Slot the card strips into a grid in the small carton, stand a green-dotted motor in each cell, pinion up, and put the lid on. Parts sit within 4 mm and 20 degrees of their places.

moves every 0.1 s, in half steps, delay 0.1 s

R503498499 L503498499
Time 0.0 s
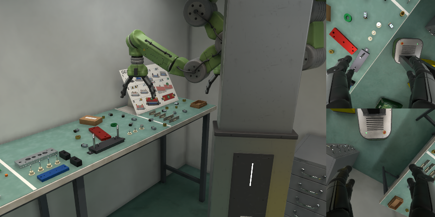C519 R576595603499600501400499509126t518426647i518574647m482574647r482426647e618560544 L470588561501600499600499491126t518574647i518426647m482426647r482574647e536553531

B501501503
B504504510
R501500498 B507508521
B511512532
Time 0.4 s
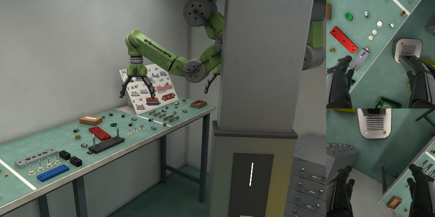C519 R574595603499600501400499508126t518426647i518574647m482574647r482426647e617560545 L469587559501600499600499493126t518574647i518426647m482426647r482574647e535553531

L496502501 B514515542
B517519551
B520522559
B522525566
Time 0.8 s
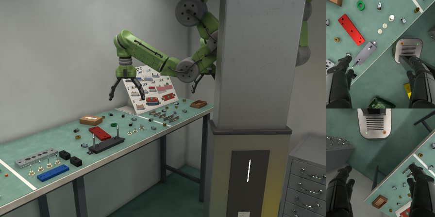C519 R554595608499600500400499494126t518426647i518574647m482574647r482426647e606560555 L456587551501600499600499506126t518574647i518426647m482426647r482574647e526553531

B524527572
B525529576
B526530579
B526531580
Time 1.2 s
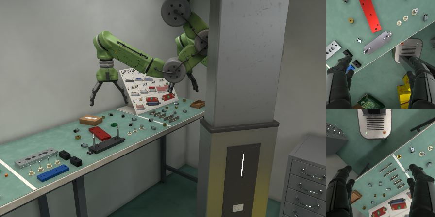C519 R521595611499600500404499473126t518426647i518574647m482574647r482426647e585560569 L438587533501600499596499527126t518574647i518426647m482426647r482574647e511553529

B526531581
B525530579
B525529577
B524528572
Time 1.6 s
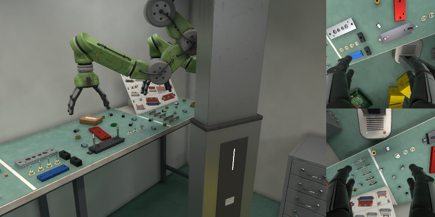C519 R485595605499600500413499451126t518426647i518574647m482574647r482426647e557560579 L422588510502600500587499549126t518574647i518426647m482426647r482574647e495553523

B522526567
B520523560
L504498499 B517519552
B514516543
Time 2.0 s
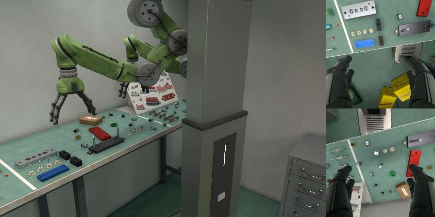C519 R458595594499600500424499435126t518426647i518574647m482574647r482426647e532560583 L414588488502600500576499565126t518574647i518426647m482426647r482574647e483553515

B511512534
B508508523
B504504512
hold
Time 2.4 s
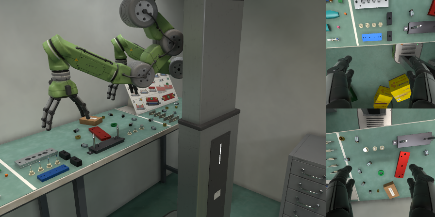C519 R447595587499600500430499428126t518426647i518574647m482574647r482426647e520560582 L413588478502600500570499572126t518574647i518426647m482426647r482574647e478553510

hold
hold
hold
hold
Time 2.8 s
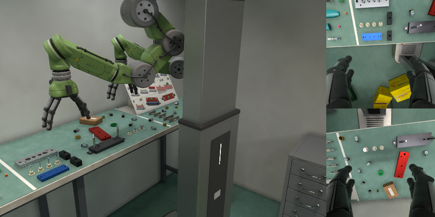C519 R447595587499600500430499428126t518426647i518574647m482574647r482426647e519560582 L413587478501600500569499572126t518574647i518426647m482426647r482574647e477553510

hold
hold
hold
hold
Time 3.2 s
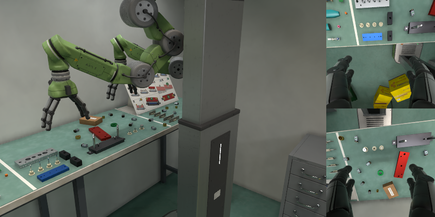C519 R446595587499600500430499428126t518426647i518574647m482574647r482426647e519560582 L413588478502600500570499572126t518574647i518426647m482426647r482574647e477553510

hold
hold
hold
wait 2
R514500509500508500500t500503500i500498500m500498500r500502500
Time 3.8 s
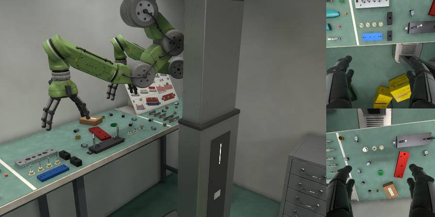C519 R447595587499600500430499428126t518426647i518574647m482574647r482426647e519560582 L413588478502600500570499572126t518574647i518426647m482426647r482574647e477553510

R526500517500516500500t500508500i500492500m500492500r500508500
R538500525502526501500t500512500i500488500m500488500r500512500e537496504 Le500502500
R546500532502532501500t500510500i500489500m500489500r500511500
R550498533500534500500t500507500i500489500m500489500r500510500
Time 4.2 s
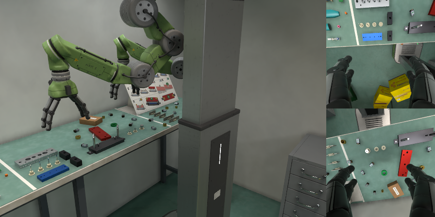C519 R451595590499600500423499436115t518435647i518565647m482565647r482435647e523560583 L413588478502600500570499572126t518574647i518426647m482426647r482574647e477553510

R550498533500534500500t500505500i500489500m500489500r500511500
R550500533500534500500t500505500i500489500m500489500r500511500
R551502536500534500500t500506500i500489500m500489500r500511500
R550500535501534498500t500507500i500489496m500489496r500511496
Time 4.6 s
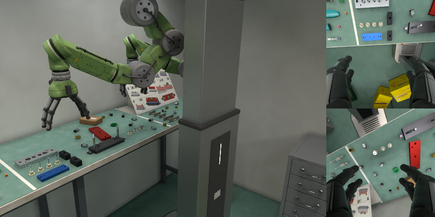C519 R461595597498600500409499458092t518443647i518552647m482552647r482448647e532561584 L413588478502600500570499572126t518574647i518426647m482426647r482574647e477553510

R548498534501534498500t500508499i500489491m500489491r500511491
R550496533500534500500t500509499i500488485m500488485r500512486
R553498532500534500500t500509496i500489488m500489488r500511488
R551498531501536498500t500509492i500490492m500490492r500511492
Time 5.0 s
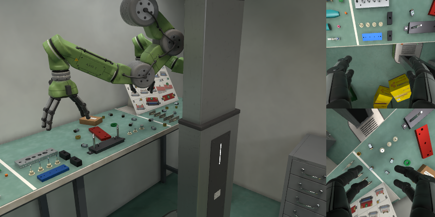C519 R472594605498600500402498482067t518453646i518536638m482536638r482464638e541560583 L413588478502600500570499572126t518574647i518426647m482426647r482574647e477553510

R548500533501536498500t500509489i500490498m500490498r500510497
R548500534501534498500t500512488i500490499m500490499r500510499
R548502534501534498500t500510492i500495500m500495500r500505500
R546502534501534498500t500508496i500495500m500495500r500505500
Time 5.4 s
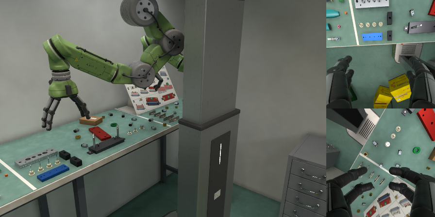C519 R482594612499600501400499509041t518467635i518523631m482523631r482476631e547560581 L413588478502600500570499572126t518574647i518426647m482426647r482574647e477553510

R546504534500534500500t500505499
R548502534500534500500t500505500i500497500m500497500r500503500
R548500534503534499500t500507500
R550498533503534499500t500506500
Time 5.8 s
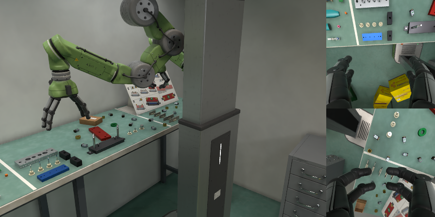C519 R492595619499600500406499534027t518476631i518519631m482519631r482481631e551560578 L413588478502600500570499572126t518574647i518426647m482426647r482574647e477553510

R550498533501534498500t500501499i500497499m500497499r500503499
R545498529501530498500t500502498i500493497m500493497r500507497
R536500524501524498500t500501500i500501500m500501500r500499500
R525500519500518500500i500502501m500502501
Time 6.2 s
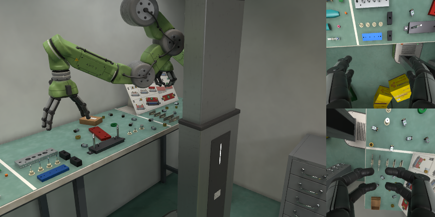C519 R502594626499600501417499556019t518480630i518516630m482516630r482485630e553560575 L413587478501600500570499572126t518574647i518426647m482426647r482574647e477553510

R517500512500512500500
R509500505501506498500r500499501
Ri500501500m500501500
hold
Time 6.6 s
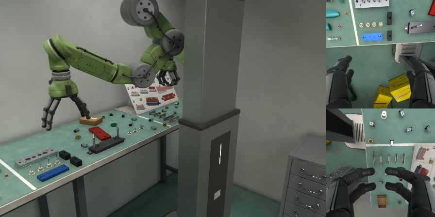C519 R506594629500600501423499563020t518482630i518517631m482517631r482482631e553560574 L413587478501600500570499572126t518574647i518426647m482426647r482574647e477553510

hold
Rt500498502i500502502m500502502r500498502
Rt500488510i500514511m500514511r500486511
Rt500469517i500534518m500534518r500466517
Rt500457514i500543514m500543514r500457513
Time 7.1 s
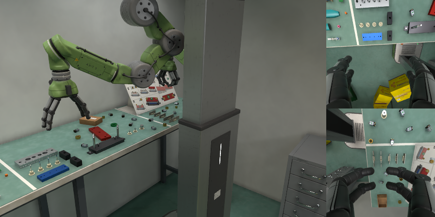C519 R506594629500600501423499563028t518478634i518522635m482522635r482478635e553560574 L413587478501600500570499572126t518574647i518426647m482426647r482574647e477553510

Rt500462506i500537505m500537505r500463505
Rt500476499i500525498m500525498r500475499
Rt500488498
hold
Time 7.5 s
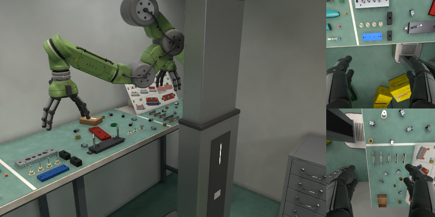C519 R506594629500600501423499563122t518431648i518568648m482568648r482431648e553560574 L413587478501600500570499572126t518574647i518426647m482426647r482574647e477553510

hold
R502502501 L502502501
R502514501e501514498 L502514501e500514500
R500530500e501528498 L500528500e500530500
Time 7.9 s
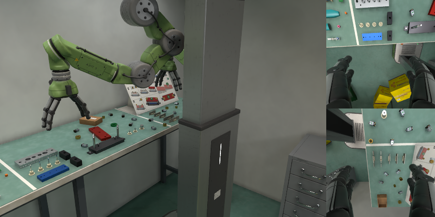C519 R506595629500600501423499563126t518426647i518574647m482574647r482426647e553560574 L413588478502600500569499572126t518574647i518426647m482426647r482574647e477553510

R500542500e501542498 L500542500e500542500
R502552501e501552498 L500552500e500550500
R502552501e501552498 L502550501e500550500
R500546500e501548498 L503546499e500548500
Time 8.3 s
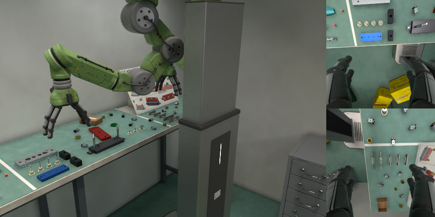C519 R506602629500600501423499563126t518426647i518574647m482574647r482426647e553568574 L413595478502600500569499572126t518574647i518426647m482426647r482574647e477562510

R500542500e501544498 L503544499e500546500
R503542499e501544498 L502542501e500544500
R503544499e501544498 L502542501e500542500
R500542500e500544500 L500542500e500542500
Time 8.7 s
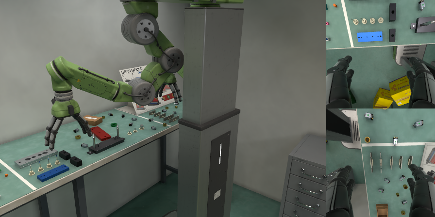C519 R506613629500600501423499563126t518426647i518574647m482574647r482426647e553578574 L413606478501600500569499572126t518574647i518426647m482426647r482574647e477572510

R500538500e500540500 L500540500e500540500
R500528500e500532500 L500528500e499532497
R502514501e500518500 L503514499e499518497
R502504501
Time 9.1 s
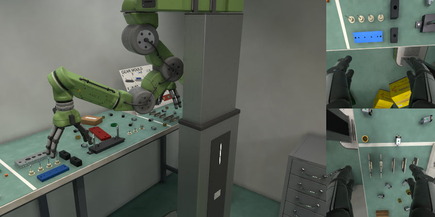C519 R506621629500600501423499563126t518426647i518574647m482574647r482426647e553586574 L413615478502600500570499572126t518574647i518426647m482426647r482574647e477580510

hold
hold
hold
R502504501499500502500t500505500i500495500m500495500r500505500
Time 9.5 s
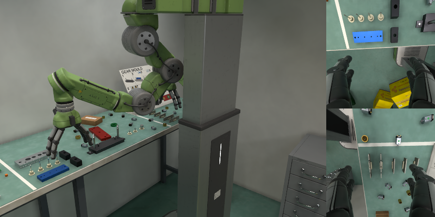C519 R506622629500600501423499563126t518426647i518574647m482574647r482426647e553587575 L413615478501600500570499572126t518574647i518426647m482426647r482574647e477581510

R504508501t500511500i500490500m500490500r500510500
R504512501t500511500i500488500m500488500r500511500e503502497
R504514501t500509499i500489499m500489499r500510499
R504516501t500507500i500489500m500489500r500510500
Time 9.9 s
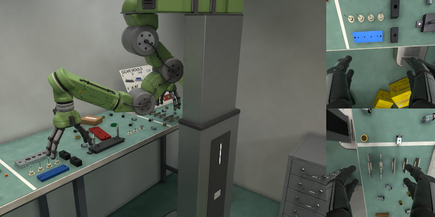C519 R507624629499600501423499563109t518437647i518562647m482562647r482437647e553588574 L413615478502600500570499572126t518574647i518426647m482426647r482574647e477581510

R504516501t500506500i500488500m500488500r500510500e504504495
R502514501t500506500i500488500m500488500r500511500
R502514501t500506500i500488500m500488500r500511500
R502516501t500507500i500488500m500488500r500511500
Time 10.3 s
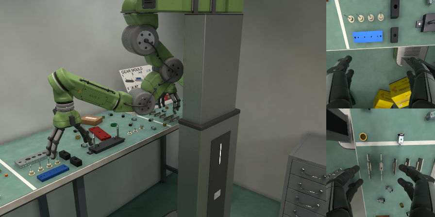C519 R507627630499600501423499563086t518446647i518548647m482548647r482450647e554589573 L413615478502600500570499572126t518574647i518426647m482426647r482574647e477580510

R502516501t500508500i500488500m500488500r500511500e504502495 Le500502500
R502516501t500509500i500488500m500488500r500511500
R502514501t500509500i500488500m500488500r500512500
R504514501t500509500i500488500m500488500r500512500
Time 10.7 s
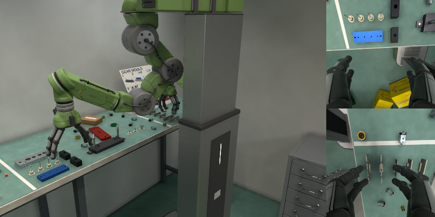C519 R507631630499600501423499563062t518456647i518534647m482534647r482463647e554590573 L413615478502600500569499572126t518574647i518426647m482426647r482574647e477581510

R502512501t500511500i500488500m500488500r500513500
R502508501t500512500i500488500m500488500r500513500
R502506501t500512500i500495500m500495500r500512500
Rt500513500i500495500m500495500r500507500
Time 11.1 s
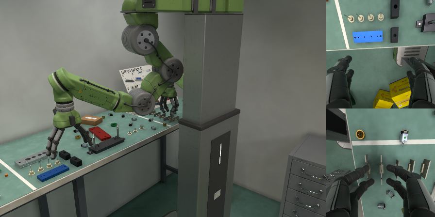C519 R508633630499600501423499563034t518470647i518520647m482520647r482478647e554591572 L413615478502600500569499572126t518574647i518426647m482426647r482574647e477581510

R501502498t500513500i500496500m500496500r500505500
Rt500504499i500492498m500492498r500508498
Rt500511495i500480492m500480492r500519492
Rt500503499i500498499m500498499r500502499
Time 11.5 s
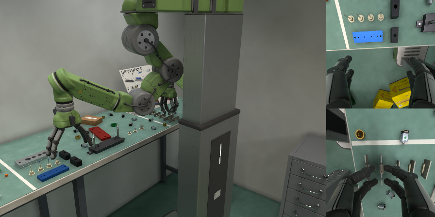C519 R507633630499600501423499563015t518482646i518513646m482513646r482488646e554591572 L413615478502600500569499572126t518574647i518426647m482426647r482574647e477581510

Rt500509498i500493498m500493498r500507497
Rt500498502i500510504m500508503r500492503
hold
Rt500496502
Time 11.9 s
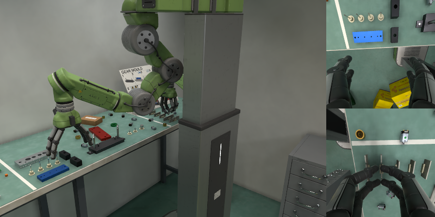C519 R507633630499600501423499563006t518488645i518509645m482510645r482490645e554591572 L413615478501600500569499572126t518574647i518426647m482426647r482574647e477581510

hold
hold
Rr500499500
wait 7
R502504501
R501508503
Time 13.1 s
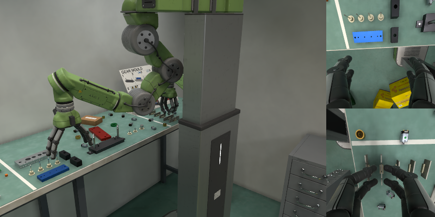C519 R507633630499600501423499563014t518485647i518515646m482514646r482485647e554591572 L413615478501600500569499572126t518574647i518426647m482426647r482574647e477581510

R501514503
R501518503502502501500
R501522503
R499520504
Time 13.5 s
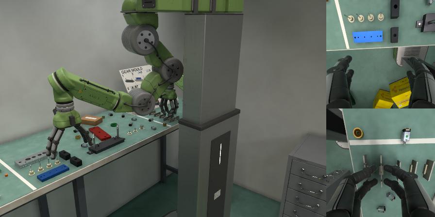C519 R508636630499600501423499564014t518485647i518515646m482514646r482485647e555593572 L413615478501600500569499572126t518574647i518426647m482426647r482574647e477581510

R499514504
R500510500
hold
hold
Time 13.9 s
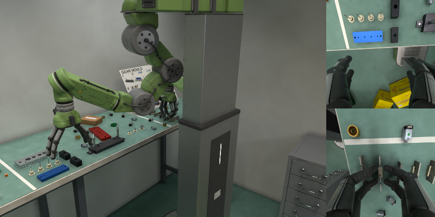C519 R507640631499600501423499564014t518485647i518515646m482514646r482485647e555594572 L413615478501600500569499572126t518574647i518426647m482426647r482574647e477581510

R502500501
hold
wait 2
R500500500t500505500i500496500m500496500r500505500
R500502500
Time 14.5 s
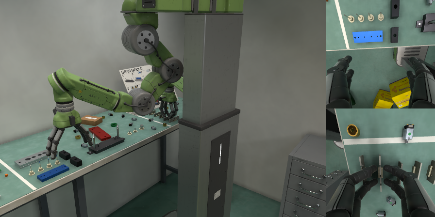C519 R507640631499600501423498564013t518485647i518515646m482514646r482485647e555594572 L413615478501600500570499572126t518574647i518426647m482426647r482574647e477581510

Rt500505500i500495500m500496500r500505500
Rt500505500i500495500m500496500r500505500
Rt500505500i500495500m500496500r500505500
Rt500505500i500495500m500496500r500505500
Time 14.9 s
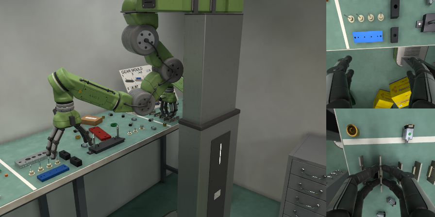C519 R507640631499600501423498564001t518492647i518509647m482510646r482491647e555594572 L413615478501600500570499572126t518574647i518426647m482426647r482574647e477581510

Rt500501499i500498499m500499499r500502499
Rt500504497i500493496m500494497r500506496
Rt500508496i500489494m500490495r500511494
Rr500510496
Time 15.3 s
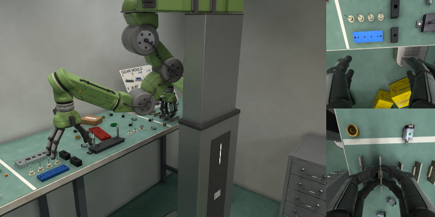C519 R507640631499600501423498564000t518493646i518508646m482508646r482493646e555594572 L413615478501600500569499572126t518574647i518426647m482426647r482574647e477581510

Ri500491496
Rt500507497
hold
hold
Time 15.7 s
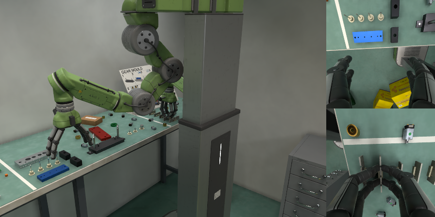C519 R507640631499600501423498564000t518493646i518508646m482508646r482493646e555594572 L413615478501600500570499572126t518574647i518426647m482426647r482574647e477581510

hold
hold
Re497508503
R502492501
R502474501
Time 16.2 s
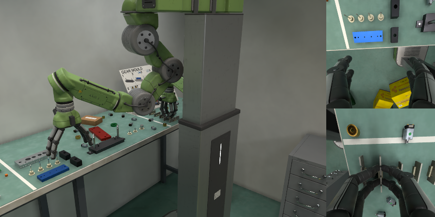C519 R507640631499600501423498564000t518493646i518508646m482508646r482493646e555595572 L413615478501600500570499572126t518574647i518426647m482426647r482574647e477581510

R510460509498498499500
R522454524
R533458536
R540468545
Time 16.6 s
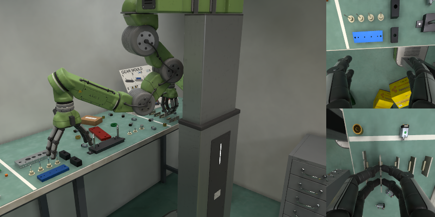C519 R509633633499600501423499563000t518493646i518508646m482508646r482493646e553592573 L413615478502600500569499572126t518574647i518426647m482426647r482574647e477581510

R544480552
R543492554e484484522 Le500502500
R541500555
R540500557
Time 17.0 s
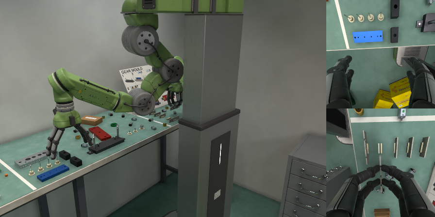C519 R517628642499600500423499563000t518493646i518508646m482508646r482493646e549588577 L413615478501600500570499572126t518574647i518426647m482426647r482574647e477581510

R544500558503498499500
R545498557
R545498557
R545498557501498498500
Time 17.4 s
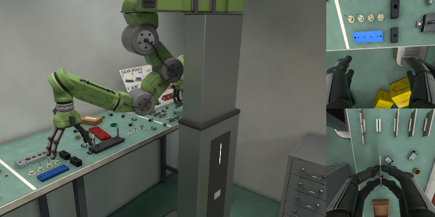C519 R527629656499600501422499563000t518493646i518508646m482508646r482493646e547588585 L413615478502600500569499572126t518574647i518426647m482426647r482574647e477581510

R545500557
R543498556
R543498556
R545496557502498501500
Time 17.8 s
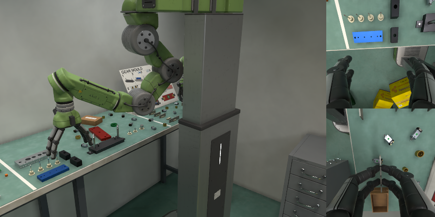C519 R537629668499600500422500562000t518493646i518508646m482508646r482493646e546586595 L413615478502600500569499572126t518574647i518426647m482426647r482574647e477581510

R547498557
R547498557
R547500555
R547502555503498499500
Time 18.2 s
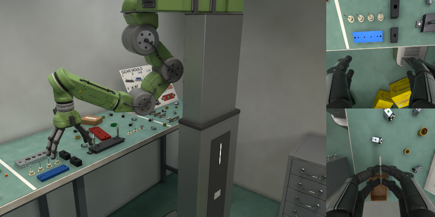C519 R546628681499600500421499561000t518493646i518508646m482508646r482493646e547585607 L413615478502600500569499572126t518574647i518426647m482426647r482574647e477581510

R543508550
R533516540
R524518531
R516514522
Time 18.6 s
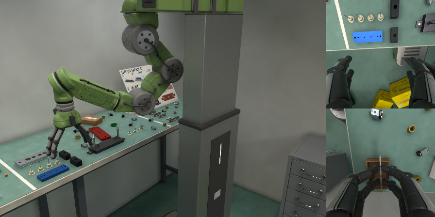C519 R555631692499600500420499560000t518493646i518508646m482508646r482493646e550583617 L413615478501600500569499572126t518574647i518426647m482426647r482574647e477581510

R511508512
R505502504
hold
hold
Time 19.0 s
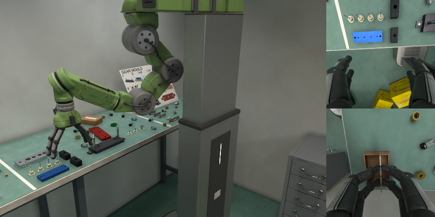C519 R558633695499600501420499561000t518493646i518508646m482508646r482493646e551583620 L413615478501600500569499572126t518574647i518426647m482426647r482574647e477581510

hold
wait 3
R501498496
hold
hold
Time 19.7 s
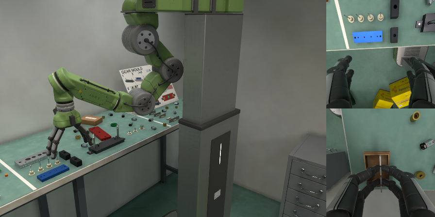C519 R558633695499600501420499561000t518493646i518508646m482508646r482493646e551583619 L413615478501600500570499572126t518574647i518426647m482426647r482574647e477581510

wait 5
R501500498
R501502498500502500500m500492497r500510495
R502504501
hold
R502500501
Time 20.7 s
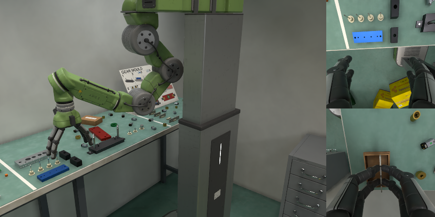C519 R558633695500600501421499561000t518493646i518508646m482508646r482494646e551584619 L413615478501600500569499572126t518574647i518426647m482426647r482574647e477581510

R500500500
hold
Re499490502
hold
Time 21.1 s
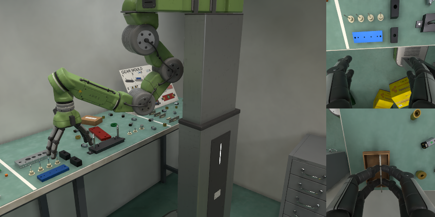C519 R558634696500600501421499561000t518493646i518508646m482508646r482494646e551584620 L413615478501600500569499572126t518574647i518426647m482426647r482574647e477581510

hold
R501498498
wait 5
R501498496499502502500
R503498497501504503500
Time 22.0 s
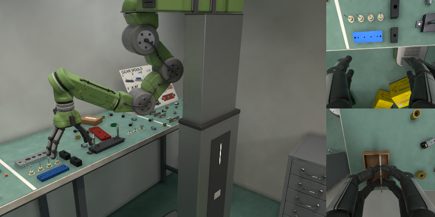C519 R558634696499600501421499561000t518493646i518508646m482508646r482494646e551583620 L413615478501600500569499572126t518574647i518426647m482426647r482574647e477581510

Rr500509496
R501502498
R501504496
R501504496
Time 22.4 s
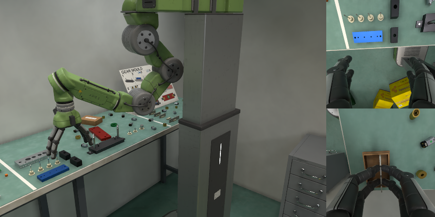C519 R558634695498600501422498563000t518493646i518508646m482508646r482494646e551583619 L413615478501600500569499572126t518574647i518426647m482426647r482574647e477581510

R501506498
R501508498
R501508498
R501506498
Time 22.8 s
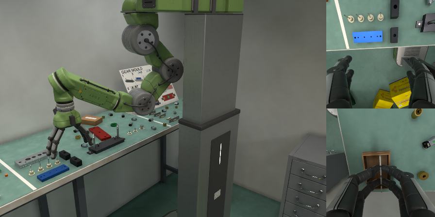C519 R558636695498600501422498563000t518493646i518508646m482508646r482494646e551584619 L413615478501600500570499572126t518574647i518426647m482426647r482574647e477581510

R501504498
R501502498
hold
hold
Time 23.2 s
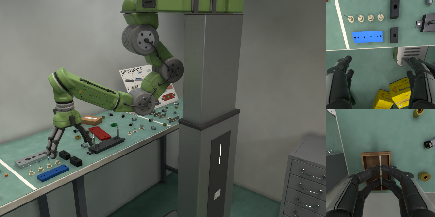C519 R558637695498600501422498563000t518493646i518508646m482508646r482494646e551584619 L413615478501600500569499572126t518574647i518426647m482426647r482574647e477581510

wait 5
R500500500499498502500
R500500500501498503500
R500500500
hold
hold
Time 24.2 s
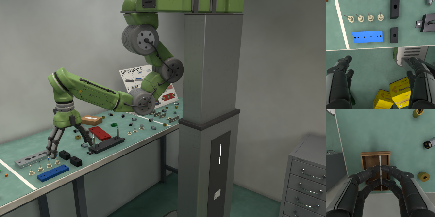C519 R558637696497600502422497562000t518493646i518508646m482508646r482494646e551585619 L413615478501600500569499572126t518574647i518426647m482426647r482574647e477581510

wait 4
Rt500506497i500493498m500493498r500506498
Rt500505497i500495498m500495498r500505498
Rt500504498i500496499m500496499r500504499
Ri500496499m500497499
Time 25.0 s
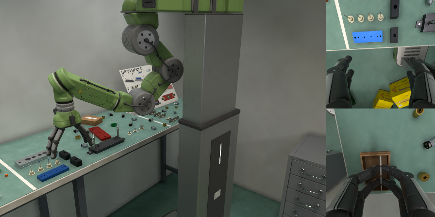C519 R558637696497600502422497562000t518493646i518508647m482508646r482493647e551585619 L413615478501600500569499572126t518574647i518426647m482426647r482574647e477581510

Rt500503499i500497499r500503499
Rm500497499
Rt500502499i500498499m500498499r500502499
Rt500501500i500499500m500499500r500501500
Rt500499500i500501500m500501500r500499500
Ri500501500m500501500r500499500
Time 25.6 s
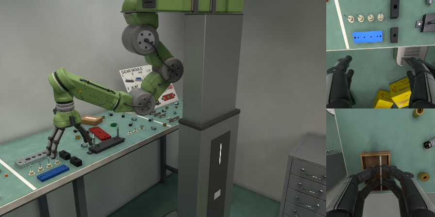C519 R558637696497600502422497562000t518492647i518509647m482509647r482492647e551585619 L413615478501600500569499572126t518574647i518426647m482426647r482574647e477581510

Rt500498500i500502500m500502500r500498500
Ri500502500
Rr500498500
Rr500498500
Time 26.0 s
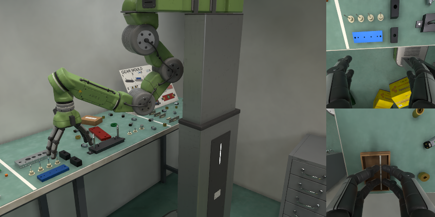C519 R558637696497600502422497562004t518490647i518511647m482511647r482491647e551585619 L413615478501600500570499572126t518574647i518426647m482426647r482574647e477581510

hold
hold
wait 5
Re499510502
Re500518506
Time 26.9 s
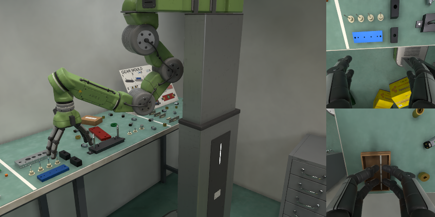C519 R558637696497600502422497562005t518490647i518511647m482511647r482489647e551585619 L413615478501600500569499572126t518574647i518426647m482426647r482574647e477581510

hold
R501494498
R499480496499500497500t500499500
R493464489499500496500
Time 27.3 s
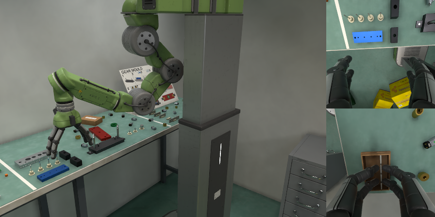C519 R558637696498600502422497562005t518490647i518511647m482511647r482489647e552586619 L413615478501600500569499572126t518574647i518426647m482426647r482574647e477581510

R481460469
R471466448499500497500
R464478436498500499500
R463490431
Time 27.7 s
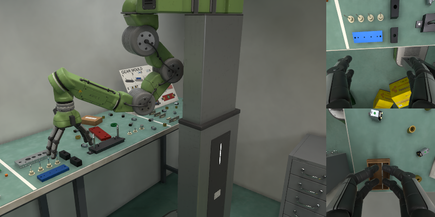C519 R553629688500600502422499562006t518489647i518511647m482511647r482489647e550585614 L413615478501600500569499572126t518574647i518426647m482426647r482574647e477581510

R464498429
R462500429
R463504427
R463504427497502501500
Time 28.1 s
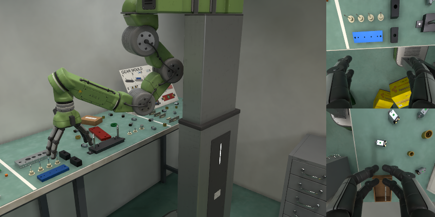C519 R546628675500600502422499562006t518489647i518511647m482511647r482489647e547588601 L413615478501600500570499572126t518574647i518426647m482426647r482574647e477581510

R462504429
R460502430
R460502428
R465500428
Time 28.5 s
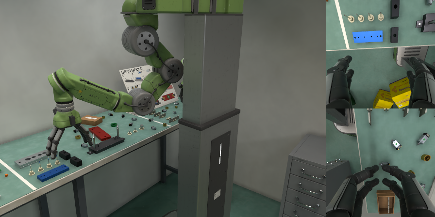C519 R537629658500600502422499563006t518489647i518511647m482511647r482489647e547590587 L413615478501600500569499572126t518574647i518426647m482426647r482574647e477581510

R464500429
R463500431e515512452 Le500498500
R463500431498502499500
R463502431
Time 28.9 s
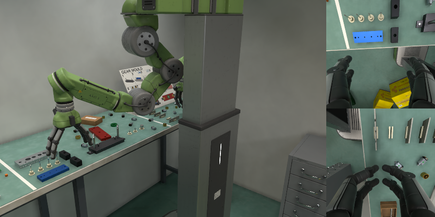C519 R529629643500600502422499563006t518489647i518511647m482511647r482489647e549591575 L413615478501600500570499572126t518574647i518426647m482426647r482574647e477581510

R500500500500500500500
hold
R511500518 L501500503
hold
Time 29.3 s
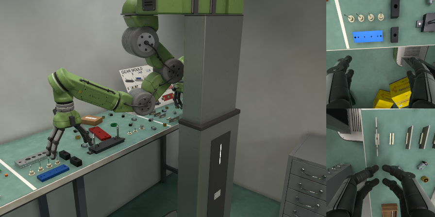C519 R527629642500600502422499563006t518489647i518511647m482511647r482489647e550592572 L413615478501600500570499572126t518574647i518426647m482426647r482574647e477581510

hold
R501500498i500499500
R494500492499500502500t500496500i500504500m500504500r500496500
R487500483
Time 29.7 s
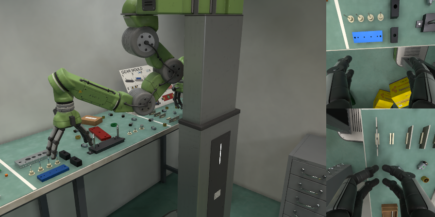C519 R527629641500600502422499563006t518489647i518511647m482511647r482489647e550592572 L413615478501600500570499572126t518574647i518426647m482426647r482574647e477581510

R481502475
R475506467500502500500
R474510464
R476512463
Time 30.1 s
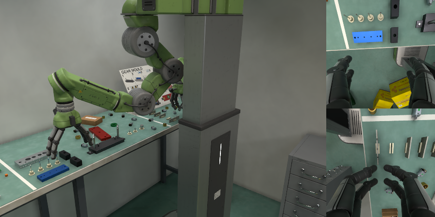C519 R523630635500600502423499564014t518485647i518515647m482515647r482485647e552593570 L413615478501600500570499572126t518574647i518426647m482426647r482574647e477581510

R476514465
R476516465
R480516470
R487514475
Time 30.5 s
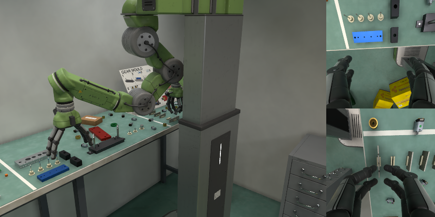C519 R517633628500600502423499564014t518485647i518515647m482515647r482485647e556595567 L413615478501600500570499572126t518574647i518426647m482426647r482574647e477581510

R491510482
R494506487
R496504492
hold
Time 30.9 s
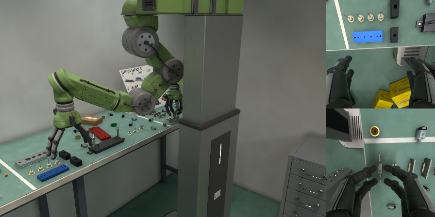C519 R515635624500600502423499564014t518485647i518515647m482515647r482485647e559597566 L413615478501600500570499572126t518574647i518426647m482426647r482574647e477581510

hold
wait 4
R501500503
hold
hold
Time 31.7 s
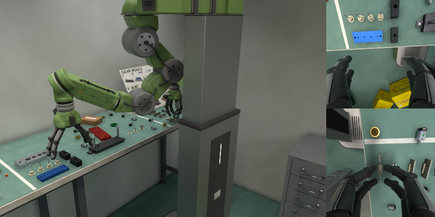C519 R515635624500600501423499564014t518485647i518515647m482515647r482485647e559597565 L413615478501600500570499572126t518574647i518426647m482426647r482574647e477581510

hold
R503506499
R503512499
R502516501498500499500
R504520499
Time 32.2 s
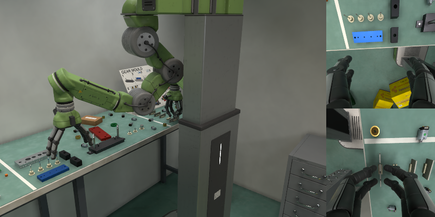C519 R515636624500600501423499564014t518485647i518515647m482515647r482485647e559597565 L413615478501600500570499572126t518574647i518426647m482426647r482574647e477581510

R504518499
R503512499
hold
hold
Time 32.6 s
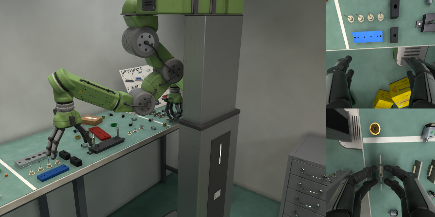C519 R516640624500600500423500564014t518485647i518515647m482515647r482485647e559598565 L413615478501600500570499572126t518574647i518426647m482426647r482574647e477581510

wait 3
Rt500506500i500494500m500494500r500507500
Rr500507500
Rt500506500i500494500m500494500r500507499
Rt500506500i500494500m500494500r500507499
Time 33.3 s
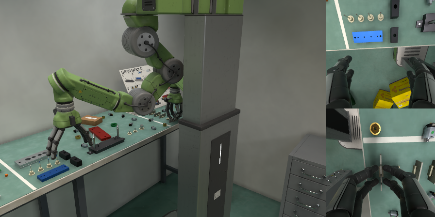C519 R516640624500600501423500564006t518490647i518511647m482511647r482489648e559598565 L413615478501600500570499572126t518574647i518426647m482426647r482574647e477581510

Rt500503499i500496499m500496499r500503499
Rt500503498i500494497m500494497r500506497
Rt500505496i500491495m500491495r500509495
hold
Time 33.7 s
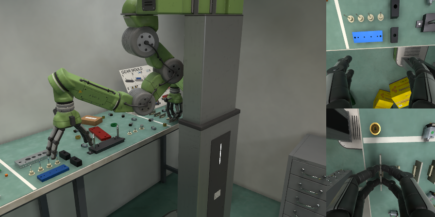C519 R516640624500600501423500564000t518492647i518508647m482508647r482492647e559598565 L413615478501600500570499572126t518574647i518426647m482426647r482574647e477581510

Rt500505498
R500492500i500493497r500508497
R500476500
R498462512
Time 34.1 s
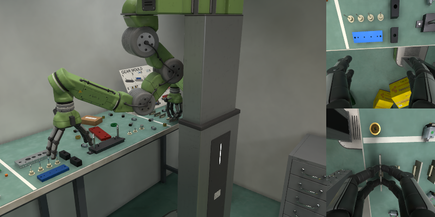C519 R516639624500600500423500564000t518493646i518508646m482508646r482493646e559598565 L413615478501600500570499572126t518574647i518426647m482426647r482574647e477581510

R495454530
R493460548
R493472559
R503484568
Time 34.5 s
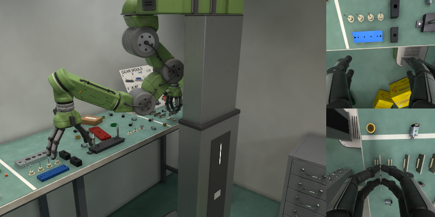C519 R515631630500600500423500564000t518493646i518508646m482508646r482493646e555595570 L413615478501600500570499572126t518574647i518426647m482426647r482574647e477581510

R514492572
R521498572502498501500
R519500571
R521500570
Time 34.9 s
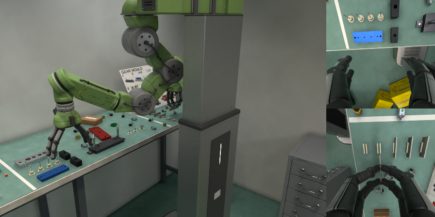C519 R516629643500600500423500564000t518493646i518508646m482508646r482493646e548593580 L413615478501600500570499572126t518574647i518426647m482426647r482574647e477581510

R525500567
R530500562502498501500
R535498560
R543496554
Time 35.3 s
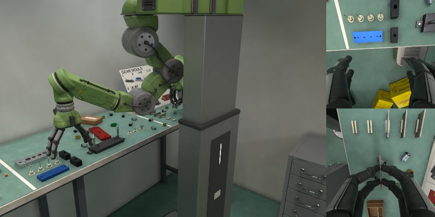C519 R522629659499600500422499563000t518493646i518508646m482508646r482493646e544592591 L413615478502600500570499572126t518574647i518426647m482426647r482574647e477581510

R550496548
R553498543
R554498541
R556498541501498498500
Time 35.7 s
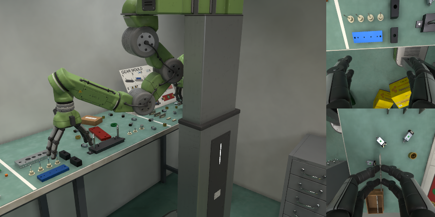C519 R532629670499600500422499562000t518493646i518508646m482508646r482493646e545591599 L413615478502600500570499572126t518574647i518426647m482426647r482574647e477581510

R562500543
R562500543
R562498543
R560498543
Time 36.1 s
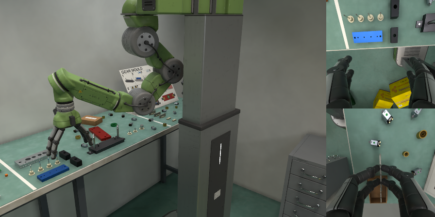C519 R544629680499600500421500562000t518493646i518508646m482508646r482493646e547590607 L413615478502600500570499572126t518574647i518426647m482426647r482574647e477581510

R557500544
R548506539
R540512532502498501500
R531514523
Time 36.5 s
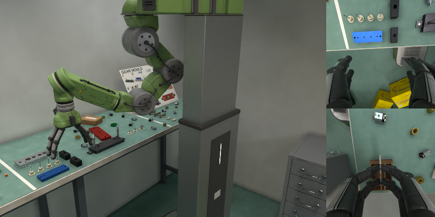C519 R556630689499600500421500562000t518493646i518508646m482508646r482493646e550588615 L413615478501600500570499572126t518574647i518426647m482426647r482574647e477581510

R523510514503500499500
R515504507
R506500500
Re500462494
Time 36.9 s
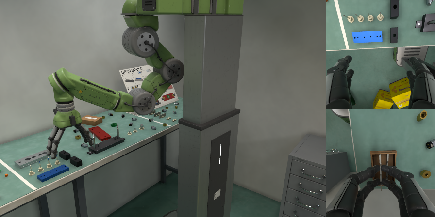C519 R562632693500600500421499561000t518493646i518508646m482508646r482493646e552588619 L413615478501600500570499572126t518574647i518426647m482426647r482574647e477581510

Re500462494
hold
hold
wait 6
R501500498498500499500m500493497r500509496
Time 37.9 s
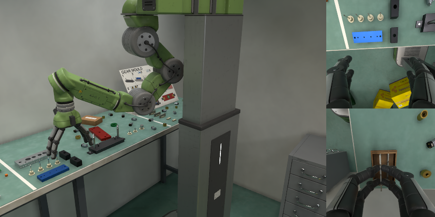C519 R562632693500600501421499561000t518493646i518508646m482508646r482493646e552588618 L413615478501600500570499572126t518574647i518426647m482426647r482574647e477581510

R501500498499500497500
R500502500499502497500
R500502500499502497500
R503500499
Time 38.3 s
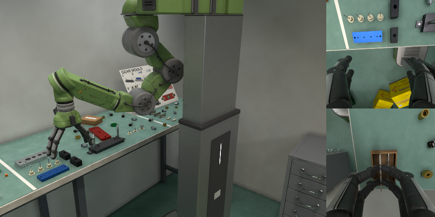C519 R562633693501600500421501562000t518493646i518508646m482508646r482493646e552588619 L413615478501600500570499572126t518574647i518426647m482426647r482574647e477581510

hold
hold
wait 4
R501500498
R501504498
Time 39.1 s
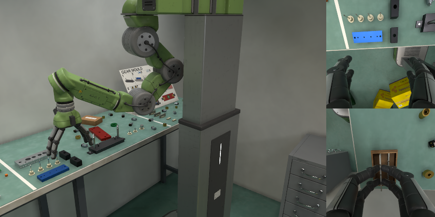C519 R562633693502600499421502562000t518493646i518508646m482508646r482493646e552588619 L413615478501600500570499572126t518574647i518426647m482426647r482574647e477581510

R501506498
R499508497
R499508497
R499510497
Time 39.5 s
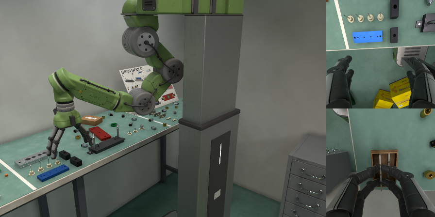C519 R562634693502600499421502562000t518493646i518508646m482508646r482493646e552589619 L413615478501600500570499572126t518574647i518426647m482426647r482574647e477581510

R501508498
R501506496
R501504496
hold
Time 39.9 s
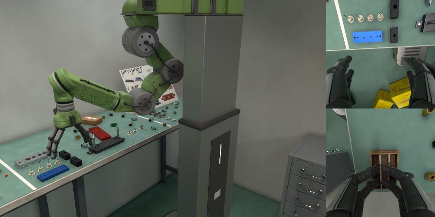C519 R562636693502600499421502562000t518493646i518508646m482508646r482493646e552590619 L413615478501600500570499572126t518574647i518426647m482426647r482574647e477581510

hold
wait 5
R503498499t500504498i500496498m500495498r500507497
Rt500503498i500497499m500496498r500506497
Rt500503499i500497499m500496499r500505498
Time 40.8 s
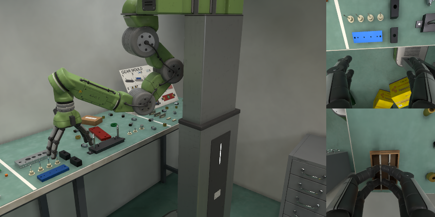C519 R562637693502600499421502562000t518493646i518508646m482508646r482493646e552590618 L413615478501600500570499572126t518574647i518426647m482426647r482574647e477581510

Rt500502499i500497499m500497499
Rr500504498
Ri500498500r500503499
Rm500497499
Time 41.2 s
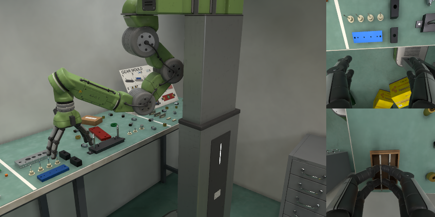C519 R562637693502600499421502562000t518493646i518508647m482509647r482493646e552590618 L413615478501600500570499572126t518574647i518426647m482426647r482574647e477581510

Rt500501500i500498499
hold
hold
R501500498503500503500r500503499
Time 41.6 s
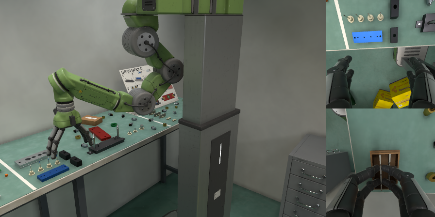C519 R562637693502600499421502562001t518492647i518509647m482509647r482493647e552590618 L413615478501600500570499572126t518574647i518426647m482426647r482574647e477581510

R501500498504502506500
R501498498504502506500
hold
hold
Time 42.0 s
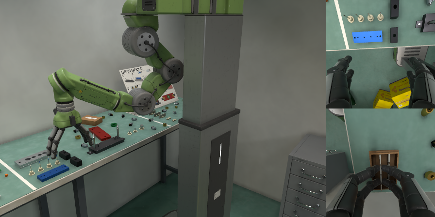C519 R562637693498600502422497562001t518492647i518509647m482509647r482493647e553590617 L413615478501600500570499572126t518574647i518426647m482426647r482574647e477581510

hold
R501498498
hold
hold
hold
R503498499
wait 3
Rt500501500i500499500m500499500r500501500
Rt501500500i500499500m500499500r500501500
Rt500499500i500501500m500501500r500499500
Rt500498500i500502500m500502500r500498500
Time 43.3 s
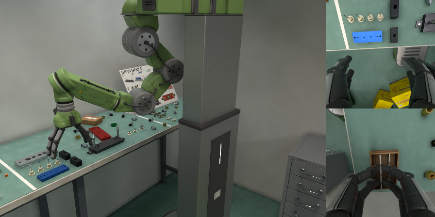C519 R562637693498600502422497563001t519492647i518509647m482509647r482492647e553591617 L413615478501600500570499572126t518574647i518426647m482426647r482574647e477581510

hold
hold
Rt500499500r500498500
hold
hold
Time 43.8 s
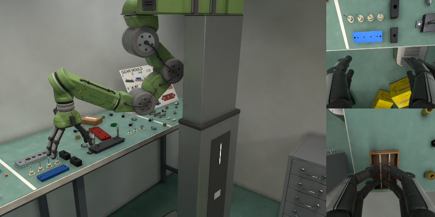C519 R562637693498600502422497563006t519490647i518511647m482511647r482490647e553591617 L413615478501600500570499572126t518574647i518426647m482426647r482574647e477581510

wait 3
Rm500499500
hold
hold
R499482497499500497500
R493466496
R475460488
R456466475
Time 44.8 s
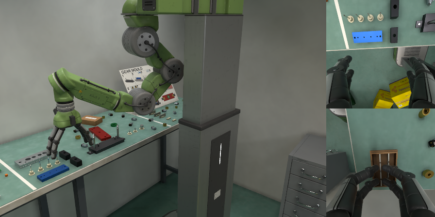C519 R562633693499600502422499563006t519489647i518511647m482510647r482489647e552589618 L413615478501600500570499572126t518574647i518426647m482426647r482574647e477581510

R447476464
R445486457498500499500
R443492454
R446498453
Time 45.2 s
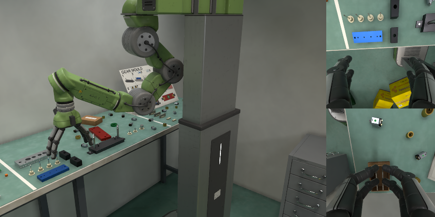C519 R551628686500600502422499563006t519489647i518511647m482510647r482489647e549589612 L413615478501600500570499572126t518574647i518426647m482426647r482574647e477581510

R448500452
R449502450
R449502450
R449502450
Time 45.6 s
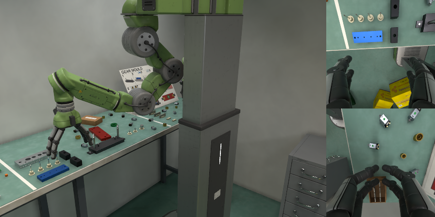C519 R539628676500600502422499563006t519489647i518511647m482510647r482489647e546591603 L413615478501600500570499572126t518574647i518426647m482426647r482574647e477581510

R447502451 L501500498
R444502452
R444500452
R444498452
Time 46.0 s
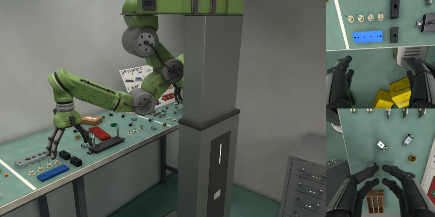C519 R527628666500600502422499563006t519489647i518511647m482510647r482489647e544593595 L413615478501600500570499572126t518574647i518426647m482426647r482574647e477581510

R448498454499502502500
R450498454
R448500454
R446502453
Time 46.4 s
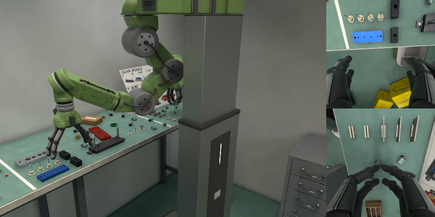C519 R516628656500600502423499563006t519489647i518511647m482510647r482489647e544593589 L413615478501600500570499572126t518574647i518426647m482426647r482574647e477581510

R447510451
R450518452
R459524459
R469526465
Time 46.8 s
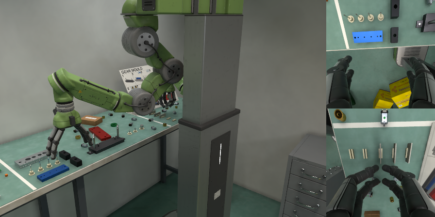C519 R504630646500600502423499563006t519489647i518511647m482510647r482489647e544595586 L413615478501600500570499572126t518574647i518426647m482426647r482574647e477581510

R481520475
R489514482
R494506492
hold
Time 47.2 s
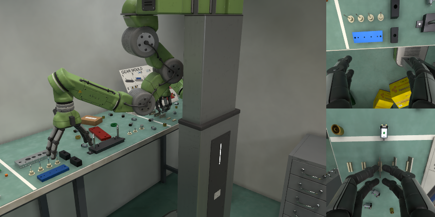C519 R499635640500600502423499563006t519489647i518511647m482510647r482489647e545599584 L413615478502600500570499572126t518574647i518426647m482426647r482574647e477581510

hold
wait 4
R502500501
hold
hold
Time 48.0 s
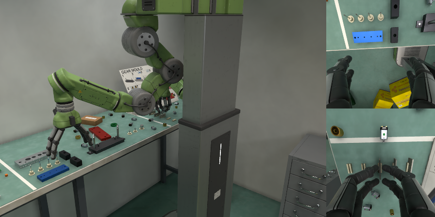C519 R499635640500600501423499563006t519489647i518511647m482510647r482489647e545599584 L413615478502600500570499572126t518574647i518426647m482426647r482574647e477581510

hold
R501506496t500496500i500504500m500505500r500496500
R501512496
R500518494
R498520493
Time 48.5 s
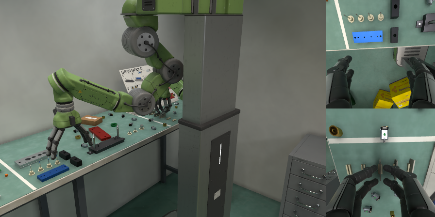C519 R498637639500600501423499563012t519486647i518514647m482514647r482486647e545600584 L413615478502600500570499572126t518574647i518426647m482426647r482574647e477581510

R499518496
R501512498
hold
hold
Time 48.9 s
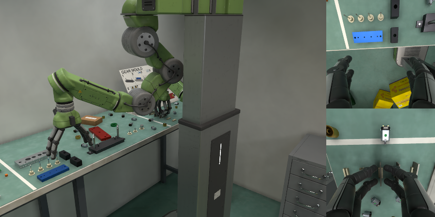C519 R498640638500600501423499563014t519485647i518515647m482515647r482485647e546602583 L413615478502600500570499572126t518574647i518426647m482426647r482574647e477581510

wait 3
Rt500506500i500494500m500494500r500506500
hold
Rt500506500i500494500m500494500r500506500
Rt500506499i500494499m500493499r500507499
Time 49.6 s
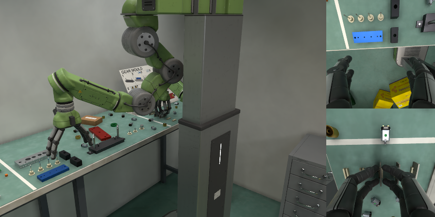C519 R498640638500600501423499563005t519490647i518511647m482512647r482489647e546602583 L413615478502600500570499572126t518574647i518426647m482426647r482574647e477581510

Rt500502499i500497499m500496499r500503499
Rt500505497i500492496m500492496r500508496
Rt500506497i500490495m500491495r500509495
Ri500491496m500492496r500508496
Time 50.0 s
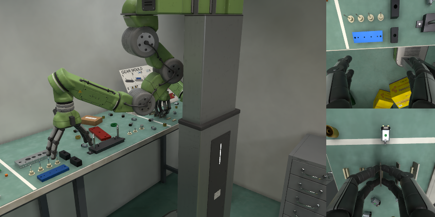C519 R498640638500600501423499563000t519493646i518508646m482508647r482493647e546602583 L413615478502600500570499572126t518574647i518426647m482426647r482574647e477581510

Rt500505498
R503492499
R503476499
R509460505502494501500
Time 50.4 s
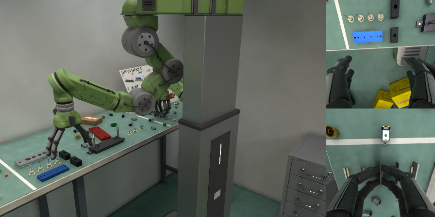C519 R498639638500600501423499563000t519493646i518508646m482508646r482493646e546602583 L413615478502600500570499572126t518574647i518426647m482426647r482574647e477581510

R523452514500484500500
R534456524500476500500
R541468536500470500500
R545482542500466500500
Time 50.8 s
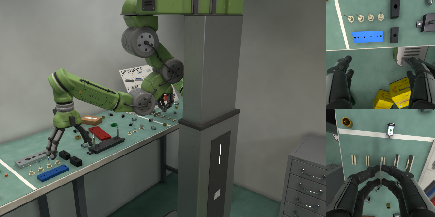C519 R503630642499600502415498553000t519493646i518508646m482508646r482493646e546596583 L413615478502600500570499572126t518574647i518426647m482426647r482574647e477581510

R547492543501466498500
R547498543501466498500
R545500542501464498500
R545500544500464500500
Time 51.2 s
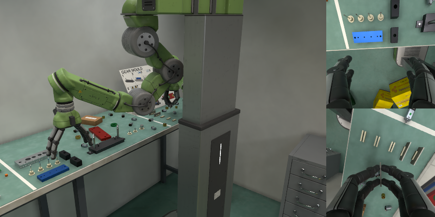C519 R513628651499600501404499529000t519493646i518508646m482508646r482493646e545593586 L413615478502600500570499572126t518574647i518426647m482426647r482574647e477581510

R545498542502466501500
R546498540503466499500
R545498538501466498500
R545498538501466498500
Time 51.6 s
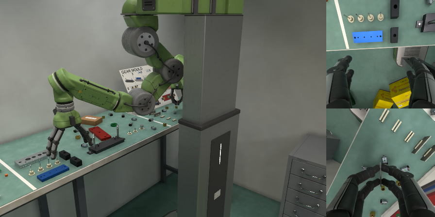C519 R522628660499600501400498503000t519493646i518508646m482508646r482493646e545591590 L413615478502600500570499572126t518574647i518426647m482426647r482574647e477581510

R546498540502466501500
R546500540502466501500
R544500540501466498500
R544500540501464498500
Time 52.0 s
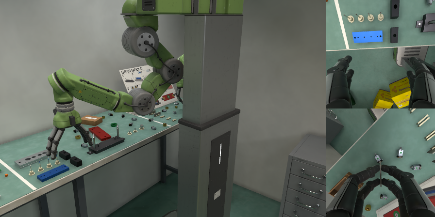C519 R532628669498600500403498478000t519493646i518508646m482508646r482493646e545589595 L413615478502600500570499572126t518574647i518426647m482426647r482574647e477581510

R543500541502466501500
R543500543502466501500
R543498541503466499500
R545498538501466498500
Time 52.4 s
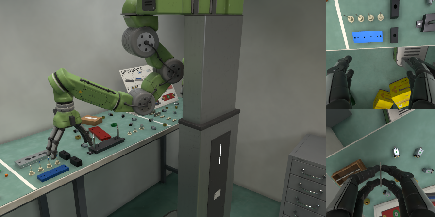C519 R541629678498600500412498453000t519493646i518508646m482508646r482493646e546586603 L413615478501600500570499572126t518574647i518426647m482426647r482574647e477581510

R545498538501466498500
R544500540502466501500
R546504540502466501500
R547510536502470501500
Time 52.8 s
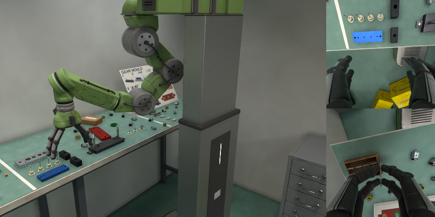C519 R550629686498600499426498432000t519493646i518508646m482508646r482493646e548583611 L413615478502600500570499572126t518574647i518426647m482426647r482574647e477581510

R544516533503478499500
R534518524503486499500
R523512514501492498500
R513506506500496500500
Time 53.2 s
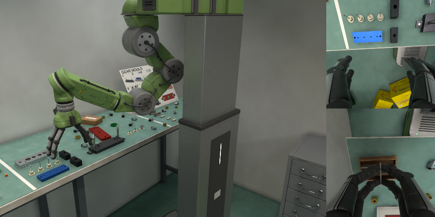C519 R558632693498600499437498422000t519493646i518508646m482508646r482493646e551582617 L413615478501600500570499572126t518574647i518426647m482426647r482574647e477581510

Re502462494
R503498499503500499500
hold
hold
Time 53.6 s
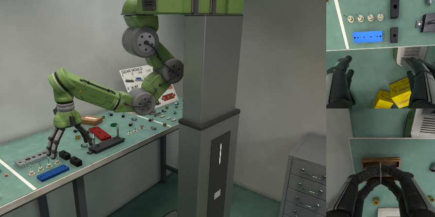C519 R560633694499600500438499421000t519493646i518508646m482508646r482493646e552582618 L413615478501600500570499572126t518574647i518426647m482426647r482574647e477581510

hold
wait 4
R499498496
hold
hold
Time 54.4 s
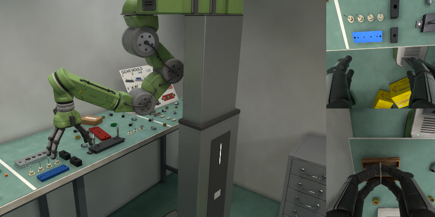C519 R560633693499600500438499421000t519493646i518508646m482508646r482493646e552582618 L413615478501600500570499572126t518574647i518426647m482426647r482574647e477581510

hold
R499500497
R499502497499498502500
R496504499499496502500
hold
Rt500506497m500493497r500507497
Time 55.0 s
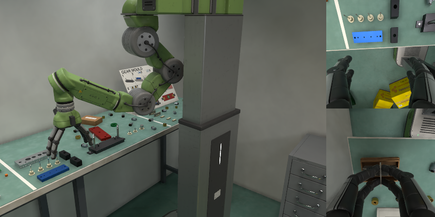C519 R559633693498600499439498420000t519493646i518508646m482508646r482493646e552582618 L413615478501600500570499572126t518574647i518426647m482426647r482574647e477581510

hold
hold
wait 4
R503500499
R503500499500498500500
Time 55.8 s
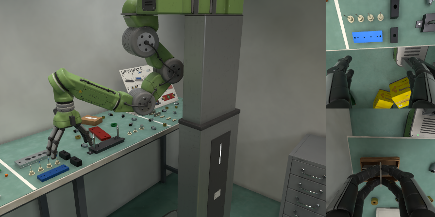C519 R559634693498600499440498420000t519493646i518508646m482508646r482493646e552583618 L413615478501600500570499572126t518574647i518426647m482426647r482574647e477581510

R503500499
hold
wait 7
R501500498
R501502498
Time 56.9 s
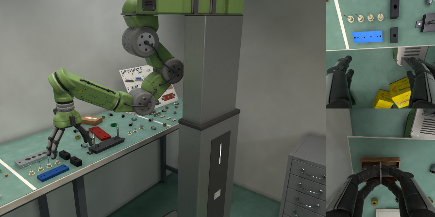C519 R559634694498600499440498420000t519493646i518508646m482508646r482493646e552583618 L413615478501600500570499572126t518574647i518426647m482426647r482574647e477581510

R501502498
R500502500
R500504500
R501506498
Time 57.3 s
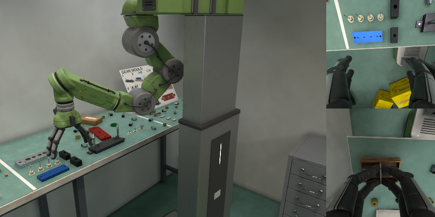C519 R559635694498600499440498420000t519493646i518508646m482508646r482493646e552583618 L413615478501600500570499572126t518574647i518426647m482426647r482574647e477581510

R501508496
R501506496
R501504498
R503504499
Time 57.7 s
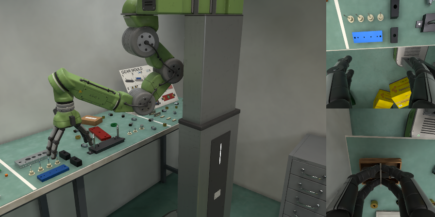C519 R559636694498600499440498420000t519493646i518508646m482507646r482493646e552583618 L413615478501600500570499572126t518574647i518426647m482426647r482574647e477581510

R501498498
hold
hold
hold
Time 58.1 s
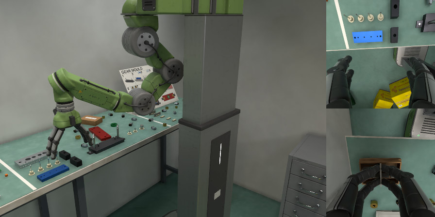C519 R559636693498600499440498420000t519493646i518508646m482508646r482493646e552583618 L413615478501600500570499572126t518574647i518426647m482426647r482574647e477581510

hold
hold
hold
R500500500
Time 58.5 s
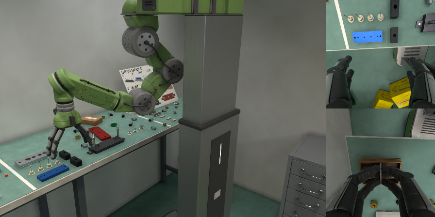C519 R559636693498600499440498420000t519493646i518508646m482508646r482493646e552583618 L413615478501600500570499572126t518574647i518426647m482426647r482574647e477581510

hold
hold
hold
Rt500503499i500496499m500497499r500504499
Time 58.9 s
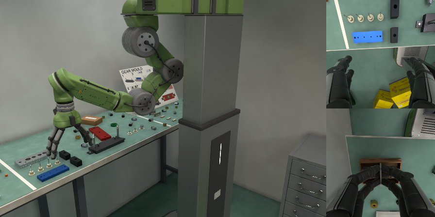C519 R559636694498600499440498420000t519493646i518508646m482508646r482493646e552583618 L413615478501600500570499572126t518574647i518426647m482426647r482574647e477581510

Rt501500500i500499500m500499500r500501500
Rt500499500i500501500m500501500r500499500
Rt500498500i500502500m500502500r500498500
Rt500498500m500503500
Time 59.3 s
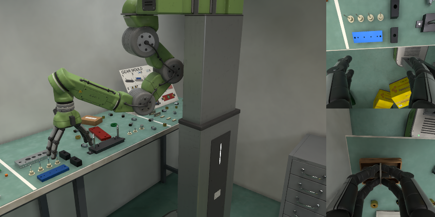C519 R559636694498600499440498420002t519492646i518509647m482508646r482491647e552583618 L413615478501600500570499572126t518574647i518426647m482426647r482574647e477581510

Ri500502499r500498499
Rm500503500
Ri500501500r500499500
Rm500503500
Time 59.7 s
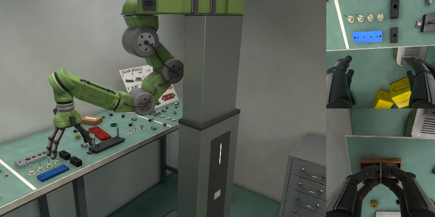C519 R559636694498600499440498420005t519490647i518511646m482510646r482489646e552583618 L413615478501600500570499572126t518574647i518426647m482426647r482574647e477581510

Rm500502501
hold
Rt499499500r500499500
Ri500501500
Rt500498500
Rt500499500
R499488497
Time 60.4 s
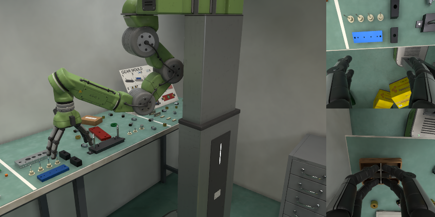C519 R559636694498600499440498420007t518489647i518512647m482512646r482488646e552583618 L413615478501600500570499572126t518574647i518426647m482426647r482574647e477581510

R497472497501502498500
R484464493501510498500
R466466483500522500500
R452474474500530500500
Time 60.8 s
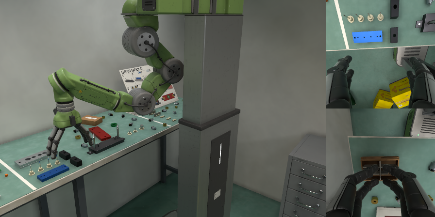C519 R558632693499600500438499422008t518488647i518512647m482512646r482488646e551582618 L413615478501600500570499572126t518574647i518426647m482426647r482574647e477581510

R449486469500532500500
R451494469500534500500
R455498471499534502500
R455498471499534502500
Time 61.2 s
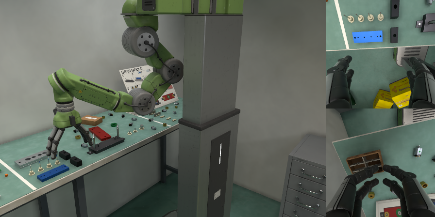C519 R547628688499600501421500438008t518488647i518512647m482512646r482488646e548584612 L413615478501600500570499572126t518574647i518426647m482426647r482574647e477581510

R456500467499534502500
R456502467500534500500
R456502467498534499500
R456500467497534501500
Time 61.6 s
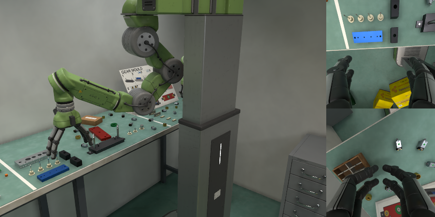C519 R538628681499600501408500460008t518488647i518512647m482512646r482488646e545587607 L413615478501600500570499572126t518574647i518426647m482426647r482574647e477581510

R458500467499534502500
R458500467499534502500
R456498467500534500500
R455498464500532500500e494500479
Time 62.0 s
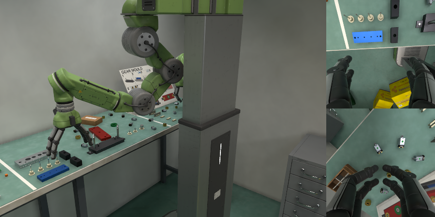C519 R528628675499600501401499485008t518488647i518512647m482512646r482488646e543589602 L413615478501600500570499572126t518574647i518426647m482426647r482574647e477581510

R456498467499532502500
R458500467499534502500
R459502466499534502500
R459502464499534502500
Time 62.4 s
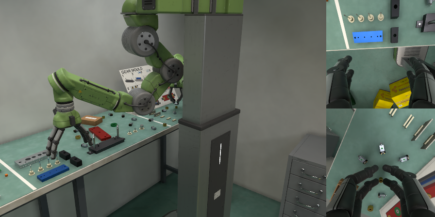C519 R520628669499600502400499507008t518488647i518512647m482512646r482488646e542590598 L413615478501600500570499572126t518574647i518426647m482426647r482574647e477581510

R459502466497534501500
R458500467500534500500
R456500467500534500500
R457498465499534502500
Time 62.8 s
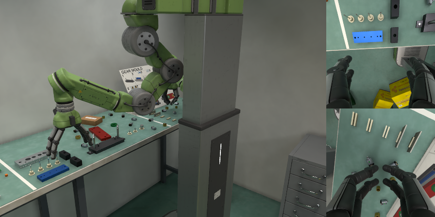C519 R510629660500600502406499535008t518488647i518512647m482512646r482488646e541592594 L413615478501600500570499572126t518574647i518426647m482426647r482574647e477581510

R460496468499534502500
R460500468500530500500
R455510464500526500500
R455518462499518502500
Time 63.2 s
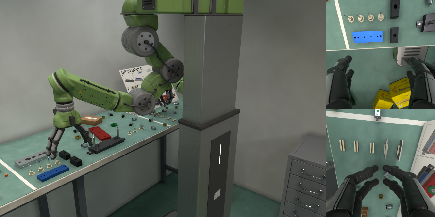C519 R500629653500600502418499557008t518488647i518512647m482512646r482488646e540594593 L413615478501600500570499572126t518574647i518426647m482426647r482574647e477581510

R464522463
R472520470499502502500
R482516479
R491508489
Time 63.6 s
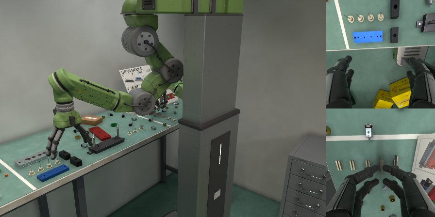C519 R492633646500600502423499563008t518488647i518512647m482512646r482488646e539598591 L413615478502600500570499572126t518574647i518426647m482426647r482574647e477581510

R497502495
Re506464494
hold
hold
hold
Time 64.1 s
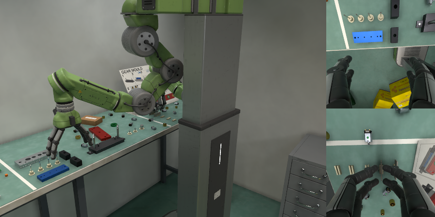C519 R490634645500600502423499564008t518488647i518512647m482512646r482488646e539599590 L413615478502600500570499572126t518574647i518426647m482426647r482574647e477581510

hold
R502500501
R504500501
Re506464494
Re508462494
Re506462494
Re506462494
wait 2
R502504501t500497500i500503500m500503500r500497500
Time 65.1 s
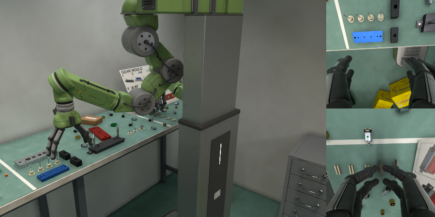C519 R491634645500600502423499563008t518488647i518512647m482512646r482488646e539599590 L413615478502600500570499572126t518574647i518426647m482426647r482574647e477581510

R499510502
R497518501m500502500
R497522501
R499520502
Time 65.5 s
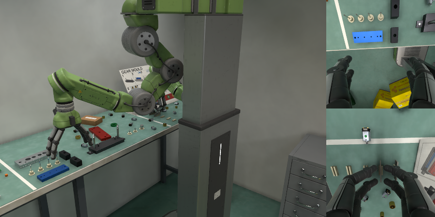C519 R490637645500600502423499563014t518485647i518515647m482515646r482485646e539600591 L413615478502600500570499572126t518574647i518426647m482426647r482574647e477581510

R499514502
R502506501499502502500
hold
R503498499500500500500
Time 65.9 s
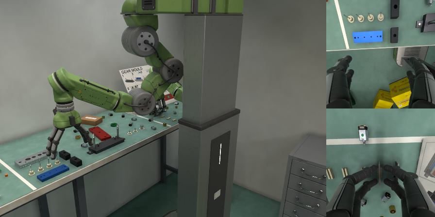C519 R490640646499600501423499564014t518485647i518515647m482515646r482485646e539601591 L413615478502600500570499572126t518574647i518426647m482426647r482574647e477581510

hold
hold
R503500499
R503502497
hold
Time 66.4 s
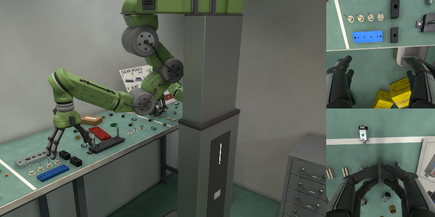C519 R490640646500600501423499564014t518485647i518515647m482515646r482485646e539601590 L413615478502600500570499572126t518574647i518426647m482426647r482574647e477581510

hold
R503498499
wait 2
Rt500503500i500497500m500497500r500503500
Rt500505500i500495500m500495500r500505500
Rt500505500i500495500
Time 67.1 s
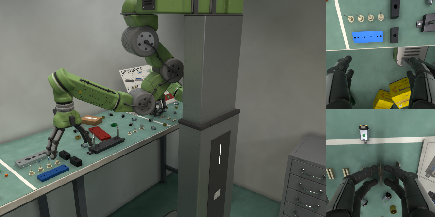C519 R490640645500600501423499564013t518486647i518515647m482514646r482486646e539601590 L413615478502600500570499572126t518574647i518426647m482426647r482574647e477581510

Rt500505500i500495500m500495500r500505500
Rt500505500i500495500m500495500r500505500
Rt500505500i500495500m500495500r500505500
Rt500501499i500498499m500498499r500502499
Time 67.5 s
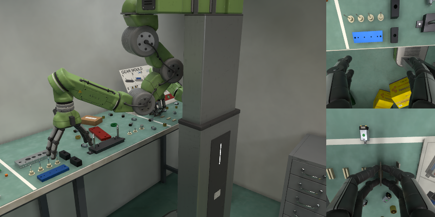C519 R490640645500600501423499564002t518492647i518510647m482509647r482491647e539601590 L413615478502600500570499572126t518574647i518426647m482426647r482574647e477581510

Rt500504498i500493497m500494497r500506497
Rt500506497i500491496m500491496r500508496
Rm500492496
Ri500492496
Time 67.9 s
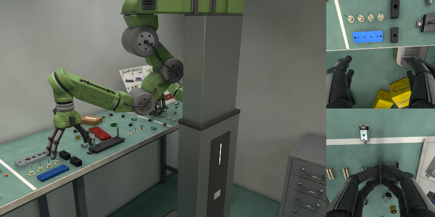C519 R490640645500600501423499564000t518493647i518508647m482508646r482492646e539601590 L413615478502600500570499572126t518574647i518426647m482426647r482574647e477581510

R502496501
R502484501m500493497
R503470503500498500500
R515456511500488500500
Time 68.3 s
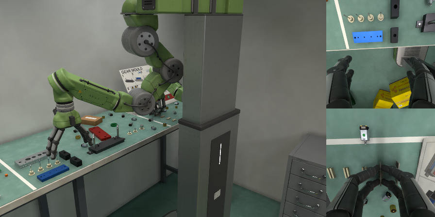C519 R490639645500600501423499564000t518493647i518508646m482507646r482492646e539601590 L413615478502600500570499572126t518574647i518426647m482426647r482574647e477581510

R531450523500478500500
R540458532500470500500
R547474536500466500500
R552488540501466498500
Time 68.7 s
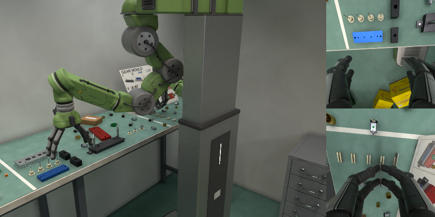C519 R495630650499600501415499552000t518493647i518508646m482507646r482492646e539595592 L413615478502600500570499572126t518574647i518426647m482426647r482574647e477581510

R554496541501466498500
R554500541500466500500
R555500539500466500500
R555500537501466498500
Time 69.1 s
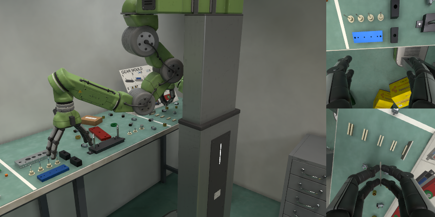C519 R506628659499600501404499529000t518493647i518508646m482507646r482492646e540592594 L413615478502600500570499572126t518574647i518426647m482426647r482574647e477581510

R556498535503464499500
R556500535503464499500
R555500537500466500500
R555500539500466500500
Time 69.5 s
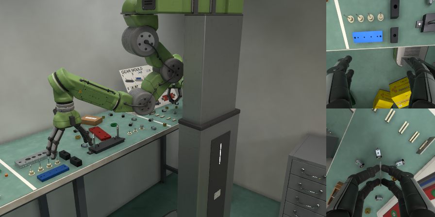C519 R518628666499600501400499503000t518493647i518508646m482507646r482492646e542590597 L413615478502600500570499572126t518574647i518426647m482426647r482574647e477581510

R555500539503466499500
R555500537503466499500
R555498537501466498500
R553496536500464500500
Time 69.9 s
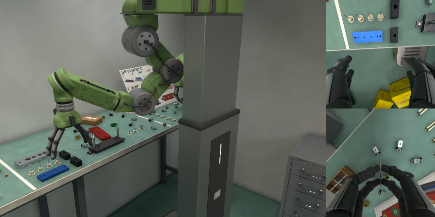C519 R530629675499600500403499477000t518493647i518508646m482507646r482492646e544588602 L413615478502600500570499572126t518574647i518426647m482426647r482574647e477581510

R553496536502464501500
R555498539503466499500
R556498541501466498500
R555498539501466498500
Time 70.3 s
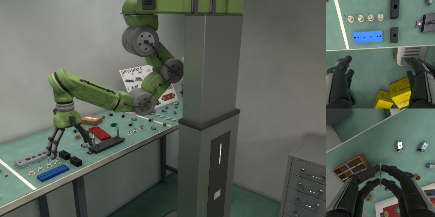C519 R541629683498600500412498453000t518493647i518508646m482507646r482492646e546586609 L413615478501600500570499572126t518574647i518426647m482426647r482574647e477581510

R553498538502466501500
R557500539502466501500
R556504541503468499500
R550510535503476499500
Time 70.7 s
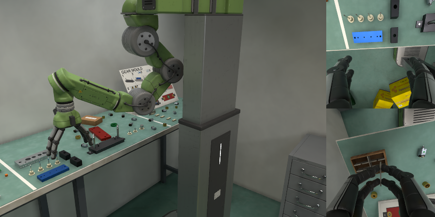C519 R553629692498600499427498432000t518493647i518508646m482507646r482492646e550582617 L413615478501600500570499572126t518574647i518426647m482426647r482574647e477581510

R542516526501482498500
R530514518501488498500
R520510511502494501500
R508504502502498501500
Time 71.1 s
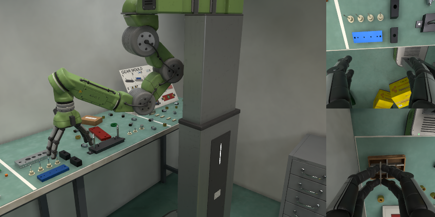C519 R562632698499600499438498422000t518493647i518508646m482507646r482492646e553580623 L413615478501600500570499572126t518574647i518426647m482426647r482574647e477581510

R503500499
hold
hold
hold
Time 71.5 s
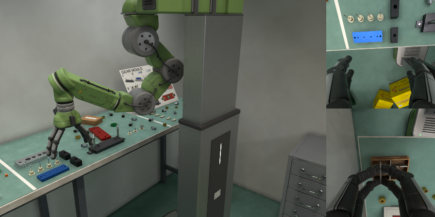C519 R563632699499600499439499421000t518493647i518508646m482507646r482492646e553581624 L413615478501600500570499572126t518574647i518426647m482426647r482574647e477581510

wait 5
R499498496
hold
hold
hold
R501500498503498499500
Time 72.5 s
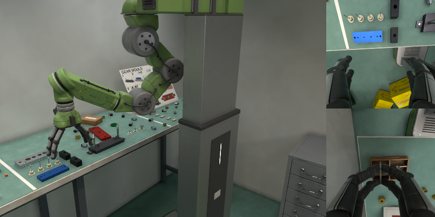C519 R563632699499600499439499421000t518493647i518508646m482507646r482492646e553581623 L413615478501600500570499572126t518574647i518426647m482426647r482574647e477581510

R499502497
R497504495503498497500t500506497i500493498m500494498
R497504497503496497500
hold
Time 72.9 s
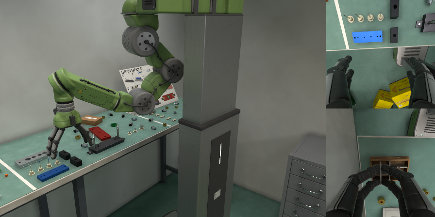C519 R563633698501600501440501420000t518493646i518508647m482508646r482492646e553582622 L413615478501600500570499572126t518574647i518426647m482426647r482574647e477581510

hold
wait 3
Ri500492496m500493497
hold
hold
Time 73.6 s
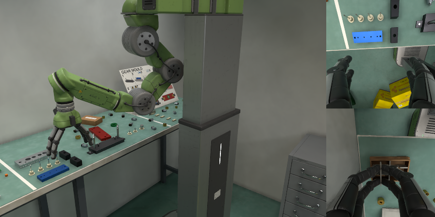C519 R562634699501600502441502420000t518493646i518508647m482508646r482493646e553582622 L413615478501600500570499572126t518574647i518426647m482426647r482574647e477581510

R503498499497500503500
R503498499496500505500
R503498499497500503500
hold
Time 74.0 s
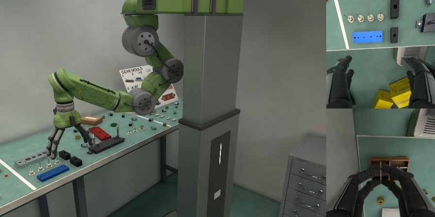C519 R562634698499600500441499420000t518493646i518508646m482508646r482493646e553581623 L413615478501600500570499572126t518574647i518426647m482426647r482574647e477581510

hold
hold
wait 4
R501500498
R503502499
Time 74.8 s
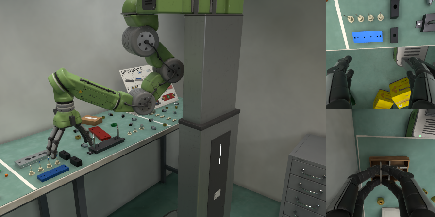C519 R563634698499600499441499420000t518493646i518508646m482508646r482493646e553581623 L413615478501600500570499572126t518574647i518426647m482426647r482574647e477581510

R503502499
R501504498
R501508498
R501510498
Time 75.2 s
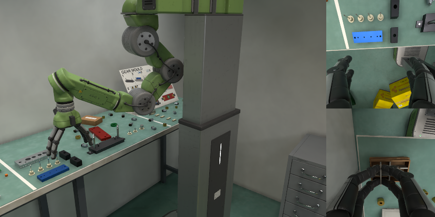C519 R563634699498600499441499419000t518493646i518508646m482507646r482493646e553581623 L413615478501600500570499572126t518574647i518426647m482426647r482574647e477581510

R501496498
hold
hold
hold
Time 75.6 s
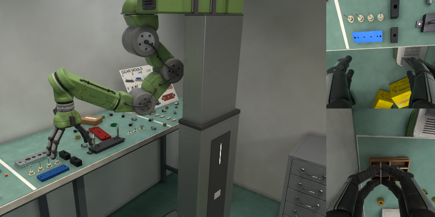C519 R563634699498600499441498420000t518493646i518508646m482508646r482493646e553581623 L413615478501600500570499572126t518574647i518426647m482426647r482574647e477581510

R501498498
hold
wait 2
R503500499
R503502499
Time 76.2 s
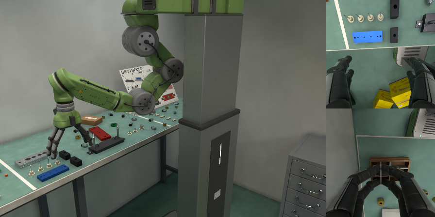C519 R563634699499600499441499420000t518493646i518508646m482508646r482493646e553581623 L413615478501600500570499572126t518574647i518426647m482426647r482574647e477581510

R501502498
R499504497
R501506498
R501506498
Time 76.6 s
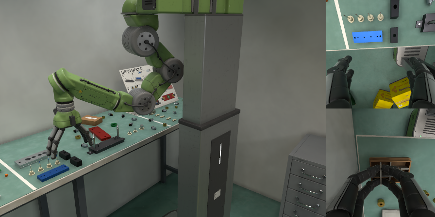C519 R563635699499600499441498419000t518493646i518508646m482508646r482493646e553582623 L413615478501600500570499572126t518574647i518426647m482426647r482574647e477581510

R503504499
R501502498
R501500498
hold
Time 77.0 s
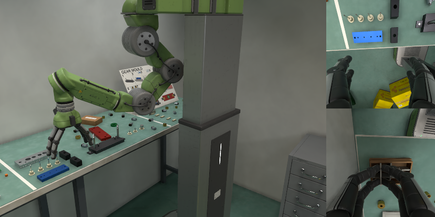C519 R563637699499600499441498420000t518493646i518508646m482508646r482493646e553582623 L413615478501600500570499572126t518574647i518426647m482426647r482574647e477581510

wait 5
R498500499
hold
hold
hold
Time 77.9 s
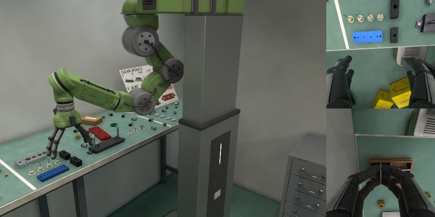C519 R563637699499600499441499420000t518493646i518508646m482508646r482493646e553582623 L413615478501600500570499572126t518574647i518426647m482426647r482574647e477581510

Rt500503499i500496499m500496499r500503499
Rt500501500i500499500m500499500r500501500
Rt500499500i500501500m500501500r500499500
Rt500498500i500502500m500502500r500498500
Rt500498499i500502499m500502499r500498499
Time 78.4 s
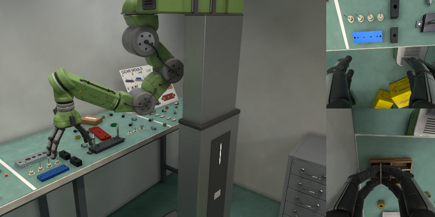C519 R563637699499600499441499420001t518492647i518509647m482509647r482492647e553582623 L413615478501600500570499572126t518574647i518426647m482426647r482574647e477581510

Rt500498500m500502500r500498500
Rt500498500
Rt500498500i500501500m500501500
Rr500499500
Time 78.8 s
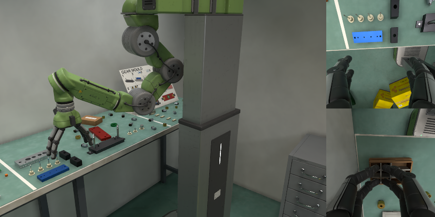C519 R563637699499600499441499420005t518489646i518511646m482511647r482490646e553582623 L413615478501600500570499572126t518574647i518426647m482426647r482574647e477581510

hold
Rr500499500
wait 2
R499480497500502500500
R495464496502504501500
R477460488502514501500
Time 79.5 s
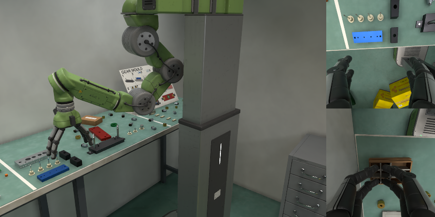C519 R563635699499600499440498420007t518488646i518511646m482511646r482489646e553582623 L413615478501600500570499572126t518574647i518426647m482426647r482574647e477581510

R457466476500526500500
R449476471498532499500
R447488470498534499500
R447498468500536500500
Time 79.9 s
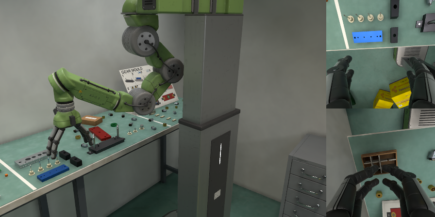C519 R555628695499600500428499430007t518488646i518511646m482511646r482489646e550582620 L413615478501600500570499572126t518574647i518426647m482426647r482574647e477581510

R447502468500536500500
R446500466499534502500
R446500466499534502500
R446498466499534502500
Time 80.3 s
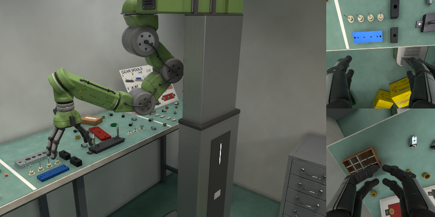C519 R543628689499600501412500452007t518488646i518511646m482511646r482489646e546585613 L413615478501600500570499572126t518574647i518426647m482426647r482574647e477581510

R445498468497534501500
R447498468498534499500
R448498466500534500500
R448498466499534502500
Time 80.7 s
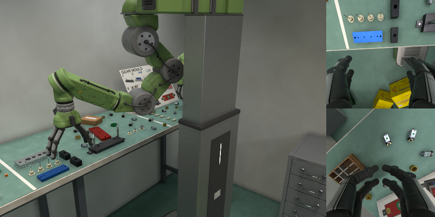C519 R532628682499600501403500476007t518488646i518511646m482511646r482489646e543587609 L413615478501600500570499572126t518574647i518426647m482426647r482574647e477581510

R447498468499534502500
R450500467499534502500e489500482
R450498465499534502500
R452498467500534500500
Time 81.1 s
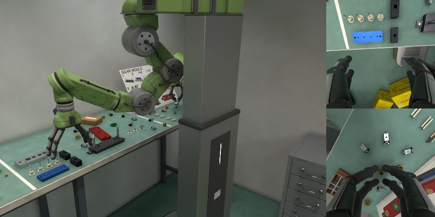C519 R520628675499600501400499501007t518488646i518511646m482511646r482489646e541589604 L413615478502600500569499572126t518574647i518426647m482426647r482574647e477581510

R452500467500534500500
R453500470499534502500
R454502468499534502500
R451500469499534502500
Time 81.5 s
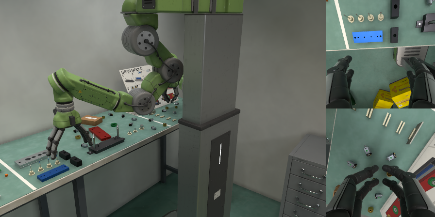C519 R510628668500600502404499526007t518488646i518511646m482511646r482489646e539590601 L413615478502600500569499572126t518574647i518426647m482426647r482574647e477580510

R447500468499534502500
R446500466498534499500
R446500466500534500500
R447508464499528502500
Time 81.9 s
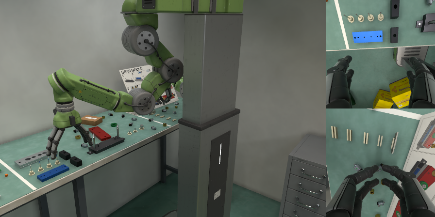C519 R498628662500600501413499550007t518488646i518511646m482511646r482489646e536592600 L413615478502600500569499572126t518574647i518426647m482426647r482574647e477580510

R447518464499522502500
R454524468
R464524474499504502500
R475520481
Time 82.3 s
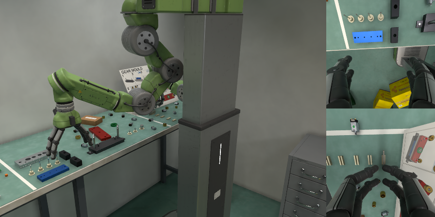C519 R487632655501600502423499564007t518488646i518511646m482511646r482489646e533595598 L413615478502600500570499572126t518574647i518426647m482426647r482574647e477580510

R485514487
R494506494
R499500497
hold
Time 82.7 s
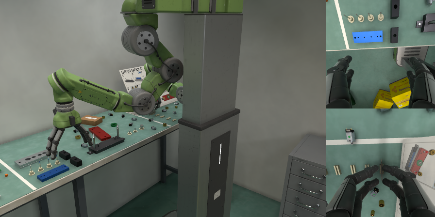C519 R483635652500600501423499564007t518488646i518511646m482511646r482489646e532597598 L413615478502600500570499572126t518574647i518426647m482426647r482574647e477580510

hold
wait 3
R504500501
hold
hold
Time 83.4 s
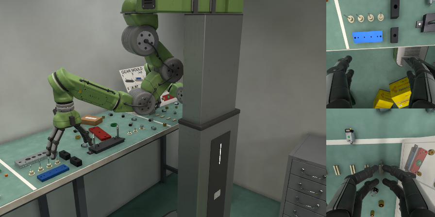C519 R483635652500600501423499564007t518488646i518511646m482511646r482489646e532597598 L413615478502600500570499572126t518574647i518426647m482426647r482574647e477580510

hold
R503504499t500497500i500504500m500504500r500496500
R502510501
R500514500r500497500
R500516500
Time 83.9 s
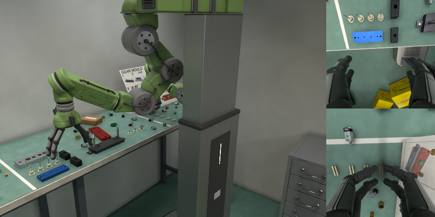C519 R483637652500600501423499564013t518486646i518514646m482514646r482485646e532598598 L413615478502600500570499572126t518574647i518426647m482426647r482574647e477580510

R501516498
R501510498
R503504499
hold
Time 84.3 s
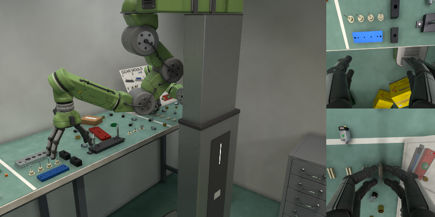C519 R482640652500600501423499564014t518485646i518515646m482515646r482485646e532599597 L413615478502600500570499572126t518574647i518426647m482426647r482574647e477580510

hold
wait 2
Rt500504500i500496500m500495500r500505500
hold
Rt500504500i500496500m500495500
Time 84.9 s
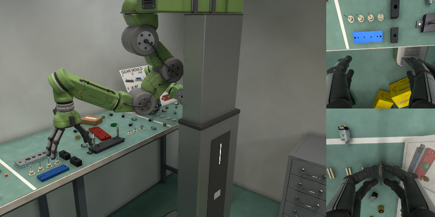C519 R483640652500600501423499564010t518488646i518514646m482513647r482487647e532599597 L413615478502600500570499572126t518574647i518426647m482426647r482574647e477580510

Rt500504500i500496500m500495500r500505500
Rt500504500i500496500m500495500r500505500
Rt500504500i500496500m500495500r500505500
Rt500500501i500495500m500500499r500501500
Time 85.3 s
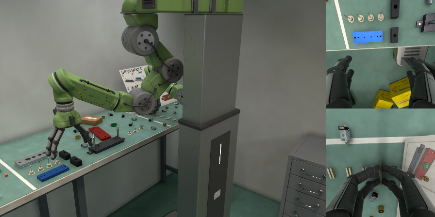C519 R483640652500600501423499564001t518492647i518509647m482509647r482492647e532599597 L413615478502600500570499572126t518574647i518426647m482426647r482574647e477580510

Rt500502499i500497499m500495498r500504498
Rt500506497i500492496m500490496r500509496
Ri500493496m500490496r500509496
hold
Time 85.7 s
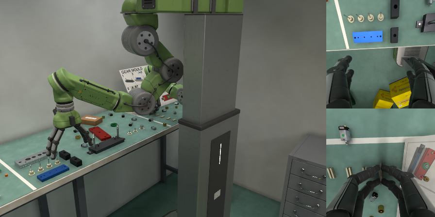C519 R483640652500600501423499564000t518493646i518508646m482508647r482493647e532599597 L413615478502600500570499572126t518574647i518426647m482426647r482574647e477580510

hold
R502482501500498500500
R505464504500496500500
R517452514500488500500
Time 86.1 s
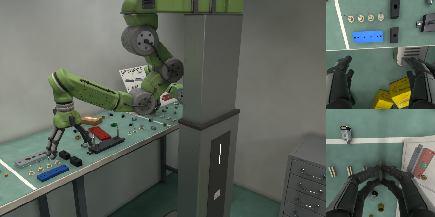C519 R483637652500600501422499563000t518493646i518508646m482507647r482493647e532598597 L413615478502600500570499572126t518574647i518426647m482426647r482574647e477580510

R531452523500478500500
R542460526500470500500
R548474526500468500500
R550486527500466500500
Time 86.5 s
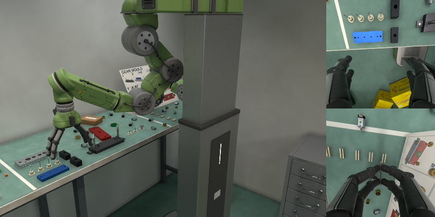C519 R489629657499600501413499549000t518493646i518508646m482507647r482493647e533594599 L413615478502600500569499572126t518574647i518426647m482426647r482574647e477580510

R552494527501466498500
R553498526501466498500
R553500524501464498500
R555500526500464500500
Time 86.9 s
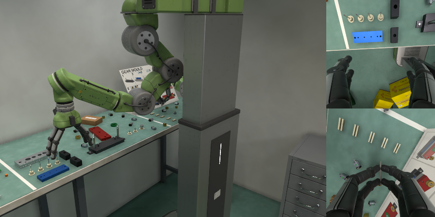C519 R500627663499600501403499525000t518493646i518508646m482507647r482493647e536591600 L413615478502600500570499572126t518574647i518426647m482426647r482574647e477580510

R555502524500466500500
R557504525501466498500
R557502525501466498500
R558500523500466500500
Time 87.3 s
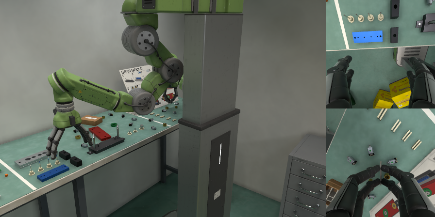C519 R512628668499600500400499499000t518493646i518508646m482507647r482493647e539590600 L413615478502600500569499572126t518574647i518426647m482426647r482574647e477580510

R557498525502466501500
R553500524501466498500
R553500526501464498500
R553500526500464500500
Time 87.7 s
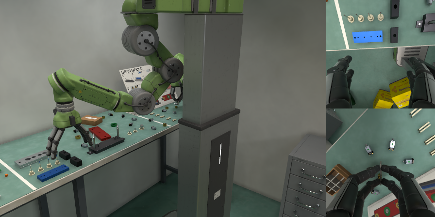C519 R523628674499600500404499474000t518493646i518508646m482507647r482493647e542588602 L413615478501600500569499572126t518574647i518426647m482426647r482574647e477580510

R555500524502466501500
R554500522503466499500
R555502520501466498500
R554502522501466498500
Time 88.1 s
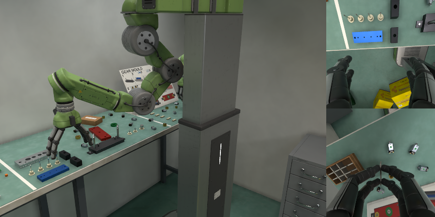C519 R535629679499600500414499449000t518493646i518508646m482507647r482493647e544587605 L413615478501600500569499572126t518574647i518426647m482426647r482574647e477580510

R553502526500466500500
R552504527500466500500
R553508526502468501500
R549510524503474499500
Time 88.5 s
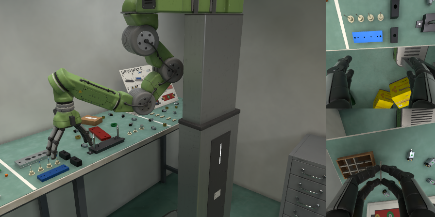C519 R546630684498600499429498429000t518493646i518508646m482507647r482493647e547585609 L413615478501600500569499572126t518574647i518426647m482426647r482574647e477580510

R541514524501482498500
R530512518501488498500
R519506513502492501500
R509502505
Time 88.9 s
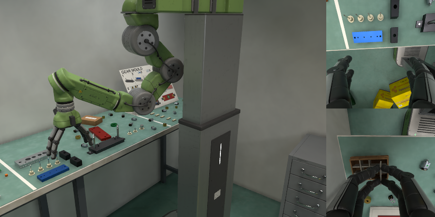C519 R554633689499600499439499421000t518493646i518508646m482507647r482493647e550584613 L413615478501600500569499572126t518574647i518426647m482426647r482574647e477580510

hold
hold
R501498496501500498500
hold
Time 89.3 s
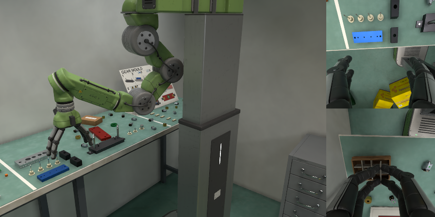C519 R555633689498600500440499420000t518493646i518508646m482507647r482493647e550584614 L413615478501600500569499572126t518574647i518426647m482426647r482574647e477580510

R501498498
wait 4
R499498497
hold
hold
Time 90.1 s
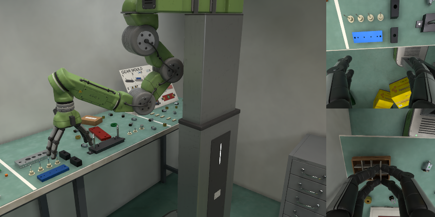C519 R554633689499600500440499420000t518493646i518508646m482507647r482493647e550584614 L413615478501600500570499572126t518574647i518426647m482426647r482574647e477580510

hold
R501500498
hold
R503502499
hold
R503500499
hold
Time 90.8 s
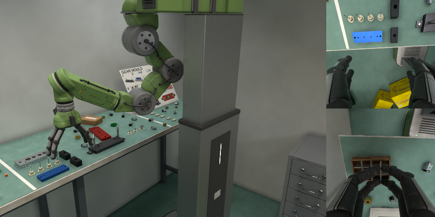C519 R555633689499600500440499420000t518493646i518508646m482507647r482493647e550584614 L413615478501600500570499572126t518574647i518426647m482426647r482574647e477580510

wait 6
R500498500
R500500500
R500502500
R503504499m500492497r500509496
R503506499
R501510498
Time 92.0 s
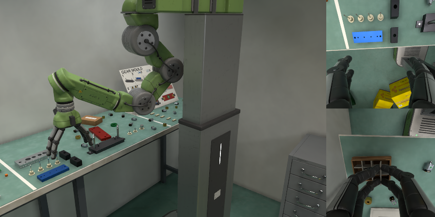C519 R555634690499600500440499420000t518493646i518508646m482507647r482493646e550584614 L413615478501600500570499572126t518574647i518426647m482426647r482574647e477580510

R501498498
hold
hold
hold
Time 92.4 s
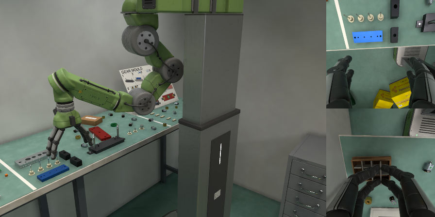C519 R555634689499600500440499420000t518493646i518508646m482508647r482493646e550584614 L413615478501600500570499572126t518574647i518426647m482426647r482574647e477581510

hold
hold
hold
hold
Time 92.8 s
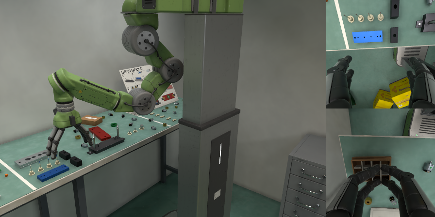C519 R555634690499600500440499420000t518493646i518508646m482508647r482493646e550584614 L413615478501600500570499572126t518574647i518426647m482426647r482574647e477580510

R503500499
R503502499
hold
R501506498
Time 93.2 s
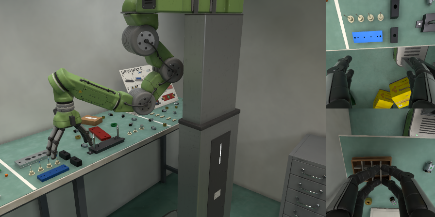C519 R555634690499600500440499420000t518493646i518508646m482508647r482493646e550584614 L413615478501600500569499572126t518574647i518426647m482426647r482574647e477580510

R501508498
R501498498
hold
hold
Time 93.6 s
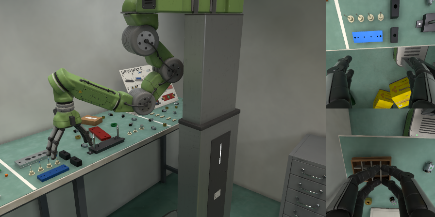C519 R555634689499600500440499420000t518493646i518508646m482508647r482493646e550585614 L413615478501600500569499572126t518574647i518426647m482426647r482574647e477580510

hold
hold
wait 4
R503500499
R503502499
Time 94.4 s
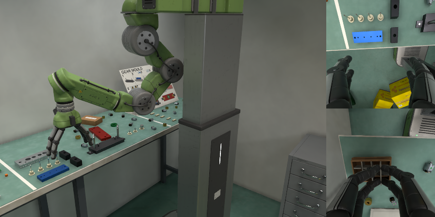C519 R555634689499600500440499420000t518493646i518508646m482508647r482493646e550584614 L413615478501600500569499572126t518574647i518426647m482426647r482574647e477580510

R501504498
R499506497
R499506497
R501504498t500506497m500491496r500507497
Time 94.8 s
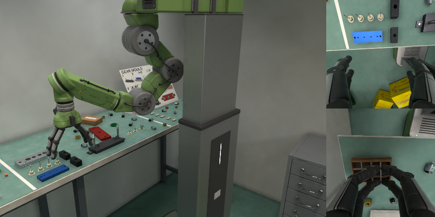C519 R555635689499600499440499420000t518493646i518508646m482508647r482493646e550585614 L413615478501600500570499572126t518574647i518426647m482426647r482574647e477580510

R501504498
R501504498
hold
hold
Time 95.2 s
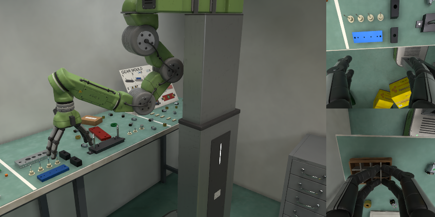C519 R555636689499600500440499420000t518494646i518508646m482508647r482493646e550585613 L413615478501600500570499572126t518574647i518426647m482426647r482574647e477580510

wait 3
Rt500503499i500496499m500494498r500505499
Rt500501500i500499500m500499500r500501500
Rt500499500i500501500m500501500r500499500
Rt500499500i500501500m500501500
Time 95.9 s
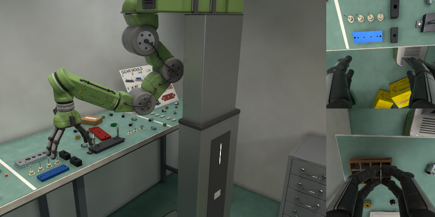C519 R555636689499600500440499420000t518493646i518509647m482508647r482492647e550585613 L413615478501600500569499572126t518574647i518426647m482426647r482574647e477580510

Rt500498499i500502499m500502499r500498499
hold
Rt500498500i500502500r500498500
Ri500501500m500502500r500498500
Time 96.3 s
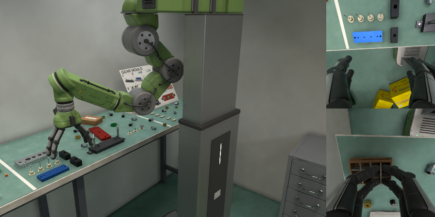C519 R555636689499600500440499420004t518491646i518511646m482510647r482491646e550585613 L413615478501600500570499572126t518574647i518426647m482426647r482574647e477580510

hold
Rt500499500
hold
Ri500500501
Rt500499501
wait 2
R497482495t500495500i500505500m500504500r500495501
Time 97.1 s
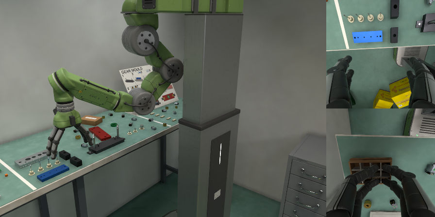C519 R555636689499600500440499420008t518488647i518512647m482512647r482489646e550585613 L413615478501600500570499572126t518574647i518426647m482426647r482574647e477580510

R493468489500502500500t500490500i500510500m500510500r500489501
R485468468499508502500t500490500i500511500m500510500r500489500
R477480446499512502500i500507500
R474490433500514500500
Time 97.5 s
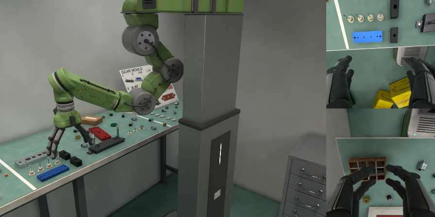C519 R553631685499600500437499422027t518478647i518521647m482521647r482479647e549585611 L413615478501600500569499572126t518574647i518426647m482426647r482574647e477580510

R471496427500514500500
R468500429500516500500
R467504433498516499500
R466510436497514501500
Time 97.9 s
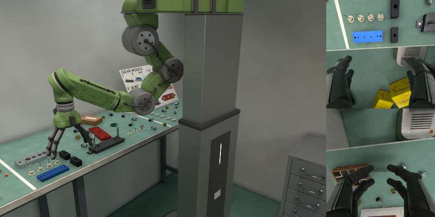C519 R546630670499600501429500430029t518477647i518523647m482523647r482477646e548587597 L413615478501600500570499572126t518574647i518426647m482426647r482574647e477581510

R466514443497510501500
R471520453497506501500
R478526465
R485524476
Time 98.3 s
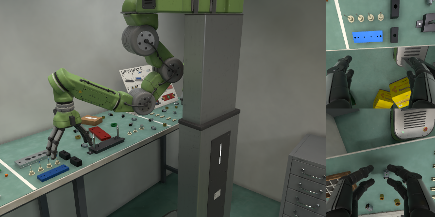C519 R539634659499600500424499435029t518477647i518523647m482523647r482477646e547590586 L413615478501600500570499572126t518574647i518426647m482426647r482574647e477580510

R490518484
R497508491
hold
hold
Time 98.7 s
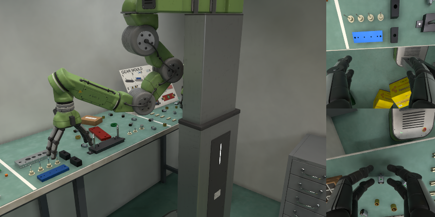C519 R538637656499600500424499435029t518477647i518523647m482523647r482477646e547592582 L413615478501600500570499572126t518574647i518426647m482426647r482574647e477580510

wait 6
R502502501
hold
R500500500
hold
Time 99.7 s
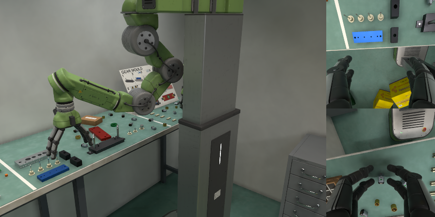C519 R538637657498600500424499435029t518477647i518523647m482523647r482477646e547592582 L413615478501600500570499572126t518574647i518426647m482426647r482574647e477580510

hold
R501502498
R501504496
R503508497501502498500
R503510497
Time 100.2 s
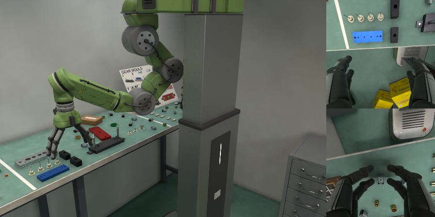C519 R538638656499600500424499435029t518477647i518523647m482523647r482477646e547592582 L413615478501600500570499572126t518574647i518426647m482426647r482574647e477580510

R503512497
R503512497
R503512499
R501510498
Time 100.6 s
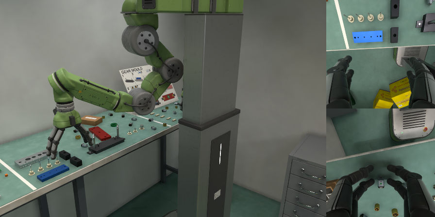C519 R538641656499600500424499435029t518477647i518523647m482523647r482477646e548593581 L413615478501600500570499572126t518574647i518426647m482426647r482574647e477580510

R501508498
hold
hold
R500500500
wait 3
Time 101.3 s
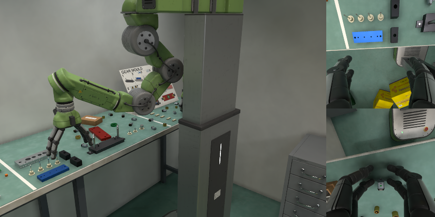C519 R538642656499600500424499435029t518477647i518523647m482523647r482477646e548593580 L413615478501600500570499572126t518574647i518426647m482426647r482574647e477580510

hold
R499500502
hold
R497502501
hold
Ri500501500
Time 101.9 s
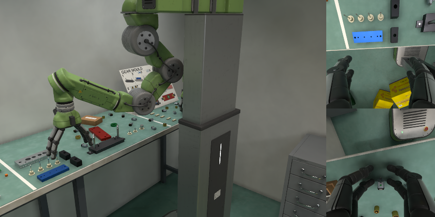C519 R538642656499600500424499435029t518477647i518522647m482522646r482477646e548593581 L413615478501600500570499572126t518574647i518426647m482426647r482574647e477580510

Rm500501500
hold
Ri500502500
hold
Rt500500499
Rm500502500
Rt500503499i500499500m500499500r500502500
Rt500504500i500496500m500496500r500504500
hold
Rt500503500i500496500m500496500r500504500
Rt500504500i500496500m500496500r500504500
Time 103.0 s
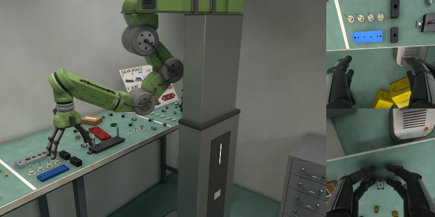C519 R537642656499600500424499435024t518481646i518521646m482520646r482479646e548593581 L413615478501600500569499572126t518574647i518426647m482426647r482574647e477580510

Ri500496500m500496500r500504500
Rt500500501i500499500m500499500r500502500
Rt500503499i500493498m500494498r500507498
Rt500505498i500492497m500492497r500509497
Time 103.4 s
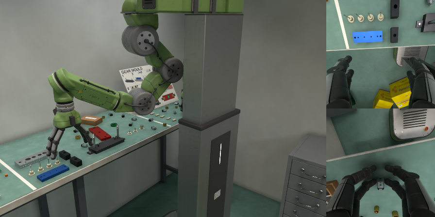C519 R538642656499600500424500435017t518484646i518517646m482516646r482482646e548593581 L413615478501600500570499572126t518574647i518426647m482426647r482574647e477580510

hold
Rt500503499i500496499
Rm500493498r500508498
hold
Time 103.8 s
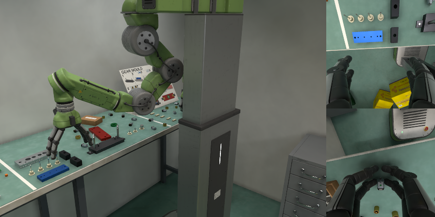C519 R538642656499600500424500435004t518489644i518509644m482515646r482484646e548594581 L413615478501600500570499572126t518574647i518426647m482426647r482574647e477580510

hold
hold
Rt500496502i500506503m500500501r500501500
Rr500501501
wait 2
Rr500502499
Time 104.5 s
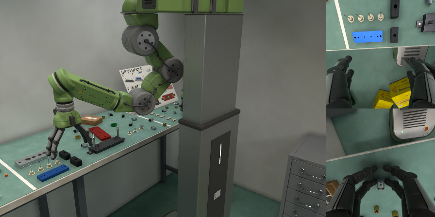C519 R537642656499600500424500435013t518486646i518514647m482516647r482484647e548593581 L413615478501600500569499572126t518574647i518426647m482426647r482574647e477580510

Rm500498500r500503499
Rt500502500i500497500m500499500r500502499
Rt500504500i500495500r500501500
Rt500504500
Rt500501499i500497498m500495498r500505498
Rt500502499i500494497m500491497r500510497
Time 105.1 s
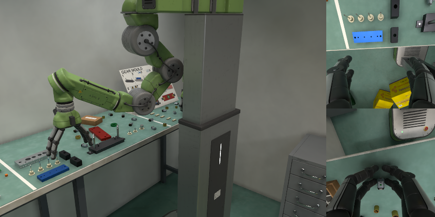C519 R537642656499600500424499435005t518489646i518510647m482516647r482484647e548593581 L413615478501600500570499572126t518574647i518426647m482426647r482574647e477580510

Rt500502498m500490496
Rt500502499m500491497
Rr500509497
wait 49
R502496501
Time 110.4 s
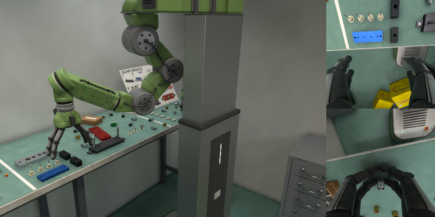C519 R537642656499600500424500435000t518491645i518506644m482515646r482485647e548593581 L413615478501600500570499572126t518574647i518426647m482426647r482574647e477580510

R502488501
R501474503
R499462502
R498454499
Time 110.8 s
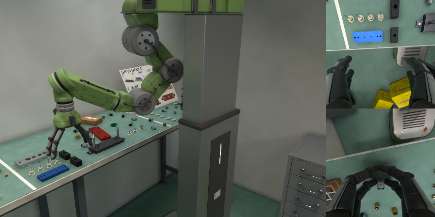C519 R538639656499600500424500435000t518491645i518506644m482515646r482485647e547593581 L413615478501600500569499572126t518574647i518426647m482426647r482574647e477580510

R499452497
R502452501
R504458501
R504470501
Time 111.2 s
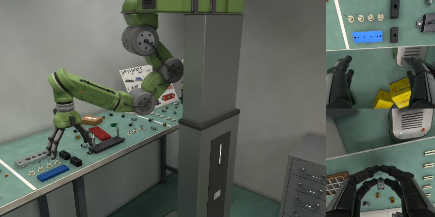C519 R537628656499600500424500435000t518491645i518506644m482515646r482485647e547589583 L413615478501600500570499572126t518574647i518426647m482426647r482574647e477580510

R503480499
Re501486498
hold
hold
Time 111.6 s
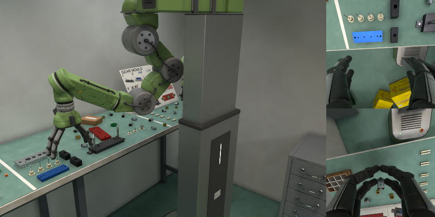C519 R538625656499600500424500435000t518491645i518506644m482515646r482485647e547585583 L413615478501600500569499572126t518574647i518426647m482426647r482574647e477580510

hold
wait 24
R506500502501500498500
R511502506501498496500
R520506509502494492500
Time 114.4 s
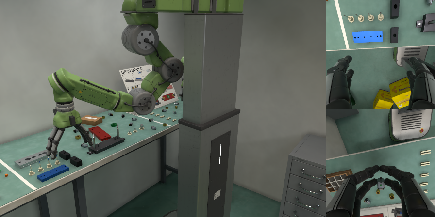C519 R538625656500600500424500435000t518491645i518506644m482515646r482485647e547585583 L413615478501600500569499572126t518574647i518426647m482426647r482574647e477580510

R529508514506492487500
R536508518507492484500
R545508523508490482500
R552510527509486478500
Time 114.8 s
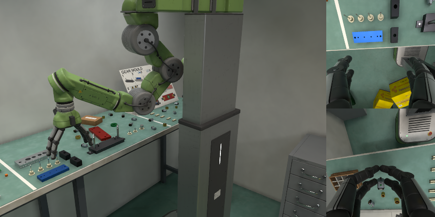C519 R544627659508600504428508432000t518491645i518506644m482515646r482485647e547586584 L413615478501600500569499572126t518574647i518426647m482426647r482574647e477580510

R557508531509482473500
R564506537511480468500
R568504543513478466500
R569498548514476464500
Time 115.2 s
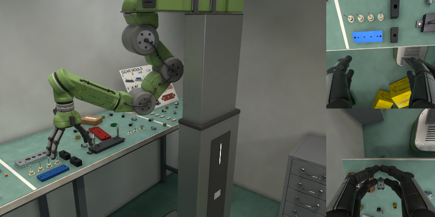C519 R557629666526596512440525424000t518491645i518506644m482515646r482485647e547588585 L413615478501600500569499572126t518574647i518426647m482426647r482574647e477580510

R569494554514472463500
R567488560516470459500
R564484563514468456500
R556478567515464454500
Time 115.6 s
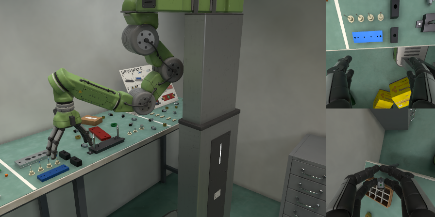C519 R572628678546584527465545418000t518491645i518506644m482515646r482485647e547591586 L413615478501600500570499572126t518574647i518426647m482426647r482574647e477580510

R549476570515460454500
R539472574515458454500
R526468574515456452500
R511468575514454452500
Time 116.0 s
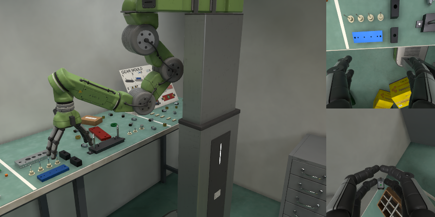C519 R583622694560563549505558419000t518491645i518506644m482515646r482485647e547594587 L413615478501600500569499572126t518574647i518426647m482426647r482574647e477580510

R497470575514450452500
R483472570514448452500
R468476565513446454500
R453482560512446456500
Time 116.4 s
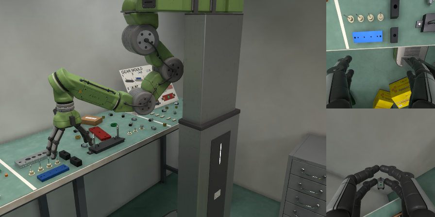C519 R583615711556537574552554434000t518491645i518506644m482515646r482485647e548596587 L413615478501600500569499572126t518574647i518426647m482426647r482574647e477580510

R439490552510444457500
R428498542510442457500
R419506530509442459500
R412512518510440463500
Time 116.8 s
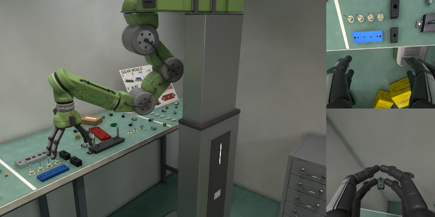C519 R570613723531517594587535465000t518491645i518506644m482515646r482485647e548597588 L413615478501600500569499572126t518574647i518426647m482426647r482574647e477580510

R412518507509442467500e503464509
R421518497509446471500
R430522494507444479500
R463510492508452490500
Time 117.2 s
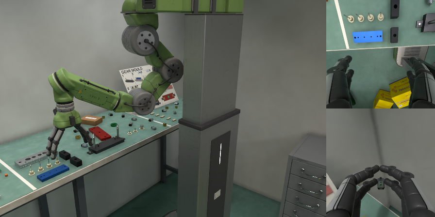C519 R552615726496507600599512503000t518491645i518506644m482515646r482485647e548592589 L413615478501600500570499572126t518574647i518426647m482426647r482574647e477581510

R496492494509462499500e512492527
R515484492509470505500
R529478488508474509500
R535478484506476508500
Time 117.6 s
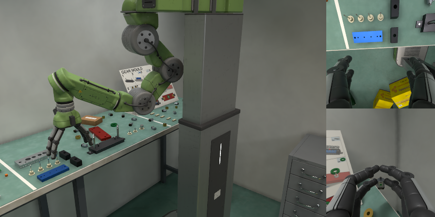C519 R548615725468502595594508532000t518491645i518506644m482515646r482485647e551591594 L413615478501600500569499572126t518574647i518426647m482426647r482574647e477580510

R535476482506476506500
R534480480505478504500
R533484475503482503500
R531486474503484503500
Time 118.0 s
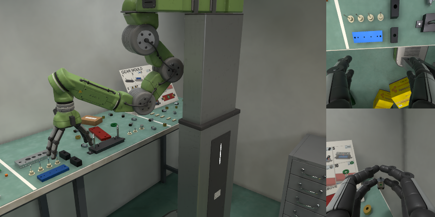C519 R555610721452496588587510548000t518491645i518506644m482515646r482485647e555591598 L413615478501600500569499572126t518574647i518426647m482426647r482574647e477580510

R527488475504484501500
R524490476502486501500
R522492478502490501500
R517494480502492501500
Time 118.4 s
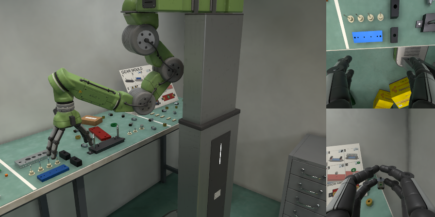C519 R560608715443494582581510557000t518491645i518506644m482515646r482485647e559590600 L413615478501600500569499572126t518574647i518426647m482426647r482574647e477580510

R514496483500492500500
R510496489501494498500
R507496492
Re509466511
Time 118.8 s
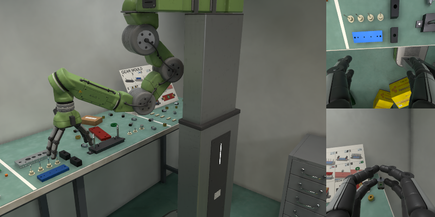C519 R563607712439494579578510561000t518491645i518506644m482515646r482485647e561589601 L413615478501600500570499572126t518574647i518426647m482426647r482574647e477580510

R501498498
Re508466513
Re509468511
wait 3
R499498497
hold
hold
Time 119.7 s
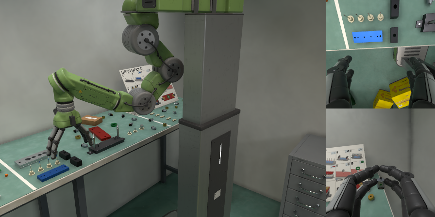C519 R564607711439494579578509562000t518491645i518506644m482515646r482485647e561589601 L413615478501600500570499572126t518574647i518426647m482426647r482574647e477580510

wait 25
R499508491501496498500i500500499
R495518484501490496500t500499500i500501500m500492497r500508497
R493530477502486494500m500493497r500507497
R493536475501484492500i500501501m500493498r500507498
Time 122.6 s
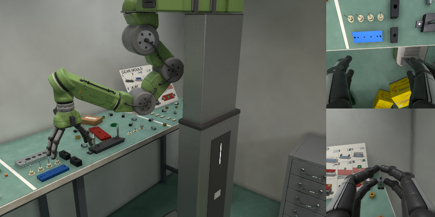C519 R563609710436494577576508564000t518491645i518506644m482515646r482485647e562590601 L413615478501600500569499572126t518574647i518426647m482426647r482574647e477580510

R493538470501484492500i500501501m500494498r500506498
R493536470502484492500
R489538469502482492500i500501500
R489540469501484492500
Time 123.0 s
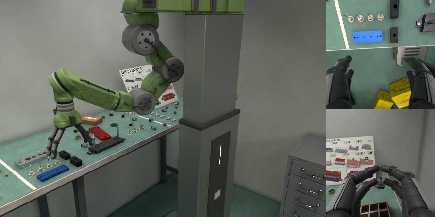C519 R561616704429497570570504572001t518490645i518507645m482515646r482484647e564590603 L413615478501600500569499572126t518574647i518426647m482426647r482574647e477580510

R491540476500488494500
R493536483r500506498
R497526491501498498500
R498516493
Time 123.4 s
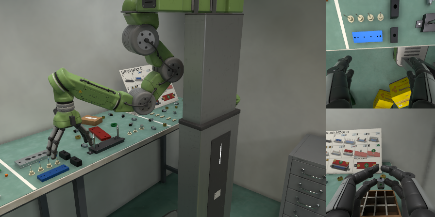C519 R559626699422500562562500578002t518490645i518508645m482515646r482484647e567591605 L413615478501600500569499572126t518574647i518426647m482426647r482574647e477580510

hold
hold
R500500500
hold
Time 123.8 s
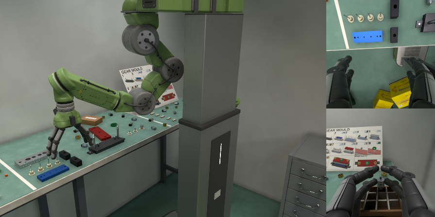C519 R559628698422500562562500578002t518490645i518508645m482515646r482484647e567591606 L413615478501600500569499572126t518574647i518426647m482426647r482574647e477580510

hold
hold
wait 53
R500500500
R501502503
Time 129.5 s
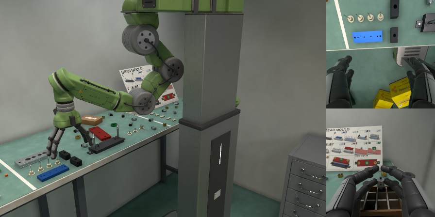C519 R559628698422500562562500578002t518490645i518508645m482515646r482484647e567591606 L413615478501600500569499572126t518574647i518426647m482426647r482574647e477580510

R499502502
R500502500
hold
hold
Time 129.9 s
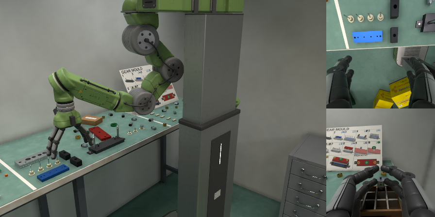C519 R559629699422500562562500578002t518490645i518508645m482515646r482484647e567591606 L413615478501600500569499572126t518574647i518426647m482426647r482574647e477580510

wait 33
R501500498
R501502498
R503506499
R502508501
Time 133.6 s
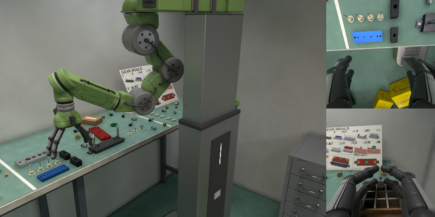C519 R559630698422500562562500578002t518490645i518508645m482515646r482484647e568591607 L413615478501600500569499572126t518574647i518426647m482426647r482574647e477580510

R502508501
hold
R501502498
hold
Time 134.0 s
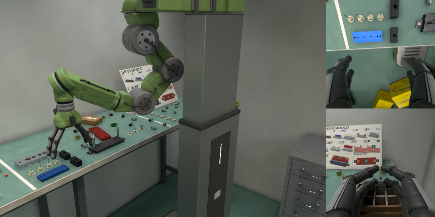C519 R559631699422500562562500578002t518490645i518508645m482515646r482484647e569591608 L413615478501600500569499572126t518574647i518426647m482426647r482574647e477580510

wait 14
Rt500499500i500501500m500495498r500505498
Rt500496501i500504501m500498499r500502499
Rt500493502i500509502m500502500r500499500
Rt500492502i500510502m500503500r500497500
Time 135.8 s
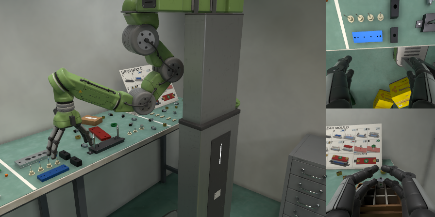C519 R559631699422500562562500578004t518489645i518509645m482516646r482484647e569591608 L413615478501600500570499572126t518574647i518426647m482426647r482574647e477580510

Rt500495501m500503500r500497500
hold
Rr500499500
hold
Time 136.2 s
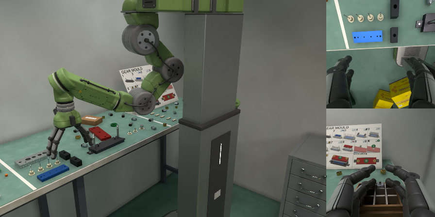C519 R559631699422500562562500578021t518481647i518518647m482519646r482481647e569591608 L413615478501600500569499572126t518574647i518426647m482426647r482574647e477580510

hold
hold
R499486497t500496500i500504500m500504500r500496500
R499472497500498500500
R489466494502492494500
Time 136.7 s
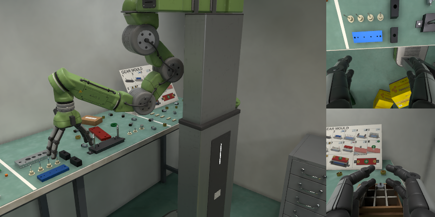C519 R559630698422500562562500578025t518479647i518520647m482521646r482479647e568591607 L413615478501600500569499572126t518574647i518426647m482426647r482574647e477580510

R478466491504486489500
R467472485506482483500i500501500
R460480481507476479500
R459486478507474477500
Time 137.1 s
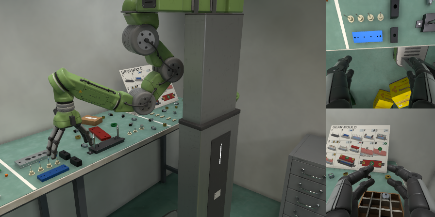C519 R554624696416507554553492584029t518477647i518523647m482523647r482477647e566590605 L413615478501600500569499572126t518574647i518426647m482426647r482574647e477580510

R459488478507472477500
R462492475507472477500
R464492474509472478500
R465492472509472478500
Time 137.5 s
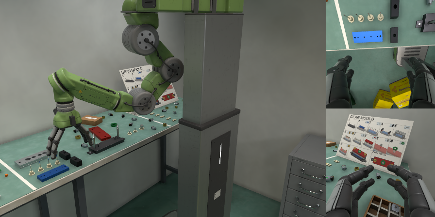C519 R545622691409520537533479592030t518477647i518523647m482523647r482477647e563589605 L413615478501600500570499572126t518574647i518426647m482426647r482574647e477580510

R465492472509474478500
R466492474509474478500
R468492475509472478500
R469494473511472478500
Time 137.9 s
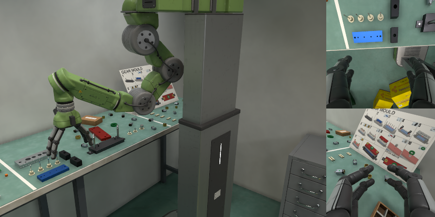C519 R537621685408534521510469595030t518477647i518523647m482523647r482477647e560588605 L413615478501600500570499572126t518574647i518426647m482426647r482574647e477580510

R471496472511472478500
R474498470511472478500
R474498469511472480500
R476498469511472480500
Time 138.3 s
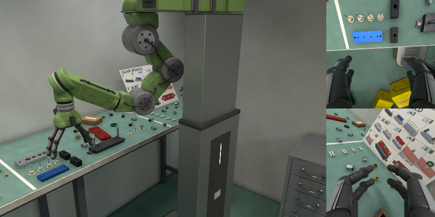C519 R532621679411546508489462592030t518477647i518523647m482523647r482477647e558586604 L413615478501600500569499572126t518574647i518426647m482426647r482574647e477580510

R478496472511474478500
R480498472511474478500
R480500470511472480500
R482500471513472481500
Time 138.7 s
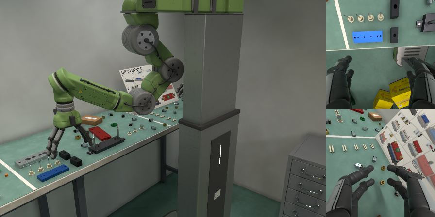C519 R527621672421561494462459583030t518477647i518523647m482523647r482477647e555585603 L413615478501600500570499572126t518574647i518426647m482426647r482574647e477580510

R483500474513474481500
R483500474513474479500
R485500474511474480500e487484489 Le500502500
R492498485506484489500
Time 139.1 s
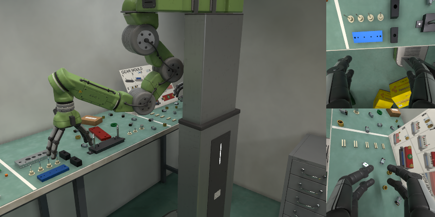C519 R524622667431571487443458571030t518477647i518523647m482523647r482477647e552584600 L413615478501600500570499572126t518574647i518426647m482426647r482574647e477580510

R497498495503494497500
hold
hold
hold
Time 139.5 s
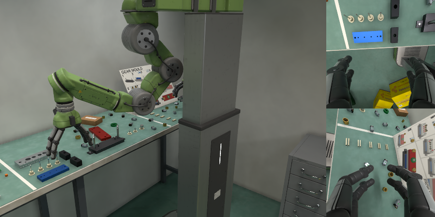C519 R523622665436575484436459565030t518477647i518523647m482523647r482477647e551582599 L413615478501600500570499572126t518574647i518426647m482426647r482574647e477581510

R501500498
R498500493502494494500
R493502483508484488500
R488504477512476483500
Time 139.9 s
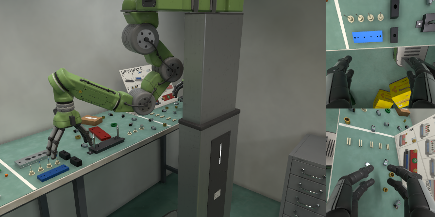C519 R522622664439577483433460563030t518477647i518523647m482523647r482477647e550582599 L413615478501600500570499572126t518574647i518426647m482426647r482574647e477581510

R487504475514474482500
R489504475515474480500
R491506476515472480500
R493508475513474479500
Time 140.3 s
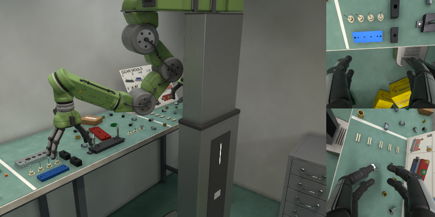C519 R520623659454587482417465544030t518477647i518523647m482523647r482477647e548582595 L413615478501600500570499572126t518574647i518426647m482426647r482574647e477581510

R493508475513474481500
R495508475514474482500
R495510477515474480500
R495514477515474480500
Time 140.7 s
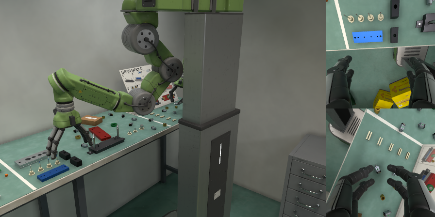C519 R519625654471594484406475524030t518477647i518523647m482523647r482477647e547584591 L413615478501600500570499572126t518574647i518426647m482426647r482574647e477581510

R494512479516474482500
R494512481516474482500
R494514481515476480500
R495520482515478480500
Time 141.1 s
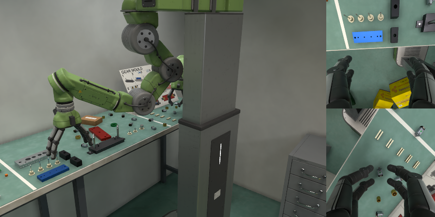C519 R518628650488599492401488503030t518477647i518523647m482523647r482477647e546589585 L413615478501600500570499572126t518574647i518426647m482426647r482574647e477581510

R497526484514480483500
R497528489510484489500
R500530494506492494500
R501526498
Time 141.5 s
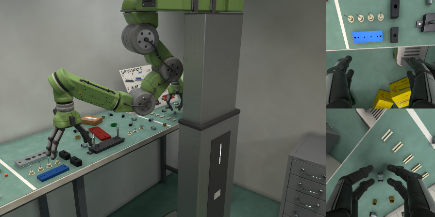C519 R518634647499600500401499489030t518477647i518523647m482523647r482477647e547595581 L413615478501600500570499572126t518574647i518426647m482426647r482574647e477581510

R502518501
R502510501
R502504501
hold
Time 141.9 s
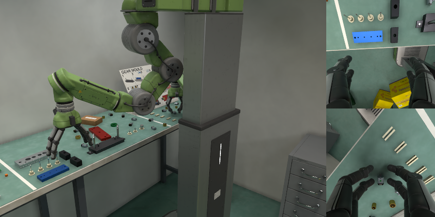C519 R518638647500600501401500489030t518477647i518523647m482523647r482477647e548597580 L413615478501600500570499572126t518574647i518426647m482426647r482574647e477581510

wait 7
R502500501
hold
hold
hold
R500502500
R500504500499500502500
R502508501
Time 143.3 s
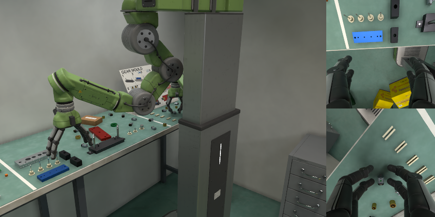C519 R518638648500600501401500489030t518477647i518523647m482523647r482477647e548597580 L413615478501600500570499572126t518574647i518426647m482426647r482574647e477581510

R504512501
R502514501
R500514500
R500510500
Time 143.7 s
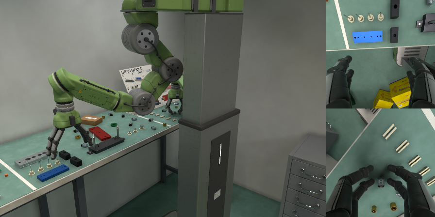C519 R518640648499600500401499489030t518477647i518523647m482523647r482477647e548598580 L413615478501600500570499572126t518574647i518426647m482426647r482574647e477581510

R503506499
hold
hold
hold
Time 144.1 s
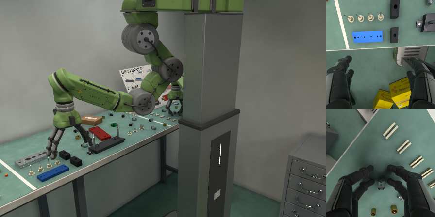C519 R518642648499600500401499489030t518477647i518523647m482523647r482477647e548598579 L413615478501600500570499572126t518574647i518426647m482426647r482574647e477581510

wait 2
Rt500506500i500494500m500495500r500506500
Rt500512500i500488500m500489500r500512500
Rm500488500
Rt500504498i500494498m500494498r500506498
Rt500501499i500497498m500495498r500505498
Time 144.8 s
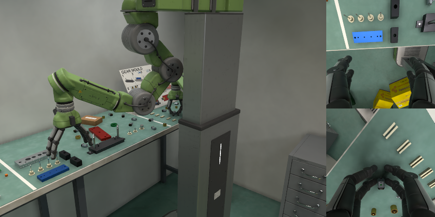C519 R518642648499600500401499489011t518487647i518514647m482516647r482484647e548598579 L413615478501600500570499572126t518574647i518426647m482426647r482574647e477581510

Rt500500499r500505497
Rr500505498
hold
hold
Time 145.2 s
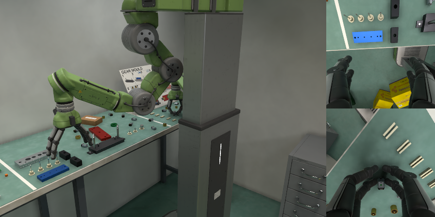C519 R518642648499600500401499489007t518488645i518511645m482516647r482485646e548598579 L413615478501600500570499572126t518574647i518426647m482426647r482574647e477581510

hold
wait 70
R501488498
R501476498
R501464503499502504500
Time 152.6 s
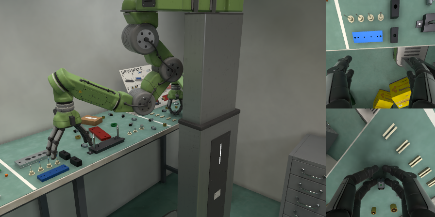C519 R518641648499600500401499489007t518488645i518511645m482516647r482485646e548598579 L413615478501600500570499572126t518574647i518426647m482426647r482574647e477581510

R501460504493506508500
R504464508487516513500
R507470511484522518500
R508476513482526522500
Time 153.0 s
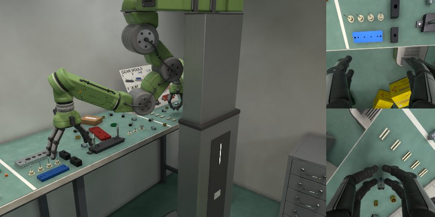C519 R518633649491599495400491497007t518488645i518511645m482516647r482485646e547594582 L413615478502600500570499572126t518574647i518426647m482426647r482574647e477581510

R506480515482526524500
R503482516482526522500
R503482516484526522500
R505486516484528522500
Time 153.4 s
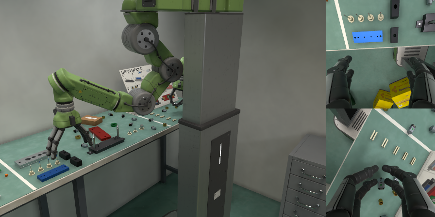C519 R518628652473595485405476518007t518488645i518511645m482516647r482485646e546588587 L413615478501600500569499572126t518574647i518426647m482426647r482574647e477581510

R507488517484528522500
R507486517485528520500
R509486518485528520500
R511488518484528522500
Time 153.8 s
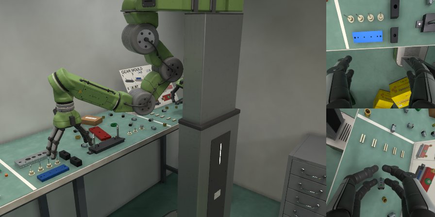C519 R519625656455588482416465541007t518488645i518511645m482516647r482485646e547585591 L413615478501600500570499572126t518574647i518426647m482426647r482574647e477581510

R513490519486528523500
R512492521487528521500
R510494520487528521500
R508494520487528521500
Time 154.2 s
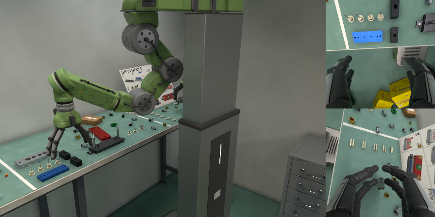C519 R521623660438577484433458561007t518488645i518511645m482516647r482485646e549583594 L413615478501600500570499572126t518574647i518426647m482426647r482574647e477581510

R510492520487528521500
R512494521486528523500
R515496519486528523500
R516498522489528522500
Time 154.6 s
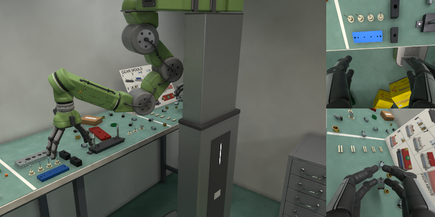C519 R523622665424564491454456577007t518488645i518511645m482516647r482485646e551583596 L413615478501600500570499572126t518574647i518426647m482426647r482574647e477581510

R517498525489530522500
R519498525489530522500
R521496526489528522500
R522498524488528523500
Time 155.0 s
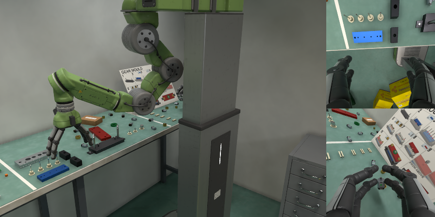C519 R526621671414550504479458588007t518488645i518511645m482516647r482485646e553584597 L413615478501600500570499572126t518574647i518426647m482426647r482574647e477581510

R522500522488530523500
R525500521489530522500
R525502521489528522500
R527502521491528522500
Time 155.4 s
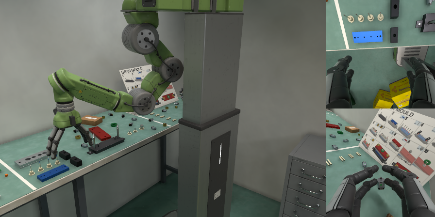C519 R531621676409536519505465594007t518488645i518511645m482516647r482485646e555586596 L413615478501600500570499572126t518574647i518426647m482426647r482574647e477581510

R529502522490530524500
R531502523490530524500
R531504523491528522500
R534504519491528522500
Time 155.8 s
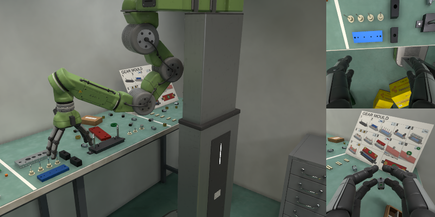C519 R537621682409522536531475592007t518488645i518511645m482516647r482485646e556588596 L413615478501600500570499572126t518574647i518426647m482426647r482574647e477581510

R536504518492530525500
R537506516492530525500
R539508517493528523500
R537512516493526523500
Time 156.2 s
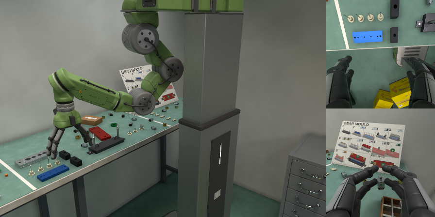C519 R545622686416509553552489584007t518488645i518511645m482516647r482485646e557589594 L413615478501600500570499572126t518574647i518426647m482426647r482574647e477581510

R532518512494524519500
R520524509496516511500
R509524505498508506500
R501520503
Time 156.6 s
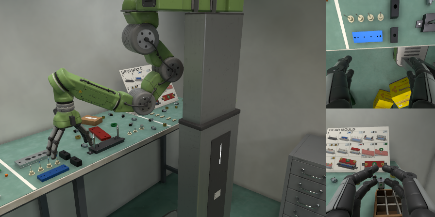C519 R551626689423502564564499577007t518488645i518511645m482516647r482485646e558591594 L413615478501600500570499572126t518574647i518426647m482426647r482574647e477581510

R498518499
hold
R501502498
hold
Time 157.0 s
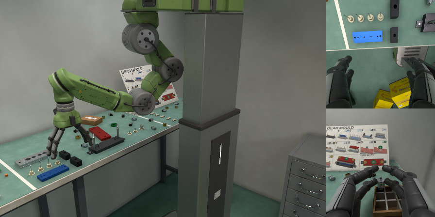C519 R551629690424501565565499576007t518488645i518511645m482516647r482485646e558592595 L413615478501600500570499572126t518574647i518426647m482426647r482574647e477581510

Re510476514
Re510476514
hold
hold
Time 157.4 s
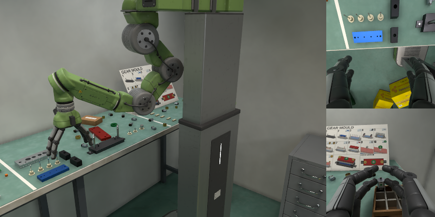C519 R551629689424502565565499576007t518488645i518511645m482516647r482485646e559591595 L413615478501600500570499572126t518574647i518426647m482426647r482574647e477581510

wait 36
R499500496
R498502493
hold
hold
hold
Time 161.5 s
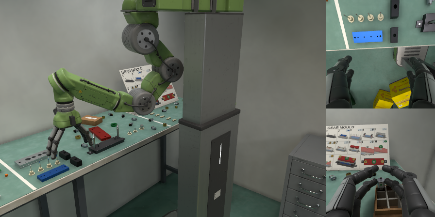C519 R551629689424502565565499576007t518488645i518511645m482516647r482485646e558591595 L413615478501600500570499572126t518574647i518426647m482426647r482574647e477581510

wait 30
R501500498
R501502496
R501504498
R500504500
R500504500
hold
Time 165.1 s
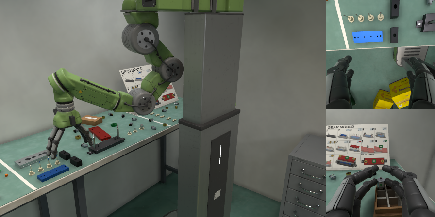C519 R551630688424502565565499576007t518488645i518511645m482516647r482485646e559591595 L413615478501600500570499572126t518574647i518426647m482426647r482574647e477581510

Rm500495498
hold
hold
hold
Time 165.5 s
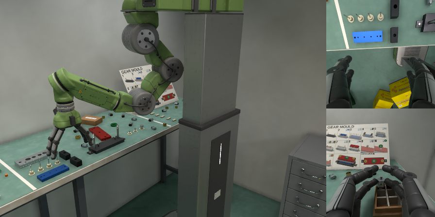C519 R551630688424502565565499576007t518488645i518511645m482516647r482485646e559591595 L413615478501600500570499572126t518574647i518426647m482426647r482574647e477581510

hold
hold
hold
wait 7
R501496498
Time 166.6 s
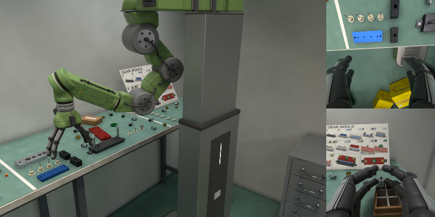C519 R551630688424502565565499576007t518488645i518511645m482516647r482485646e559591595 L413615478501600500570499572126t518574647i518426647m482426647r482574647e477581510

R501492498
R500494500504502495500
R498498499509502492500
R497500497509502492500
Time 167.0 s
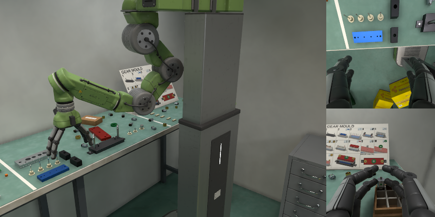C519 R551630689424502565565497576007t518488645i518511645m482516647r482485646e558591594 L413615478501600500570499572126t518574647i518426647m482426647r482574647e477581510

R497500497506504494500
R498500499
R500500500501500498500
hold
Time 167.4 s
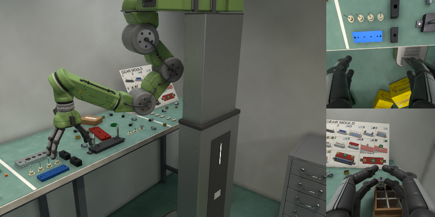C519 R551630688426503567566491574007t518488645i518511645m482516647r482485646e557592593 L413615478501600500570499572126t518574647i518426647m482426647r482574647e477581510

hold
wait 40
R499500502
hold
R500502500
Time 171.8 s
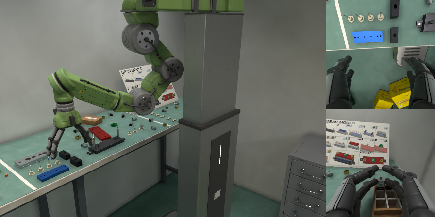C519 R551630689425503567566491575007t518488645i518511645m482516647r482485646e557592593 L413615478501600500570499572126t518574647i518426647m482426647r482574647e477581510

R501504498
R503504499
R503502499
hold
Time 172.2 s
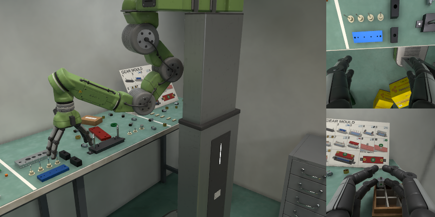C519 R551631689425503567566491574007t518488645i518511645m482516647r482485646e557592593 L413615478501600500570499572126t518574647i518426647m482426647r482574647e477581510

hold
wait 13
Rt500499500i500501500m500496499r500504499
Rt500496501i500504501m500499500r500500499
Rt500494501i500507501m500502500r500497500
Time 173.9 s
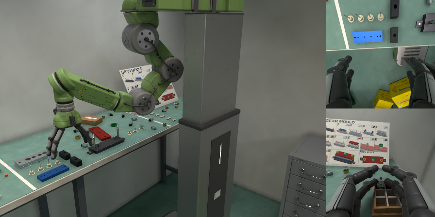C519 R551631689425503567566491574008t518488645i518512645m482516647r482485646e557592593 L413615478501600500570499572126t518574647i518426647m482426647r482574647e477581510

Rt500494501i500507501m500502500r500497500
Rm500502500r500497501
Rr500498500
Rr500499500
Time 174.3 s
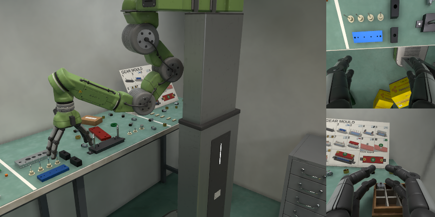C519 R551631689425503567566491574021t518481647i518519646m482518647r482481647e557592593 L413615478501600500570499572126t518574647i518426647m482426647r482574647e477581510

hold
hold
hold
R500488500t500497500i500503500m500503500r500497500
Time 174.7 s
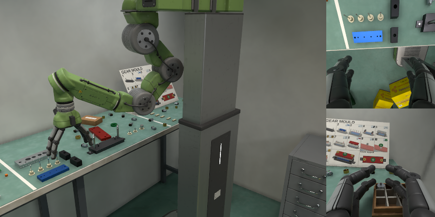C519 R551631689425503567566491574022t518481647i518519646m482519647r482481647e557592593 L413615478501600500570499572126t518574647i518426647m482426647r482574647e477581510

R497476501t500496500i500504500m500504500r500496500
R492470499504496493500
R485470495509490484500
R477476493513484479500
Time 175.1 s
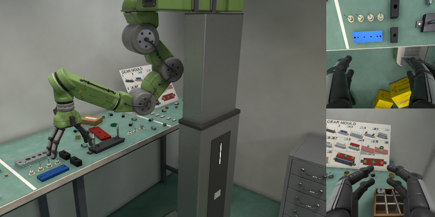C519 R550626689424504565564487576029t518477647i518523646m482522647r482477647e556591592 L413615478501600500570499572126t518574647i518426647m482426647r482574647e477581510

R471486491514480475500
R471490493517478474500
R473492493519478475500
R473494491519478475500
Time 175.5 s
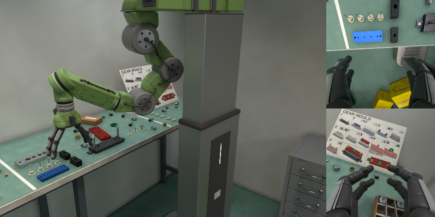C519 R544623687417512555549467581030t518477647i518523646m482523647r482477647e555590592 L413615478501600500570499572126t518574647i518426647m482426647r482574647e477581510

R475494488517478474500
R475494486518478476500
R475496486518478476500
R477496488518478476500
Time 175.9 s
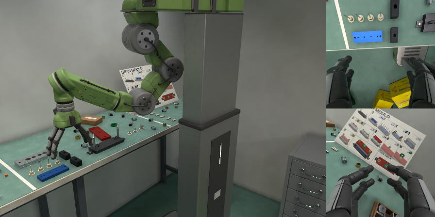C519 R538623684413522543528449581030t518477647i518523646m482523647r482477647e555589593 L413615478501600500570499572126t518574647i518426647m482426647r482574647e477581510

R477496488520476477500
R477496488519476479500
R477498486519476479500
R479498487519476479500
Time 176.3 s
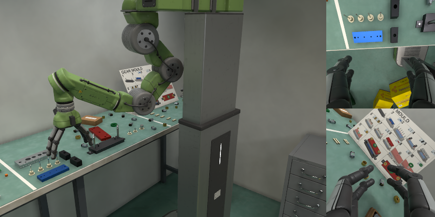C519 R533622681411531532504435576030t518477647i518523646m482523647r482477647e554589594 L413615478501600500570499572126t518574647i518426647m482426647r482574647e477581510

R481498487521474480500
R483498488521474482500
R483496488521474482500
R485496489521474482500
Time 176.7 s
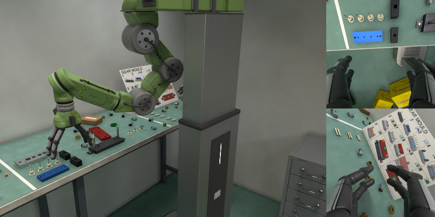C519 R528622678411541521481425563030t518477647i518523646m482523647r482477647e554588595 L413615478501600500570499572126t518574647i518426647m482426647r482574647e477581510

R485498487519474481500
R485498487520474483500
R485500487520474483500
R485500487520472483500
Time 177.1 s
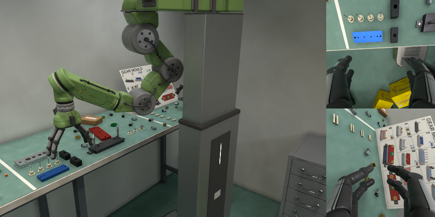C519 R525622676414550511460421546030t518477647i518523646m482523647r482477647e553588596 L413615478501600500570499572126t518574647i518426647m482426647r482574647e477581510

R483500486519472485500
R485502489519472485500
R488502492519472485500
R490500492519472485500
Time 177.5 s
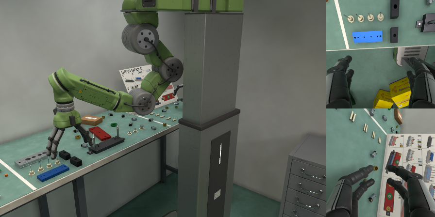C519 R522623673419559502443421524030t518477647i518523646m482523647r482477647e552587597 L413615478501600500570499572126t518574647i518426647m482426647r482574647e477581510

R490502491519472485500
R489502490519470485500
R489502490519470487500
R489502490519470487500
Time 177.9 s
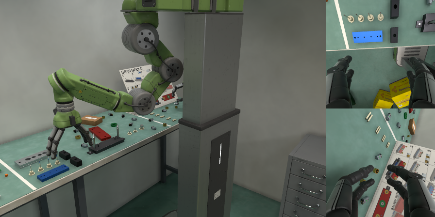C519 R519624671427568494432427499030t518477647i518523646m482523647r482477647e551587599 L413615478501600500570499572126t518574647i518426647m482426647r482574647e477581510

R490502491518472489500
R496500494511482493500
Re499478497
Re499480496
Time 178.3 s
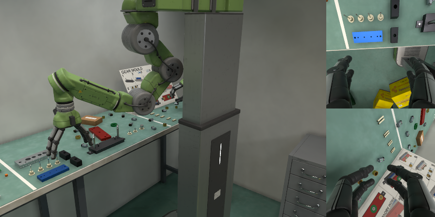C519 R518624670433573490429432480030t518477647i518523646m482523647r482477647e550587600 L413615478501600500570499572126t518574647i518426647m482426647r482574647e477581510

hold
hold
R497500495508488494500
R493502489516474490500
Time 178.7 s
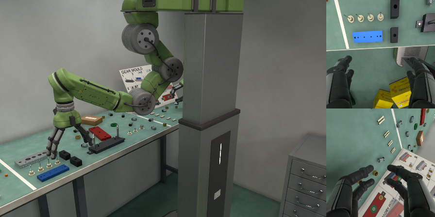C519 R518624669433573490429432481030t518477647i518523646m482523647r482477647e550585600 L413615478501600500570499572126t518574647i518426647m482426647r482574647e477581510

R490502491518468489500
R492502493518470489500
R492500493518470489500
R492502493516468488500
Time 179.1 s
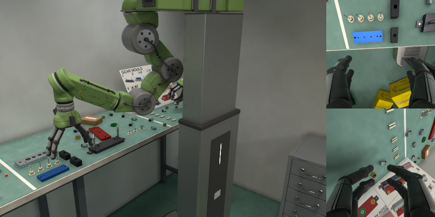C519 R516625668442580486431443455030t518477647i518523646m482523647r482477647e549585600 L413615478501600500570499572126t518574647i518426647m482426647r482574647e477581510

R491502495516468488500
R493504496516468488500
R491504495516468488500
R491502495516468488500
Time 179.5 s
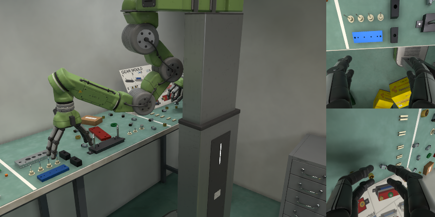C519 R514626666453587484440455433030t518477647i518523646m482523647r482477647e547586601 L413615478501600500570499572126t518574647i518426647m482426647r482574647e477581510

R490502497516468488500
R493502496514468490500
R493502496514466490500e492494499
R492504498514466490500
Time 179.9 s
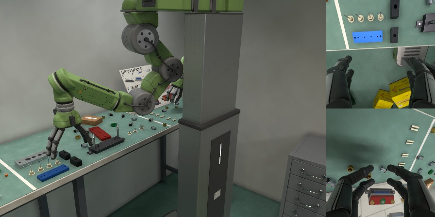C519 R513627666464592484455468416030t518477647i518523646m482523647r482477647e545586601 L413615478502600500570499572126t518574647i518426647m482426647r482574647e477581510

R492506498514468490500
R491504495514468490500e491502495
R491504495514466490500
R492504498514466488500
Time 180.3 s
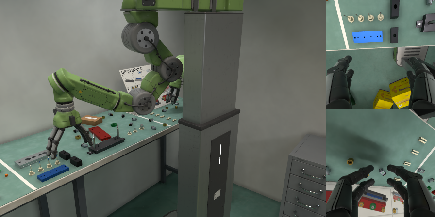C519 R511628665476596486476480405030t518477647i518523646m482523647r482477647e543586601 L413615478502600500569499572126t518574647i518426647m482426647r482574647e477580510

R490506499514468488500
R488506498512468489500
R490508497512466489500
R492508499512466489500
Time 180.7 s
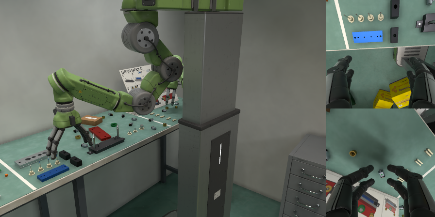C519 R509630665487599491499491400030t518477647i518523646m482523647r482477647e541588600 L413615478501600500569499572126t518574647i518426647m482426647r482574647e477580510

R492508499513466487500
R490510499511468487500
R490522499508476490500
R494532498506484496500
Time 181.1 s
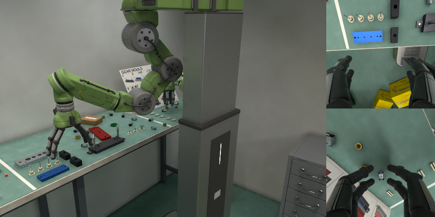C519 R507633665498600497523498403030t518477647i518523646m482523647r482477647e539591599 L413615478501600500569499572126t518574647i518426647m482426647r482574647e477580510

R500532500503492499500
R502526501
R503520499
R503516497
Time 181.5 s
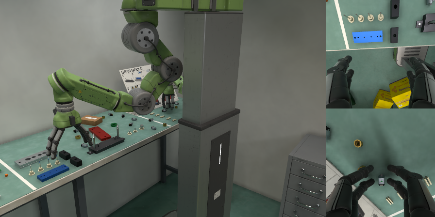C519 R507639665500600498528498404030t518477647i518523646m482523647r482477647e539593598 L413615478502600500570499572126t518574647i518426647m482426647r482574647e477580510

R503508499
hold
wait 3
R501500496
R502504494
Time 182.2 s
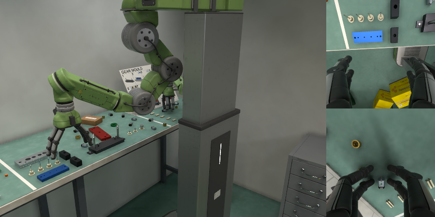C519 R507641665499600498528499404030t518477647i518523646m482523647r482477647e539594598 L413615478502600500569499572126t518574647i518426647m482426647r482574647e477580510

hold
R501504498
hold
hold
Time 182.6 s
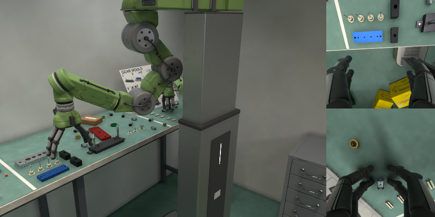C519 R507642665499600498528499404030t518477647i518523646m482523647r482477647e540594597 L413615478502600500569499572126t518574647i518426647m482426647r482574647e477580510

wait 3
Rt500506500i500495500m500494500r500506500
Rt500511500i500489500m500488500r500511500
Rt500511500i500489500r500511500
Rt500503499i500495499m500494498r500505498
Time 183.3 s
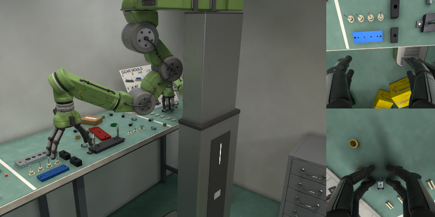C519 R507642665499600498528499404020t518483647i518519647m482518647r482482647e540595597 L413615478502600500570499572126t518574647i518426647m482426647r482574647e477580510

Rt500500498i500498498m500495497r500505497
Rt500499499
hold
Rr500504499
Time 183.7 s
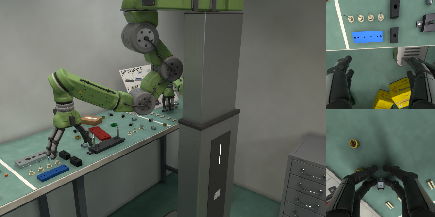C519 R507642665499600498528498404010t518487645i518512645m482516646r482484646e540595597 L413615478502600500570499572126t518574647i518426647m482426647r482574647e477580510

hold
hold
hold
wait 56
R501486498
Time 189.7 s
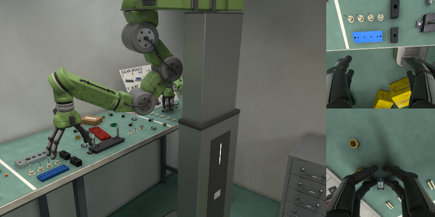C519 R507642665499600498528499404010t518487645i518513645m482515646r482484646e540595597 L413615478502600500569499572126t518574647i518426647m482426647r482574647e477580510

R501474498
R502464501499506502500
R506460502496514505500
R511468506491524508500
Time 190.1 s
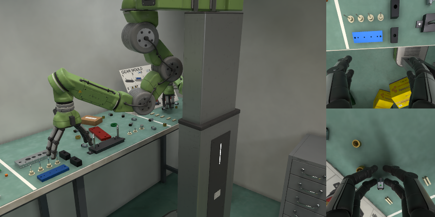C519 R507638665499600498526499403010t518487645i518513645m482515646r482484646e540593598 L413615478502600500569499572126t518574647i518426647m482426647r482574647e477580510

R515480507488530511500
R516486509487534513500
R516488507487534513500
R515490507488534511500
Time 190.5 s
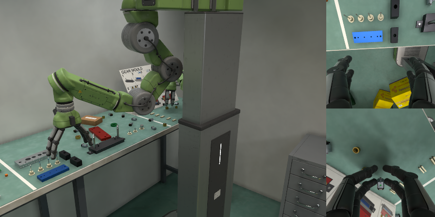C519 R509632666490599492506493400010t518487645i518513645m482515646r482484646e540589601 L413615478502600500570499572126t518574647i518426647m482426647r482574647e477580510

R515490505486534510500
R515492505486534510500
R513492504486534510500
R513492506486534510500
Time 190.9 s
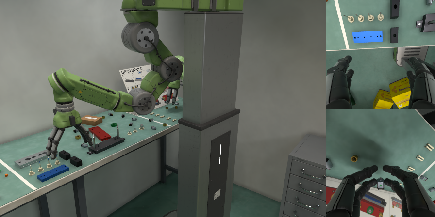C519 R511630668480597486482482403010t518487645i518513645m482515646r482484646e542586603 L413615478502600500569499572126t518574647i518426647m482426647r482574647e477580510

R512492508486534510500
R514494509486534510500
R515494507486534510500
R515492507484534512500
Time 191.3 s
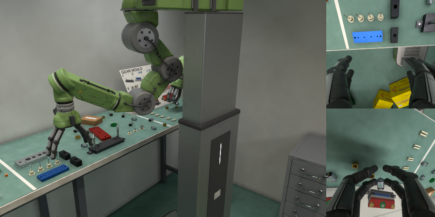C519 R514629669468593483460470413010t518487645i518513645m482515646r482484646e544584605 L413615478502600500569499572126t518574647i518426647m482426647r482574647e477580510

R515492507484534512500
R514492509484534510500
R514492509484532510500
R514492509484532512500
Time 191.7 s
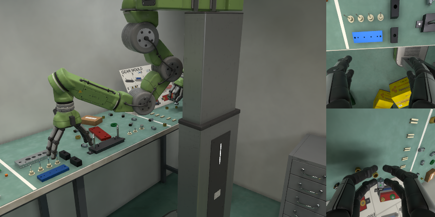C519 R516627671457588481442457430010t518487645i518513645m482515646r482484646e546581606 L413615478501600500569499572126t518574647i518426647m482426647r482574647e477580510

R514494509482532511500
R513492511482532509500
R513492513482532509500
R513492513482532511500
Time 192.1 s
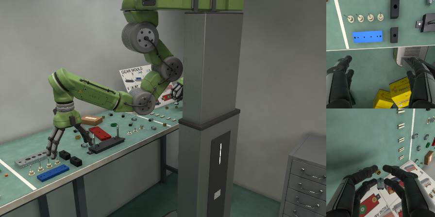C519 R519626674446582482432444452010t518487645i518513645m482515646r482484646e549579608 L413615478501600500569499572126t518574647i518426647m482426647r482574647e477580510

R513492511482532511500
R513492511482532511500
R513494511482530511500
R513494511481530513500
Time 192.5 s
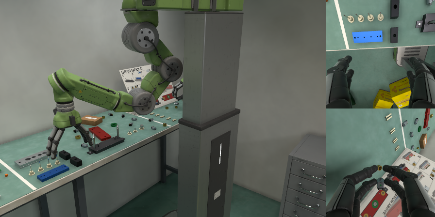C519 R521624677435575485428434478010t518487645i518513645m482515646r482484646e551578610 L413615478501600500569499572126t518574647i518426647m482426647r482574647e477580510

R516494509479530512500
R515494511479530512500
R515494511482528511500
R510496508489518507500
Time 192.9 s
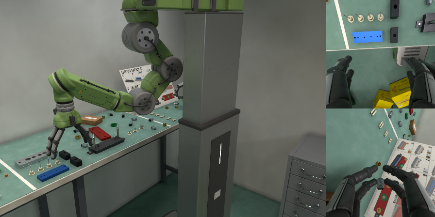C519 R524623680426567490433426504010t518487645i518513645m482515646r482484646e554577611 L413615478501600500569499572126t518574647i518426647m482426647r482574647e477580510

hold
R501498498
hold
hold
hold
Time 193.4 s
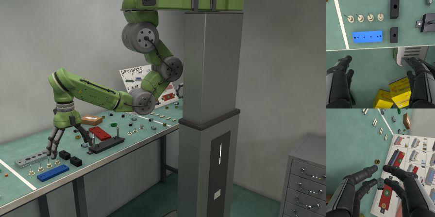C519 R525622681423564493436424513010t518487645i518513645m482515646r482484646e555577611 L413615478501600500569499572126t518574647i518426647m482426647r482574647e477580510

hold
R507498504492512506500e504508501
R515498511482524511500
R518496514479530514500
R520496515479530514500
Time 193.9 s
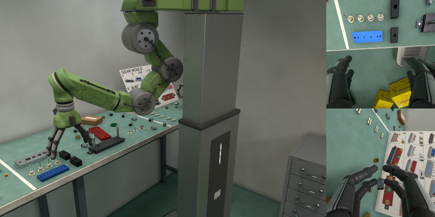C519 R527622683420559496442423526010t518487645i518513645m482515646r482484646e556577611 L413615478501600500570499572126t518574647i518426647m482426647r482574647e477581510

R521496513479528514500
R521496513479528514500
R521496513478528516500
R520496515478528516500
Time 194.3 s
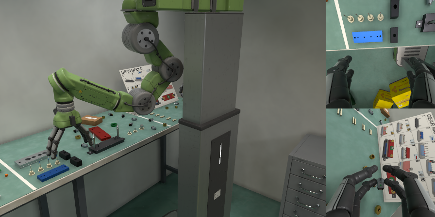C519 R531621686414551505458424550010t518487645i518513645m482515646r482484646e559577612 L413615478501600500570499572126t518574647i518426647m482426647r482574647e477581510

R522496516478526516500
R523498514480526517500
R525498514479526518500
R525498514477526518500
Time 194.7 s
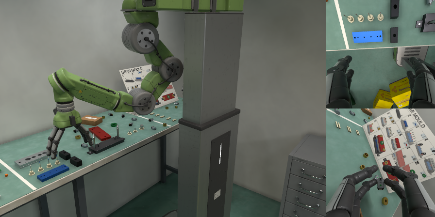C519 R536621690410541515479430568010t518487645i518513645m482515646r482484646e562577613 L413615478501600500570499572126t518574647i518426647m482426647r482574647e477581510

R525496512477526518500
R526500511479526518500
R525500512479526520500
R527500515479524520500
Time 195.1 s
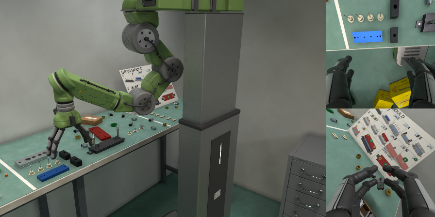C519 R541620694409531526503441581010t518487645i518513645m482515646r482484646e564577612 L413615478501600500570499572126t518574647i518426647m482426647r482574647e477581510

R528500518479524520500
R528502518479524520500
R529502514480524523500
R531500514480522523500
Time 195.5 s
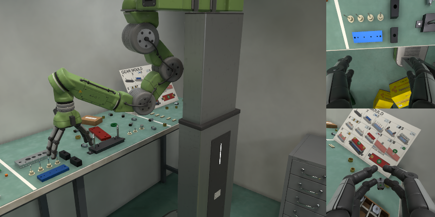C519 R547621698410522538526457586010t518487645i518513645m482515646r482484646e567577613 L413615478501600500570499572126t518574647i518426647m482426647r482574647e477581510

R534502513480522523500
R536500514482522524500e508516494
R534502511481522525500
R534504511481522525500
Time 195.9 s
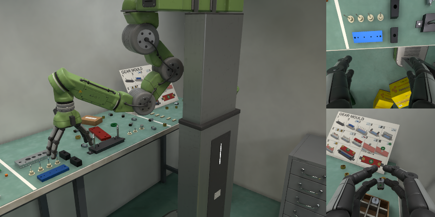C519 R555621701414513550546476586010t518487645i518513645m482515646r482484646e570579613 L413615478501600500570499572126t518574647i518426647m482426647r482574647e477581510

R535508509481520525500
R534514507484518522500
R520520502491512514500
R508522501496506507500
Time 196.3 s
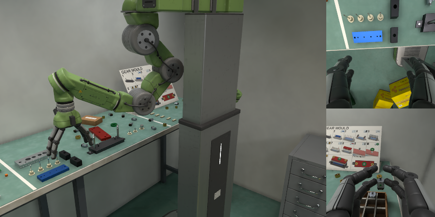C519 R562623703420505560560496580010t518487645i518513645m482515646r482484646e572580614 L413615478501600500570499572126t518574647i518426647m482426647r482574647e477581510

R500520500
R499516497
R497508497
R499502497
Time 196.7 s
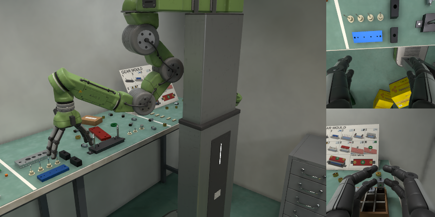C519 R563627704421504561561498579010t518487645i518513645m482515646r482484646e574581615 L413615478501600500570499572126t518574647i518426647m482426647r482574647e477581510

Re493512489
hold
hold
hold
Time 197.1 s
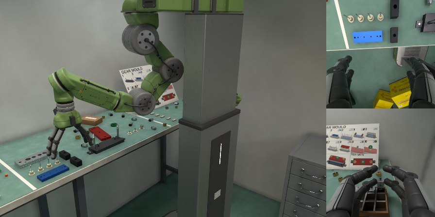C519 R562628703421504561561498579010t518487645i518513645m482515646r482484646e574582615 L413615478501600500570499572126t518574647i518426647m482426647r482574647e477581510

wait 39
R498502499
R498506499
R500506500
R500506500
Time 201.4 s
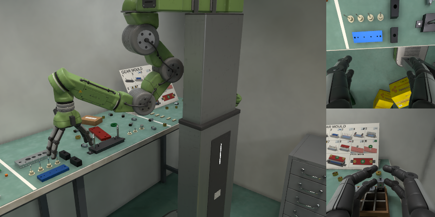C519 R562629704421504561561498579010t518487645i518513645m482515646r482484646e574582615 L413615478501600500570499572126t518574647i518426647m482426647r482574647e477581510

hold
hold
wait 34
R500500500
R501502498
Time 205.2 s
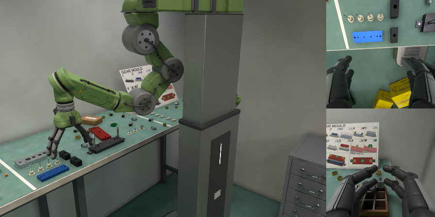C519 R562629704421504561561498579010t518487645i518513645m482515646r482484646e574582616 L413615478501600500570499572126t518574647i518426647m482426647r482574647e477581510

R501504498
hold
R500500500
hold
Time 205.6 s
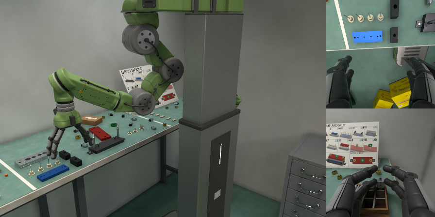C519 R562630704421504561561498579010t518487645i518513645m482515646r482484646e575582616 L413615478501600500570499572126t518574647i518426647m482426647r482574647e477581510

hold
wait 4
R499498497
hold
hold
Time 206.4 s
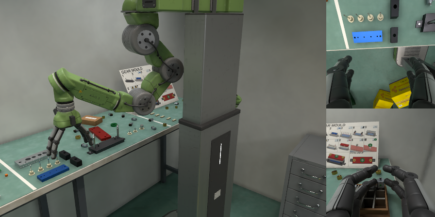C519 R562630704421504561561498579010t518487645i518513645m482515646r482484646e575582616 L413615478501600500570499572126t518574647i518426647m482426647r482574647e477581510

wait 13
Rm500496499
Rt500498500i500503501m500499499r500502499
Rt500496501i500505502m500502500r500499500
Rt500495501i500505502m500503500r500498500
hold
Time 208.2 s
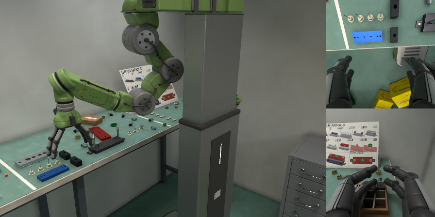C519 R562630704421504561561498579014t518485646i518515646m482516646r482483646e574583616 L413615478501600500570499572126t518574647i518426647m482426647r482574647e477581510

hold
hold
hold
hold
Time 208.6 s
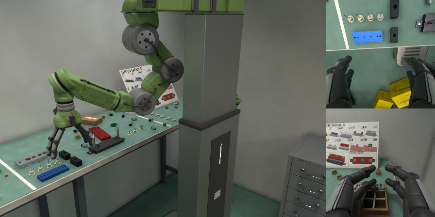C519 R562630704421504561561498579020t518482646i518518647m482518646r482482646e574583616 L413615478501600500570499572126t518574647i518426647m482426647r482574647e477581510

R499486497t500495500i500505500m500505500r500495500
R497474497501500498500
R486468491504496493500
R475468488510488489500t500499500i500502500m500501500
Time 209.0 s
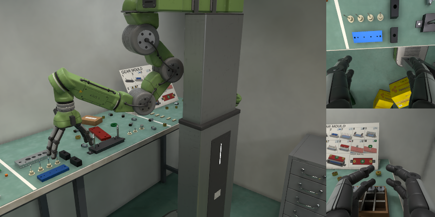C519 R562628704421505561561498579027t518478646i518521647m482522646r482478646e573582614 L413615478501600500570499572126t518574647i518426647m482426647r482574647e477581510

R465476484514482483500
R459486483518478478500
R456492479518476478500
R458492480519474479500
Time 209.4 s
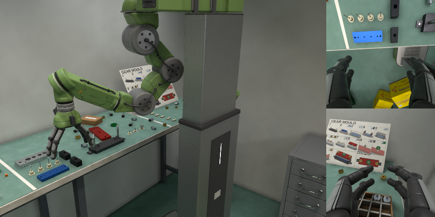C519 R555623701415510552550483585030t518477646i518523647m482523646r482477646e569582612 L413615478501600500570499572126t518574647i518426647m482426647r482574647e477581510

R457492478519474479500
R457494476519474479500
R457494476521474480500
R457494476521474482500
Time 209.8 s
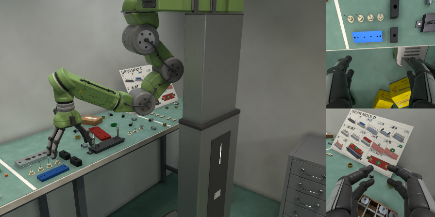C519 R546622696409518538530464589030t518477646i518523647m482523646r482477646e566581611 L413615478501600500570499572126t518574647i518426647m482426647r482574647e477581510

R460496474521474482500
R464496476523474482500
R464496474522474484500
R465496472522472484500
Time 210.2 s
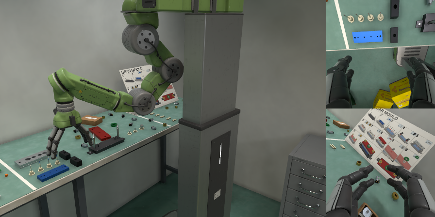C519 R537621691407526524507448585030t518477646i518523647m482523646r482477646e563581610 L413615478501600500570499572126t518574647i518426647m482426647r482574647e477581510

R469498471522472484500
R473498474521472486500
R473500474521472488500
R471498474523472487500
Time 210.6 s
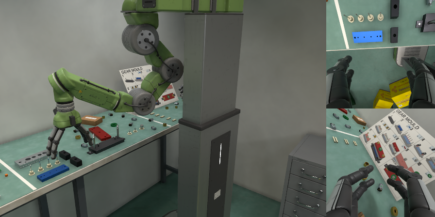C519 R530621684407535510484435574030t518477646i518523647m482523646r482477646e560581609 L413615478501600500570499572126t518574647i518426647m482426647r482574647e477581510

R471498474523472487500
R471498472523472488500
R472498470522472490500
R472498470522472490500
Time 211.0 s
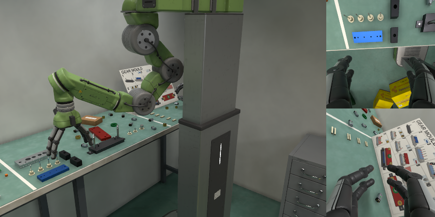C519 R524622679410543498464426557030t518477646i518523647m482523646r482477646e557581608 L413615478501600500570499572126t518574647i518426647m482426647r482574647e477581510

R474500470522470490500
R478500472522470490500
R478500472522470490500
R476502469521470492500
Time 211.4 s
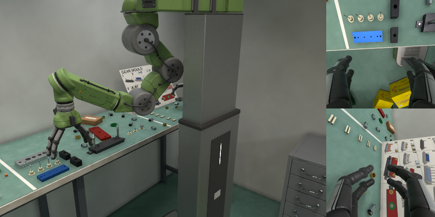C519 R518622672415551487448422534030t518477646i518523647m482523646r482477646e554581606 L413615478501600500570499572126t518574647i518426647m482426647r482574647e477581510

R476502469521470492500
R478500472521470492500
R480500472521470492500
R481500473521470494500
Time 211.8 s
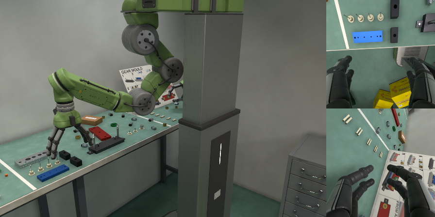C519 R514622667421558479439422512030t518477646i518523647m482523646r482477646e551581604 L413615478501600500570499572126t518574647i518426647m482426647r482574647e477581510

R481502475521468494500
R480502477521468494500
R482502477520468496500
R484500478518470495500
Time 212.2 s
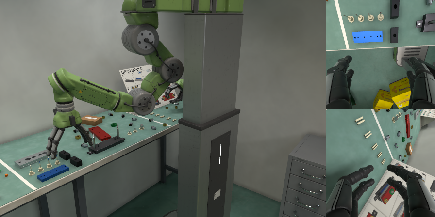C519 R509623660432567471435426482030t518477646i518523647m482523646r482477646e548581602 L413615478501600500570499572126t518574647i518426647m482426647r482574647e477581510

R490500484511482497500
hold
hold
hold
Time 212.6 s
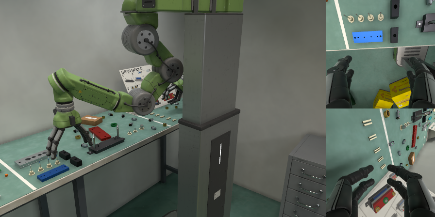C519 R507623657437571468437430466030t518477646i518523647m482523646r482477646e547582600 L413615478501600500570499572126t518574647i518426647m482426647r482574647e477581510

hold
R495500490507486498500e497490497
R489500482516474497500
R484502478520468496500e491490489
R485504476520468496500
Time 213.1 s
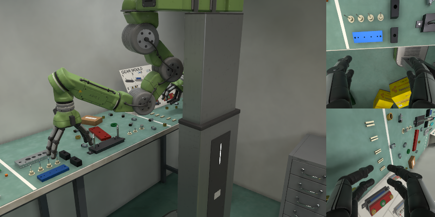C519 R506624656440573466439431460030t518477646i518523647m482523646r482477646e547580600 L413615478501600500570499572126t518574647i518426647m482426647r482574647e477580510

R485502476520468496500
R485502474520468496500
R485502476518466497500
R487504477518466497500
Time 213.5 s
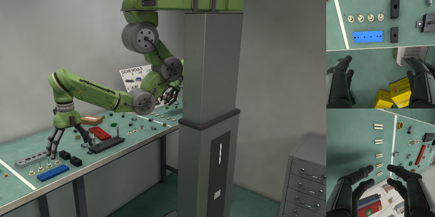C519 R502625650452581465451443434030t518477646i518523647m482523646r482477646e545580596 L413615478501600500569499572126t518574647i518426647m482426647r482574647e477580510

R488504479518466497500
R490504478518466497500
R488504477518468497500
R486504479518468497500
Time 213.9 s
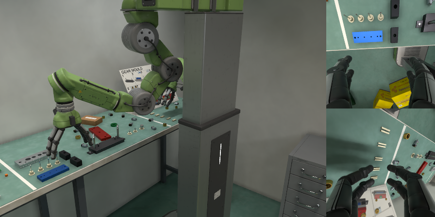C519 R500626646463586465469454417030t518477646i518523647m482523646r482477646e544582594 L413615478501600500570499572126t518574647i518426647m482426647r482574647e477580510

R485504481516466497500
R485504481515466499500
R487502481515466499500
R487502481515466499500
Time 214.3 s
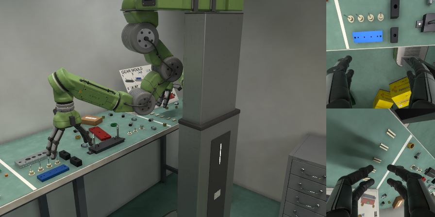C519 R497627641473591469491465407030t518477646i518523647m482523646r482477646e543584591 L413615478501600500570499572126t518574647i518426647m482426647r482574647e477580510

R489502482516466497500
R489504482516466497500
R489504482515466499500
R488504484515466499500
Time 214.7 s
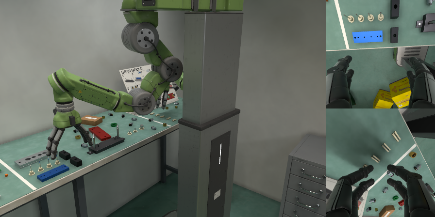C519 R494628637483595474514476404030t518477646i518523647m482523646r482477646e543586589 L413615478502600500570499572126t518574647i518426647m482426647r482574647e477580510

R487504483516466497500
R484506484514466496500
R484506484513466498500
R487506483513466498500
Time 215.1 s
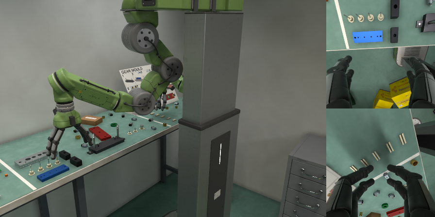C519 R491629634491598481538486409030t518477646i518523647m482523646r482477646e543589587 L413615478501600500570499572126t518574647i518426647m482426647r482574647e477580510

R485504481516464497500
R485506481514464496500
R485508482514466496500
R487512483514468496500
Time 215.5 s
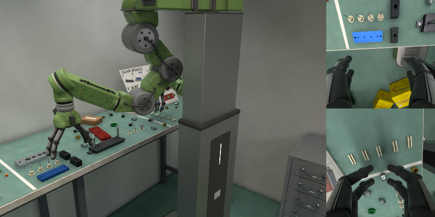C519 R488631630497599490561494421030t518477646i518523647m482523646r482477646e543592585 L413615478502600500570499572126t518574647i518426647m482426647r482574647e477580510

R492522487511474497500
R495530490507482498500
R499532496
R501528498
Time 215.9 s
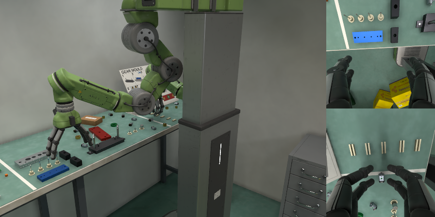C519 R486635628501600498575498434030t518477646i518523647m482523646r482477646e543597584 L413615478502600500570499572126t518574647i518426647m482426647r482574647e477580510

R503522499499500502500
R503518499
hold
R503502499
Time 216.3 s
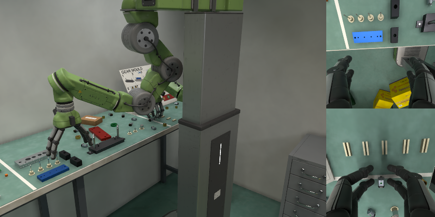C519 R486641628500600498576499435030t518477646i518523647m482523646r482477646e544598583 L413615478502600500570499572126t518574647i518426647m482426647r482574647e477580510

hold
R502500501
hold
hold
hold
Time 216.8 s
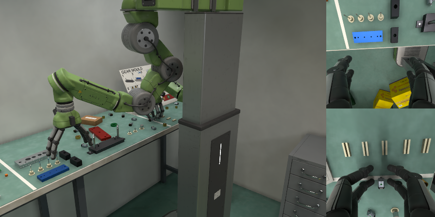C519 R486641628500600498576499435030t518477646i518523647m482523646r482477646e545599583 L413615478502600500570499572126t518574647i518426647m482426647r482574647e477580510

hold
hold
R504500499
Re506466496
hold
Re503466497
Re503466497
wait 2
R498500499
R497502497
R499504497
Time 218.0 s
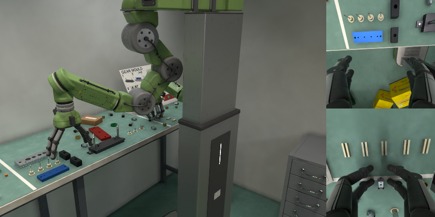C519 R486641628500600498576499435030t518477646i518523647m482523646r482477646e545599583 L413615478502600500570499572126t518574647i518426647m482426647r482574647e477580510

R501504498
hold
hold
hold
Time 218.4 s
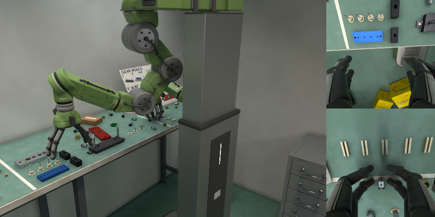C519 R486642627500600498576499435030t518477646i518523647m482523646r482477646e545599583 L413615478502600500570499572126t518574647i518426647m482426647r482574647e477580510

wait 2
Rt500505500i500494500m500495500r500505500
Rt500511500i500488500m500489500r500511500
Rt500511500m500489500r500512500
Rt500503499i500495498m500495499r500505499
Rt500501499i500497498m500496498r500504498
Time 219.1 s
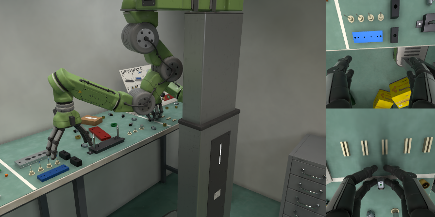C519 R486642627500600498576499435009t518487647i518513647m482516647r482484647e545599583 L413615478502600500570499572126t518574647i518426647m482426647r482574647e477580510

hold
hold
hold
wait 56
R502488501
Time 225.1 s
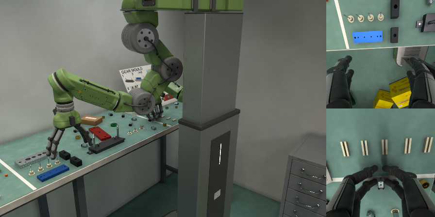C519 R486642627500600498576499435008t518487646i518511645m482516646r482484646e545599583 L413615478502600500569499572126t518574647i518426647m482426647r482574647e477580510

R502476501
R505464504497506501500
R508460507495514503500
R511470510491522503500
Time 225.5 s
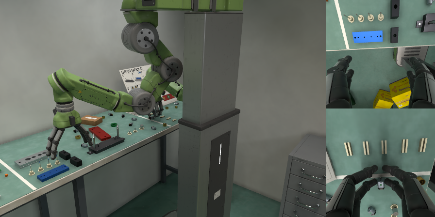C519 R486638628500600498574499433008t518487646i518511645m482516646r482484646e544597583 L413615478502600500569499572126t518574647i518426647m482426647r482574647e477580510

R515482513486530504500
R517488514484534503500
R517490512484536503500
R517490514486534504500
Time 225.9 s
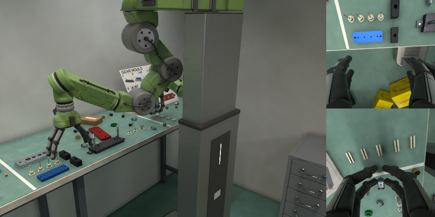C519 R488633630496599489559494420008t518487646i518511645m482516646r482484646e543594585 L413615478502600500570499572126t518574647i518426647m482426647r482574647e477580510

R515490513486534504500
R515490513486534504500
R515492513486534504500
R514494515484534503500
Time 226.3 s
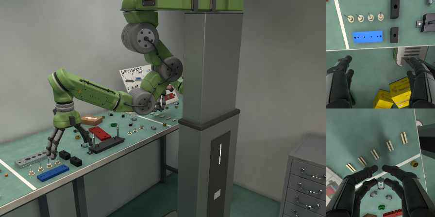C519 R491631633489597481537486408008t518487646i518511645m482516646r482484646e543590586 L413615478502600500569499572126t518574647i518426647m482426647r482574647e477580510

R514494515484534503500
R516492516484534503500
R517494514485534501500
R515494513485534501500
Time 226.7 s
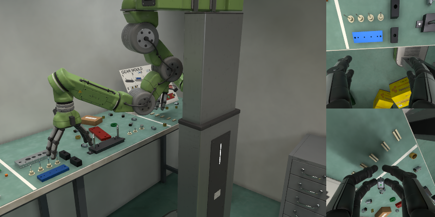C519 R494629636480594473514475404008t518487646i518511645m482516646r482484646e544587588 L413615478502600500570499572126t518574647i518426647m482426647r482574647e477580510

R512492514484534503500
R512494514484534503500
R514494515484532503500
R514494515484532503500
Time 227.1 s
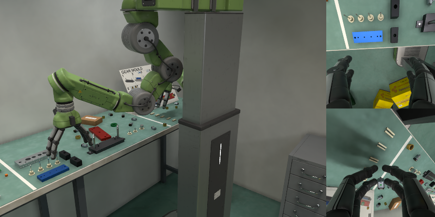C519 R496628639471590468490464407008t518487646i518511645m482516646r482484646e544584589 L413615478502600500570499572126t518574647i518426647m482426647r482574647e477580510

R516494516482534503500
R515494518482534503500
R515492518482532503500
R513494517482532503500
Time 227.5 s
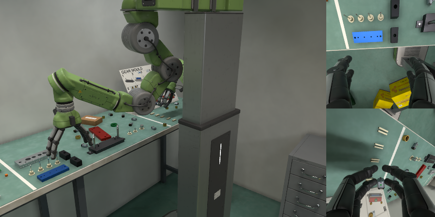C519 R499627643461585465469452418008t518487646i518511645m482516646r482484646e545582591 L413615478502600500569499572126t518574647i518426647m482426647r482574647e477580510

R514494515482532503500
R515494518482532505500
R517494518482532505500
R515496519482532505500
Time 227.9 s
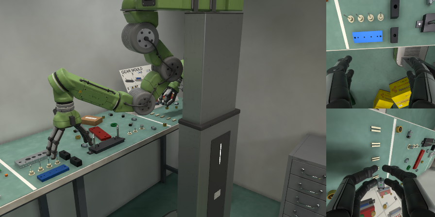C519 R501625646450579464452441435008t518487646i518511645m482516646r482484646e545580593 L413615478502600500570499572126t518574647i518426647m482426647r482574647e477580510

R515496519480532502500
R515496518480532504500
R516496516480532504500
R516496516480532504500
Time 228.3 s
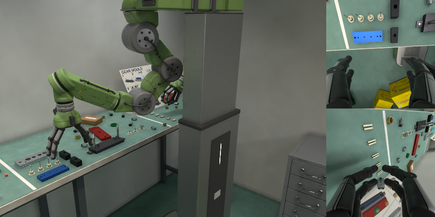C519 R504624651440572466441431457008t518487646i518511645m482516646r482484646e547579595 L413615478501600500569499572126t518574647i518426647m482426647r482574647e477580510

R515494518482530505500
R517494520481530506500
R517494520481528506500
R511496512486518504500
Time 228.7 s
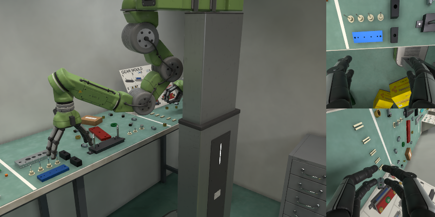C519 R507623655430565471437424482008t518487646i518511645m482516646r482484646e548578597 L413615478501600500569499572126t518574647i518426647m482426647r482574647e477580510

hold
hold
Re499478497
Re500480500
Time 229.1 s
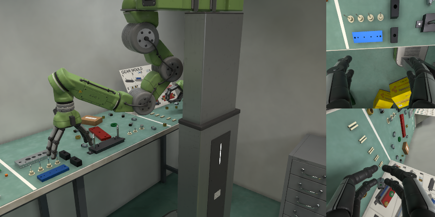C519 R508623657426562473437422492008t518487646i518511645m482516646r482484646e549577598 L413615478501600500569499572126t518574647i518426647m482426647r482574647e477580510

hold
hold
hold
R510498509491514501500
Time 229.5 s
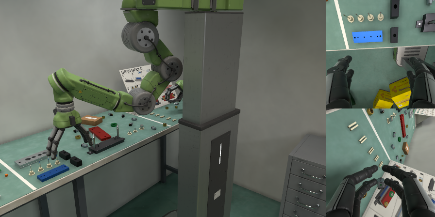C519 R508623657427562473437422492008t518487646i518511645m482516646r482484646e549575598 L413615478502600500569499572126t518574647i518426647m482426647r482574647e477580510

R517496518482526505500
R520494521479530508500
R521496519479530508500
R522496522479530508500
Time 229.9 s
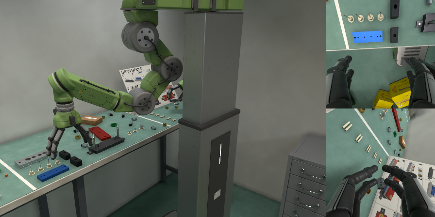C519 R511622660421557478440421510008t518487646i518511645m482516646r482484646e550574599 L413615478502600500569499572126t518574647i518426647m482426647r482574647e477580510

R524496523479528508500
R522496522478528510500
R522496522478530510500
R522496522478528510500
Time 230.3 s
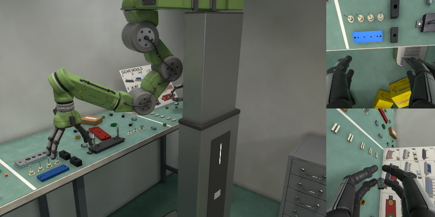C519 R515621665414549487450421535008t518487646i518511645m482516646r482484646e552574601 L413615478501600500569499572126t518574647i518426647m482426647r482574647e477580510

R520496521478528510500
R522498522477528512500
R524498524477528512500
R524498523477528512500
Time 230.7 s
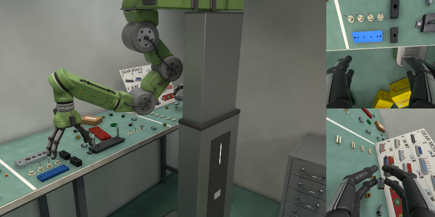C519 R520620671409541498466426557008t518487646i518511645m482516646r482484646e555574602 L413615478501600500569499572126t518574647i518426647m482426647r482574647e477580510

R527498521479528514500
R527500521479526514500
R527500521479526514500
R531500523479526514500
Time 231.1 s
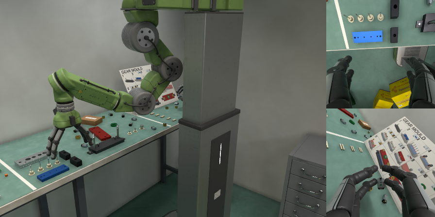C519 R525620676406532510486434574008t518487646i518511645m482516646r482484646e557574603 L413615478501600500570499572126t518574647i518426647m482426647r482574647e477580510

R533500521478526516500
R535500522477526518500
R536500520477526518500
R536500520480526517500
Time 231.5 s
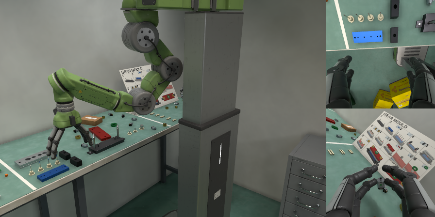C519 R531620681406525522505446584008t518487646i518511645m482516646r482484646e560575604 L413615478501600500569499572126t518574647i518426647m482426647r482574647e477580510

R534500519479526518500
R534502519479524520500e506516494
R534502517479524518500
R537504516481524521500
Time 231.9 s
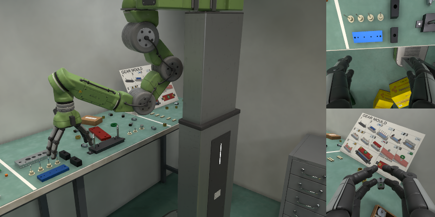C519 R540620687409515538531464588008t518487646i518511645m482516646r482484646e562576604 L413615478501600500570499572126t518574647i518426647m482426647r482574647e477580510

R539504515481524521500
R539508515481524521500e506516494 Le500498500
R539508517482524524500
R535510516484522522500
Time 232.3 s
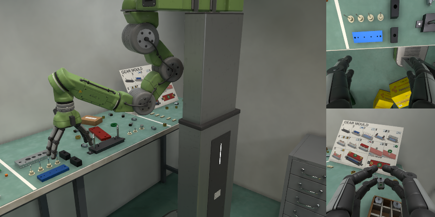C519 R548621690415508551550484585008t518487646i518511645m482516646r482484646e564579603 L413615478501600500569499572126t518574647i518426647m482426647r482574647e477580510

R532512512486520518500
R521518507490512511500
R508522502496506505500
R500518500
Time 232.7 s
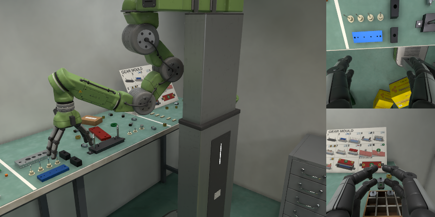C519 R555624693421503562562500579008t518487646i518511645m482516646r482484646e566581604 L413615478501600500569499572126t518574647i518426647m482426647r482574647e477580510

R498514499
R498508499500500500500
hold
hold
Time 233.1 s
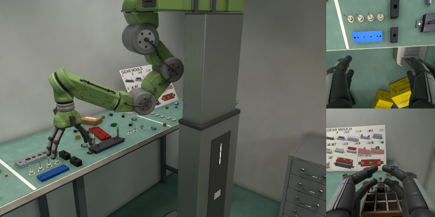C519 R555628694422502562562501578008t518487646i518511645m482516646r482484646e566582605 L413615478501600500569499572126t518574647i518426647m482426647r482574647e477580510

hold
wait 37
R501502498
R501504498
R501506498
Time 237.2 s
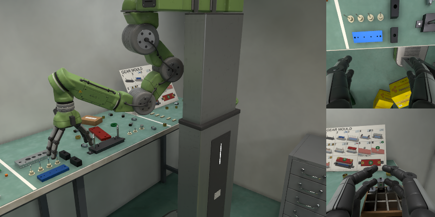C519 R555628694422502562562501578008t518487646i518511645m482516646r482484646e566582605 L413615478501600500569499572126t518574647i518426647m482426647r482574647e477580510

R500506500
hold
hold
hold
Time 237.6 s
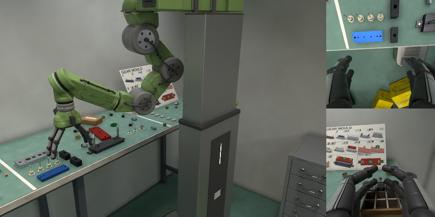C519 R555629694422502562562501578008t518487646i518511645m482516646r482484646e567582606 L413615478501600500570499572126t518574647i518426647m482426647r482574647e477580510

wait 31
R501500498
R501502498
R501504498
R499506497
hold
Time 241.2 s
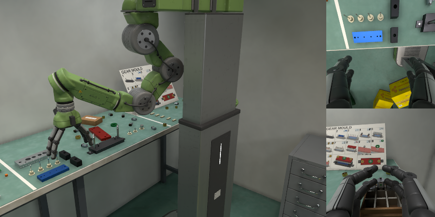C519 R555630694422502562562501578008t518487646i518511645m482516646r482484646e567583606 L413615478501600500569499572126t518574647i518426647m482426647r482574647e477580510

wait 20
Rt500499500
Rt500497500i500503500m500499499r500501499
Rt500496501i500506501m500501500r500499500
Rt500496501i500507501m500502500r500498500
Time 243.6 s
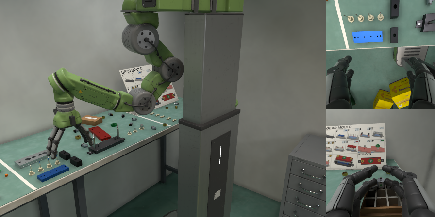C519 R555631694422502562562501578010t518486646i518511645m482516646r482484646e567583606 L413615478501600500570499572126t518574647i518426647m482426647r482574647e477580510

Ri500505501
Rm500502500r500498500
Rm500501500
hold
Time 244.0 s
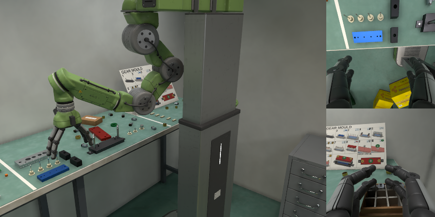C519 R555630694422502562562501578020t518482647i518518646m482518646r482482646e567583606 L413615478501600500569499572126t518574647i518426647m482426647r482574647e477580510

hold
hold
R498488499t500495500i500505500m500505500r500494500
R496476499
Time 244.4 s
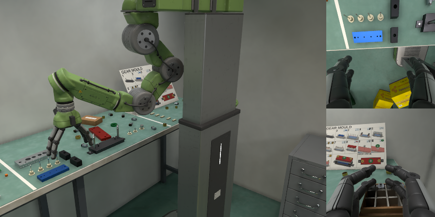C519 R555630694422502562562501578020t518482647i518518646m482518646r482481646e567583606 L413615478501600500570499572126t518574647i518426647m482426647r482574647e477580510

R487470494501494496500r500496500
R474470489505486491500r500499500
R459474484507478485500r500501500
R449480483508472482500
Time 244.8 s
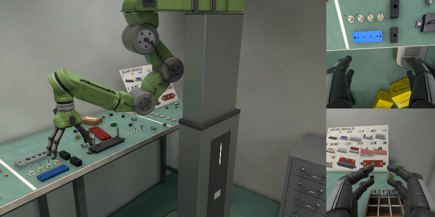C519 R552625693419504559559498581030t518477647i518523646m482523646r482476646e565581604 L413615478501600500570499572126t518574647i518426647m482426647r482574647e477580510

R445488482509470480500
R445492480511470480500
R446492478513468481500
R444490478513468481500
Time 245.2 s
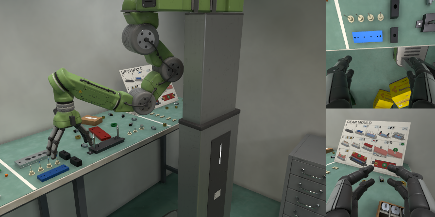C519 R540622688410513542540485591030t518477647i518523646m482523646r482477646e561579604 L413615478501600500570499572126t518574647i518426647m482426647r482574647e477580510

R445492476511468480500
R448492473513468481500
R452492472514468482500
R453494470514470483500
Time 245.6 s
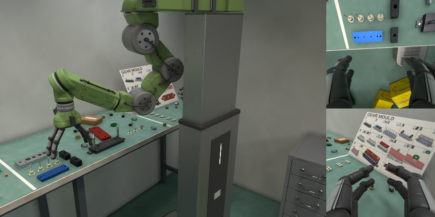C519 R528621683405524522515473595030t518477647i518523646m482523646r482477646e558577604 L413615478501600500570499572126t518574647i518426647m482426647r482574647e477580510

R454496468514468483500
R456496467514468483500
R458498467514468483500
R460496468515468486500
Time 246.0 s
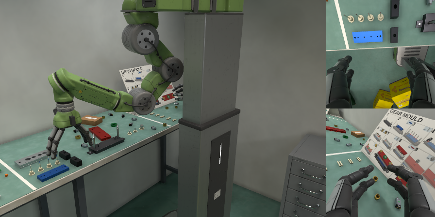C519 R518621676407535503489462592030t518477647i518523646m482523646r482477646e555576604 L413615478501600500570499572126t518574647i518426647m482426647r482574647e477580510

R462496469515468486500
R464496469515468486500
R462496467515468486500
R463496465517468487500
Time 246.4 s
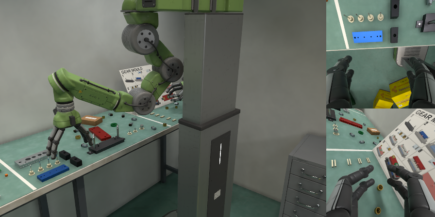C519 R510621669412546486464455582030t518477647i518523646m482523646r482477646e552574604 L413615478501600500570499572126t518574647i518426647m482426647r482574647e477580510

R465498465517468487500
R466496470516468488500
R466498470516468488500
R467500472516468488500
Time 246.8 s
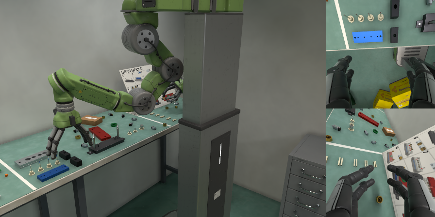C519 R502620662422557473441451564030t518477647i518523646m482523646r482477646e548573603 L413615478501600500570499572126t518574647i518426647m482426647r482574647e477580510

R468500471516468488500
R468500469516468488500
R471502467518468491500
R476502471517472493500
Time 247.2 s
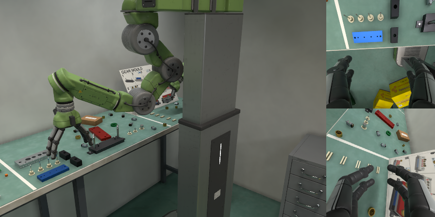C519 R495621655436568464424450542030t518477647i518523646m482523646r482477646e545573602 L413615478501600500570499572126t518574647i518426647m482426647r482574647e477580510

R487500483510482495500
R496498494
hold
hold
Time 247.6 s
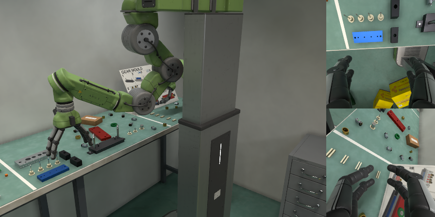C519 R492621651444573461417451527030t518477647i518523646m482523646r482477646e543573601 L413615478502600500570499572126t518574647i518426647m482426647r482574647e477580510

R492502487508486496500
R480502477515474492500
R473502472518468491500
R473504472520468492500
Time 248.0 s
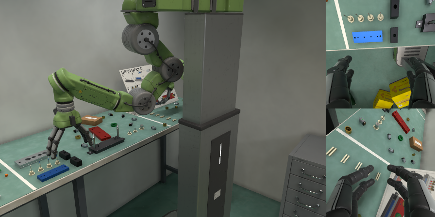C519 R490622649450577460414452516030t518477647i518523646m482523646r482477646e542573600 L413615478501600500569499572126t518574647i518426647m482426647r482574647e477580510

R472504470519468494500
R472504470517468493500
R474504470517468493500
R475506473519468494500
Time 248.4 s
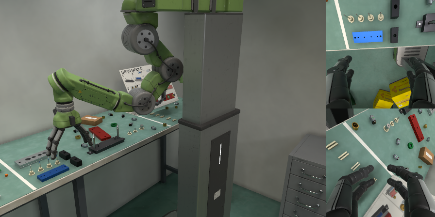C519 R484623643464585461410457489030t518477647i518523646m482523646r482477646e539573598 L413615478502600500570499572126t518574647i518426647m482426647r482574647e477580510

R475506473519468494500
R475506475519468494500
R473506472519468494500
R472508470518468495500
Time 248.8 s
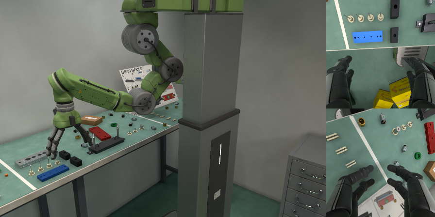C519 R478625637478591466414465462030t518477647i518523646m482523646r482477646e537575596 L413615478502600500570499572126t518574647i518426647m482426647r482574647e477580510

R471508472520468496500
R475510475520468496500
R476510476518468495500
R477512474518468495500
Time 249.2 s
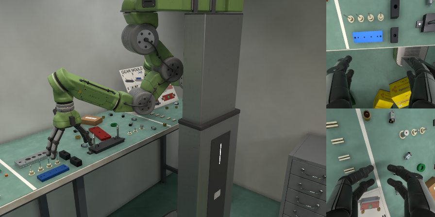C519 R472627632489596476425476438030t518477647i518523646m482523646r482477646e534577594 L413615478502600500569499572126t518574647i518426647m482426647r482574647e477580510

R476512471520468498500
R474512470520468498500
R472514470520468498500
R473518472520470498500
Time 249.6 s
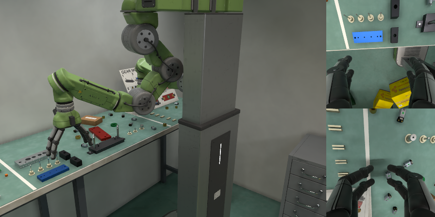C519 R467630626496599488442488419030t518477647i518523646m482523646r482477646e532581591 L413615478502600500570499572126t518574647i518426647m482426647r482574647e477580510

R480526479515478499500
R488534486509486499500
R496532492
R501526498
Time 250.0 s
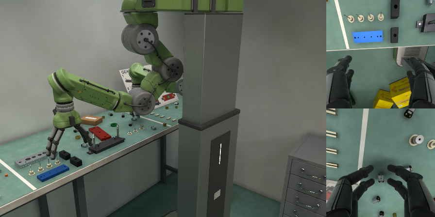C519 R462636622499600499457499410030t518477647i518523646m482523646r482477646e531584589 L413615478502600500570499572126t518574647i518426647m482426647r482574647e477580510

R502520501
R504514501
R504508499
R503502499
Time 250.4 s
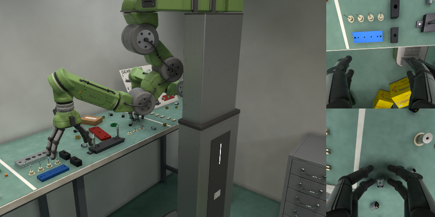C519 R462641622499600499457499410030t518477647i518523646m482523646r482477646e531586589 L413615478502600500569499572126t518574647i518426647m482426647r482574647e477580510

hold
hold
hold
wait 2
Re500528500
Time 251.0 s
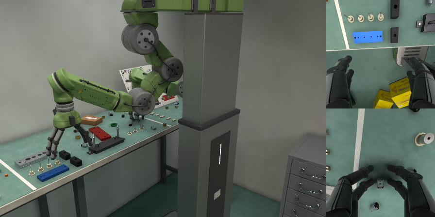C519 R462641622499600499457499410030t518477647i518523646m482523646r482477646e531586589 L413615478502600500569499572126t518574647i518426647m482426647r482574647e477580510

Re500528500
R504500501
hold
hold
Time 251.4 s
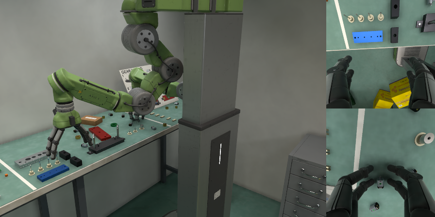C519 R462641622499600499457499410030t518477647i518523646m482523646r482477646e531589589 L413615478502600500569499572126t518574647i518426647m482426647r482574647e477580510

R504500501
R504502501
R504504501
R504504501
hold
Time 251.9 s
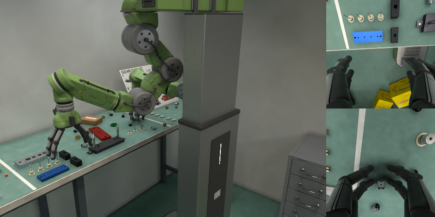C519 R462642622499600499457499410030t518477647i518523646m482523646r482477646e531589589 L413615478502600500569499572126t518574647i518426647m482426647r482574647e477580510

hold
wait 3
R501500498
R499500497
hold
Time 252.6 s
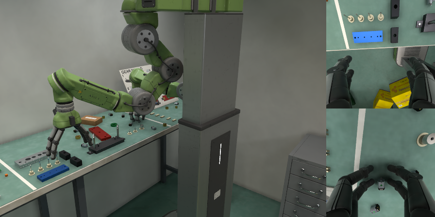C519 R462642622499600499457499410030t518477647i518523646m482523646r482477646e531589589 L413615478502600500570499572126t518574647i518426647m482426647r482574647e477580510

hold
R503500499
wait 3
Rt500506500i500495500m500495500r500505500
Rt500511500i500490500m500489500r500511500
Rt500511500i500489500m500489500r500512500
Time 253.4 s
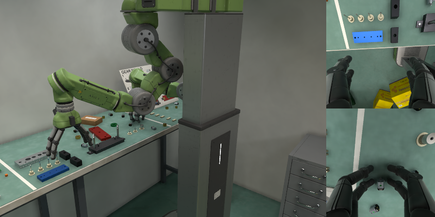C519 R462642622499600499457499410028t518479647i518522646m482522646r482478646e531589589 L413615478502600500569499572126t518574647i518426647m482426647r482574647e477580510

Rt500502499i500496499m500496499r500504499
Rt500501499i500497499m500496498r500504498
Ri500499499
hold
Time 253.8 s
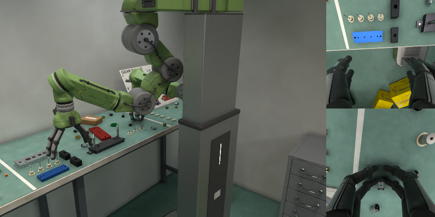C519 R462642622499600499457499410011t518487646i518513646m482516647r482484647e531589589 L413615478502600500569499572126t518574647i518426647m482426647r482574647e477580510

hold
hold
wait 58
R502486501
R504474499
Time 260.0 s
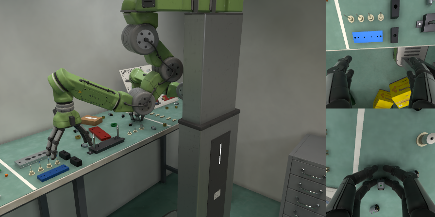C519 R462642622499600499457499410009t518488646i518513645m482516646r482484646e531589589 L413615478502600500569499572126t518574647i518426647m482426647r482574647e477580510

R508464502497504501500
R510460509495510503500
R517466518489518503500
R528476524482528503500e504490514 Le500498500
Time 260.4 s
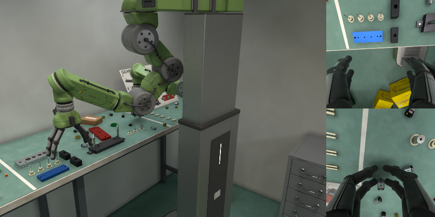C519 R463634623497600497453496412009t518488646i518513645m482516646r482484646e531587589 L413615478502600500569499572126t518574647i518426647m482426647r482574647e477580510

R531480527480532502500
R531480529480532504500
R533484528482532505500
R533486528482532505500
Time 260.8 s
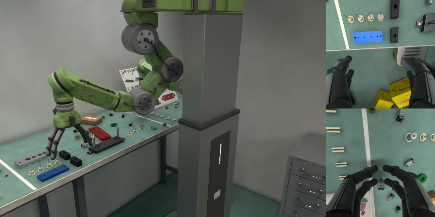C519 R470630629492598483434482427009t518488646i518513645m482516646r482484646e533584592 L413615478502600500570499572126t518574647i518426647m482426647r482574647e477580510

R532488525482532505500
R531490523482532505500
R531490523482532505500
R530490524482532505500
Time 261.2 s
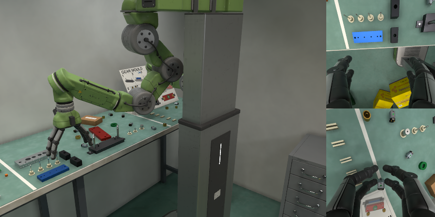C519 R476628634483595473420471448009t518488646i518513645m482516646r482484646e536581594 L413615478502600500570499572126t518574647i518426647m482426647r482574647e477580510

R530488524482530505500
R529490522481530506500
R528490524483532507500
R529490526483532507500
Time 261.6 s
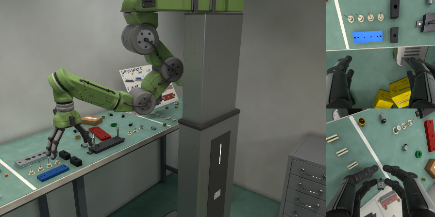C519 R481626639472589465412461473009t518488646i518513645m482516646r482484646e538578595 L413615478502600500570499572126t518574647i518426647m482426647r482574647e477580510

R531492529483532507500
R533494528483532507500
R531492527483532507500
R532492525482532509500
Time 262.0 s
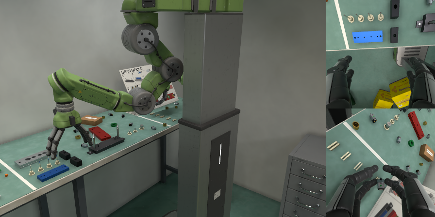C519 R488624645458583462411455500009t518488646i518513645m482516646r482484646e541577597 L413615478502600500570499572126t518574647i518426647m482426647r482574647e477580510

R532492525482532509500
R532494525482532509500
R531494527484530510500
R532496525484530510500
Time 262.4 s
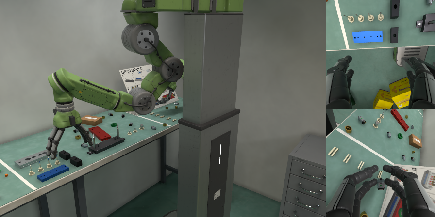C519 R494622651444574463417451527009t518488646i518513645m482516646r482484646e544575598 L413615478502600500570499572126t518574647i518426647m482426647r482574647e477580510

R532496525482532509500
R532496525482532511500
R533494528484532512500
R531494527486530510500
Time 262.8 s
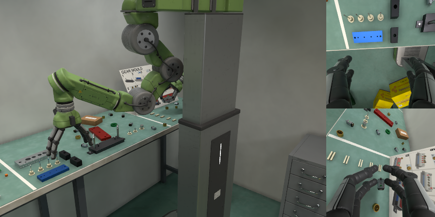C519 R500621657430565469430450551009t518488646i518513645m482516646r482484646e546575600 L413615478502600500570499572126t518574647i518426647m482426647r482574647e477580510

R520496517491518508500
R508500507497506503500
R502500501
hold
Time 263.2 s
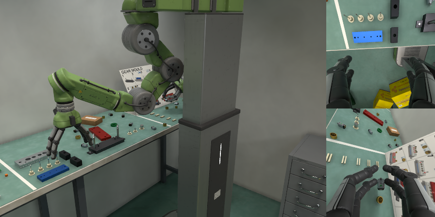C519 R504620660424560474439450562009t518488646i518513645m482516646r482484646e548575601 L413615478501600500570499572126t518574647i518426647m482426647r482574647e477580510

hold
hold
hold
R499500497
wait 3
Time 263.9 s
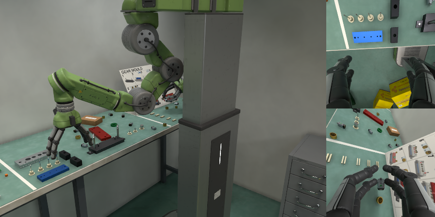C519 R503621660425560474439450561009t518488646i518513645m482516646r482484646e548575600 L413615478501600500570499572126t518574647i518426647m482426647r482574647e477580510

hold
R516498507494512504500
R534496519486526510500
R542498526483532513500
R541498528485532514500
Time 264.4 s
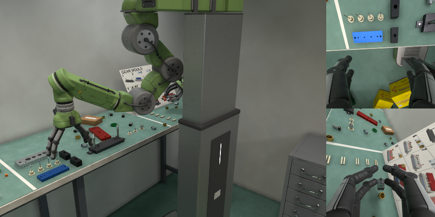C519 R507620663419555479449452571009t518488646i518513645m482516646r482484646e549575600 L413615478502600500570499572126t518574647i518426647m482426647r482574647e477580510

R539498528485532514500
R539498528484532516500
R539500528486530517500
R539498528487530515500
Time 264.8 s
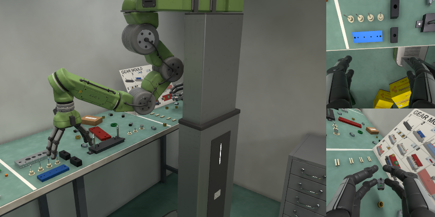C519 R516620670410543494473456586009t518488646i518513645m482516646r482484646e553576601 L413615478501600500569499572126t518574647i518426647m482426647r482574647e477580510

R544500527487530515500
R548502526486532517500
R549502524486532518500
R549500524487530519500
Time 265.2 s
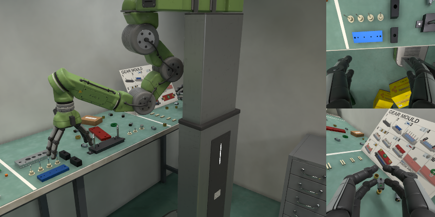C519 R525620676406532511498464593009t518488646i518513645m482516646r482484646e556577602 L413615478501600500570499572126t518574647i518426647m482426647r482574647e477580510

R551500525488530517500
R551502523488530517500
R554502522489530520500
R554504522489530520500
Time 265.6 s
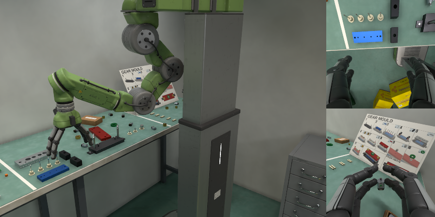C519 R536620682407521529523474594009t518488646i518513645m482516646r482484646e559578602 L413615478501600500570499572126t518574647i518426647m482426647r482574647e477580510

R556506522491530520500
R556508520491530520500
R556510516491530520500
R555512512491530520500
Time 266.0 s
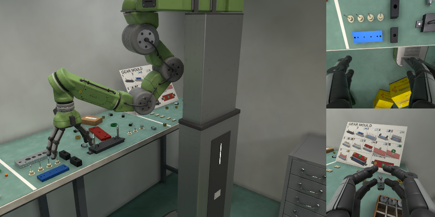C519 R549621687413510548546486588009t518488646i518513645m482516646r482484646e563580602 L413615478501600500570499572126t518574647i518426647m482426647r482574647e477580510

R549512510494526519500
R537514508495520515500
R522516505498512508500
R510520501499506502500
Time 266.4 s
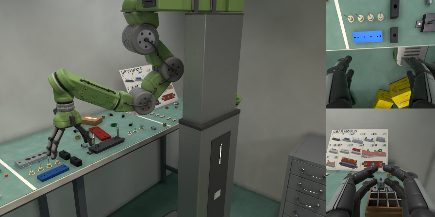C519 R558624690421501561561497579009t518488646i518513645m482516646r482484646e566582602 L413615478501600500570499572126t518574647i518426647m482426647r482574647e477580510

R503518499
R498512499
R496506499500500500500
hold
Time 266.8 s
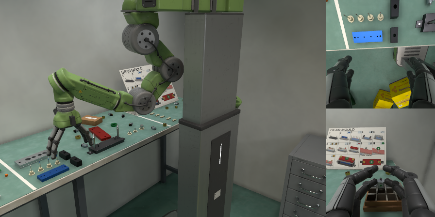C519 R559627690422501563562497578009t518488646i518513645m482516646r482484646e567583603 L413615478501600500570499572126t518574647i518426647m482426647r482574647e477580510

hold
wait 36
R502498501
hold
R499502502
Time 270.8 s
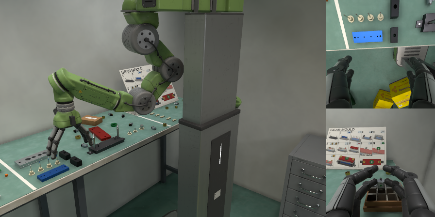C519 R559627690422501563562497578009t518488646i518513645m482516646r482484646e567583603 L413615478501600500570499572126t518574647i518426647m482426647r482574647e477580510

R499506502
R500508500
R499506497
R499504497
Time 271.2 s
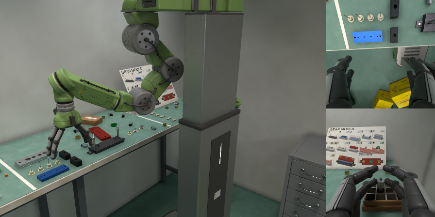C519 R559628691422501562562497578009t518488646i518513645m482516646r482484646e567584604 L413615478501600500570499572126t518574647i518426647m482426647r482574647e477580510

hold
hold
R500498500
hold
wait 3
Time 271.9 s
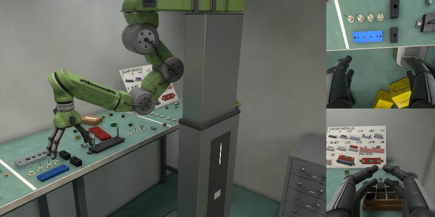C519 R559629690422501563562497578009t518488646i518513645m482516646r482484646e567584604 L413615478501600500570499572126t518574647i518426647m482426647r482574647e477580510

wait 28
R501502498
R501506498
R500506500
R500504500
R500502500
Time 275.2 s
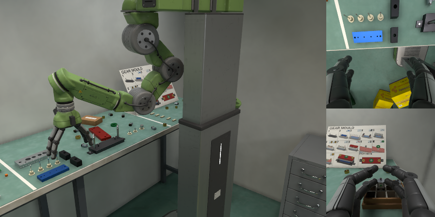C519 R559630691422501563562497578009t518488646i518513645m482516646r482484646e568584604 L413615478501600500570499572126t518574647i518426647m482426647r482574647e477580510

hold
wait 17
Rt500499500i500501500m500497499r500503499
Rt500496501i500503501m500500499r500500499
Rt500494501i500505501m500502500r500498500
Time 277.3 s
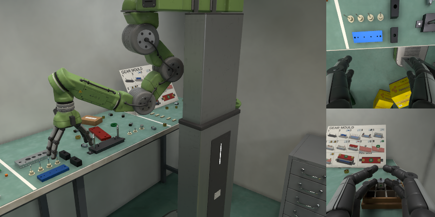C519 R559630691422501563562497578010t518487646i518513645m482516646r482484646e568584604 L413615478501600500570499572126t518574647i518426647m482426647r482574647e477580510

Rr500498500
Rr500498501
hold
hold
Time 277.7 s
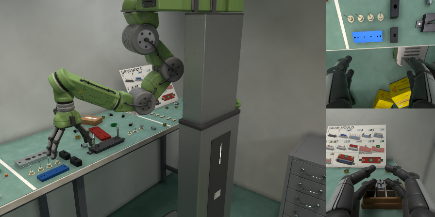C519 R559630691422501563562497578020t518482647i518517646m482518646r482482647e568584604 L413615478501600500570499572126t518574647i518426647m482426647r482574647e477580510

hold
hold
R501488498t500495500i500505501m500505501r500496500
R498476499
R490466499501496498500i500504500m500504500
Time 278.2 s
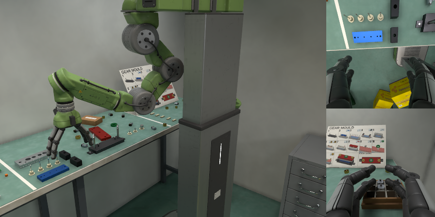C519 R559630691422501563562497578022t518481647i518518646m482519646r482481647e568584604 L413615478501600500570499572126t518574647i518426647m482426647r482574647e477580510

R478462497501492496500
R458470495500486494500
R437478492501480492500i500501500
R419484490502474488500
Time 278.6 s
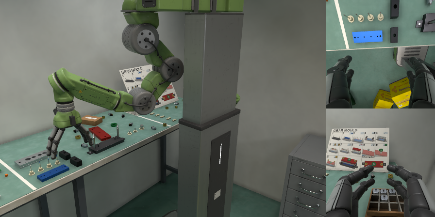C519 R554623690419504558558496581029t518477647i518522647m482522647r482477647e564582601 L413615478501600500570499572126t518574647i518426647m482426647r482574647e477580510

R408490487502468486500
R405494482502466486500
R407496476502466486500
R411494471503466484500
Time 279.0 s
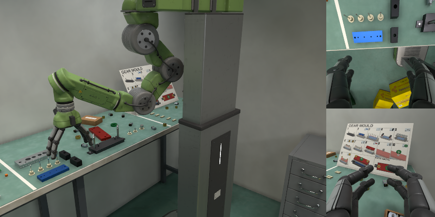C519 R535621687409512540539490592030t518477647i518523647m482523646r482477647e559581601 L413615478501600500570499572126t518574647i518426647m482426647r482574647e477580510

R414494468506466483500
R416494466506466483500
R418496463505464485500
R421496459505464485500
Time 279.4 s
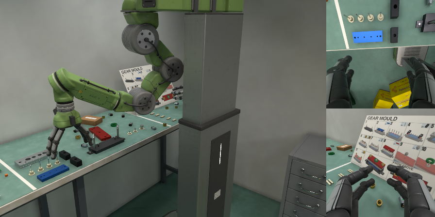C519 R515620680404523517514484598030t518477647i518523647m482523646r482477647e554579601 L413615478501600500570499572126t518574647i518426647m482426647r482574647e477580510

R423496454505466485500
R426494449507466484500
R431496446509466484500
R438494444509466486500
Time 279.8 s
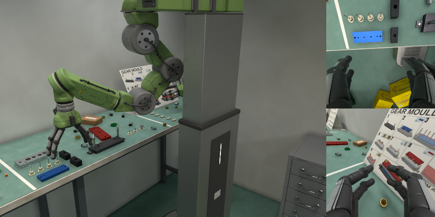C519 R499620670406534494486480597030t518477647i518523647m482523646r482477647e550577600 L413615478501600500570499572126t518574647i518426647m482426647r482574647e477580510

R443494442507466485500
R448494439509466484500
R453492438511466485500
R458494442511466487500
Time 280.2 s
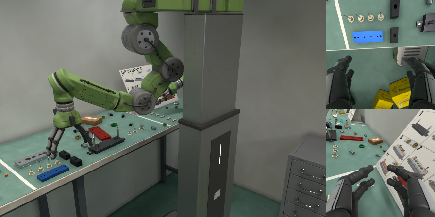C519 R486619657415546474461477589030t518477647i518523647m482523646r482477647e546576599 L413615478501600500570499572126t518574647i518426647m482426647r482574647e477580510

R461498445511466487500
R467498445511468485500
R472500443513468485500
R479500443513466487500
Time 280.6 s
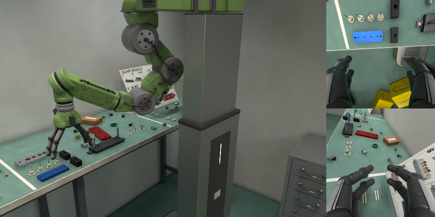C519 R478619645429558460438476575030t518477647i518523647m482523646r482477647e543574597 L413615478501600500570499572126t518574647i518426647m482426647r482574647e477580510

R484502446512468489500
R492502466509482492500
R498500487503494497500
hold
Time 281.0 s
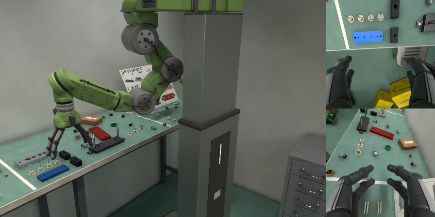C519 R474620634443567452422476558030t518477647i518523647m482523646r482477647e541572595 L413615478502600500570499572126t518574647i518426647m482426647r482574647e477580510

hold
hold
hold
R498502474506486496500
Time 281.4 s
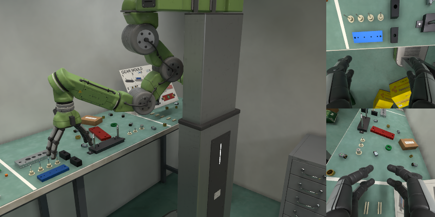C519 R474620634444567452422476558030t518477647i518523647m482523646r482477647e541572595 L413615478502600500570499572126t518574647i518426647m482426647r482574647e477580510

R495504450514474490500
R496504440516468488500
R498506441516468488500
R501506444518468489500
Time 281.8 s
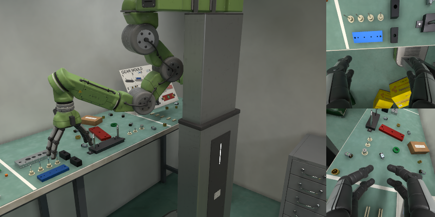C519 R473621626455574450413477543030t518477647i518523647m482523646r482477647e541571592 L413615478502600500569499572126t518574647i518426647m482426647r482574647e477580510

R505504447518468491500
R508504450518468491500
R510506449518468491500
R514506452520468492500
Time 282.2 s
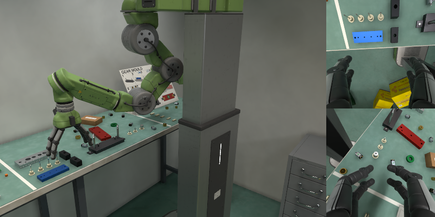C519 R474622614473583452404479518030t518477647i518523647m482523646r482477647e542571587 L413615478502600500570499572126t518574647i518426647m482426647r482574647e477580510

R517506453521468494500
R519506454521470494500
R521508454521470494500
R522512457520470496500
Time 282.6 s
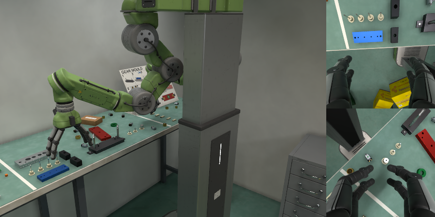C519 R478624604488591461402484493030t518477647i518523647m482523646r482477647e546571582 L413615478502600500570499572126t518574647i518426647m482426647r482574647e477580510

R524516459520470498500
R523514461521470499500
R522512463521470499500
R524512466521470500500
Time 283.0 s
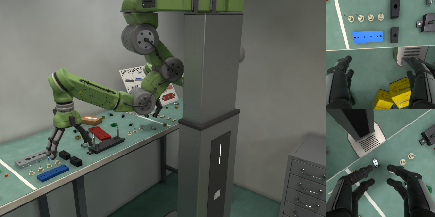C519 R483627596497597475406489469030t518477647i518523647m482523646r482477647e553573578 L413615478502600500570499572126t518574647i518426647m482426647r482574647e477580510

R525512468523470501500
R525516468524470504500
R523520468522472505500
R518530476514480502500
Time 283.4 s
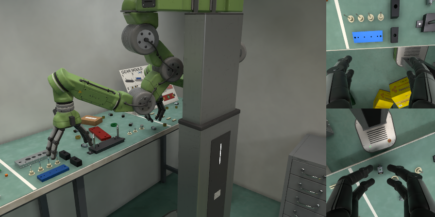C519 R488630589500600492415496447030t518477647i518523647m482523646r482477647e562575578 L413615478502600500570499572126t518574647i518426647m482426647r482574647e477580510

R511538487508490502500
R504536495504496501500
R502528501
R501520503
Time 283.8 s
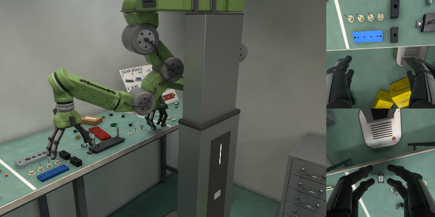C519 R490637586499600500421499439030t518477647i518523647m482523646r482477647e567578579 L413615478501600500570499572126t518574647i518426647m482426647r482574647e477580510

R502516501
hold
hold
R500500500
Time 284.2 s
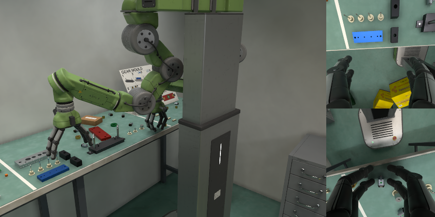C519 R490641586499600500421499439030t518477647i518523647m482523646r482477647e567579579 L413615478501600500570499572126t518574647i518426647m482426647r482574647e477580510

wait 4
R502500501
hold
hold
hold
R502502501
R503506499
R501508498e502512501
R501506498
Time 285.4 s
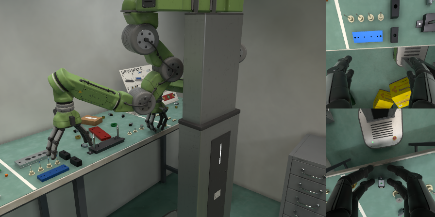C519 R490641586499600500421499439030t518477647i518523647m482523646r482477647e567580579 L413615478501600500570499572126t518574647i518426647m482426647r482574647e477580510

R501504498
R503502499
hold
hold
hold
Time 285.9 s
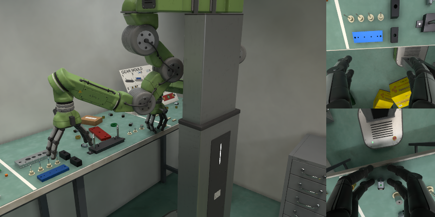C519 R490642586499600500421499439030t518477647i518523647m482523646r482477647e567581579 L413615478501600500569499572126t518574647i518426647m482426647r482574647e477580510

Rt500506500i500494500m500495500r500506500
Rt500512500i500489500m500489500r500512500
Rt500507500i500494500m500494500r500506500
Rt500504498i500494498m500494498r500508497
Rt500502498i500495498m500495498r500507497
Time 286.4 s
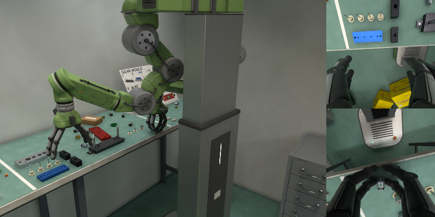C519 R490642586499600500421499439013t518486647i518515647m482516647r482483647e568581579 L413615478501600500570499572126t518574647i518426647m482426647r482574647e477580510

Rt500503499i500495499m500493498r500508498
hold
hold
hold
hold
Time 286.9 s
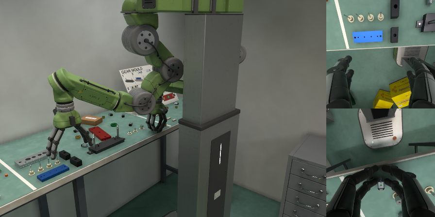C519 R490642586499600500421499439005t518489645i518510645m482516647r482485647e568581579 L413615478501600500570499572126t518574647i518426647m482426647r482574647e477580510

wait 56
R500486500
R500472500
R497462503498502499500
R496460507494506500500
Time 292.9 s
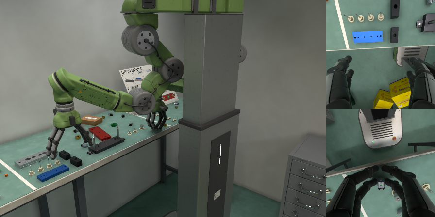C519 R490638586499600500421499439005t518489645i518510645m482516647r482485647e567580579 L413615478501600500569499572126t518574647i518426647m482426647r482574647e477580510

R489464515488516498500
R482470524482528496500
R476476528480532498500
R476480528479532500500
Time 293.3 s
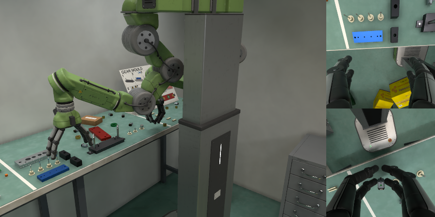C519 R487631589499599490413494452005t518489645i518510645m482516647r482485647e563577577 L413615478501600500570499572126t518574647i518426647m482426647r482574647e477580510

R476484530479532500500
R476486534479532501500
R478484537479532501500
R479484539480532504500
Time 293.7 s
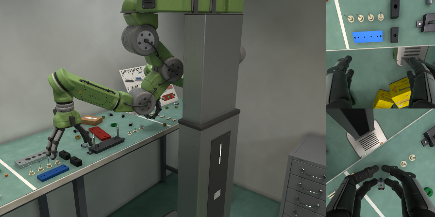C519 R482628595495597474404488475005t518489645i518510645m482516647r482485647e555574577 L413615478501600500570499572126t518574647i518426647m482426647r482574647e477580510

R478486543480532504500
R479488546480532504500
R481488546481534506500
R483488545481534506500
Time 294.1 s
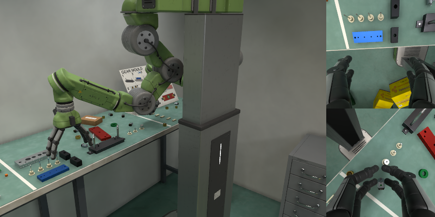C519 R477625604485591462401484501005t518489645i518510645m482516647r482485647e547572581 L413615478501600500569499572126t518574647i518426647m482426647r482574647e477580510

R485488548482532509500
R487490553482532509500
R490492556482534509500
R502500501500500500500
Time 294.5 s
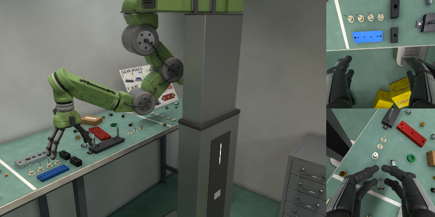C519 R473622615469584455406480527005t518489645i518510645m482516647r482485647e543572585 L413615478501600500570499572126t518574647i518426647m482426647r482574647e477580510

hold
hold
hold
hold
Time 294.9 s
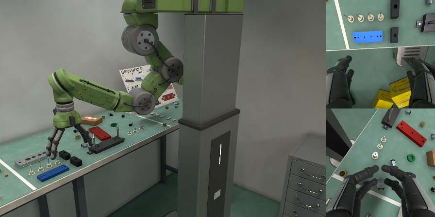C519 R473623614471585456405481524005t518489645i518510645m482516647r482485647e543571585 L413615478502600500570499572126t518574647i518426647m482426647r482574647e477580510

hold
hold
hold
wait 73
Re500510500
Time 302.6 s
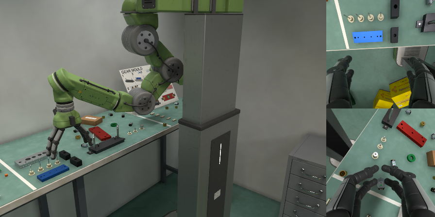C519 R473623614472585456405481524005t518489645i518510645m482516647r482485647e543571585 L413615478502600500570499572126t518574647i518426647m482426647r482574647e477580510

hold
hold
R501494511497506503500
R501492523492512504500
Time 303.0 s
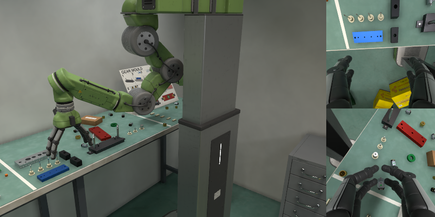C519 R473623614471585456405481524005t518489645i518510645m482516647r482485647e543573585 L413615478501600500569499572126t518574647i518426647m482426647r482574647e477580510

R501490536488518505500
R502492545487522506500
R503494549487524508500
R504496552486526510500
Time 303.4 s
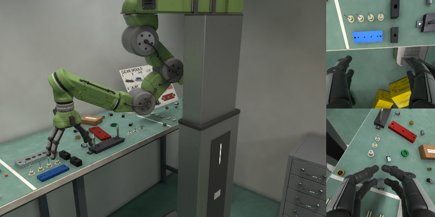C519 R473621620463580453409480537005t518489645i518510645m482516647r482485647e542572588 L413615478502600500570499572126t518574647i518426647m482426647r482574647e477580510

R502498501502500501500
hold
hold
hold
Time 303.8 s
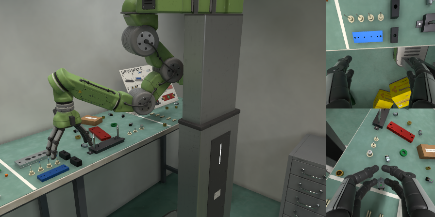C519 R473621620463580453409479536005t518489645i518510645m482516647r482485647e542572588 L413615478501600500569499572126t518574647i518426647m482426647r482574647e477580510

hold
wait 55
R496500505
R490502511
R476504522
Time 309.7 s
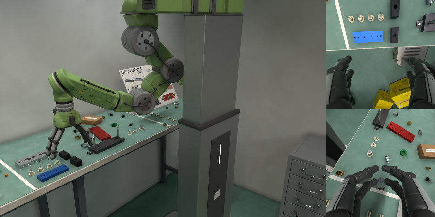C519 R473621620463580453409479537005t518489645i518510645m482516647r482485647e542572589 L413615478501600500569499572126t518574647i518426647m482426647r482574647e477580510

R467506529
R462506532
R465508531e470510534
R474506523
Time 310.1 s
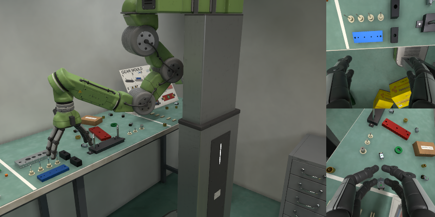C519 R467622625463580453409480536005t518489645i518510645m482516647r482485647e536573595 L413615478501600500569499572126t518574647i518426647m482426647r482574647e477580510

R483502513
R494500506
R499498502
hold
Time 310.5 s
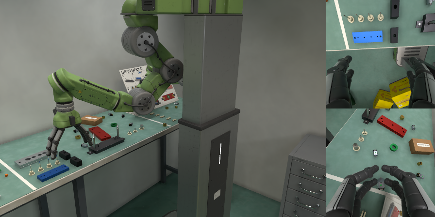C519 R461624630463580453409480536005t518489645i518510645m482516647r482485647e533574600 L413615478502600500570499572126t518574647i518426647m482426647r482574647e477580510

hold
hold
hold
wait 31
R508494509497506501500
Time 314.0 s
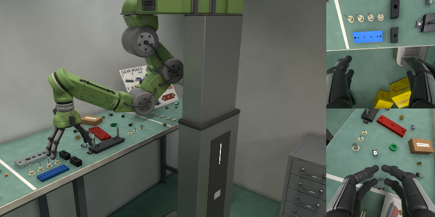C519 R461624630463580453409479537005t518489645i518510645m482516647r482485647e533574599 L413615478502600500570499572126t518574647i518426647m482426647r482574647e477580510

R512490521492510504500
R517492533490516505500
R521494540489520507500
R524494548489524509500
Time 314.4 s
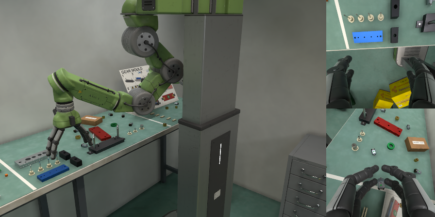C519 R463623634458577452412479544005t518489645i518510645m482516647r482485647e533573601 L413615478502600500570499572126t518574647i518426647m482426647r482574647e477580510

R529494554487526508500
R533492555486526510500
R535492555486526510500
R537494554488528511500
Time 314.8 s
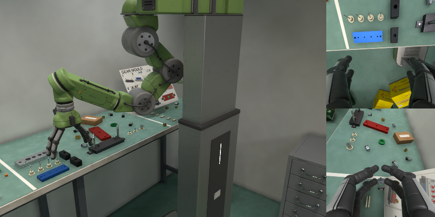C519 R469621645444569454424479561005t518489645i518510645m482516647r482485647e536573605 L413615478502600500569499572126t518574647i518426647m482426647r482574647e477580510

R540496551490528511500
R543496550489528513500
R545496550489528513500
R548498552490528511500
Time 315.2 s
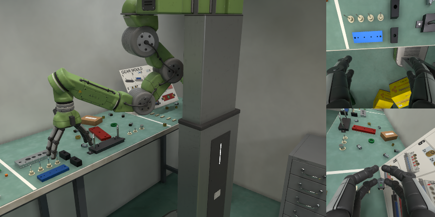C519 R476620657430559461440479577005t518489645i518510645m482516647r482485647e540574608 L413615478502600500570499572126t518574647i518426647m482426647r482574647e477580510

R551500550490528511500
R550498552491528514500
R553500551492528512500
R556500548492528512500
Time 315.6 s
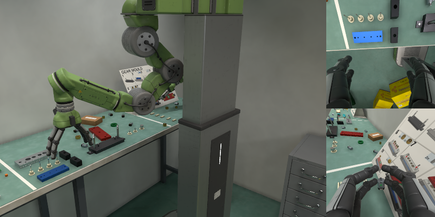C519 R487620669417549473459481589005t518489645i518510645m482516647r482485647e545575611 L413615478501600500569499572126t518574647i518426647m482426647r482574647e477580510

R557500544493528515500
R557500544494528513500
R559502544494528513500
R562502541494528513500
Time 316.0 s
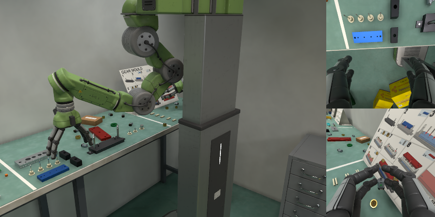C519 R498620679409540488480483597005t518489645i518510645m482516647r482485647e550576613 L413615478501600500569499572126t518574647i518426647m482426647r482574647e477580510

R567502534496530513500
R570502531496530513500
R572498530495528515500
R575496529495528515500
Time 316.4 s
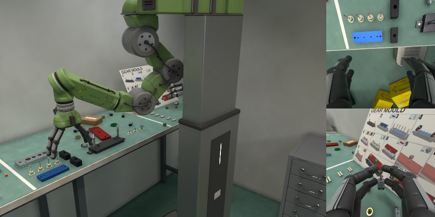C519 R512620688405530506502487599005t518489645i518510645m482516647r482485647e555577613 L413615478501600500569499572126t518574647i518426647m482426647r482574647e477580510

R578498525498530514500
R582502520498530514500
R584506519498530514500
R584506515498528512500
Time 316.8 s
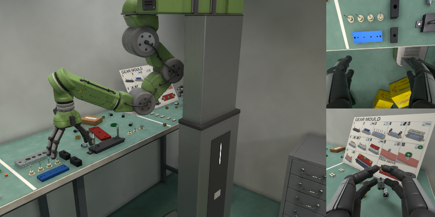C519 R529620695406520526525491596005t518489645i518510645m482516647r482485647e561579612 L413615478501600500569499572126t518574647i518426647m482426647r482574647e477580510

R584504513498528512500
R587504511498530514500
R587508509499530515500
R580506507500526513500
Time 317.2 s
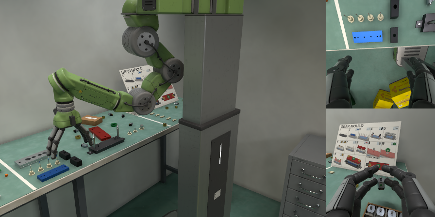C519 R548621698412511545545496589005t518489645i518510645m482516647r482485647e567580611 L413615478501600500569499572126t518574647i518426647m482426647r482574647e477580510

R570506504499524510500
R556510501499520508500
R540514498501514504500
R521518499
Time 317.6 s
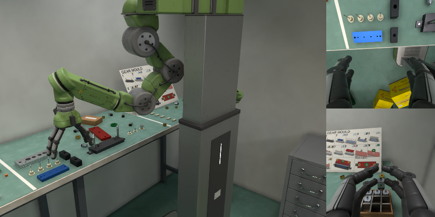C519 R564623700420504560560501580005t518489645i518510645m482516647r482485647e572582610 L413615478501600500569499572126t518574647i518426647m482426647r482574647e477580510

R507520498
R500518500500502500500
R500516500
hold
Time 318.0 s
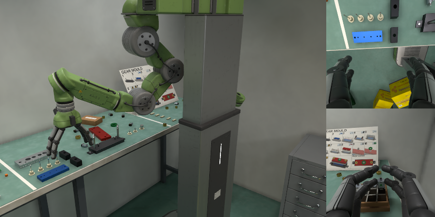C519 R567627700422503563563501578005t518489645i518510645m482516647r482485647e574583611 L413615478501600500569499572126t518574647i518426647m482426647r482574647e477580510

R499502497500500500500
R499498497
hold
hold
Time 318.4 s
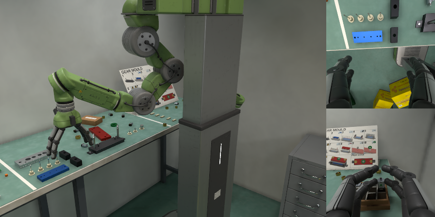C519 R567628700422503563563501578005t518489645i518510645m482516647r482485647e574583612 L413615478501600500570499572126t518574647i518426647m482426647r482574647e477580510

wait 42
R498498499
R497498501
R497500501
R498504499
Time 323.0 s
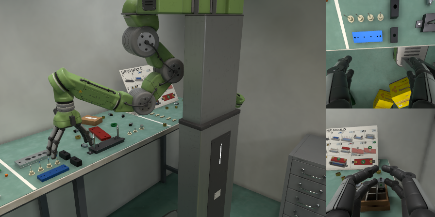C519 R567628700422503563563501578005t518489645i518510645m482516647r482485647e574583612 L413615478501600500570499572126t518574647i518426647m482426647r482574647e477580510

R498504499
R498504499
hold
hold
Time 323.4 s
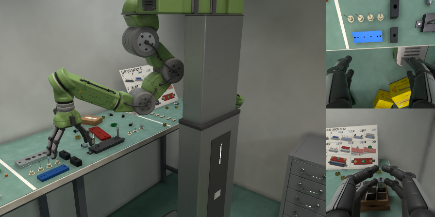C519 R566629700422503563563501578005t518489645i518510645m482516647r482485647e574584612 L413615478501600500570499572126t518574647i518426647m482426647r482574647e477580510

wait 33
R501500498
R503500499
hold
hold
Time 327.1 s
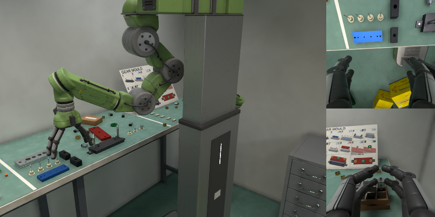C519 R566629700422503563563501578005t518489645i518510645m482516647r482485647e575584613 L413615478501600500570499572126t518574647i518426647m482426647r482574647e477580510

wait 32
R501502498
R501504498
R501504498
hold
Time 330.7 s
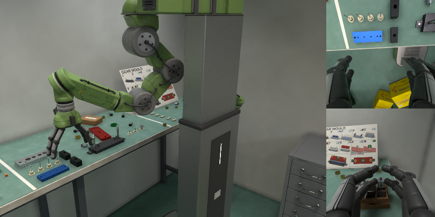C519 R567630700422503563563501578005t518489645i518510645m482516647r482485647e575584613 L413615478501600500570499572126t518574647i518426647m482426647r482574647e477580510

hold
R499500497
hold
hold
R500498500
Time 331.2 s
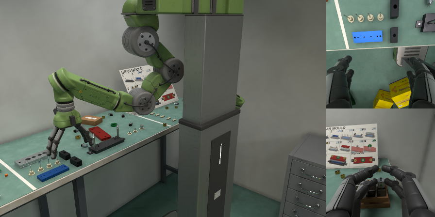C519 R566630700422503563563501578005t518489645i518510645m482516647r482485647e575584613 L413615478501600500570499572126t518574647i518426647m482426647r482574647e477580510

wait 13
Rm500494498
Rt500498500i500502500m500496498r500504498
Rt500495501i500506501m500500499r500500499
Rt500493501i500508501m500502500r500497499
Rm500502500r500497500
hold
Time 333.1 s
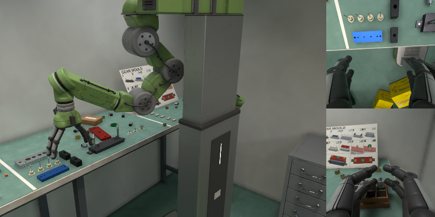C519 R567630700422503563563501578014t518485646i518515646m482517646r482483646e575584613 L413615478501600500570499572126t518574647i518426647m482426647r482574647e477580510

hold
hold
hold
hold
R499486497t500496500i500504500m500504500r500496500
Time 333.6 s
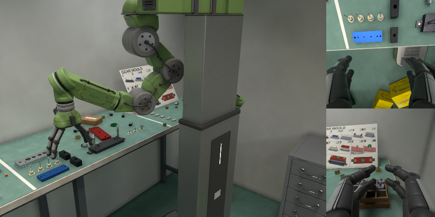C519 R567630700422503563563501578020t518482646i518518646m482518646r482482647e575584613 L413615478501600500569499572126t518574647i518426647m482426647r482574647e477580510

R497474497t500495500i500505500m500505500r500495500
R488466498503496497500r500496500
R475466498507492492500
R454472500511484485500
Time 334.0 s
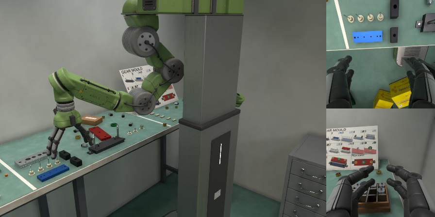C519 R565626700422504562562500578029t518477646i518522646m482522646r482478647e573583611 L413615478501600500569499572126t518574647i518426647m482426647r482574647e477580510

R437482499515478480500
R432488497518476478500
R430494494518474478500
R435494494519474479500
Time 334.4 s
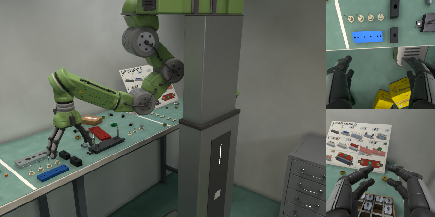C519 R553622700415510551550484585030t518477646i518523646m482523646r482477647e568583611 L413615478501600500570499572126t518574647i518426647m482426647r482574647e477580510

R435496492519474479500
R437496488521474480500
R439494487521472480500
R442494485521472482500
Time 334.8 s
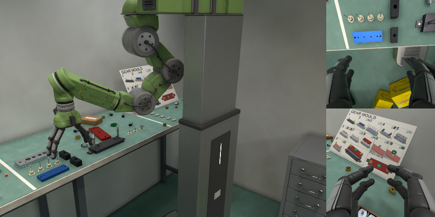C519 R539622698408517536529465589030t518477646i518523646m482523646r482477647e564582612 L413615478501600500570499572126t518574647i518426647m482426647r482574647e477580510

R442494483522474484500
R442498479522474484500
R442498477522472484500
R446498478521472486500
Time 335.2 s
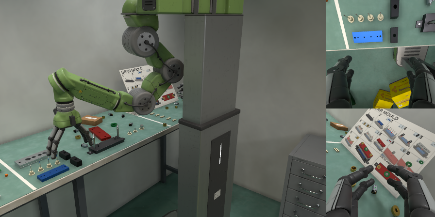C519 R526621694406525521505449586030t518477646i518523646m482523646r482477647e560582612 L413615478501600500570499572126t518574647i518426647m482426647r482574647e477580510

R449500477523472487500
R449500475523470487500
R450498473523470487500
R451500476523472488500
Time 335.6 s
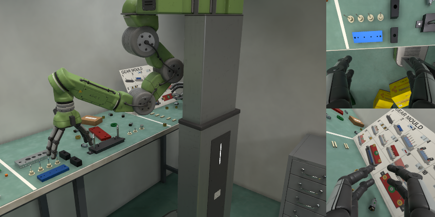C519 R514621689406533506482436574030t518477646i518523646m482523646r482477647e556582613 L413615478501600500570499572126t518574647i518426647m482426647r482574647e477580510

R454500474522472490500
R456498475522470490500
R458498474524470491500
R461498472524470491500
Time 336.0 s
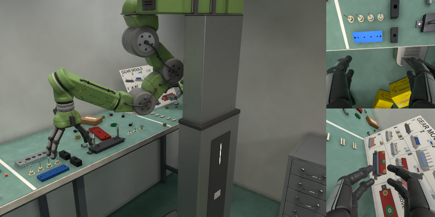C519 R504622684409541492462427557030t518477646i518523646m482523646r482477647e552582613 L413615478501600500570499572126t518574647i518426647m482426647r482574647e477580510

R461500471523470493500
R461500471523470493500
R461502471523470493500
R463502471523468495500
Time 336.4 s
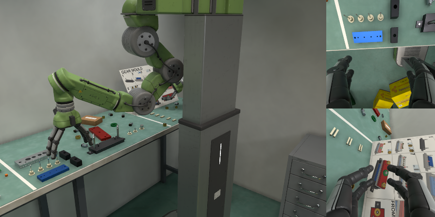C519 R495622677415549481447422533030t518477646i518523646m482523646r482477647e548582613 L413615478501600500570499572126t518574647i518426647m482426647r482574647e477580510

R468500469521468494500
R470498469521470494500
R472500470522470497500
R474502470521468499500
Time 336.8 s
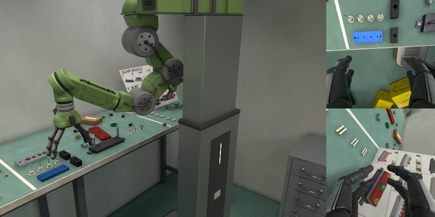C519 R489623672422556472439421510030t518477646i518523646m482523646r482477647e544582613 L413615478501600500570499572126t518574647i518426647m482426647r482574647e477580510

R476504471522468497500
R474502470522468497500
R474500469520466498500
R474500469520468498500
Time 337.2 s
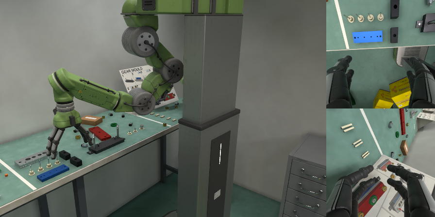C519 R482624665432564464439424479030t518477646i518523646m482523646r482477647e541582612 L413615478501600500570499572126t518574647i518426647m482426647r482574647e477580510

R476502469521468499500
R478504470521466500500
R481502473517468499500
R488500484511482499500
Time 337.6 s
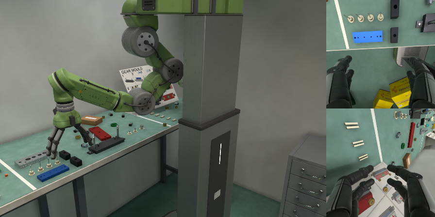C519 R477625658443571459447430453030t518477646i518523646m482523646r482477647e537582611 L413615478501600500570499572126t518574647i518426647m482426647r482574647e477580510

R496498492504494501500
hold
R503498499500500500500
R501500498500498500500
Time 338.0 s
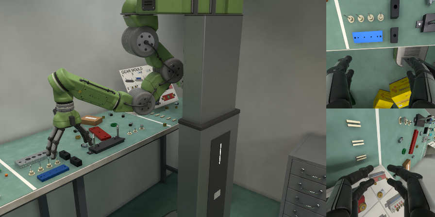C519 R475625656446573457451432445030t518477646i518523646m482523646r482477647e536582610 L413615478502600500570499572126t518574647i518426647m482426647r482574647e477580510

R494500487508486501500
R485502476516474501500
R480500470519468500500
R482500471519466500500
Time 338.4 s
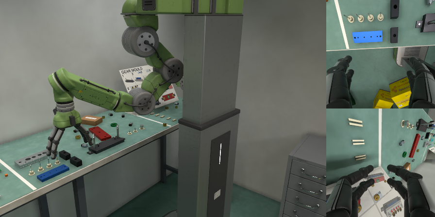C519 R475625654449575457455434439030t518477646i518523646m482523646r482477647e535583610 L413615478501600500569499572126t518574647i518426647m482426647r482574647e477580510

R485498470518466502500
R485500468518466502500
R484500472518466502500
R483500474516464501500
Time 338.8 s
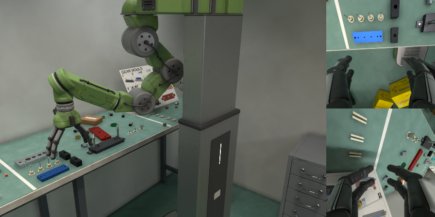C519 R470626647461581457476445420030t518477646i518523646m482523646r482477647e533583607 L413615478502600500570499572126t518574647i518426647m482426647r482574647e477580510

R485500474516464501500
R486502472516466501500
R488502473516466501500
R488502473516464503500
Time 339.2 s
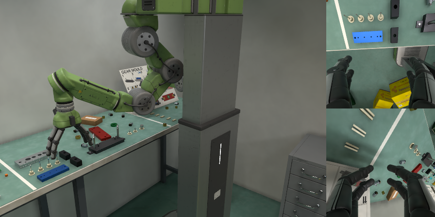C519 R467626641472587458498456410030t518477646i518523646m482523646r482477647e530583605 L413615478502600500570499572126t518574647i518426647m482426647r482574647e477580510

R490502474516464503500
R487504475516466503500
R487502475514466502500e492496487
R490502474514464502500
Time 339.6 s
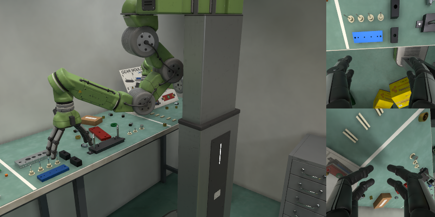C519 R465627636480590462520466408030t518477646i518523646m482523646r482477647e528585603 L413615478502600500569499572126t518574647i518426647m482426647r482574647e477580510

R490504472515464501500
R490504474515464501500e494500485
R490502474514464502500
R490504472514464502500e497502482
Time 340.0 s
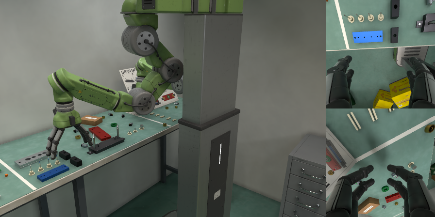C519 R462628630489594469547477415030t518477646i518523646m482523646r482477647e526584600 L413615478502600500569499572126t518574647i518426647m482426647r482574647e477580510

R490504472514464502500
R488502473514464502500
R490502474514464502500
R492502474514466502500
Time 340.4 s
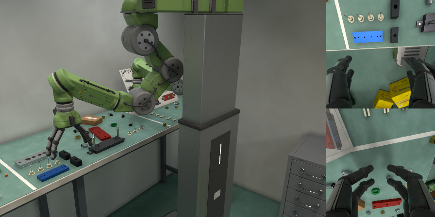C519 R460629625495597477569487429030t518477646i518523646m482523646r482477647e525585596 L413615478502600500570499572126t518574647i518426647m482426647r482574647e477580510

R492504472512466502500
R493506470512464502500
R493506470514464502500
R493506470514464502500
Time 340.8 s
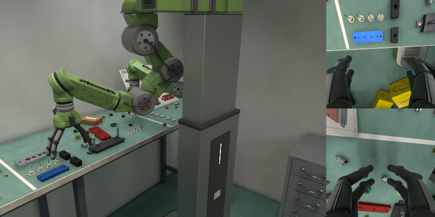C519 R458630619499599486586494449030t518477646i518523646m482523646r482477647e524588593 L413615478502600500569499572126t518574647i518426647m482426647r482574647e477580510

R492506472513464500500
R492508474513464500500
R494518479510470501500
R499530485506480500500
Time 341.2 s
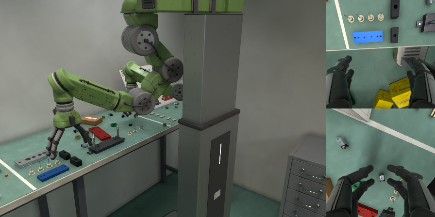C519 R456632614501600495595498470030t518477646i518523646m482523646r482477647e525591589 L413615478502600500569499572126t518574647i518426647m482426647r482574647e477580510

R502532492504490501500
R503526497
R504520499
R504514499500500500500
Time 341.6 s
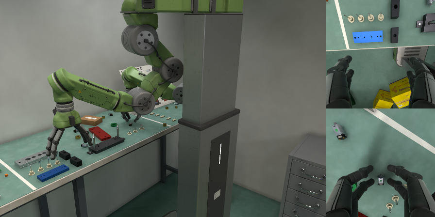C519 R455638611501600500598499483030t518477646i518523646m482523646r482477647e526594588 L413615478502600500569499572126t518574647i518426647m482426647r482574647e477580510

hold
hold
hold
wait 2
R502500501
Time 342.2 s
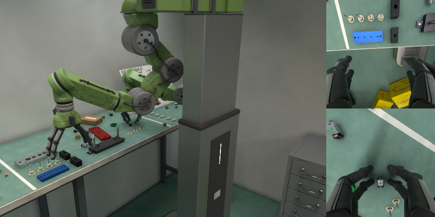C519 R455640611501600500598499483030t518477646i518523646m482523646r482477647e527595588 L413615478502600500569499572126t518574647i518426647m482426647r482574647e477580510

hold
R502502501
R500506500
R500508500
R502506501
hold
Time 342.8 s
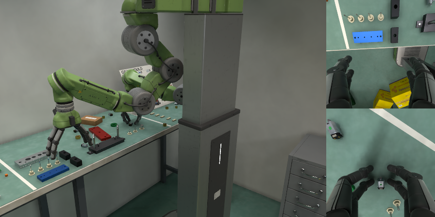C519 R455642612501600500598499483030t518477646i518523646m482523646r482477647e526595588 L413615478502600500569499572126t518574647i518426647m482426647r482574647e477580510

R502500501
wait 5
R504500501
hold
hold
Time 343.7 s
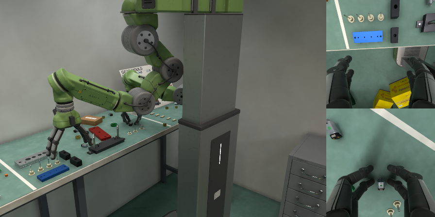C519 R455642612501600500598499483030t518477646i518523646m482523646r482477647e527595588 L413615478502600500569499572126t518574647i518426647m482426647r482574647e477580510

R504500499
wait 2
R503500499
R501500496
hold
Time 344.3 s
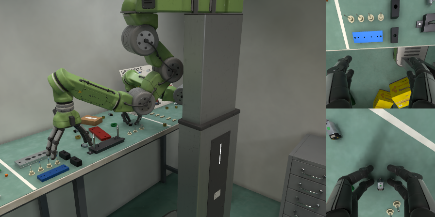C519 R455642612501600500598499483030t518477646i518523646m482523646r482476647e527595588 L413615478502600500569499572126t518574647i518426647m482426647r482574647e477580510

hold
hold
Rr500501500
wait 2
Rt500505500i500495500m500495500r500505500
Rt500510500i500489500m500489500r500511500
Rt500511500i500489500m500488500r500512500
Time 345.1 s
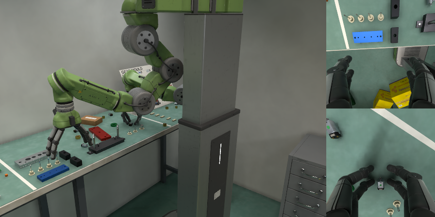C519 R455642611501600499598499483025t518480646i518521646m482521646r482479647e527595588 L413615478502600500569499572126t518574647i518426647m482426647r482574647e477580510

Rt500502500i500496499m500496499r500505499
Rt500501499i500497498m500496498r500505498
hold
hold
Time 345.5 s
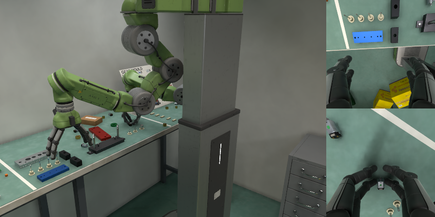C519 R455642611501600499598499483010t518487646i518512645m482516646r482484647e527595588 L413615478502600500569499572126t518574647i518426647m482426647r482574647e477580510

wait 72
R503498499
R502486501
R501472503
R504462506497504501500
R508460509496510501500
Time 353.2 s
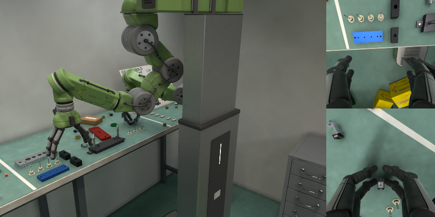C519 R455640612501600500598499483009t518487645i518512645m482516646r482484647e526594588 L413615478502600500569499572126t518574647i518426647m482426647r482574647e477580510

R510468516492522499500
R512480521488532498500
R513488523488536498500
R515492524488536498500
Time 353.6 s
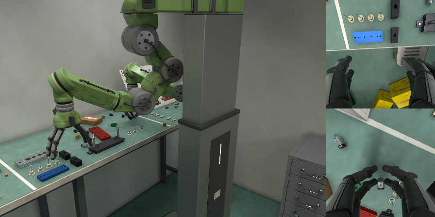C519 R457633614500600494595498468009t518487645i518512645m482516646r482484647e526591590 L413615478502600500569499572126t518574647i518426647m482426647r482574647e477580510

R515494524485536499500
R513494523485536499500
R513492523487536500500
R514492521488536498500
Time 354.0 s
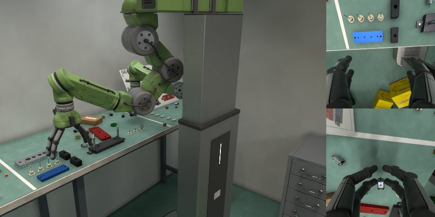C519 R459632619498599484583492444009t518487645i518512645m482516646r482484647e526588593 L413615478502600500569499572126t518574647i518426647m482426647r482574647e477580510

R515492519486536498500
R514494521485536499500
R513494523487534500500
R513494523488534498500
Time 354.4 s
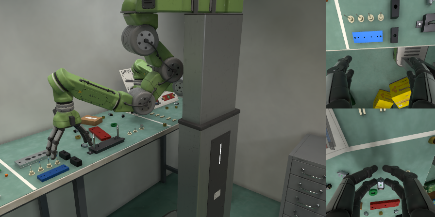C519 R462630624493597475565485425009t518487645i518512645m482516646r482484647e527586595 L413615478502600500569499572126t518574647i518426647m482426647r482574647e477580510

R516494522486536498500
R518494523486536498500
R518494523485536499500
R518496521485534499500
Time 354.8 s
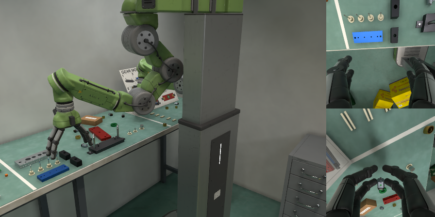C519 R464629628488594469546477414009t518487645i518512645m482516646r482484647e529583598 L413615478502600500569499572126t518574647i518426647m482426647r482574647e477580510

R518496521484534497500
R518496523484534497500
R518494523485534499500
R518494523485536499500
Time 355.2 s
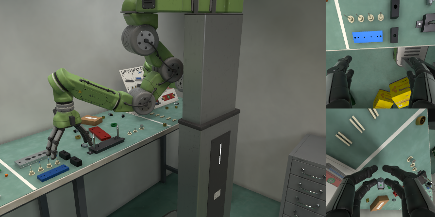C519 R467628634479590461519465408009t518487645i518512645m482516646r482484647e531582600 L413615478502600500569499572126t518574647i518426647m482426647r482574647e477580510

R518492523484536499500
R520494523484534499500
R519494525484532499500
R519494525484534497500
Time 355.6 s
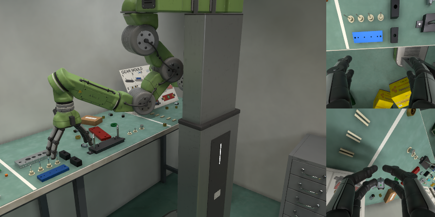C519 R471627639469585458495454411009t518487645i518512645m482516646r482484647e533580601 L413615478502600500569499572126t518574647i518426647m482426647r482574647e477580510

R517494525482534498500
R519494525482534498500
R521494526484534499500
R520496523484534499500e513506506
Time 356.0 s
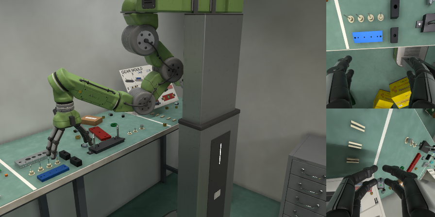C519 R474625644459580456473443422009t518487645i518512645m482516646r482484647e535579604 L413615478502600500569499572126t518574647i518426647m482426647r482574647e477580510

R518496523481532500500
R520494523481532500500
R522494524481534500500
R524496524481534500500
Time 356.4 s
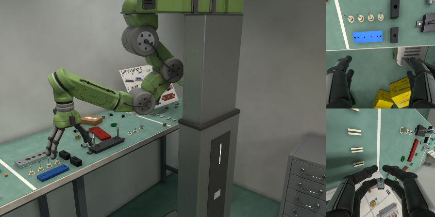C519 R478625650449574456455434440009t518487645i518512645m482516646r482484647e538579605 L413615478501600500569499572126t518574647i518426647m482426647r482574647e477580510

R525496525480532502500
R525496527480532502500
R523496526480532502500
R522496524480530502500
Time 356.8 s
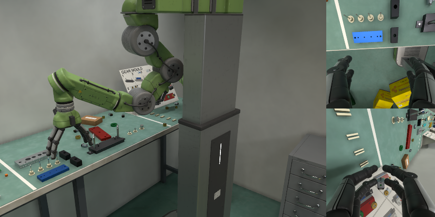C519 R482624656438567460444426463009t518487645i518512645m482516646r482484647e541578606 L413615478501600500569499572126t518574647i518426647m482426647r482574647e477580510

R515498513489518501500
hold
R501498498500500500500
hold
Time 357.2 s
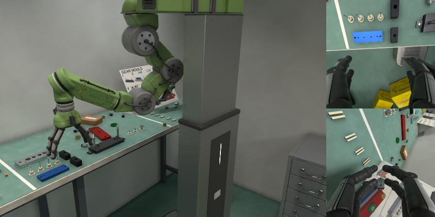C519 R485623659432563463440423478009t518487645i518512645m482516646r482484647e542578607 L413615478501600500569499572126t518574647i518426647m482426647r482574647e477580510

hold
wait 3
R513496511491514501500
R525494521482528503500
R531496527478532503500
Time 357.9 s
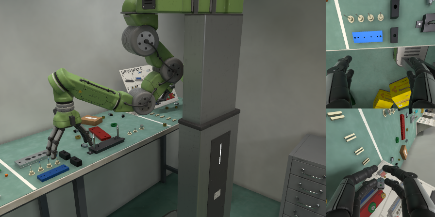C519 R486623660430562464440422482009t518487645i518512645m482516646r482484647e543578607 L413615478502600500569499572126t518574647i518426647m482426647r482574647e477580510

R532498525478530503500
R534498526477530505500
R536498526477532505500
R534498526479532506500
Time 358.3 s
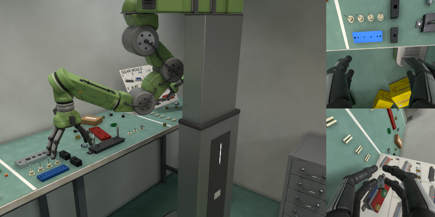C519 R492622666421555471441420510009t518487645i518512645m482516646r482484647e546578608 L413615478501600500569499572126t518574647i518426647m482426647r482574647e477580510

R534498524479530506500
R534496524477528507500
R534494524477530507500
R536496524477530507500
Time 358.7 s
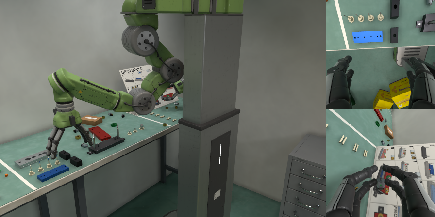C519 R499622672413547482450421536009t518487645i518512645m482516646r482484647e549577609 L413615478501600500569499572126t518574647i518426647m482426647r482574647e477580510

R538498525478530510500
R540498526478528510500
R541498524478528510500
R543496522477528512500
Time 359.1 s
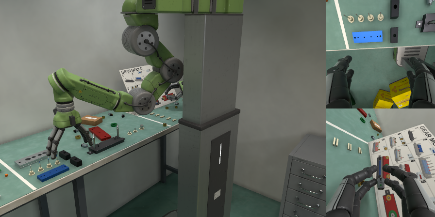C519 R506621678408540492463426556009t518487645i518512645m482516646r482484647e553577609 L413615478501600500569499572126t518574647i518426647m482426647r482574647e477580510

R544498521477528512500
R546498521477528512500
R546498521477528513500
R548496520478528516500
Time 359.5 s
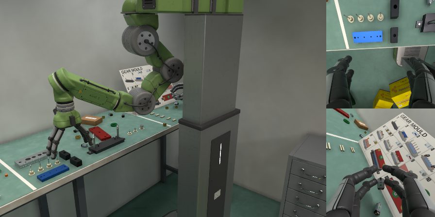C519 R517621684405531507485436576009t518487645i518512645m482516646r482484647e556577609 L413615478501600500569499572126t518574647i518426647m482426647r482574647e477580510

R551498519479528514500
R553498517478528516500
R553498517478526516500
R553500517479526518500
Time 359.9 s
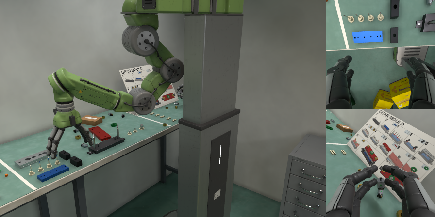C519 R528620689405522522509450586009t518487645i518512645m482516646r482484647e560578609 L413615478501600500569499572126t518574647i518426647m482426647r482574647e477580510

R556500516479526518500
R556500514479526518500e515512492
R557500512479526518500
R560502509481526521500
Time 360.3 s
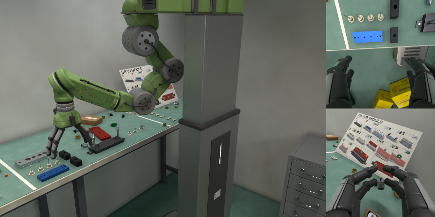C519 R540620693408514537531466589009t518487645i518512645m482516646r482484647e563579609 L413615478501600500570499572126t518574647i518426647m482426647r482574647e477580510

R563502506482524522500
R564504504482524524500
R564504504482524524500
R556508501485520520500
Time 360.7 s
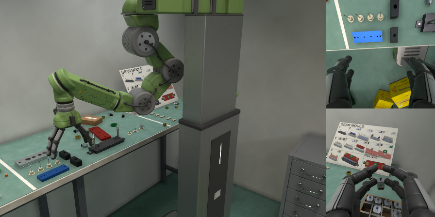C519 R553621695415506552551486585009t518487645i518512645m482516646r482484647e568580608 L413615478501600500570499572126t518574647i518426647m482426647r482574647e477580510

R542514499489516515500
R523520499493510508500
R509522499
R503520499500502500500
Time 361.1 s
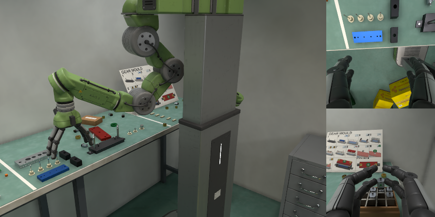C519 R563624695421501561561500579009t518487645i518512645m482516646r482484647e571581608 L413615478501600500569499572126t518574647i518426647m482426647r482574647e477580510

R501516498
hold
R498500499
hold
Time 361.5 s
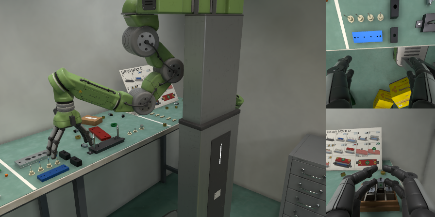C519 R563627695422501562562500578009t518487645i518512645m482516646r482484647e572582609 L413615478501600500569499572126t518574647i518426647m482426647r482574647e477580510

hold
Re489530488
R501500498
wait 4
R498498499
R497498497
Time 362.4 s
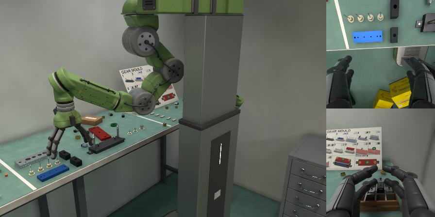C519 R563627695422501562562500578009t518487645i518512645m482516646r482484647e572582609 L413615478501600500569499572126t518574647i518426647m482426647r482574647e477580510

Re488530486
Re489530488
hold
hold
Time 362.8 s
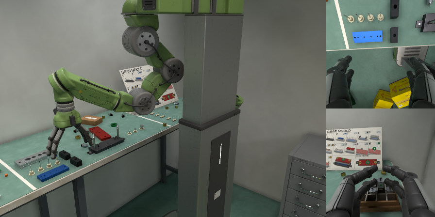C519 R563627695422501562562500578009t518487645i518512645m482516646r482484647e572582609 L413615478501600500569499572126t518574647i518426647m482426647r482574647e477580510

hold
R500498500
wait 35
R501504498
R498508499e500510500
R498510499
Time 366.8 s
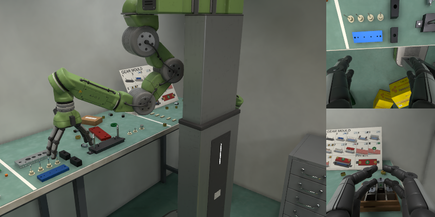C519 R563627695422501562562500578009t518487645i518512645m482516646r482484647e572582609 L413615478501600500570499572126t518574647i518426647m482426647r482574647e477580510

R498508499
hold
hold
hold
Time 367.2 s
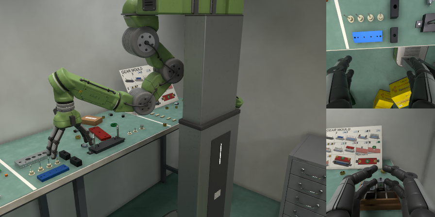C519 R563629695422501562562500578009t518487645i518512645m482516646r482484647e572584609 L413615478501600500570499572126t518574647i518426647m482426647r482574647e477580510

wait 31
R498502499
R498504499
R501504498
R501504498
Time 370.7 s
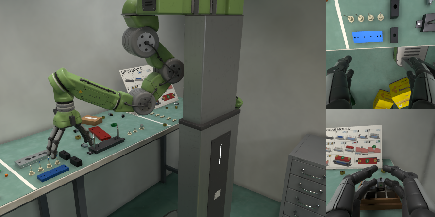C519 R562630696422501562562500578009t518487645i518512645m482516646r482484647e572584609 L413615478501600500570499572126t518574647i518426647m482426647r482574647e477581510

hold
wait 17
Rt500498500i500502501m500498499r500502499
Rt500496501i500505502m500501500r500499500
Rt500496501i500506502m500502500r500498500
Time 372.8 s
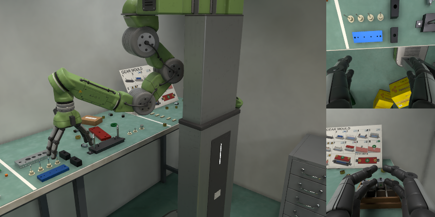C519 R563631695422501562562500578011t518486646i518513645m482516646r482484646e572584610 L413615478501600500570499572126t518574647i518426647m482426647r482574647e477581510

Rt500497501m500502500r500498500
hold
Rm500502500
Rr500499500
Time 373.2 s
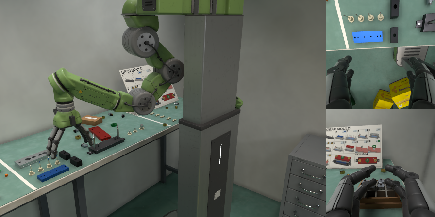C519 R563630695422501562562500578019t518482647i518518647m482518646r482482646e572584610 L413615478501600500570499572126t518574647i518426647m482426647r482574647e477581510

hold
Rm500501501
hold
hold
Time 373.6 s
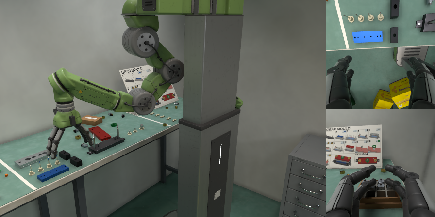C519 R563630695422501562562500578020t518482647i518518647m482519647r482482646e572584610 L413615478501600500570499572126t518574647i518426647m482426647r482574647e477581510

hold
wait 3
Rr500499501
hold
Rm500499500
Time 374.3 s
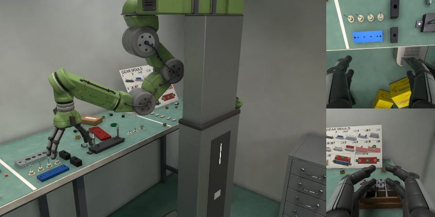C519 R563630695422501562562500578020t518482647i518518647m482519647r482481647e572584610 L413615478501600500570499572126t518574647i518426647m482426647r482574647e477581510

hold
R501492498t500495500i500505500m500505500r500495500
R501480498m500507500r500494500e488508486
R496468499501498498500m500505500
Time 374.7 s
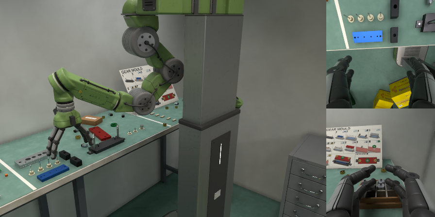C519 R563630695422501562562500578022t518481647i518519647m482519647r482480647e572584609 L413615478501600500570499572126t518574647i518426647m482426647r482574647e477581510

R488460498501494498500i500502500r500499500
R467464498502486494500r500501499
R442476498503476490500m500499500
R425486497502470486500
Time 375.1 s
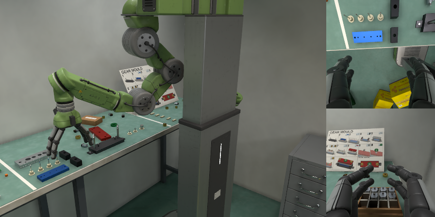C519 R559623695419503558558498581030t518477647i518523647m482524647r482476647e569583607 L413615478501600500570499572126t518574647i518426647m482426647r482574647e477581510

R420490493503466484500
R420490487506466483500
R421490483506466483500
R421492477506464483500
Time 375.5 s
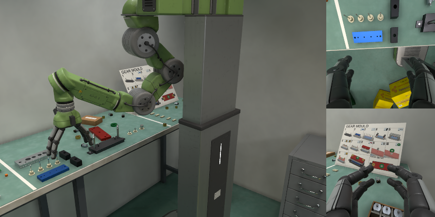C519 R545621694409511541540492591030t518477647i518523647m482523647r482477646e565581609 L413615478501600500570499572126t518574647i518426647m482426647r482574647e477581510

R423492473507464485500
R425492471507466485500
R426492470507466485500
R427492466507464485500
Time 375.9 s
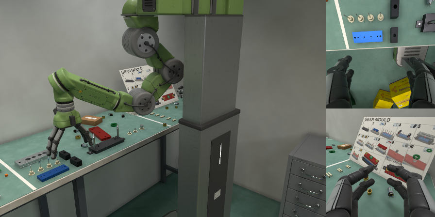C519 R525620688404522515511484598030t518477647i518523647m482523647r482477646e560580611 L413615478501600500570499572126t518574647i518426647m482426647r482574647e477581510

R428490464509464486500
R430490463509466486500
R432490463511466487500
R435492460511464487500
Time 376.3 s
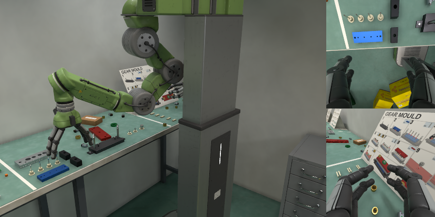C519 R510619680406533492484478596030t518477647i518523647m482523647r482477646e554577612 L413615478501600500570499572126t518574647i518426647m482426647r482574647e477581510

R436494456511464487500
R437494454513466487500
R436496452513466487500
R436496450512466489500
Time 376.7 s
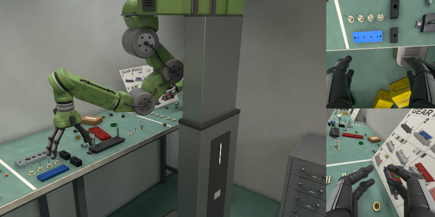C519 R496618670415544472458473587030t518477647i518523647m482523647r482477646e548575613 L413615478501600500570499572126t518574647i518426647m482426647r482574647e477581510

R437496448512466489500
R440494447514466490500
R442494445514466490500
R445496444514466490500
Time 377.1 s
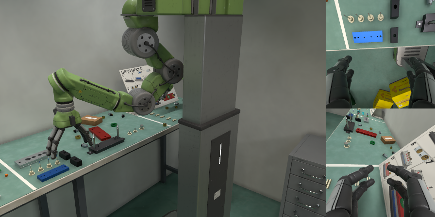C519 R482617659428554456435470570030t518477647i518523647m482523647r482477646e542574612 L413615478501600500570499572126t518574647i518426647m482426647r482574647e477581510

R447496443515466492500
R463496459510474495500
R485496481505488497500
R499498496
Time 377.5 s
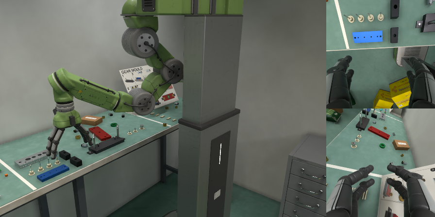C519 R471617648443563447419469550030t518477647i518523647m482523647r482477646e536572610 L413615478502600500570499572126t518574647i518426647m482426647r482574647e477581510

hold
hold
hold
hold
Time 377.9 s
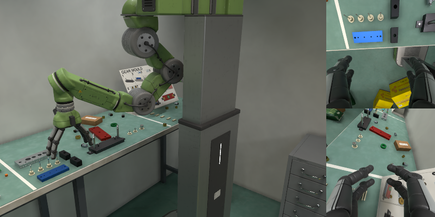C519 R471617647444564447418469549030t518477647i518523647m482523647r482477646e536572610 L413615478501600500569499572126t518574647i518426647m482426647r482574647e477581510

hold
hold
R481496475508486496500
R459494451513472494500
R450494440515466492500
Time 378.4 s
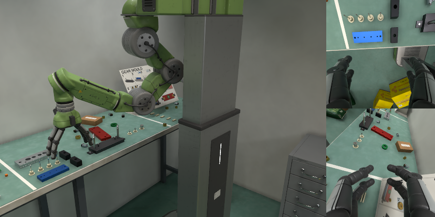C519 R468617644449566445415469542030t518477647i518523647m482523647r482477646e535572610 L413615478501600500569499572126t518574647i518426647m482426647r482574647e477581510

R450496440517466493500
R450494440516466495500
R450492440516466495500
R450496440518468495500
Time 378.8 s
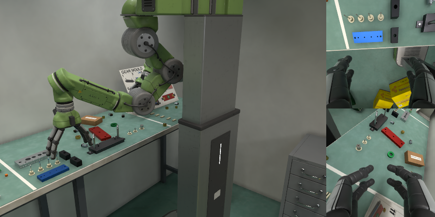C519 R458616631467575443406470516030t518477647i518523647m482523647r482477646e528570607 L413615478502600500570499572126t518574647i518426647m482426647r482574647e477581510

R452500440518468497500
R453500438518466497500
R453498436518466497500
R455496437517466499500
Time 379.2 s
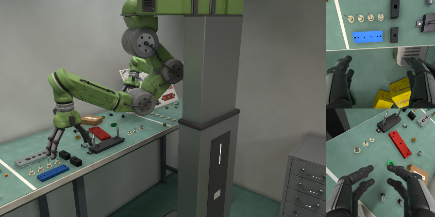C519 R447616618483584448404473488030t518477647i518523647m482523647r482477646e519569604 L413615478501600500570499572126t518574647i518426647m482426647r482574647e477581510

R457496438519468500500
R460494435518468502500
R462494429518468502500
R460496428518468502500
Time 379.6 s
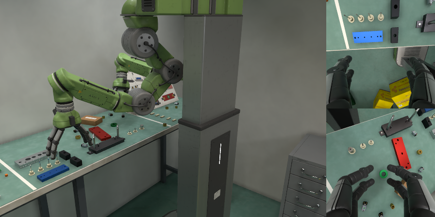C519 R438616605496590457411477461030t518477647i518523647m482523647r482477646e511568599 L413615478502600500570499572126t518574647i518426647m482426647r482574647e477581510

R459498426518466504500
R460498424518466504500
R461498424520468504500
R468500424519468506500
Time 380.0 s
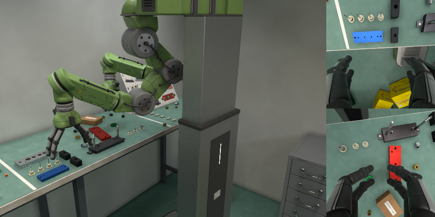C519 R429616589504595470424483437030t518477647i518523647m482523647r482477646e502566592 L413615478502600500570499572126t518574647i518426647m482426647r482574647e477581510

R472500424518468508500
R473502422518468508500
R471502421518468508500
R475504422516470509500
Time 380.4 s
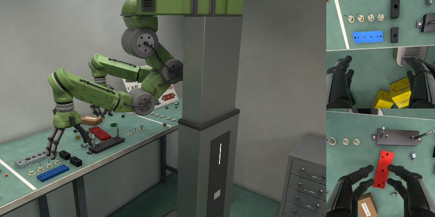C519 R422617573505599485442491419030t518477647i518523647m482523647r482477646e496566583 L413615478502600500570499572126t518574647i518426647m482426647r482574647e477581510

R481504429514472509500
R488504439512476508500
R493502451508482507500
R498504461506488506500
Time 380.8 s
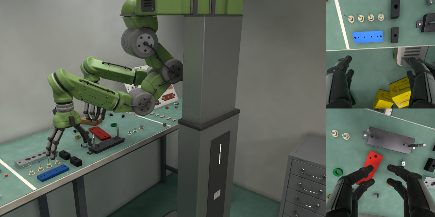C519 R418618560502600495458496409030t518477647i518523647m482523647r482477646e492567573 L413615478502600500570499572126t518574647i518426647m482426647r482574647e477581510

R499502470505490504500
R500504481503494503500
R498506487501496503500
hold
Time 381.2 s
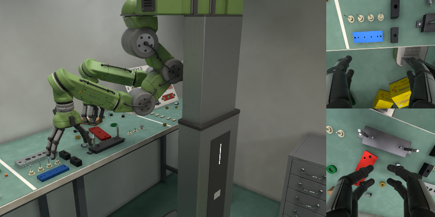C519 R416619553500600499465499406030t518477647i518523647m482523647r482477646e491567569 L413615478502600500570499572126t518574647i518426647m482426647r482574647e477581510

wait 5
R504498501
hold
hold
hold
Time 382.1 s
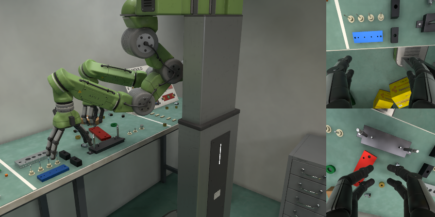C519 R416620553500600499466499406030t518477647i518523647m482523647r482477646e491568569 L413615478502600500569499572126t518574647i518426647m482426647r482574647e477581510

B500504500
B501514500
B502526500
B502534501
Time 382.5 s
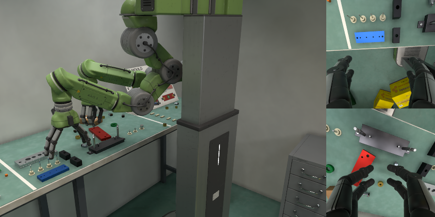C519 R414619551499600499466498406030t518477647i518523647m482523647r482477646e489568567 L411614476501600500570500572126t518574647i518426647m482426647r482574647e475581508

B502535501
B502527501
B501513500
hold
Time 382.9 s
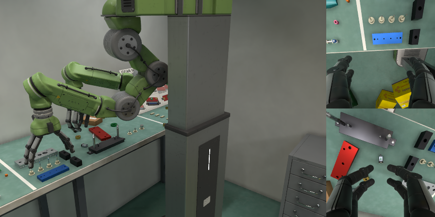C519 R402620540500600500466500406030t518477647i518523647m482523647r482477646e479567557 L399616465502600501569498572126t518574647i518426647m482426647r482574647e465581499

hold
hold
hold
hold
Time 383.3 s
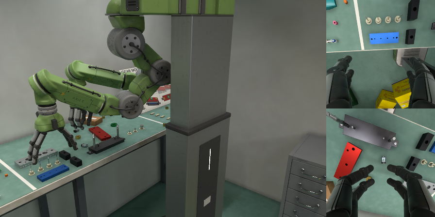C519 R405619542499600499466498406030t518477647i518523647m482523647r482477646e479568558 L402614467501600500569500572126t518574647i518426647m482426647r482574647e465580499

hold
hold
hold
hold
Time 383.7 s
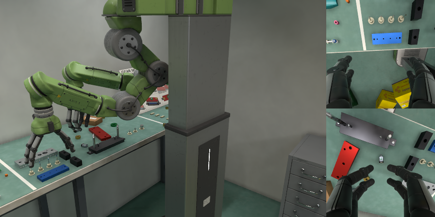C519 R403620541500600499466499406030t518477647i518523647m482523647r482477646e478568557 L400616466502600500569499572126t518574647i518426647m482426647r482574647e464581498

L504498501
R501508498e496506499 L501508498e496508499
R499522497e498522499 L501524498e498522499
R501538498e500538500 L501538498e500538500
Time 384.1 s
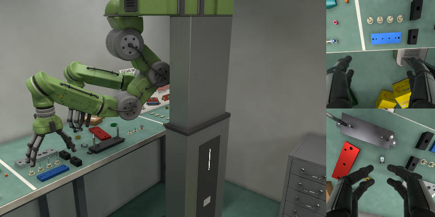C519 R403621541500600499466499406030t518477647i518523647m482523647r482477646e478568557 L400617466502600500569499572126t518574647i518426647m482426647r482574647e464581498

R504546501e500546500 L502546501e500548500
R506550502e500548500 L504548501e500552500
R504544501e500546500 L504544501e498548499
R503532499e498538499 L502532501e498536499
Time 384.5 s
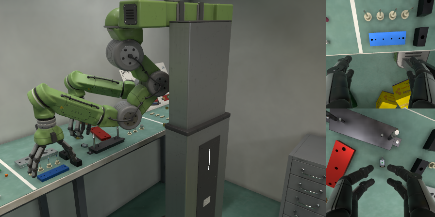C519 R403631541500600499466499406030t518477647i518523647m482523647r482477646e479577557 L400627466502600500569499572126t518574647i518426647m482426647r482574647e464591498

R503516499e498522499 L502516501e498518499
hold
hold
R499502496
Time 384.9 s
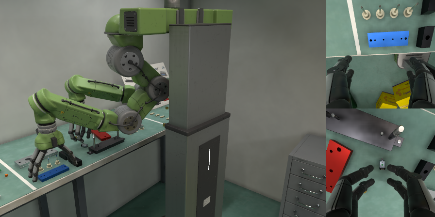C519 R403634541500600499466499406030t518477647i518523647m482523647r482477646e478583557 L400630466502600500569499572126t518574647i518426647m482426647r482574647e464595498

R497508491
R498512493
R501516498
R502520501
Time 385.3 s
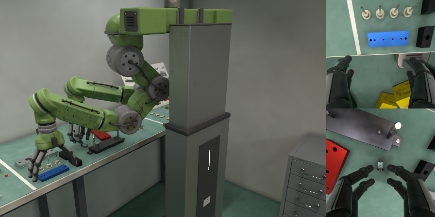C519 R403637540500600499466499406030t518477647i518523647m482523647r482477646e478583557 L400630466502600500569499572126t518574647i518426647m482426647r482574647e464595498

R504522501
R504520499
R503520499
R501514498
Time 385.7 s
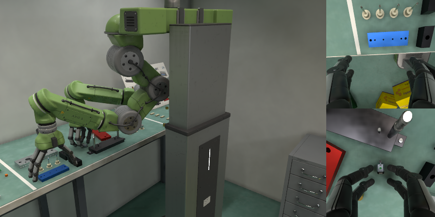C519 R403641540500600499466499406030t518477647i518523647m482523647r482477646e478585557 L400630466502600500569499572126t518574647i518426647m482426647r482574647e464595498

R502508501
Rm500501500
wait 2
Rt500505500i500495500m500495500r500505500
Rt500511500i500489500m500489500r500510500
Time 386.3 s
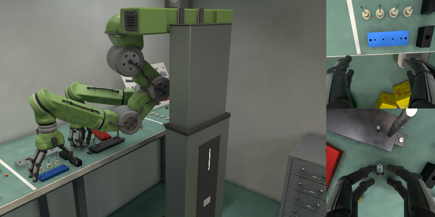C519 R402642540499600499466499406029t518477647i518523646m482522646r482477646e478585557 L400630466502600500569499572126t518574647i518426647m482426647r482574647e464596498

Rt500512500i500488500m500489500r500511500
Rt500503499i500495499m500496499r500503499
Rt500502498i500494497m500497498r500503498
Rt500505498i500491497m500496498r500504498
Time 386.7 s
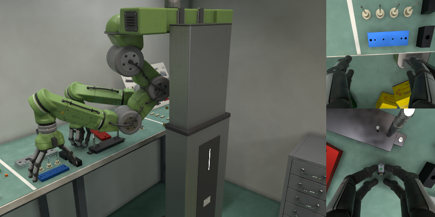C519 R402642539499600499466498406016t518486647i518518647m482513646r482486646e478585557 L400630466502600500569499572126t518574647i518426647m482426647r482574647e464596498

Rr500505499
Ri500492499m500497500r500503500
hold
hold
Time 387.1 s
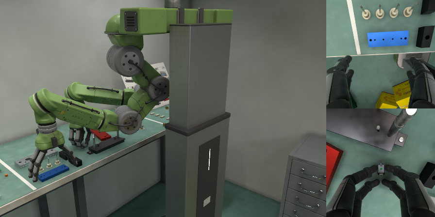C519 R402642540499600499466499406015t518486647i518517647m482509645r482490645e478585557 L400630466502600500569499572126t518574647i518426647m482426647r482574647e464596498

hold
R503502503
R501498504
R494498506
R489498507
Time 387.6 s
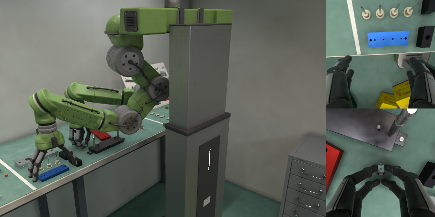C519 R402642540500600499466499406015t518486647i518517647m482509645r482490645e478585557 L400630466502600500569499572126t518574647i518426647m482426647r482574647e464596498

R485498508
R482498509
R480498508
R481498506
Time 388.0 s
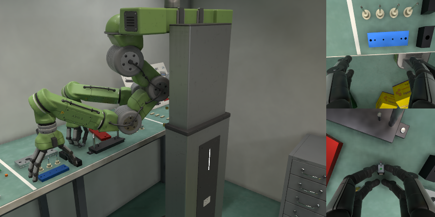C519 R398642542500600499466499406015t518486647i518517647m482509645r482490645e474583557 L400630466502600500569499572126t518574647i518426647m482426647r482574647e464596498

R486500504
R491504503
R495504503
R499504502
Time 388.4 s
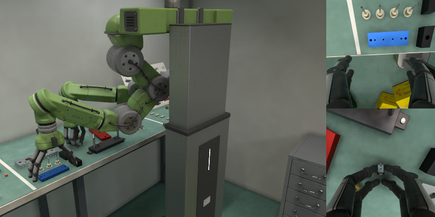C519 R395642543500600499466499406015t518485647i518516647m482509645r482490645e471581557 L400630466501600500569499572126t518574647i518426647m482426647r482574647e464595498

hold
hold
R502500501500500500500
hold
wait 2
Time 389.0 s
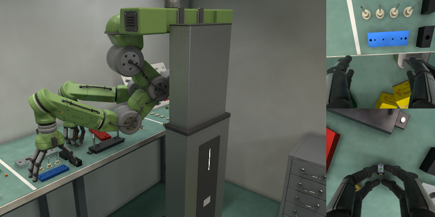C519 R395642543500600499466499406015t518485647i518516647m482509645r482490645e470580557 L400630466502600500569499572126t518574647i518426647m482426647r482574647e464596498

R502498501
hold
hold
hold
Rt500503499i500495498
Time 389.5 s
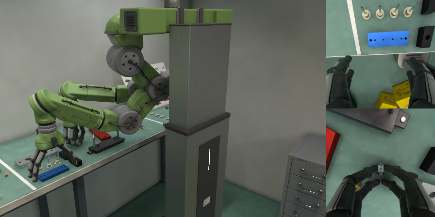C519 R394642543500600499466499406015t518485647i518516647m482509645r482490645e470580557 L400630466502600500569499572126t518574647i518426647m482426647r482574647e464595498

Rt500501500i500498500
Rt500499500i500501500m500501500r500499500
Rt500499500i500502500m500502500r500498500
Rt500498500i500502500m500503500r500497500
Rt500498500i500503500m500503500r500497500
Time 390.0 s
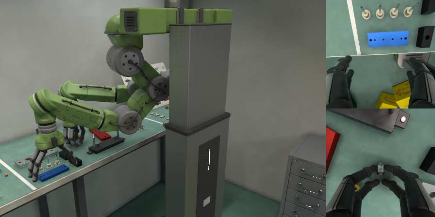C519 R394642543500600499466499406018t518484647i518518647m482510645r482489645e470580557 L400630466502600500569499572126t518574647i518426647m482426647r482574647e464595498

Rt500494500i500507500m500508501r500493501
Rt500493499i500508499m500510501r500491501
Rt500495499i500505499m500509501r500492501
Ri500501500m500506501r500494501
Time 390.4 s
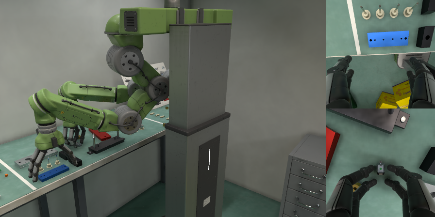C519 R394642543500600499466499406031t518477647i518524647m482518646r482482646e470580557 L400630466502600500569499572126t518574647i518426647m482426647r482574647e464595498

Ri500499500
R503500499t500501500i500498500
R504502499
R509500497m500501500
R516498495
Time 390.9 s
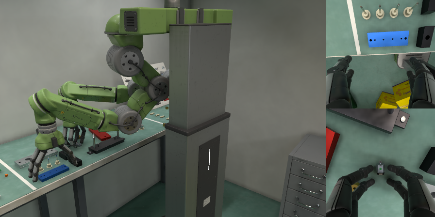C519 R394642543500600499466499406031t518477646i518524646m482522646r482478646e471580557 L400630466502600500569499572126t518574647i518426647m482426647r482574647e464595498

R526496492m500502500
R530496491
R533498490m500501500
R533498490m500499500
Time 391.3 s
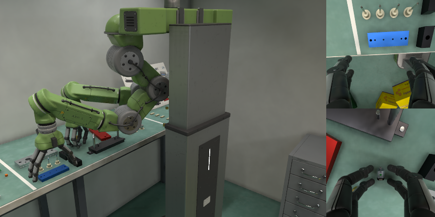C519 R399642541499600499466499406030t518477646i518523646m482523646r482477646e475583557 L400630466502600500569499572126t518574647i518426647m482426647r482574647e464595498

R528498492m500499500
R519498494
R509500497
hold
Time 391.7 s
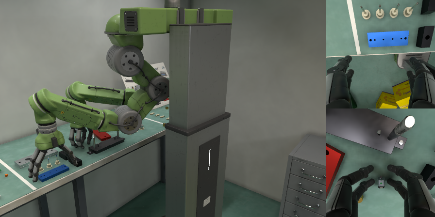C519 R404642539499600499466499406030t518477646i518523646m482523646r482477646e479585557 L400630466502600500569499572126t518574647i518426647m482426647r482574647e464595498

R502500501
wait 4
R503500499
hold
hold
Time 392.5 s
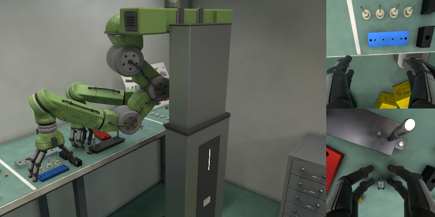C519 R404642539500600499466499406030t518477646i518523646m482523646r482477646e479585557 L400630466502600500569499572126t518574647i518426647m482426647r482574647e464596498

R503498499
hold
hold
hold
hold
R504498499
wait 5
Rt500505500i500495500m500495500r500505500
Rt500511500i500489500m500489500r500511500
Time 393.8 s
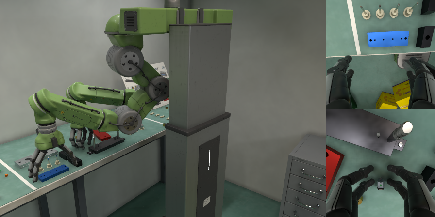C519 R404642539500600499466499406030t518477646i518523646m482523646r482477646e480586556 L400630466502600500569499572126t518574647i518426647m482426647r482574647e464596498

Rt500511500i500488500m500489500r500511500
Rt500503499i500495499m500495499r500505499
Rt500500499i500498498m500496498r500504498
hold
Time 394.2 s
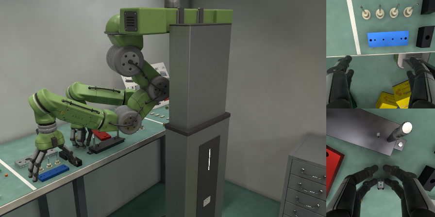C519 R404642539500600499466499406009t518488646i518513646m482516647r482484647e480585556 L400630466502600500569499572126t518574647i518426647m482426647r482574647e464595498

hold
hold
hold
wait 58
R502486501
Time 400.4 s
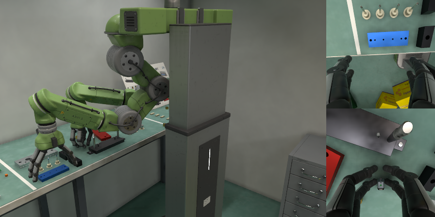C519 R404642539500600499466499406010t518487645i518512645m482516646r482484646e480586556 L400630466502600500569499572126t518574647i518426647m482426647r482574647e464596498

R502474501
R502462501
R503454505500502500500
R504448520496508499500
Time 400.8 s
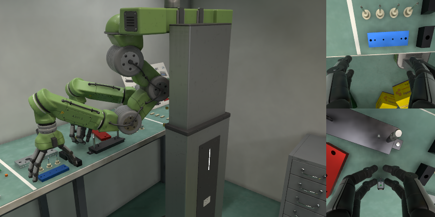C519 R404636539500600499466499406010t518487645i518512645m482516646r482484646e479584556 L400630466502600500569499572126t518574647i518426647m482426647r482574647e464596498

R506452540492516498500
R509466562489524494500
R513480578485530493500
R517488583483534494500
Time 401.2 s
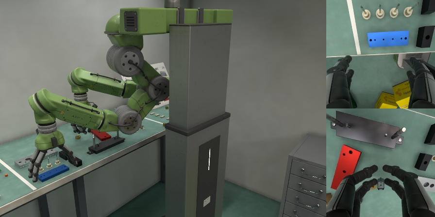C519 R406628549501600493453494412010t518487645i518512645m482516646r482484646e480579561 L400630466502600500569499572126t518574647i518426647m482426647r482574647e464595498

R520490582483534494500
R525492578483534494500
R529494573483534494500
R532492571482532496500
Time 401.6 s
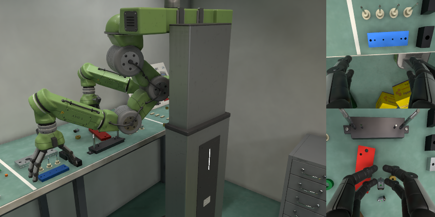C519 R410626566501598479432485428010t518487645i518512645m482516646r482484646e484578572 L400630466502600500569499572126t518574647i518426647m482426647r482574647e464595498

R533492572484532497500e529506539
R535492574484534497500
R537490573482534498500
R537488573482534498500
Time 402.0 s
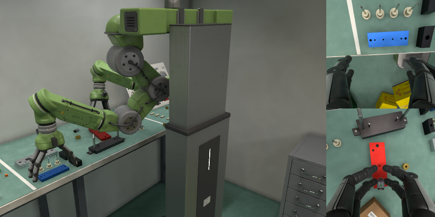C519 R416624581496594467417479449010t518487645i518512645m482516646r482484646e491579580 L400630466502600500569499572126t518574647i518426647m482426647r482574647e464596498

R540490572484534499500
R542492572483532501500
R546492572483532501500
R548492572483534501500
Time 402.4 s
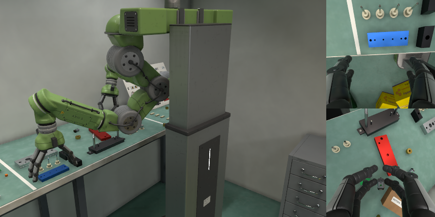C519 R425622596486589457407473475010t518487645i518512645m482516646r482484646e499578587 L400630466502600500569499572126t518574647i518426647m482426647r482574647e464596498

R549496570482534503500e539508521
R549498569484534503500e537520521 Le500498500
R550498567484532503500
R549498569484532505500
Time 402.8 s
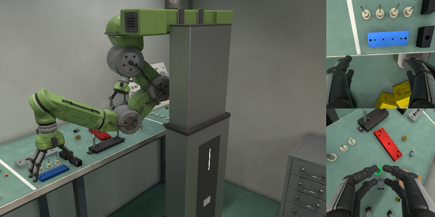C519 R434621611472583451405469503010t518487645i518512645m482516646r482484646e508580591 L400630466502600500569499572126t518574647i518426647m482426647r482574647e464595498

R549498569484534505500
R550498567484534505500
R553498563484534505500
R553496563485532508500
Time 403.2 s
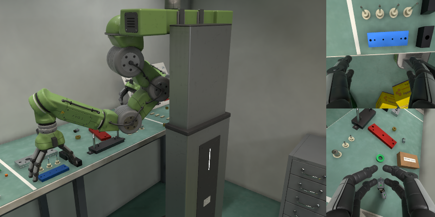C519 R445621626456575450410468530010t518487645i518512645m482516646r482484646e515581595 L400630466502600500569499572126t518574647i518426647m482426647r482574647e464595498

R552494561485532508500
R554496560485534508500
R554500555487532508500
R535500535492520506500
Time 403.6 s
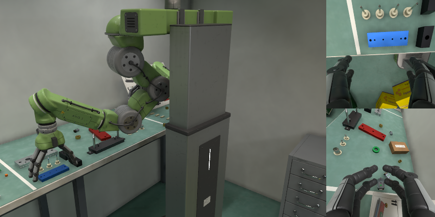C519 R456620640440566455423468555010t518487645i518512645m482516646r482484646e522581597 L400630466502600500569499572126t518574647i518426647m482426647r482574647e464595498

R513500511
L501500498
hold
R501498498
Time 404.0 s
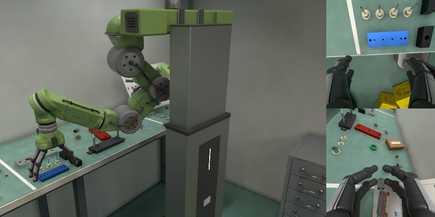C519 R458620643436564457427468560010t518487645i518512645m482516646r482484646e524581598 L400630466502600500569499572126t518574647i518426647m482426647r482574647e464595498

hold
hold
R501498498
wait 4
R530498518494514504500e515512499
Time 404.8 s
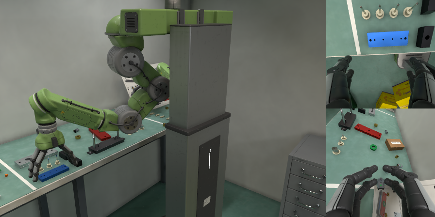C519 R458620643437564457427468560010t518487645i518512645m482516646r482484646e524581598 L400630466502600500569499572126t518574647i518426647m482426647r482574647e464595498

R557496539489528509500
R569498554486534512500
R567498560486534512500
R567500558487534513500
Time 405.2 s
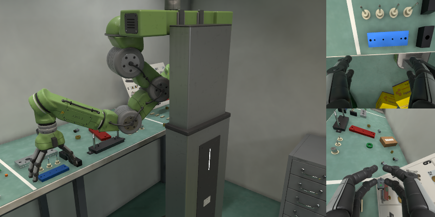C519 R467619650427558464439469573010t518487645i518512645m482516646r482484646e529583598 L400630466502600500569499572126t518574647i518426647m482426647r482574647e464595498

R571500555487534513500
R574500551487532515500
R574498549489532515500
R576498546489534513500
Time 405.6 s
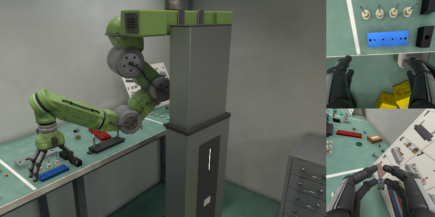C519 R482619663414547478462472588010t518487645i518512645m482516646r482484646e535584600 L400630466502600500569499572126t518574647i518426647m482426647r482574647e464595498

R577498540489534513500
R578500538491534516500
R579500536493534516500
R579502534493534516500
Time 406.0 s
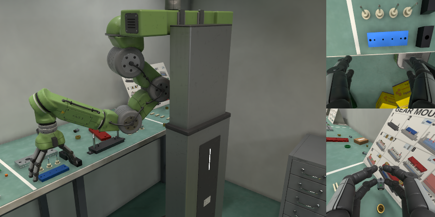C519 R498619673407536497488477597010t518487645i518512645m482516646r482484646e541585600 L400630466501600500569499572126t518574647i518426647m482426647r482574647e464595498

R580502532493534516500
R583502529493534516500
R586500526494534517500
R586502522496534518500
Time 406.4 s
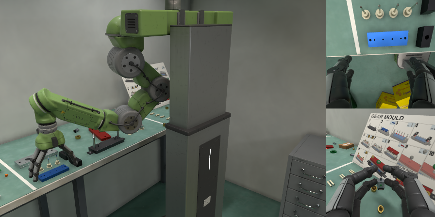C519 R513619680405525517512482598010t518487645i518512645m482516646r482484646e547587599 L400630466501600500569499572126t518574647i518426647m482426647r482574647e464595498

R586504520496532518500
R589506512496532518500
R590504506496534518500
R585506503498532518500
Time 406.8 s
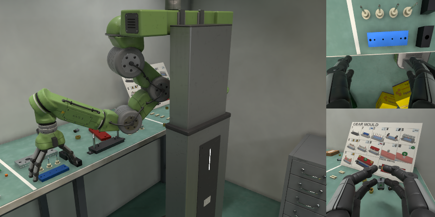C519 R535619685410512541540489591010t518487645i518512645m482516646r482484646e553590597 L400630466501600500569499572126t518574647i518426647m482426647r482574647e464595498

R575510501499528516500
R559512498500522513500
R542516495501516509500
R522518497501510504500
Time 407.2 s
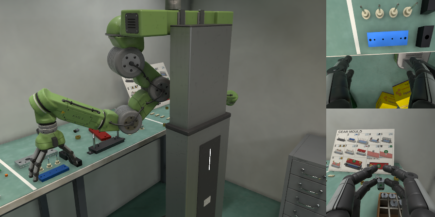C519 R552621686419503559559496581010t518487645i518512645m482516646r482484646e556592595 L400630466501600500569499572126t518574647i518426647m482426647r482574647e464595498

R507520498
R498520499
R498516499
R499510497
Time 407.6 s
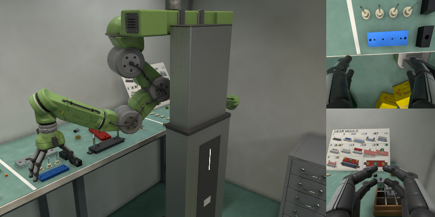C519 R555625686422501562562497578010t518487645i518512645m482516646r482484646e557594595 L400630466501600500569499572126t518574647i518426647m482426647r482574647e464595498

hold
hold
hold
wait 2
R498498499
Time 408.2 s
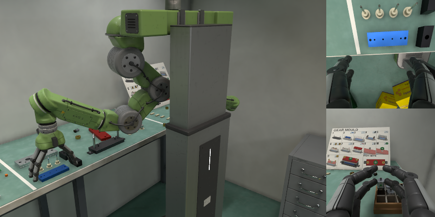C519 R554627686422501562562497578010t518487645i518512645m482516646r482484646e557594595 L400630466501600500569499572126t518574647i518426647m482426647r482574647e464595498

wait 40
R501500498
R503500497
R503504497
R501508498
R499510497
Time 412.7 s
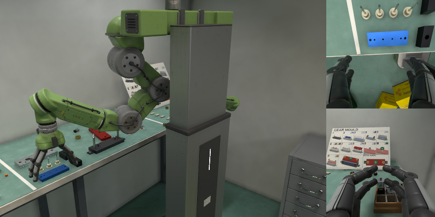C519 R555627686422501562562497578010t518487645i518512645m482516646r482484646e558595595 L400630466501600500569499572126t518574647i518426647m482426647r482574647e464595498

R499510497
hold
hold
hold
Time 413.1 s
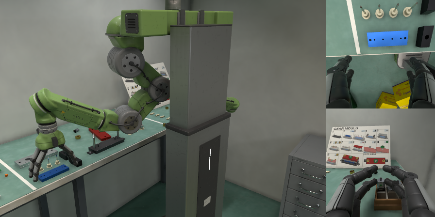C519 R555629685422501562562497578010t518487645i518512645m482516646r482484646e558595595 L400630466501600500569499572126t518574647i518426647m482426647r482574647e464595498

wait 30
R502500501
hold
hold
R501498498
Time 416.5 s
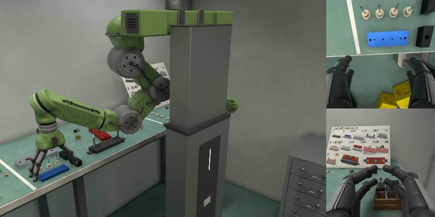C519 R555630686422501562562497578010t518487645i518512645m482516646r482484646e558595595 L400630466501600500569499572126t518574647i518426647m482426647r482574647e464595498

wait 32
R503500499
R503502499
R503504499
hold
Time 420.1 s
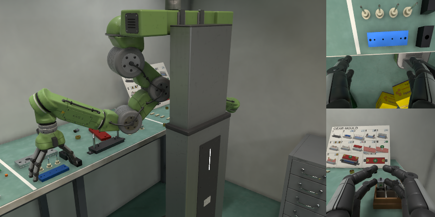C519 R555630686422501562562497578010t518487645i518512645m482516646r482484646e559595596 L400630466501600500569499572126t518574647i518426647m482426647r482574647e464595498

R501500498
Re497516497
hold
hold
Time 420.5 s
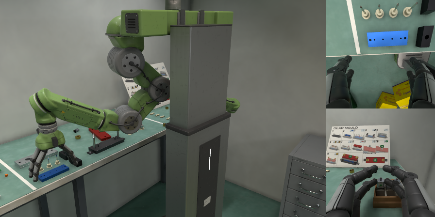C519 R556630686422501562562497578010t518487645i518512645m482516646r482484646e559596596 L400630466501600500569499572126t518574647i518426647m482426647r482574647e464595498

hold
hold
hold
hold
hold
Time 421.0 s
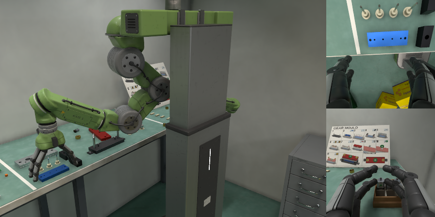C519 R556630685422501562562497578010t518487645i518512645m482516646r482484646e558596595 L400630466501600500569499572126t518574647i518426647m482426647r482574647e464595498

hold
hold
hold
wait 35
Rt500498500i500502501m500498499r500502499
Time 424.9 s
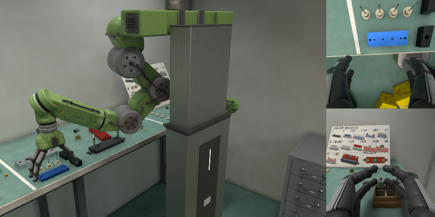C519 R556630685422501562562497578010t518487645i518512645m482516646r482484646e558596595 L400630466501600500569499572126t518574647i518426647m482426647r482574647e464595498

Rt500496501i500504502m500501500r500499500
Rt500495501i500505502m500502500r500498500
Rt500497501i500504501m500502500r500498500
hold
hold
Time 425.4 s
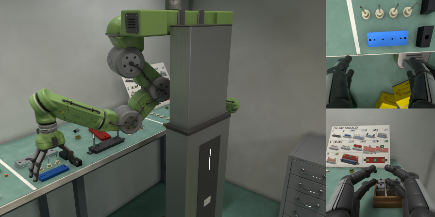C519 R556630685422501562562497578019t518482647i518517647m482518646r482482646e558596595 L400630466501600500569499572126t518574647i518426647m482426647r482574647e464595498

R500500500
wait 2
R501486498t500499500i500501500m500501500r500499500
R499474497t500496500i500504500m500504500r500496500
R492466498503496497500
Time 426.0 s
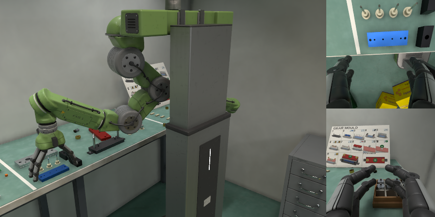C519 R556630686422501562562497578020t518482647i518518647m482518646r482482646e558596595 L400630466501600500569499572126t518574647i518426647m482426647r482574647e464595498

R482464496505490491500
R468470494509482484500
R454482491513476479500
R451490490514474477500
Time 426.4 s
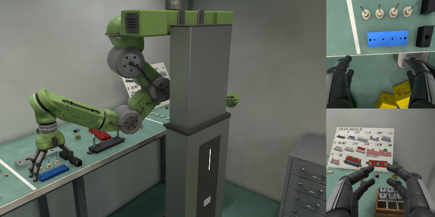C519 R552623685418504557556491582028t518478647i518522647m482522646r482478646e557594595 L400630466501600500569499572126t518574647i518426647m482426647r482574647e464595498

R453490489516474476500
R456492486518472478500
R457492484518472478500
R457492484518472478500
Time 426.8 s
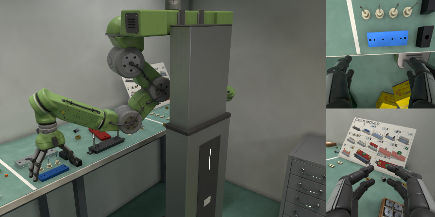C519 R541621682410513541536473589028t518478647i518522647m482522646r482478646e555593597 L400630466501600500569499572126t518574647i518426647m482426647r482574647e464595498

R454494481517472480500
R452496480519472481500
R452496478519470481500
R454496474518470483500
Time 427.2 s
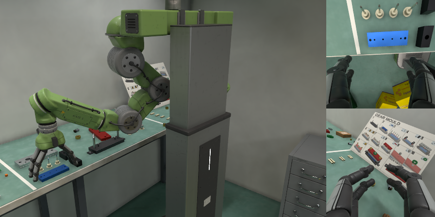C519 R531621678406523525513457589028t518478647i518522647m482522646r482478646e552591598 L400630466501600500569499572126t518574647i518426647m482426647r482574647e464595498

R456496473519470485500
R456496475521470486500
R456496475521470486500
R456498473519470485500
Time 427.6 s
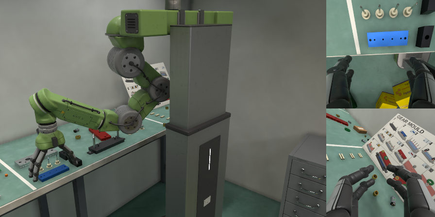C519 R522620673406533508488444582028t518478647i518522647m482522646r482478646e548590599 L400630466501600500569499572126t518574647i518426647m482426647r482574647e464595498

R457498471519470487500
R457498471520470490500
R455500469522470490500
R457498471522468490500
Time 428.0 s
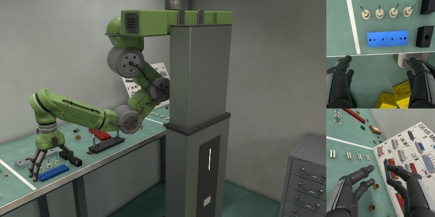C519 R512620667409542493465435567028t518478647i518522647m482522646r482478646e544589598 L400630466501600500569499572126t518574647i518426647m482426647r482574647e464595498

R459498470520468490500
R459498472520468492500
R457500469520468492500
R457500469521468492500
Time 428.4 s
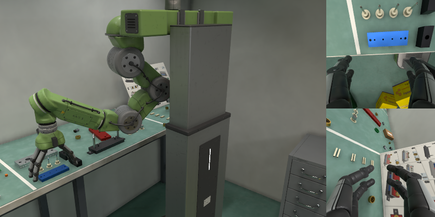C519 R503621660416550480447429546028t518478647i518522647m482522646r482478646e540588597 L400630466501600500569499572126t518574647i518426647m482426647r482574647e464595498

R458500467521468494500
R457500469521468494500
R457498471521468494500
R456498473520468496500
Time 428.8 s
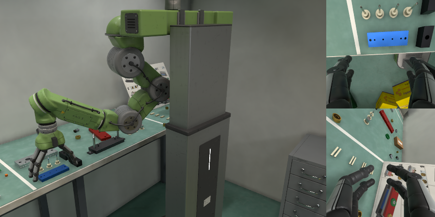C519 R494621653425559470435427520028t518478647i518522647m482522646r482478646e536588596 L400630466501600500569499572126t518574647i518426647m482426647r482574647e464595498

R454500473520468498500
R451500469520468498500
R449502469520468496500
R449502469520466496500
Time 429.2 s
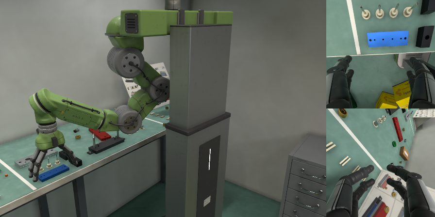C519 R484621647435566462431428493028t518478647i518522647m482522646r482478646e532588595 L400630466501600500569499572126t518574647i518426647m482426647r482574647e464595498

R449500469518466497500
R449500471517468499500
R452502472517470499500e480496498
R472502482511480499500
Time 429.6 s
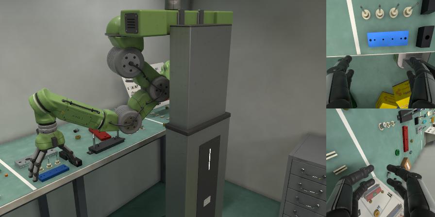C519 R472622641447573457434433466028t518478647i518522647m482522646r482478646e527589594 L400630466501600500569499572126t518574647i518426647m482426647r482574647e464595498

R492500493
R503500499501500503500
hold
hold
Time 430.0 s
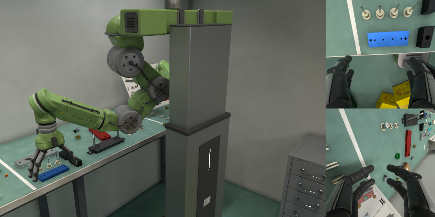C519 R469623638451575456438435457028t518478647i518522647m482522646r482478646e525588594 L400630466501600500569499572126t518574647i518426647m482426647r482574647e464595498

hold
hold
R479500487507486498500
R460500474515472499500e479494501
R450500471519466500500
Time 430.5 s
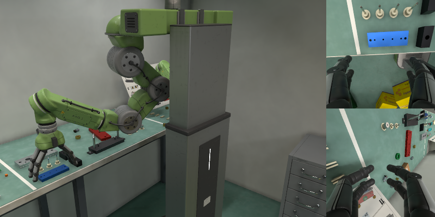C519 R467623637452576456439435454028t518478647i518522647m482522646r482478646e525588594 L400630466501600500569499572126t518574647i518426647m482426647r482574647e464595498

R448502473518466502500e472492503
R445502474516466501500
R446502472516466501500e467488504 Le500502500
R449502471516466501500
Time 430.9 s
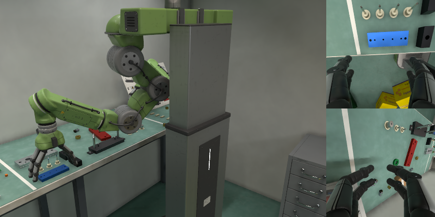C519 R456623632464582456454443432028t518478647i518522647m482522646r482478646e519587595 L400630466502600500569499572126t518574647i518426647m482426647r482574647e464595498

R450502471518466502500
R450504471518466502500
R449504469516466503500
R447502468516466503500
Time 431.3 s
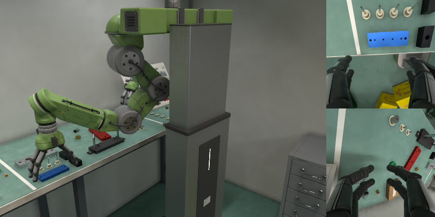C519 R445625626475587458474453416028t518478647i518522647m482522646r482478646e511586595 L400630466501600500569499572126t518574647i518426647m482426647r482574647e464596498

R445498469516464503500
R445498469516464503500
R447500468514466502500
R449500469514466502500
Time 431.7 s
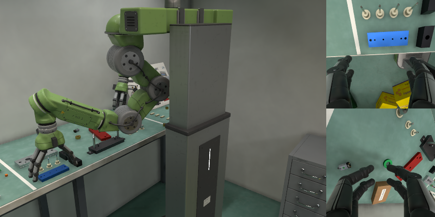C519 R433625619484592463499462407028t518478647i518522647m482522646r482478646e502586595 L400630466501600500569499572126t518574647i518426647m482426647r482574647e464596498

R449500469516466503500
R449502469515464505500
R450502467513464504500
R450502467514466502500
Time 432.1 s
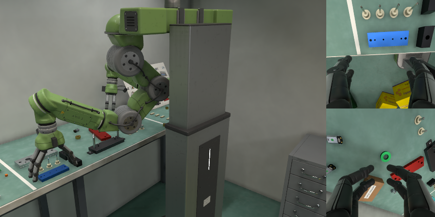C519 R422626613492595470524472407028t518478647i518522647m482522646r482478646e492586594 L400630466502600500569499572126t518574647i518426647m482426647r482574647e464596498

R450502465516466503500
R449502464515464505500
R445504463513464504500
R447504464513464504500
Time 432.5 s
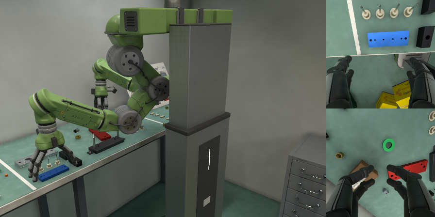C519 R411627605498598478549482414028t518478647i518522647m482522646r482478646e482585591 L400630466502600500569499572126t518574647i518426647m482426647r482574647e464596498

R449506464513464504500
R449506462513466504500
R448504460513466504500
R450504461513464504500
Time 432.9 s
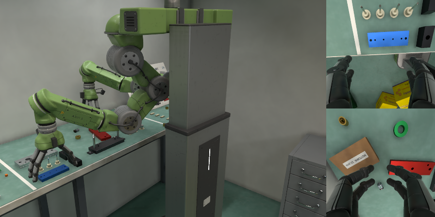C519 R399629598501599487570490429028t518478647i518522647m482522646r482478646e472582586 L400630466502600500569499572126t518574647i518426647m482426647r482574647e464596498

R455506462513464504500
R464512467511472504500
R475518475510480503500
R488524486505488504500
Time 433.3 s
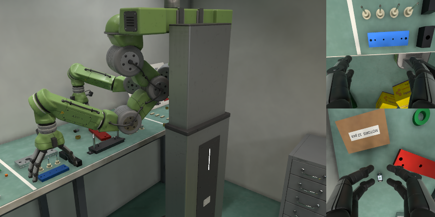C519 R389631590502600497586497448028t518478647i518522647m482522646r482478646e464578580 L400630466502600500569499572126t518574647i518426647m482426647r482574647e464595498

R499524496501496503500
R504522499
R504516501
R504508501
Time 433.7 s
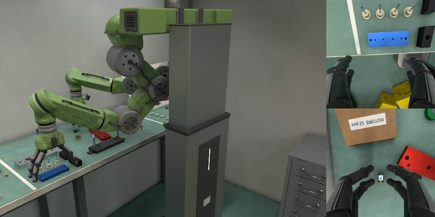C519 R387636588501600499588499453028t518478647i518522647m482522646r482478646e463579579 L400630466502600500569499572126t518574647i518426647m482426647r482574647e464595498

hold
hold
hold
hold
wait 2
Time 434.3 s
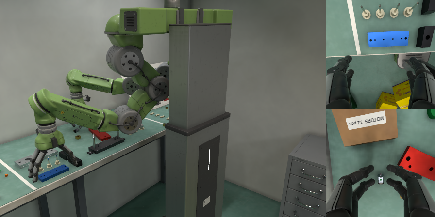C519 R387637588501600499588499453028t518478647i518522647m482522646r482478646e463579579 L400630466502600500569499572126t518574647i518426647m482426647r482574647e464595498

R504498499
hold
hold
R504498501
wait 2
R503500499
R503504499
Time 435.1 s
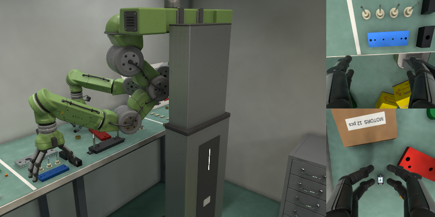C519 R387637588501600499588499453028t518478647i518522647m482522646r482478646e464580579 L400630466502600500569499572126t518574647i518426647m482426647r482574647e464595498

R502508501
R502512501
R503514499
R504516499
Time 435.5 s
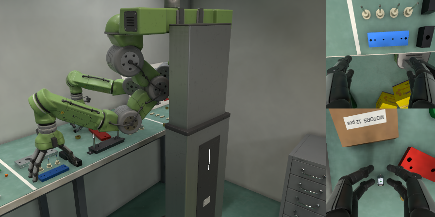C519 R387639588501600499588499453028t518478647i518522647m482522646r482478646e464580579 L400630466502600500569499572126t518574647i518426647m482426647r482574647e464595498

R503510499
R503506499
hold
R504500499
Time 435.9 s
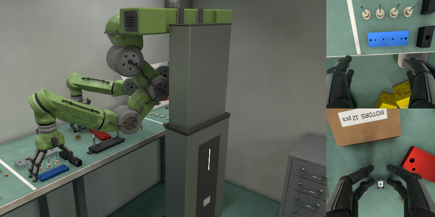C519 R387642588501600499588499453028t518478647i518522647m482522646r482478646e464580579 L400630466502600500569499572126t518574647i518426647m482426647r482574647e464595498

hold
hold
hold
R501498503
R503500505
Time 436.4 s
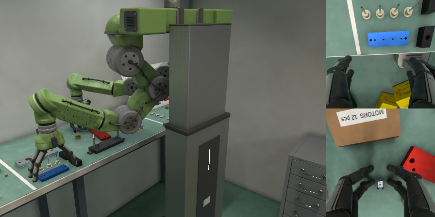C519 R387642588501600499588499453028t518478647i518522647m482522646r482478646e464581579 L400630466502600500569499572126t518574647i518426647m482426647r482574647e464595498

R503500503
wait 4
Rt500506500i500494500m500495500r500505500
Rt500511500i500489500m500489500r500511500
Rt500503499i500496499m500496499r500504499
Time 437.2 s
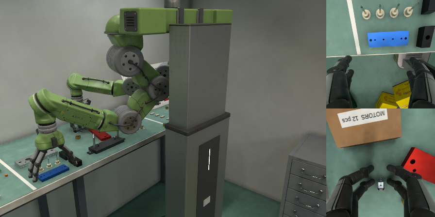C519 R387642589501600499588499453026t518479647i518521647m482521646r482479646e464580579 L400630466502600500569499572126t518574647i518426647m482426647r482574647e464595498

Rt500504498i500493498m500494498r500506498
Rt500502499m500495498r500505498
Rt500504500i500495499m500494499r500506499
Rt500502500
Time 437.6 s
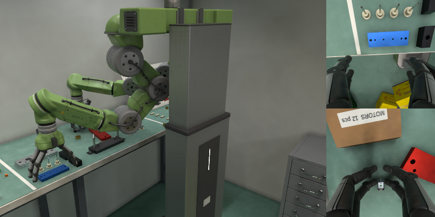C519 R387642589501600499588499453010t518487645i518513645m482516646r482484646e464580579 L400630466502600500569499572126t518574647i518426647m482426647r482574647e464595498

hold
hold
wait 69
R502486501
R504472501
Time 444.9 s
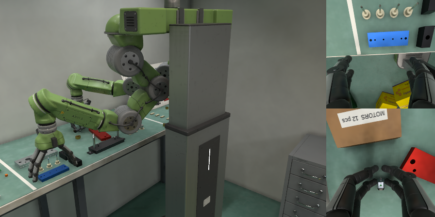C519 R387642589501600499588499453005t518489645i518510645m482516647r482484647e464580579 L400630466502600500569499572126t518574647i518426647m482426647r482574647e464595498

R506460502500502500500
R511458506498506499500
R524462518494516500500
R536472531490526499500
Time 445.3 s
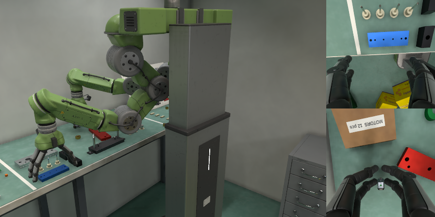C519 R388635589500600498587499451005t518489645i518510645m482516647r482484647e464580579 L400630466502600500569499572126t518574647i518426647m482426647r482574647e464595498

R546482538488532498500
R553488543489536496500
R555490543487536496500
R554490541486536498500
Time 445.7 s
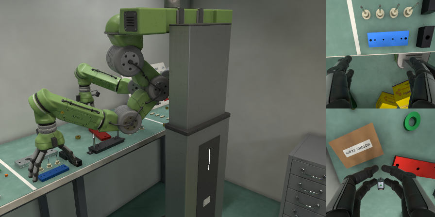C519 R397631597500600491574494433005t518489645i518510645m482516647r482484647e471583584 L400630466502600500569499572126t518574647i518426647m482426647r482574647e464595498

R553494538486536498500
R553496536487536496500
R556496535487536496500
R556496535486536498500
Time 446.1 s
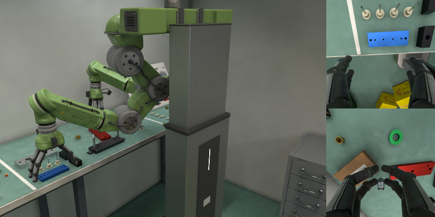C519 R407629604497598482554486417005t518489645i518510645m482516647r482484647e480586590 L400630466502600500569499572126t518574647i518426647m482426647r482574647e464595498

R557496533486536498500
R557496533487536496500
R557494533487534496500
R555492532486534498500
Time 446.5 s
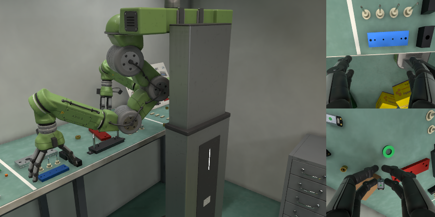C519 R417629611493596474533478408005t518489645i518510645m482516647r482484647e490587593 L400630466502600500569499572126t518574647i518426647m482426647r482574647e464595498

R555492531486534498500
R555494531484534497500
R555494531484534497500
R555494531486536498500
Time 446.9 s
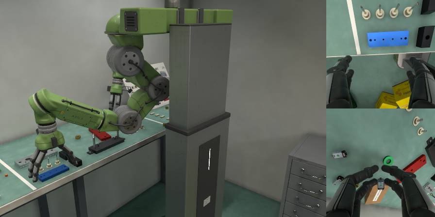C519 R430627618486593466505467406005t518489645i518510645m482516647r482484647e499587595 L400630466502600500569499572126t518574647i518426647m482426647r482574647e464595498

R556496529486534498500
R558496527484534497500
R557496525484534499500
R557496525485534499500
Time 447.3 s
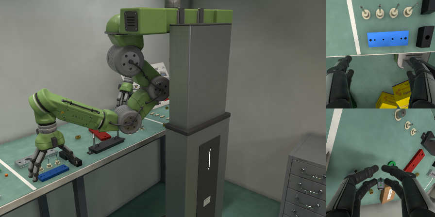C519 R442626625478589461480457412005t518489645i518510645m482516647r482484647e509586595 L400630466502600500569499572126t518574647i518426647m482426647r482574647e464595498

R557494525486534498500
R556494527484534499500
R556494527484532499500
R554494528484532499500
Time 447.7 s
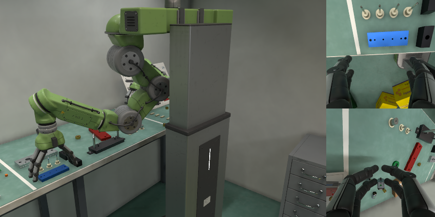C519 R453625630467585458459448425005t518489645i518510645m482516647r482484647e517585594 L400630466502600500569499572126t518574647i518426647m482426647r482574647e464595498

R554496528484534499500e527500500
R554496528484534499500
R555496526483532501500e525506502
R553492526483532501500
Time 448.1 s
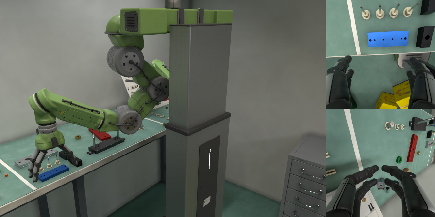C519 R464624636457580458442440445005t518489645i518510645m482516647r482484647e523584594 L400630466502600500569499572126t518574647i518426647m482426647r482574647e464596498

R555496526481532500500e523504501
R555498526481532500500
R555502526483532501500e520506502
R552500527482532503500
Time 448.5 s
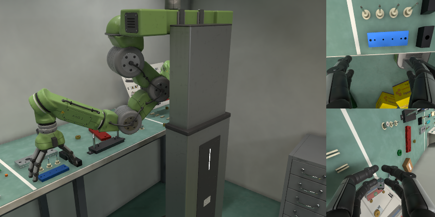C519 R476623642446574459432433469005t518489645i518510645m482516647r482484647e528585594 L400630466501600500569499572126t518574647i518426647m482426647r482574647e464596498

R550496527480532502500
R545494523482530503500
R527496513489520501500
R510498503
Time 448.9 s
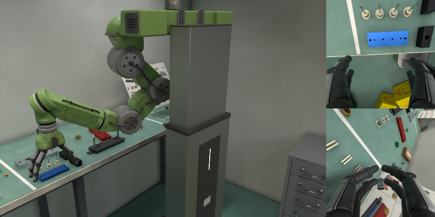C519 R485622648437568463429430492005t518489645i518510645m482516647r482484647e533584595 L400630466502600500569499572126t518574647i518426647m482426647r482574647e464596498

hold
hold
hold
hold
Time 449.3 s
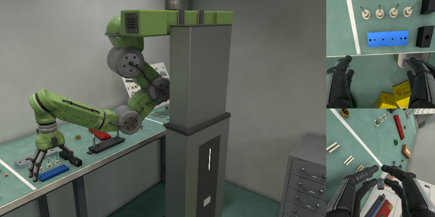C519 R487622649434567465429430499005t518489645i518510645m482516647r482484647e533584595 L400630466502600500569499572126t518574647i518426647m482426647r482574647e464596498

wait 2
R499500497
R506498502497504501500
R523496514491516503500
R541494524484526503500
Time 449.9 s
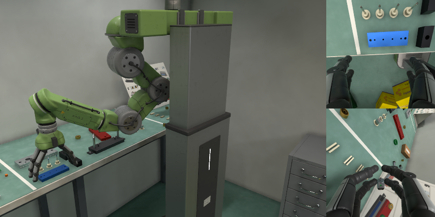C519 R488622650433566465429429502005t518489645i518510645m482516647r482484647e533584595 L400630466502600500569499572126t518574647i518426647m482426647r482574647e464596498

R550496527482532505500
R550498527481532506500
R546498526479532506500
R545498523479532506500
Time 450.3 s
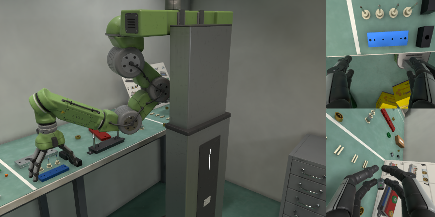C519 R498621656424558473436428527005t518489645i518510645m482516647r482484647e537583596 L400630466501600500569499572126t518574647i518426647m482426647r482574647e464596498

R546496526481530506500
R546494526480530508500
R549494524480530508500
R549496524480530508500
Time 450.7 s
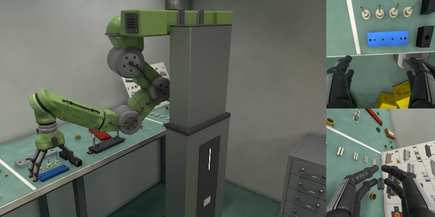C519 R507620662415550483449431552005t518489645i518510645m482516647r482484647e541582598 L400630466501600500569499572126t518574647i518426647m482426647r482574647e464596498

R548498522480530508500
R546500521480530510500
R546500521479530512500
R545502523479530512500
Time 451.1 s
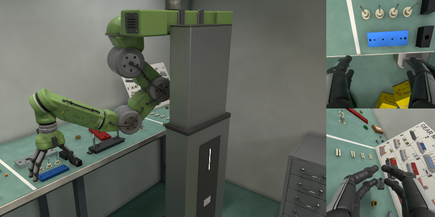C519 R517620667409542495467438571005t518489645i518510645m482516647r482484647e546581600 L400630466501600500569499572126t518574647i518426647m482426647r482574647e464596498

R545500523481530513500
R543498522481530513500
R544496521481530513500
R545500517481528515500
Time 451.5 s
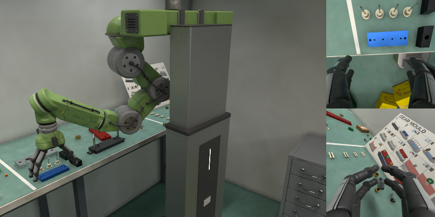C519 R527620673406533510490447585005t518489645i518510645m482516647r482484647e550582600 L400630466501600500569499572126t518574647i518426647m482426647r482574647e464596498

R545500517482528517500
R545500517482528517500
R543500516484528518500
R541500516484528518500
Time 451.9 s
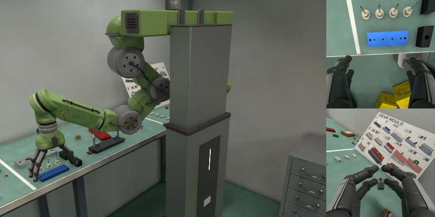C519 R537620677406524525514460591005t518489645i518510645m482516647r482484647e555583600 L400630466501600500569499572126t518574647i518426647m482426647r482574647e464596498

R542500514483528520500
R545502510483528520500
R546504509485528520500
R546506507484526522500
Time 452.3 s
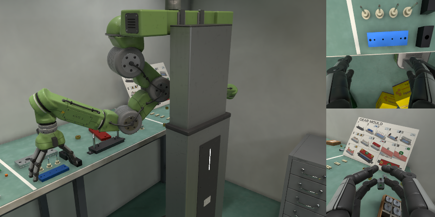C519 R546620681410515542537475589005t518489645i518510645m482516647r482484647e558584599 L400630466501600500569499572126t518574647i518426647m482426647r482574647e464596498

R545506504486526525500
R544506502486526523500
R538512500489522522500
R532518498492518518500
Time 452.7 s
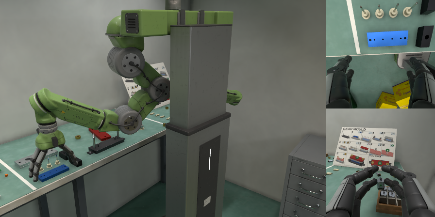C519 R556622682418505557556493582005t518489645i518510645m482516647r482484647e560586596 L400630466501600500569499572126t518574647i518426647m482426647r482574647e464596498

R517522499
R506522500499504504500
R500518500
R498514499
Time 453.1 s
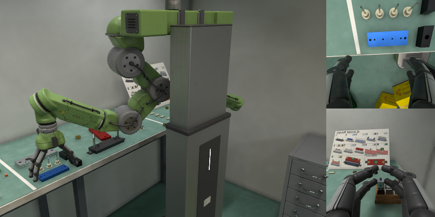C519 R560626682421501562562499579005t518489645i518510645m482516647r482484647e562588596 L400630466501600500569499572126t518574647i518426647m482426647r482574647e464596498

hold
Re483540482
hold
Re483540482
Re483540482
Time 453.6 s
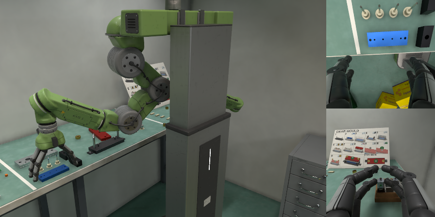C519 R560628682421501562562499579005t518489645i518510645m482516647r482484647e562589596 L400630466501600500569499572126t518574647i518426647m482426647r482574647e464596498

Re483540482
Re483540482
Re483540482
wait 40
R500502500
R499504502e497510497
R498506499
R498506499
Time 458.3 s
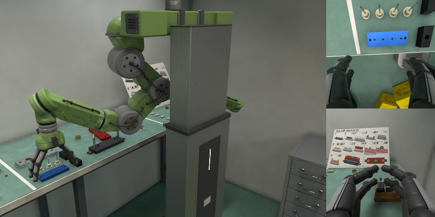C519 R560628683421501562562499579005t518489645i518510645m482516647r482484647e562590596 L401630466501600500569499572126t518574647i518426647m482426647r482574647e464596498

Re496510494
hold
hold
hold
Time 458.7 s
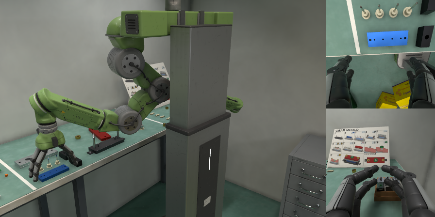C519 R559629683421501562562499579005t518489645i518510645m482516647r482484647e561592596 L400630466501600500569499572126t518574647i518426647m482426647r482574647e464596498

R501500498
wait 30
R498500499
R498504499
Re492518491
R501502498
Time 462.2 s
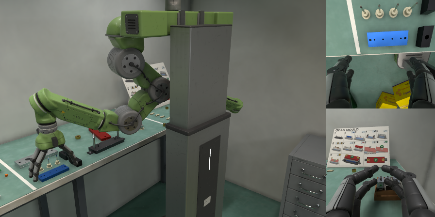C519 R559630683421501562562499579005t518489645i518510645m482516647r482484647e562592596 L400630466501600500569499572126t518574647i518426647m482426647r482574647e464596498

Re492516491
hold
R498500499
hold
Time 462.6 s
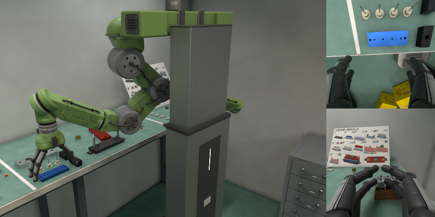C519 R559630683421501562562499579005t518489645i518510645m482516647r482484647e561594596 L400630466501600500569499572126t518574647i518426647m482426647r482574647e464596498

hold
hold
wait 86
R501496498
R499494497
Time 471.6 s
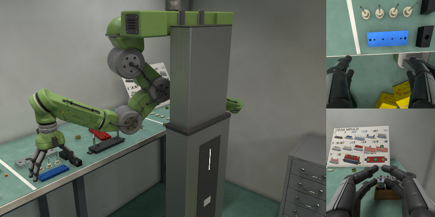C519 R559630683421501562562499579005t518489645i518510645m482516647r482484647e561594596 L400630466501600500569499572126t518574647i518426647m482426647r482574647e464596498

R498494499496500494500
R498496499493500489500
R498498499493500489500
R498500499492500491500
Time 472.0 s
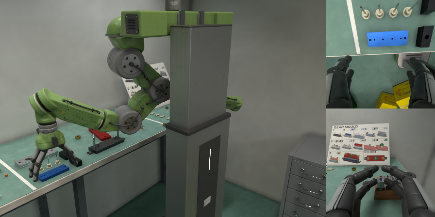C519 R559629683422507562562499579005t518489645i518510645m482516647r482484647e560593595 L400630466501600500569499572126t518574647i518426647m482426647r482574647e464596498

R500498500e487518487
hold
Re490522491
Re490522491
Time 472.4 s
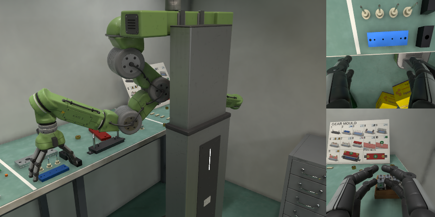C519 R559630683422511562562499579005t518489645i518510645m482516647r482484647e559592594 L400630466501600500569499572126t518574647i518426647m482426647r482574647e464596498

hold
hold
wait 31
R499500497
R499502497
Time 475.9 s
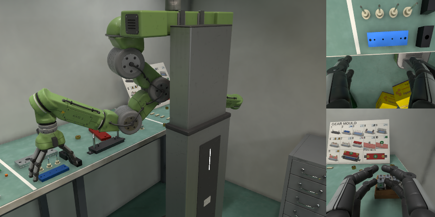C519 R559630683422511562562499579005t518489645i518510645m482516647r482484647e558595593 L400630466501600500569499572126t518574647i518426647m482426647r482574647e464596498

hold
R500502500
hold
hold
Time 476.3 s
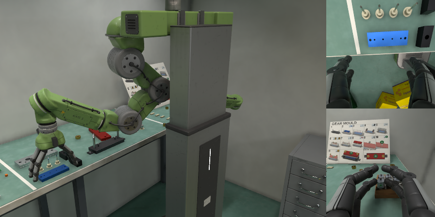C519 R559630683422511562562499579005t518489645i518510645m482516647r482484647e558595593 L400630466501600500569499572126t518574647i518426647m482426647r482574647e464596498

hold
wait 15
Rt500499500i500502500m500496498r500504498
Rt500496501i500505501m500499499r500501499
Rt500494501i500508502m500502500r500498500
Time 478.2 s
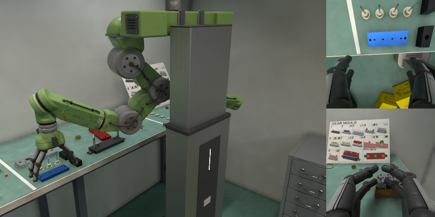C519 R559630683422511561562499579007t518488645i518510645m482516646r482484646e558595593 L400630466501600500569499572126t518574647i518426647m482426647r482574647e464596498

Rt500495501m500502500r500498500
Rm500502500r500498500
Rr500499500
Rt500499500i500501500
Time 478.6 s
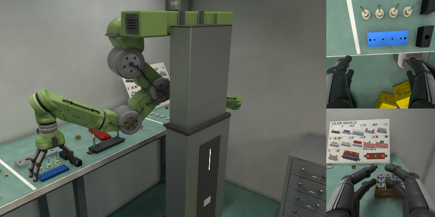C519 R559630683422511562562499579019t518482647i518517647m482518646r482482646e558595593 L400630466501600500569499572126t518574647i518426647m482426647r482574647e464596498

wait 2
R499488497t500495500i500505500m500504500r500496500
R498474499r500495500
R491464501499498497500m500504500r500496500
R484462503496492494500
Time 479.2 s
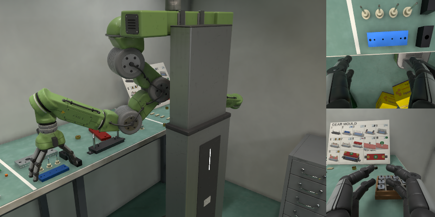C519 R559629683422511562562499579025t518479647i518520647m482520646r482480646e558594593 L400630466501600500569499572126t518574647i518426647m482426647r482574647e464596498

R469470505489484488500
R457480509483478482500
R451486509480476477500
R453488508481476475500
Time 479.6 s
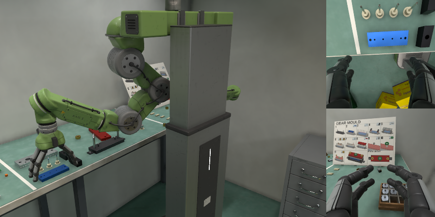C519 R554622684418519554555500583030t518477646i518523647m482523646r482477647e556590595 L400630466501600500569499572126t518574647i518426647m482426647r482574647e464596498

R458488505483478475500
R463490505483478475500
R465492503481478473500
R467496504482480471500
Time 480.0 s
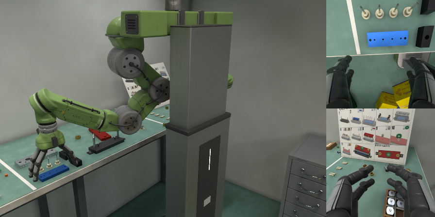C519 R544621685416541536541504591030t518477646i518523647m482523646r482477647e555585600 L400630466501600500569499572126t518574647i518426647m482426647r482574647e464596498

R471496505485482470500
R473496506487482468500
R475498507488484467500
R476498509488484467500
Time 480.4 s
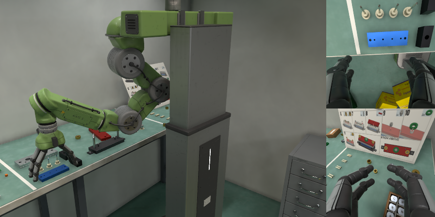C519 R537621686425564516527509596030t518477646i518523647m482523646r482477647e552579606 L400630466501600500569499572126t518574647i518426647m482426647r482574647e464596498

R480500510488486465500
R481504513490488465500
R483508513493488464500
R482510515495490463500
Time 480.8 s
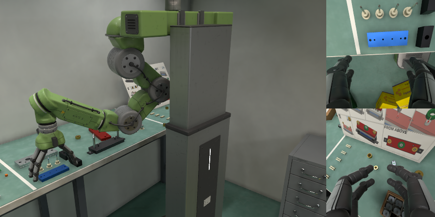C519 R533622688442582502519511597030t518477646i518523647m482523646r482477647e548575613 L400630466501600500569499572126t518574647i518426647m482426647r482574647e464596498

R484512518497492463500
R486514518500492462500
R484516522502494461500
R483516526504496461500
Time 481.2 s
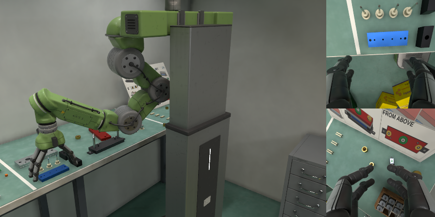C519 R530625692467594496515510598030t518477646i518523647m482523646r482477647e541573619 L400630466501600500569499572126t518574647i518426647m482426647r482574647e464596498

R480520529506496462500
R478526529507496465500
R485534520509498473500
R492538510507500485500
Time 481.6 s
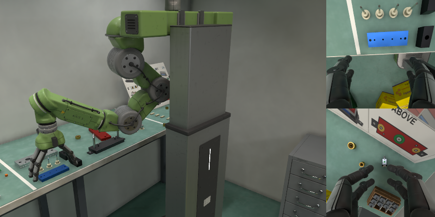C519 R527630699494600498514503599030t518477646i518523647m482523646r482477647e533576623 L400630466501600500569499572126t518574647i518426647m482426647r482574647e464596498

R497536501
R498528499503500499500
R501520498
R501514498
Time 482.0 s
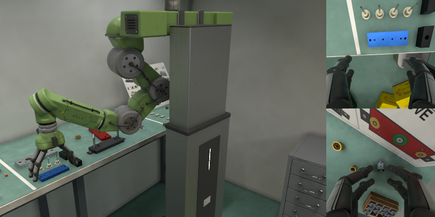C519 R526637700501600500514500599030t518477646i518523647m482523646r482477647e531580623 L400630466501600500569499572126t518574647i518426647m482426647r482574647e464596498

hold
hold
R501498498
hold
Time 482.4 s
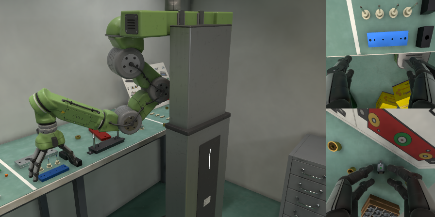C519 R526640700501600501514499599030t518477646i518523647m482523646r482477647e531581623 L400630466501600500569499572126t518574647i518426647m482426647r482574647e464596498

hold
R503502499
R504504499
R503506499
R503506499
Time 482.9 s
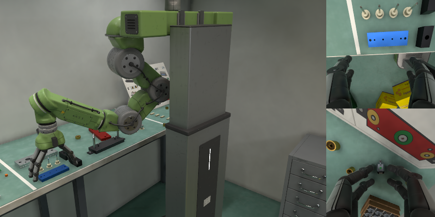C519 R527641700501600501514499599030t518477646i518523647m482523646r482477647e531581623 L400630466501600500569499572126t518574647i518426647m482426647r482574647e464596498

hold
hold
hold
R499502497
R498504499
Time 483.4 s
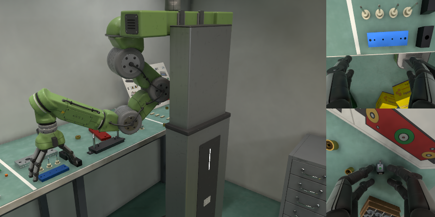C519 R527642700501600501514499599030t518477646i518523647m482523646r482477647e531582623 L400630466501600500569499572126t518574647i518426647m482426647r482574647e464596498

R498502499
hold
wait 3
Rt500505500i500495500m500495500r500505500
Rt500511500i500489500m500489500r500511500
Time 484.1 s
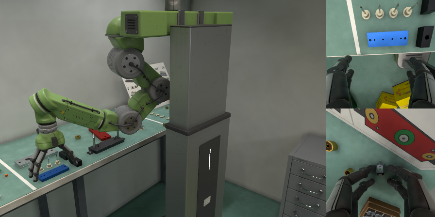C519 R527642701501600501514499599030t518477646i518523647m482523646r482477646e531582623 L400630466501600500569499572126t518574647i518426647m482426647r482574647e464596498

Rt500511500i500488500m500488500r500512500
Rt500503499i500495499m500495499r500505499
Rt500502498i500495497m500498498r500502498
Rt500504498i500492497m500497498r500504498
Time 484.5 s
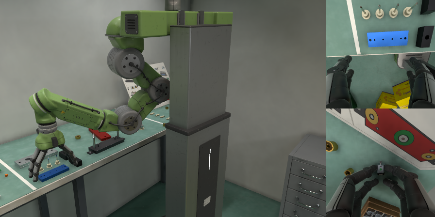C519 R527642701501600501514499599016t518484647i518517647m482513646r482487646e531582623 L400630466501600500569499572126t518574647i518426647m482426647r482574647e464596498

Rt500506499m500496499
Ri500493499
hold
hold
hold
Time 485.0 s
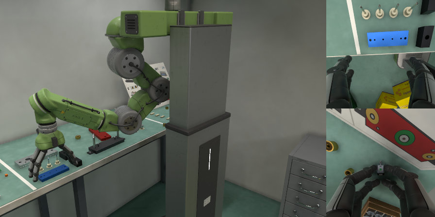C519 R527642701501600501514499599015t518485647i518516647m482509645r482491644e531582623 L400630466501600500569499572126t518574647i518426647m482426647r482574647e464596498

hold
R503496497
R505492497
R511492497
R516494497
R520496496
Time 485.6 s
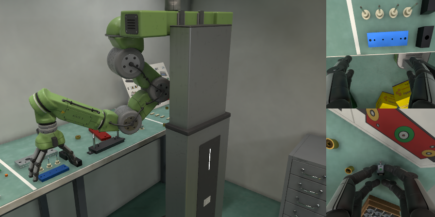C519 R528641700501600501514499599015t518485647i518516647m482509645r482491644e532582623 L400630466501600500569499572126t518574647i518426647m482426647r482574647e464596498

R520496496
R518500495
R514504496
R508506496
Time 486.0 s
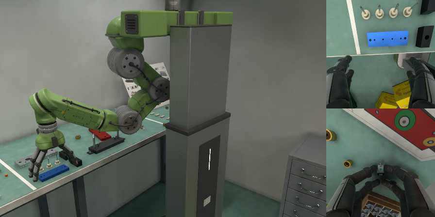C519 R532641700501600501514499599015t518485647i518516647m482509645r482491644e533582623 L400630466501600500569499572126t518574647i518426647m482426647r482574647e464596498

R503504497
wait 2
Rt500503499i500496499
Rt500499500i500499500
Ri500501500m500501500r500499500
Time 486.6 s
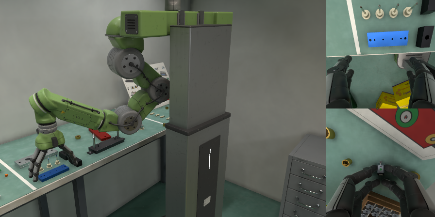C519 R533642700501600501514499599016t518484647i518516647m482509645r482491644e534582622 L400630466501600500569499572126t518574647i518426647m482426647r482574647e464596498

Rt500499500i500502500m500502500r500498500
Rt500498500i500503500m500503500r500497500
Rt500497500i500504500m500504500r500496500
Rt500492500i500509500m500510501r500490501
Rt500491500i500509500m500510502r500490502
Ri500508500m500508502r500492502
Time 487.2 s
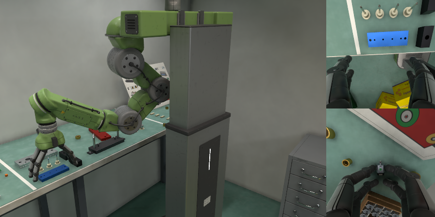C519 R533642700501600501514499599023t518481647i518520647m482514645r482486645e534582622 L400630466501600500569499572126t518574647i518426647m482426647r482574647e464596498

Rt500496499m500505501
Rr500498500
R501498498t500501500r500498500
R498496499t500503500i500501500m500502500
R492494499m500501500
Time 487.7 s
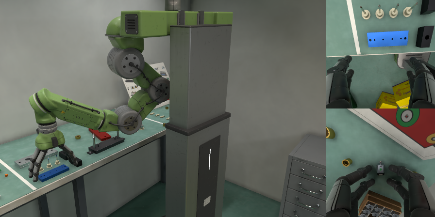C519 R533642699501600501514499599036t518474646i518526646m482522646r482478646e534582622 L400630466501600500569499572126t518574647i518426647m482426647r482574647e464596498

R484492499t500502500i500497500
R477494501i500496500
R470498503
R465500503
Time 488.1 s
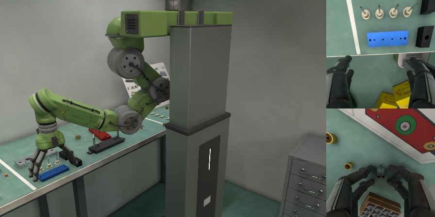C519 R529641700501600501514499599032t518477646i518525646m482523646r482477646e532582623 L400630466501600500569499572126t518574647i518426647m482426647r482574647e464596498

R470498503
R479496501
R488498498
hold
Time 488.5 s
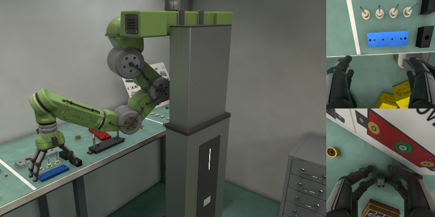C519 R523641701501600501514499599030t518477646i518523646m482523646r482477646e530581624 L400630466501600500569499572126t518574647i518426647m482426647r482574647e464596498

Re499512504
hold
hold
R500498500
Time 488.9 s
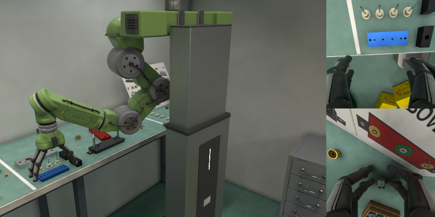C519 R522642701501600501514499599030t518477646i518523646m482523646r482477646e529582624 L400630466501600500569499572126t518574647i518426647m482426647r482574647e464596498

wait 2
R498500499
R498502499
R500504500
hold
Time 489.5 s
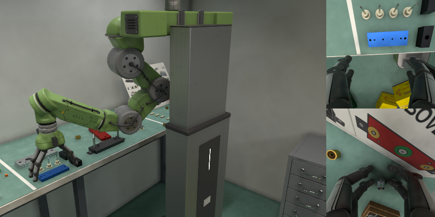C519 R522642701501600501514499599030t518477646i518523646m482523646r482477646e529582624 L400630466501600500569499572126t518574647i518426647m482426647r482574647e464596498

R501500498
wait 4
Rt500505500i500495500m500495500r500505500
Rt500510500i500489500m500489500r500510500
Rt500511500i500488500m500489500r500511500
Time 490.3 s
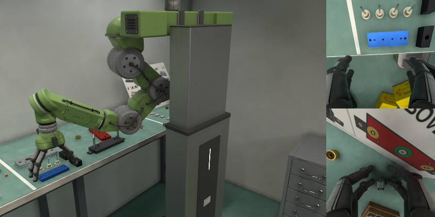C519 R522642701501600501514499599025t518480646i518521646m482521646r482479646e529582624 L400630466501600500569499572126t518574647i518426647m482426647r482574647e464596498

Rt500502499i500496499m500497499r500504499
Rt500501499i500497498m500496498r500504498
Rr500504498
hold
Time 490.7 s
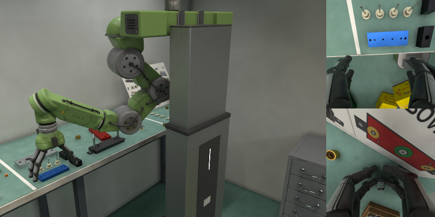C519 R522642701501600501514499599011t518486646i518513645m482516646r482484646e529582624 L400630466501600500569499572126t518574647i518426647m482426647r482574647e464596498

hold
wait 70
R501488498
R503474499e499496502
R503460499
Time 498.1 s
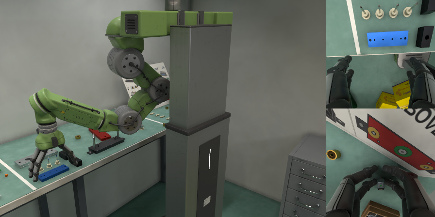C519 R522641701501600501514499599009t518487645i518512645m482516646r482484646e529582624 L400630466501600500569499572126t518574647i518426647m482426647r482574647e464596498

R503452497499500504500
R509452492496502513500
R515456486494504525500
R518462483491504533500
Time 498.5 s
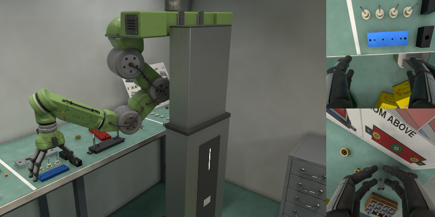C519 R523632700494600499515501599009t518487645i518512645m482516646r482484646e531578624 L400630466502600500569499572126t518574647i518426647m482426647r482574647e464596498

R518468483493506535500
R518474485494506538500
R517480487498506539500
R519482487500508538500
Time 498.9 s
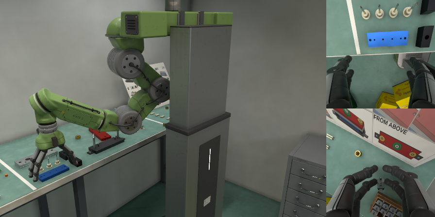C519 R526626697468595496517510598009t518487645i518512645m482516646r482484646e538573623 L400630466501600500569499572126t518574647i518426647m482426647r482574647e464596498

R519484487501510536500
R521484488503510537500
R522486490505510537500
R523490493507510536500
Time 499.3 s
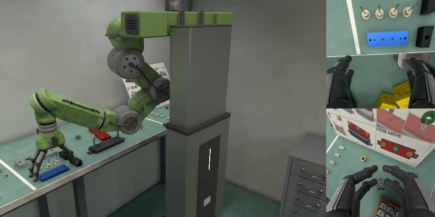C519 R529622695444583501521513597009t518487645i518512645m482516646r482484646e546573620 L400630466501600500569499572126t518574647i518426647m482426647r482574647e464596498

R525492493510512535500
R527492494512514533500
R531494495513514532500
R533496496515514532500
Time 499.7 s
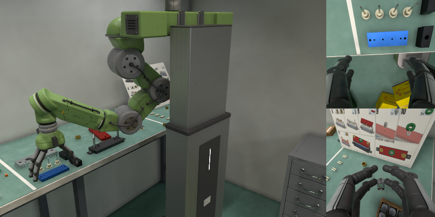C519 R534620695426566513527511596009t518487645i518512645m482516646r482484646e552576616 L400630466501600500569499572126t518574647i518426647m482426647r482574647e464596498

R535498495515516532500
R539498496515518530500
R544502495518518529500
R546504496519518527500
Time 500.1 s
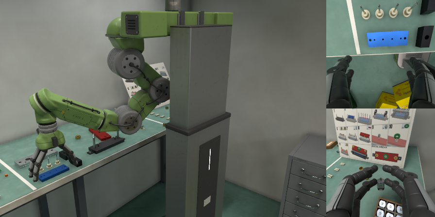C519 R542619695416545529536508593009t518487645i518512645m482516646r482484646e557581611 L400630466501600500569499572126t518574647i518426647m482426647r482574647e464596498

R548506495519520527500
R552504494519520525500
R555504493520522523500
R558506489520522523500
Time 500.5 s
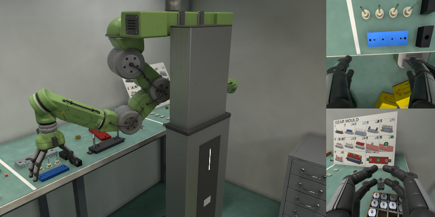C519 R553620694414523546548503588009t518487645i518512645m482516646r482484646e561586606 L400630466501600500569499572126t518574647i518426647m482426647r482574647e464596498

R557512485520522521500
R551516487518518516500
R537520491513514513500
R520522496506508506500
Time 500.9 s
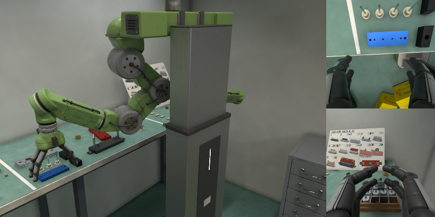C519 R564622692420504560560499580009t518487645i518512645m482516646r482484646e565591602 L401630466501600500569499572126t518574647i518426647m482426647r482574647e464596498

R507524498
R503518499
R501512498
R501506498
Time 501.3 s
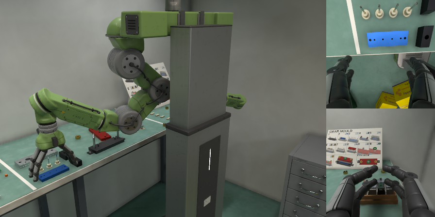C519 R566627692422502562562499578009t518487645i518512645m482516646r482484646e567593603 L400630466501600500569499572126t518574647i518426647m482426647r482574647e464596498

hold
hold
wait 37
R498502499
R498504499e500510500
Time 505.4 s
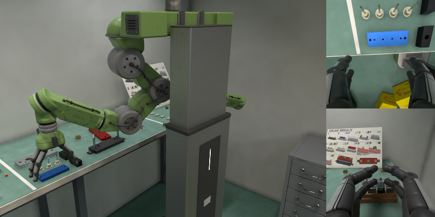C519 R567627692422502562562499578009t518487645i518512645m482516646r482484646e568593603 L400630466501600500569499572126t518574647i518426647m482426647r482574647e464596498

R498506499
R498506499
hold
R501500498
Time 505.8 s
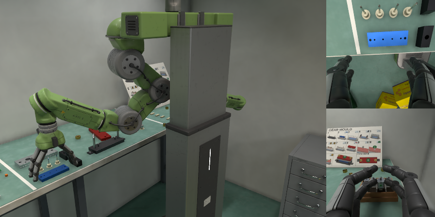C519 R566629692422502562562499578009t518487645i518512645m482516646r482484646e568595603 L400630466501600500569499572126t518574647i518426647m482426647r482574647e464596498

hold
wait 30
Re498512499
R499502497
R499504497
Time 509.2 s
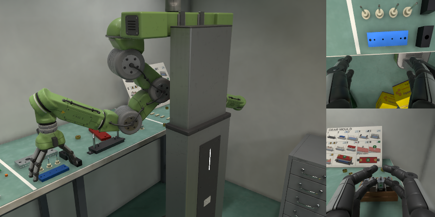C519 R566629692422502562562499578009t518487645i518512645m482516646r482484646e568595603 L400630466501600500569499572126t518574647i518426647m482426647r482574647e464596498

R500504500
R500504500
hold
hold
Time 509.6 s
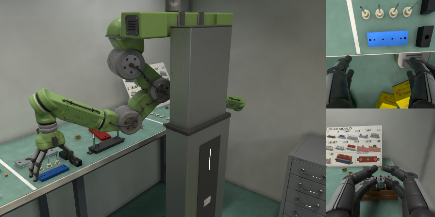C519 R566630693422502562562499578009t518487645i518512645m482516646r482484646e568596604 L400630466501600500569499572126t518574647i518426647m482426647r482574647e464596498

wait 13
Rt500499500i500501500m500497499r500503499
Rt500497501i500503501m500499500r500501500
Rt500495501i500506501m500502500r500498500
Ri500505502
Rm500502500r500498500
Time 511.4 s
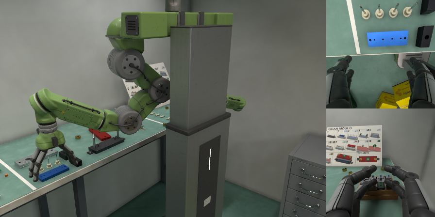C519 R566630693422502562562499578017t518483646i518516646m482517646r482483646e568596604 L400630466501600500569499572126t518574647i518426647m482426647r482574647e464596498

hold
hold
R501486498t500495500i500505499m500505500r500495500
R499472497i500505499
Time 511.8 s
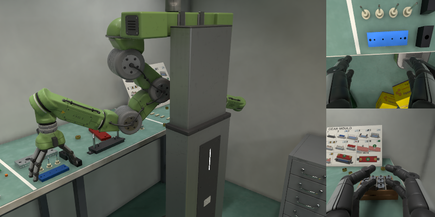C519 R566630692422502562562499578021t518482646i518518647m482519646r482481646e568596604 L401630466501600500569499572126t518574647i518426647m482426647r482574647e464596498

R490468497501496498500i500504500
R477472494500490494500
R454480491502480488500
R435492492501472484500
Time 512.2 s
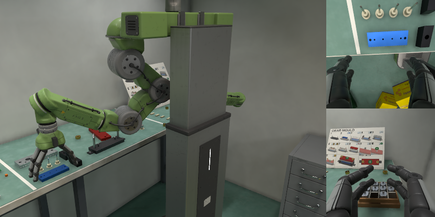C519 R563624692419505558558497581030t518477646i518523647m482523646r482477646e566594602 L401630466501600500569499572126t518574647i518426647m482426647r482574647e464596498

R428498489502468480500
R428496487502468480500
R427498485504468480500
R425498484507468479500
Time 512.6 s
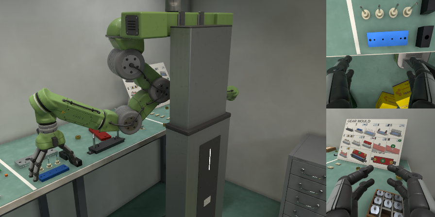C519 R548624689409516539537489592030t518477646i518523647m482523646r482477646e562593605 L400630466501600500569499572126t518574647i518426647m482426647r482574647e464596498

R424498482507468479500
R426496482508468482500
R429494479510468482500
R432496476511468480500
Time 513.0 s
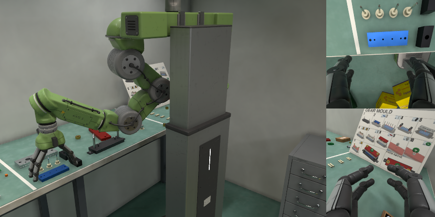C519 R531624685406529519513479597030t518477646i518523647m482523646r482477646e556591607 L400630466501600500569499572126t518574647i518426647m482426647r482574647e464596498

R432494470511468480500
R431492465512468483500
R433490461514468483500
R433490459514468483500
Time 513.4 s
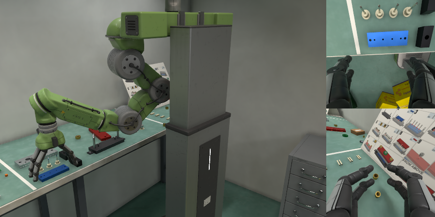C519 R517624678409541500487471595030t518477646i518523647m482523646r482477646e549589607 L400630466501600500569499572126t518574647i518426647m482426647r482574647e464596498

R435488456514470483500
R438486452514470483500
R438486446514468483500
R436488444514468483500
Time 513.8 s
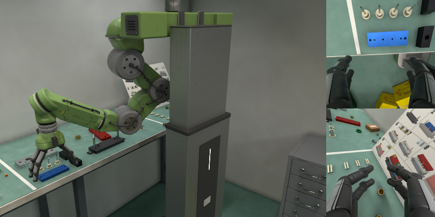C519 R505622670416552487465465587030t518477646i518523647m482523646r482477646e542588603 L400630466501600500569499572126t518574647i518426647m482426647r482574647e464596498

R437488442514468483500
R439486442514470483500
R442488445514470483500
R443490450514470482500
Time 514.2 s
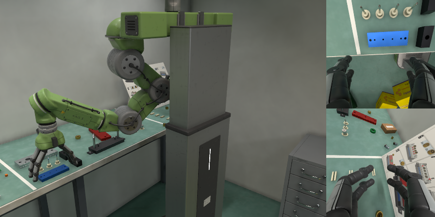C519 R490620656429566475440463570030t518477646i518523647m482523646r482477646e535586597 L400630466501600500569499572126t518574647i518426647m482426647r482574647e464596498

R441494454515472480500
R441500456515472480500
R440504459515472480500
R440506464516474478500
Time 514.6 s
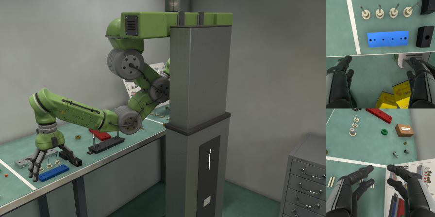C519 R477620646447579470421466551030t518477646i518523647m482523646r482477646e530585593 L400630466501600500569499572126t518574647i518426647m482426647r482574647e464596498

R440510466516476478500
R441514468518476478500
R443516475519476481500
R441516481521476482500
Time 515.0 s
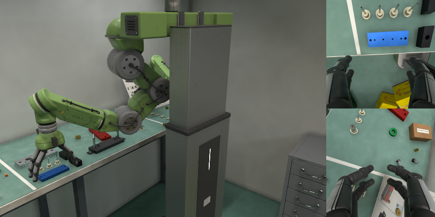C519 R466622640464589471410475534030t518477646i518523647m482523646r482477646e523585592 L400630466501600500569499572126t518574647i518426647m482426647r482574647e464596498

R440516485521476482500
R438518484521476482500
R439518487523476482500
R440518489524476485500e452504499
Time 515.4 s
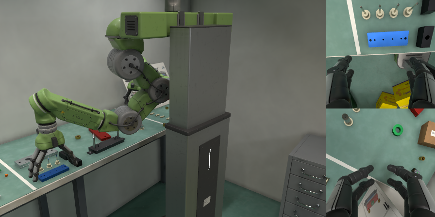C519 R452627637485597482401487511030t518477646i518523647m482523646r482477646e513586594 L400630466501600500569499572126t518574647i518426647m482426647r482574647e464596498

R444518490525474487500
R449520490525476489500
R462524494520482492500
R476532496512488495500
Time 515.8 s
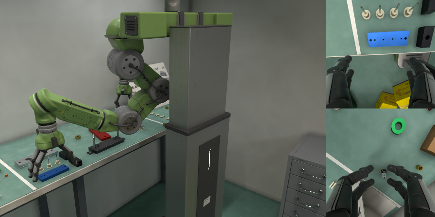C519 R440632635497600497400497492030t518477646i518523647m482523646r482477646e502588594 L400630466501600500569499572126t518574647i518426647m482426647r482574647e464596498

R490532499
R500526500
R504522501
R502518501
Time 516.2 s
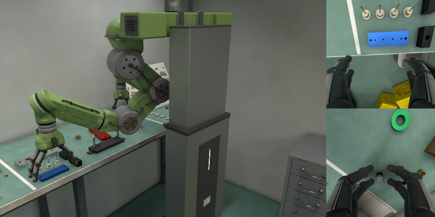C519 R438638635499600500401499488030t518477646i518523647m482523646r482477646e500592593 L400630466502600500569499572126t518574647i518426647m482426647r482574647e464596498

hold
hold
R503500499
hold
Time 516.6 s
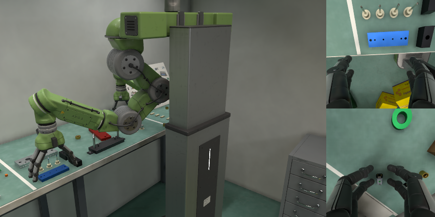C519 R437640635499600500401499488030t518477646i518523647m482523646r482477646e500593593 L400630466502600500569499572126t518574647i518426647m482426647r482574647e464596498

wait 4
R504498501
hold
hold
hold
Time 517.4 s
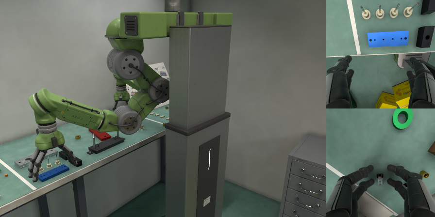C519 R438640636499600500401499488030t518477646i518523647m482523646r482477646e500593593 L400630466502600500569499572126t518574647i518426647m482426647r482574647e464596498

R504502501
R506506502
R506508502
R504508501
hold
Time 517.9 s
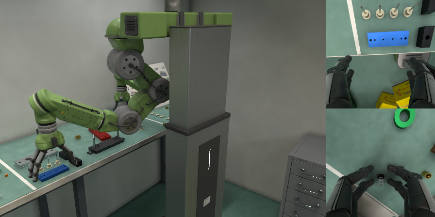C519 R438641636499600500401499488030t518477646i518523647m482523646r482477646e501594593 L400630466502600500569499572126t518574647i518426647m482426647r482574647e464596498

hold
hold
Rt500505500i500494500m500495500r500505500
Rt500511500i500489500m500490500r500510500
Rt500511500i500489500m500489500r500511500
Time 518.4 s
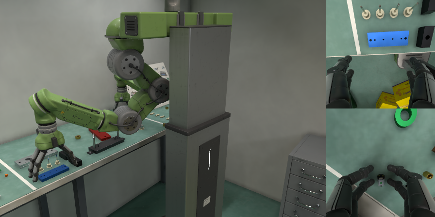C519 R438642636499600500401499488030t518477646i518523647m482523646r482477646e501594593 L400630466502600500569499572126t518574647i518426647m482426647r482574647e464596498

Rt500502499i500496498m500497499r500503499
Rt500501499i500496498m500496498r500504498
hold
Rt500503500i500496500m500494499r500506499
Rt500502500i500497500r500505499
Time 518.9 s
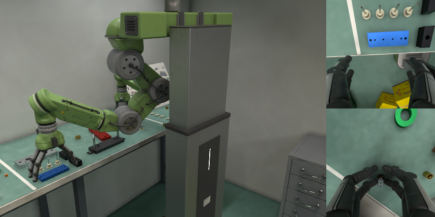C519 R438642636499600500401499488007t518488646i518511645m482515646r482485646e501594593 L400630466502600500569499572126t518574647i518426647m482426647r482574647e464596498

Rm500495499
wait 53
R501488498
R503478497500496500500
R514480483500484500500t500501500i500499500m500496499r500505499
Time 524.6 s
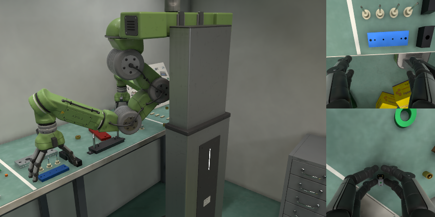C519 R438641636499600500401499488004t518489646i518509645m482514646r482486646e501594593 L400630466502600500569499572126t518574647i518426647m482426647r482574647e464596498

R524488470500472500500
R529494461500464500500t500501500m500498500
R528498459500462500500t500498501i500503502m500503502r500497502
R528500461500462500500t500501500i500498500m500498500r500501500
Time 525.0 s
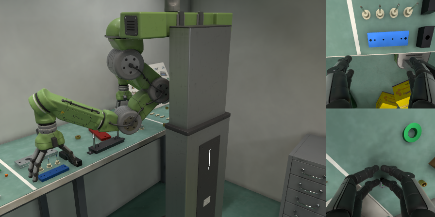C519 R442638631498600501404499471002t518490646i518508645m482510645r482491645e505594589 L400630466502600500569499572126t518574647i518426647m482426647r482574647e464596498

R528502465499464497500t500500501i500502501m500500501r500499501
R526502466499464497500t500502499i500497499m500497499r500503499
R524504466498466499500t500500501i500502501m500501501r500500501
R519508475500476500500
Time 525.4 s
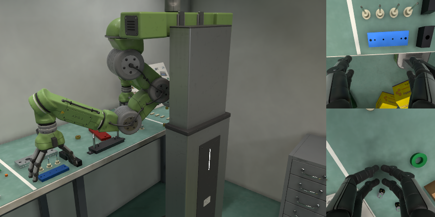C519 R447638623499600500414499449003t518490646i518509646m482510646r482490646e511597584 L400630466502600500569499572126t518574647i518426647m482426647r482574647e464596498

R513512485500486500500r500499501
R506516494
R504514501
hold
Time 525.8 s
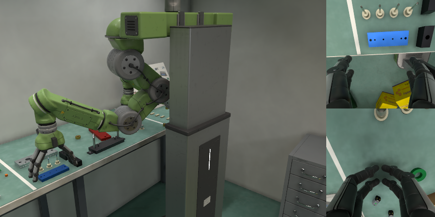C519 R450641619498600500424499435004t518490647i518510647m482510647r482490647e515599581 L400630466502600500569499572126t518574647i518426647m482426647r482574647e464596498

R502502501500500500500
hold
hold
hold
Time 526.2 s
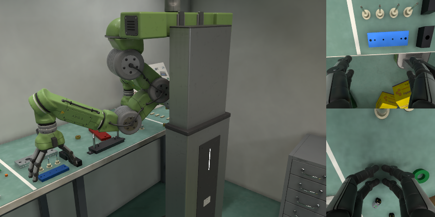C519 R450642619499600500424499436004t518490647i518510647m482510647r482490647e515600581 L400630466502600500569499572126t518574647i518426647m482426647r482574647e464596498

R503486499t500495500i500505500m500505500r500495500
R502474501t500490500i500511500m500510500r500489500
R498470506500506500500t500489500i500512500m500512500r500488500e494472504
R494472513500514500500
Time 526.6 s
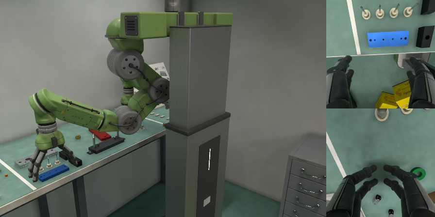C519 R450639619499600500423499436018t518482647i518516647m482517647r482483647e514598581 L400630466502600500569499572126t518574647i518426647m482426647r482574647e464596498

R484480524500524500500
R477492532500532500500
R474496536500536500500
R474500534500538500500
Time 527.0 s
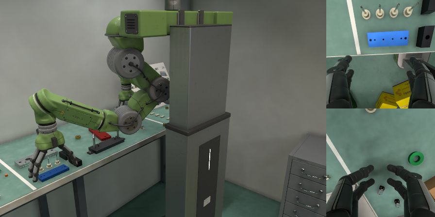C519 R446635625499600500412499452029t518478647i518523647m482523647r482477647e510593584 L400630466502600500569499572126t518574647i518426647m482426647r482574647e464596498

R476500534502538501500
R479500537501536503500
R480502536501534503500
R480506529501528503500
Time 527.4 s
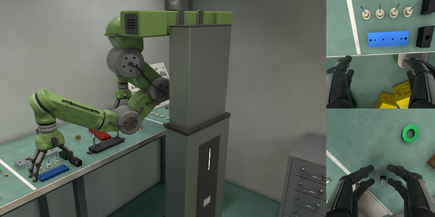C519 R441636633499600500403499478029t518478647i518523647m482523647r482477647e504590590 L400630466502600500569499572126t518574647i518426647m482426647r482574647e464596498

R488514517502516501500
R498520506
R502520501
R503516499
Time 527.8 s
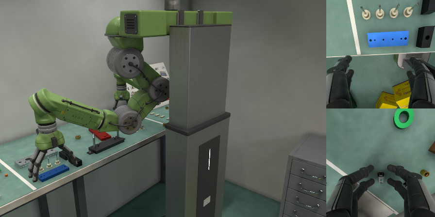C519 R438639636500600500401500488029t518478647i518523647m482523647r482477647e501590593 L400630466502600500569499572126t518574647i518426647m482426647r482574647e464596498

hold
hold
hold
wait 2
R503502499
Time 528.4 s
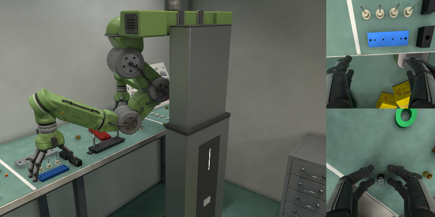C519 R438641636499600501401499488029t518478647i518523647m482523647r482477647e501591592 L400630466502600500569499572126t518574647i518426647m482426647r482574647e464596498

R503504499
R503504499
R502502501
R502502501
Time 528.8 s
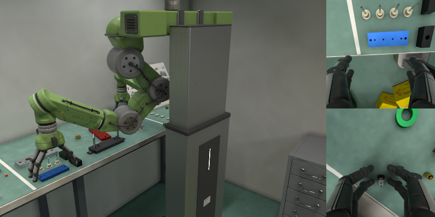C519 R439642636499600501401499488029t518478647i518523647m482523647r482477647e501592592 L400630466502600500569499572126t518574647i518426647m482426647r482574647e464596498

hold
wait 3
Rt500507500i500494500m500494500r500506500
Rt500512500i500488500m500488500r500511500
Rt500503499i500497499m500497499r500503499
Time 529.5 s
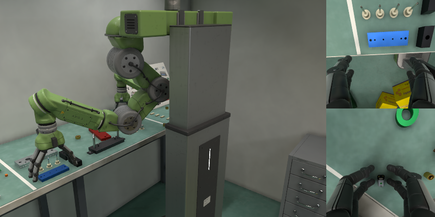C519 R438642636499600501401499488023t518481647i518520647m482521647r482480647e501592592 L400630466502600500569499572126t518574647i518426647m482426647r482574647e464596498

Rt500505498i500493498m500493498r500507498
Rt500504498i500495498m500494498r500506498
Rt500504499
hold
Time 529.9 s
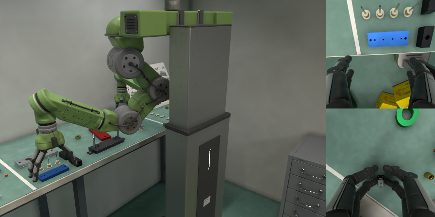C519 R439642636499600501401499488007t518489645i518512645m482516646r482484646e501592592 L400630466502600500569499572126t518574647i518426647m482426647r482574647e464596498

hold
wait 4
R503486499
R504476493500498500500
R513480481500484500500
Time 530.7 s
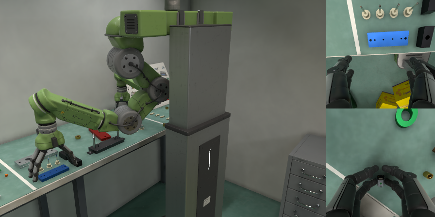C519 R439640636499600501401499487006t518489645i518511645m482516647r482484646e501591592 L400630466502600500569499572126t518574647i518426647m482426647r482574647e464596498

R522490471500472500500
R527496462500466500500
R529498461498464499500
R529498461498462499500
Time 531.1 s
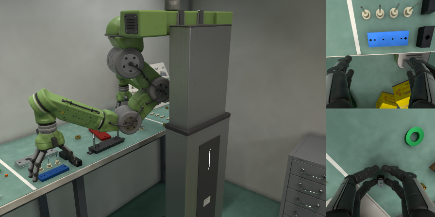C519 R443639629499600501405499467006t518489645i518511645m482516647r482484646e506592588 L400630466502600500569499572126t518574647i518426647m482426647r482574647e464596498

R527498462498462499500
R526500464500464500500
R525500468500466500500
R520506477499476497500
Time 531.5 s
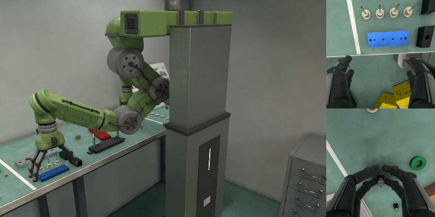C519 R448638621498600501418499443006t518489645i518511645m482516647r482484646e512594583 L400630466502600500569499572126t518574647i518426647m482426647r482574647e464596498

R513512487498486499500e508516494
R506516496
R503516499500498500500
hold
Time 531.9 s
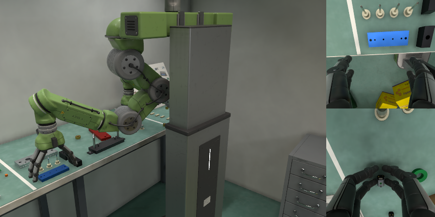C519 R450641619498600500424499435006t518489645i518511645m482516647r482484646e515598581 L400630466501600500569499572126t518574647i518426647m482426647r482574647e464596498

hold
hold
hold
hold
R502500501
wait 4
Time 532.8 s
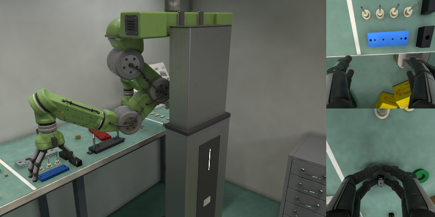C519 R450642619499600500424499435006t518489645i518511645m482516647r482484646e515598581 L400630466502600500569499572126t518574647i518426647m482426647r482574647e464596498

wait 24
R503500499
R503502499
hold
hold
hold
hold
hold
hold
hold
hold
hold
hold
hold
hold
Rm500496498
Rt500496501i500504501m500499499r500501499
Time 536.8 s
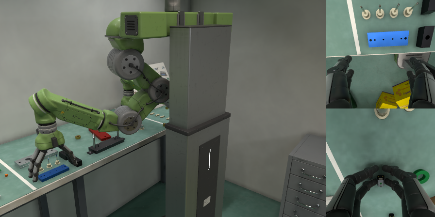C519 R450642619499600500424499435006t518489645i518511645m482516647r482484646e515598581 L400630466502600500569499572126t518574647i518426647m482426647r482574647e464596498

Rt500491501i500509501m500504500r500496500
Rt500490501i500511501m500506500r500494500
Ri500508501m500506500r500494500
Rm500503500r500497500
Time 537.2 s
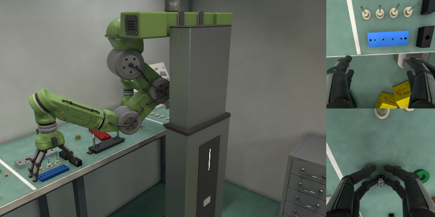C519 R450642619499600500424499435021t518481646i518518646m482519646r482481646e515598581 L400630466502600500569499572126t518574647i518426647m482426647r482574647e464596498

hold
hold
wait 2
R501488498
R501474498
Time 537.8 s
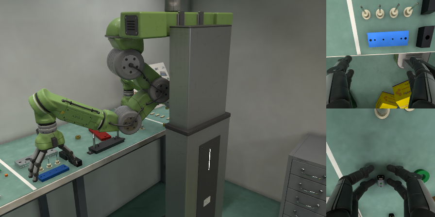C519 R450642619499600500424499435027t518478646i518522646m482522646r482478646e515598581 L400630466502600500569499572126t518574647i518426647m482426647r482574647e464596498

R500462500500504500500
R500460500500508500500
R496472499500520500500e495470503
R490486497500532500500
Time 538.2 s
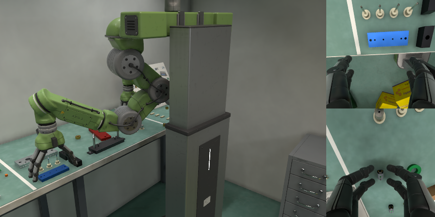C519 R450635619498600500421499439027t518478646i518522646m482522646r482478646e514594581 L400630466502600500569499572126t518574647i518426647m482426647r482574647e464596498

R488496498500538500500
R487500500500538500500
R487498500500538500500
R485496499500538500500
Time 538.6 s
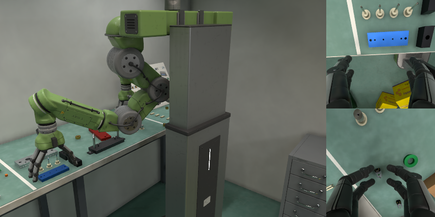C519 R447634619499600500407499463027t518478646i518522646m482522646r482478646e513590582 L400630466502600500569499572126t518574647i518426647m482426647r482574647e464596498

R485496499500538500500
R485496501499538502500e488498505
R487498502499538502500
R487498502500538500500
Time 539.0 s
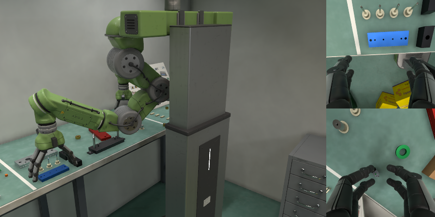C519 R443634619499600500400499491027t518478646i518522646m482522646r482478646e510588583 L400630466501600500569499572126t518574647i518426647m482426647r482574647e464596498

R487496502502536501500
R488496505502536501500
R488496505499538502500
R488498505499538502500
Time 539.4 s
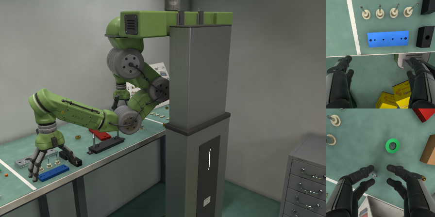C519 R441633620500600501401499515027t518478646i518522646m482522646r482478646e507586584 L400630466502600500569499572126t518574647i518426647m482426647r482574647e464596498

R487498506500538500500
R487498506500538500500
R485498508502538501500
R487498508502538501500
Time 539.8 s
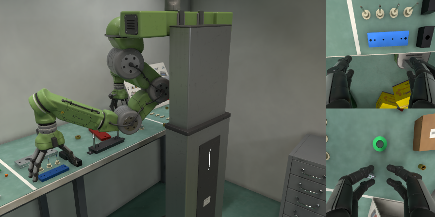C519 R437633621500600501411499546027t518478646i518522646m482522646r482478646e504584585 L400630466502600500569499572126t518574647i518426647m482426647r482574647e464596498

R489498509499538502500
R488498511499538502500
R490498511500538500500
R488498511502536501500
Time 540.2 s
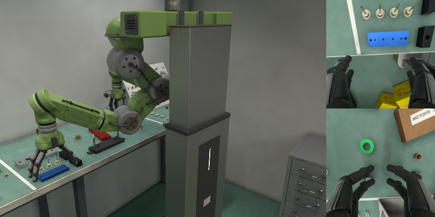C519 R434633624500600501428499569027t518478646i518522646m482522646r482478646e502581587 L400630466502600500569499572126t518574647i518426647m482426647r482574647e464596498

R488498511502536501500
R489498509500536500500
R494496506499522502500
R499498502
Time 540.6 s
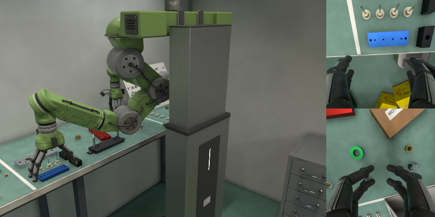C519 R431633626501600501448500586027t518478646i518522646m482522646r482478646e499579589 L400630466502600500569499572126t518574647i518426647m482426647r482574647e464596498

hold
R503498499500500500500
hold
hold
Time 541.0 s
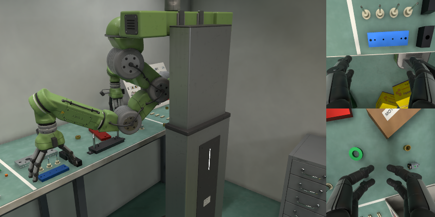C519 R431633626500600501449499586027t518478646i518522646m482522646r482478646e498579589 L400630466502600500569499572126t518574647i518426647m482426647r482574647e464596498

R496500505500516500500
R490500511500532500500e487500508
R489500513500538500500
R491500514502538501500
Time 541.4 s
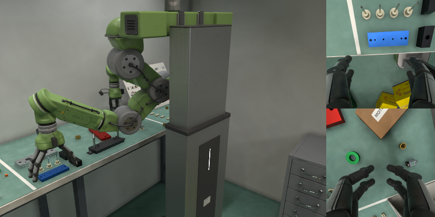C519 R430633627501600501462499593027t518478646i518522646m482522646r482478646e497578590 L400630466502600500569499572126t518574647i518426647m482426647r482574647e464596498

R491498514502538501500
R491500514500538500500
R491498516499538502500
R493498516501538503500
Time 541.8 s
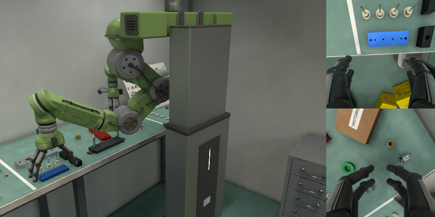C519 R427633630501600501490499600027t518478646i518522646m482522646r482478646e494576592 L400630466502600500569499572126t518574647i518426647m482426647r482574647e464596498

R493498516502538501500e488502511 Le500498500
R491498516500536500500
R491498516500538500500
R493498516500538500500
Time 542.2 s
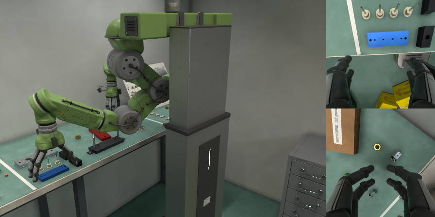C519 R425633634501600501518499598027t518478646i518522646m482522646r482478646e491575595 L400630466502600500569499572126t518574647i518426647m482426647r482574647e464596498

R495500515502538501500
R494498517501538503500
R494498517499538502500
R494500517500538500500
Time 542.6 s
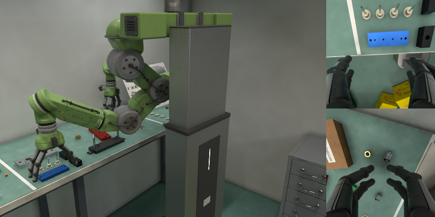C519 R423633637501600500546499589027t518478646i518522646m482522646r482478646e489573597 L400630466502600500569499572126t518574647i518426647m482426647r482574647e464596498

R494500517500536500500
R495502515502536501500
R496508511502532501500
R497516510502526501500
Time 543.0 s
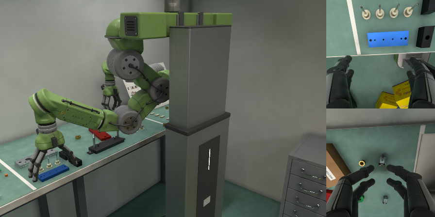C519 R422634641502600500568499573027t518478646i518522646m482522646r482478646e487570600 L400630466502600500569499572126t518574647i518426647m482426647r482574647e464596498

R501522504500516500500
R502524501
R503520499
R503514499
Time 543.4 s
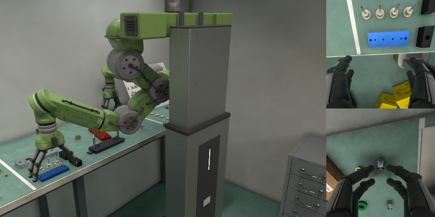C519 R421639642502600500575499566027t518478646i518522646m482522646r482478646e486571601 L400630466502600500569499572126t518574647i518426647m482426647r482574647e464596498

R503508499
hold
hold
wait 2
R503502499
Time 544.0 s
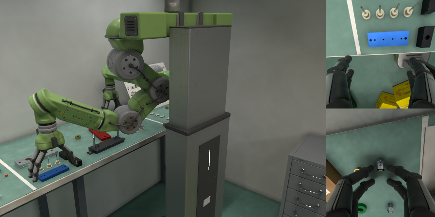C519 R421640642502600500575499567027t518478646i518522646m482522646r482478646e486572600 L400630466502600500569499572126t518574647i518426647m482426647r482574647e464596498

R504504501e502512501
R504506501
R502508501
Re502510501
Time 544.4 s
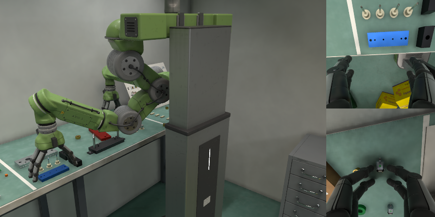C519 R422641642502600500575499567027t518478646i518522646m482522646r482478646e486574600 L400630466501600500569499572126t518574647i518426647m482426647r482574647e464596498

hold
hold
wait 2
Rt500505500i500495500m500495500r500505500
Rt500511500i500489500m500489500r500510500
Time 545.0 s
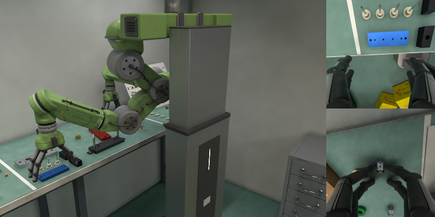C519 R421642642502600500575499567027t518478646i518522646m482522646r482478646e486575600 L400630466502600500569499572126t518574647i518426647m482426647r482574647e464596498

Rt500502499i500496499m500497499r500503499
Rt500503498i500495498m500495498r500505498
Rt500504499i500493498m500495499r500505499
Ri500494499
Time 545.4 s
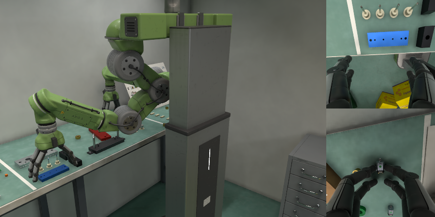C519 R421642642502600500575499567017t518483646i518516646m482515645r482485645e486575600 L400630466502600500569499572126t518574647i518426647m482426647r482574647e464596498

Rm500497500
hold
hold
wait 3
R505496497e503508499 Le500498500
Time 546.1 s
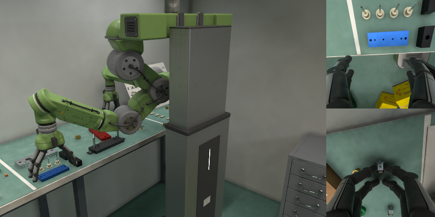C519 R421642642502600500575499567015t518485647i518516647m482511645r482489645e486575600 L400630466502600500569499572126t518574647i518426647m482426647r482574647e464596498

R508492496
R511492491
R515494486
R523498480
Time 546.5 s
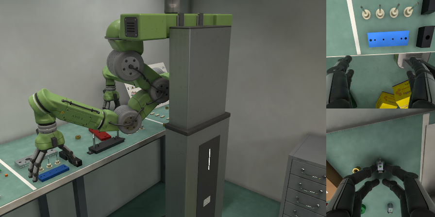C519 R423641641502600500575499567015t518484647i518516647m482511645r482490645e487576600 L400630466502600500569499572126t518574647i518426647m482426647r482574647e464595498

R529498476
R531498476
R528498480
R522502484
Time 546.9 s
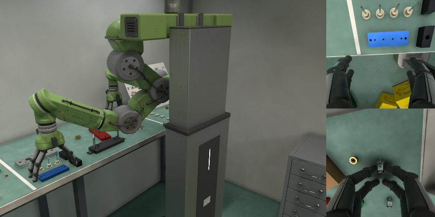C519 R428641636501600500575499567015t518484647i518516647m482511645r482490645e493578595 L400630466502600500569499572126t518574647i518426647m482426647r482574647e464595498

R517506487
R511506491
R508502494
hold
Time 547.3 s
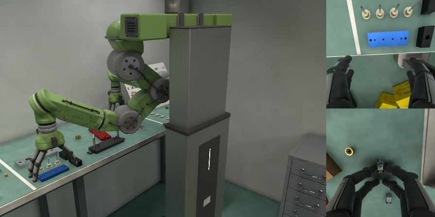C519 R431642633502600500575499567015t518484647i518516647m482511645r482490645e496579593 L400630466502600500569499572126t518574647i518426647m482426647r482574647e464595498

hold
R502500501
hold
Ri500496499
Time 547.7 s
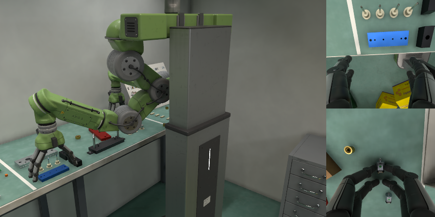C519 R432642633502600500575499567015t518484647i518516647m482511645r482490645e496579593 L400630466502600500569499572126t518574647i518426647m482426647r482574647e464595498

Rt500501500i500499500
Rt500499500i500501500m500501500r500499500
Rt500498500i500501500m500502500r500498500
Rt500498500i500502500m500503500r500497500
Rt500497500i500503500m500503500r500497500
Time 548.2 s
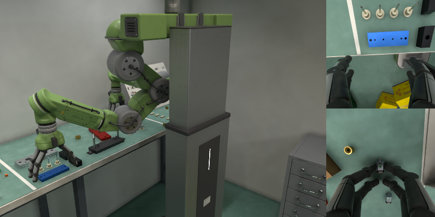C519 R432642633502600500575499567019t518483647i518517647m482512645r482488645e496579593 L400630466502600500569499572126t518574647i518426647m482426647r482574647e464595498

Rt500495500i500505500m500507501r500493501
Rt500495500m500508501r500492501
Rm500507501r500492501
Rm500505501
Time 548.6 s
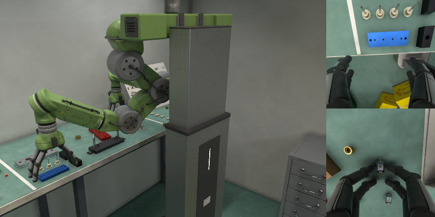C519 R432642633502600500575499567028t518478647i518522647m482519646r482481646e496579593 L400630466502600500569499572126t518574647i518426647m482426647r482574647e464595498

hold
hold
hold
R503496499t500500499
R502496501
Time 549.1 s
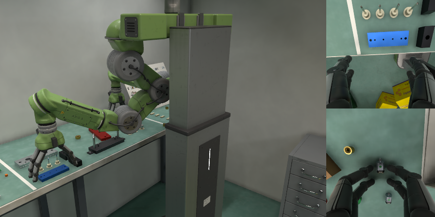C519 R432642633502600500575499567030t518477647i518522647m482522647r482478646e496579593 L400630466502600500569499572126t518574647i518426647m482426647r482574647e464595498

R496496505
R492494510
R486494518
R481496525
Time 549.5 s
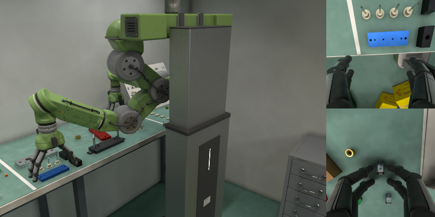C519 R430641635502600500575499567030t518477646i518522647m482522647r482478646e495578594 L400630466502600500569499572126t518574647i518426647m482426647r482574647e464595498

R478498529
R479498527
R483496520501500503500
R489496513
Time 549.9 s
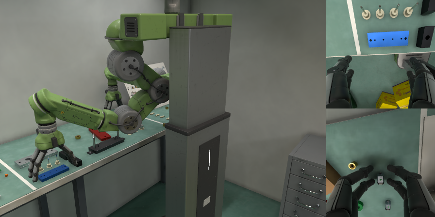C519 R426641640502600500575498567030t518477646i518522647m482522647r482478646e490576598 L400630466502600500569499572126t518574647i518426647m482426647r482574647e464595498

R494498506
hold
hold
R503500499
hold
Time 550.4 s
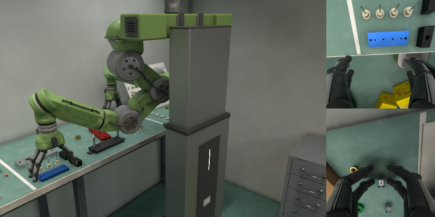C519 R424641642501600500575499567030t518477646i518522647m482522647r482478646e488575600 L400630466502600500569499572126t518574647i518426647m482426647r482574647e464595498

hold
R502500501
R502504501
R501504503
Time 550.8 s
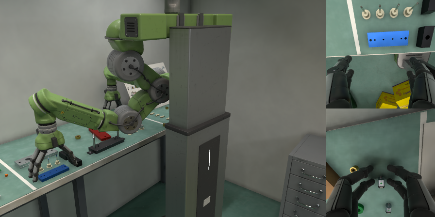C519 R424641642501600500575499567030t518477646i518522647m482522647r482478646e488576600 L400630466502600500569499572126t518574647i518426647m482426647r482574647e464595498

R502504501
hold
hold
hold
Ri500501499
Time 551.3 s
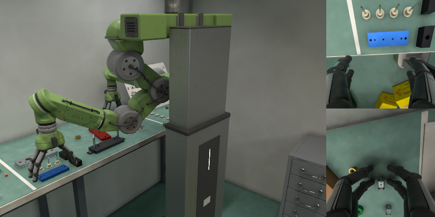C519 R424642642501600500575499567030t518477646i518523647m482522647r482478646e488576600 L400630466502600500569499572126t518574647i518426647m482426647r482574647e464595498

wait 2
Rt500505500i500494500m500494500r500505500
Rt500510500i500489500m500488500r500511500
Rt500511500i500489500r500511500
Rt500504500i500495500m500494499r500505500
Rt500502500m500497499r500502499
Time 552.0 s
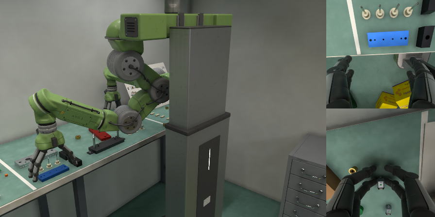C519 R424642642501600500575499567013t518486646i518514646m482516648r482484647e488576600 L400630466502600500569499572126t518574647i518426647m482426647r482574647e464595498

Rt500501499i500497498m500492497r500507497
Rt500502499
Ri500497499
Ri500499500
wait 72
R500488500
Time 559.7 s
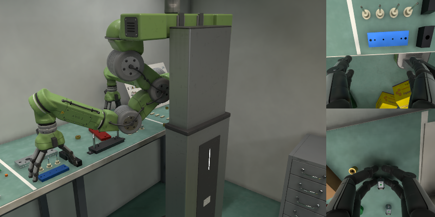C519 R424642642501600500575499567005t518489645i518510645m482516647r482484647e488576600 L400630466502600500569499572126t518574647i518426647m482426647r482574647e464595498

R500476500
R504462499
R511454497501500503500
R528448486504496506500
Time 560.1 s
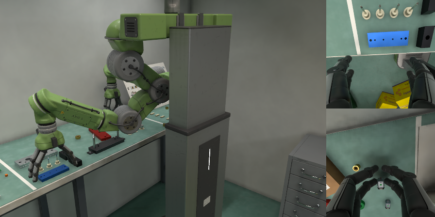C519 R424636642501600501575499567005t518489645i518510645m482515647r482484647e488574600 L400630466502600500569499572126t518574647i518426647m482426647r482574647e464595498

R545444477508494507500
R561438474510492509500
R573436477509492511500
R580436492508490513500
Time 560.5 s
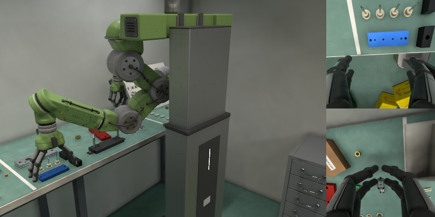C519 R434624638494600507571500570005t518489645i518510645m482515647r482484647e499573592 L400630466502600500569499572126t518574647i518426647m482426647r482574647e464595498

R585442511508490513500
R588458533506490513500
R588472547504492514500
R584478559502492513500
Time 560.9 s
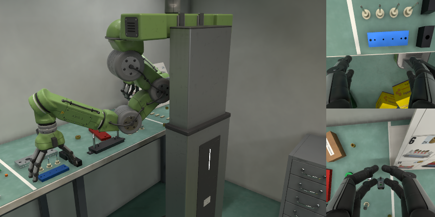C519 R451613641482597513566503575005t518489645i518510645m482515647r482484647e514583587 L400630466502600500569499572126t518574647i518426647m482426647r482574647e464595498

R582482565503492511500
R581490568503494511500
R580498570504496514500
R580504572506498515500
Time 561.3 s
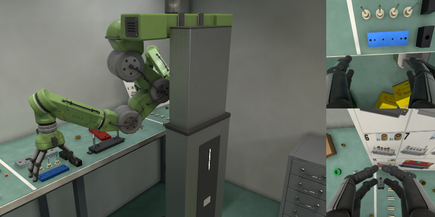C519 R468610655471595513562508578005t518489645i518510645m482515647r482484647e522585589 L400630466502600500569499572126t518574647i518426647m482426647r482574647e464595498

R578506570506498515500
R578508565508498515500
R577512561509500518500
R578514559511500518500
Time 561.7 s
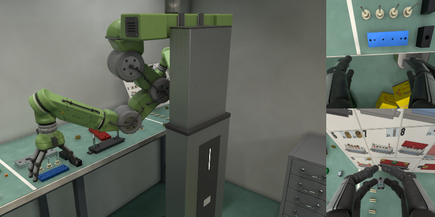C519 R484612670460590516559512580005t518489645i518510645m482515647r482484647e527588593 L400630466502600500569499572126t518574647i518426647m482426647r482574647e464595498

R582514558515502519500
R586514553516504522500
R588514546518504523500
R591514538521504526500
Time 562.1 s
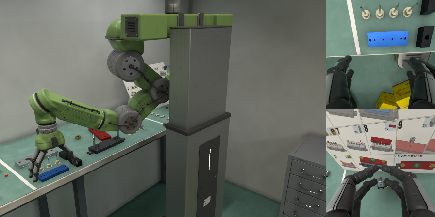C519 R501615683446581525558513580005t518489645i518510645m482515647r482484647e534592595 L400630466502600500569499572126t518574647i518426647m482426647r482574647e464595498

R594512533525506527500
R597512525525506527500
R595512518525506527500
R592512509527506528500
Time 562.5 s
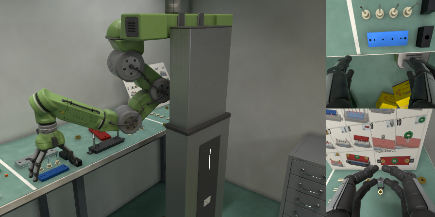C519 R521617690433563540558511581005t518489645i518510645m482515647r482484647e541597594 L400630466501600500569499572126t518574647i518426647m482426647r482574647e464595498

R588510501527508528500
R586508494527508528500
R585508492527506526500
R581510491527504526500
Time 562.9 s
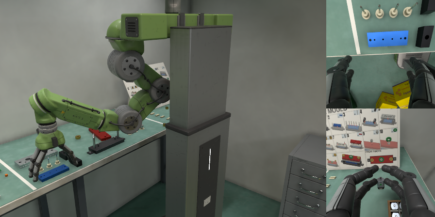C519 R540619691425539553560508579005t518489645i518510645m482515647r482484647e547602592 L400630466501600500569499572126t518574647i518426647m482426647r482574647e464595498

R576512491527504526500
R573512488527506526500
R569512487526506523500
R554516488521504519500
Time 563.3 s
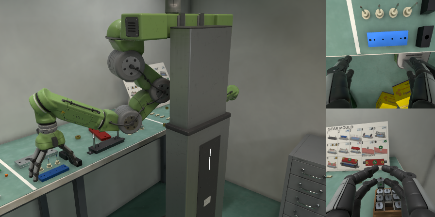C519 R556621689422512561562503578005t518489645i518510645m482515647r482484647e554605593 L400630466501600500569499572126t518574647i518426647m482426647r482574647e464595498

R537518491515502513500
R518522495
R504522499502500501500
R500520500
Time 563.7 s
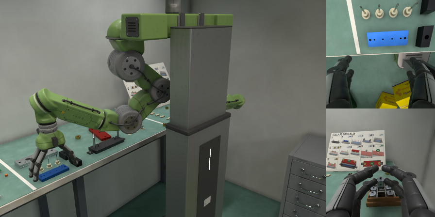C519 R563625687422500563563501578005t518489645i518510645m482515647r482484647e560606595 L401630466501600500569499572126t518574647i518426647m482426647r482574647e464595498

R501516498
R501508498
hold
hold
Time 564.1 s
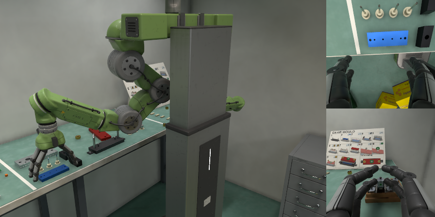C519 R563628687422500563563501578005t518489645i518510645m482515647r482484647e561606596 L400630466501600500569499572126t518574647i518426647m482426647r482574647e464595498

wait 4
R499498497
hold
hold
R498498499
hold
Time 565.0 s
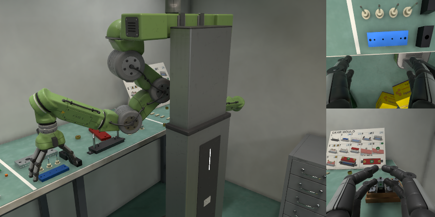C519 R563628687422501563563501578005t518489645i518510645m482515647r482484647e560606595 L400630466501600500569499572126t518574647i518426647m482426647r482574647e464595498

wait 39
R501500498
hold
R501504498
R501506498
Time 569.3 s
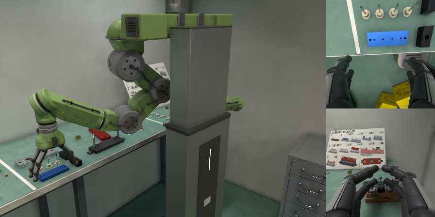C519 R563628687422500563563501578005t518489645i518510645m482515647r482484647e560606595 L400630466501600500569499572126t518574647i518426647m482426647r482574647e464595498

R501508498
R501508498
hold
R499500497
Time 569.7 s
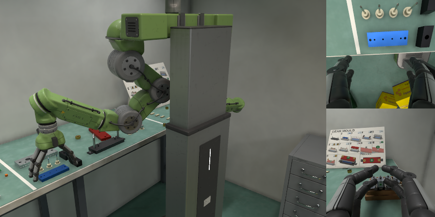C519 R563630687422500563563501578005t518489645i518510645m482515647r482484647e561606596 L400630466501600500569499572126t518574647i518426647m482426647r482574647e464595498

hold
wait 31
R500500500
hold
hold
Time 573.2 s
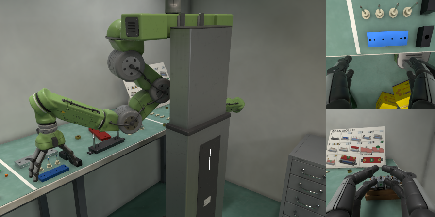C519 R563630687422500563563501578005t518489645i518510645m482515647r482484647e561607596 L400630466501600500569499572126t518574647i518426647m482426647r482574647e464595498

R501498498
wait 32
R498500499
R498502499
R498502499
R500502500
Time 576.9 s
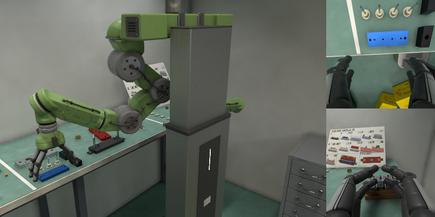C519 R563630687422500563563501578005t518489645i518510645m482515647r482484647e561607596 L400630466501600500569499572126t518574647i518426647m482426647r482574647e464595498

hold
hold
R499498497
hold
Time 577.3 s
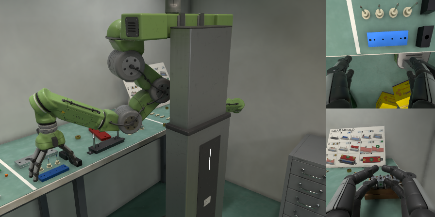C519 R563631687422500563563501578005t518489645i518510645m482515647r482484647e561607596 L400630466501600500569499572126t518574647i518426647m482426647r482574647e464595498

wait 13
Rr500506498
Rt500498501i500503501m500496499r500503499
Rt500495501i500506501m500501499r500499499
Rt500494501i500508502m500503500r500498500
Ri500506501m500503499
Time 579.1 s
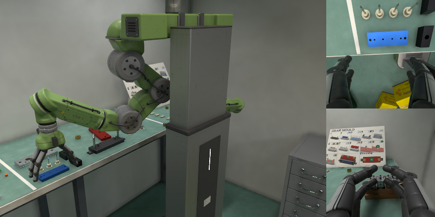C519 R563631687422501563563501578012t518485646i518514646m482516647r482483647e561607596 L400630466501600500569499572126t518574647i518426647m482426647r482574647e464595498

Rr500499500
Rt500499500
hold
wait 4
R500486500t500495500i500505500m500504500r500495500
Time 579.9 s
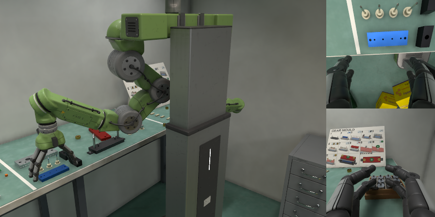C519 R563631687422500563563501578020t518482647i518518647m482518646r482482647e561607596 L400630466501600500569499572126t518574647i518426647m482426647r482574647e464595498

R498474499
R488468498497498497500m500504500
R475468498491496495500
R457478497483494488500
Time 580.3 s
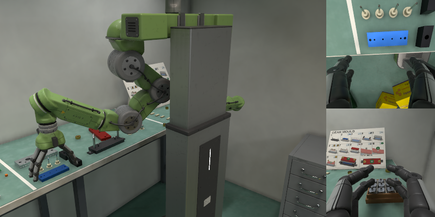C519 R562627687422502562562501578029t518477647i518523647m482522646r482478647e560606595 L401630466501600500569499572126t518574647i518426647m482426647r482574647e464595498

R441490495475492481500
R432496495471490478500
R433496493471490478500
R434494489472488476500
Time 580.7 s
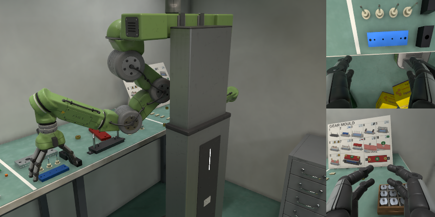C519 R553624687420518557559506580030t518477647i518523647m482523646r482477647e553605592 L400630466501600500569499572126t518574647i518426647m482426647r482574647e464595498

R434492489474488477500
R434490489474490477500
R435490487474490477500
R435488487475490475500
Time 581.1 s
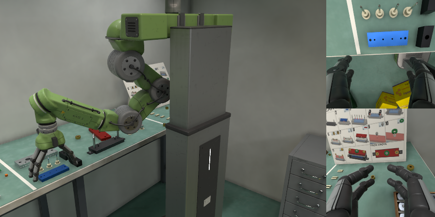C519 R537624684422545543554514583030t518477647i518523647m482523646r482477647e547602591 L400630466501600500569499572126t518574647i518426647m482426647r482574647e464595498

R433488487473490472500
R431484486473492472500
R428482481475492473500
R428478475478494472500
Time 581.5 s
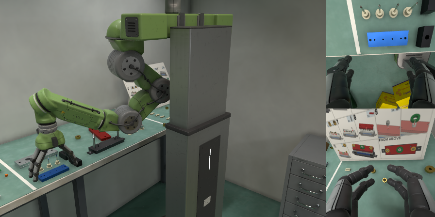C519 R522622681431567528553520583030t518477647i518523647m482523646r482477647e542597593 L400630466501600500569499572126t518574647i518426647m482426647r482574647e464595498

R428476470478496472500
R426476463476500471500e470478509
R424476456478502470500e466486508
R420478449481504469500e463488503
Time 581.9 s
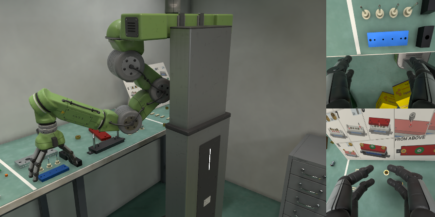C519 R507618675447584513555523580030t518477647i518523647m482523646r482477647e536591594 L400630466501600500569499572126t518574647i518426647m482426647r482574647e464595498

R415482443482506471500e461486498
R416492441485508474500e461490496
R420502442487508475500
R422510441490508478500
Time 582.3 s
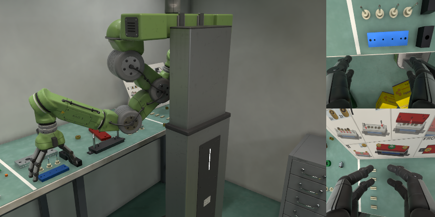C519 R492615665465593505563520575030t518477647i518523647m482523646r482477647e528589594 L400630466502600500569499572126t518574647i518426647m482426647r482574647e464595498

R423516439494508481500e470496484
R426524438495508484500
R427530440497506484500
R424534444499506485500
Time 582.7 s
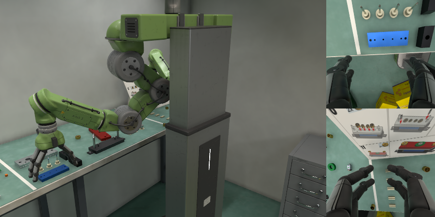C519 R473619650483598500571512570030t518477647i518523647m482523646r482477647e522588590 L400630466501600500569499572126t518574647i518426647m482426647r482574647e464596498

R421536445498506487500
R422536443500506487500
R424532442499504489500
R434528445501504492500
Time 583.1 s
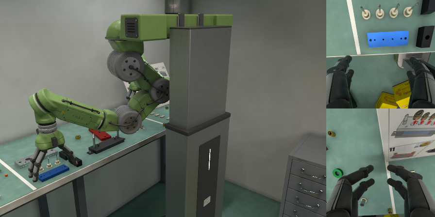C519 R457627638495600500575504566030t518477647i518523647m482523646r482477647e514588589 L400630466501600500569499572126t518574647i518426647m482426647r482574647e464596498

R446528453501504492500
R464530467
R481532481501500498500e491504495
R495530490500500500500
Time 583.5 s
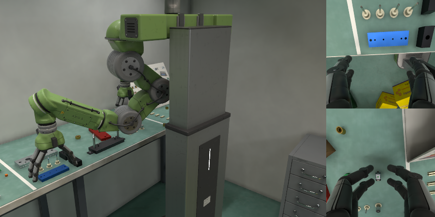C519 R445633628501600500577499564030t518477647i518523647m482523646r482477647e507588587 L400630466502600500569499572126t518574647i518426647m482426647r482574647e464596498

R502526494
R503524497
R503518499
R502508501
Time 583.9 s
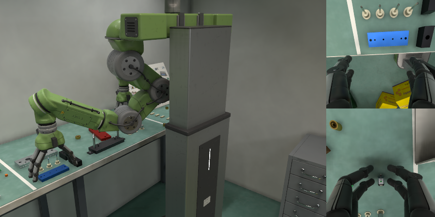C519 R444639627502600500577499564030t518477647i518523647m482523646r482477647e507590587 L400630466502600500569499572126t518574647i518426647m482426647r482574647e464595498

R502502501
hold
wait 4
R504500499
hold
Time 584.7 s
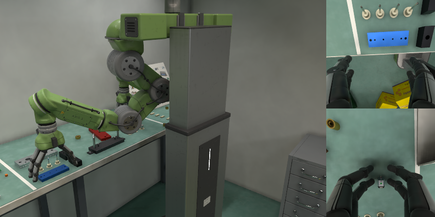C519 R444641627502600500577499564030t518477647i518523647m482523646r482477647e507590586 L400630466502600500569499572126t518574647i518426647m482426647r482574647e464595498

hold
R502498501
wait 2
R503502499
R502504501
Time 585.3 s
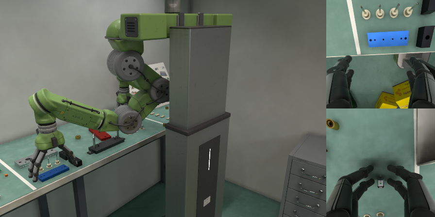C519 R444641627502600500577499564030t518477647i518523647m482523646r482477647e508591586 L400630466502600500569499572126t518574647i518426647m482426647r482574647e464595498

R500506500
R500506500
hold
R503500499
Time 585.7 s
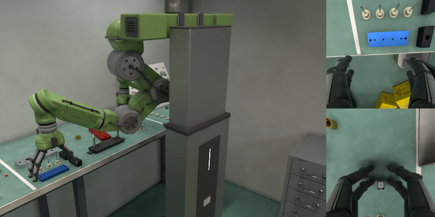C519 R444642627502600500577499564030t518477647i518523647m482523646r482477647e508591587 L400630466502600500569499572126t518574647i518426647m482426647r482574647e464595498

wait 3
Rt500506500i500494500m500495500r500506500
Rt500511500i500489500m500489500r500511500
Rt500511500i500488500m500489500r500511500
Rt500503499i500495499m500496499r500505499
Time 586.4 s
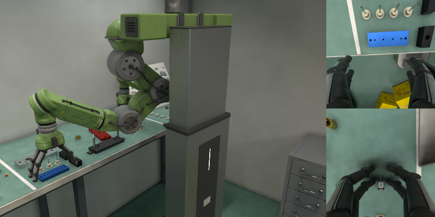C519 R444642627502600500577499564020t518483647i518518647m482519646r482482647e508591586 L400630466502600500569499572126t518574647i518426647m482426647r482574647e464595498

Rt500501499i500497498m500496498r500505498
hold
hold
Rr500504498
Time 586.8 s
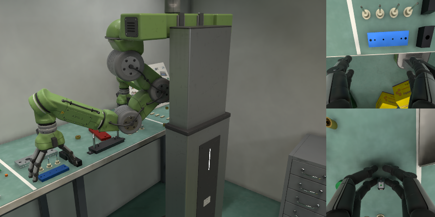C519 R444642627502600500577499564008t518487646i518511645m482516646r482485647e508591586 L400630466502600500569499572126t518574647i518426647m482426647r482574647e464595498

hold
hold
hold
hold
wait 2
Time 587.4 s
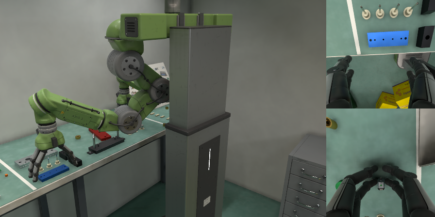C519 R444642627502600500577499564008t518488646i518511645m482516646r482485646e508591586 L400630466502600500569499572126t518574647i518426647m482426647r482574647e464595498

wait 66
R502486501
R504474501
R510464503499500502500
R518462508499498504500
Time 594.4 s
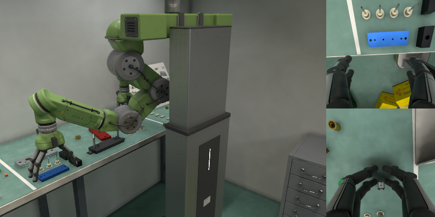C519 R444640627501600500577499564008t518488646i518511645m482516646r482485646e508590587 L400630466502600500569499572126t518574647i518426647m482426647r482574647e464595498

R534460519500496506500
R548458533499496508500
R562454543498494512500e532498506
R570450550498492512500e530508510 Le500498500
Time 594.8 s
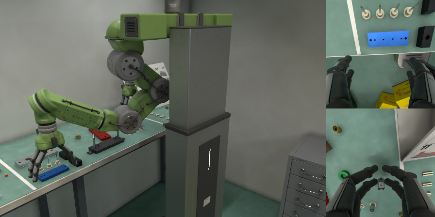C519 R452630632496600500575504566008t518488646i518511645m482516646r482485646e512587586 L400630466502600500569499572126t518574647i518426647m482426647r482574647e464595498

R573450553500492513500
R573452555499492515500
R575456554501492515500
R577460554503492516500
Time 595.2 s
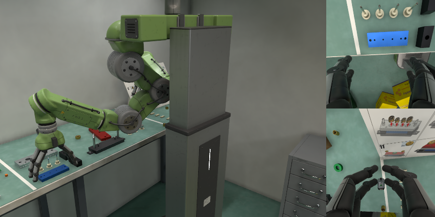C519 R467620644484599499570512571008t518488646i518511645m482516646r482485646e519587588 L400630466502600500569499572126t518574647i518426647m482426647r482574647e464595498

R578468559505492516500
R578476563507494517500
R580482564509494518500
R583488563510494520500
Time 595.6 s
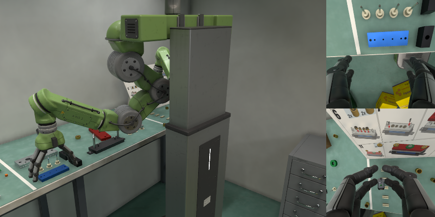C519 R483613657471596502564518575008t518488646i518511645m482516646r482485646e525586591 L400630466502600500569499572126t518574647i518426647m482426647r482574647e464595498

R581496560514496521500
R581502556518496523500
R582508552519498525500
R583512550521500526500
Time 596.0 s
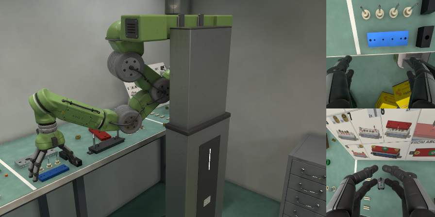C519 R500613670455589510558520579008t518488646i518511645m482516646r482485646e532589594 L400630466502600500569499572126t518574647i518426647m482426647r482574647e464595498

R583516548523502526500
R586520545525504525500
R585520542527506526500
R582518539527506526500
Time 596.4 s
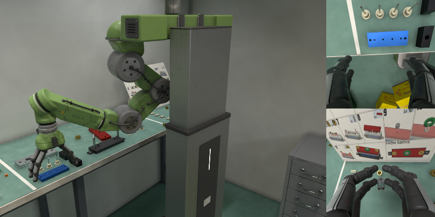C519 R518616681439576525555517581008t518488646i518511645m482516646r482485646e540596596 L400630466502600500569499572126t518574647i518426647m482426647r482574647e464595498

R582514533527506526500
R581512529527508526500
R580510524527508526500
R579510522527508526500
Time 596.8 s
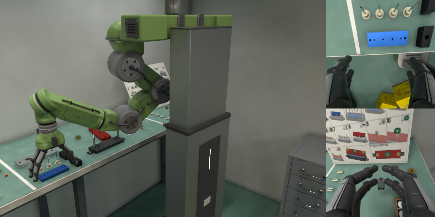C519 R535619689428556541556512582008t518488646i518511645m482516646r482485646e547601596 L400630466501600500569499572126t518574647i518426647m482426647r482574647e464595498

R578510519528510524500
R577508517528510524500
R575506514528508524500
R578506513529508522500
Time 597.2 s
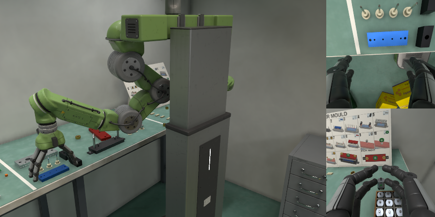C519 R551620693422532555559506580008t518488646i518511645m482516646r482485646e554604597 L400630466501600500569499572126t518574647i518426647m482426647r482574647e464595498

R576508512527508521500
R570508510525508521500
R554512509518508514500
R536518505513506511500
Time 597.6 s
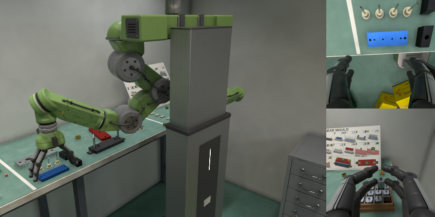C519 R567621696422508562563500578008t518488646i518511645m482516646r482485646e564604601 L401630466501600500569499572126t518574647i518426647m482426647r482574647e464595498

R516522501
R503522497
R497520495
R499514497
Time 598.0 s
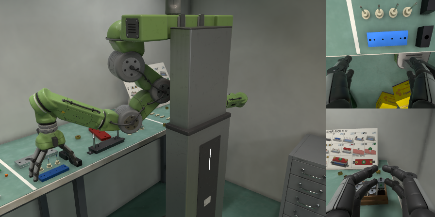C519 R570626697423503564564499577008t518488646i518511645m482516646r482485646e567604603 L401630466501600500569499572126t518574647i518426647m482426647r482574647e464595498

R501508498
hold
hold
hold
hold
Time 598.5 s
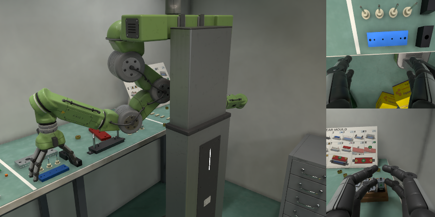C519 R571628697423503564564499577008t518488646i518511645m482516646r482485646e568604604 L401630466501600500569499572126t518574647i518426647m482426647r482574647e464595498

hold
hold
R497498497
hold
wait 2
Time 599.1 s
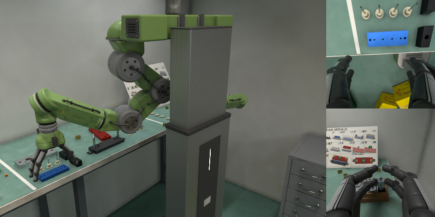C519 R570628697423503564564499577008t518488646i518511645m482516646r482485646e567605603 L401630466501600500569499572126t518574647i518426647m482426647r482574647e464595498

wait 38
R498498499
hold
R499498502
R500502500
R501504498
R501504498
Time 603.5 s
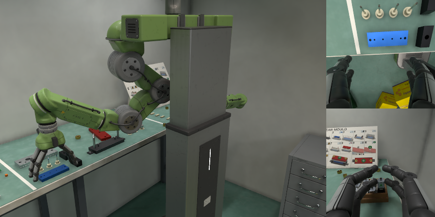C519 R570628697423503564564499577008t518488646i518511645m482516646r482485646e568604604 L400630466501600500569499572126t518574647i518426647m482426647r482574647e464595498

R503502499
hold
hold
hold
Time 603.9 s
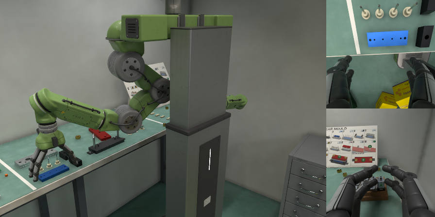C519 R571629697423503564564499577008t518488646i518511645m482516646r482485646e568604604 L401630466501600500569499572126t518574647i518426647m482426647r482574647e464595498

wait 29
R498502499
R498504499
R498504499
R498502499
hold
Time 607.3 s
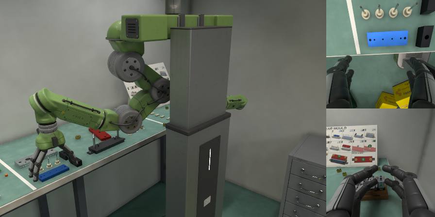C519 R570630697423503564564499577008t518488646i518511645m482516646r482485646e568604604 L401630466501600500569499572126t518574647i518426647m482426647r482574647e464595498

R499500497
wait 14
Rt500499500i500501500
Rt500497500i500503500m500498499r500501499
Rt500495501i500506502m500501500r500498500
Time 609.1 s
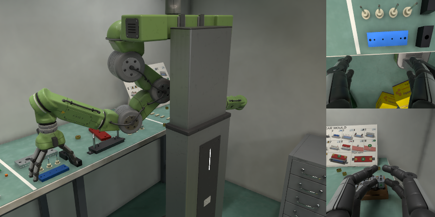C519 R570630697423503564564499577008t518487646i518511645m482516646r482485646e568605604 L401630466501600500569499572126t518574647i518426647m482426647r482574647e464595498

Rt500495501i500506502m500502501r500497501
Rm500502500
Rm500501500r500499500
hold
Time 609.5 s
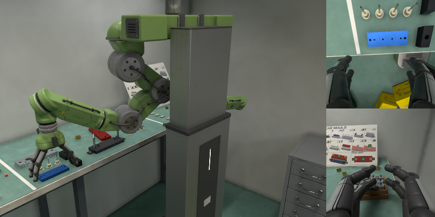C519 R570630697423503564564499577019t518482647i518517647m482518647r482482647e568605604 L401630466501600500569499572126t518574647i518426647m482426647r482574647e464595498

hold
hold
hold
R501486498
R499474497
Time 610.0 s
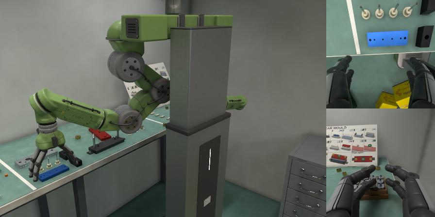C519 R570630697423503564564499577020t518482647i518518647m482518647r482482646e568605604 L401630466501600500569499572126t518574647i518426647m482426647r482574647e464595498

R491466495501494496500
R482464490502488492500
R465474484504480489500
R448486479504472482500
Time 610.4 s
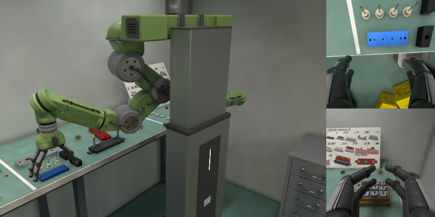C519 R568623696420506560560496580020t518482647i518518647m482518647r482482646e567604604 L401630466501600500569499572126t518574647i518426647m482426647r482574647e464595498

R438494476504468480500
R437496473507468479500
R438496476509466480500
R438498476511466480500
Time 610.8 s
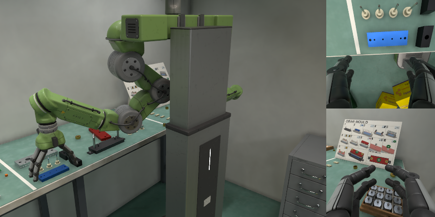C519 R555623690410516541539485591020t518482647i518518647m482518647r482482646e564603605 L400630466501600500569499572126t518574647i518426647m482426647r482574647e464595498

R441498474511466480500
R440496472512466483500
R440494472512468483500
R438496471514468482500
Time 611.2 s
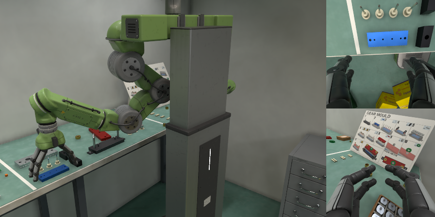C519 R542623685406527521514474596020t518482647i518518647m482518647r482482646e560601607 L400630466501600500569499572126t518574647i518426647m482426647r482574647e464595498

R437498469514466482500
R440500470513468485500
R462500481509480492500
hold
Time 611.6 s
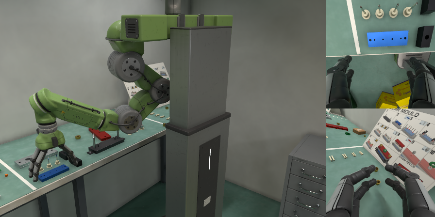C519 R529623678407537503489464593020t518482647i518518647m482518647r482482646e554600608 L400630466501600500569499572126t518574647i518426647m482426647r482574647e464595498

hold
R501498498500500500500
hold
hold
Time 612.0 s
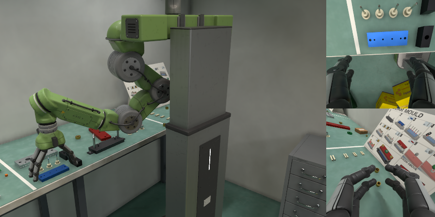C519 R529623678407537502488464592020t518482647i518518647m482518647r482482646e553599608 L400630466501600500569499572126t518574647i518426647m482426647r482574647e464595498

R473498485508488494500t500497500i500503500m500503500r500497500
R445496474514474488500t500492500i500509500m500508500r500492500
R433494468518468485500t500487500i500514500m500513500r500486500
R435496466519468485500t500484500i500517500m500517500r500483500
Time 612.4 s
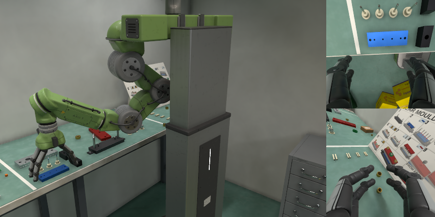C519 R521622675410543494475459588031t518476647i518523647m482523647r482477646e550599607 L401630466501600500569499572126t518574647i518426647m482426647r482574647e464595498

R434498464519470487500t500483500i500518500m500518500r500482500
R434498464519470487500t500483500i500518500m500518500r500482500
R433494459519470487500t500483500i500518500m500518500r500482500
R432492457519468487500t500487500i500514500m500514500r500486500
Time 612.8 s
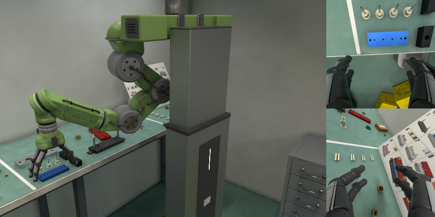C519 R507622667418554482452451573074t518454647i518545647m482544647r482455647e543596604 L400630466501600500569499572126t518574647i518426647m482426647r482574647e464595498

R433492455519468487500
R433494455521470488500
R431494454521470486500
R431492454519470485500
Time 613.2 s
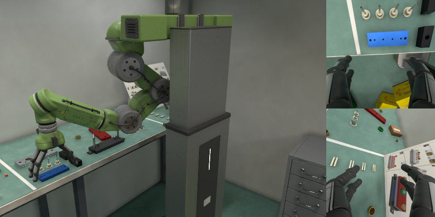C519 R492622657429565473432447552095t518444647i518555647m482555647r482445647e536594599 L400630466501600500569499572126t518574647i518426647m482426647r482574647e464595498

R432492457519470485500
R435494460519472485500
R435496460518472485500
R436496458518470485500
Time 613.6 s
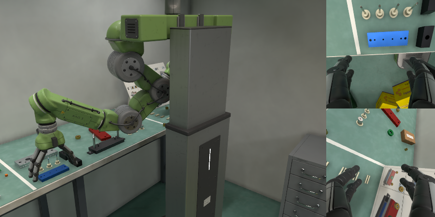C519 R478621648444577470418451528095t518444647i518556647m482555647r482445647e530594595 L400630466501600500569499572126t518574647i518426647m482426647r482574647e464595498

R436498458518470485500e470482490
R435498462517470487500
R434498464519470487500
R433500466519470487500
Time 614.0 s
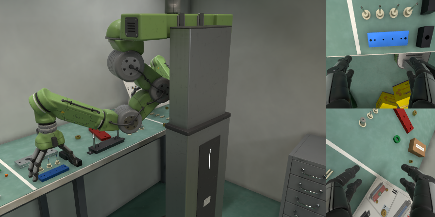C519 R464621640460587470409459502095t518444647i518556647m482555647r482445647e523591594 L400630466501600500569499572126t518574647i518426647m482426647r482574647e464595498

R433500468516468488500
R433502468516466490500
R435502468516466490500
R436502471515468492500
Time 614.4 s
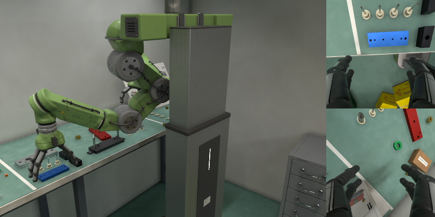C519 R449622633476593473408469474095t518444647i518556647m482555647r482445647e513590595 L400630466501600500569499572126t518574647i518426647m482426647r482574647e464595498

R435502475516468495500
R430502475516466495500
R428506475515466494500
R427510472514464496500
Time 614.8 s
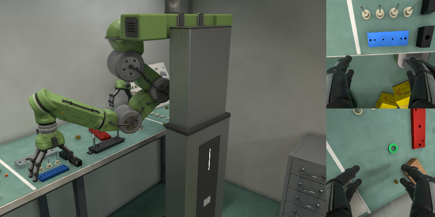C519 R435623628488597479417478449095t518444647i518556647m482555647r482445647e501588596 L400630466501600500569499572126t518574647i518426647m482426647r482574647e464595498

R427510472514464496500
R427510472515466499500
R428510470515466501500
R431510471513464500500
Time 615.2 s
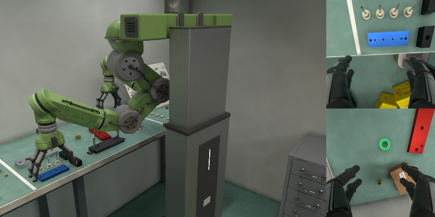C519 R419626622496599487432488427095t518444647i518556647m482555647r482445647e487588596 L400630466501600500569499572126t518574647i518426647m482426647r482574647e464595498

R432508476513464500500
R431508480514464502500
R433516480512466502500
R440524483510470503500
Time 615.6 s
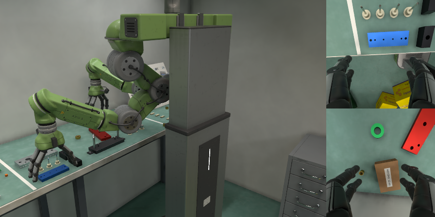C519 R403628617500600495455496411095t518444647i518556647m482555647r482445647e474587593 L400630466501600500569499572126t518574647i518426647m482426647r482574647e464595498

R463534490507482504500
R488540498
R501538503
R503530503501500503500
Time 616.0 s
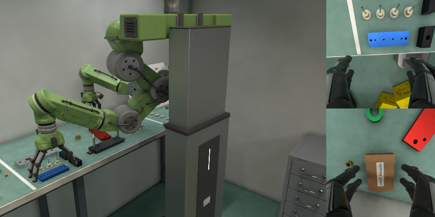C519 R396636615500600499465499406095t518444647i518556647m482555647r482445647e468587591 L400630466502600500569499572126t518574647i518426647m482426647r482574647e465595499

R501522503
R500516500
R502508501
hold
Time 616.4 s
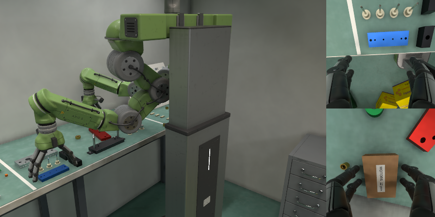C519 R396640615499600500465499406095t518444647i518556647m482555647r482445647e469588591 L400630466502600500569499572126t518574647i518426647m482426647r482574647e464595498

hold
hold
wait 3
R504498499
R506498500
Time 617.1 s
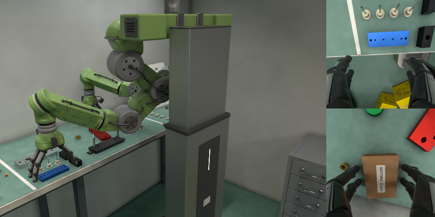C519 R396640615499600500465499406095t518444647i518556647m482555647r482445647e469589591 L400630466502600500569499572126t518574647i518426647m482426647r482574647e464595498

hold
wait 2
Rt500506500i500497500m500496500r500504500
hold
Rm500496500r500504500
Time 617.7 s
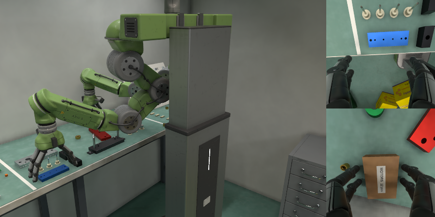C519 R396640615499600500465499406094t518446647i518555647m482555647r482445647e469589591 L400630466502600500569499572126t518574647i518426647m482426647r482574647e464595498

Ri500497500m500496500r500505500
Ri500497500m500496500
Rt500501500i500497500m500496500r500505500
Rt500502500i500496500m500496500r500505500
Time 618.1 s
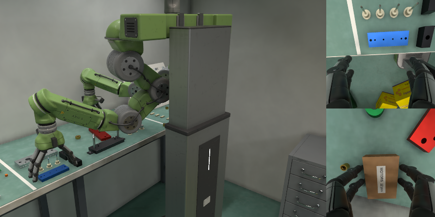C519 R396640615499600500465499406085t518450647i518551647m482549647r482451647e469589591 L400630466502600500569499572126t518574647i518426647m482426647r482574647e464595498

Rt500503500m500496500r500505500
Rt500503500i500496500m500495500r500505500
Rt500503500i500496500m500495500r500505500
Rt500503500i500496500m500495500r500505500
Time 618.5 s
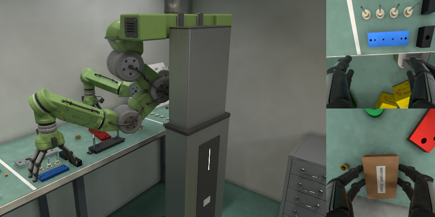C519 R396640615499600500465499406078t518453647i518547647m482544647r482457647e469589591 L400630466502600500569499572126t518574647i518426647m482426647r482574647e464595498

Rt500503500i500496500m500500499r500501500
Rt500503500i500496500m500501500r500499500
Rt500504500i500496500
Rt500505500i500496500
Rt500501500i500499500m500498500r500502500
Rt500505499i500492499m500491499r500509499
Rt500509498i500484497m500484498r500515498
Rt500512498i500481497m500482498r500518498
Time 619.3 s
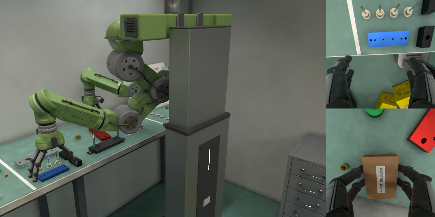C519 R396640615499600500465499406068t518459647i518542647m482543646r482459647e469589591 L400630466502600500569499572126t518574647i518426647m482426647r482574647e464595498

hold
Rm500484498
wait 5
R502488501
R502474501
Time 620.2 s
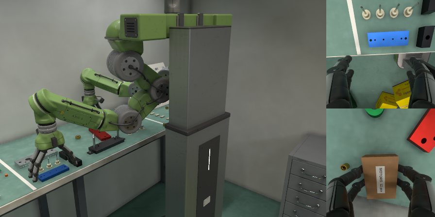C519 R396640615499600500465499406066t518459646i518541646m482541646r482459647e469589591 L400630466502600500569499572126t518574647i518426647m482426647r482574647e464595498

R504462501
R508456501500502500500
R527452502501508503500
R548454507504516508500
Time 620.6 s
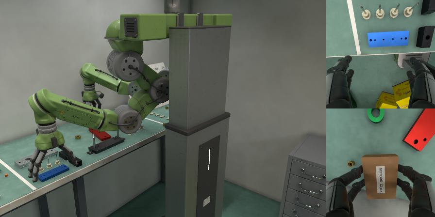C519 R397632616498600500464499407066t518459646i518541646m482541646r482459647e469587591 L400630466502600500569499572126t518574647i518426647m482426647r482574647e464595498

R569456514508526509500
R582454520510530509500
R589454523510532509500
R595456525510534509500
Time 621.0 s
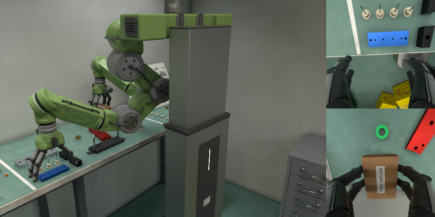C519 R412622619491599507447501415066t518459646i518541646m482541646r482459647e480593590 L400630466502600500569499572126t518574647i518426647m482426647r482574647e464595498

R593458524508534509500
R590460527508532507500
R589460531508532507500
R587462537508534507500
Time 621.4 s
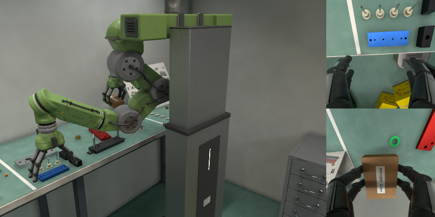C519 R431613625486598517428501430066t518459646i518541646m482541646r482459647e496594587 L400630466502600500569499572126t518574647i518426647m482426647r482574647e464595498

R587466543506534506500
R587470549504532508500
R581472554501532509500
R578474559499532508500
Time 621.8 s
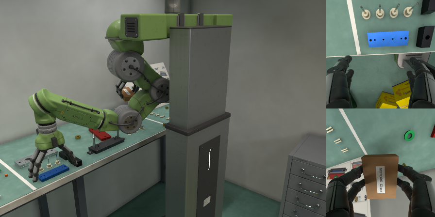C519 R449606635484596524414498449066t518459646i518541646m482541646r482459647e509592585 L400630466502600500569499572126t518574647i518426647m482426647r482574647e464595498

R575480560499530508500
R573488560498528508500
R574496562495528509500e531486508 Le500502500
R576502565493528508500
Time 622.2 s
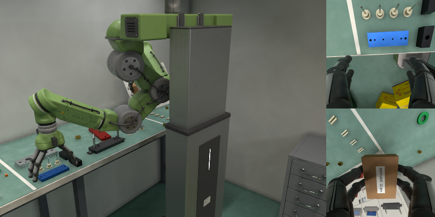C519 R464602648483595526405491469066t518459646i518541646m482541646r482459647e516590587 L400630466502600500569499572126t518574647i518426647m482426647r482574647e464595498

R578508563494526506500
R581512560492524504500
R582514558492524504500
R583514556493526502500
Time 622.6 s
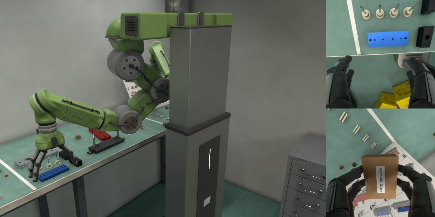C519 R481605661482596523402485489066t518459646i518541646m482541646r482459647e522588590 L400630466502600500569499572126t518574647i518426647m482426647r482574647e464595498

R584518553494526500500e516504528
R587522549492526498500
R589522544492524498500
R589520537492524498500
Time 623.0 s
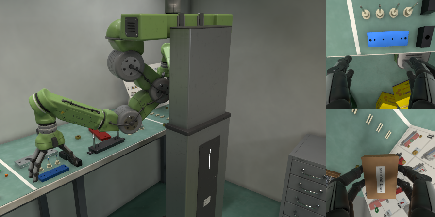C519 R499609672486597520402484508066t518459646i518541646m482541646r482459647e526588596 L400630466501600500569499572126t518574647i518426647m482426647r482574647e464595498

R589522535493526496500
R592524534492526493500
R594524535492526493500
R594524535491526495500
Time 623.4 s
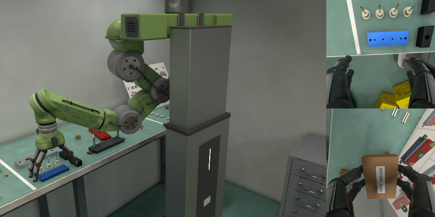C519 R519614680492599515405488527066t518459646i518541646m482541646r482459647e530587602 L400630466501600500569499572126t518574647i518426647m482426647r482574647e464595498

R591522532491526495500e524490531
R591520530492526493500
R592520528492526493500
R593522524491526495500
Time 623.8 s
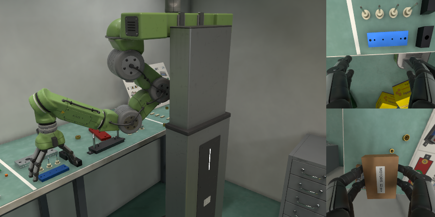C519 R539620687497600508411494546066t518459646i518541646m482541646r482459647e536584609 L400630466502600500569499572126t518574647i518426647m482426647r482574647e464595498

R583520523493524496500
R569518520495520496500
R548520514497514497500e517494518 Le500502500
R527524507499508497500
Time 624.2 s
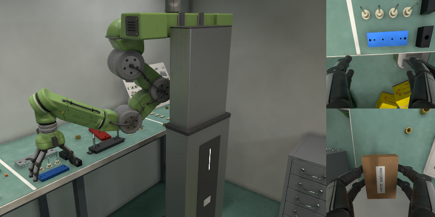C519 R556624692500600502420499560066t518459646i518541646m482541646r482459647e542583617 L400630466501600500569499572126t518574647i518426647m482426647r482574647e464595498

R510526501
R502526501
R500520500
R498514499
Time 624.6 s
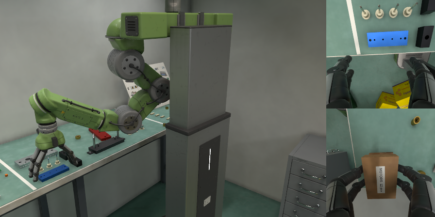C519 R559630693501600501421500562066t518459646i518541646m482541646r482459647e544584618 L400630466501600500569499572126t518574647i518426647m482426647r482574647e464595498

R498506499
hold
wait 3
R499498496
hold
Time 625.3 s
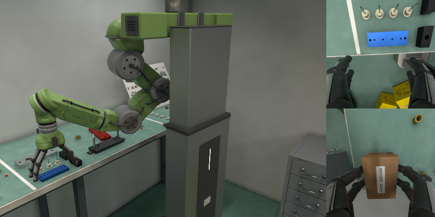C519 R558632693501600502421500562066t518459646i518541646m482541646r482459647e544585618 L400630466501600500569499572126t518574647i518426647m482426647r482574647e464595498

hold
hold
R501500498
R500506500498498499500
R500508500
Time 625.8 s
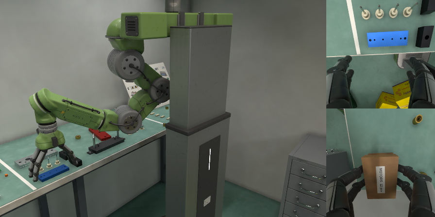C519 R558632693501600501421500562066t518459646i518541646m482541646r482459647e544585618 L400630466501600500569499572126t518574647i518426647m482426647r482574647e464595498

R500506500
R501504498
hold
hold
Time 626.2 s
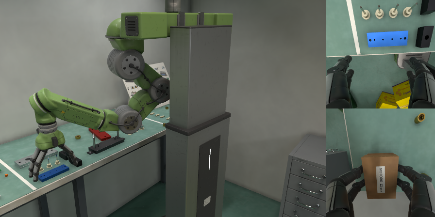C519 R558634693501600501421501561066t518459646i518541646m482541646r482459647e543586618 L400630466501600500569499572126t518574647i518426647m482426647r482574647e464595498

hold
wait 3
R500498500501500503500
hold
hold
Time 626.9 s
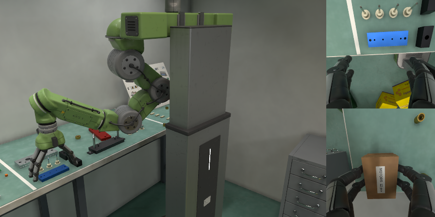C519 R558634693501600501421500561066t518459646i518541646m482541646r482459647e544586618 L400630466501600500569499572126t518574647i518426647m482426647r482574647e464595498

R501498498
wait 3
R501500498
R501502498
R501504498
R501506498
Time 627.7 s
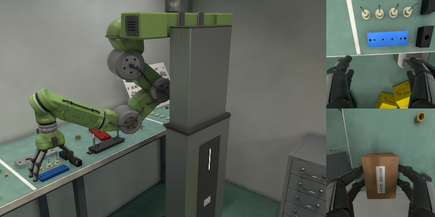C519 R558634693501600501421500561066t518459646i518541646m482541646r482459647e544586618 L400630466501600500569499572126t518574647i518426647m482426647r482574647e464595498

R501506498
R501504498
R501500498
R501502498
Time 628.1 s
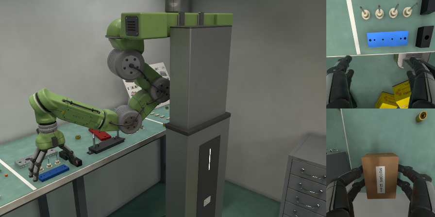C519 R558636693500600501421500561066t518459646i518541646m482541646r482459647e544587618 L400630466501600500569499572126t518574647i518426647m482426647r482574647e464595498

R501504498
R501506498
R501506498
R501506498
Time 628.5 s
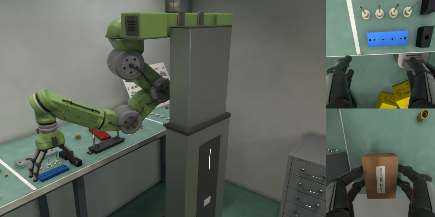C519 R558637693500600501421500561066t518459646i518541646m482541646r482459647e544587618 L400630466501600500569499572126t518574647i518426647m482426647r482574647e464595498

R499506497
R499508497
hold
hold
R499504497
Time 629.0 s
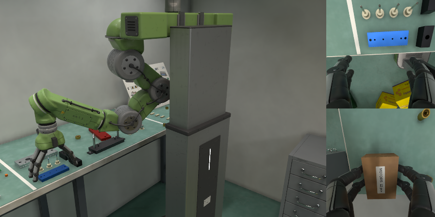C519 R558637693501600502421500561066t518459646i518541646m482541646r482459647e544588618 L400630466501600500569499572126t518574647i518426647m482426647r482574647e464595498

R501502498
R500504500
R501502498
R501500496
R501502496
R499500496
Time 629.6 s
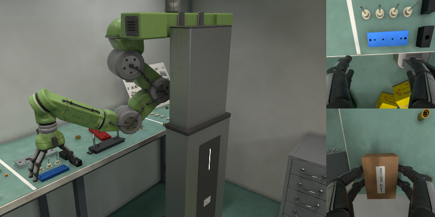C519 R558637693501600501421500561066t518459646i518541646m482541646r482459647e544588618 L400630466501600500569499572126t518574647i518426647m482426647r482574647e464596498

hold
hold
R499504496
hold
R499506496
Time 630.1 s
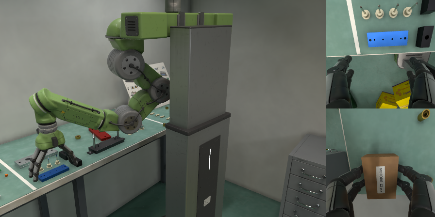C519 R558637693501600501421500561066t518459646i518541646m482541646r482459647e544588618 L400630466501600500569499572126t518574647i518426647m482426647r482574647e464595498

R501506498
R499504497
R496502499
hold
R499500502i500483498r500517497
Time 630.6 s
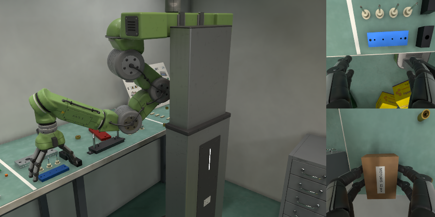C519 R558637693501600501421500561066t518459646i518541646m482541646r482459647e544588618 L400630466501600500569499572126t518574647i518426647m482426647r482574647e464596498

R499500504
R497500501
R499498502
R503498503
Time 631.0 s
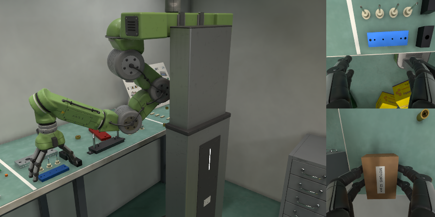C519 R558637693501600501421500561066t518459646i518541646m482541646r482459646e544587618 L400630466501600500569499572126t518574647i518426647m482426647r482574647e464595498

R503502503
R500504500
R501504498
R501506496
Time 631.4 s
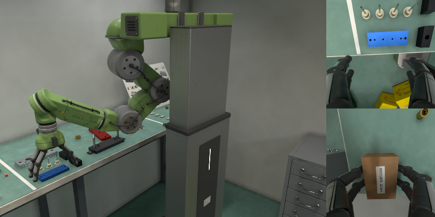C519 R558637694500600501421500561066t518459646i518541646m482541646r482459646e544587619 L400630466501600500569499572126t518574647i518426647m482426647r482574647e464595498

hold
R502504494
R504502493
hold
R506500494
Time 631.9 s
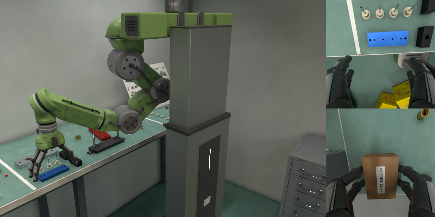C519 R558637694500600501421499561066t518459646i518541646m482542646r482460646e544587618 L400630466501600500569499572126t518574647i518426647m482426647r482574647e464596498

R505500491
hold
R502498494
hold
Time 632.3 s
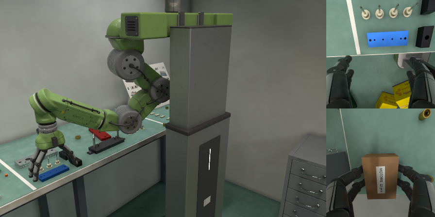C519 R559637693500600501421499561066t518459646i518541646m482542646r482460646e544588618 L400630466501600500569499572126t518574647i518426647m482426647r482574647e464595498

R499502497
R499504497
R499506497
hold
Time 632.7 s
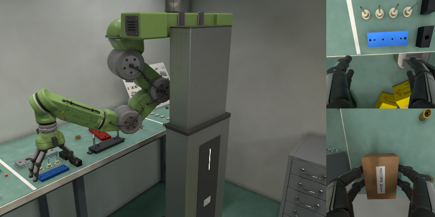C519 R559637693500600501421499561066t518459646i518541646m482542646r482459646e544588618 L400630466501600500569499572126t518574647i518426647m482426647r482574647e464595498

R498506499
R496504499
R495502496
R494502498
R494502498
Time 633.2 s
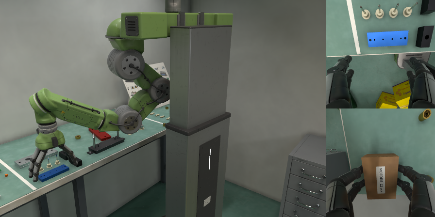C519 R559637693500600501421500561066t518459646i518541646m482542646r482459646e544588617 L400630466501600500569499572126t518574647i518426647m482426647r482574647e464596498

R492500498
hold
R494498500
hold
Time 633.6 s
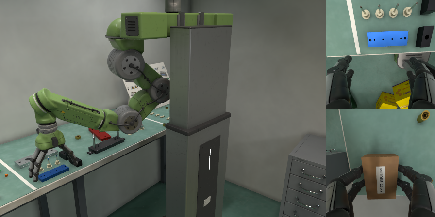C519 R558637693500600501421500561066t518459646i518541646m482542646r482459646e543588617 L400630466501600500569499572126t518574647i518426647m482426647r482574647e464595498

R500502500
R502504501
R503504499
R503504499
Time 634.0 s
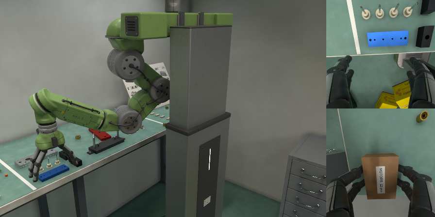C519 R557637693500600501421500561066t518459646i518541646m482542646r482459646e543588618 L400630466502600500569499572126t518574647i518426647m482426647r482574647e464595498

R504504499
R504502501
hold
hold
R503498503
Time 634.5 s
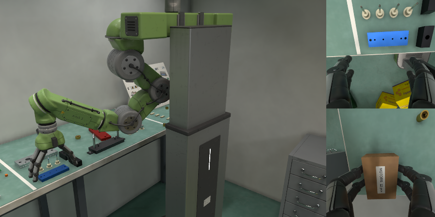C519 R558637693500600501421500561066t518459646i518541646m482542646r482459646e544587618 L400630466501600500569499572126t518574647i518426647m482426647r482574647e464595498

R503500503
R503500503
R501498503
R502500501
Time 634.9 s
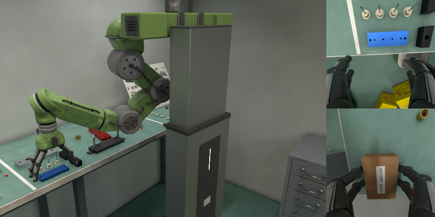C519 R558637694500600501421500561066t518459646i518541646m482542646r482459646e544587619 L400630466501600500569499572126t518574647i518426647m482426647r482574647e464595498

R501502498
R501504496
R499504497
R499506497
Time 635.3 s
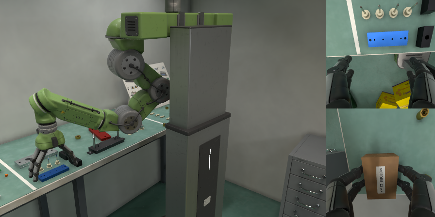C519 R558637694500600501421499561066t518459646i518541646m482542646r482459646e544587619 L400630466501600500569499572126t518574647i518426647m482426647r482574647e464595498

R501506496
R501504496
R503502497
hold
R505500497
R506500496
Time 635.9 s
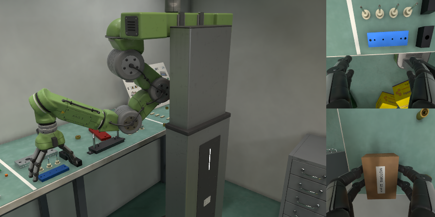C519 R558637694500600501421499561066t518459646i518541646m482542646r482459646e544587619 L400630466501600500569499572126t518574647i518426647m482426647r482574647e464595498

R508500496
R508498496
R503500497
R501502498
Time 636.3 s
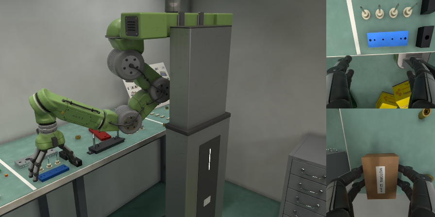C519 R559637694500600501421500561066t518459646i518541646m482542646r482459646e544587618 L400630466501600500569499572126t518574647i518426647m482426647r482574647e464595498

R501504498
R499504497
R498506499
R498504499
R499502497
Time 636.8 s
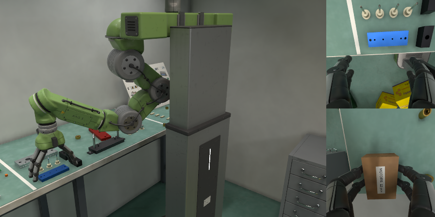C519 R559637694500600501421499561066t518459646i518541646m482542646r482459646e544587618 L400630466501600500569499572126t518574647i518426647m482426647r482574647e464595498

R499502496
R499504496
R501506496
hold
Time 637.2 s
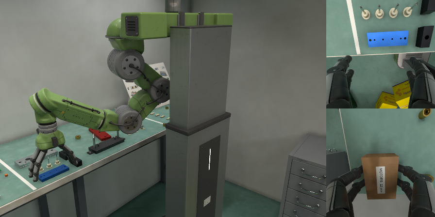C519 R559637693500600501421499561066t518459646i518541646m482542646r482459646e544587618 L400630466501600500569499572126t518574647i518426647m482426647r482574647e464595498

R501508498
R499506496
R500504494
hold
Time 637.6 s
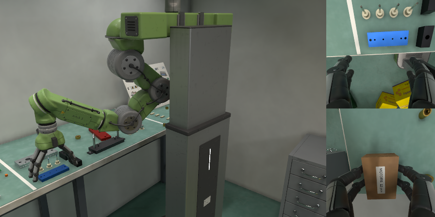C519 R559637693500600502421499561066t518459646i518541646m482542646r482459646e544587618 L400630466501600500569499572126t518574647i518426647m482426647r482574647e464595498

R501506496
R501506498
hold
hold
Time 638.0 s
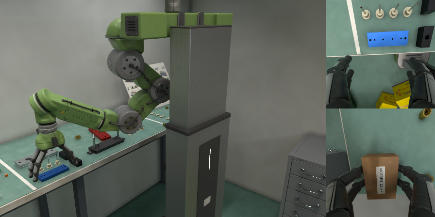C519 R559637693500600502421499561066t518459646i518541646m482542646r482459646e544587618 L400630466501600500569499572126t518574647i518426647m482426647r482574647e464595498

R500506494
R499504491
hold
R498500493
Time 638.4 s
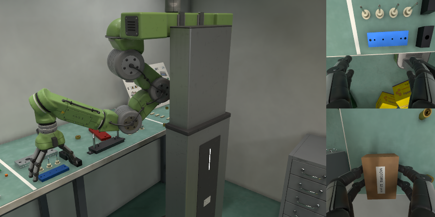C519 R559637693500600502421499561066t518459646i518541646m482542646r482460646e544588618 L400630466501600500569499572126t518574647i518426647m482426647r482574647e464595498

R496500492
hold
R497498497
R494500498
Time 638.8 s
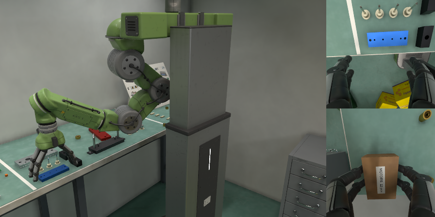C519 R559637692500600501421500561066t518459646i518541646m482542646r482459646e544588617 L400630466501600500569499572126t518574647i518426647m482426647r482574647e464595498

R496502499
R498504499
hold
R497506501
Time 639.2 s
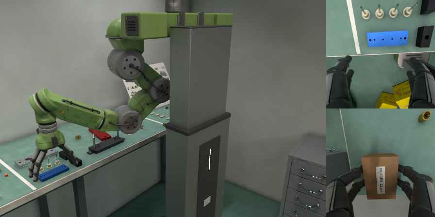C519 R558637692500600501421500561066t518459646i518541646m482542646r482459646e544588617 L400630466501600500569499572126t518574647i518426647m482426647r482574647e464595498

R497504501
R497502501
R498502499
R499504497
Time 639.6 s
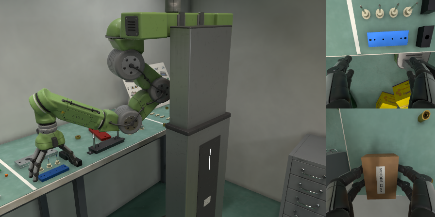C519 R558637692500600501421500561066t518459646i518541646m482541646r482459646e544588617 L400630466501600500569499572126t518574647i518426647m482426647r482574647e464595498

hold
R499506497
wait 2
R497504501
hold
R496502501
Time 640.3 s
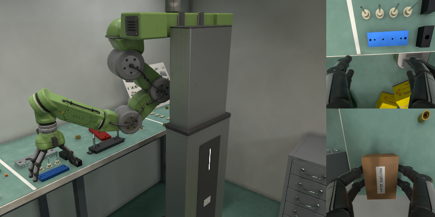C519 R558637692501600501421500561066t518459646i518541646m482541646r482459646e543588617 L400630466501600500569499572126t518574647i518426647m482426647r482574647e464595498

R494500504
R496502505
R499500504
R499498502
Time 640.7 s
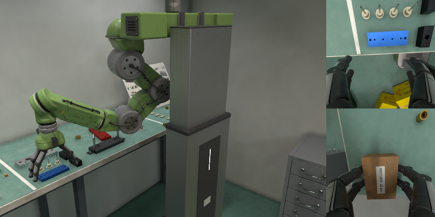C519 R557637693500600501421500561066t518459646i518541646m482541646r482459646e543587618 L400630466501600500569499572126t518574647i518426647m482426647r482574647e464595498

R502500501
R504498501
R504498501
R502500501
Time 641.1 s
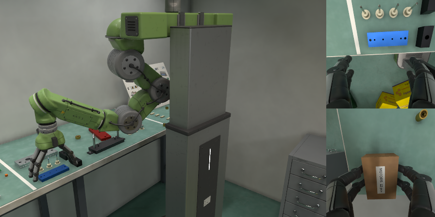C519 R557637694500600501421500561066t518459646i518541646m482541646r482459646e543587618 L400630466501600500569499572126t518574647i518426647m482426647r482574647e464595498

R503504499
R501506498
R501506496
hold
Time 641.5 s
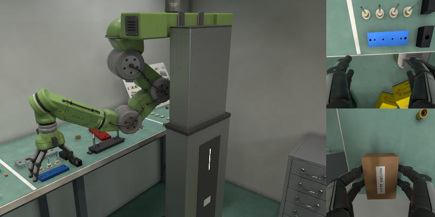C519 R558637694500600501421499561066t518459646i518541646m482541646r482459646e544587619 L400630466502600500569499572126t518574647i518426647m482426647r482574647e464595498

R503504497
R505502497
R505504497
R506502496
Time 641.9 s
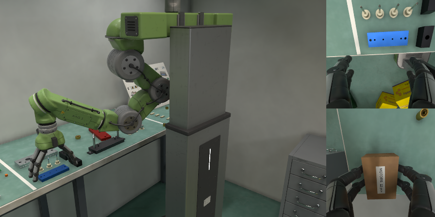C519 R558637694500600501421499561066t518459646i518541646m482542646r482459646e544587619 L400630466501600500569499572126t518574647i518426647m482426647r482574647e464596498

R508500496
hold
R504498499
R503500497
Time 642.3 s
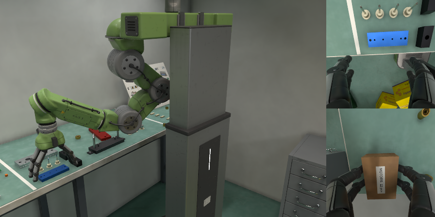C519 R559637694500600501421499561066t518459646i518541646m482542646r482459646e544587619 L400630466501600500569499572126t518574647i518426647m482426647r482574647e464595498

R503502497
R501504496
R501506498
R499506497
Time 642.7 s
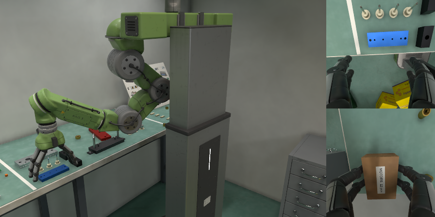C519 R559637694500600501421499561066t518459646i518541646m482542646r482459646e544587618 L400630466502600500569499572126t518574647i518426647m482426647r482574647e464595498

hold
R501504496
R502502494
R499502496
R498500493
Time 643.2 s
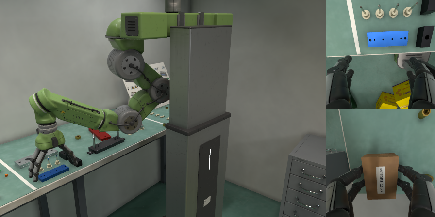C519 R559637694500600501421499561066t518459646i518541646m482542646r482459646e544587618 L400630466501600500569499572126t518574647i518426647m482426647r482574647e464596498

R501500492
R501500492
R498498493
R497500497
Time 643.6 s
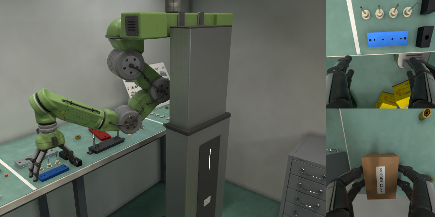C519 R559637693500600501421500561066t518459646i518541646m482542646r482459646e544587618 L400630466501600500569499572126t518574647i518426647m482426647r482574647e464595498

R498502499
R500504500
R498504499
R497504501
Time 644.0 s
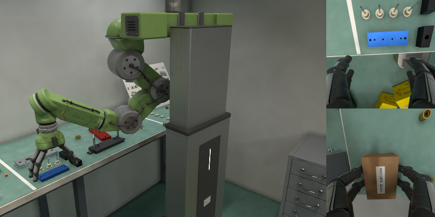C519 R559637693500600501421499561066t518459646i518541646m482541646r482459646e544587618 L400630466501600500569499572126t518574647i518426647m482426647r482574647e464595498

hold
R497502501
R496502501
R497502503
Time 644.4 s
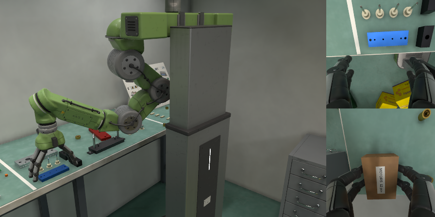C519 R558637693500600501421500561066t518459646i518541646m482541646r482459646e544587618 L400630466501600500569499572126t518574647i518426647m482426647r482574647e464595498

R499500502
R498500499
R498498499
hold
R500500500
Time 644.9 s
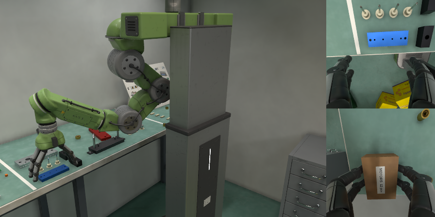C519 R558637693500600501421500561066t518459646i518541646m482541646r482459646e544587618 L400630466501600500569499572126t518574647i518426647m482426647r482574647e464595498

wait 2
R500504500
R500508500
R501510498
R501512498
hold
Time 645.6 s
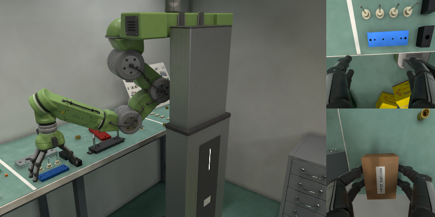C519 R558637693500600502421499561066t518459646i518541646m482541646r482459646e544587618 L400630466501600500569499572126t518574647i518426647m482426647r482574647e464595498

R501514498
hold
R501516498
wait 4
R501512498
R501508498
R500506500
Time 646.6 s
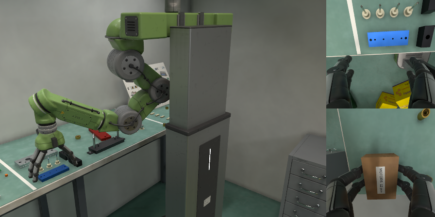C519 R558638693501600502421499561066t518459646i518541646m482542646r482459646e544587618 L400630466501600500569499572126t518574647i518426647m482426647r482574647e464596498

R500504500
R500502500
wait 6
R501502498
R501500496
R501498496
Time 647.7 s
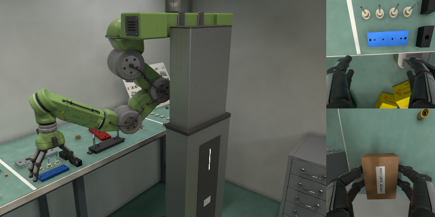C519 R558637694500600501421499561066t518459646i518541646m482541646r482459646e544587618 L400630466501600500569499572126t518574647i518426647m482426647r482574647e464595498

R501496498
hold
R501496498
hold
hold
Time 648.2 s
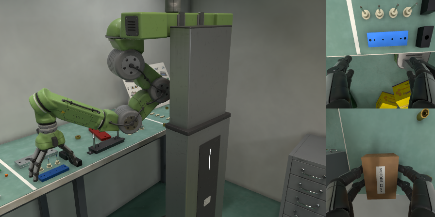C519 R558637693500600501421500561066t518459646i518541646m482542646r482459646e544587618 L400630466501600500569499572126t518574647i518426647m482426647r482574647e464595498

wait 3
R501500498
R501506498
R501512498
R501516498
R501518498
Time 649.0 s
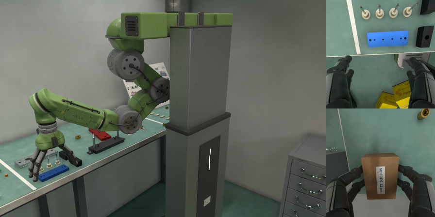C519 R558637694500600501421499561066t518459646i518541646m482541646r482459646e544587618 L400630466501600500569499572126t518574647i518426647m482426647r482574647e464595498

R501520498
R501522498
hold
R499524496
hold
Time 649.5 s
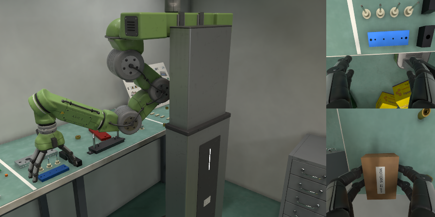C519 R558638694501600502421499561066t518459646i518541646m482541646r482459646e544587618 L400630466502600500569499572126t518574647i518426647m482426647r482574647e464596498

hold
R501526498
hold
hold
hold
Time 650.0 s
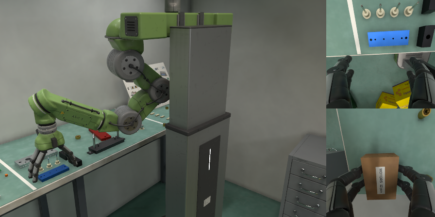C519 R558638694501600503421499561066t518459646i518541646m482541646r482459646e544587618 L400630466502600500569499572126t518574647i518426647m482426647r482574647e464596498

hold
R501520496
R501516496
R499512496
R499508496
hold
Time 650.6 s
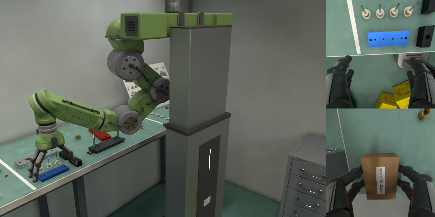C519 R558638694501600502421499561066t518459646i518541646m482541646r482459646e544587618 L400630466502600500569499572126t518574647i518426647m482426647r482574647e464596498

hold
hold
R500500500500500500500
hold
R501500498
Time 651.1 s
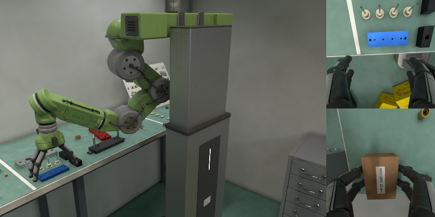C519 R558638694501600502421499561066t518459646i518541646m482541646r482459646e544587618 L400630466501600500569499572126t518574647i518426647m482426647r482574647e464595498

hold
Rt500510499i500485498m500485499r500515499
Rt500505500i500493500m500493500r500507500
Rt500499500i500501500m500501500r500499500
Rt500499500
Rt500498500i500501500m500501500r500499500
Rt500498500i500502500m500502500r500498500
Rt500496500i500504500m500504500r500496500
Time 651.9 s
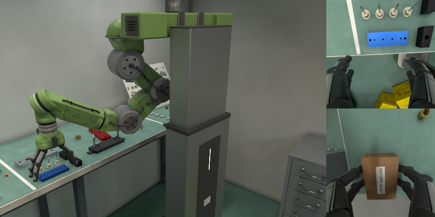C519 R558638694501600502421499561070t518457646i518543646m482543646r482457646e544587618 L400630466501600500569499572126t518574647i518426647m482426647r482574647e464595498

Rt500492500i500509500m500509500r500491500
Rt500487500i500513500m500513500r500486500
Ri500511500
Rm500506500r500493500
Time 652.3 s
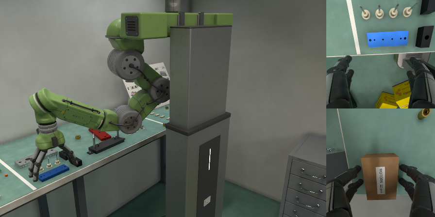C519 R558638694501600502421499561093t518445647i518554647m482554646r482446646e544587618 L400630466501600500569499572126t518574647i518426647m482426647r482574647e464595498

hold
hold
hold
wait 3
R498492499497500501500
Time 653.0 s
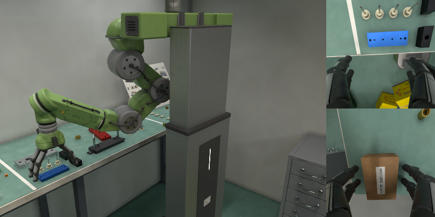C519 R558638694501600502421499561100t518442646i518558647m482558646r482442646e544587618 L400630466501600500569499572126t518574647i518426647m482426647r482574647e464595498

R497482501
R498470499
R499460497
R497446495
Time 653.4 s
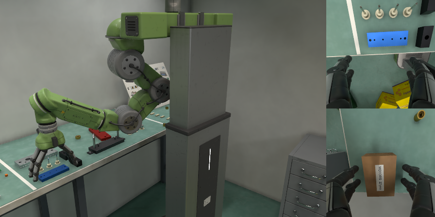C519 R558634694500600501421500561100t518442646i518558647m482558646r482442646e544585619 L400630466501600500569499572126t518574647i518426647m482426647r482574647e464595498

R493432496499502502500
R475428486
R452430474
R438440465
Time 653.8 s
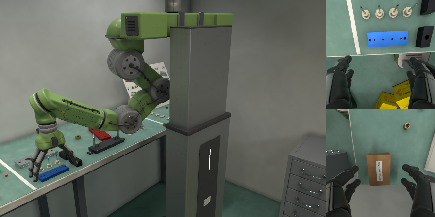C519 R555621693499600501421499562100t518442646i518558647m482558646r482442646e543577619 L400630466501600500569499572126t518574647i518426647m482426647r482574647e464595498

R438450465
R447464470
R457476476e482486484
R469482479
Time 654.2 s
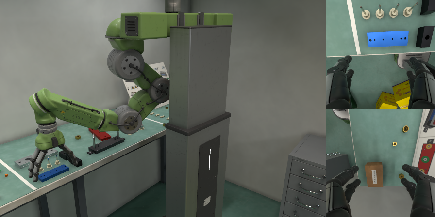C519 R543611687500600501421499562100t518442646i518558647m482558646r482442646e538571613 L400630466501600500569499572126t518574647i518426647m482426647r482574647e464596498

R480484485
R485486489
R488488492
R491492495
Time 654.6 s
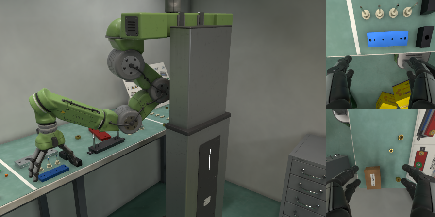C519 R537607683500600501421499562100t518442646i518558647m482558646r482442646e536569610 L400630466501600500569499572126t518574647i518426647m482426647r482574647e464595498

hold
hold
hold
hold
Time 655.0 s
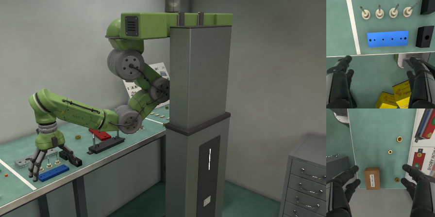C519 R536607683499600500421499562100t518442646i518558647m482558646r482442646e535569610 L400630466501600500569499572126t518574647i518426647m482426647r482574647e464595498

hold
hold
hold
hold
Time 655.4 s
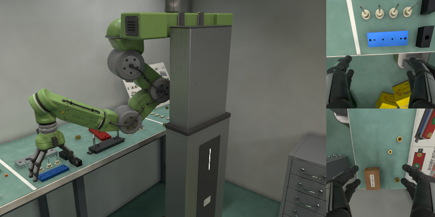C519 R536607683499600500421499562100t518442646i518558647m482558646r482442646e535569610 L400630466501600500569499572126t518574647i518426647m482426647r482574647e464595498

hold
hold
hold
hold
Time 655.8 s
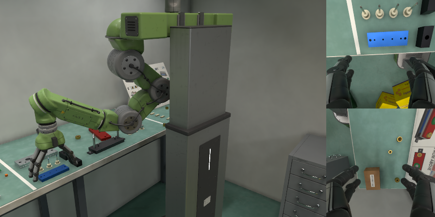C519 R536607683499600500421499562100t518442646i518558647m482558646r482442646e535569610 L400630466501600500569499572126t518574647i518426647m482426647r482574647e464595498

done
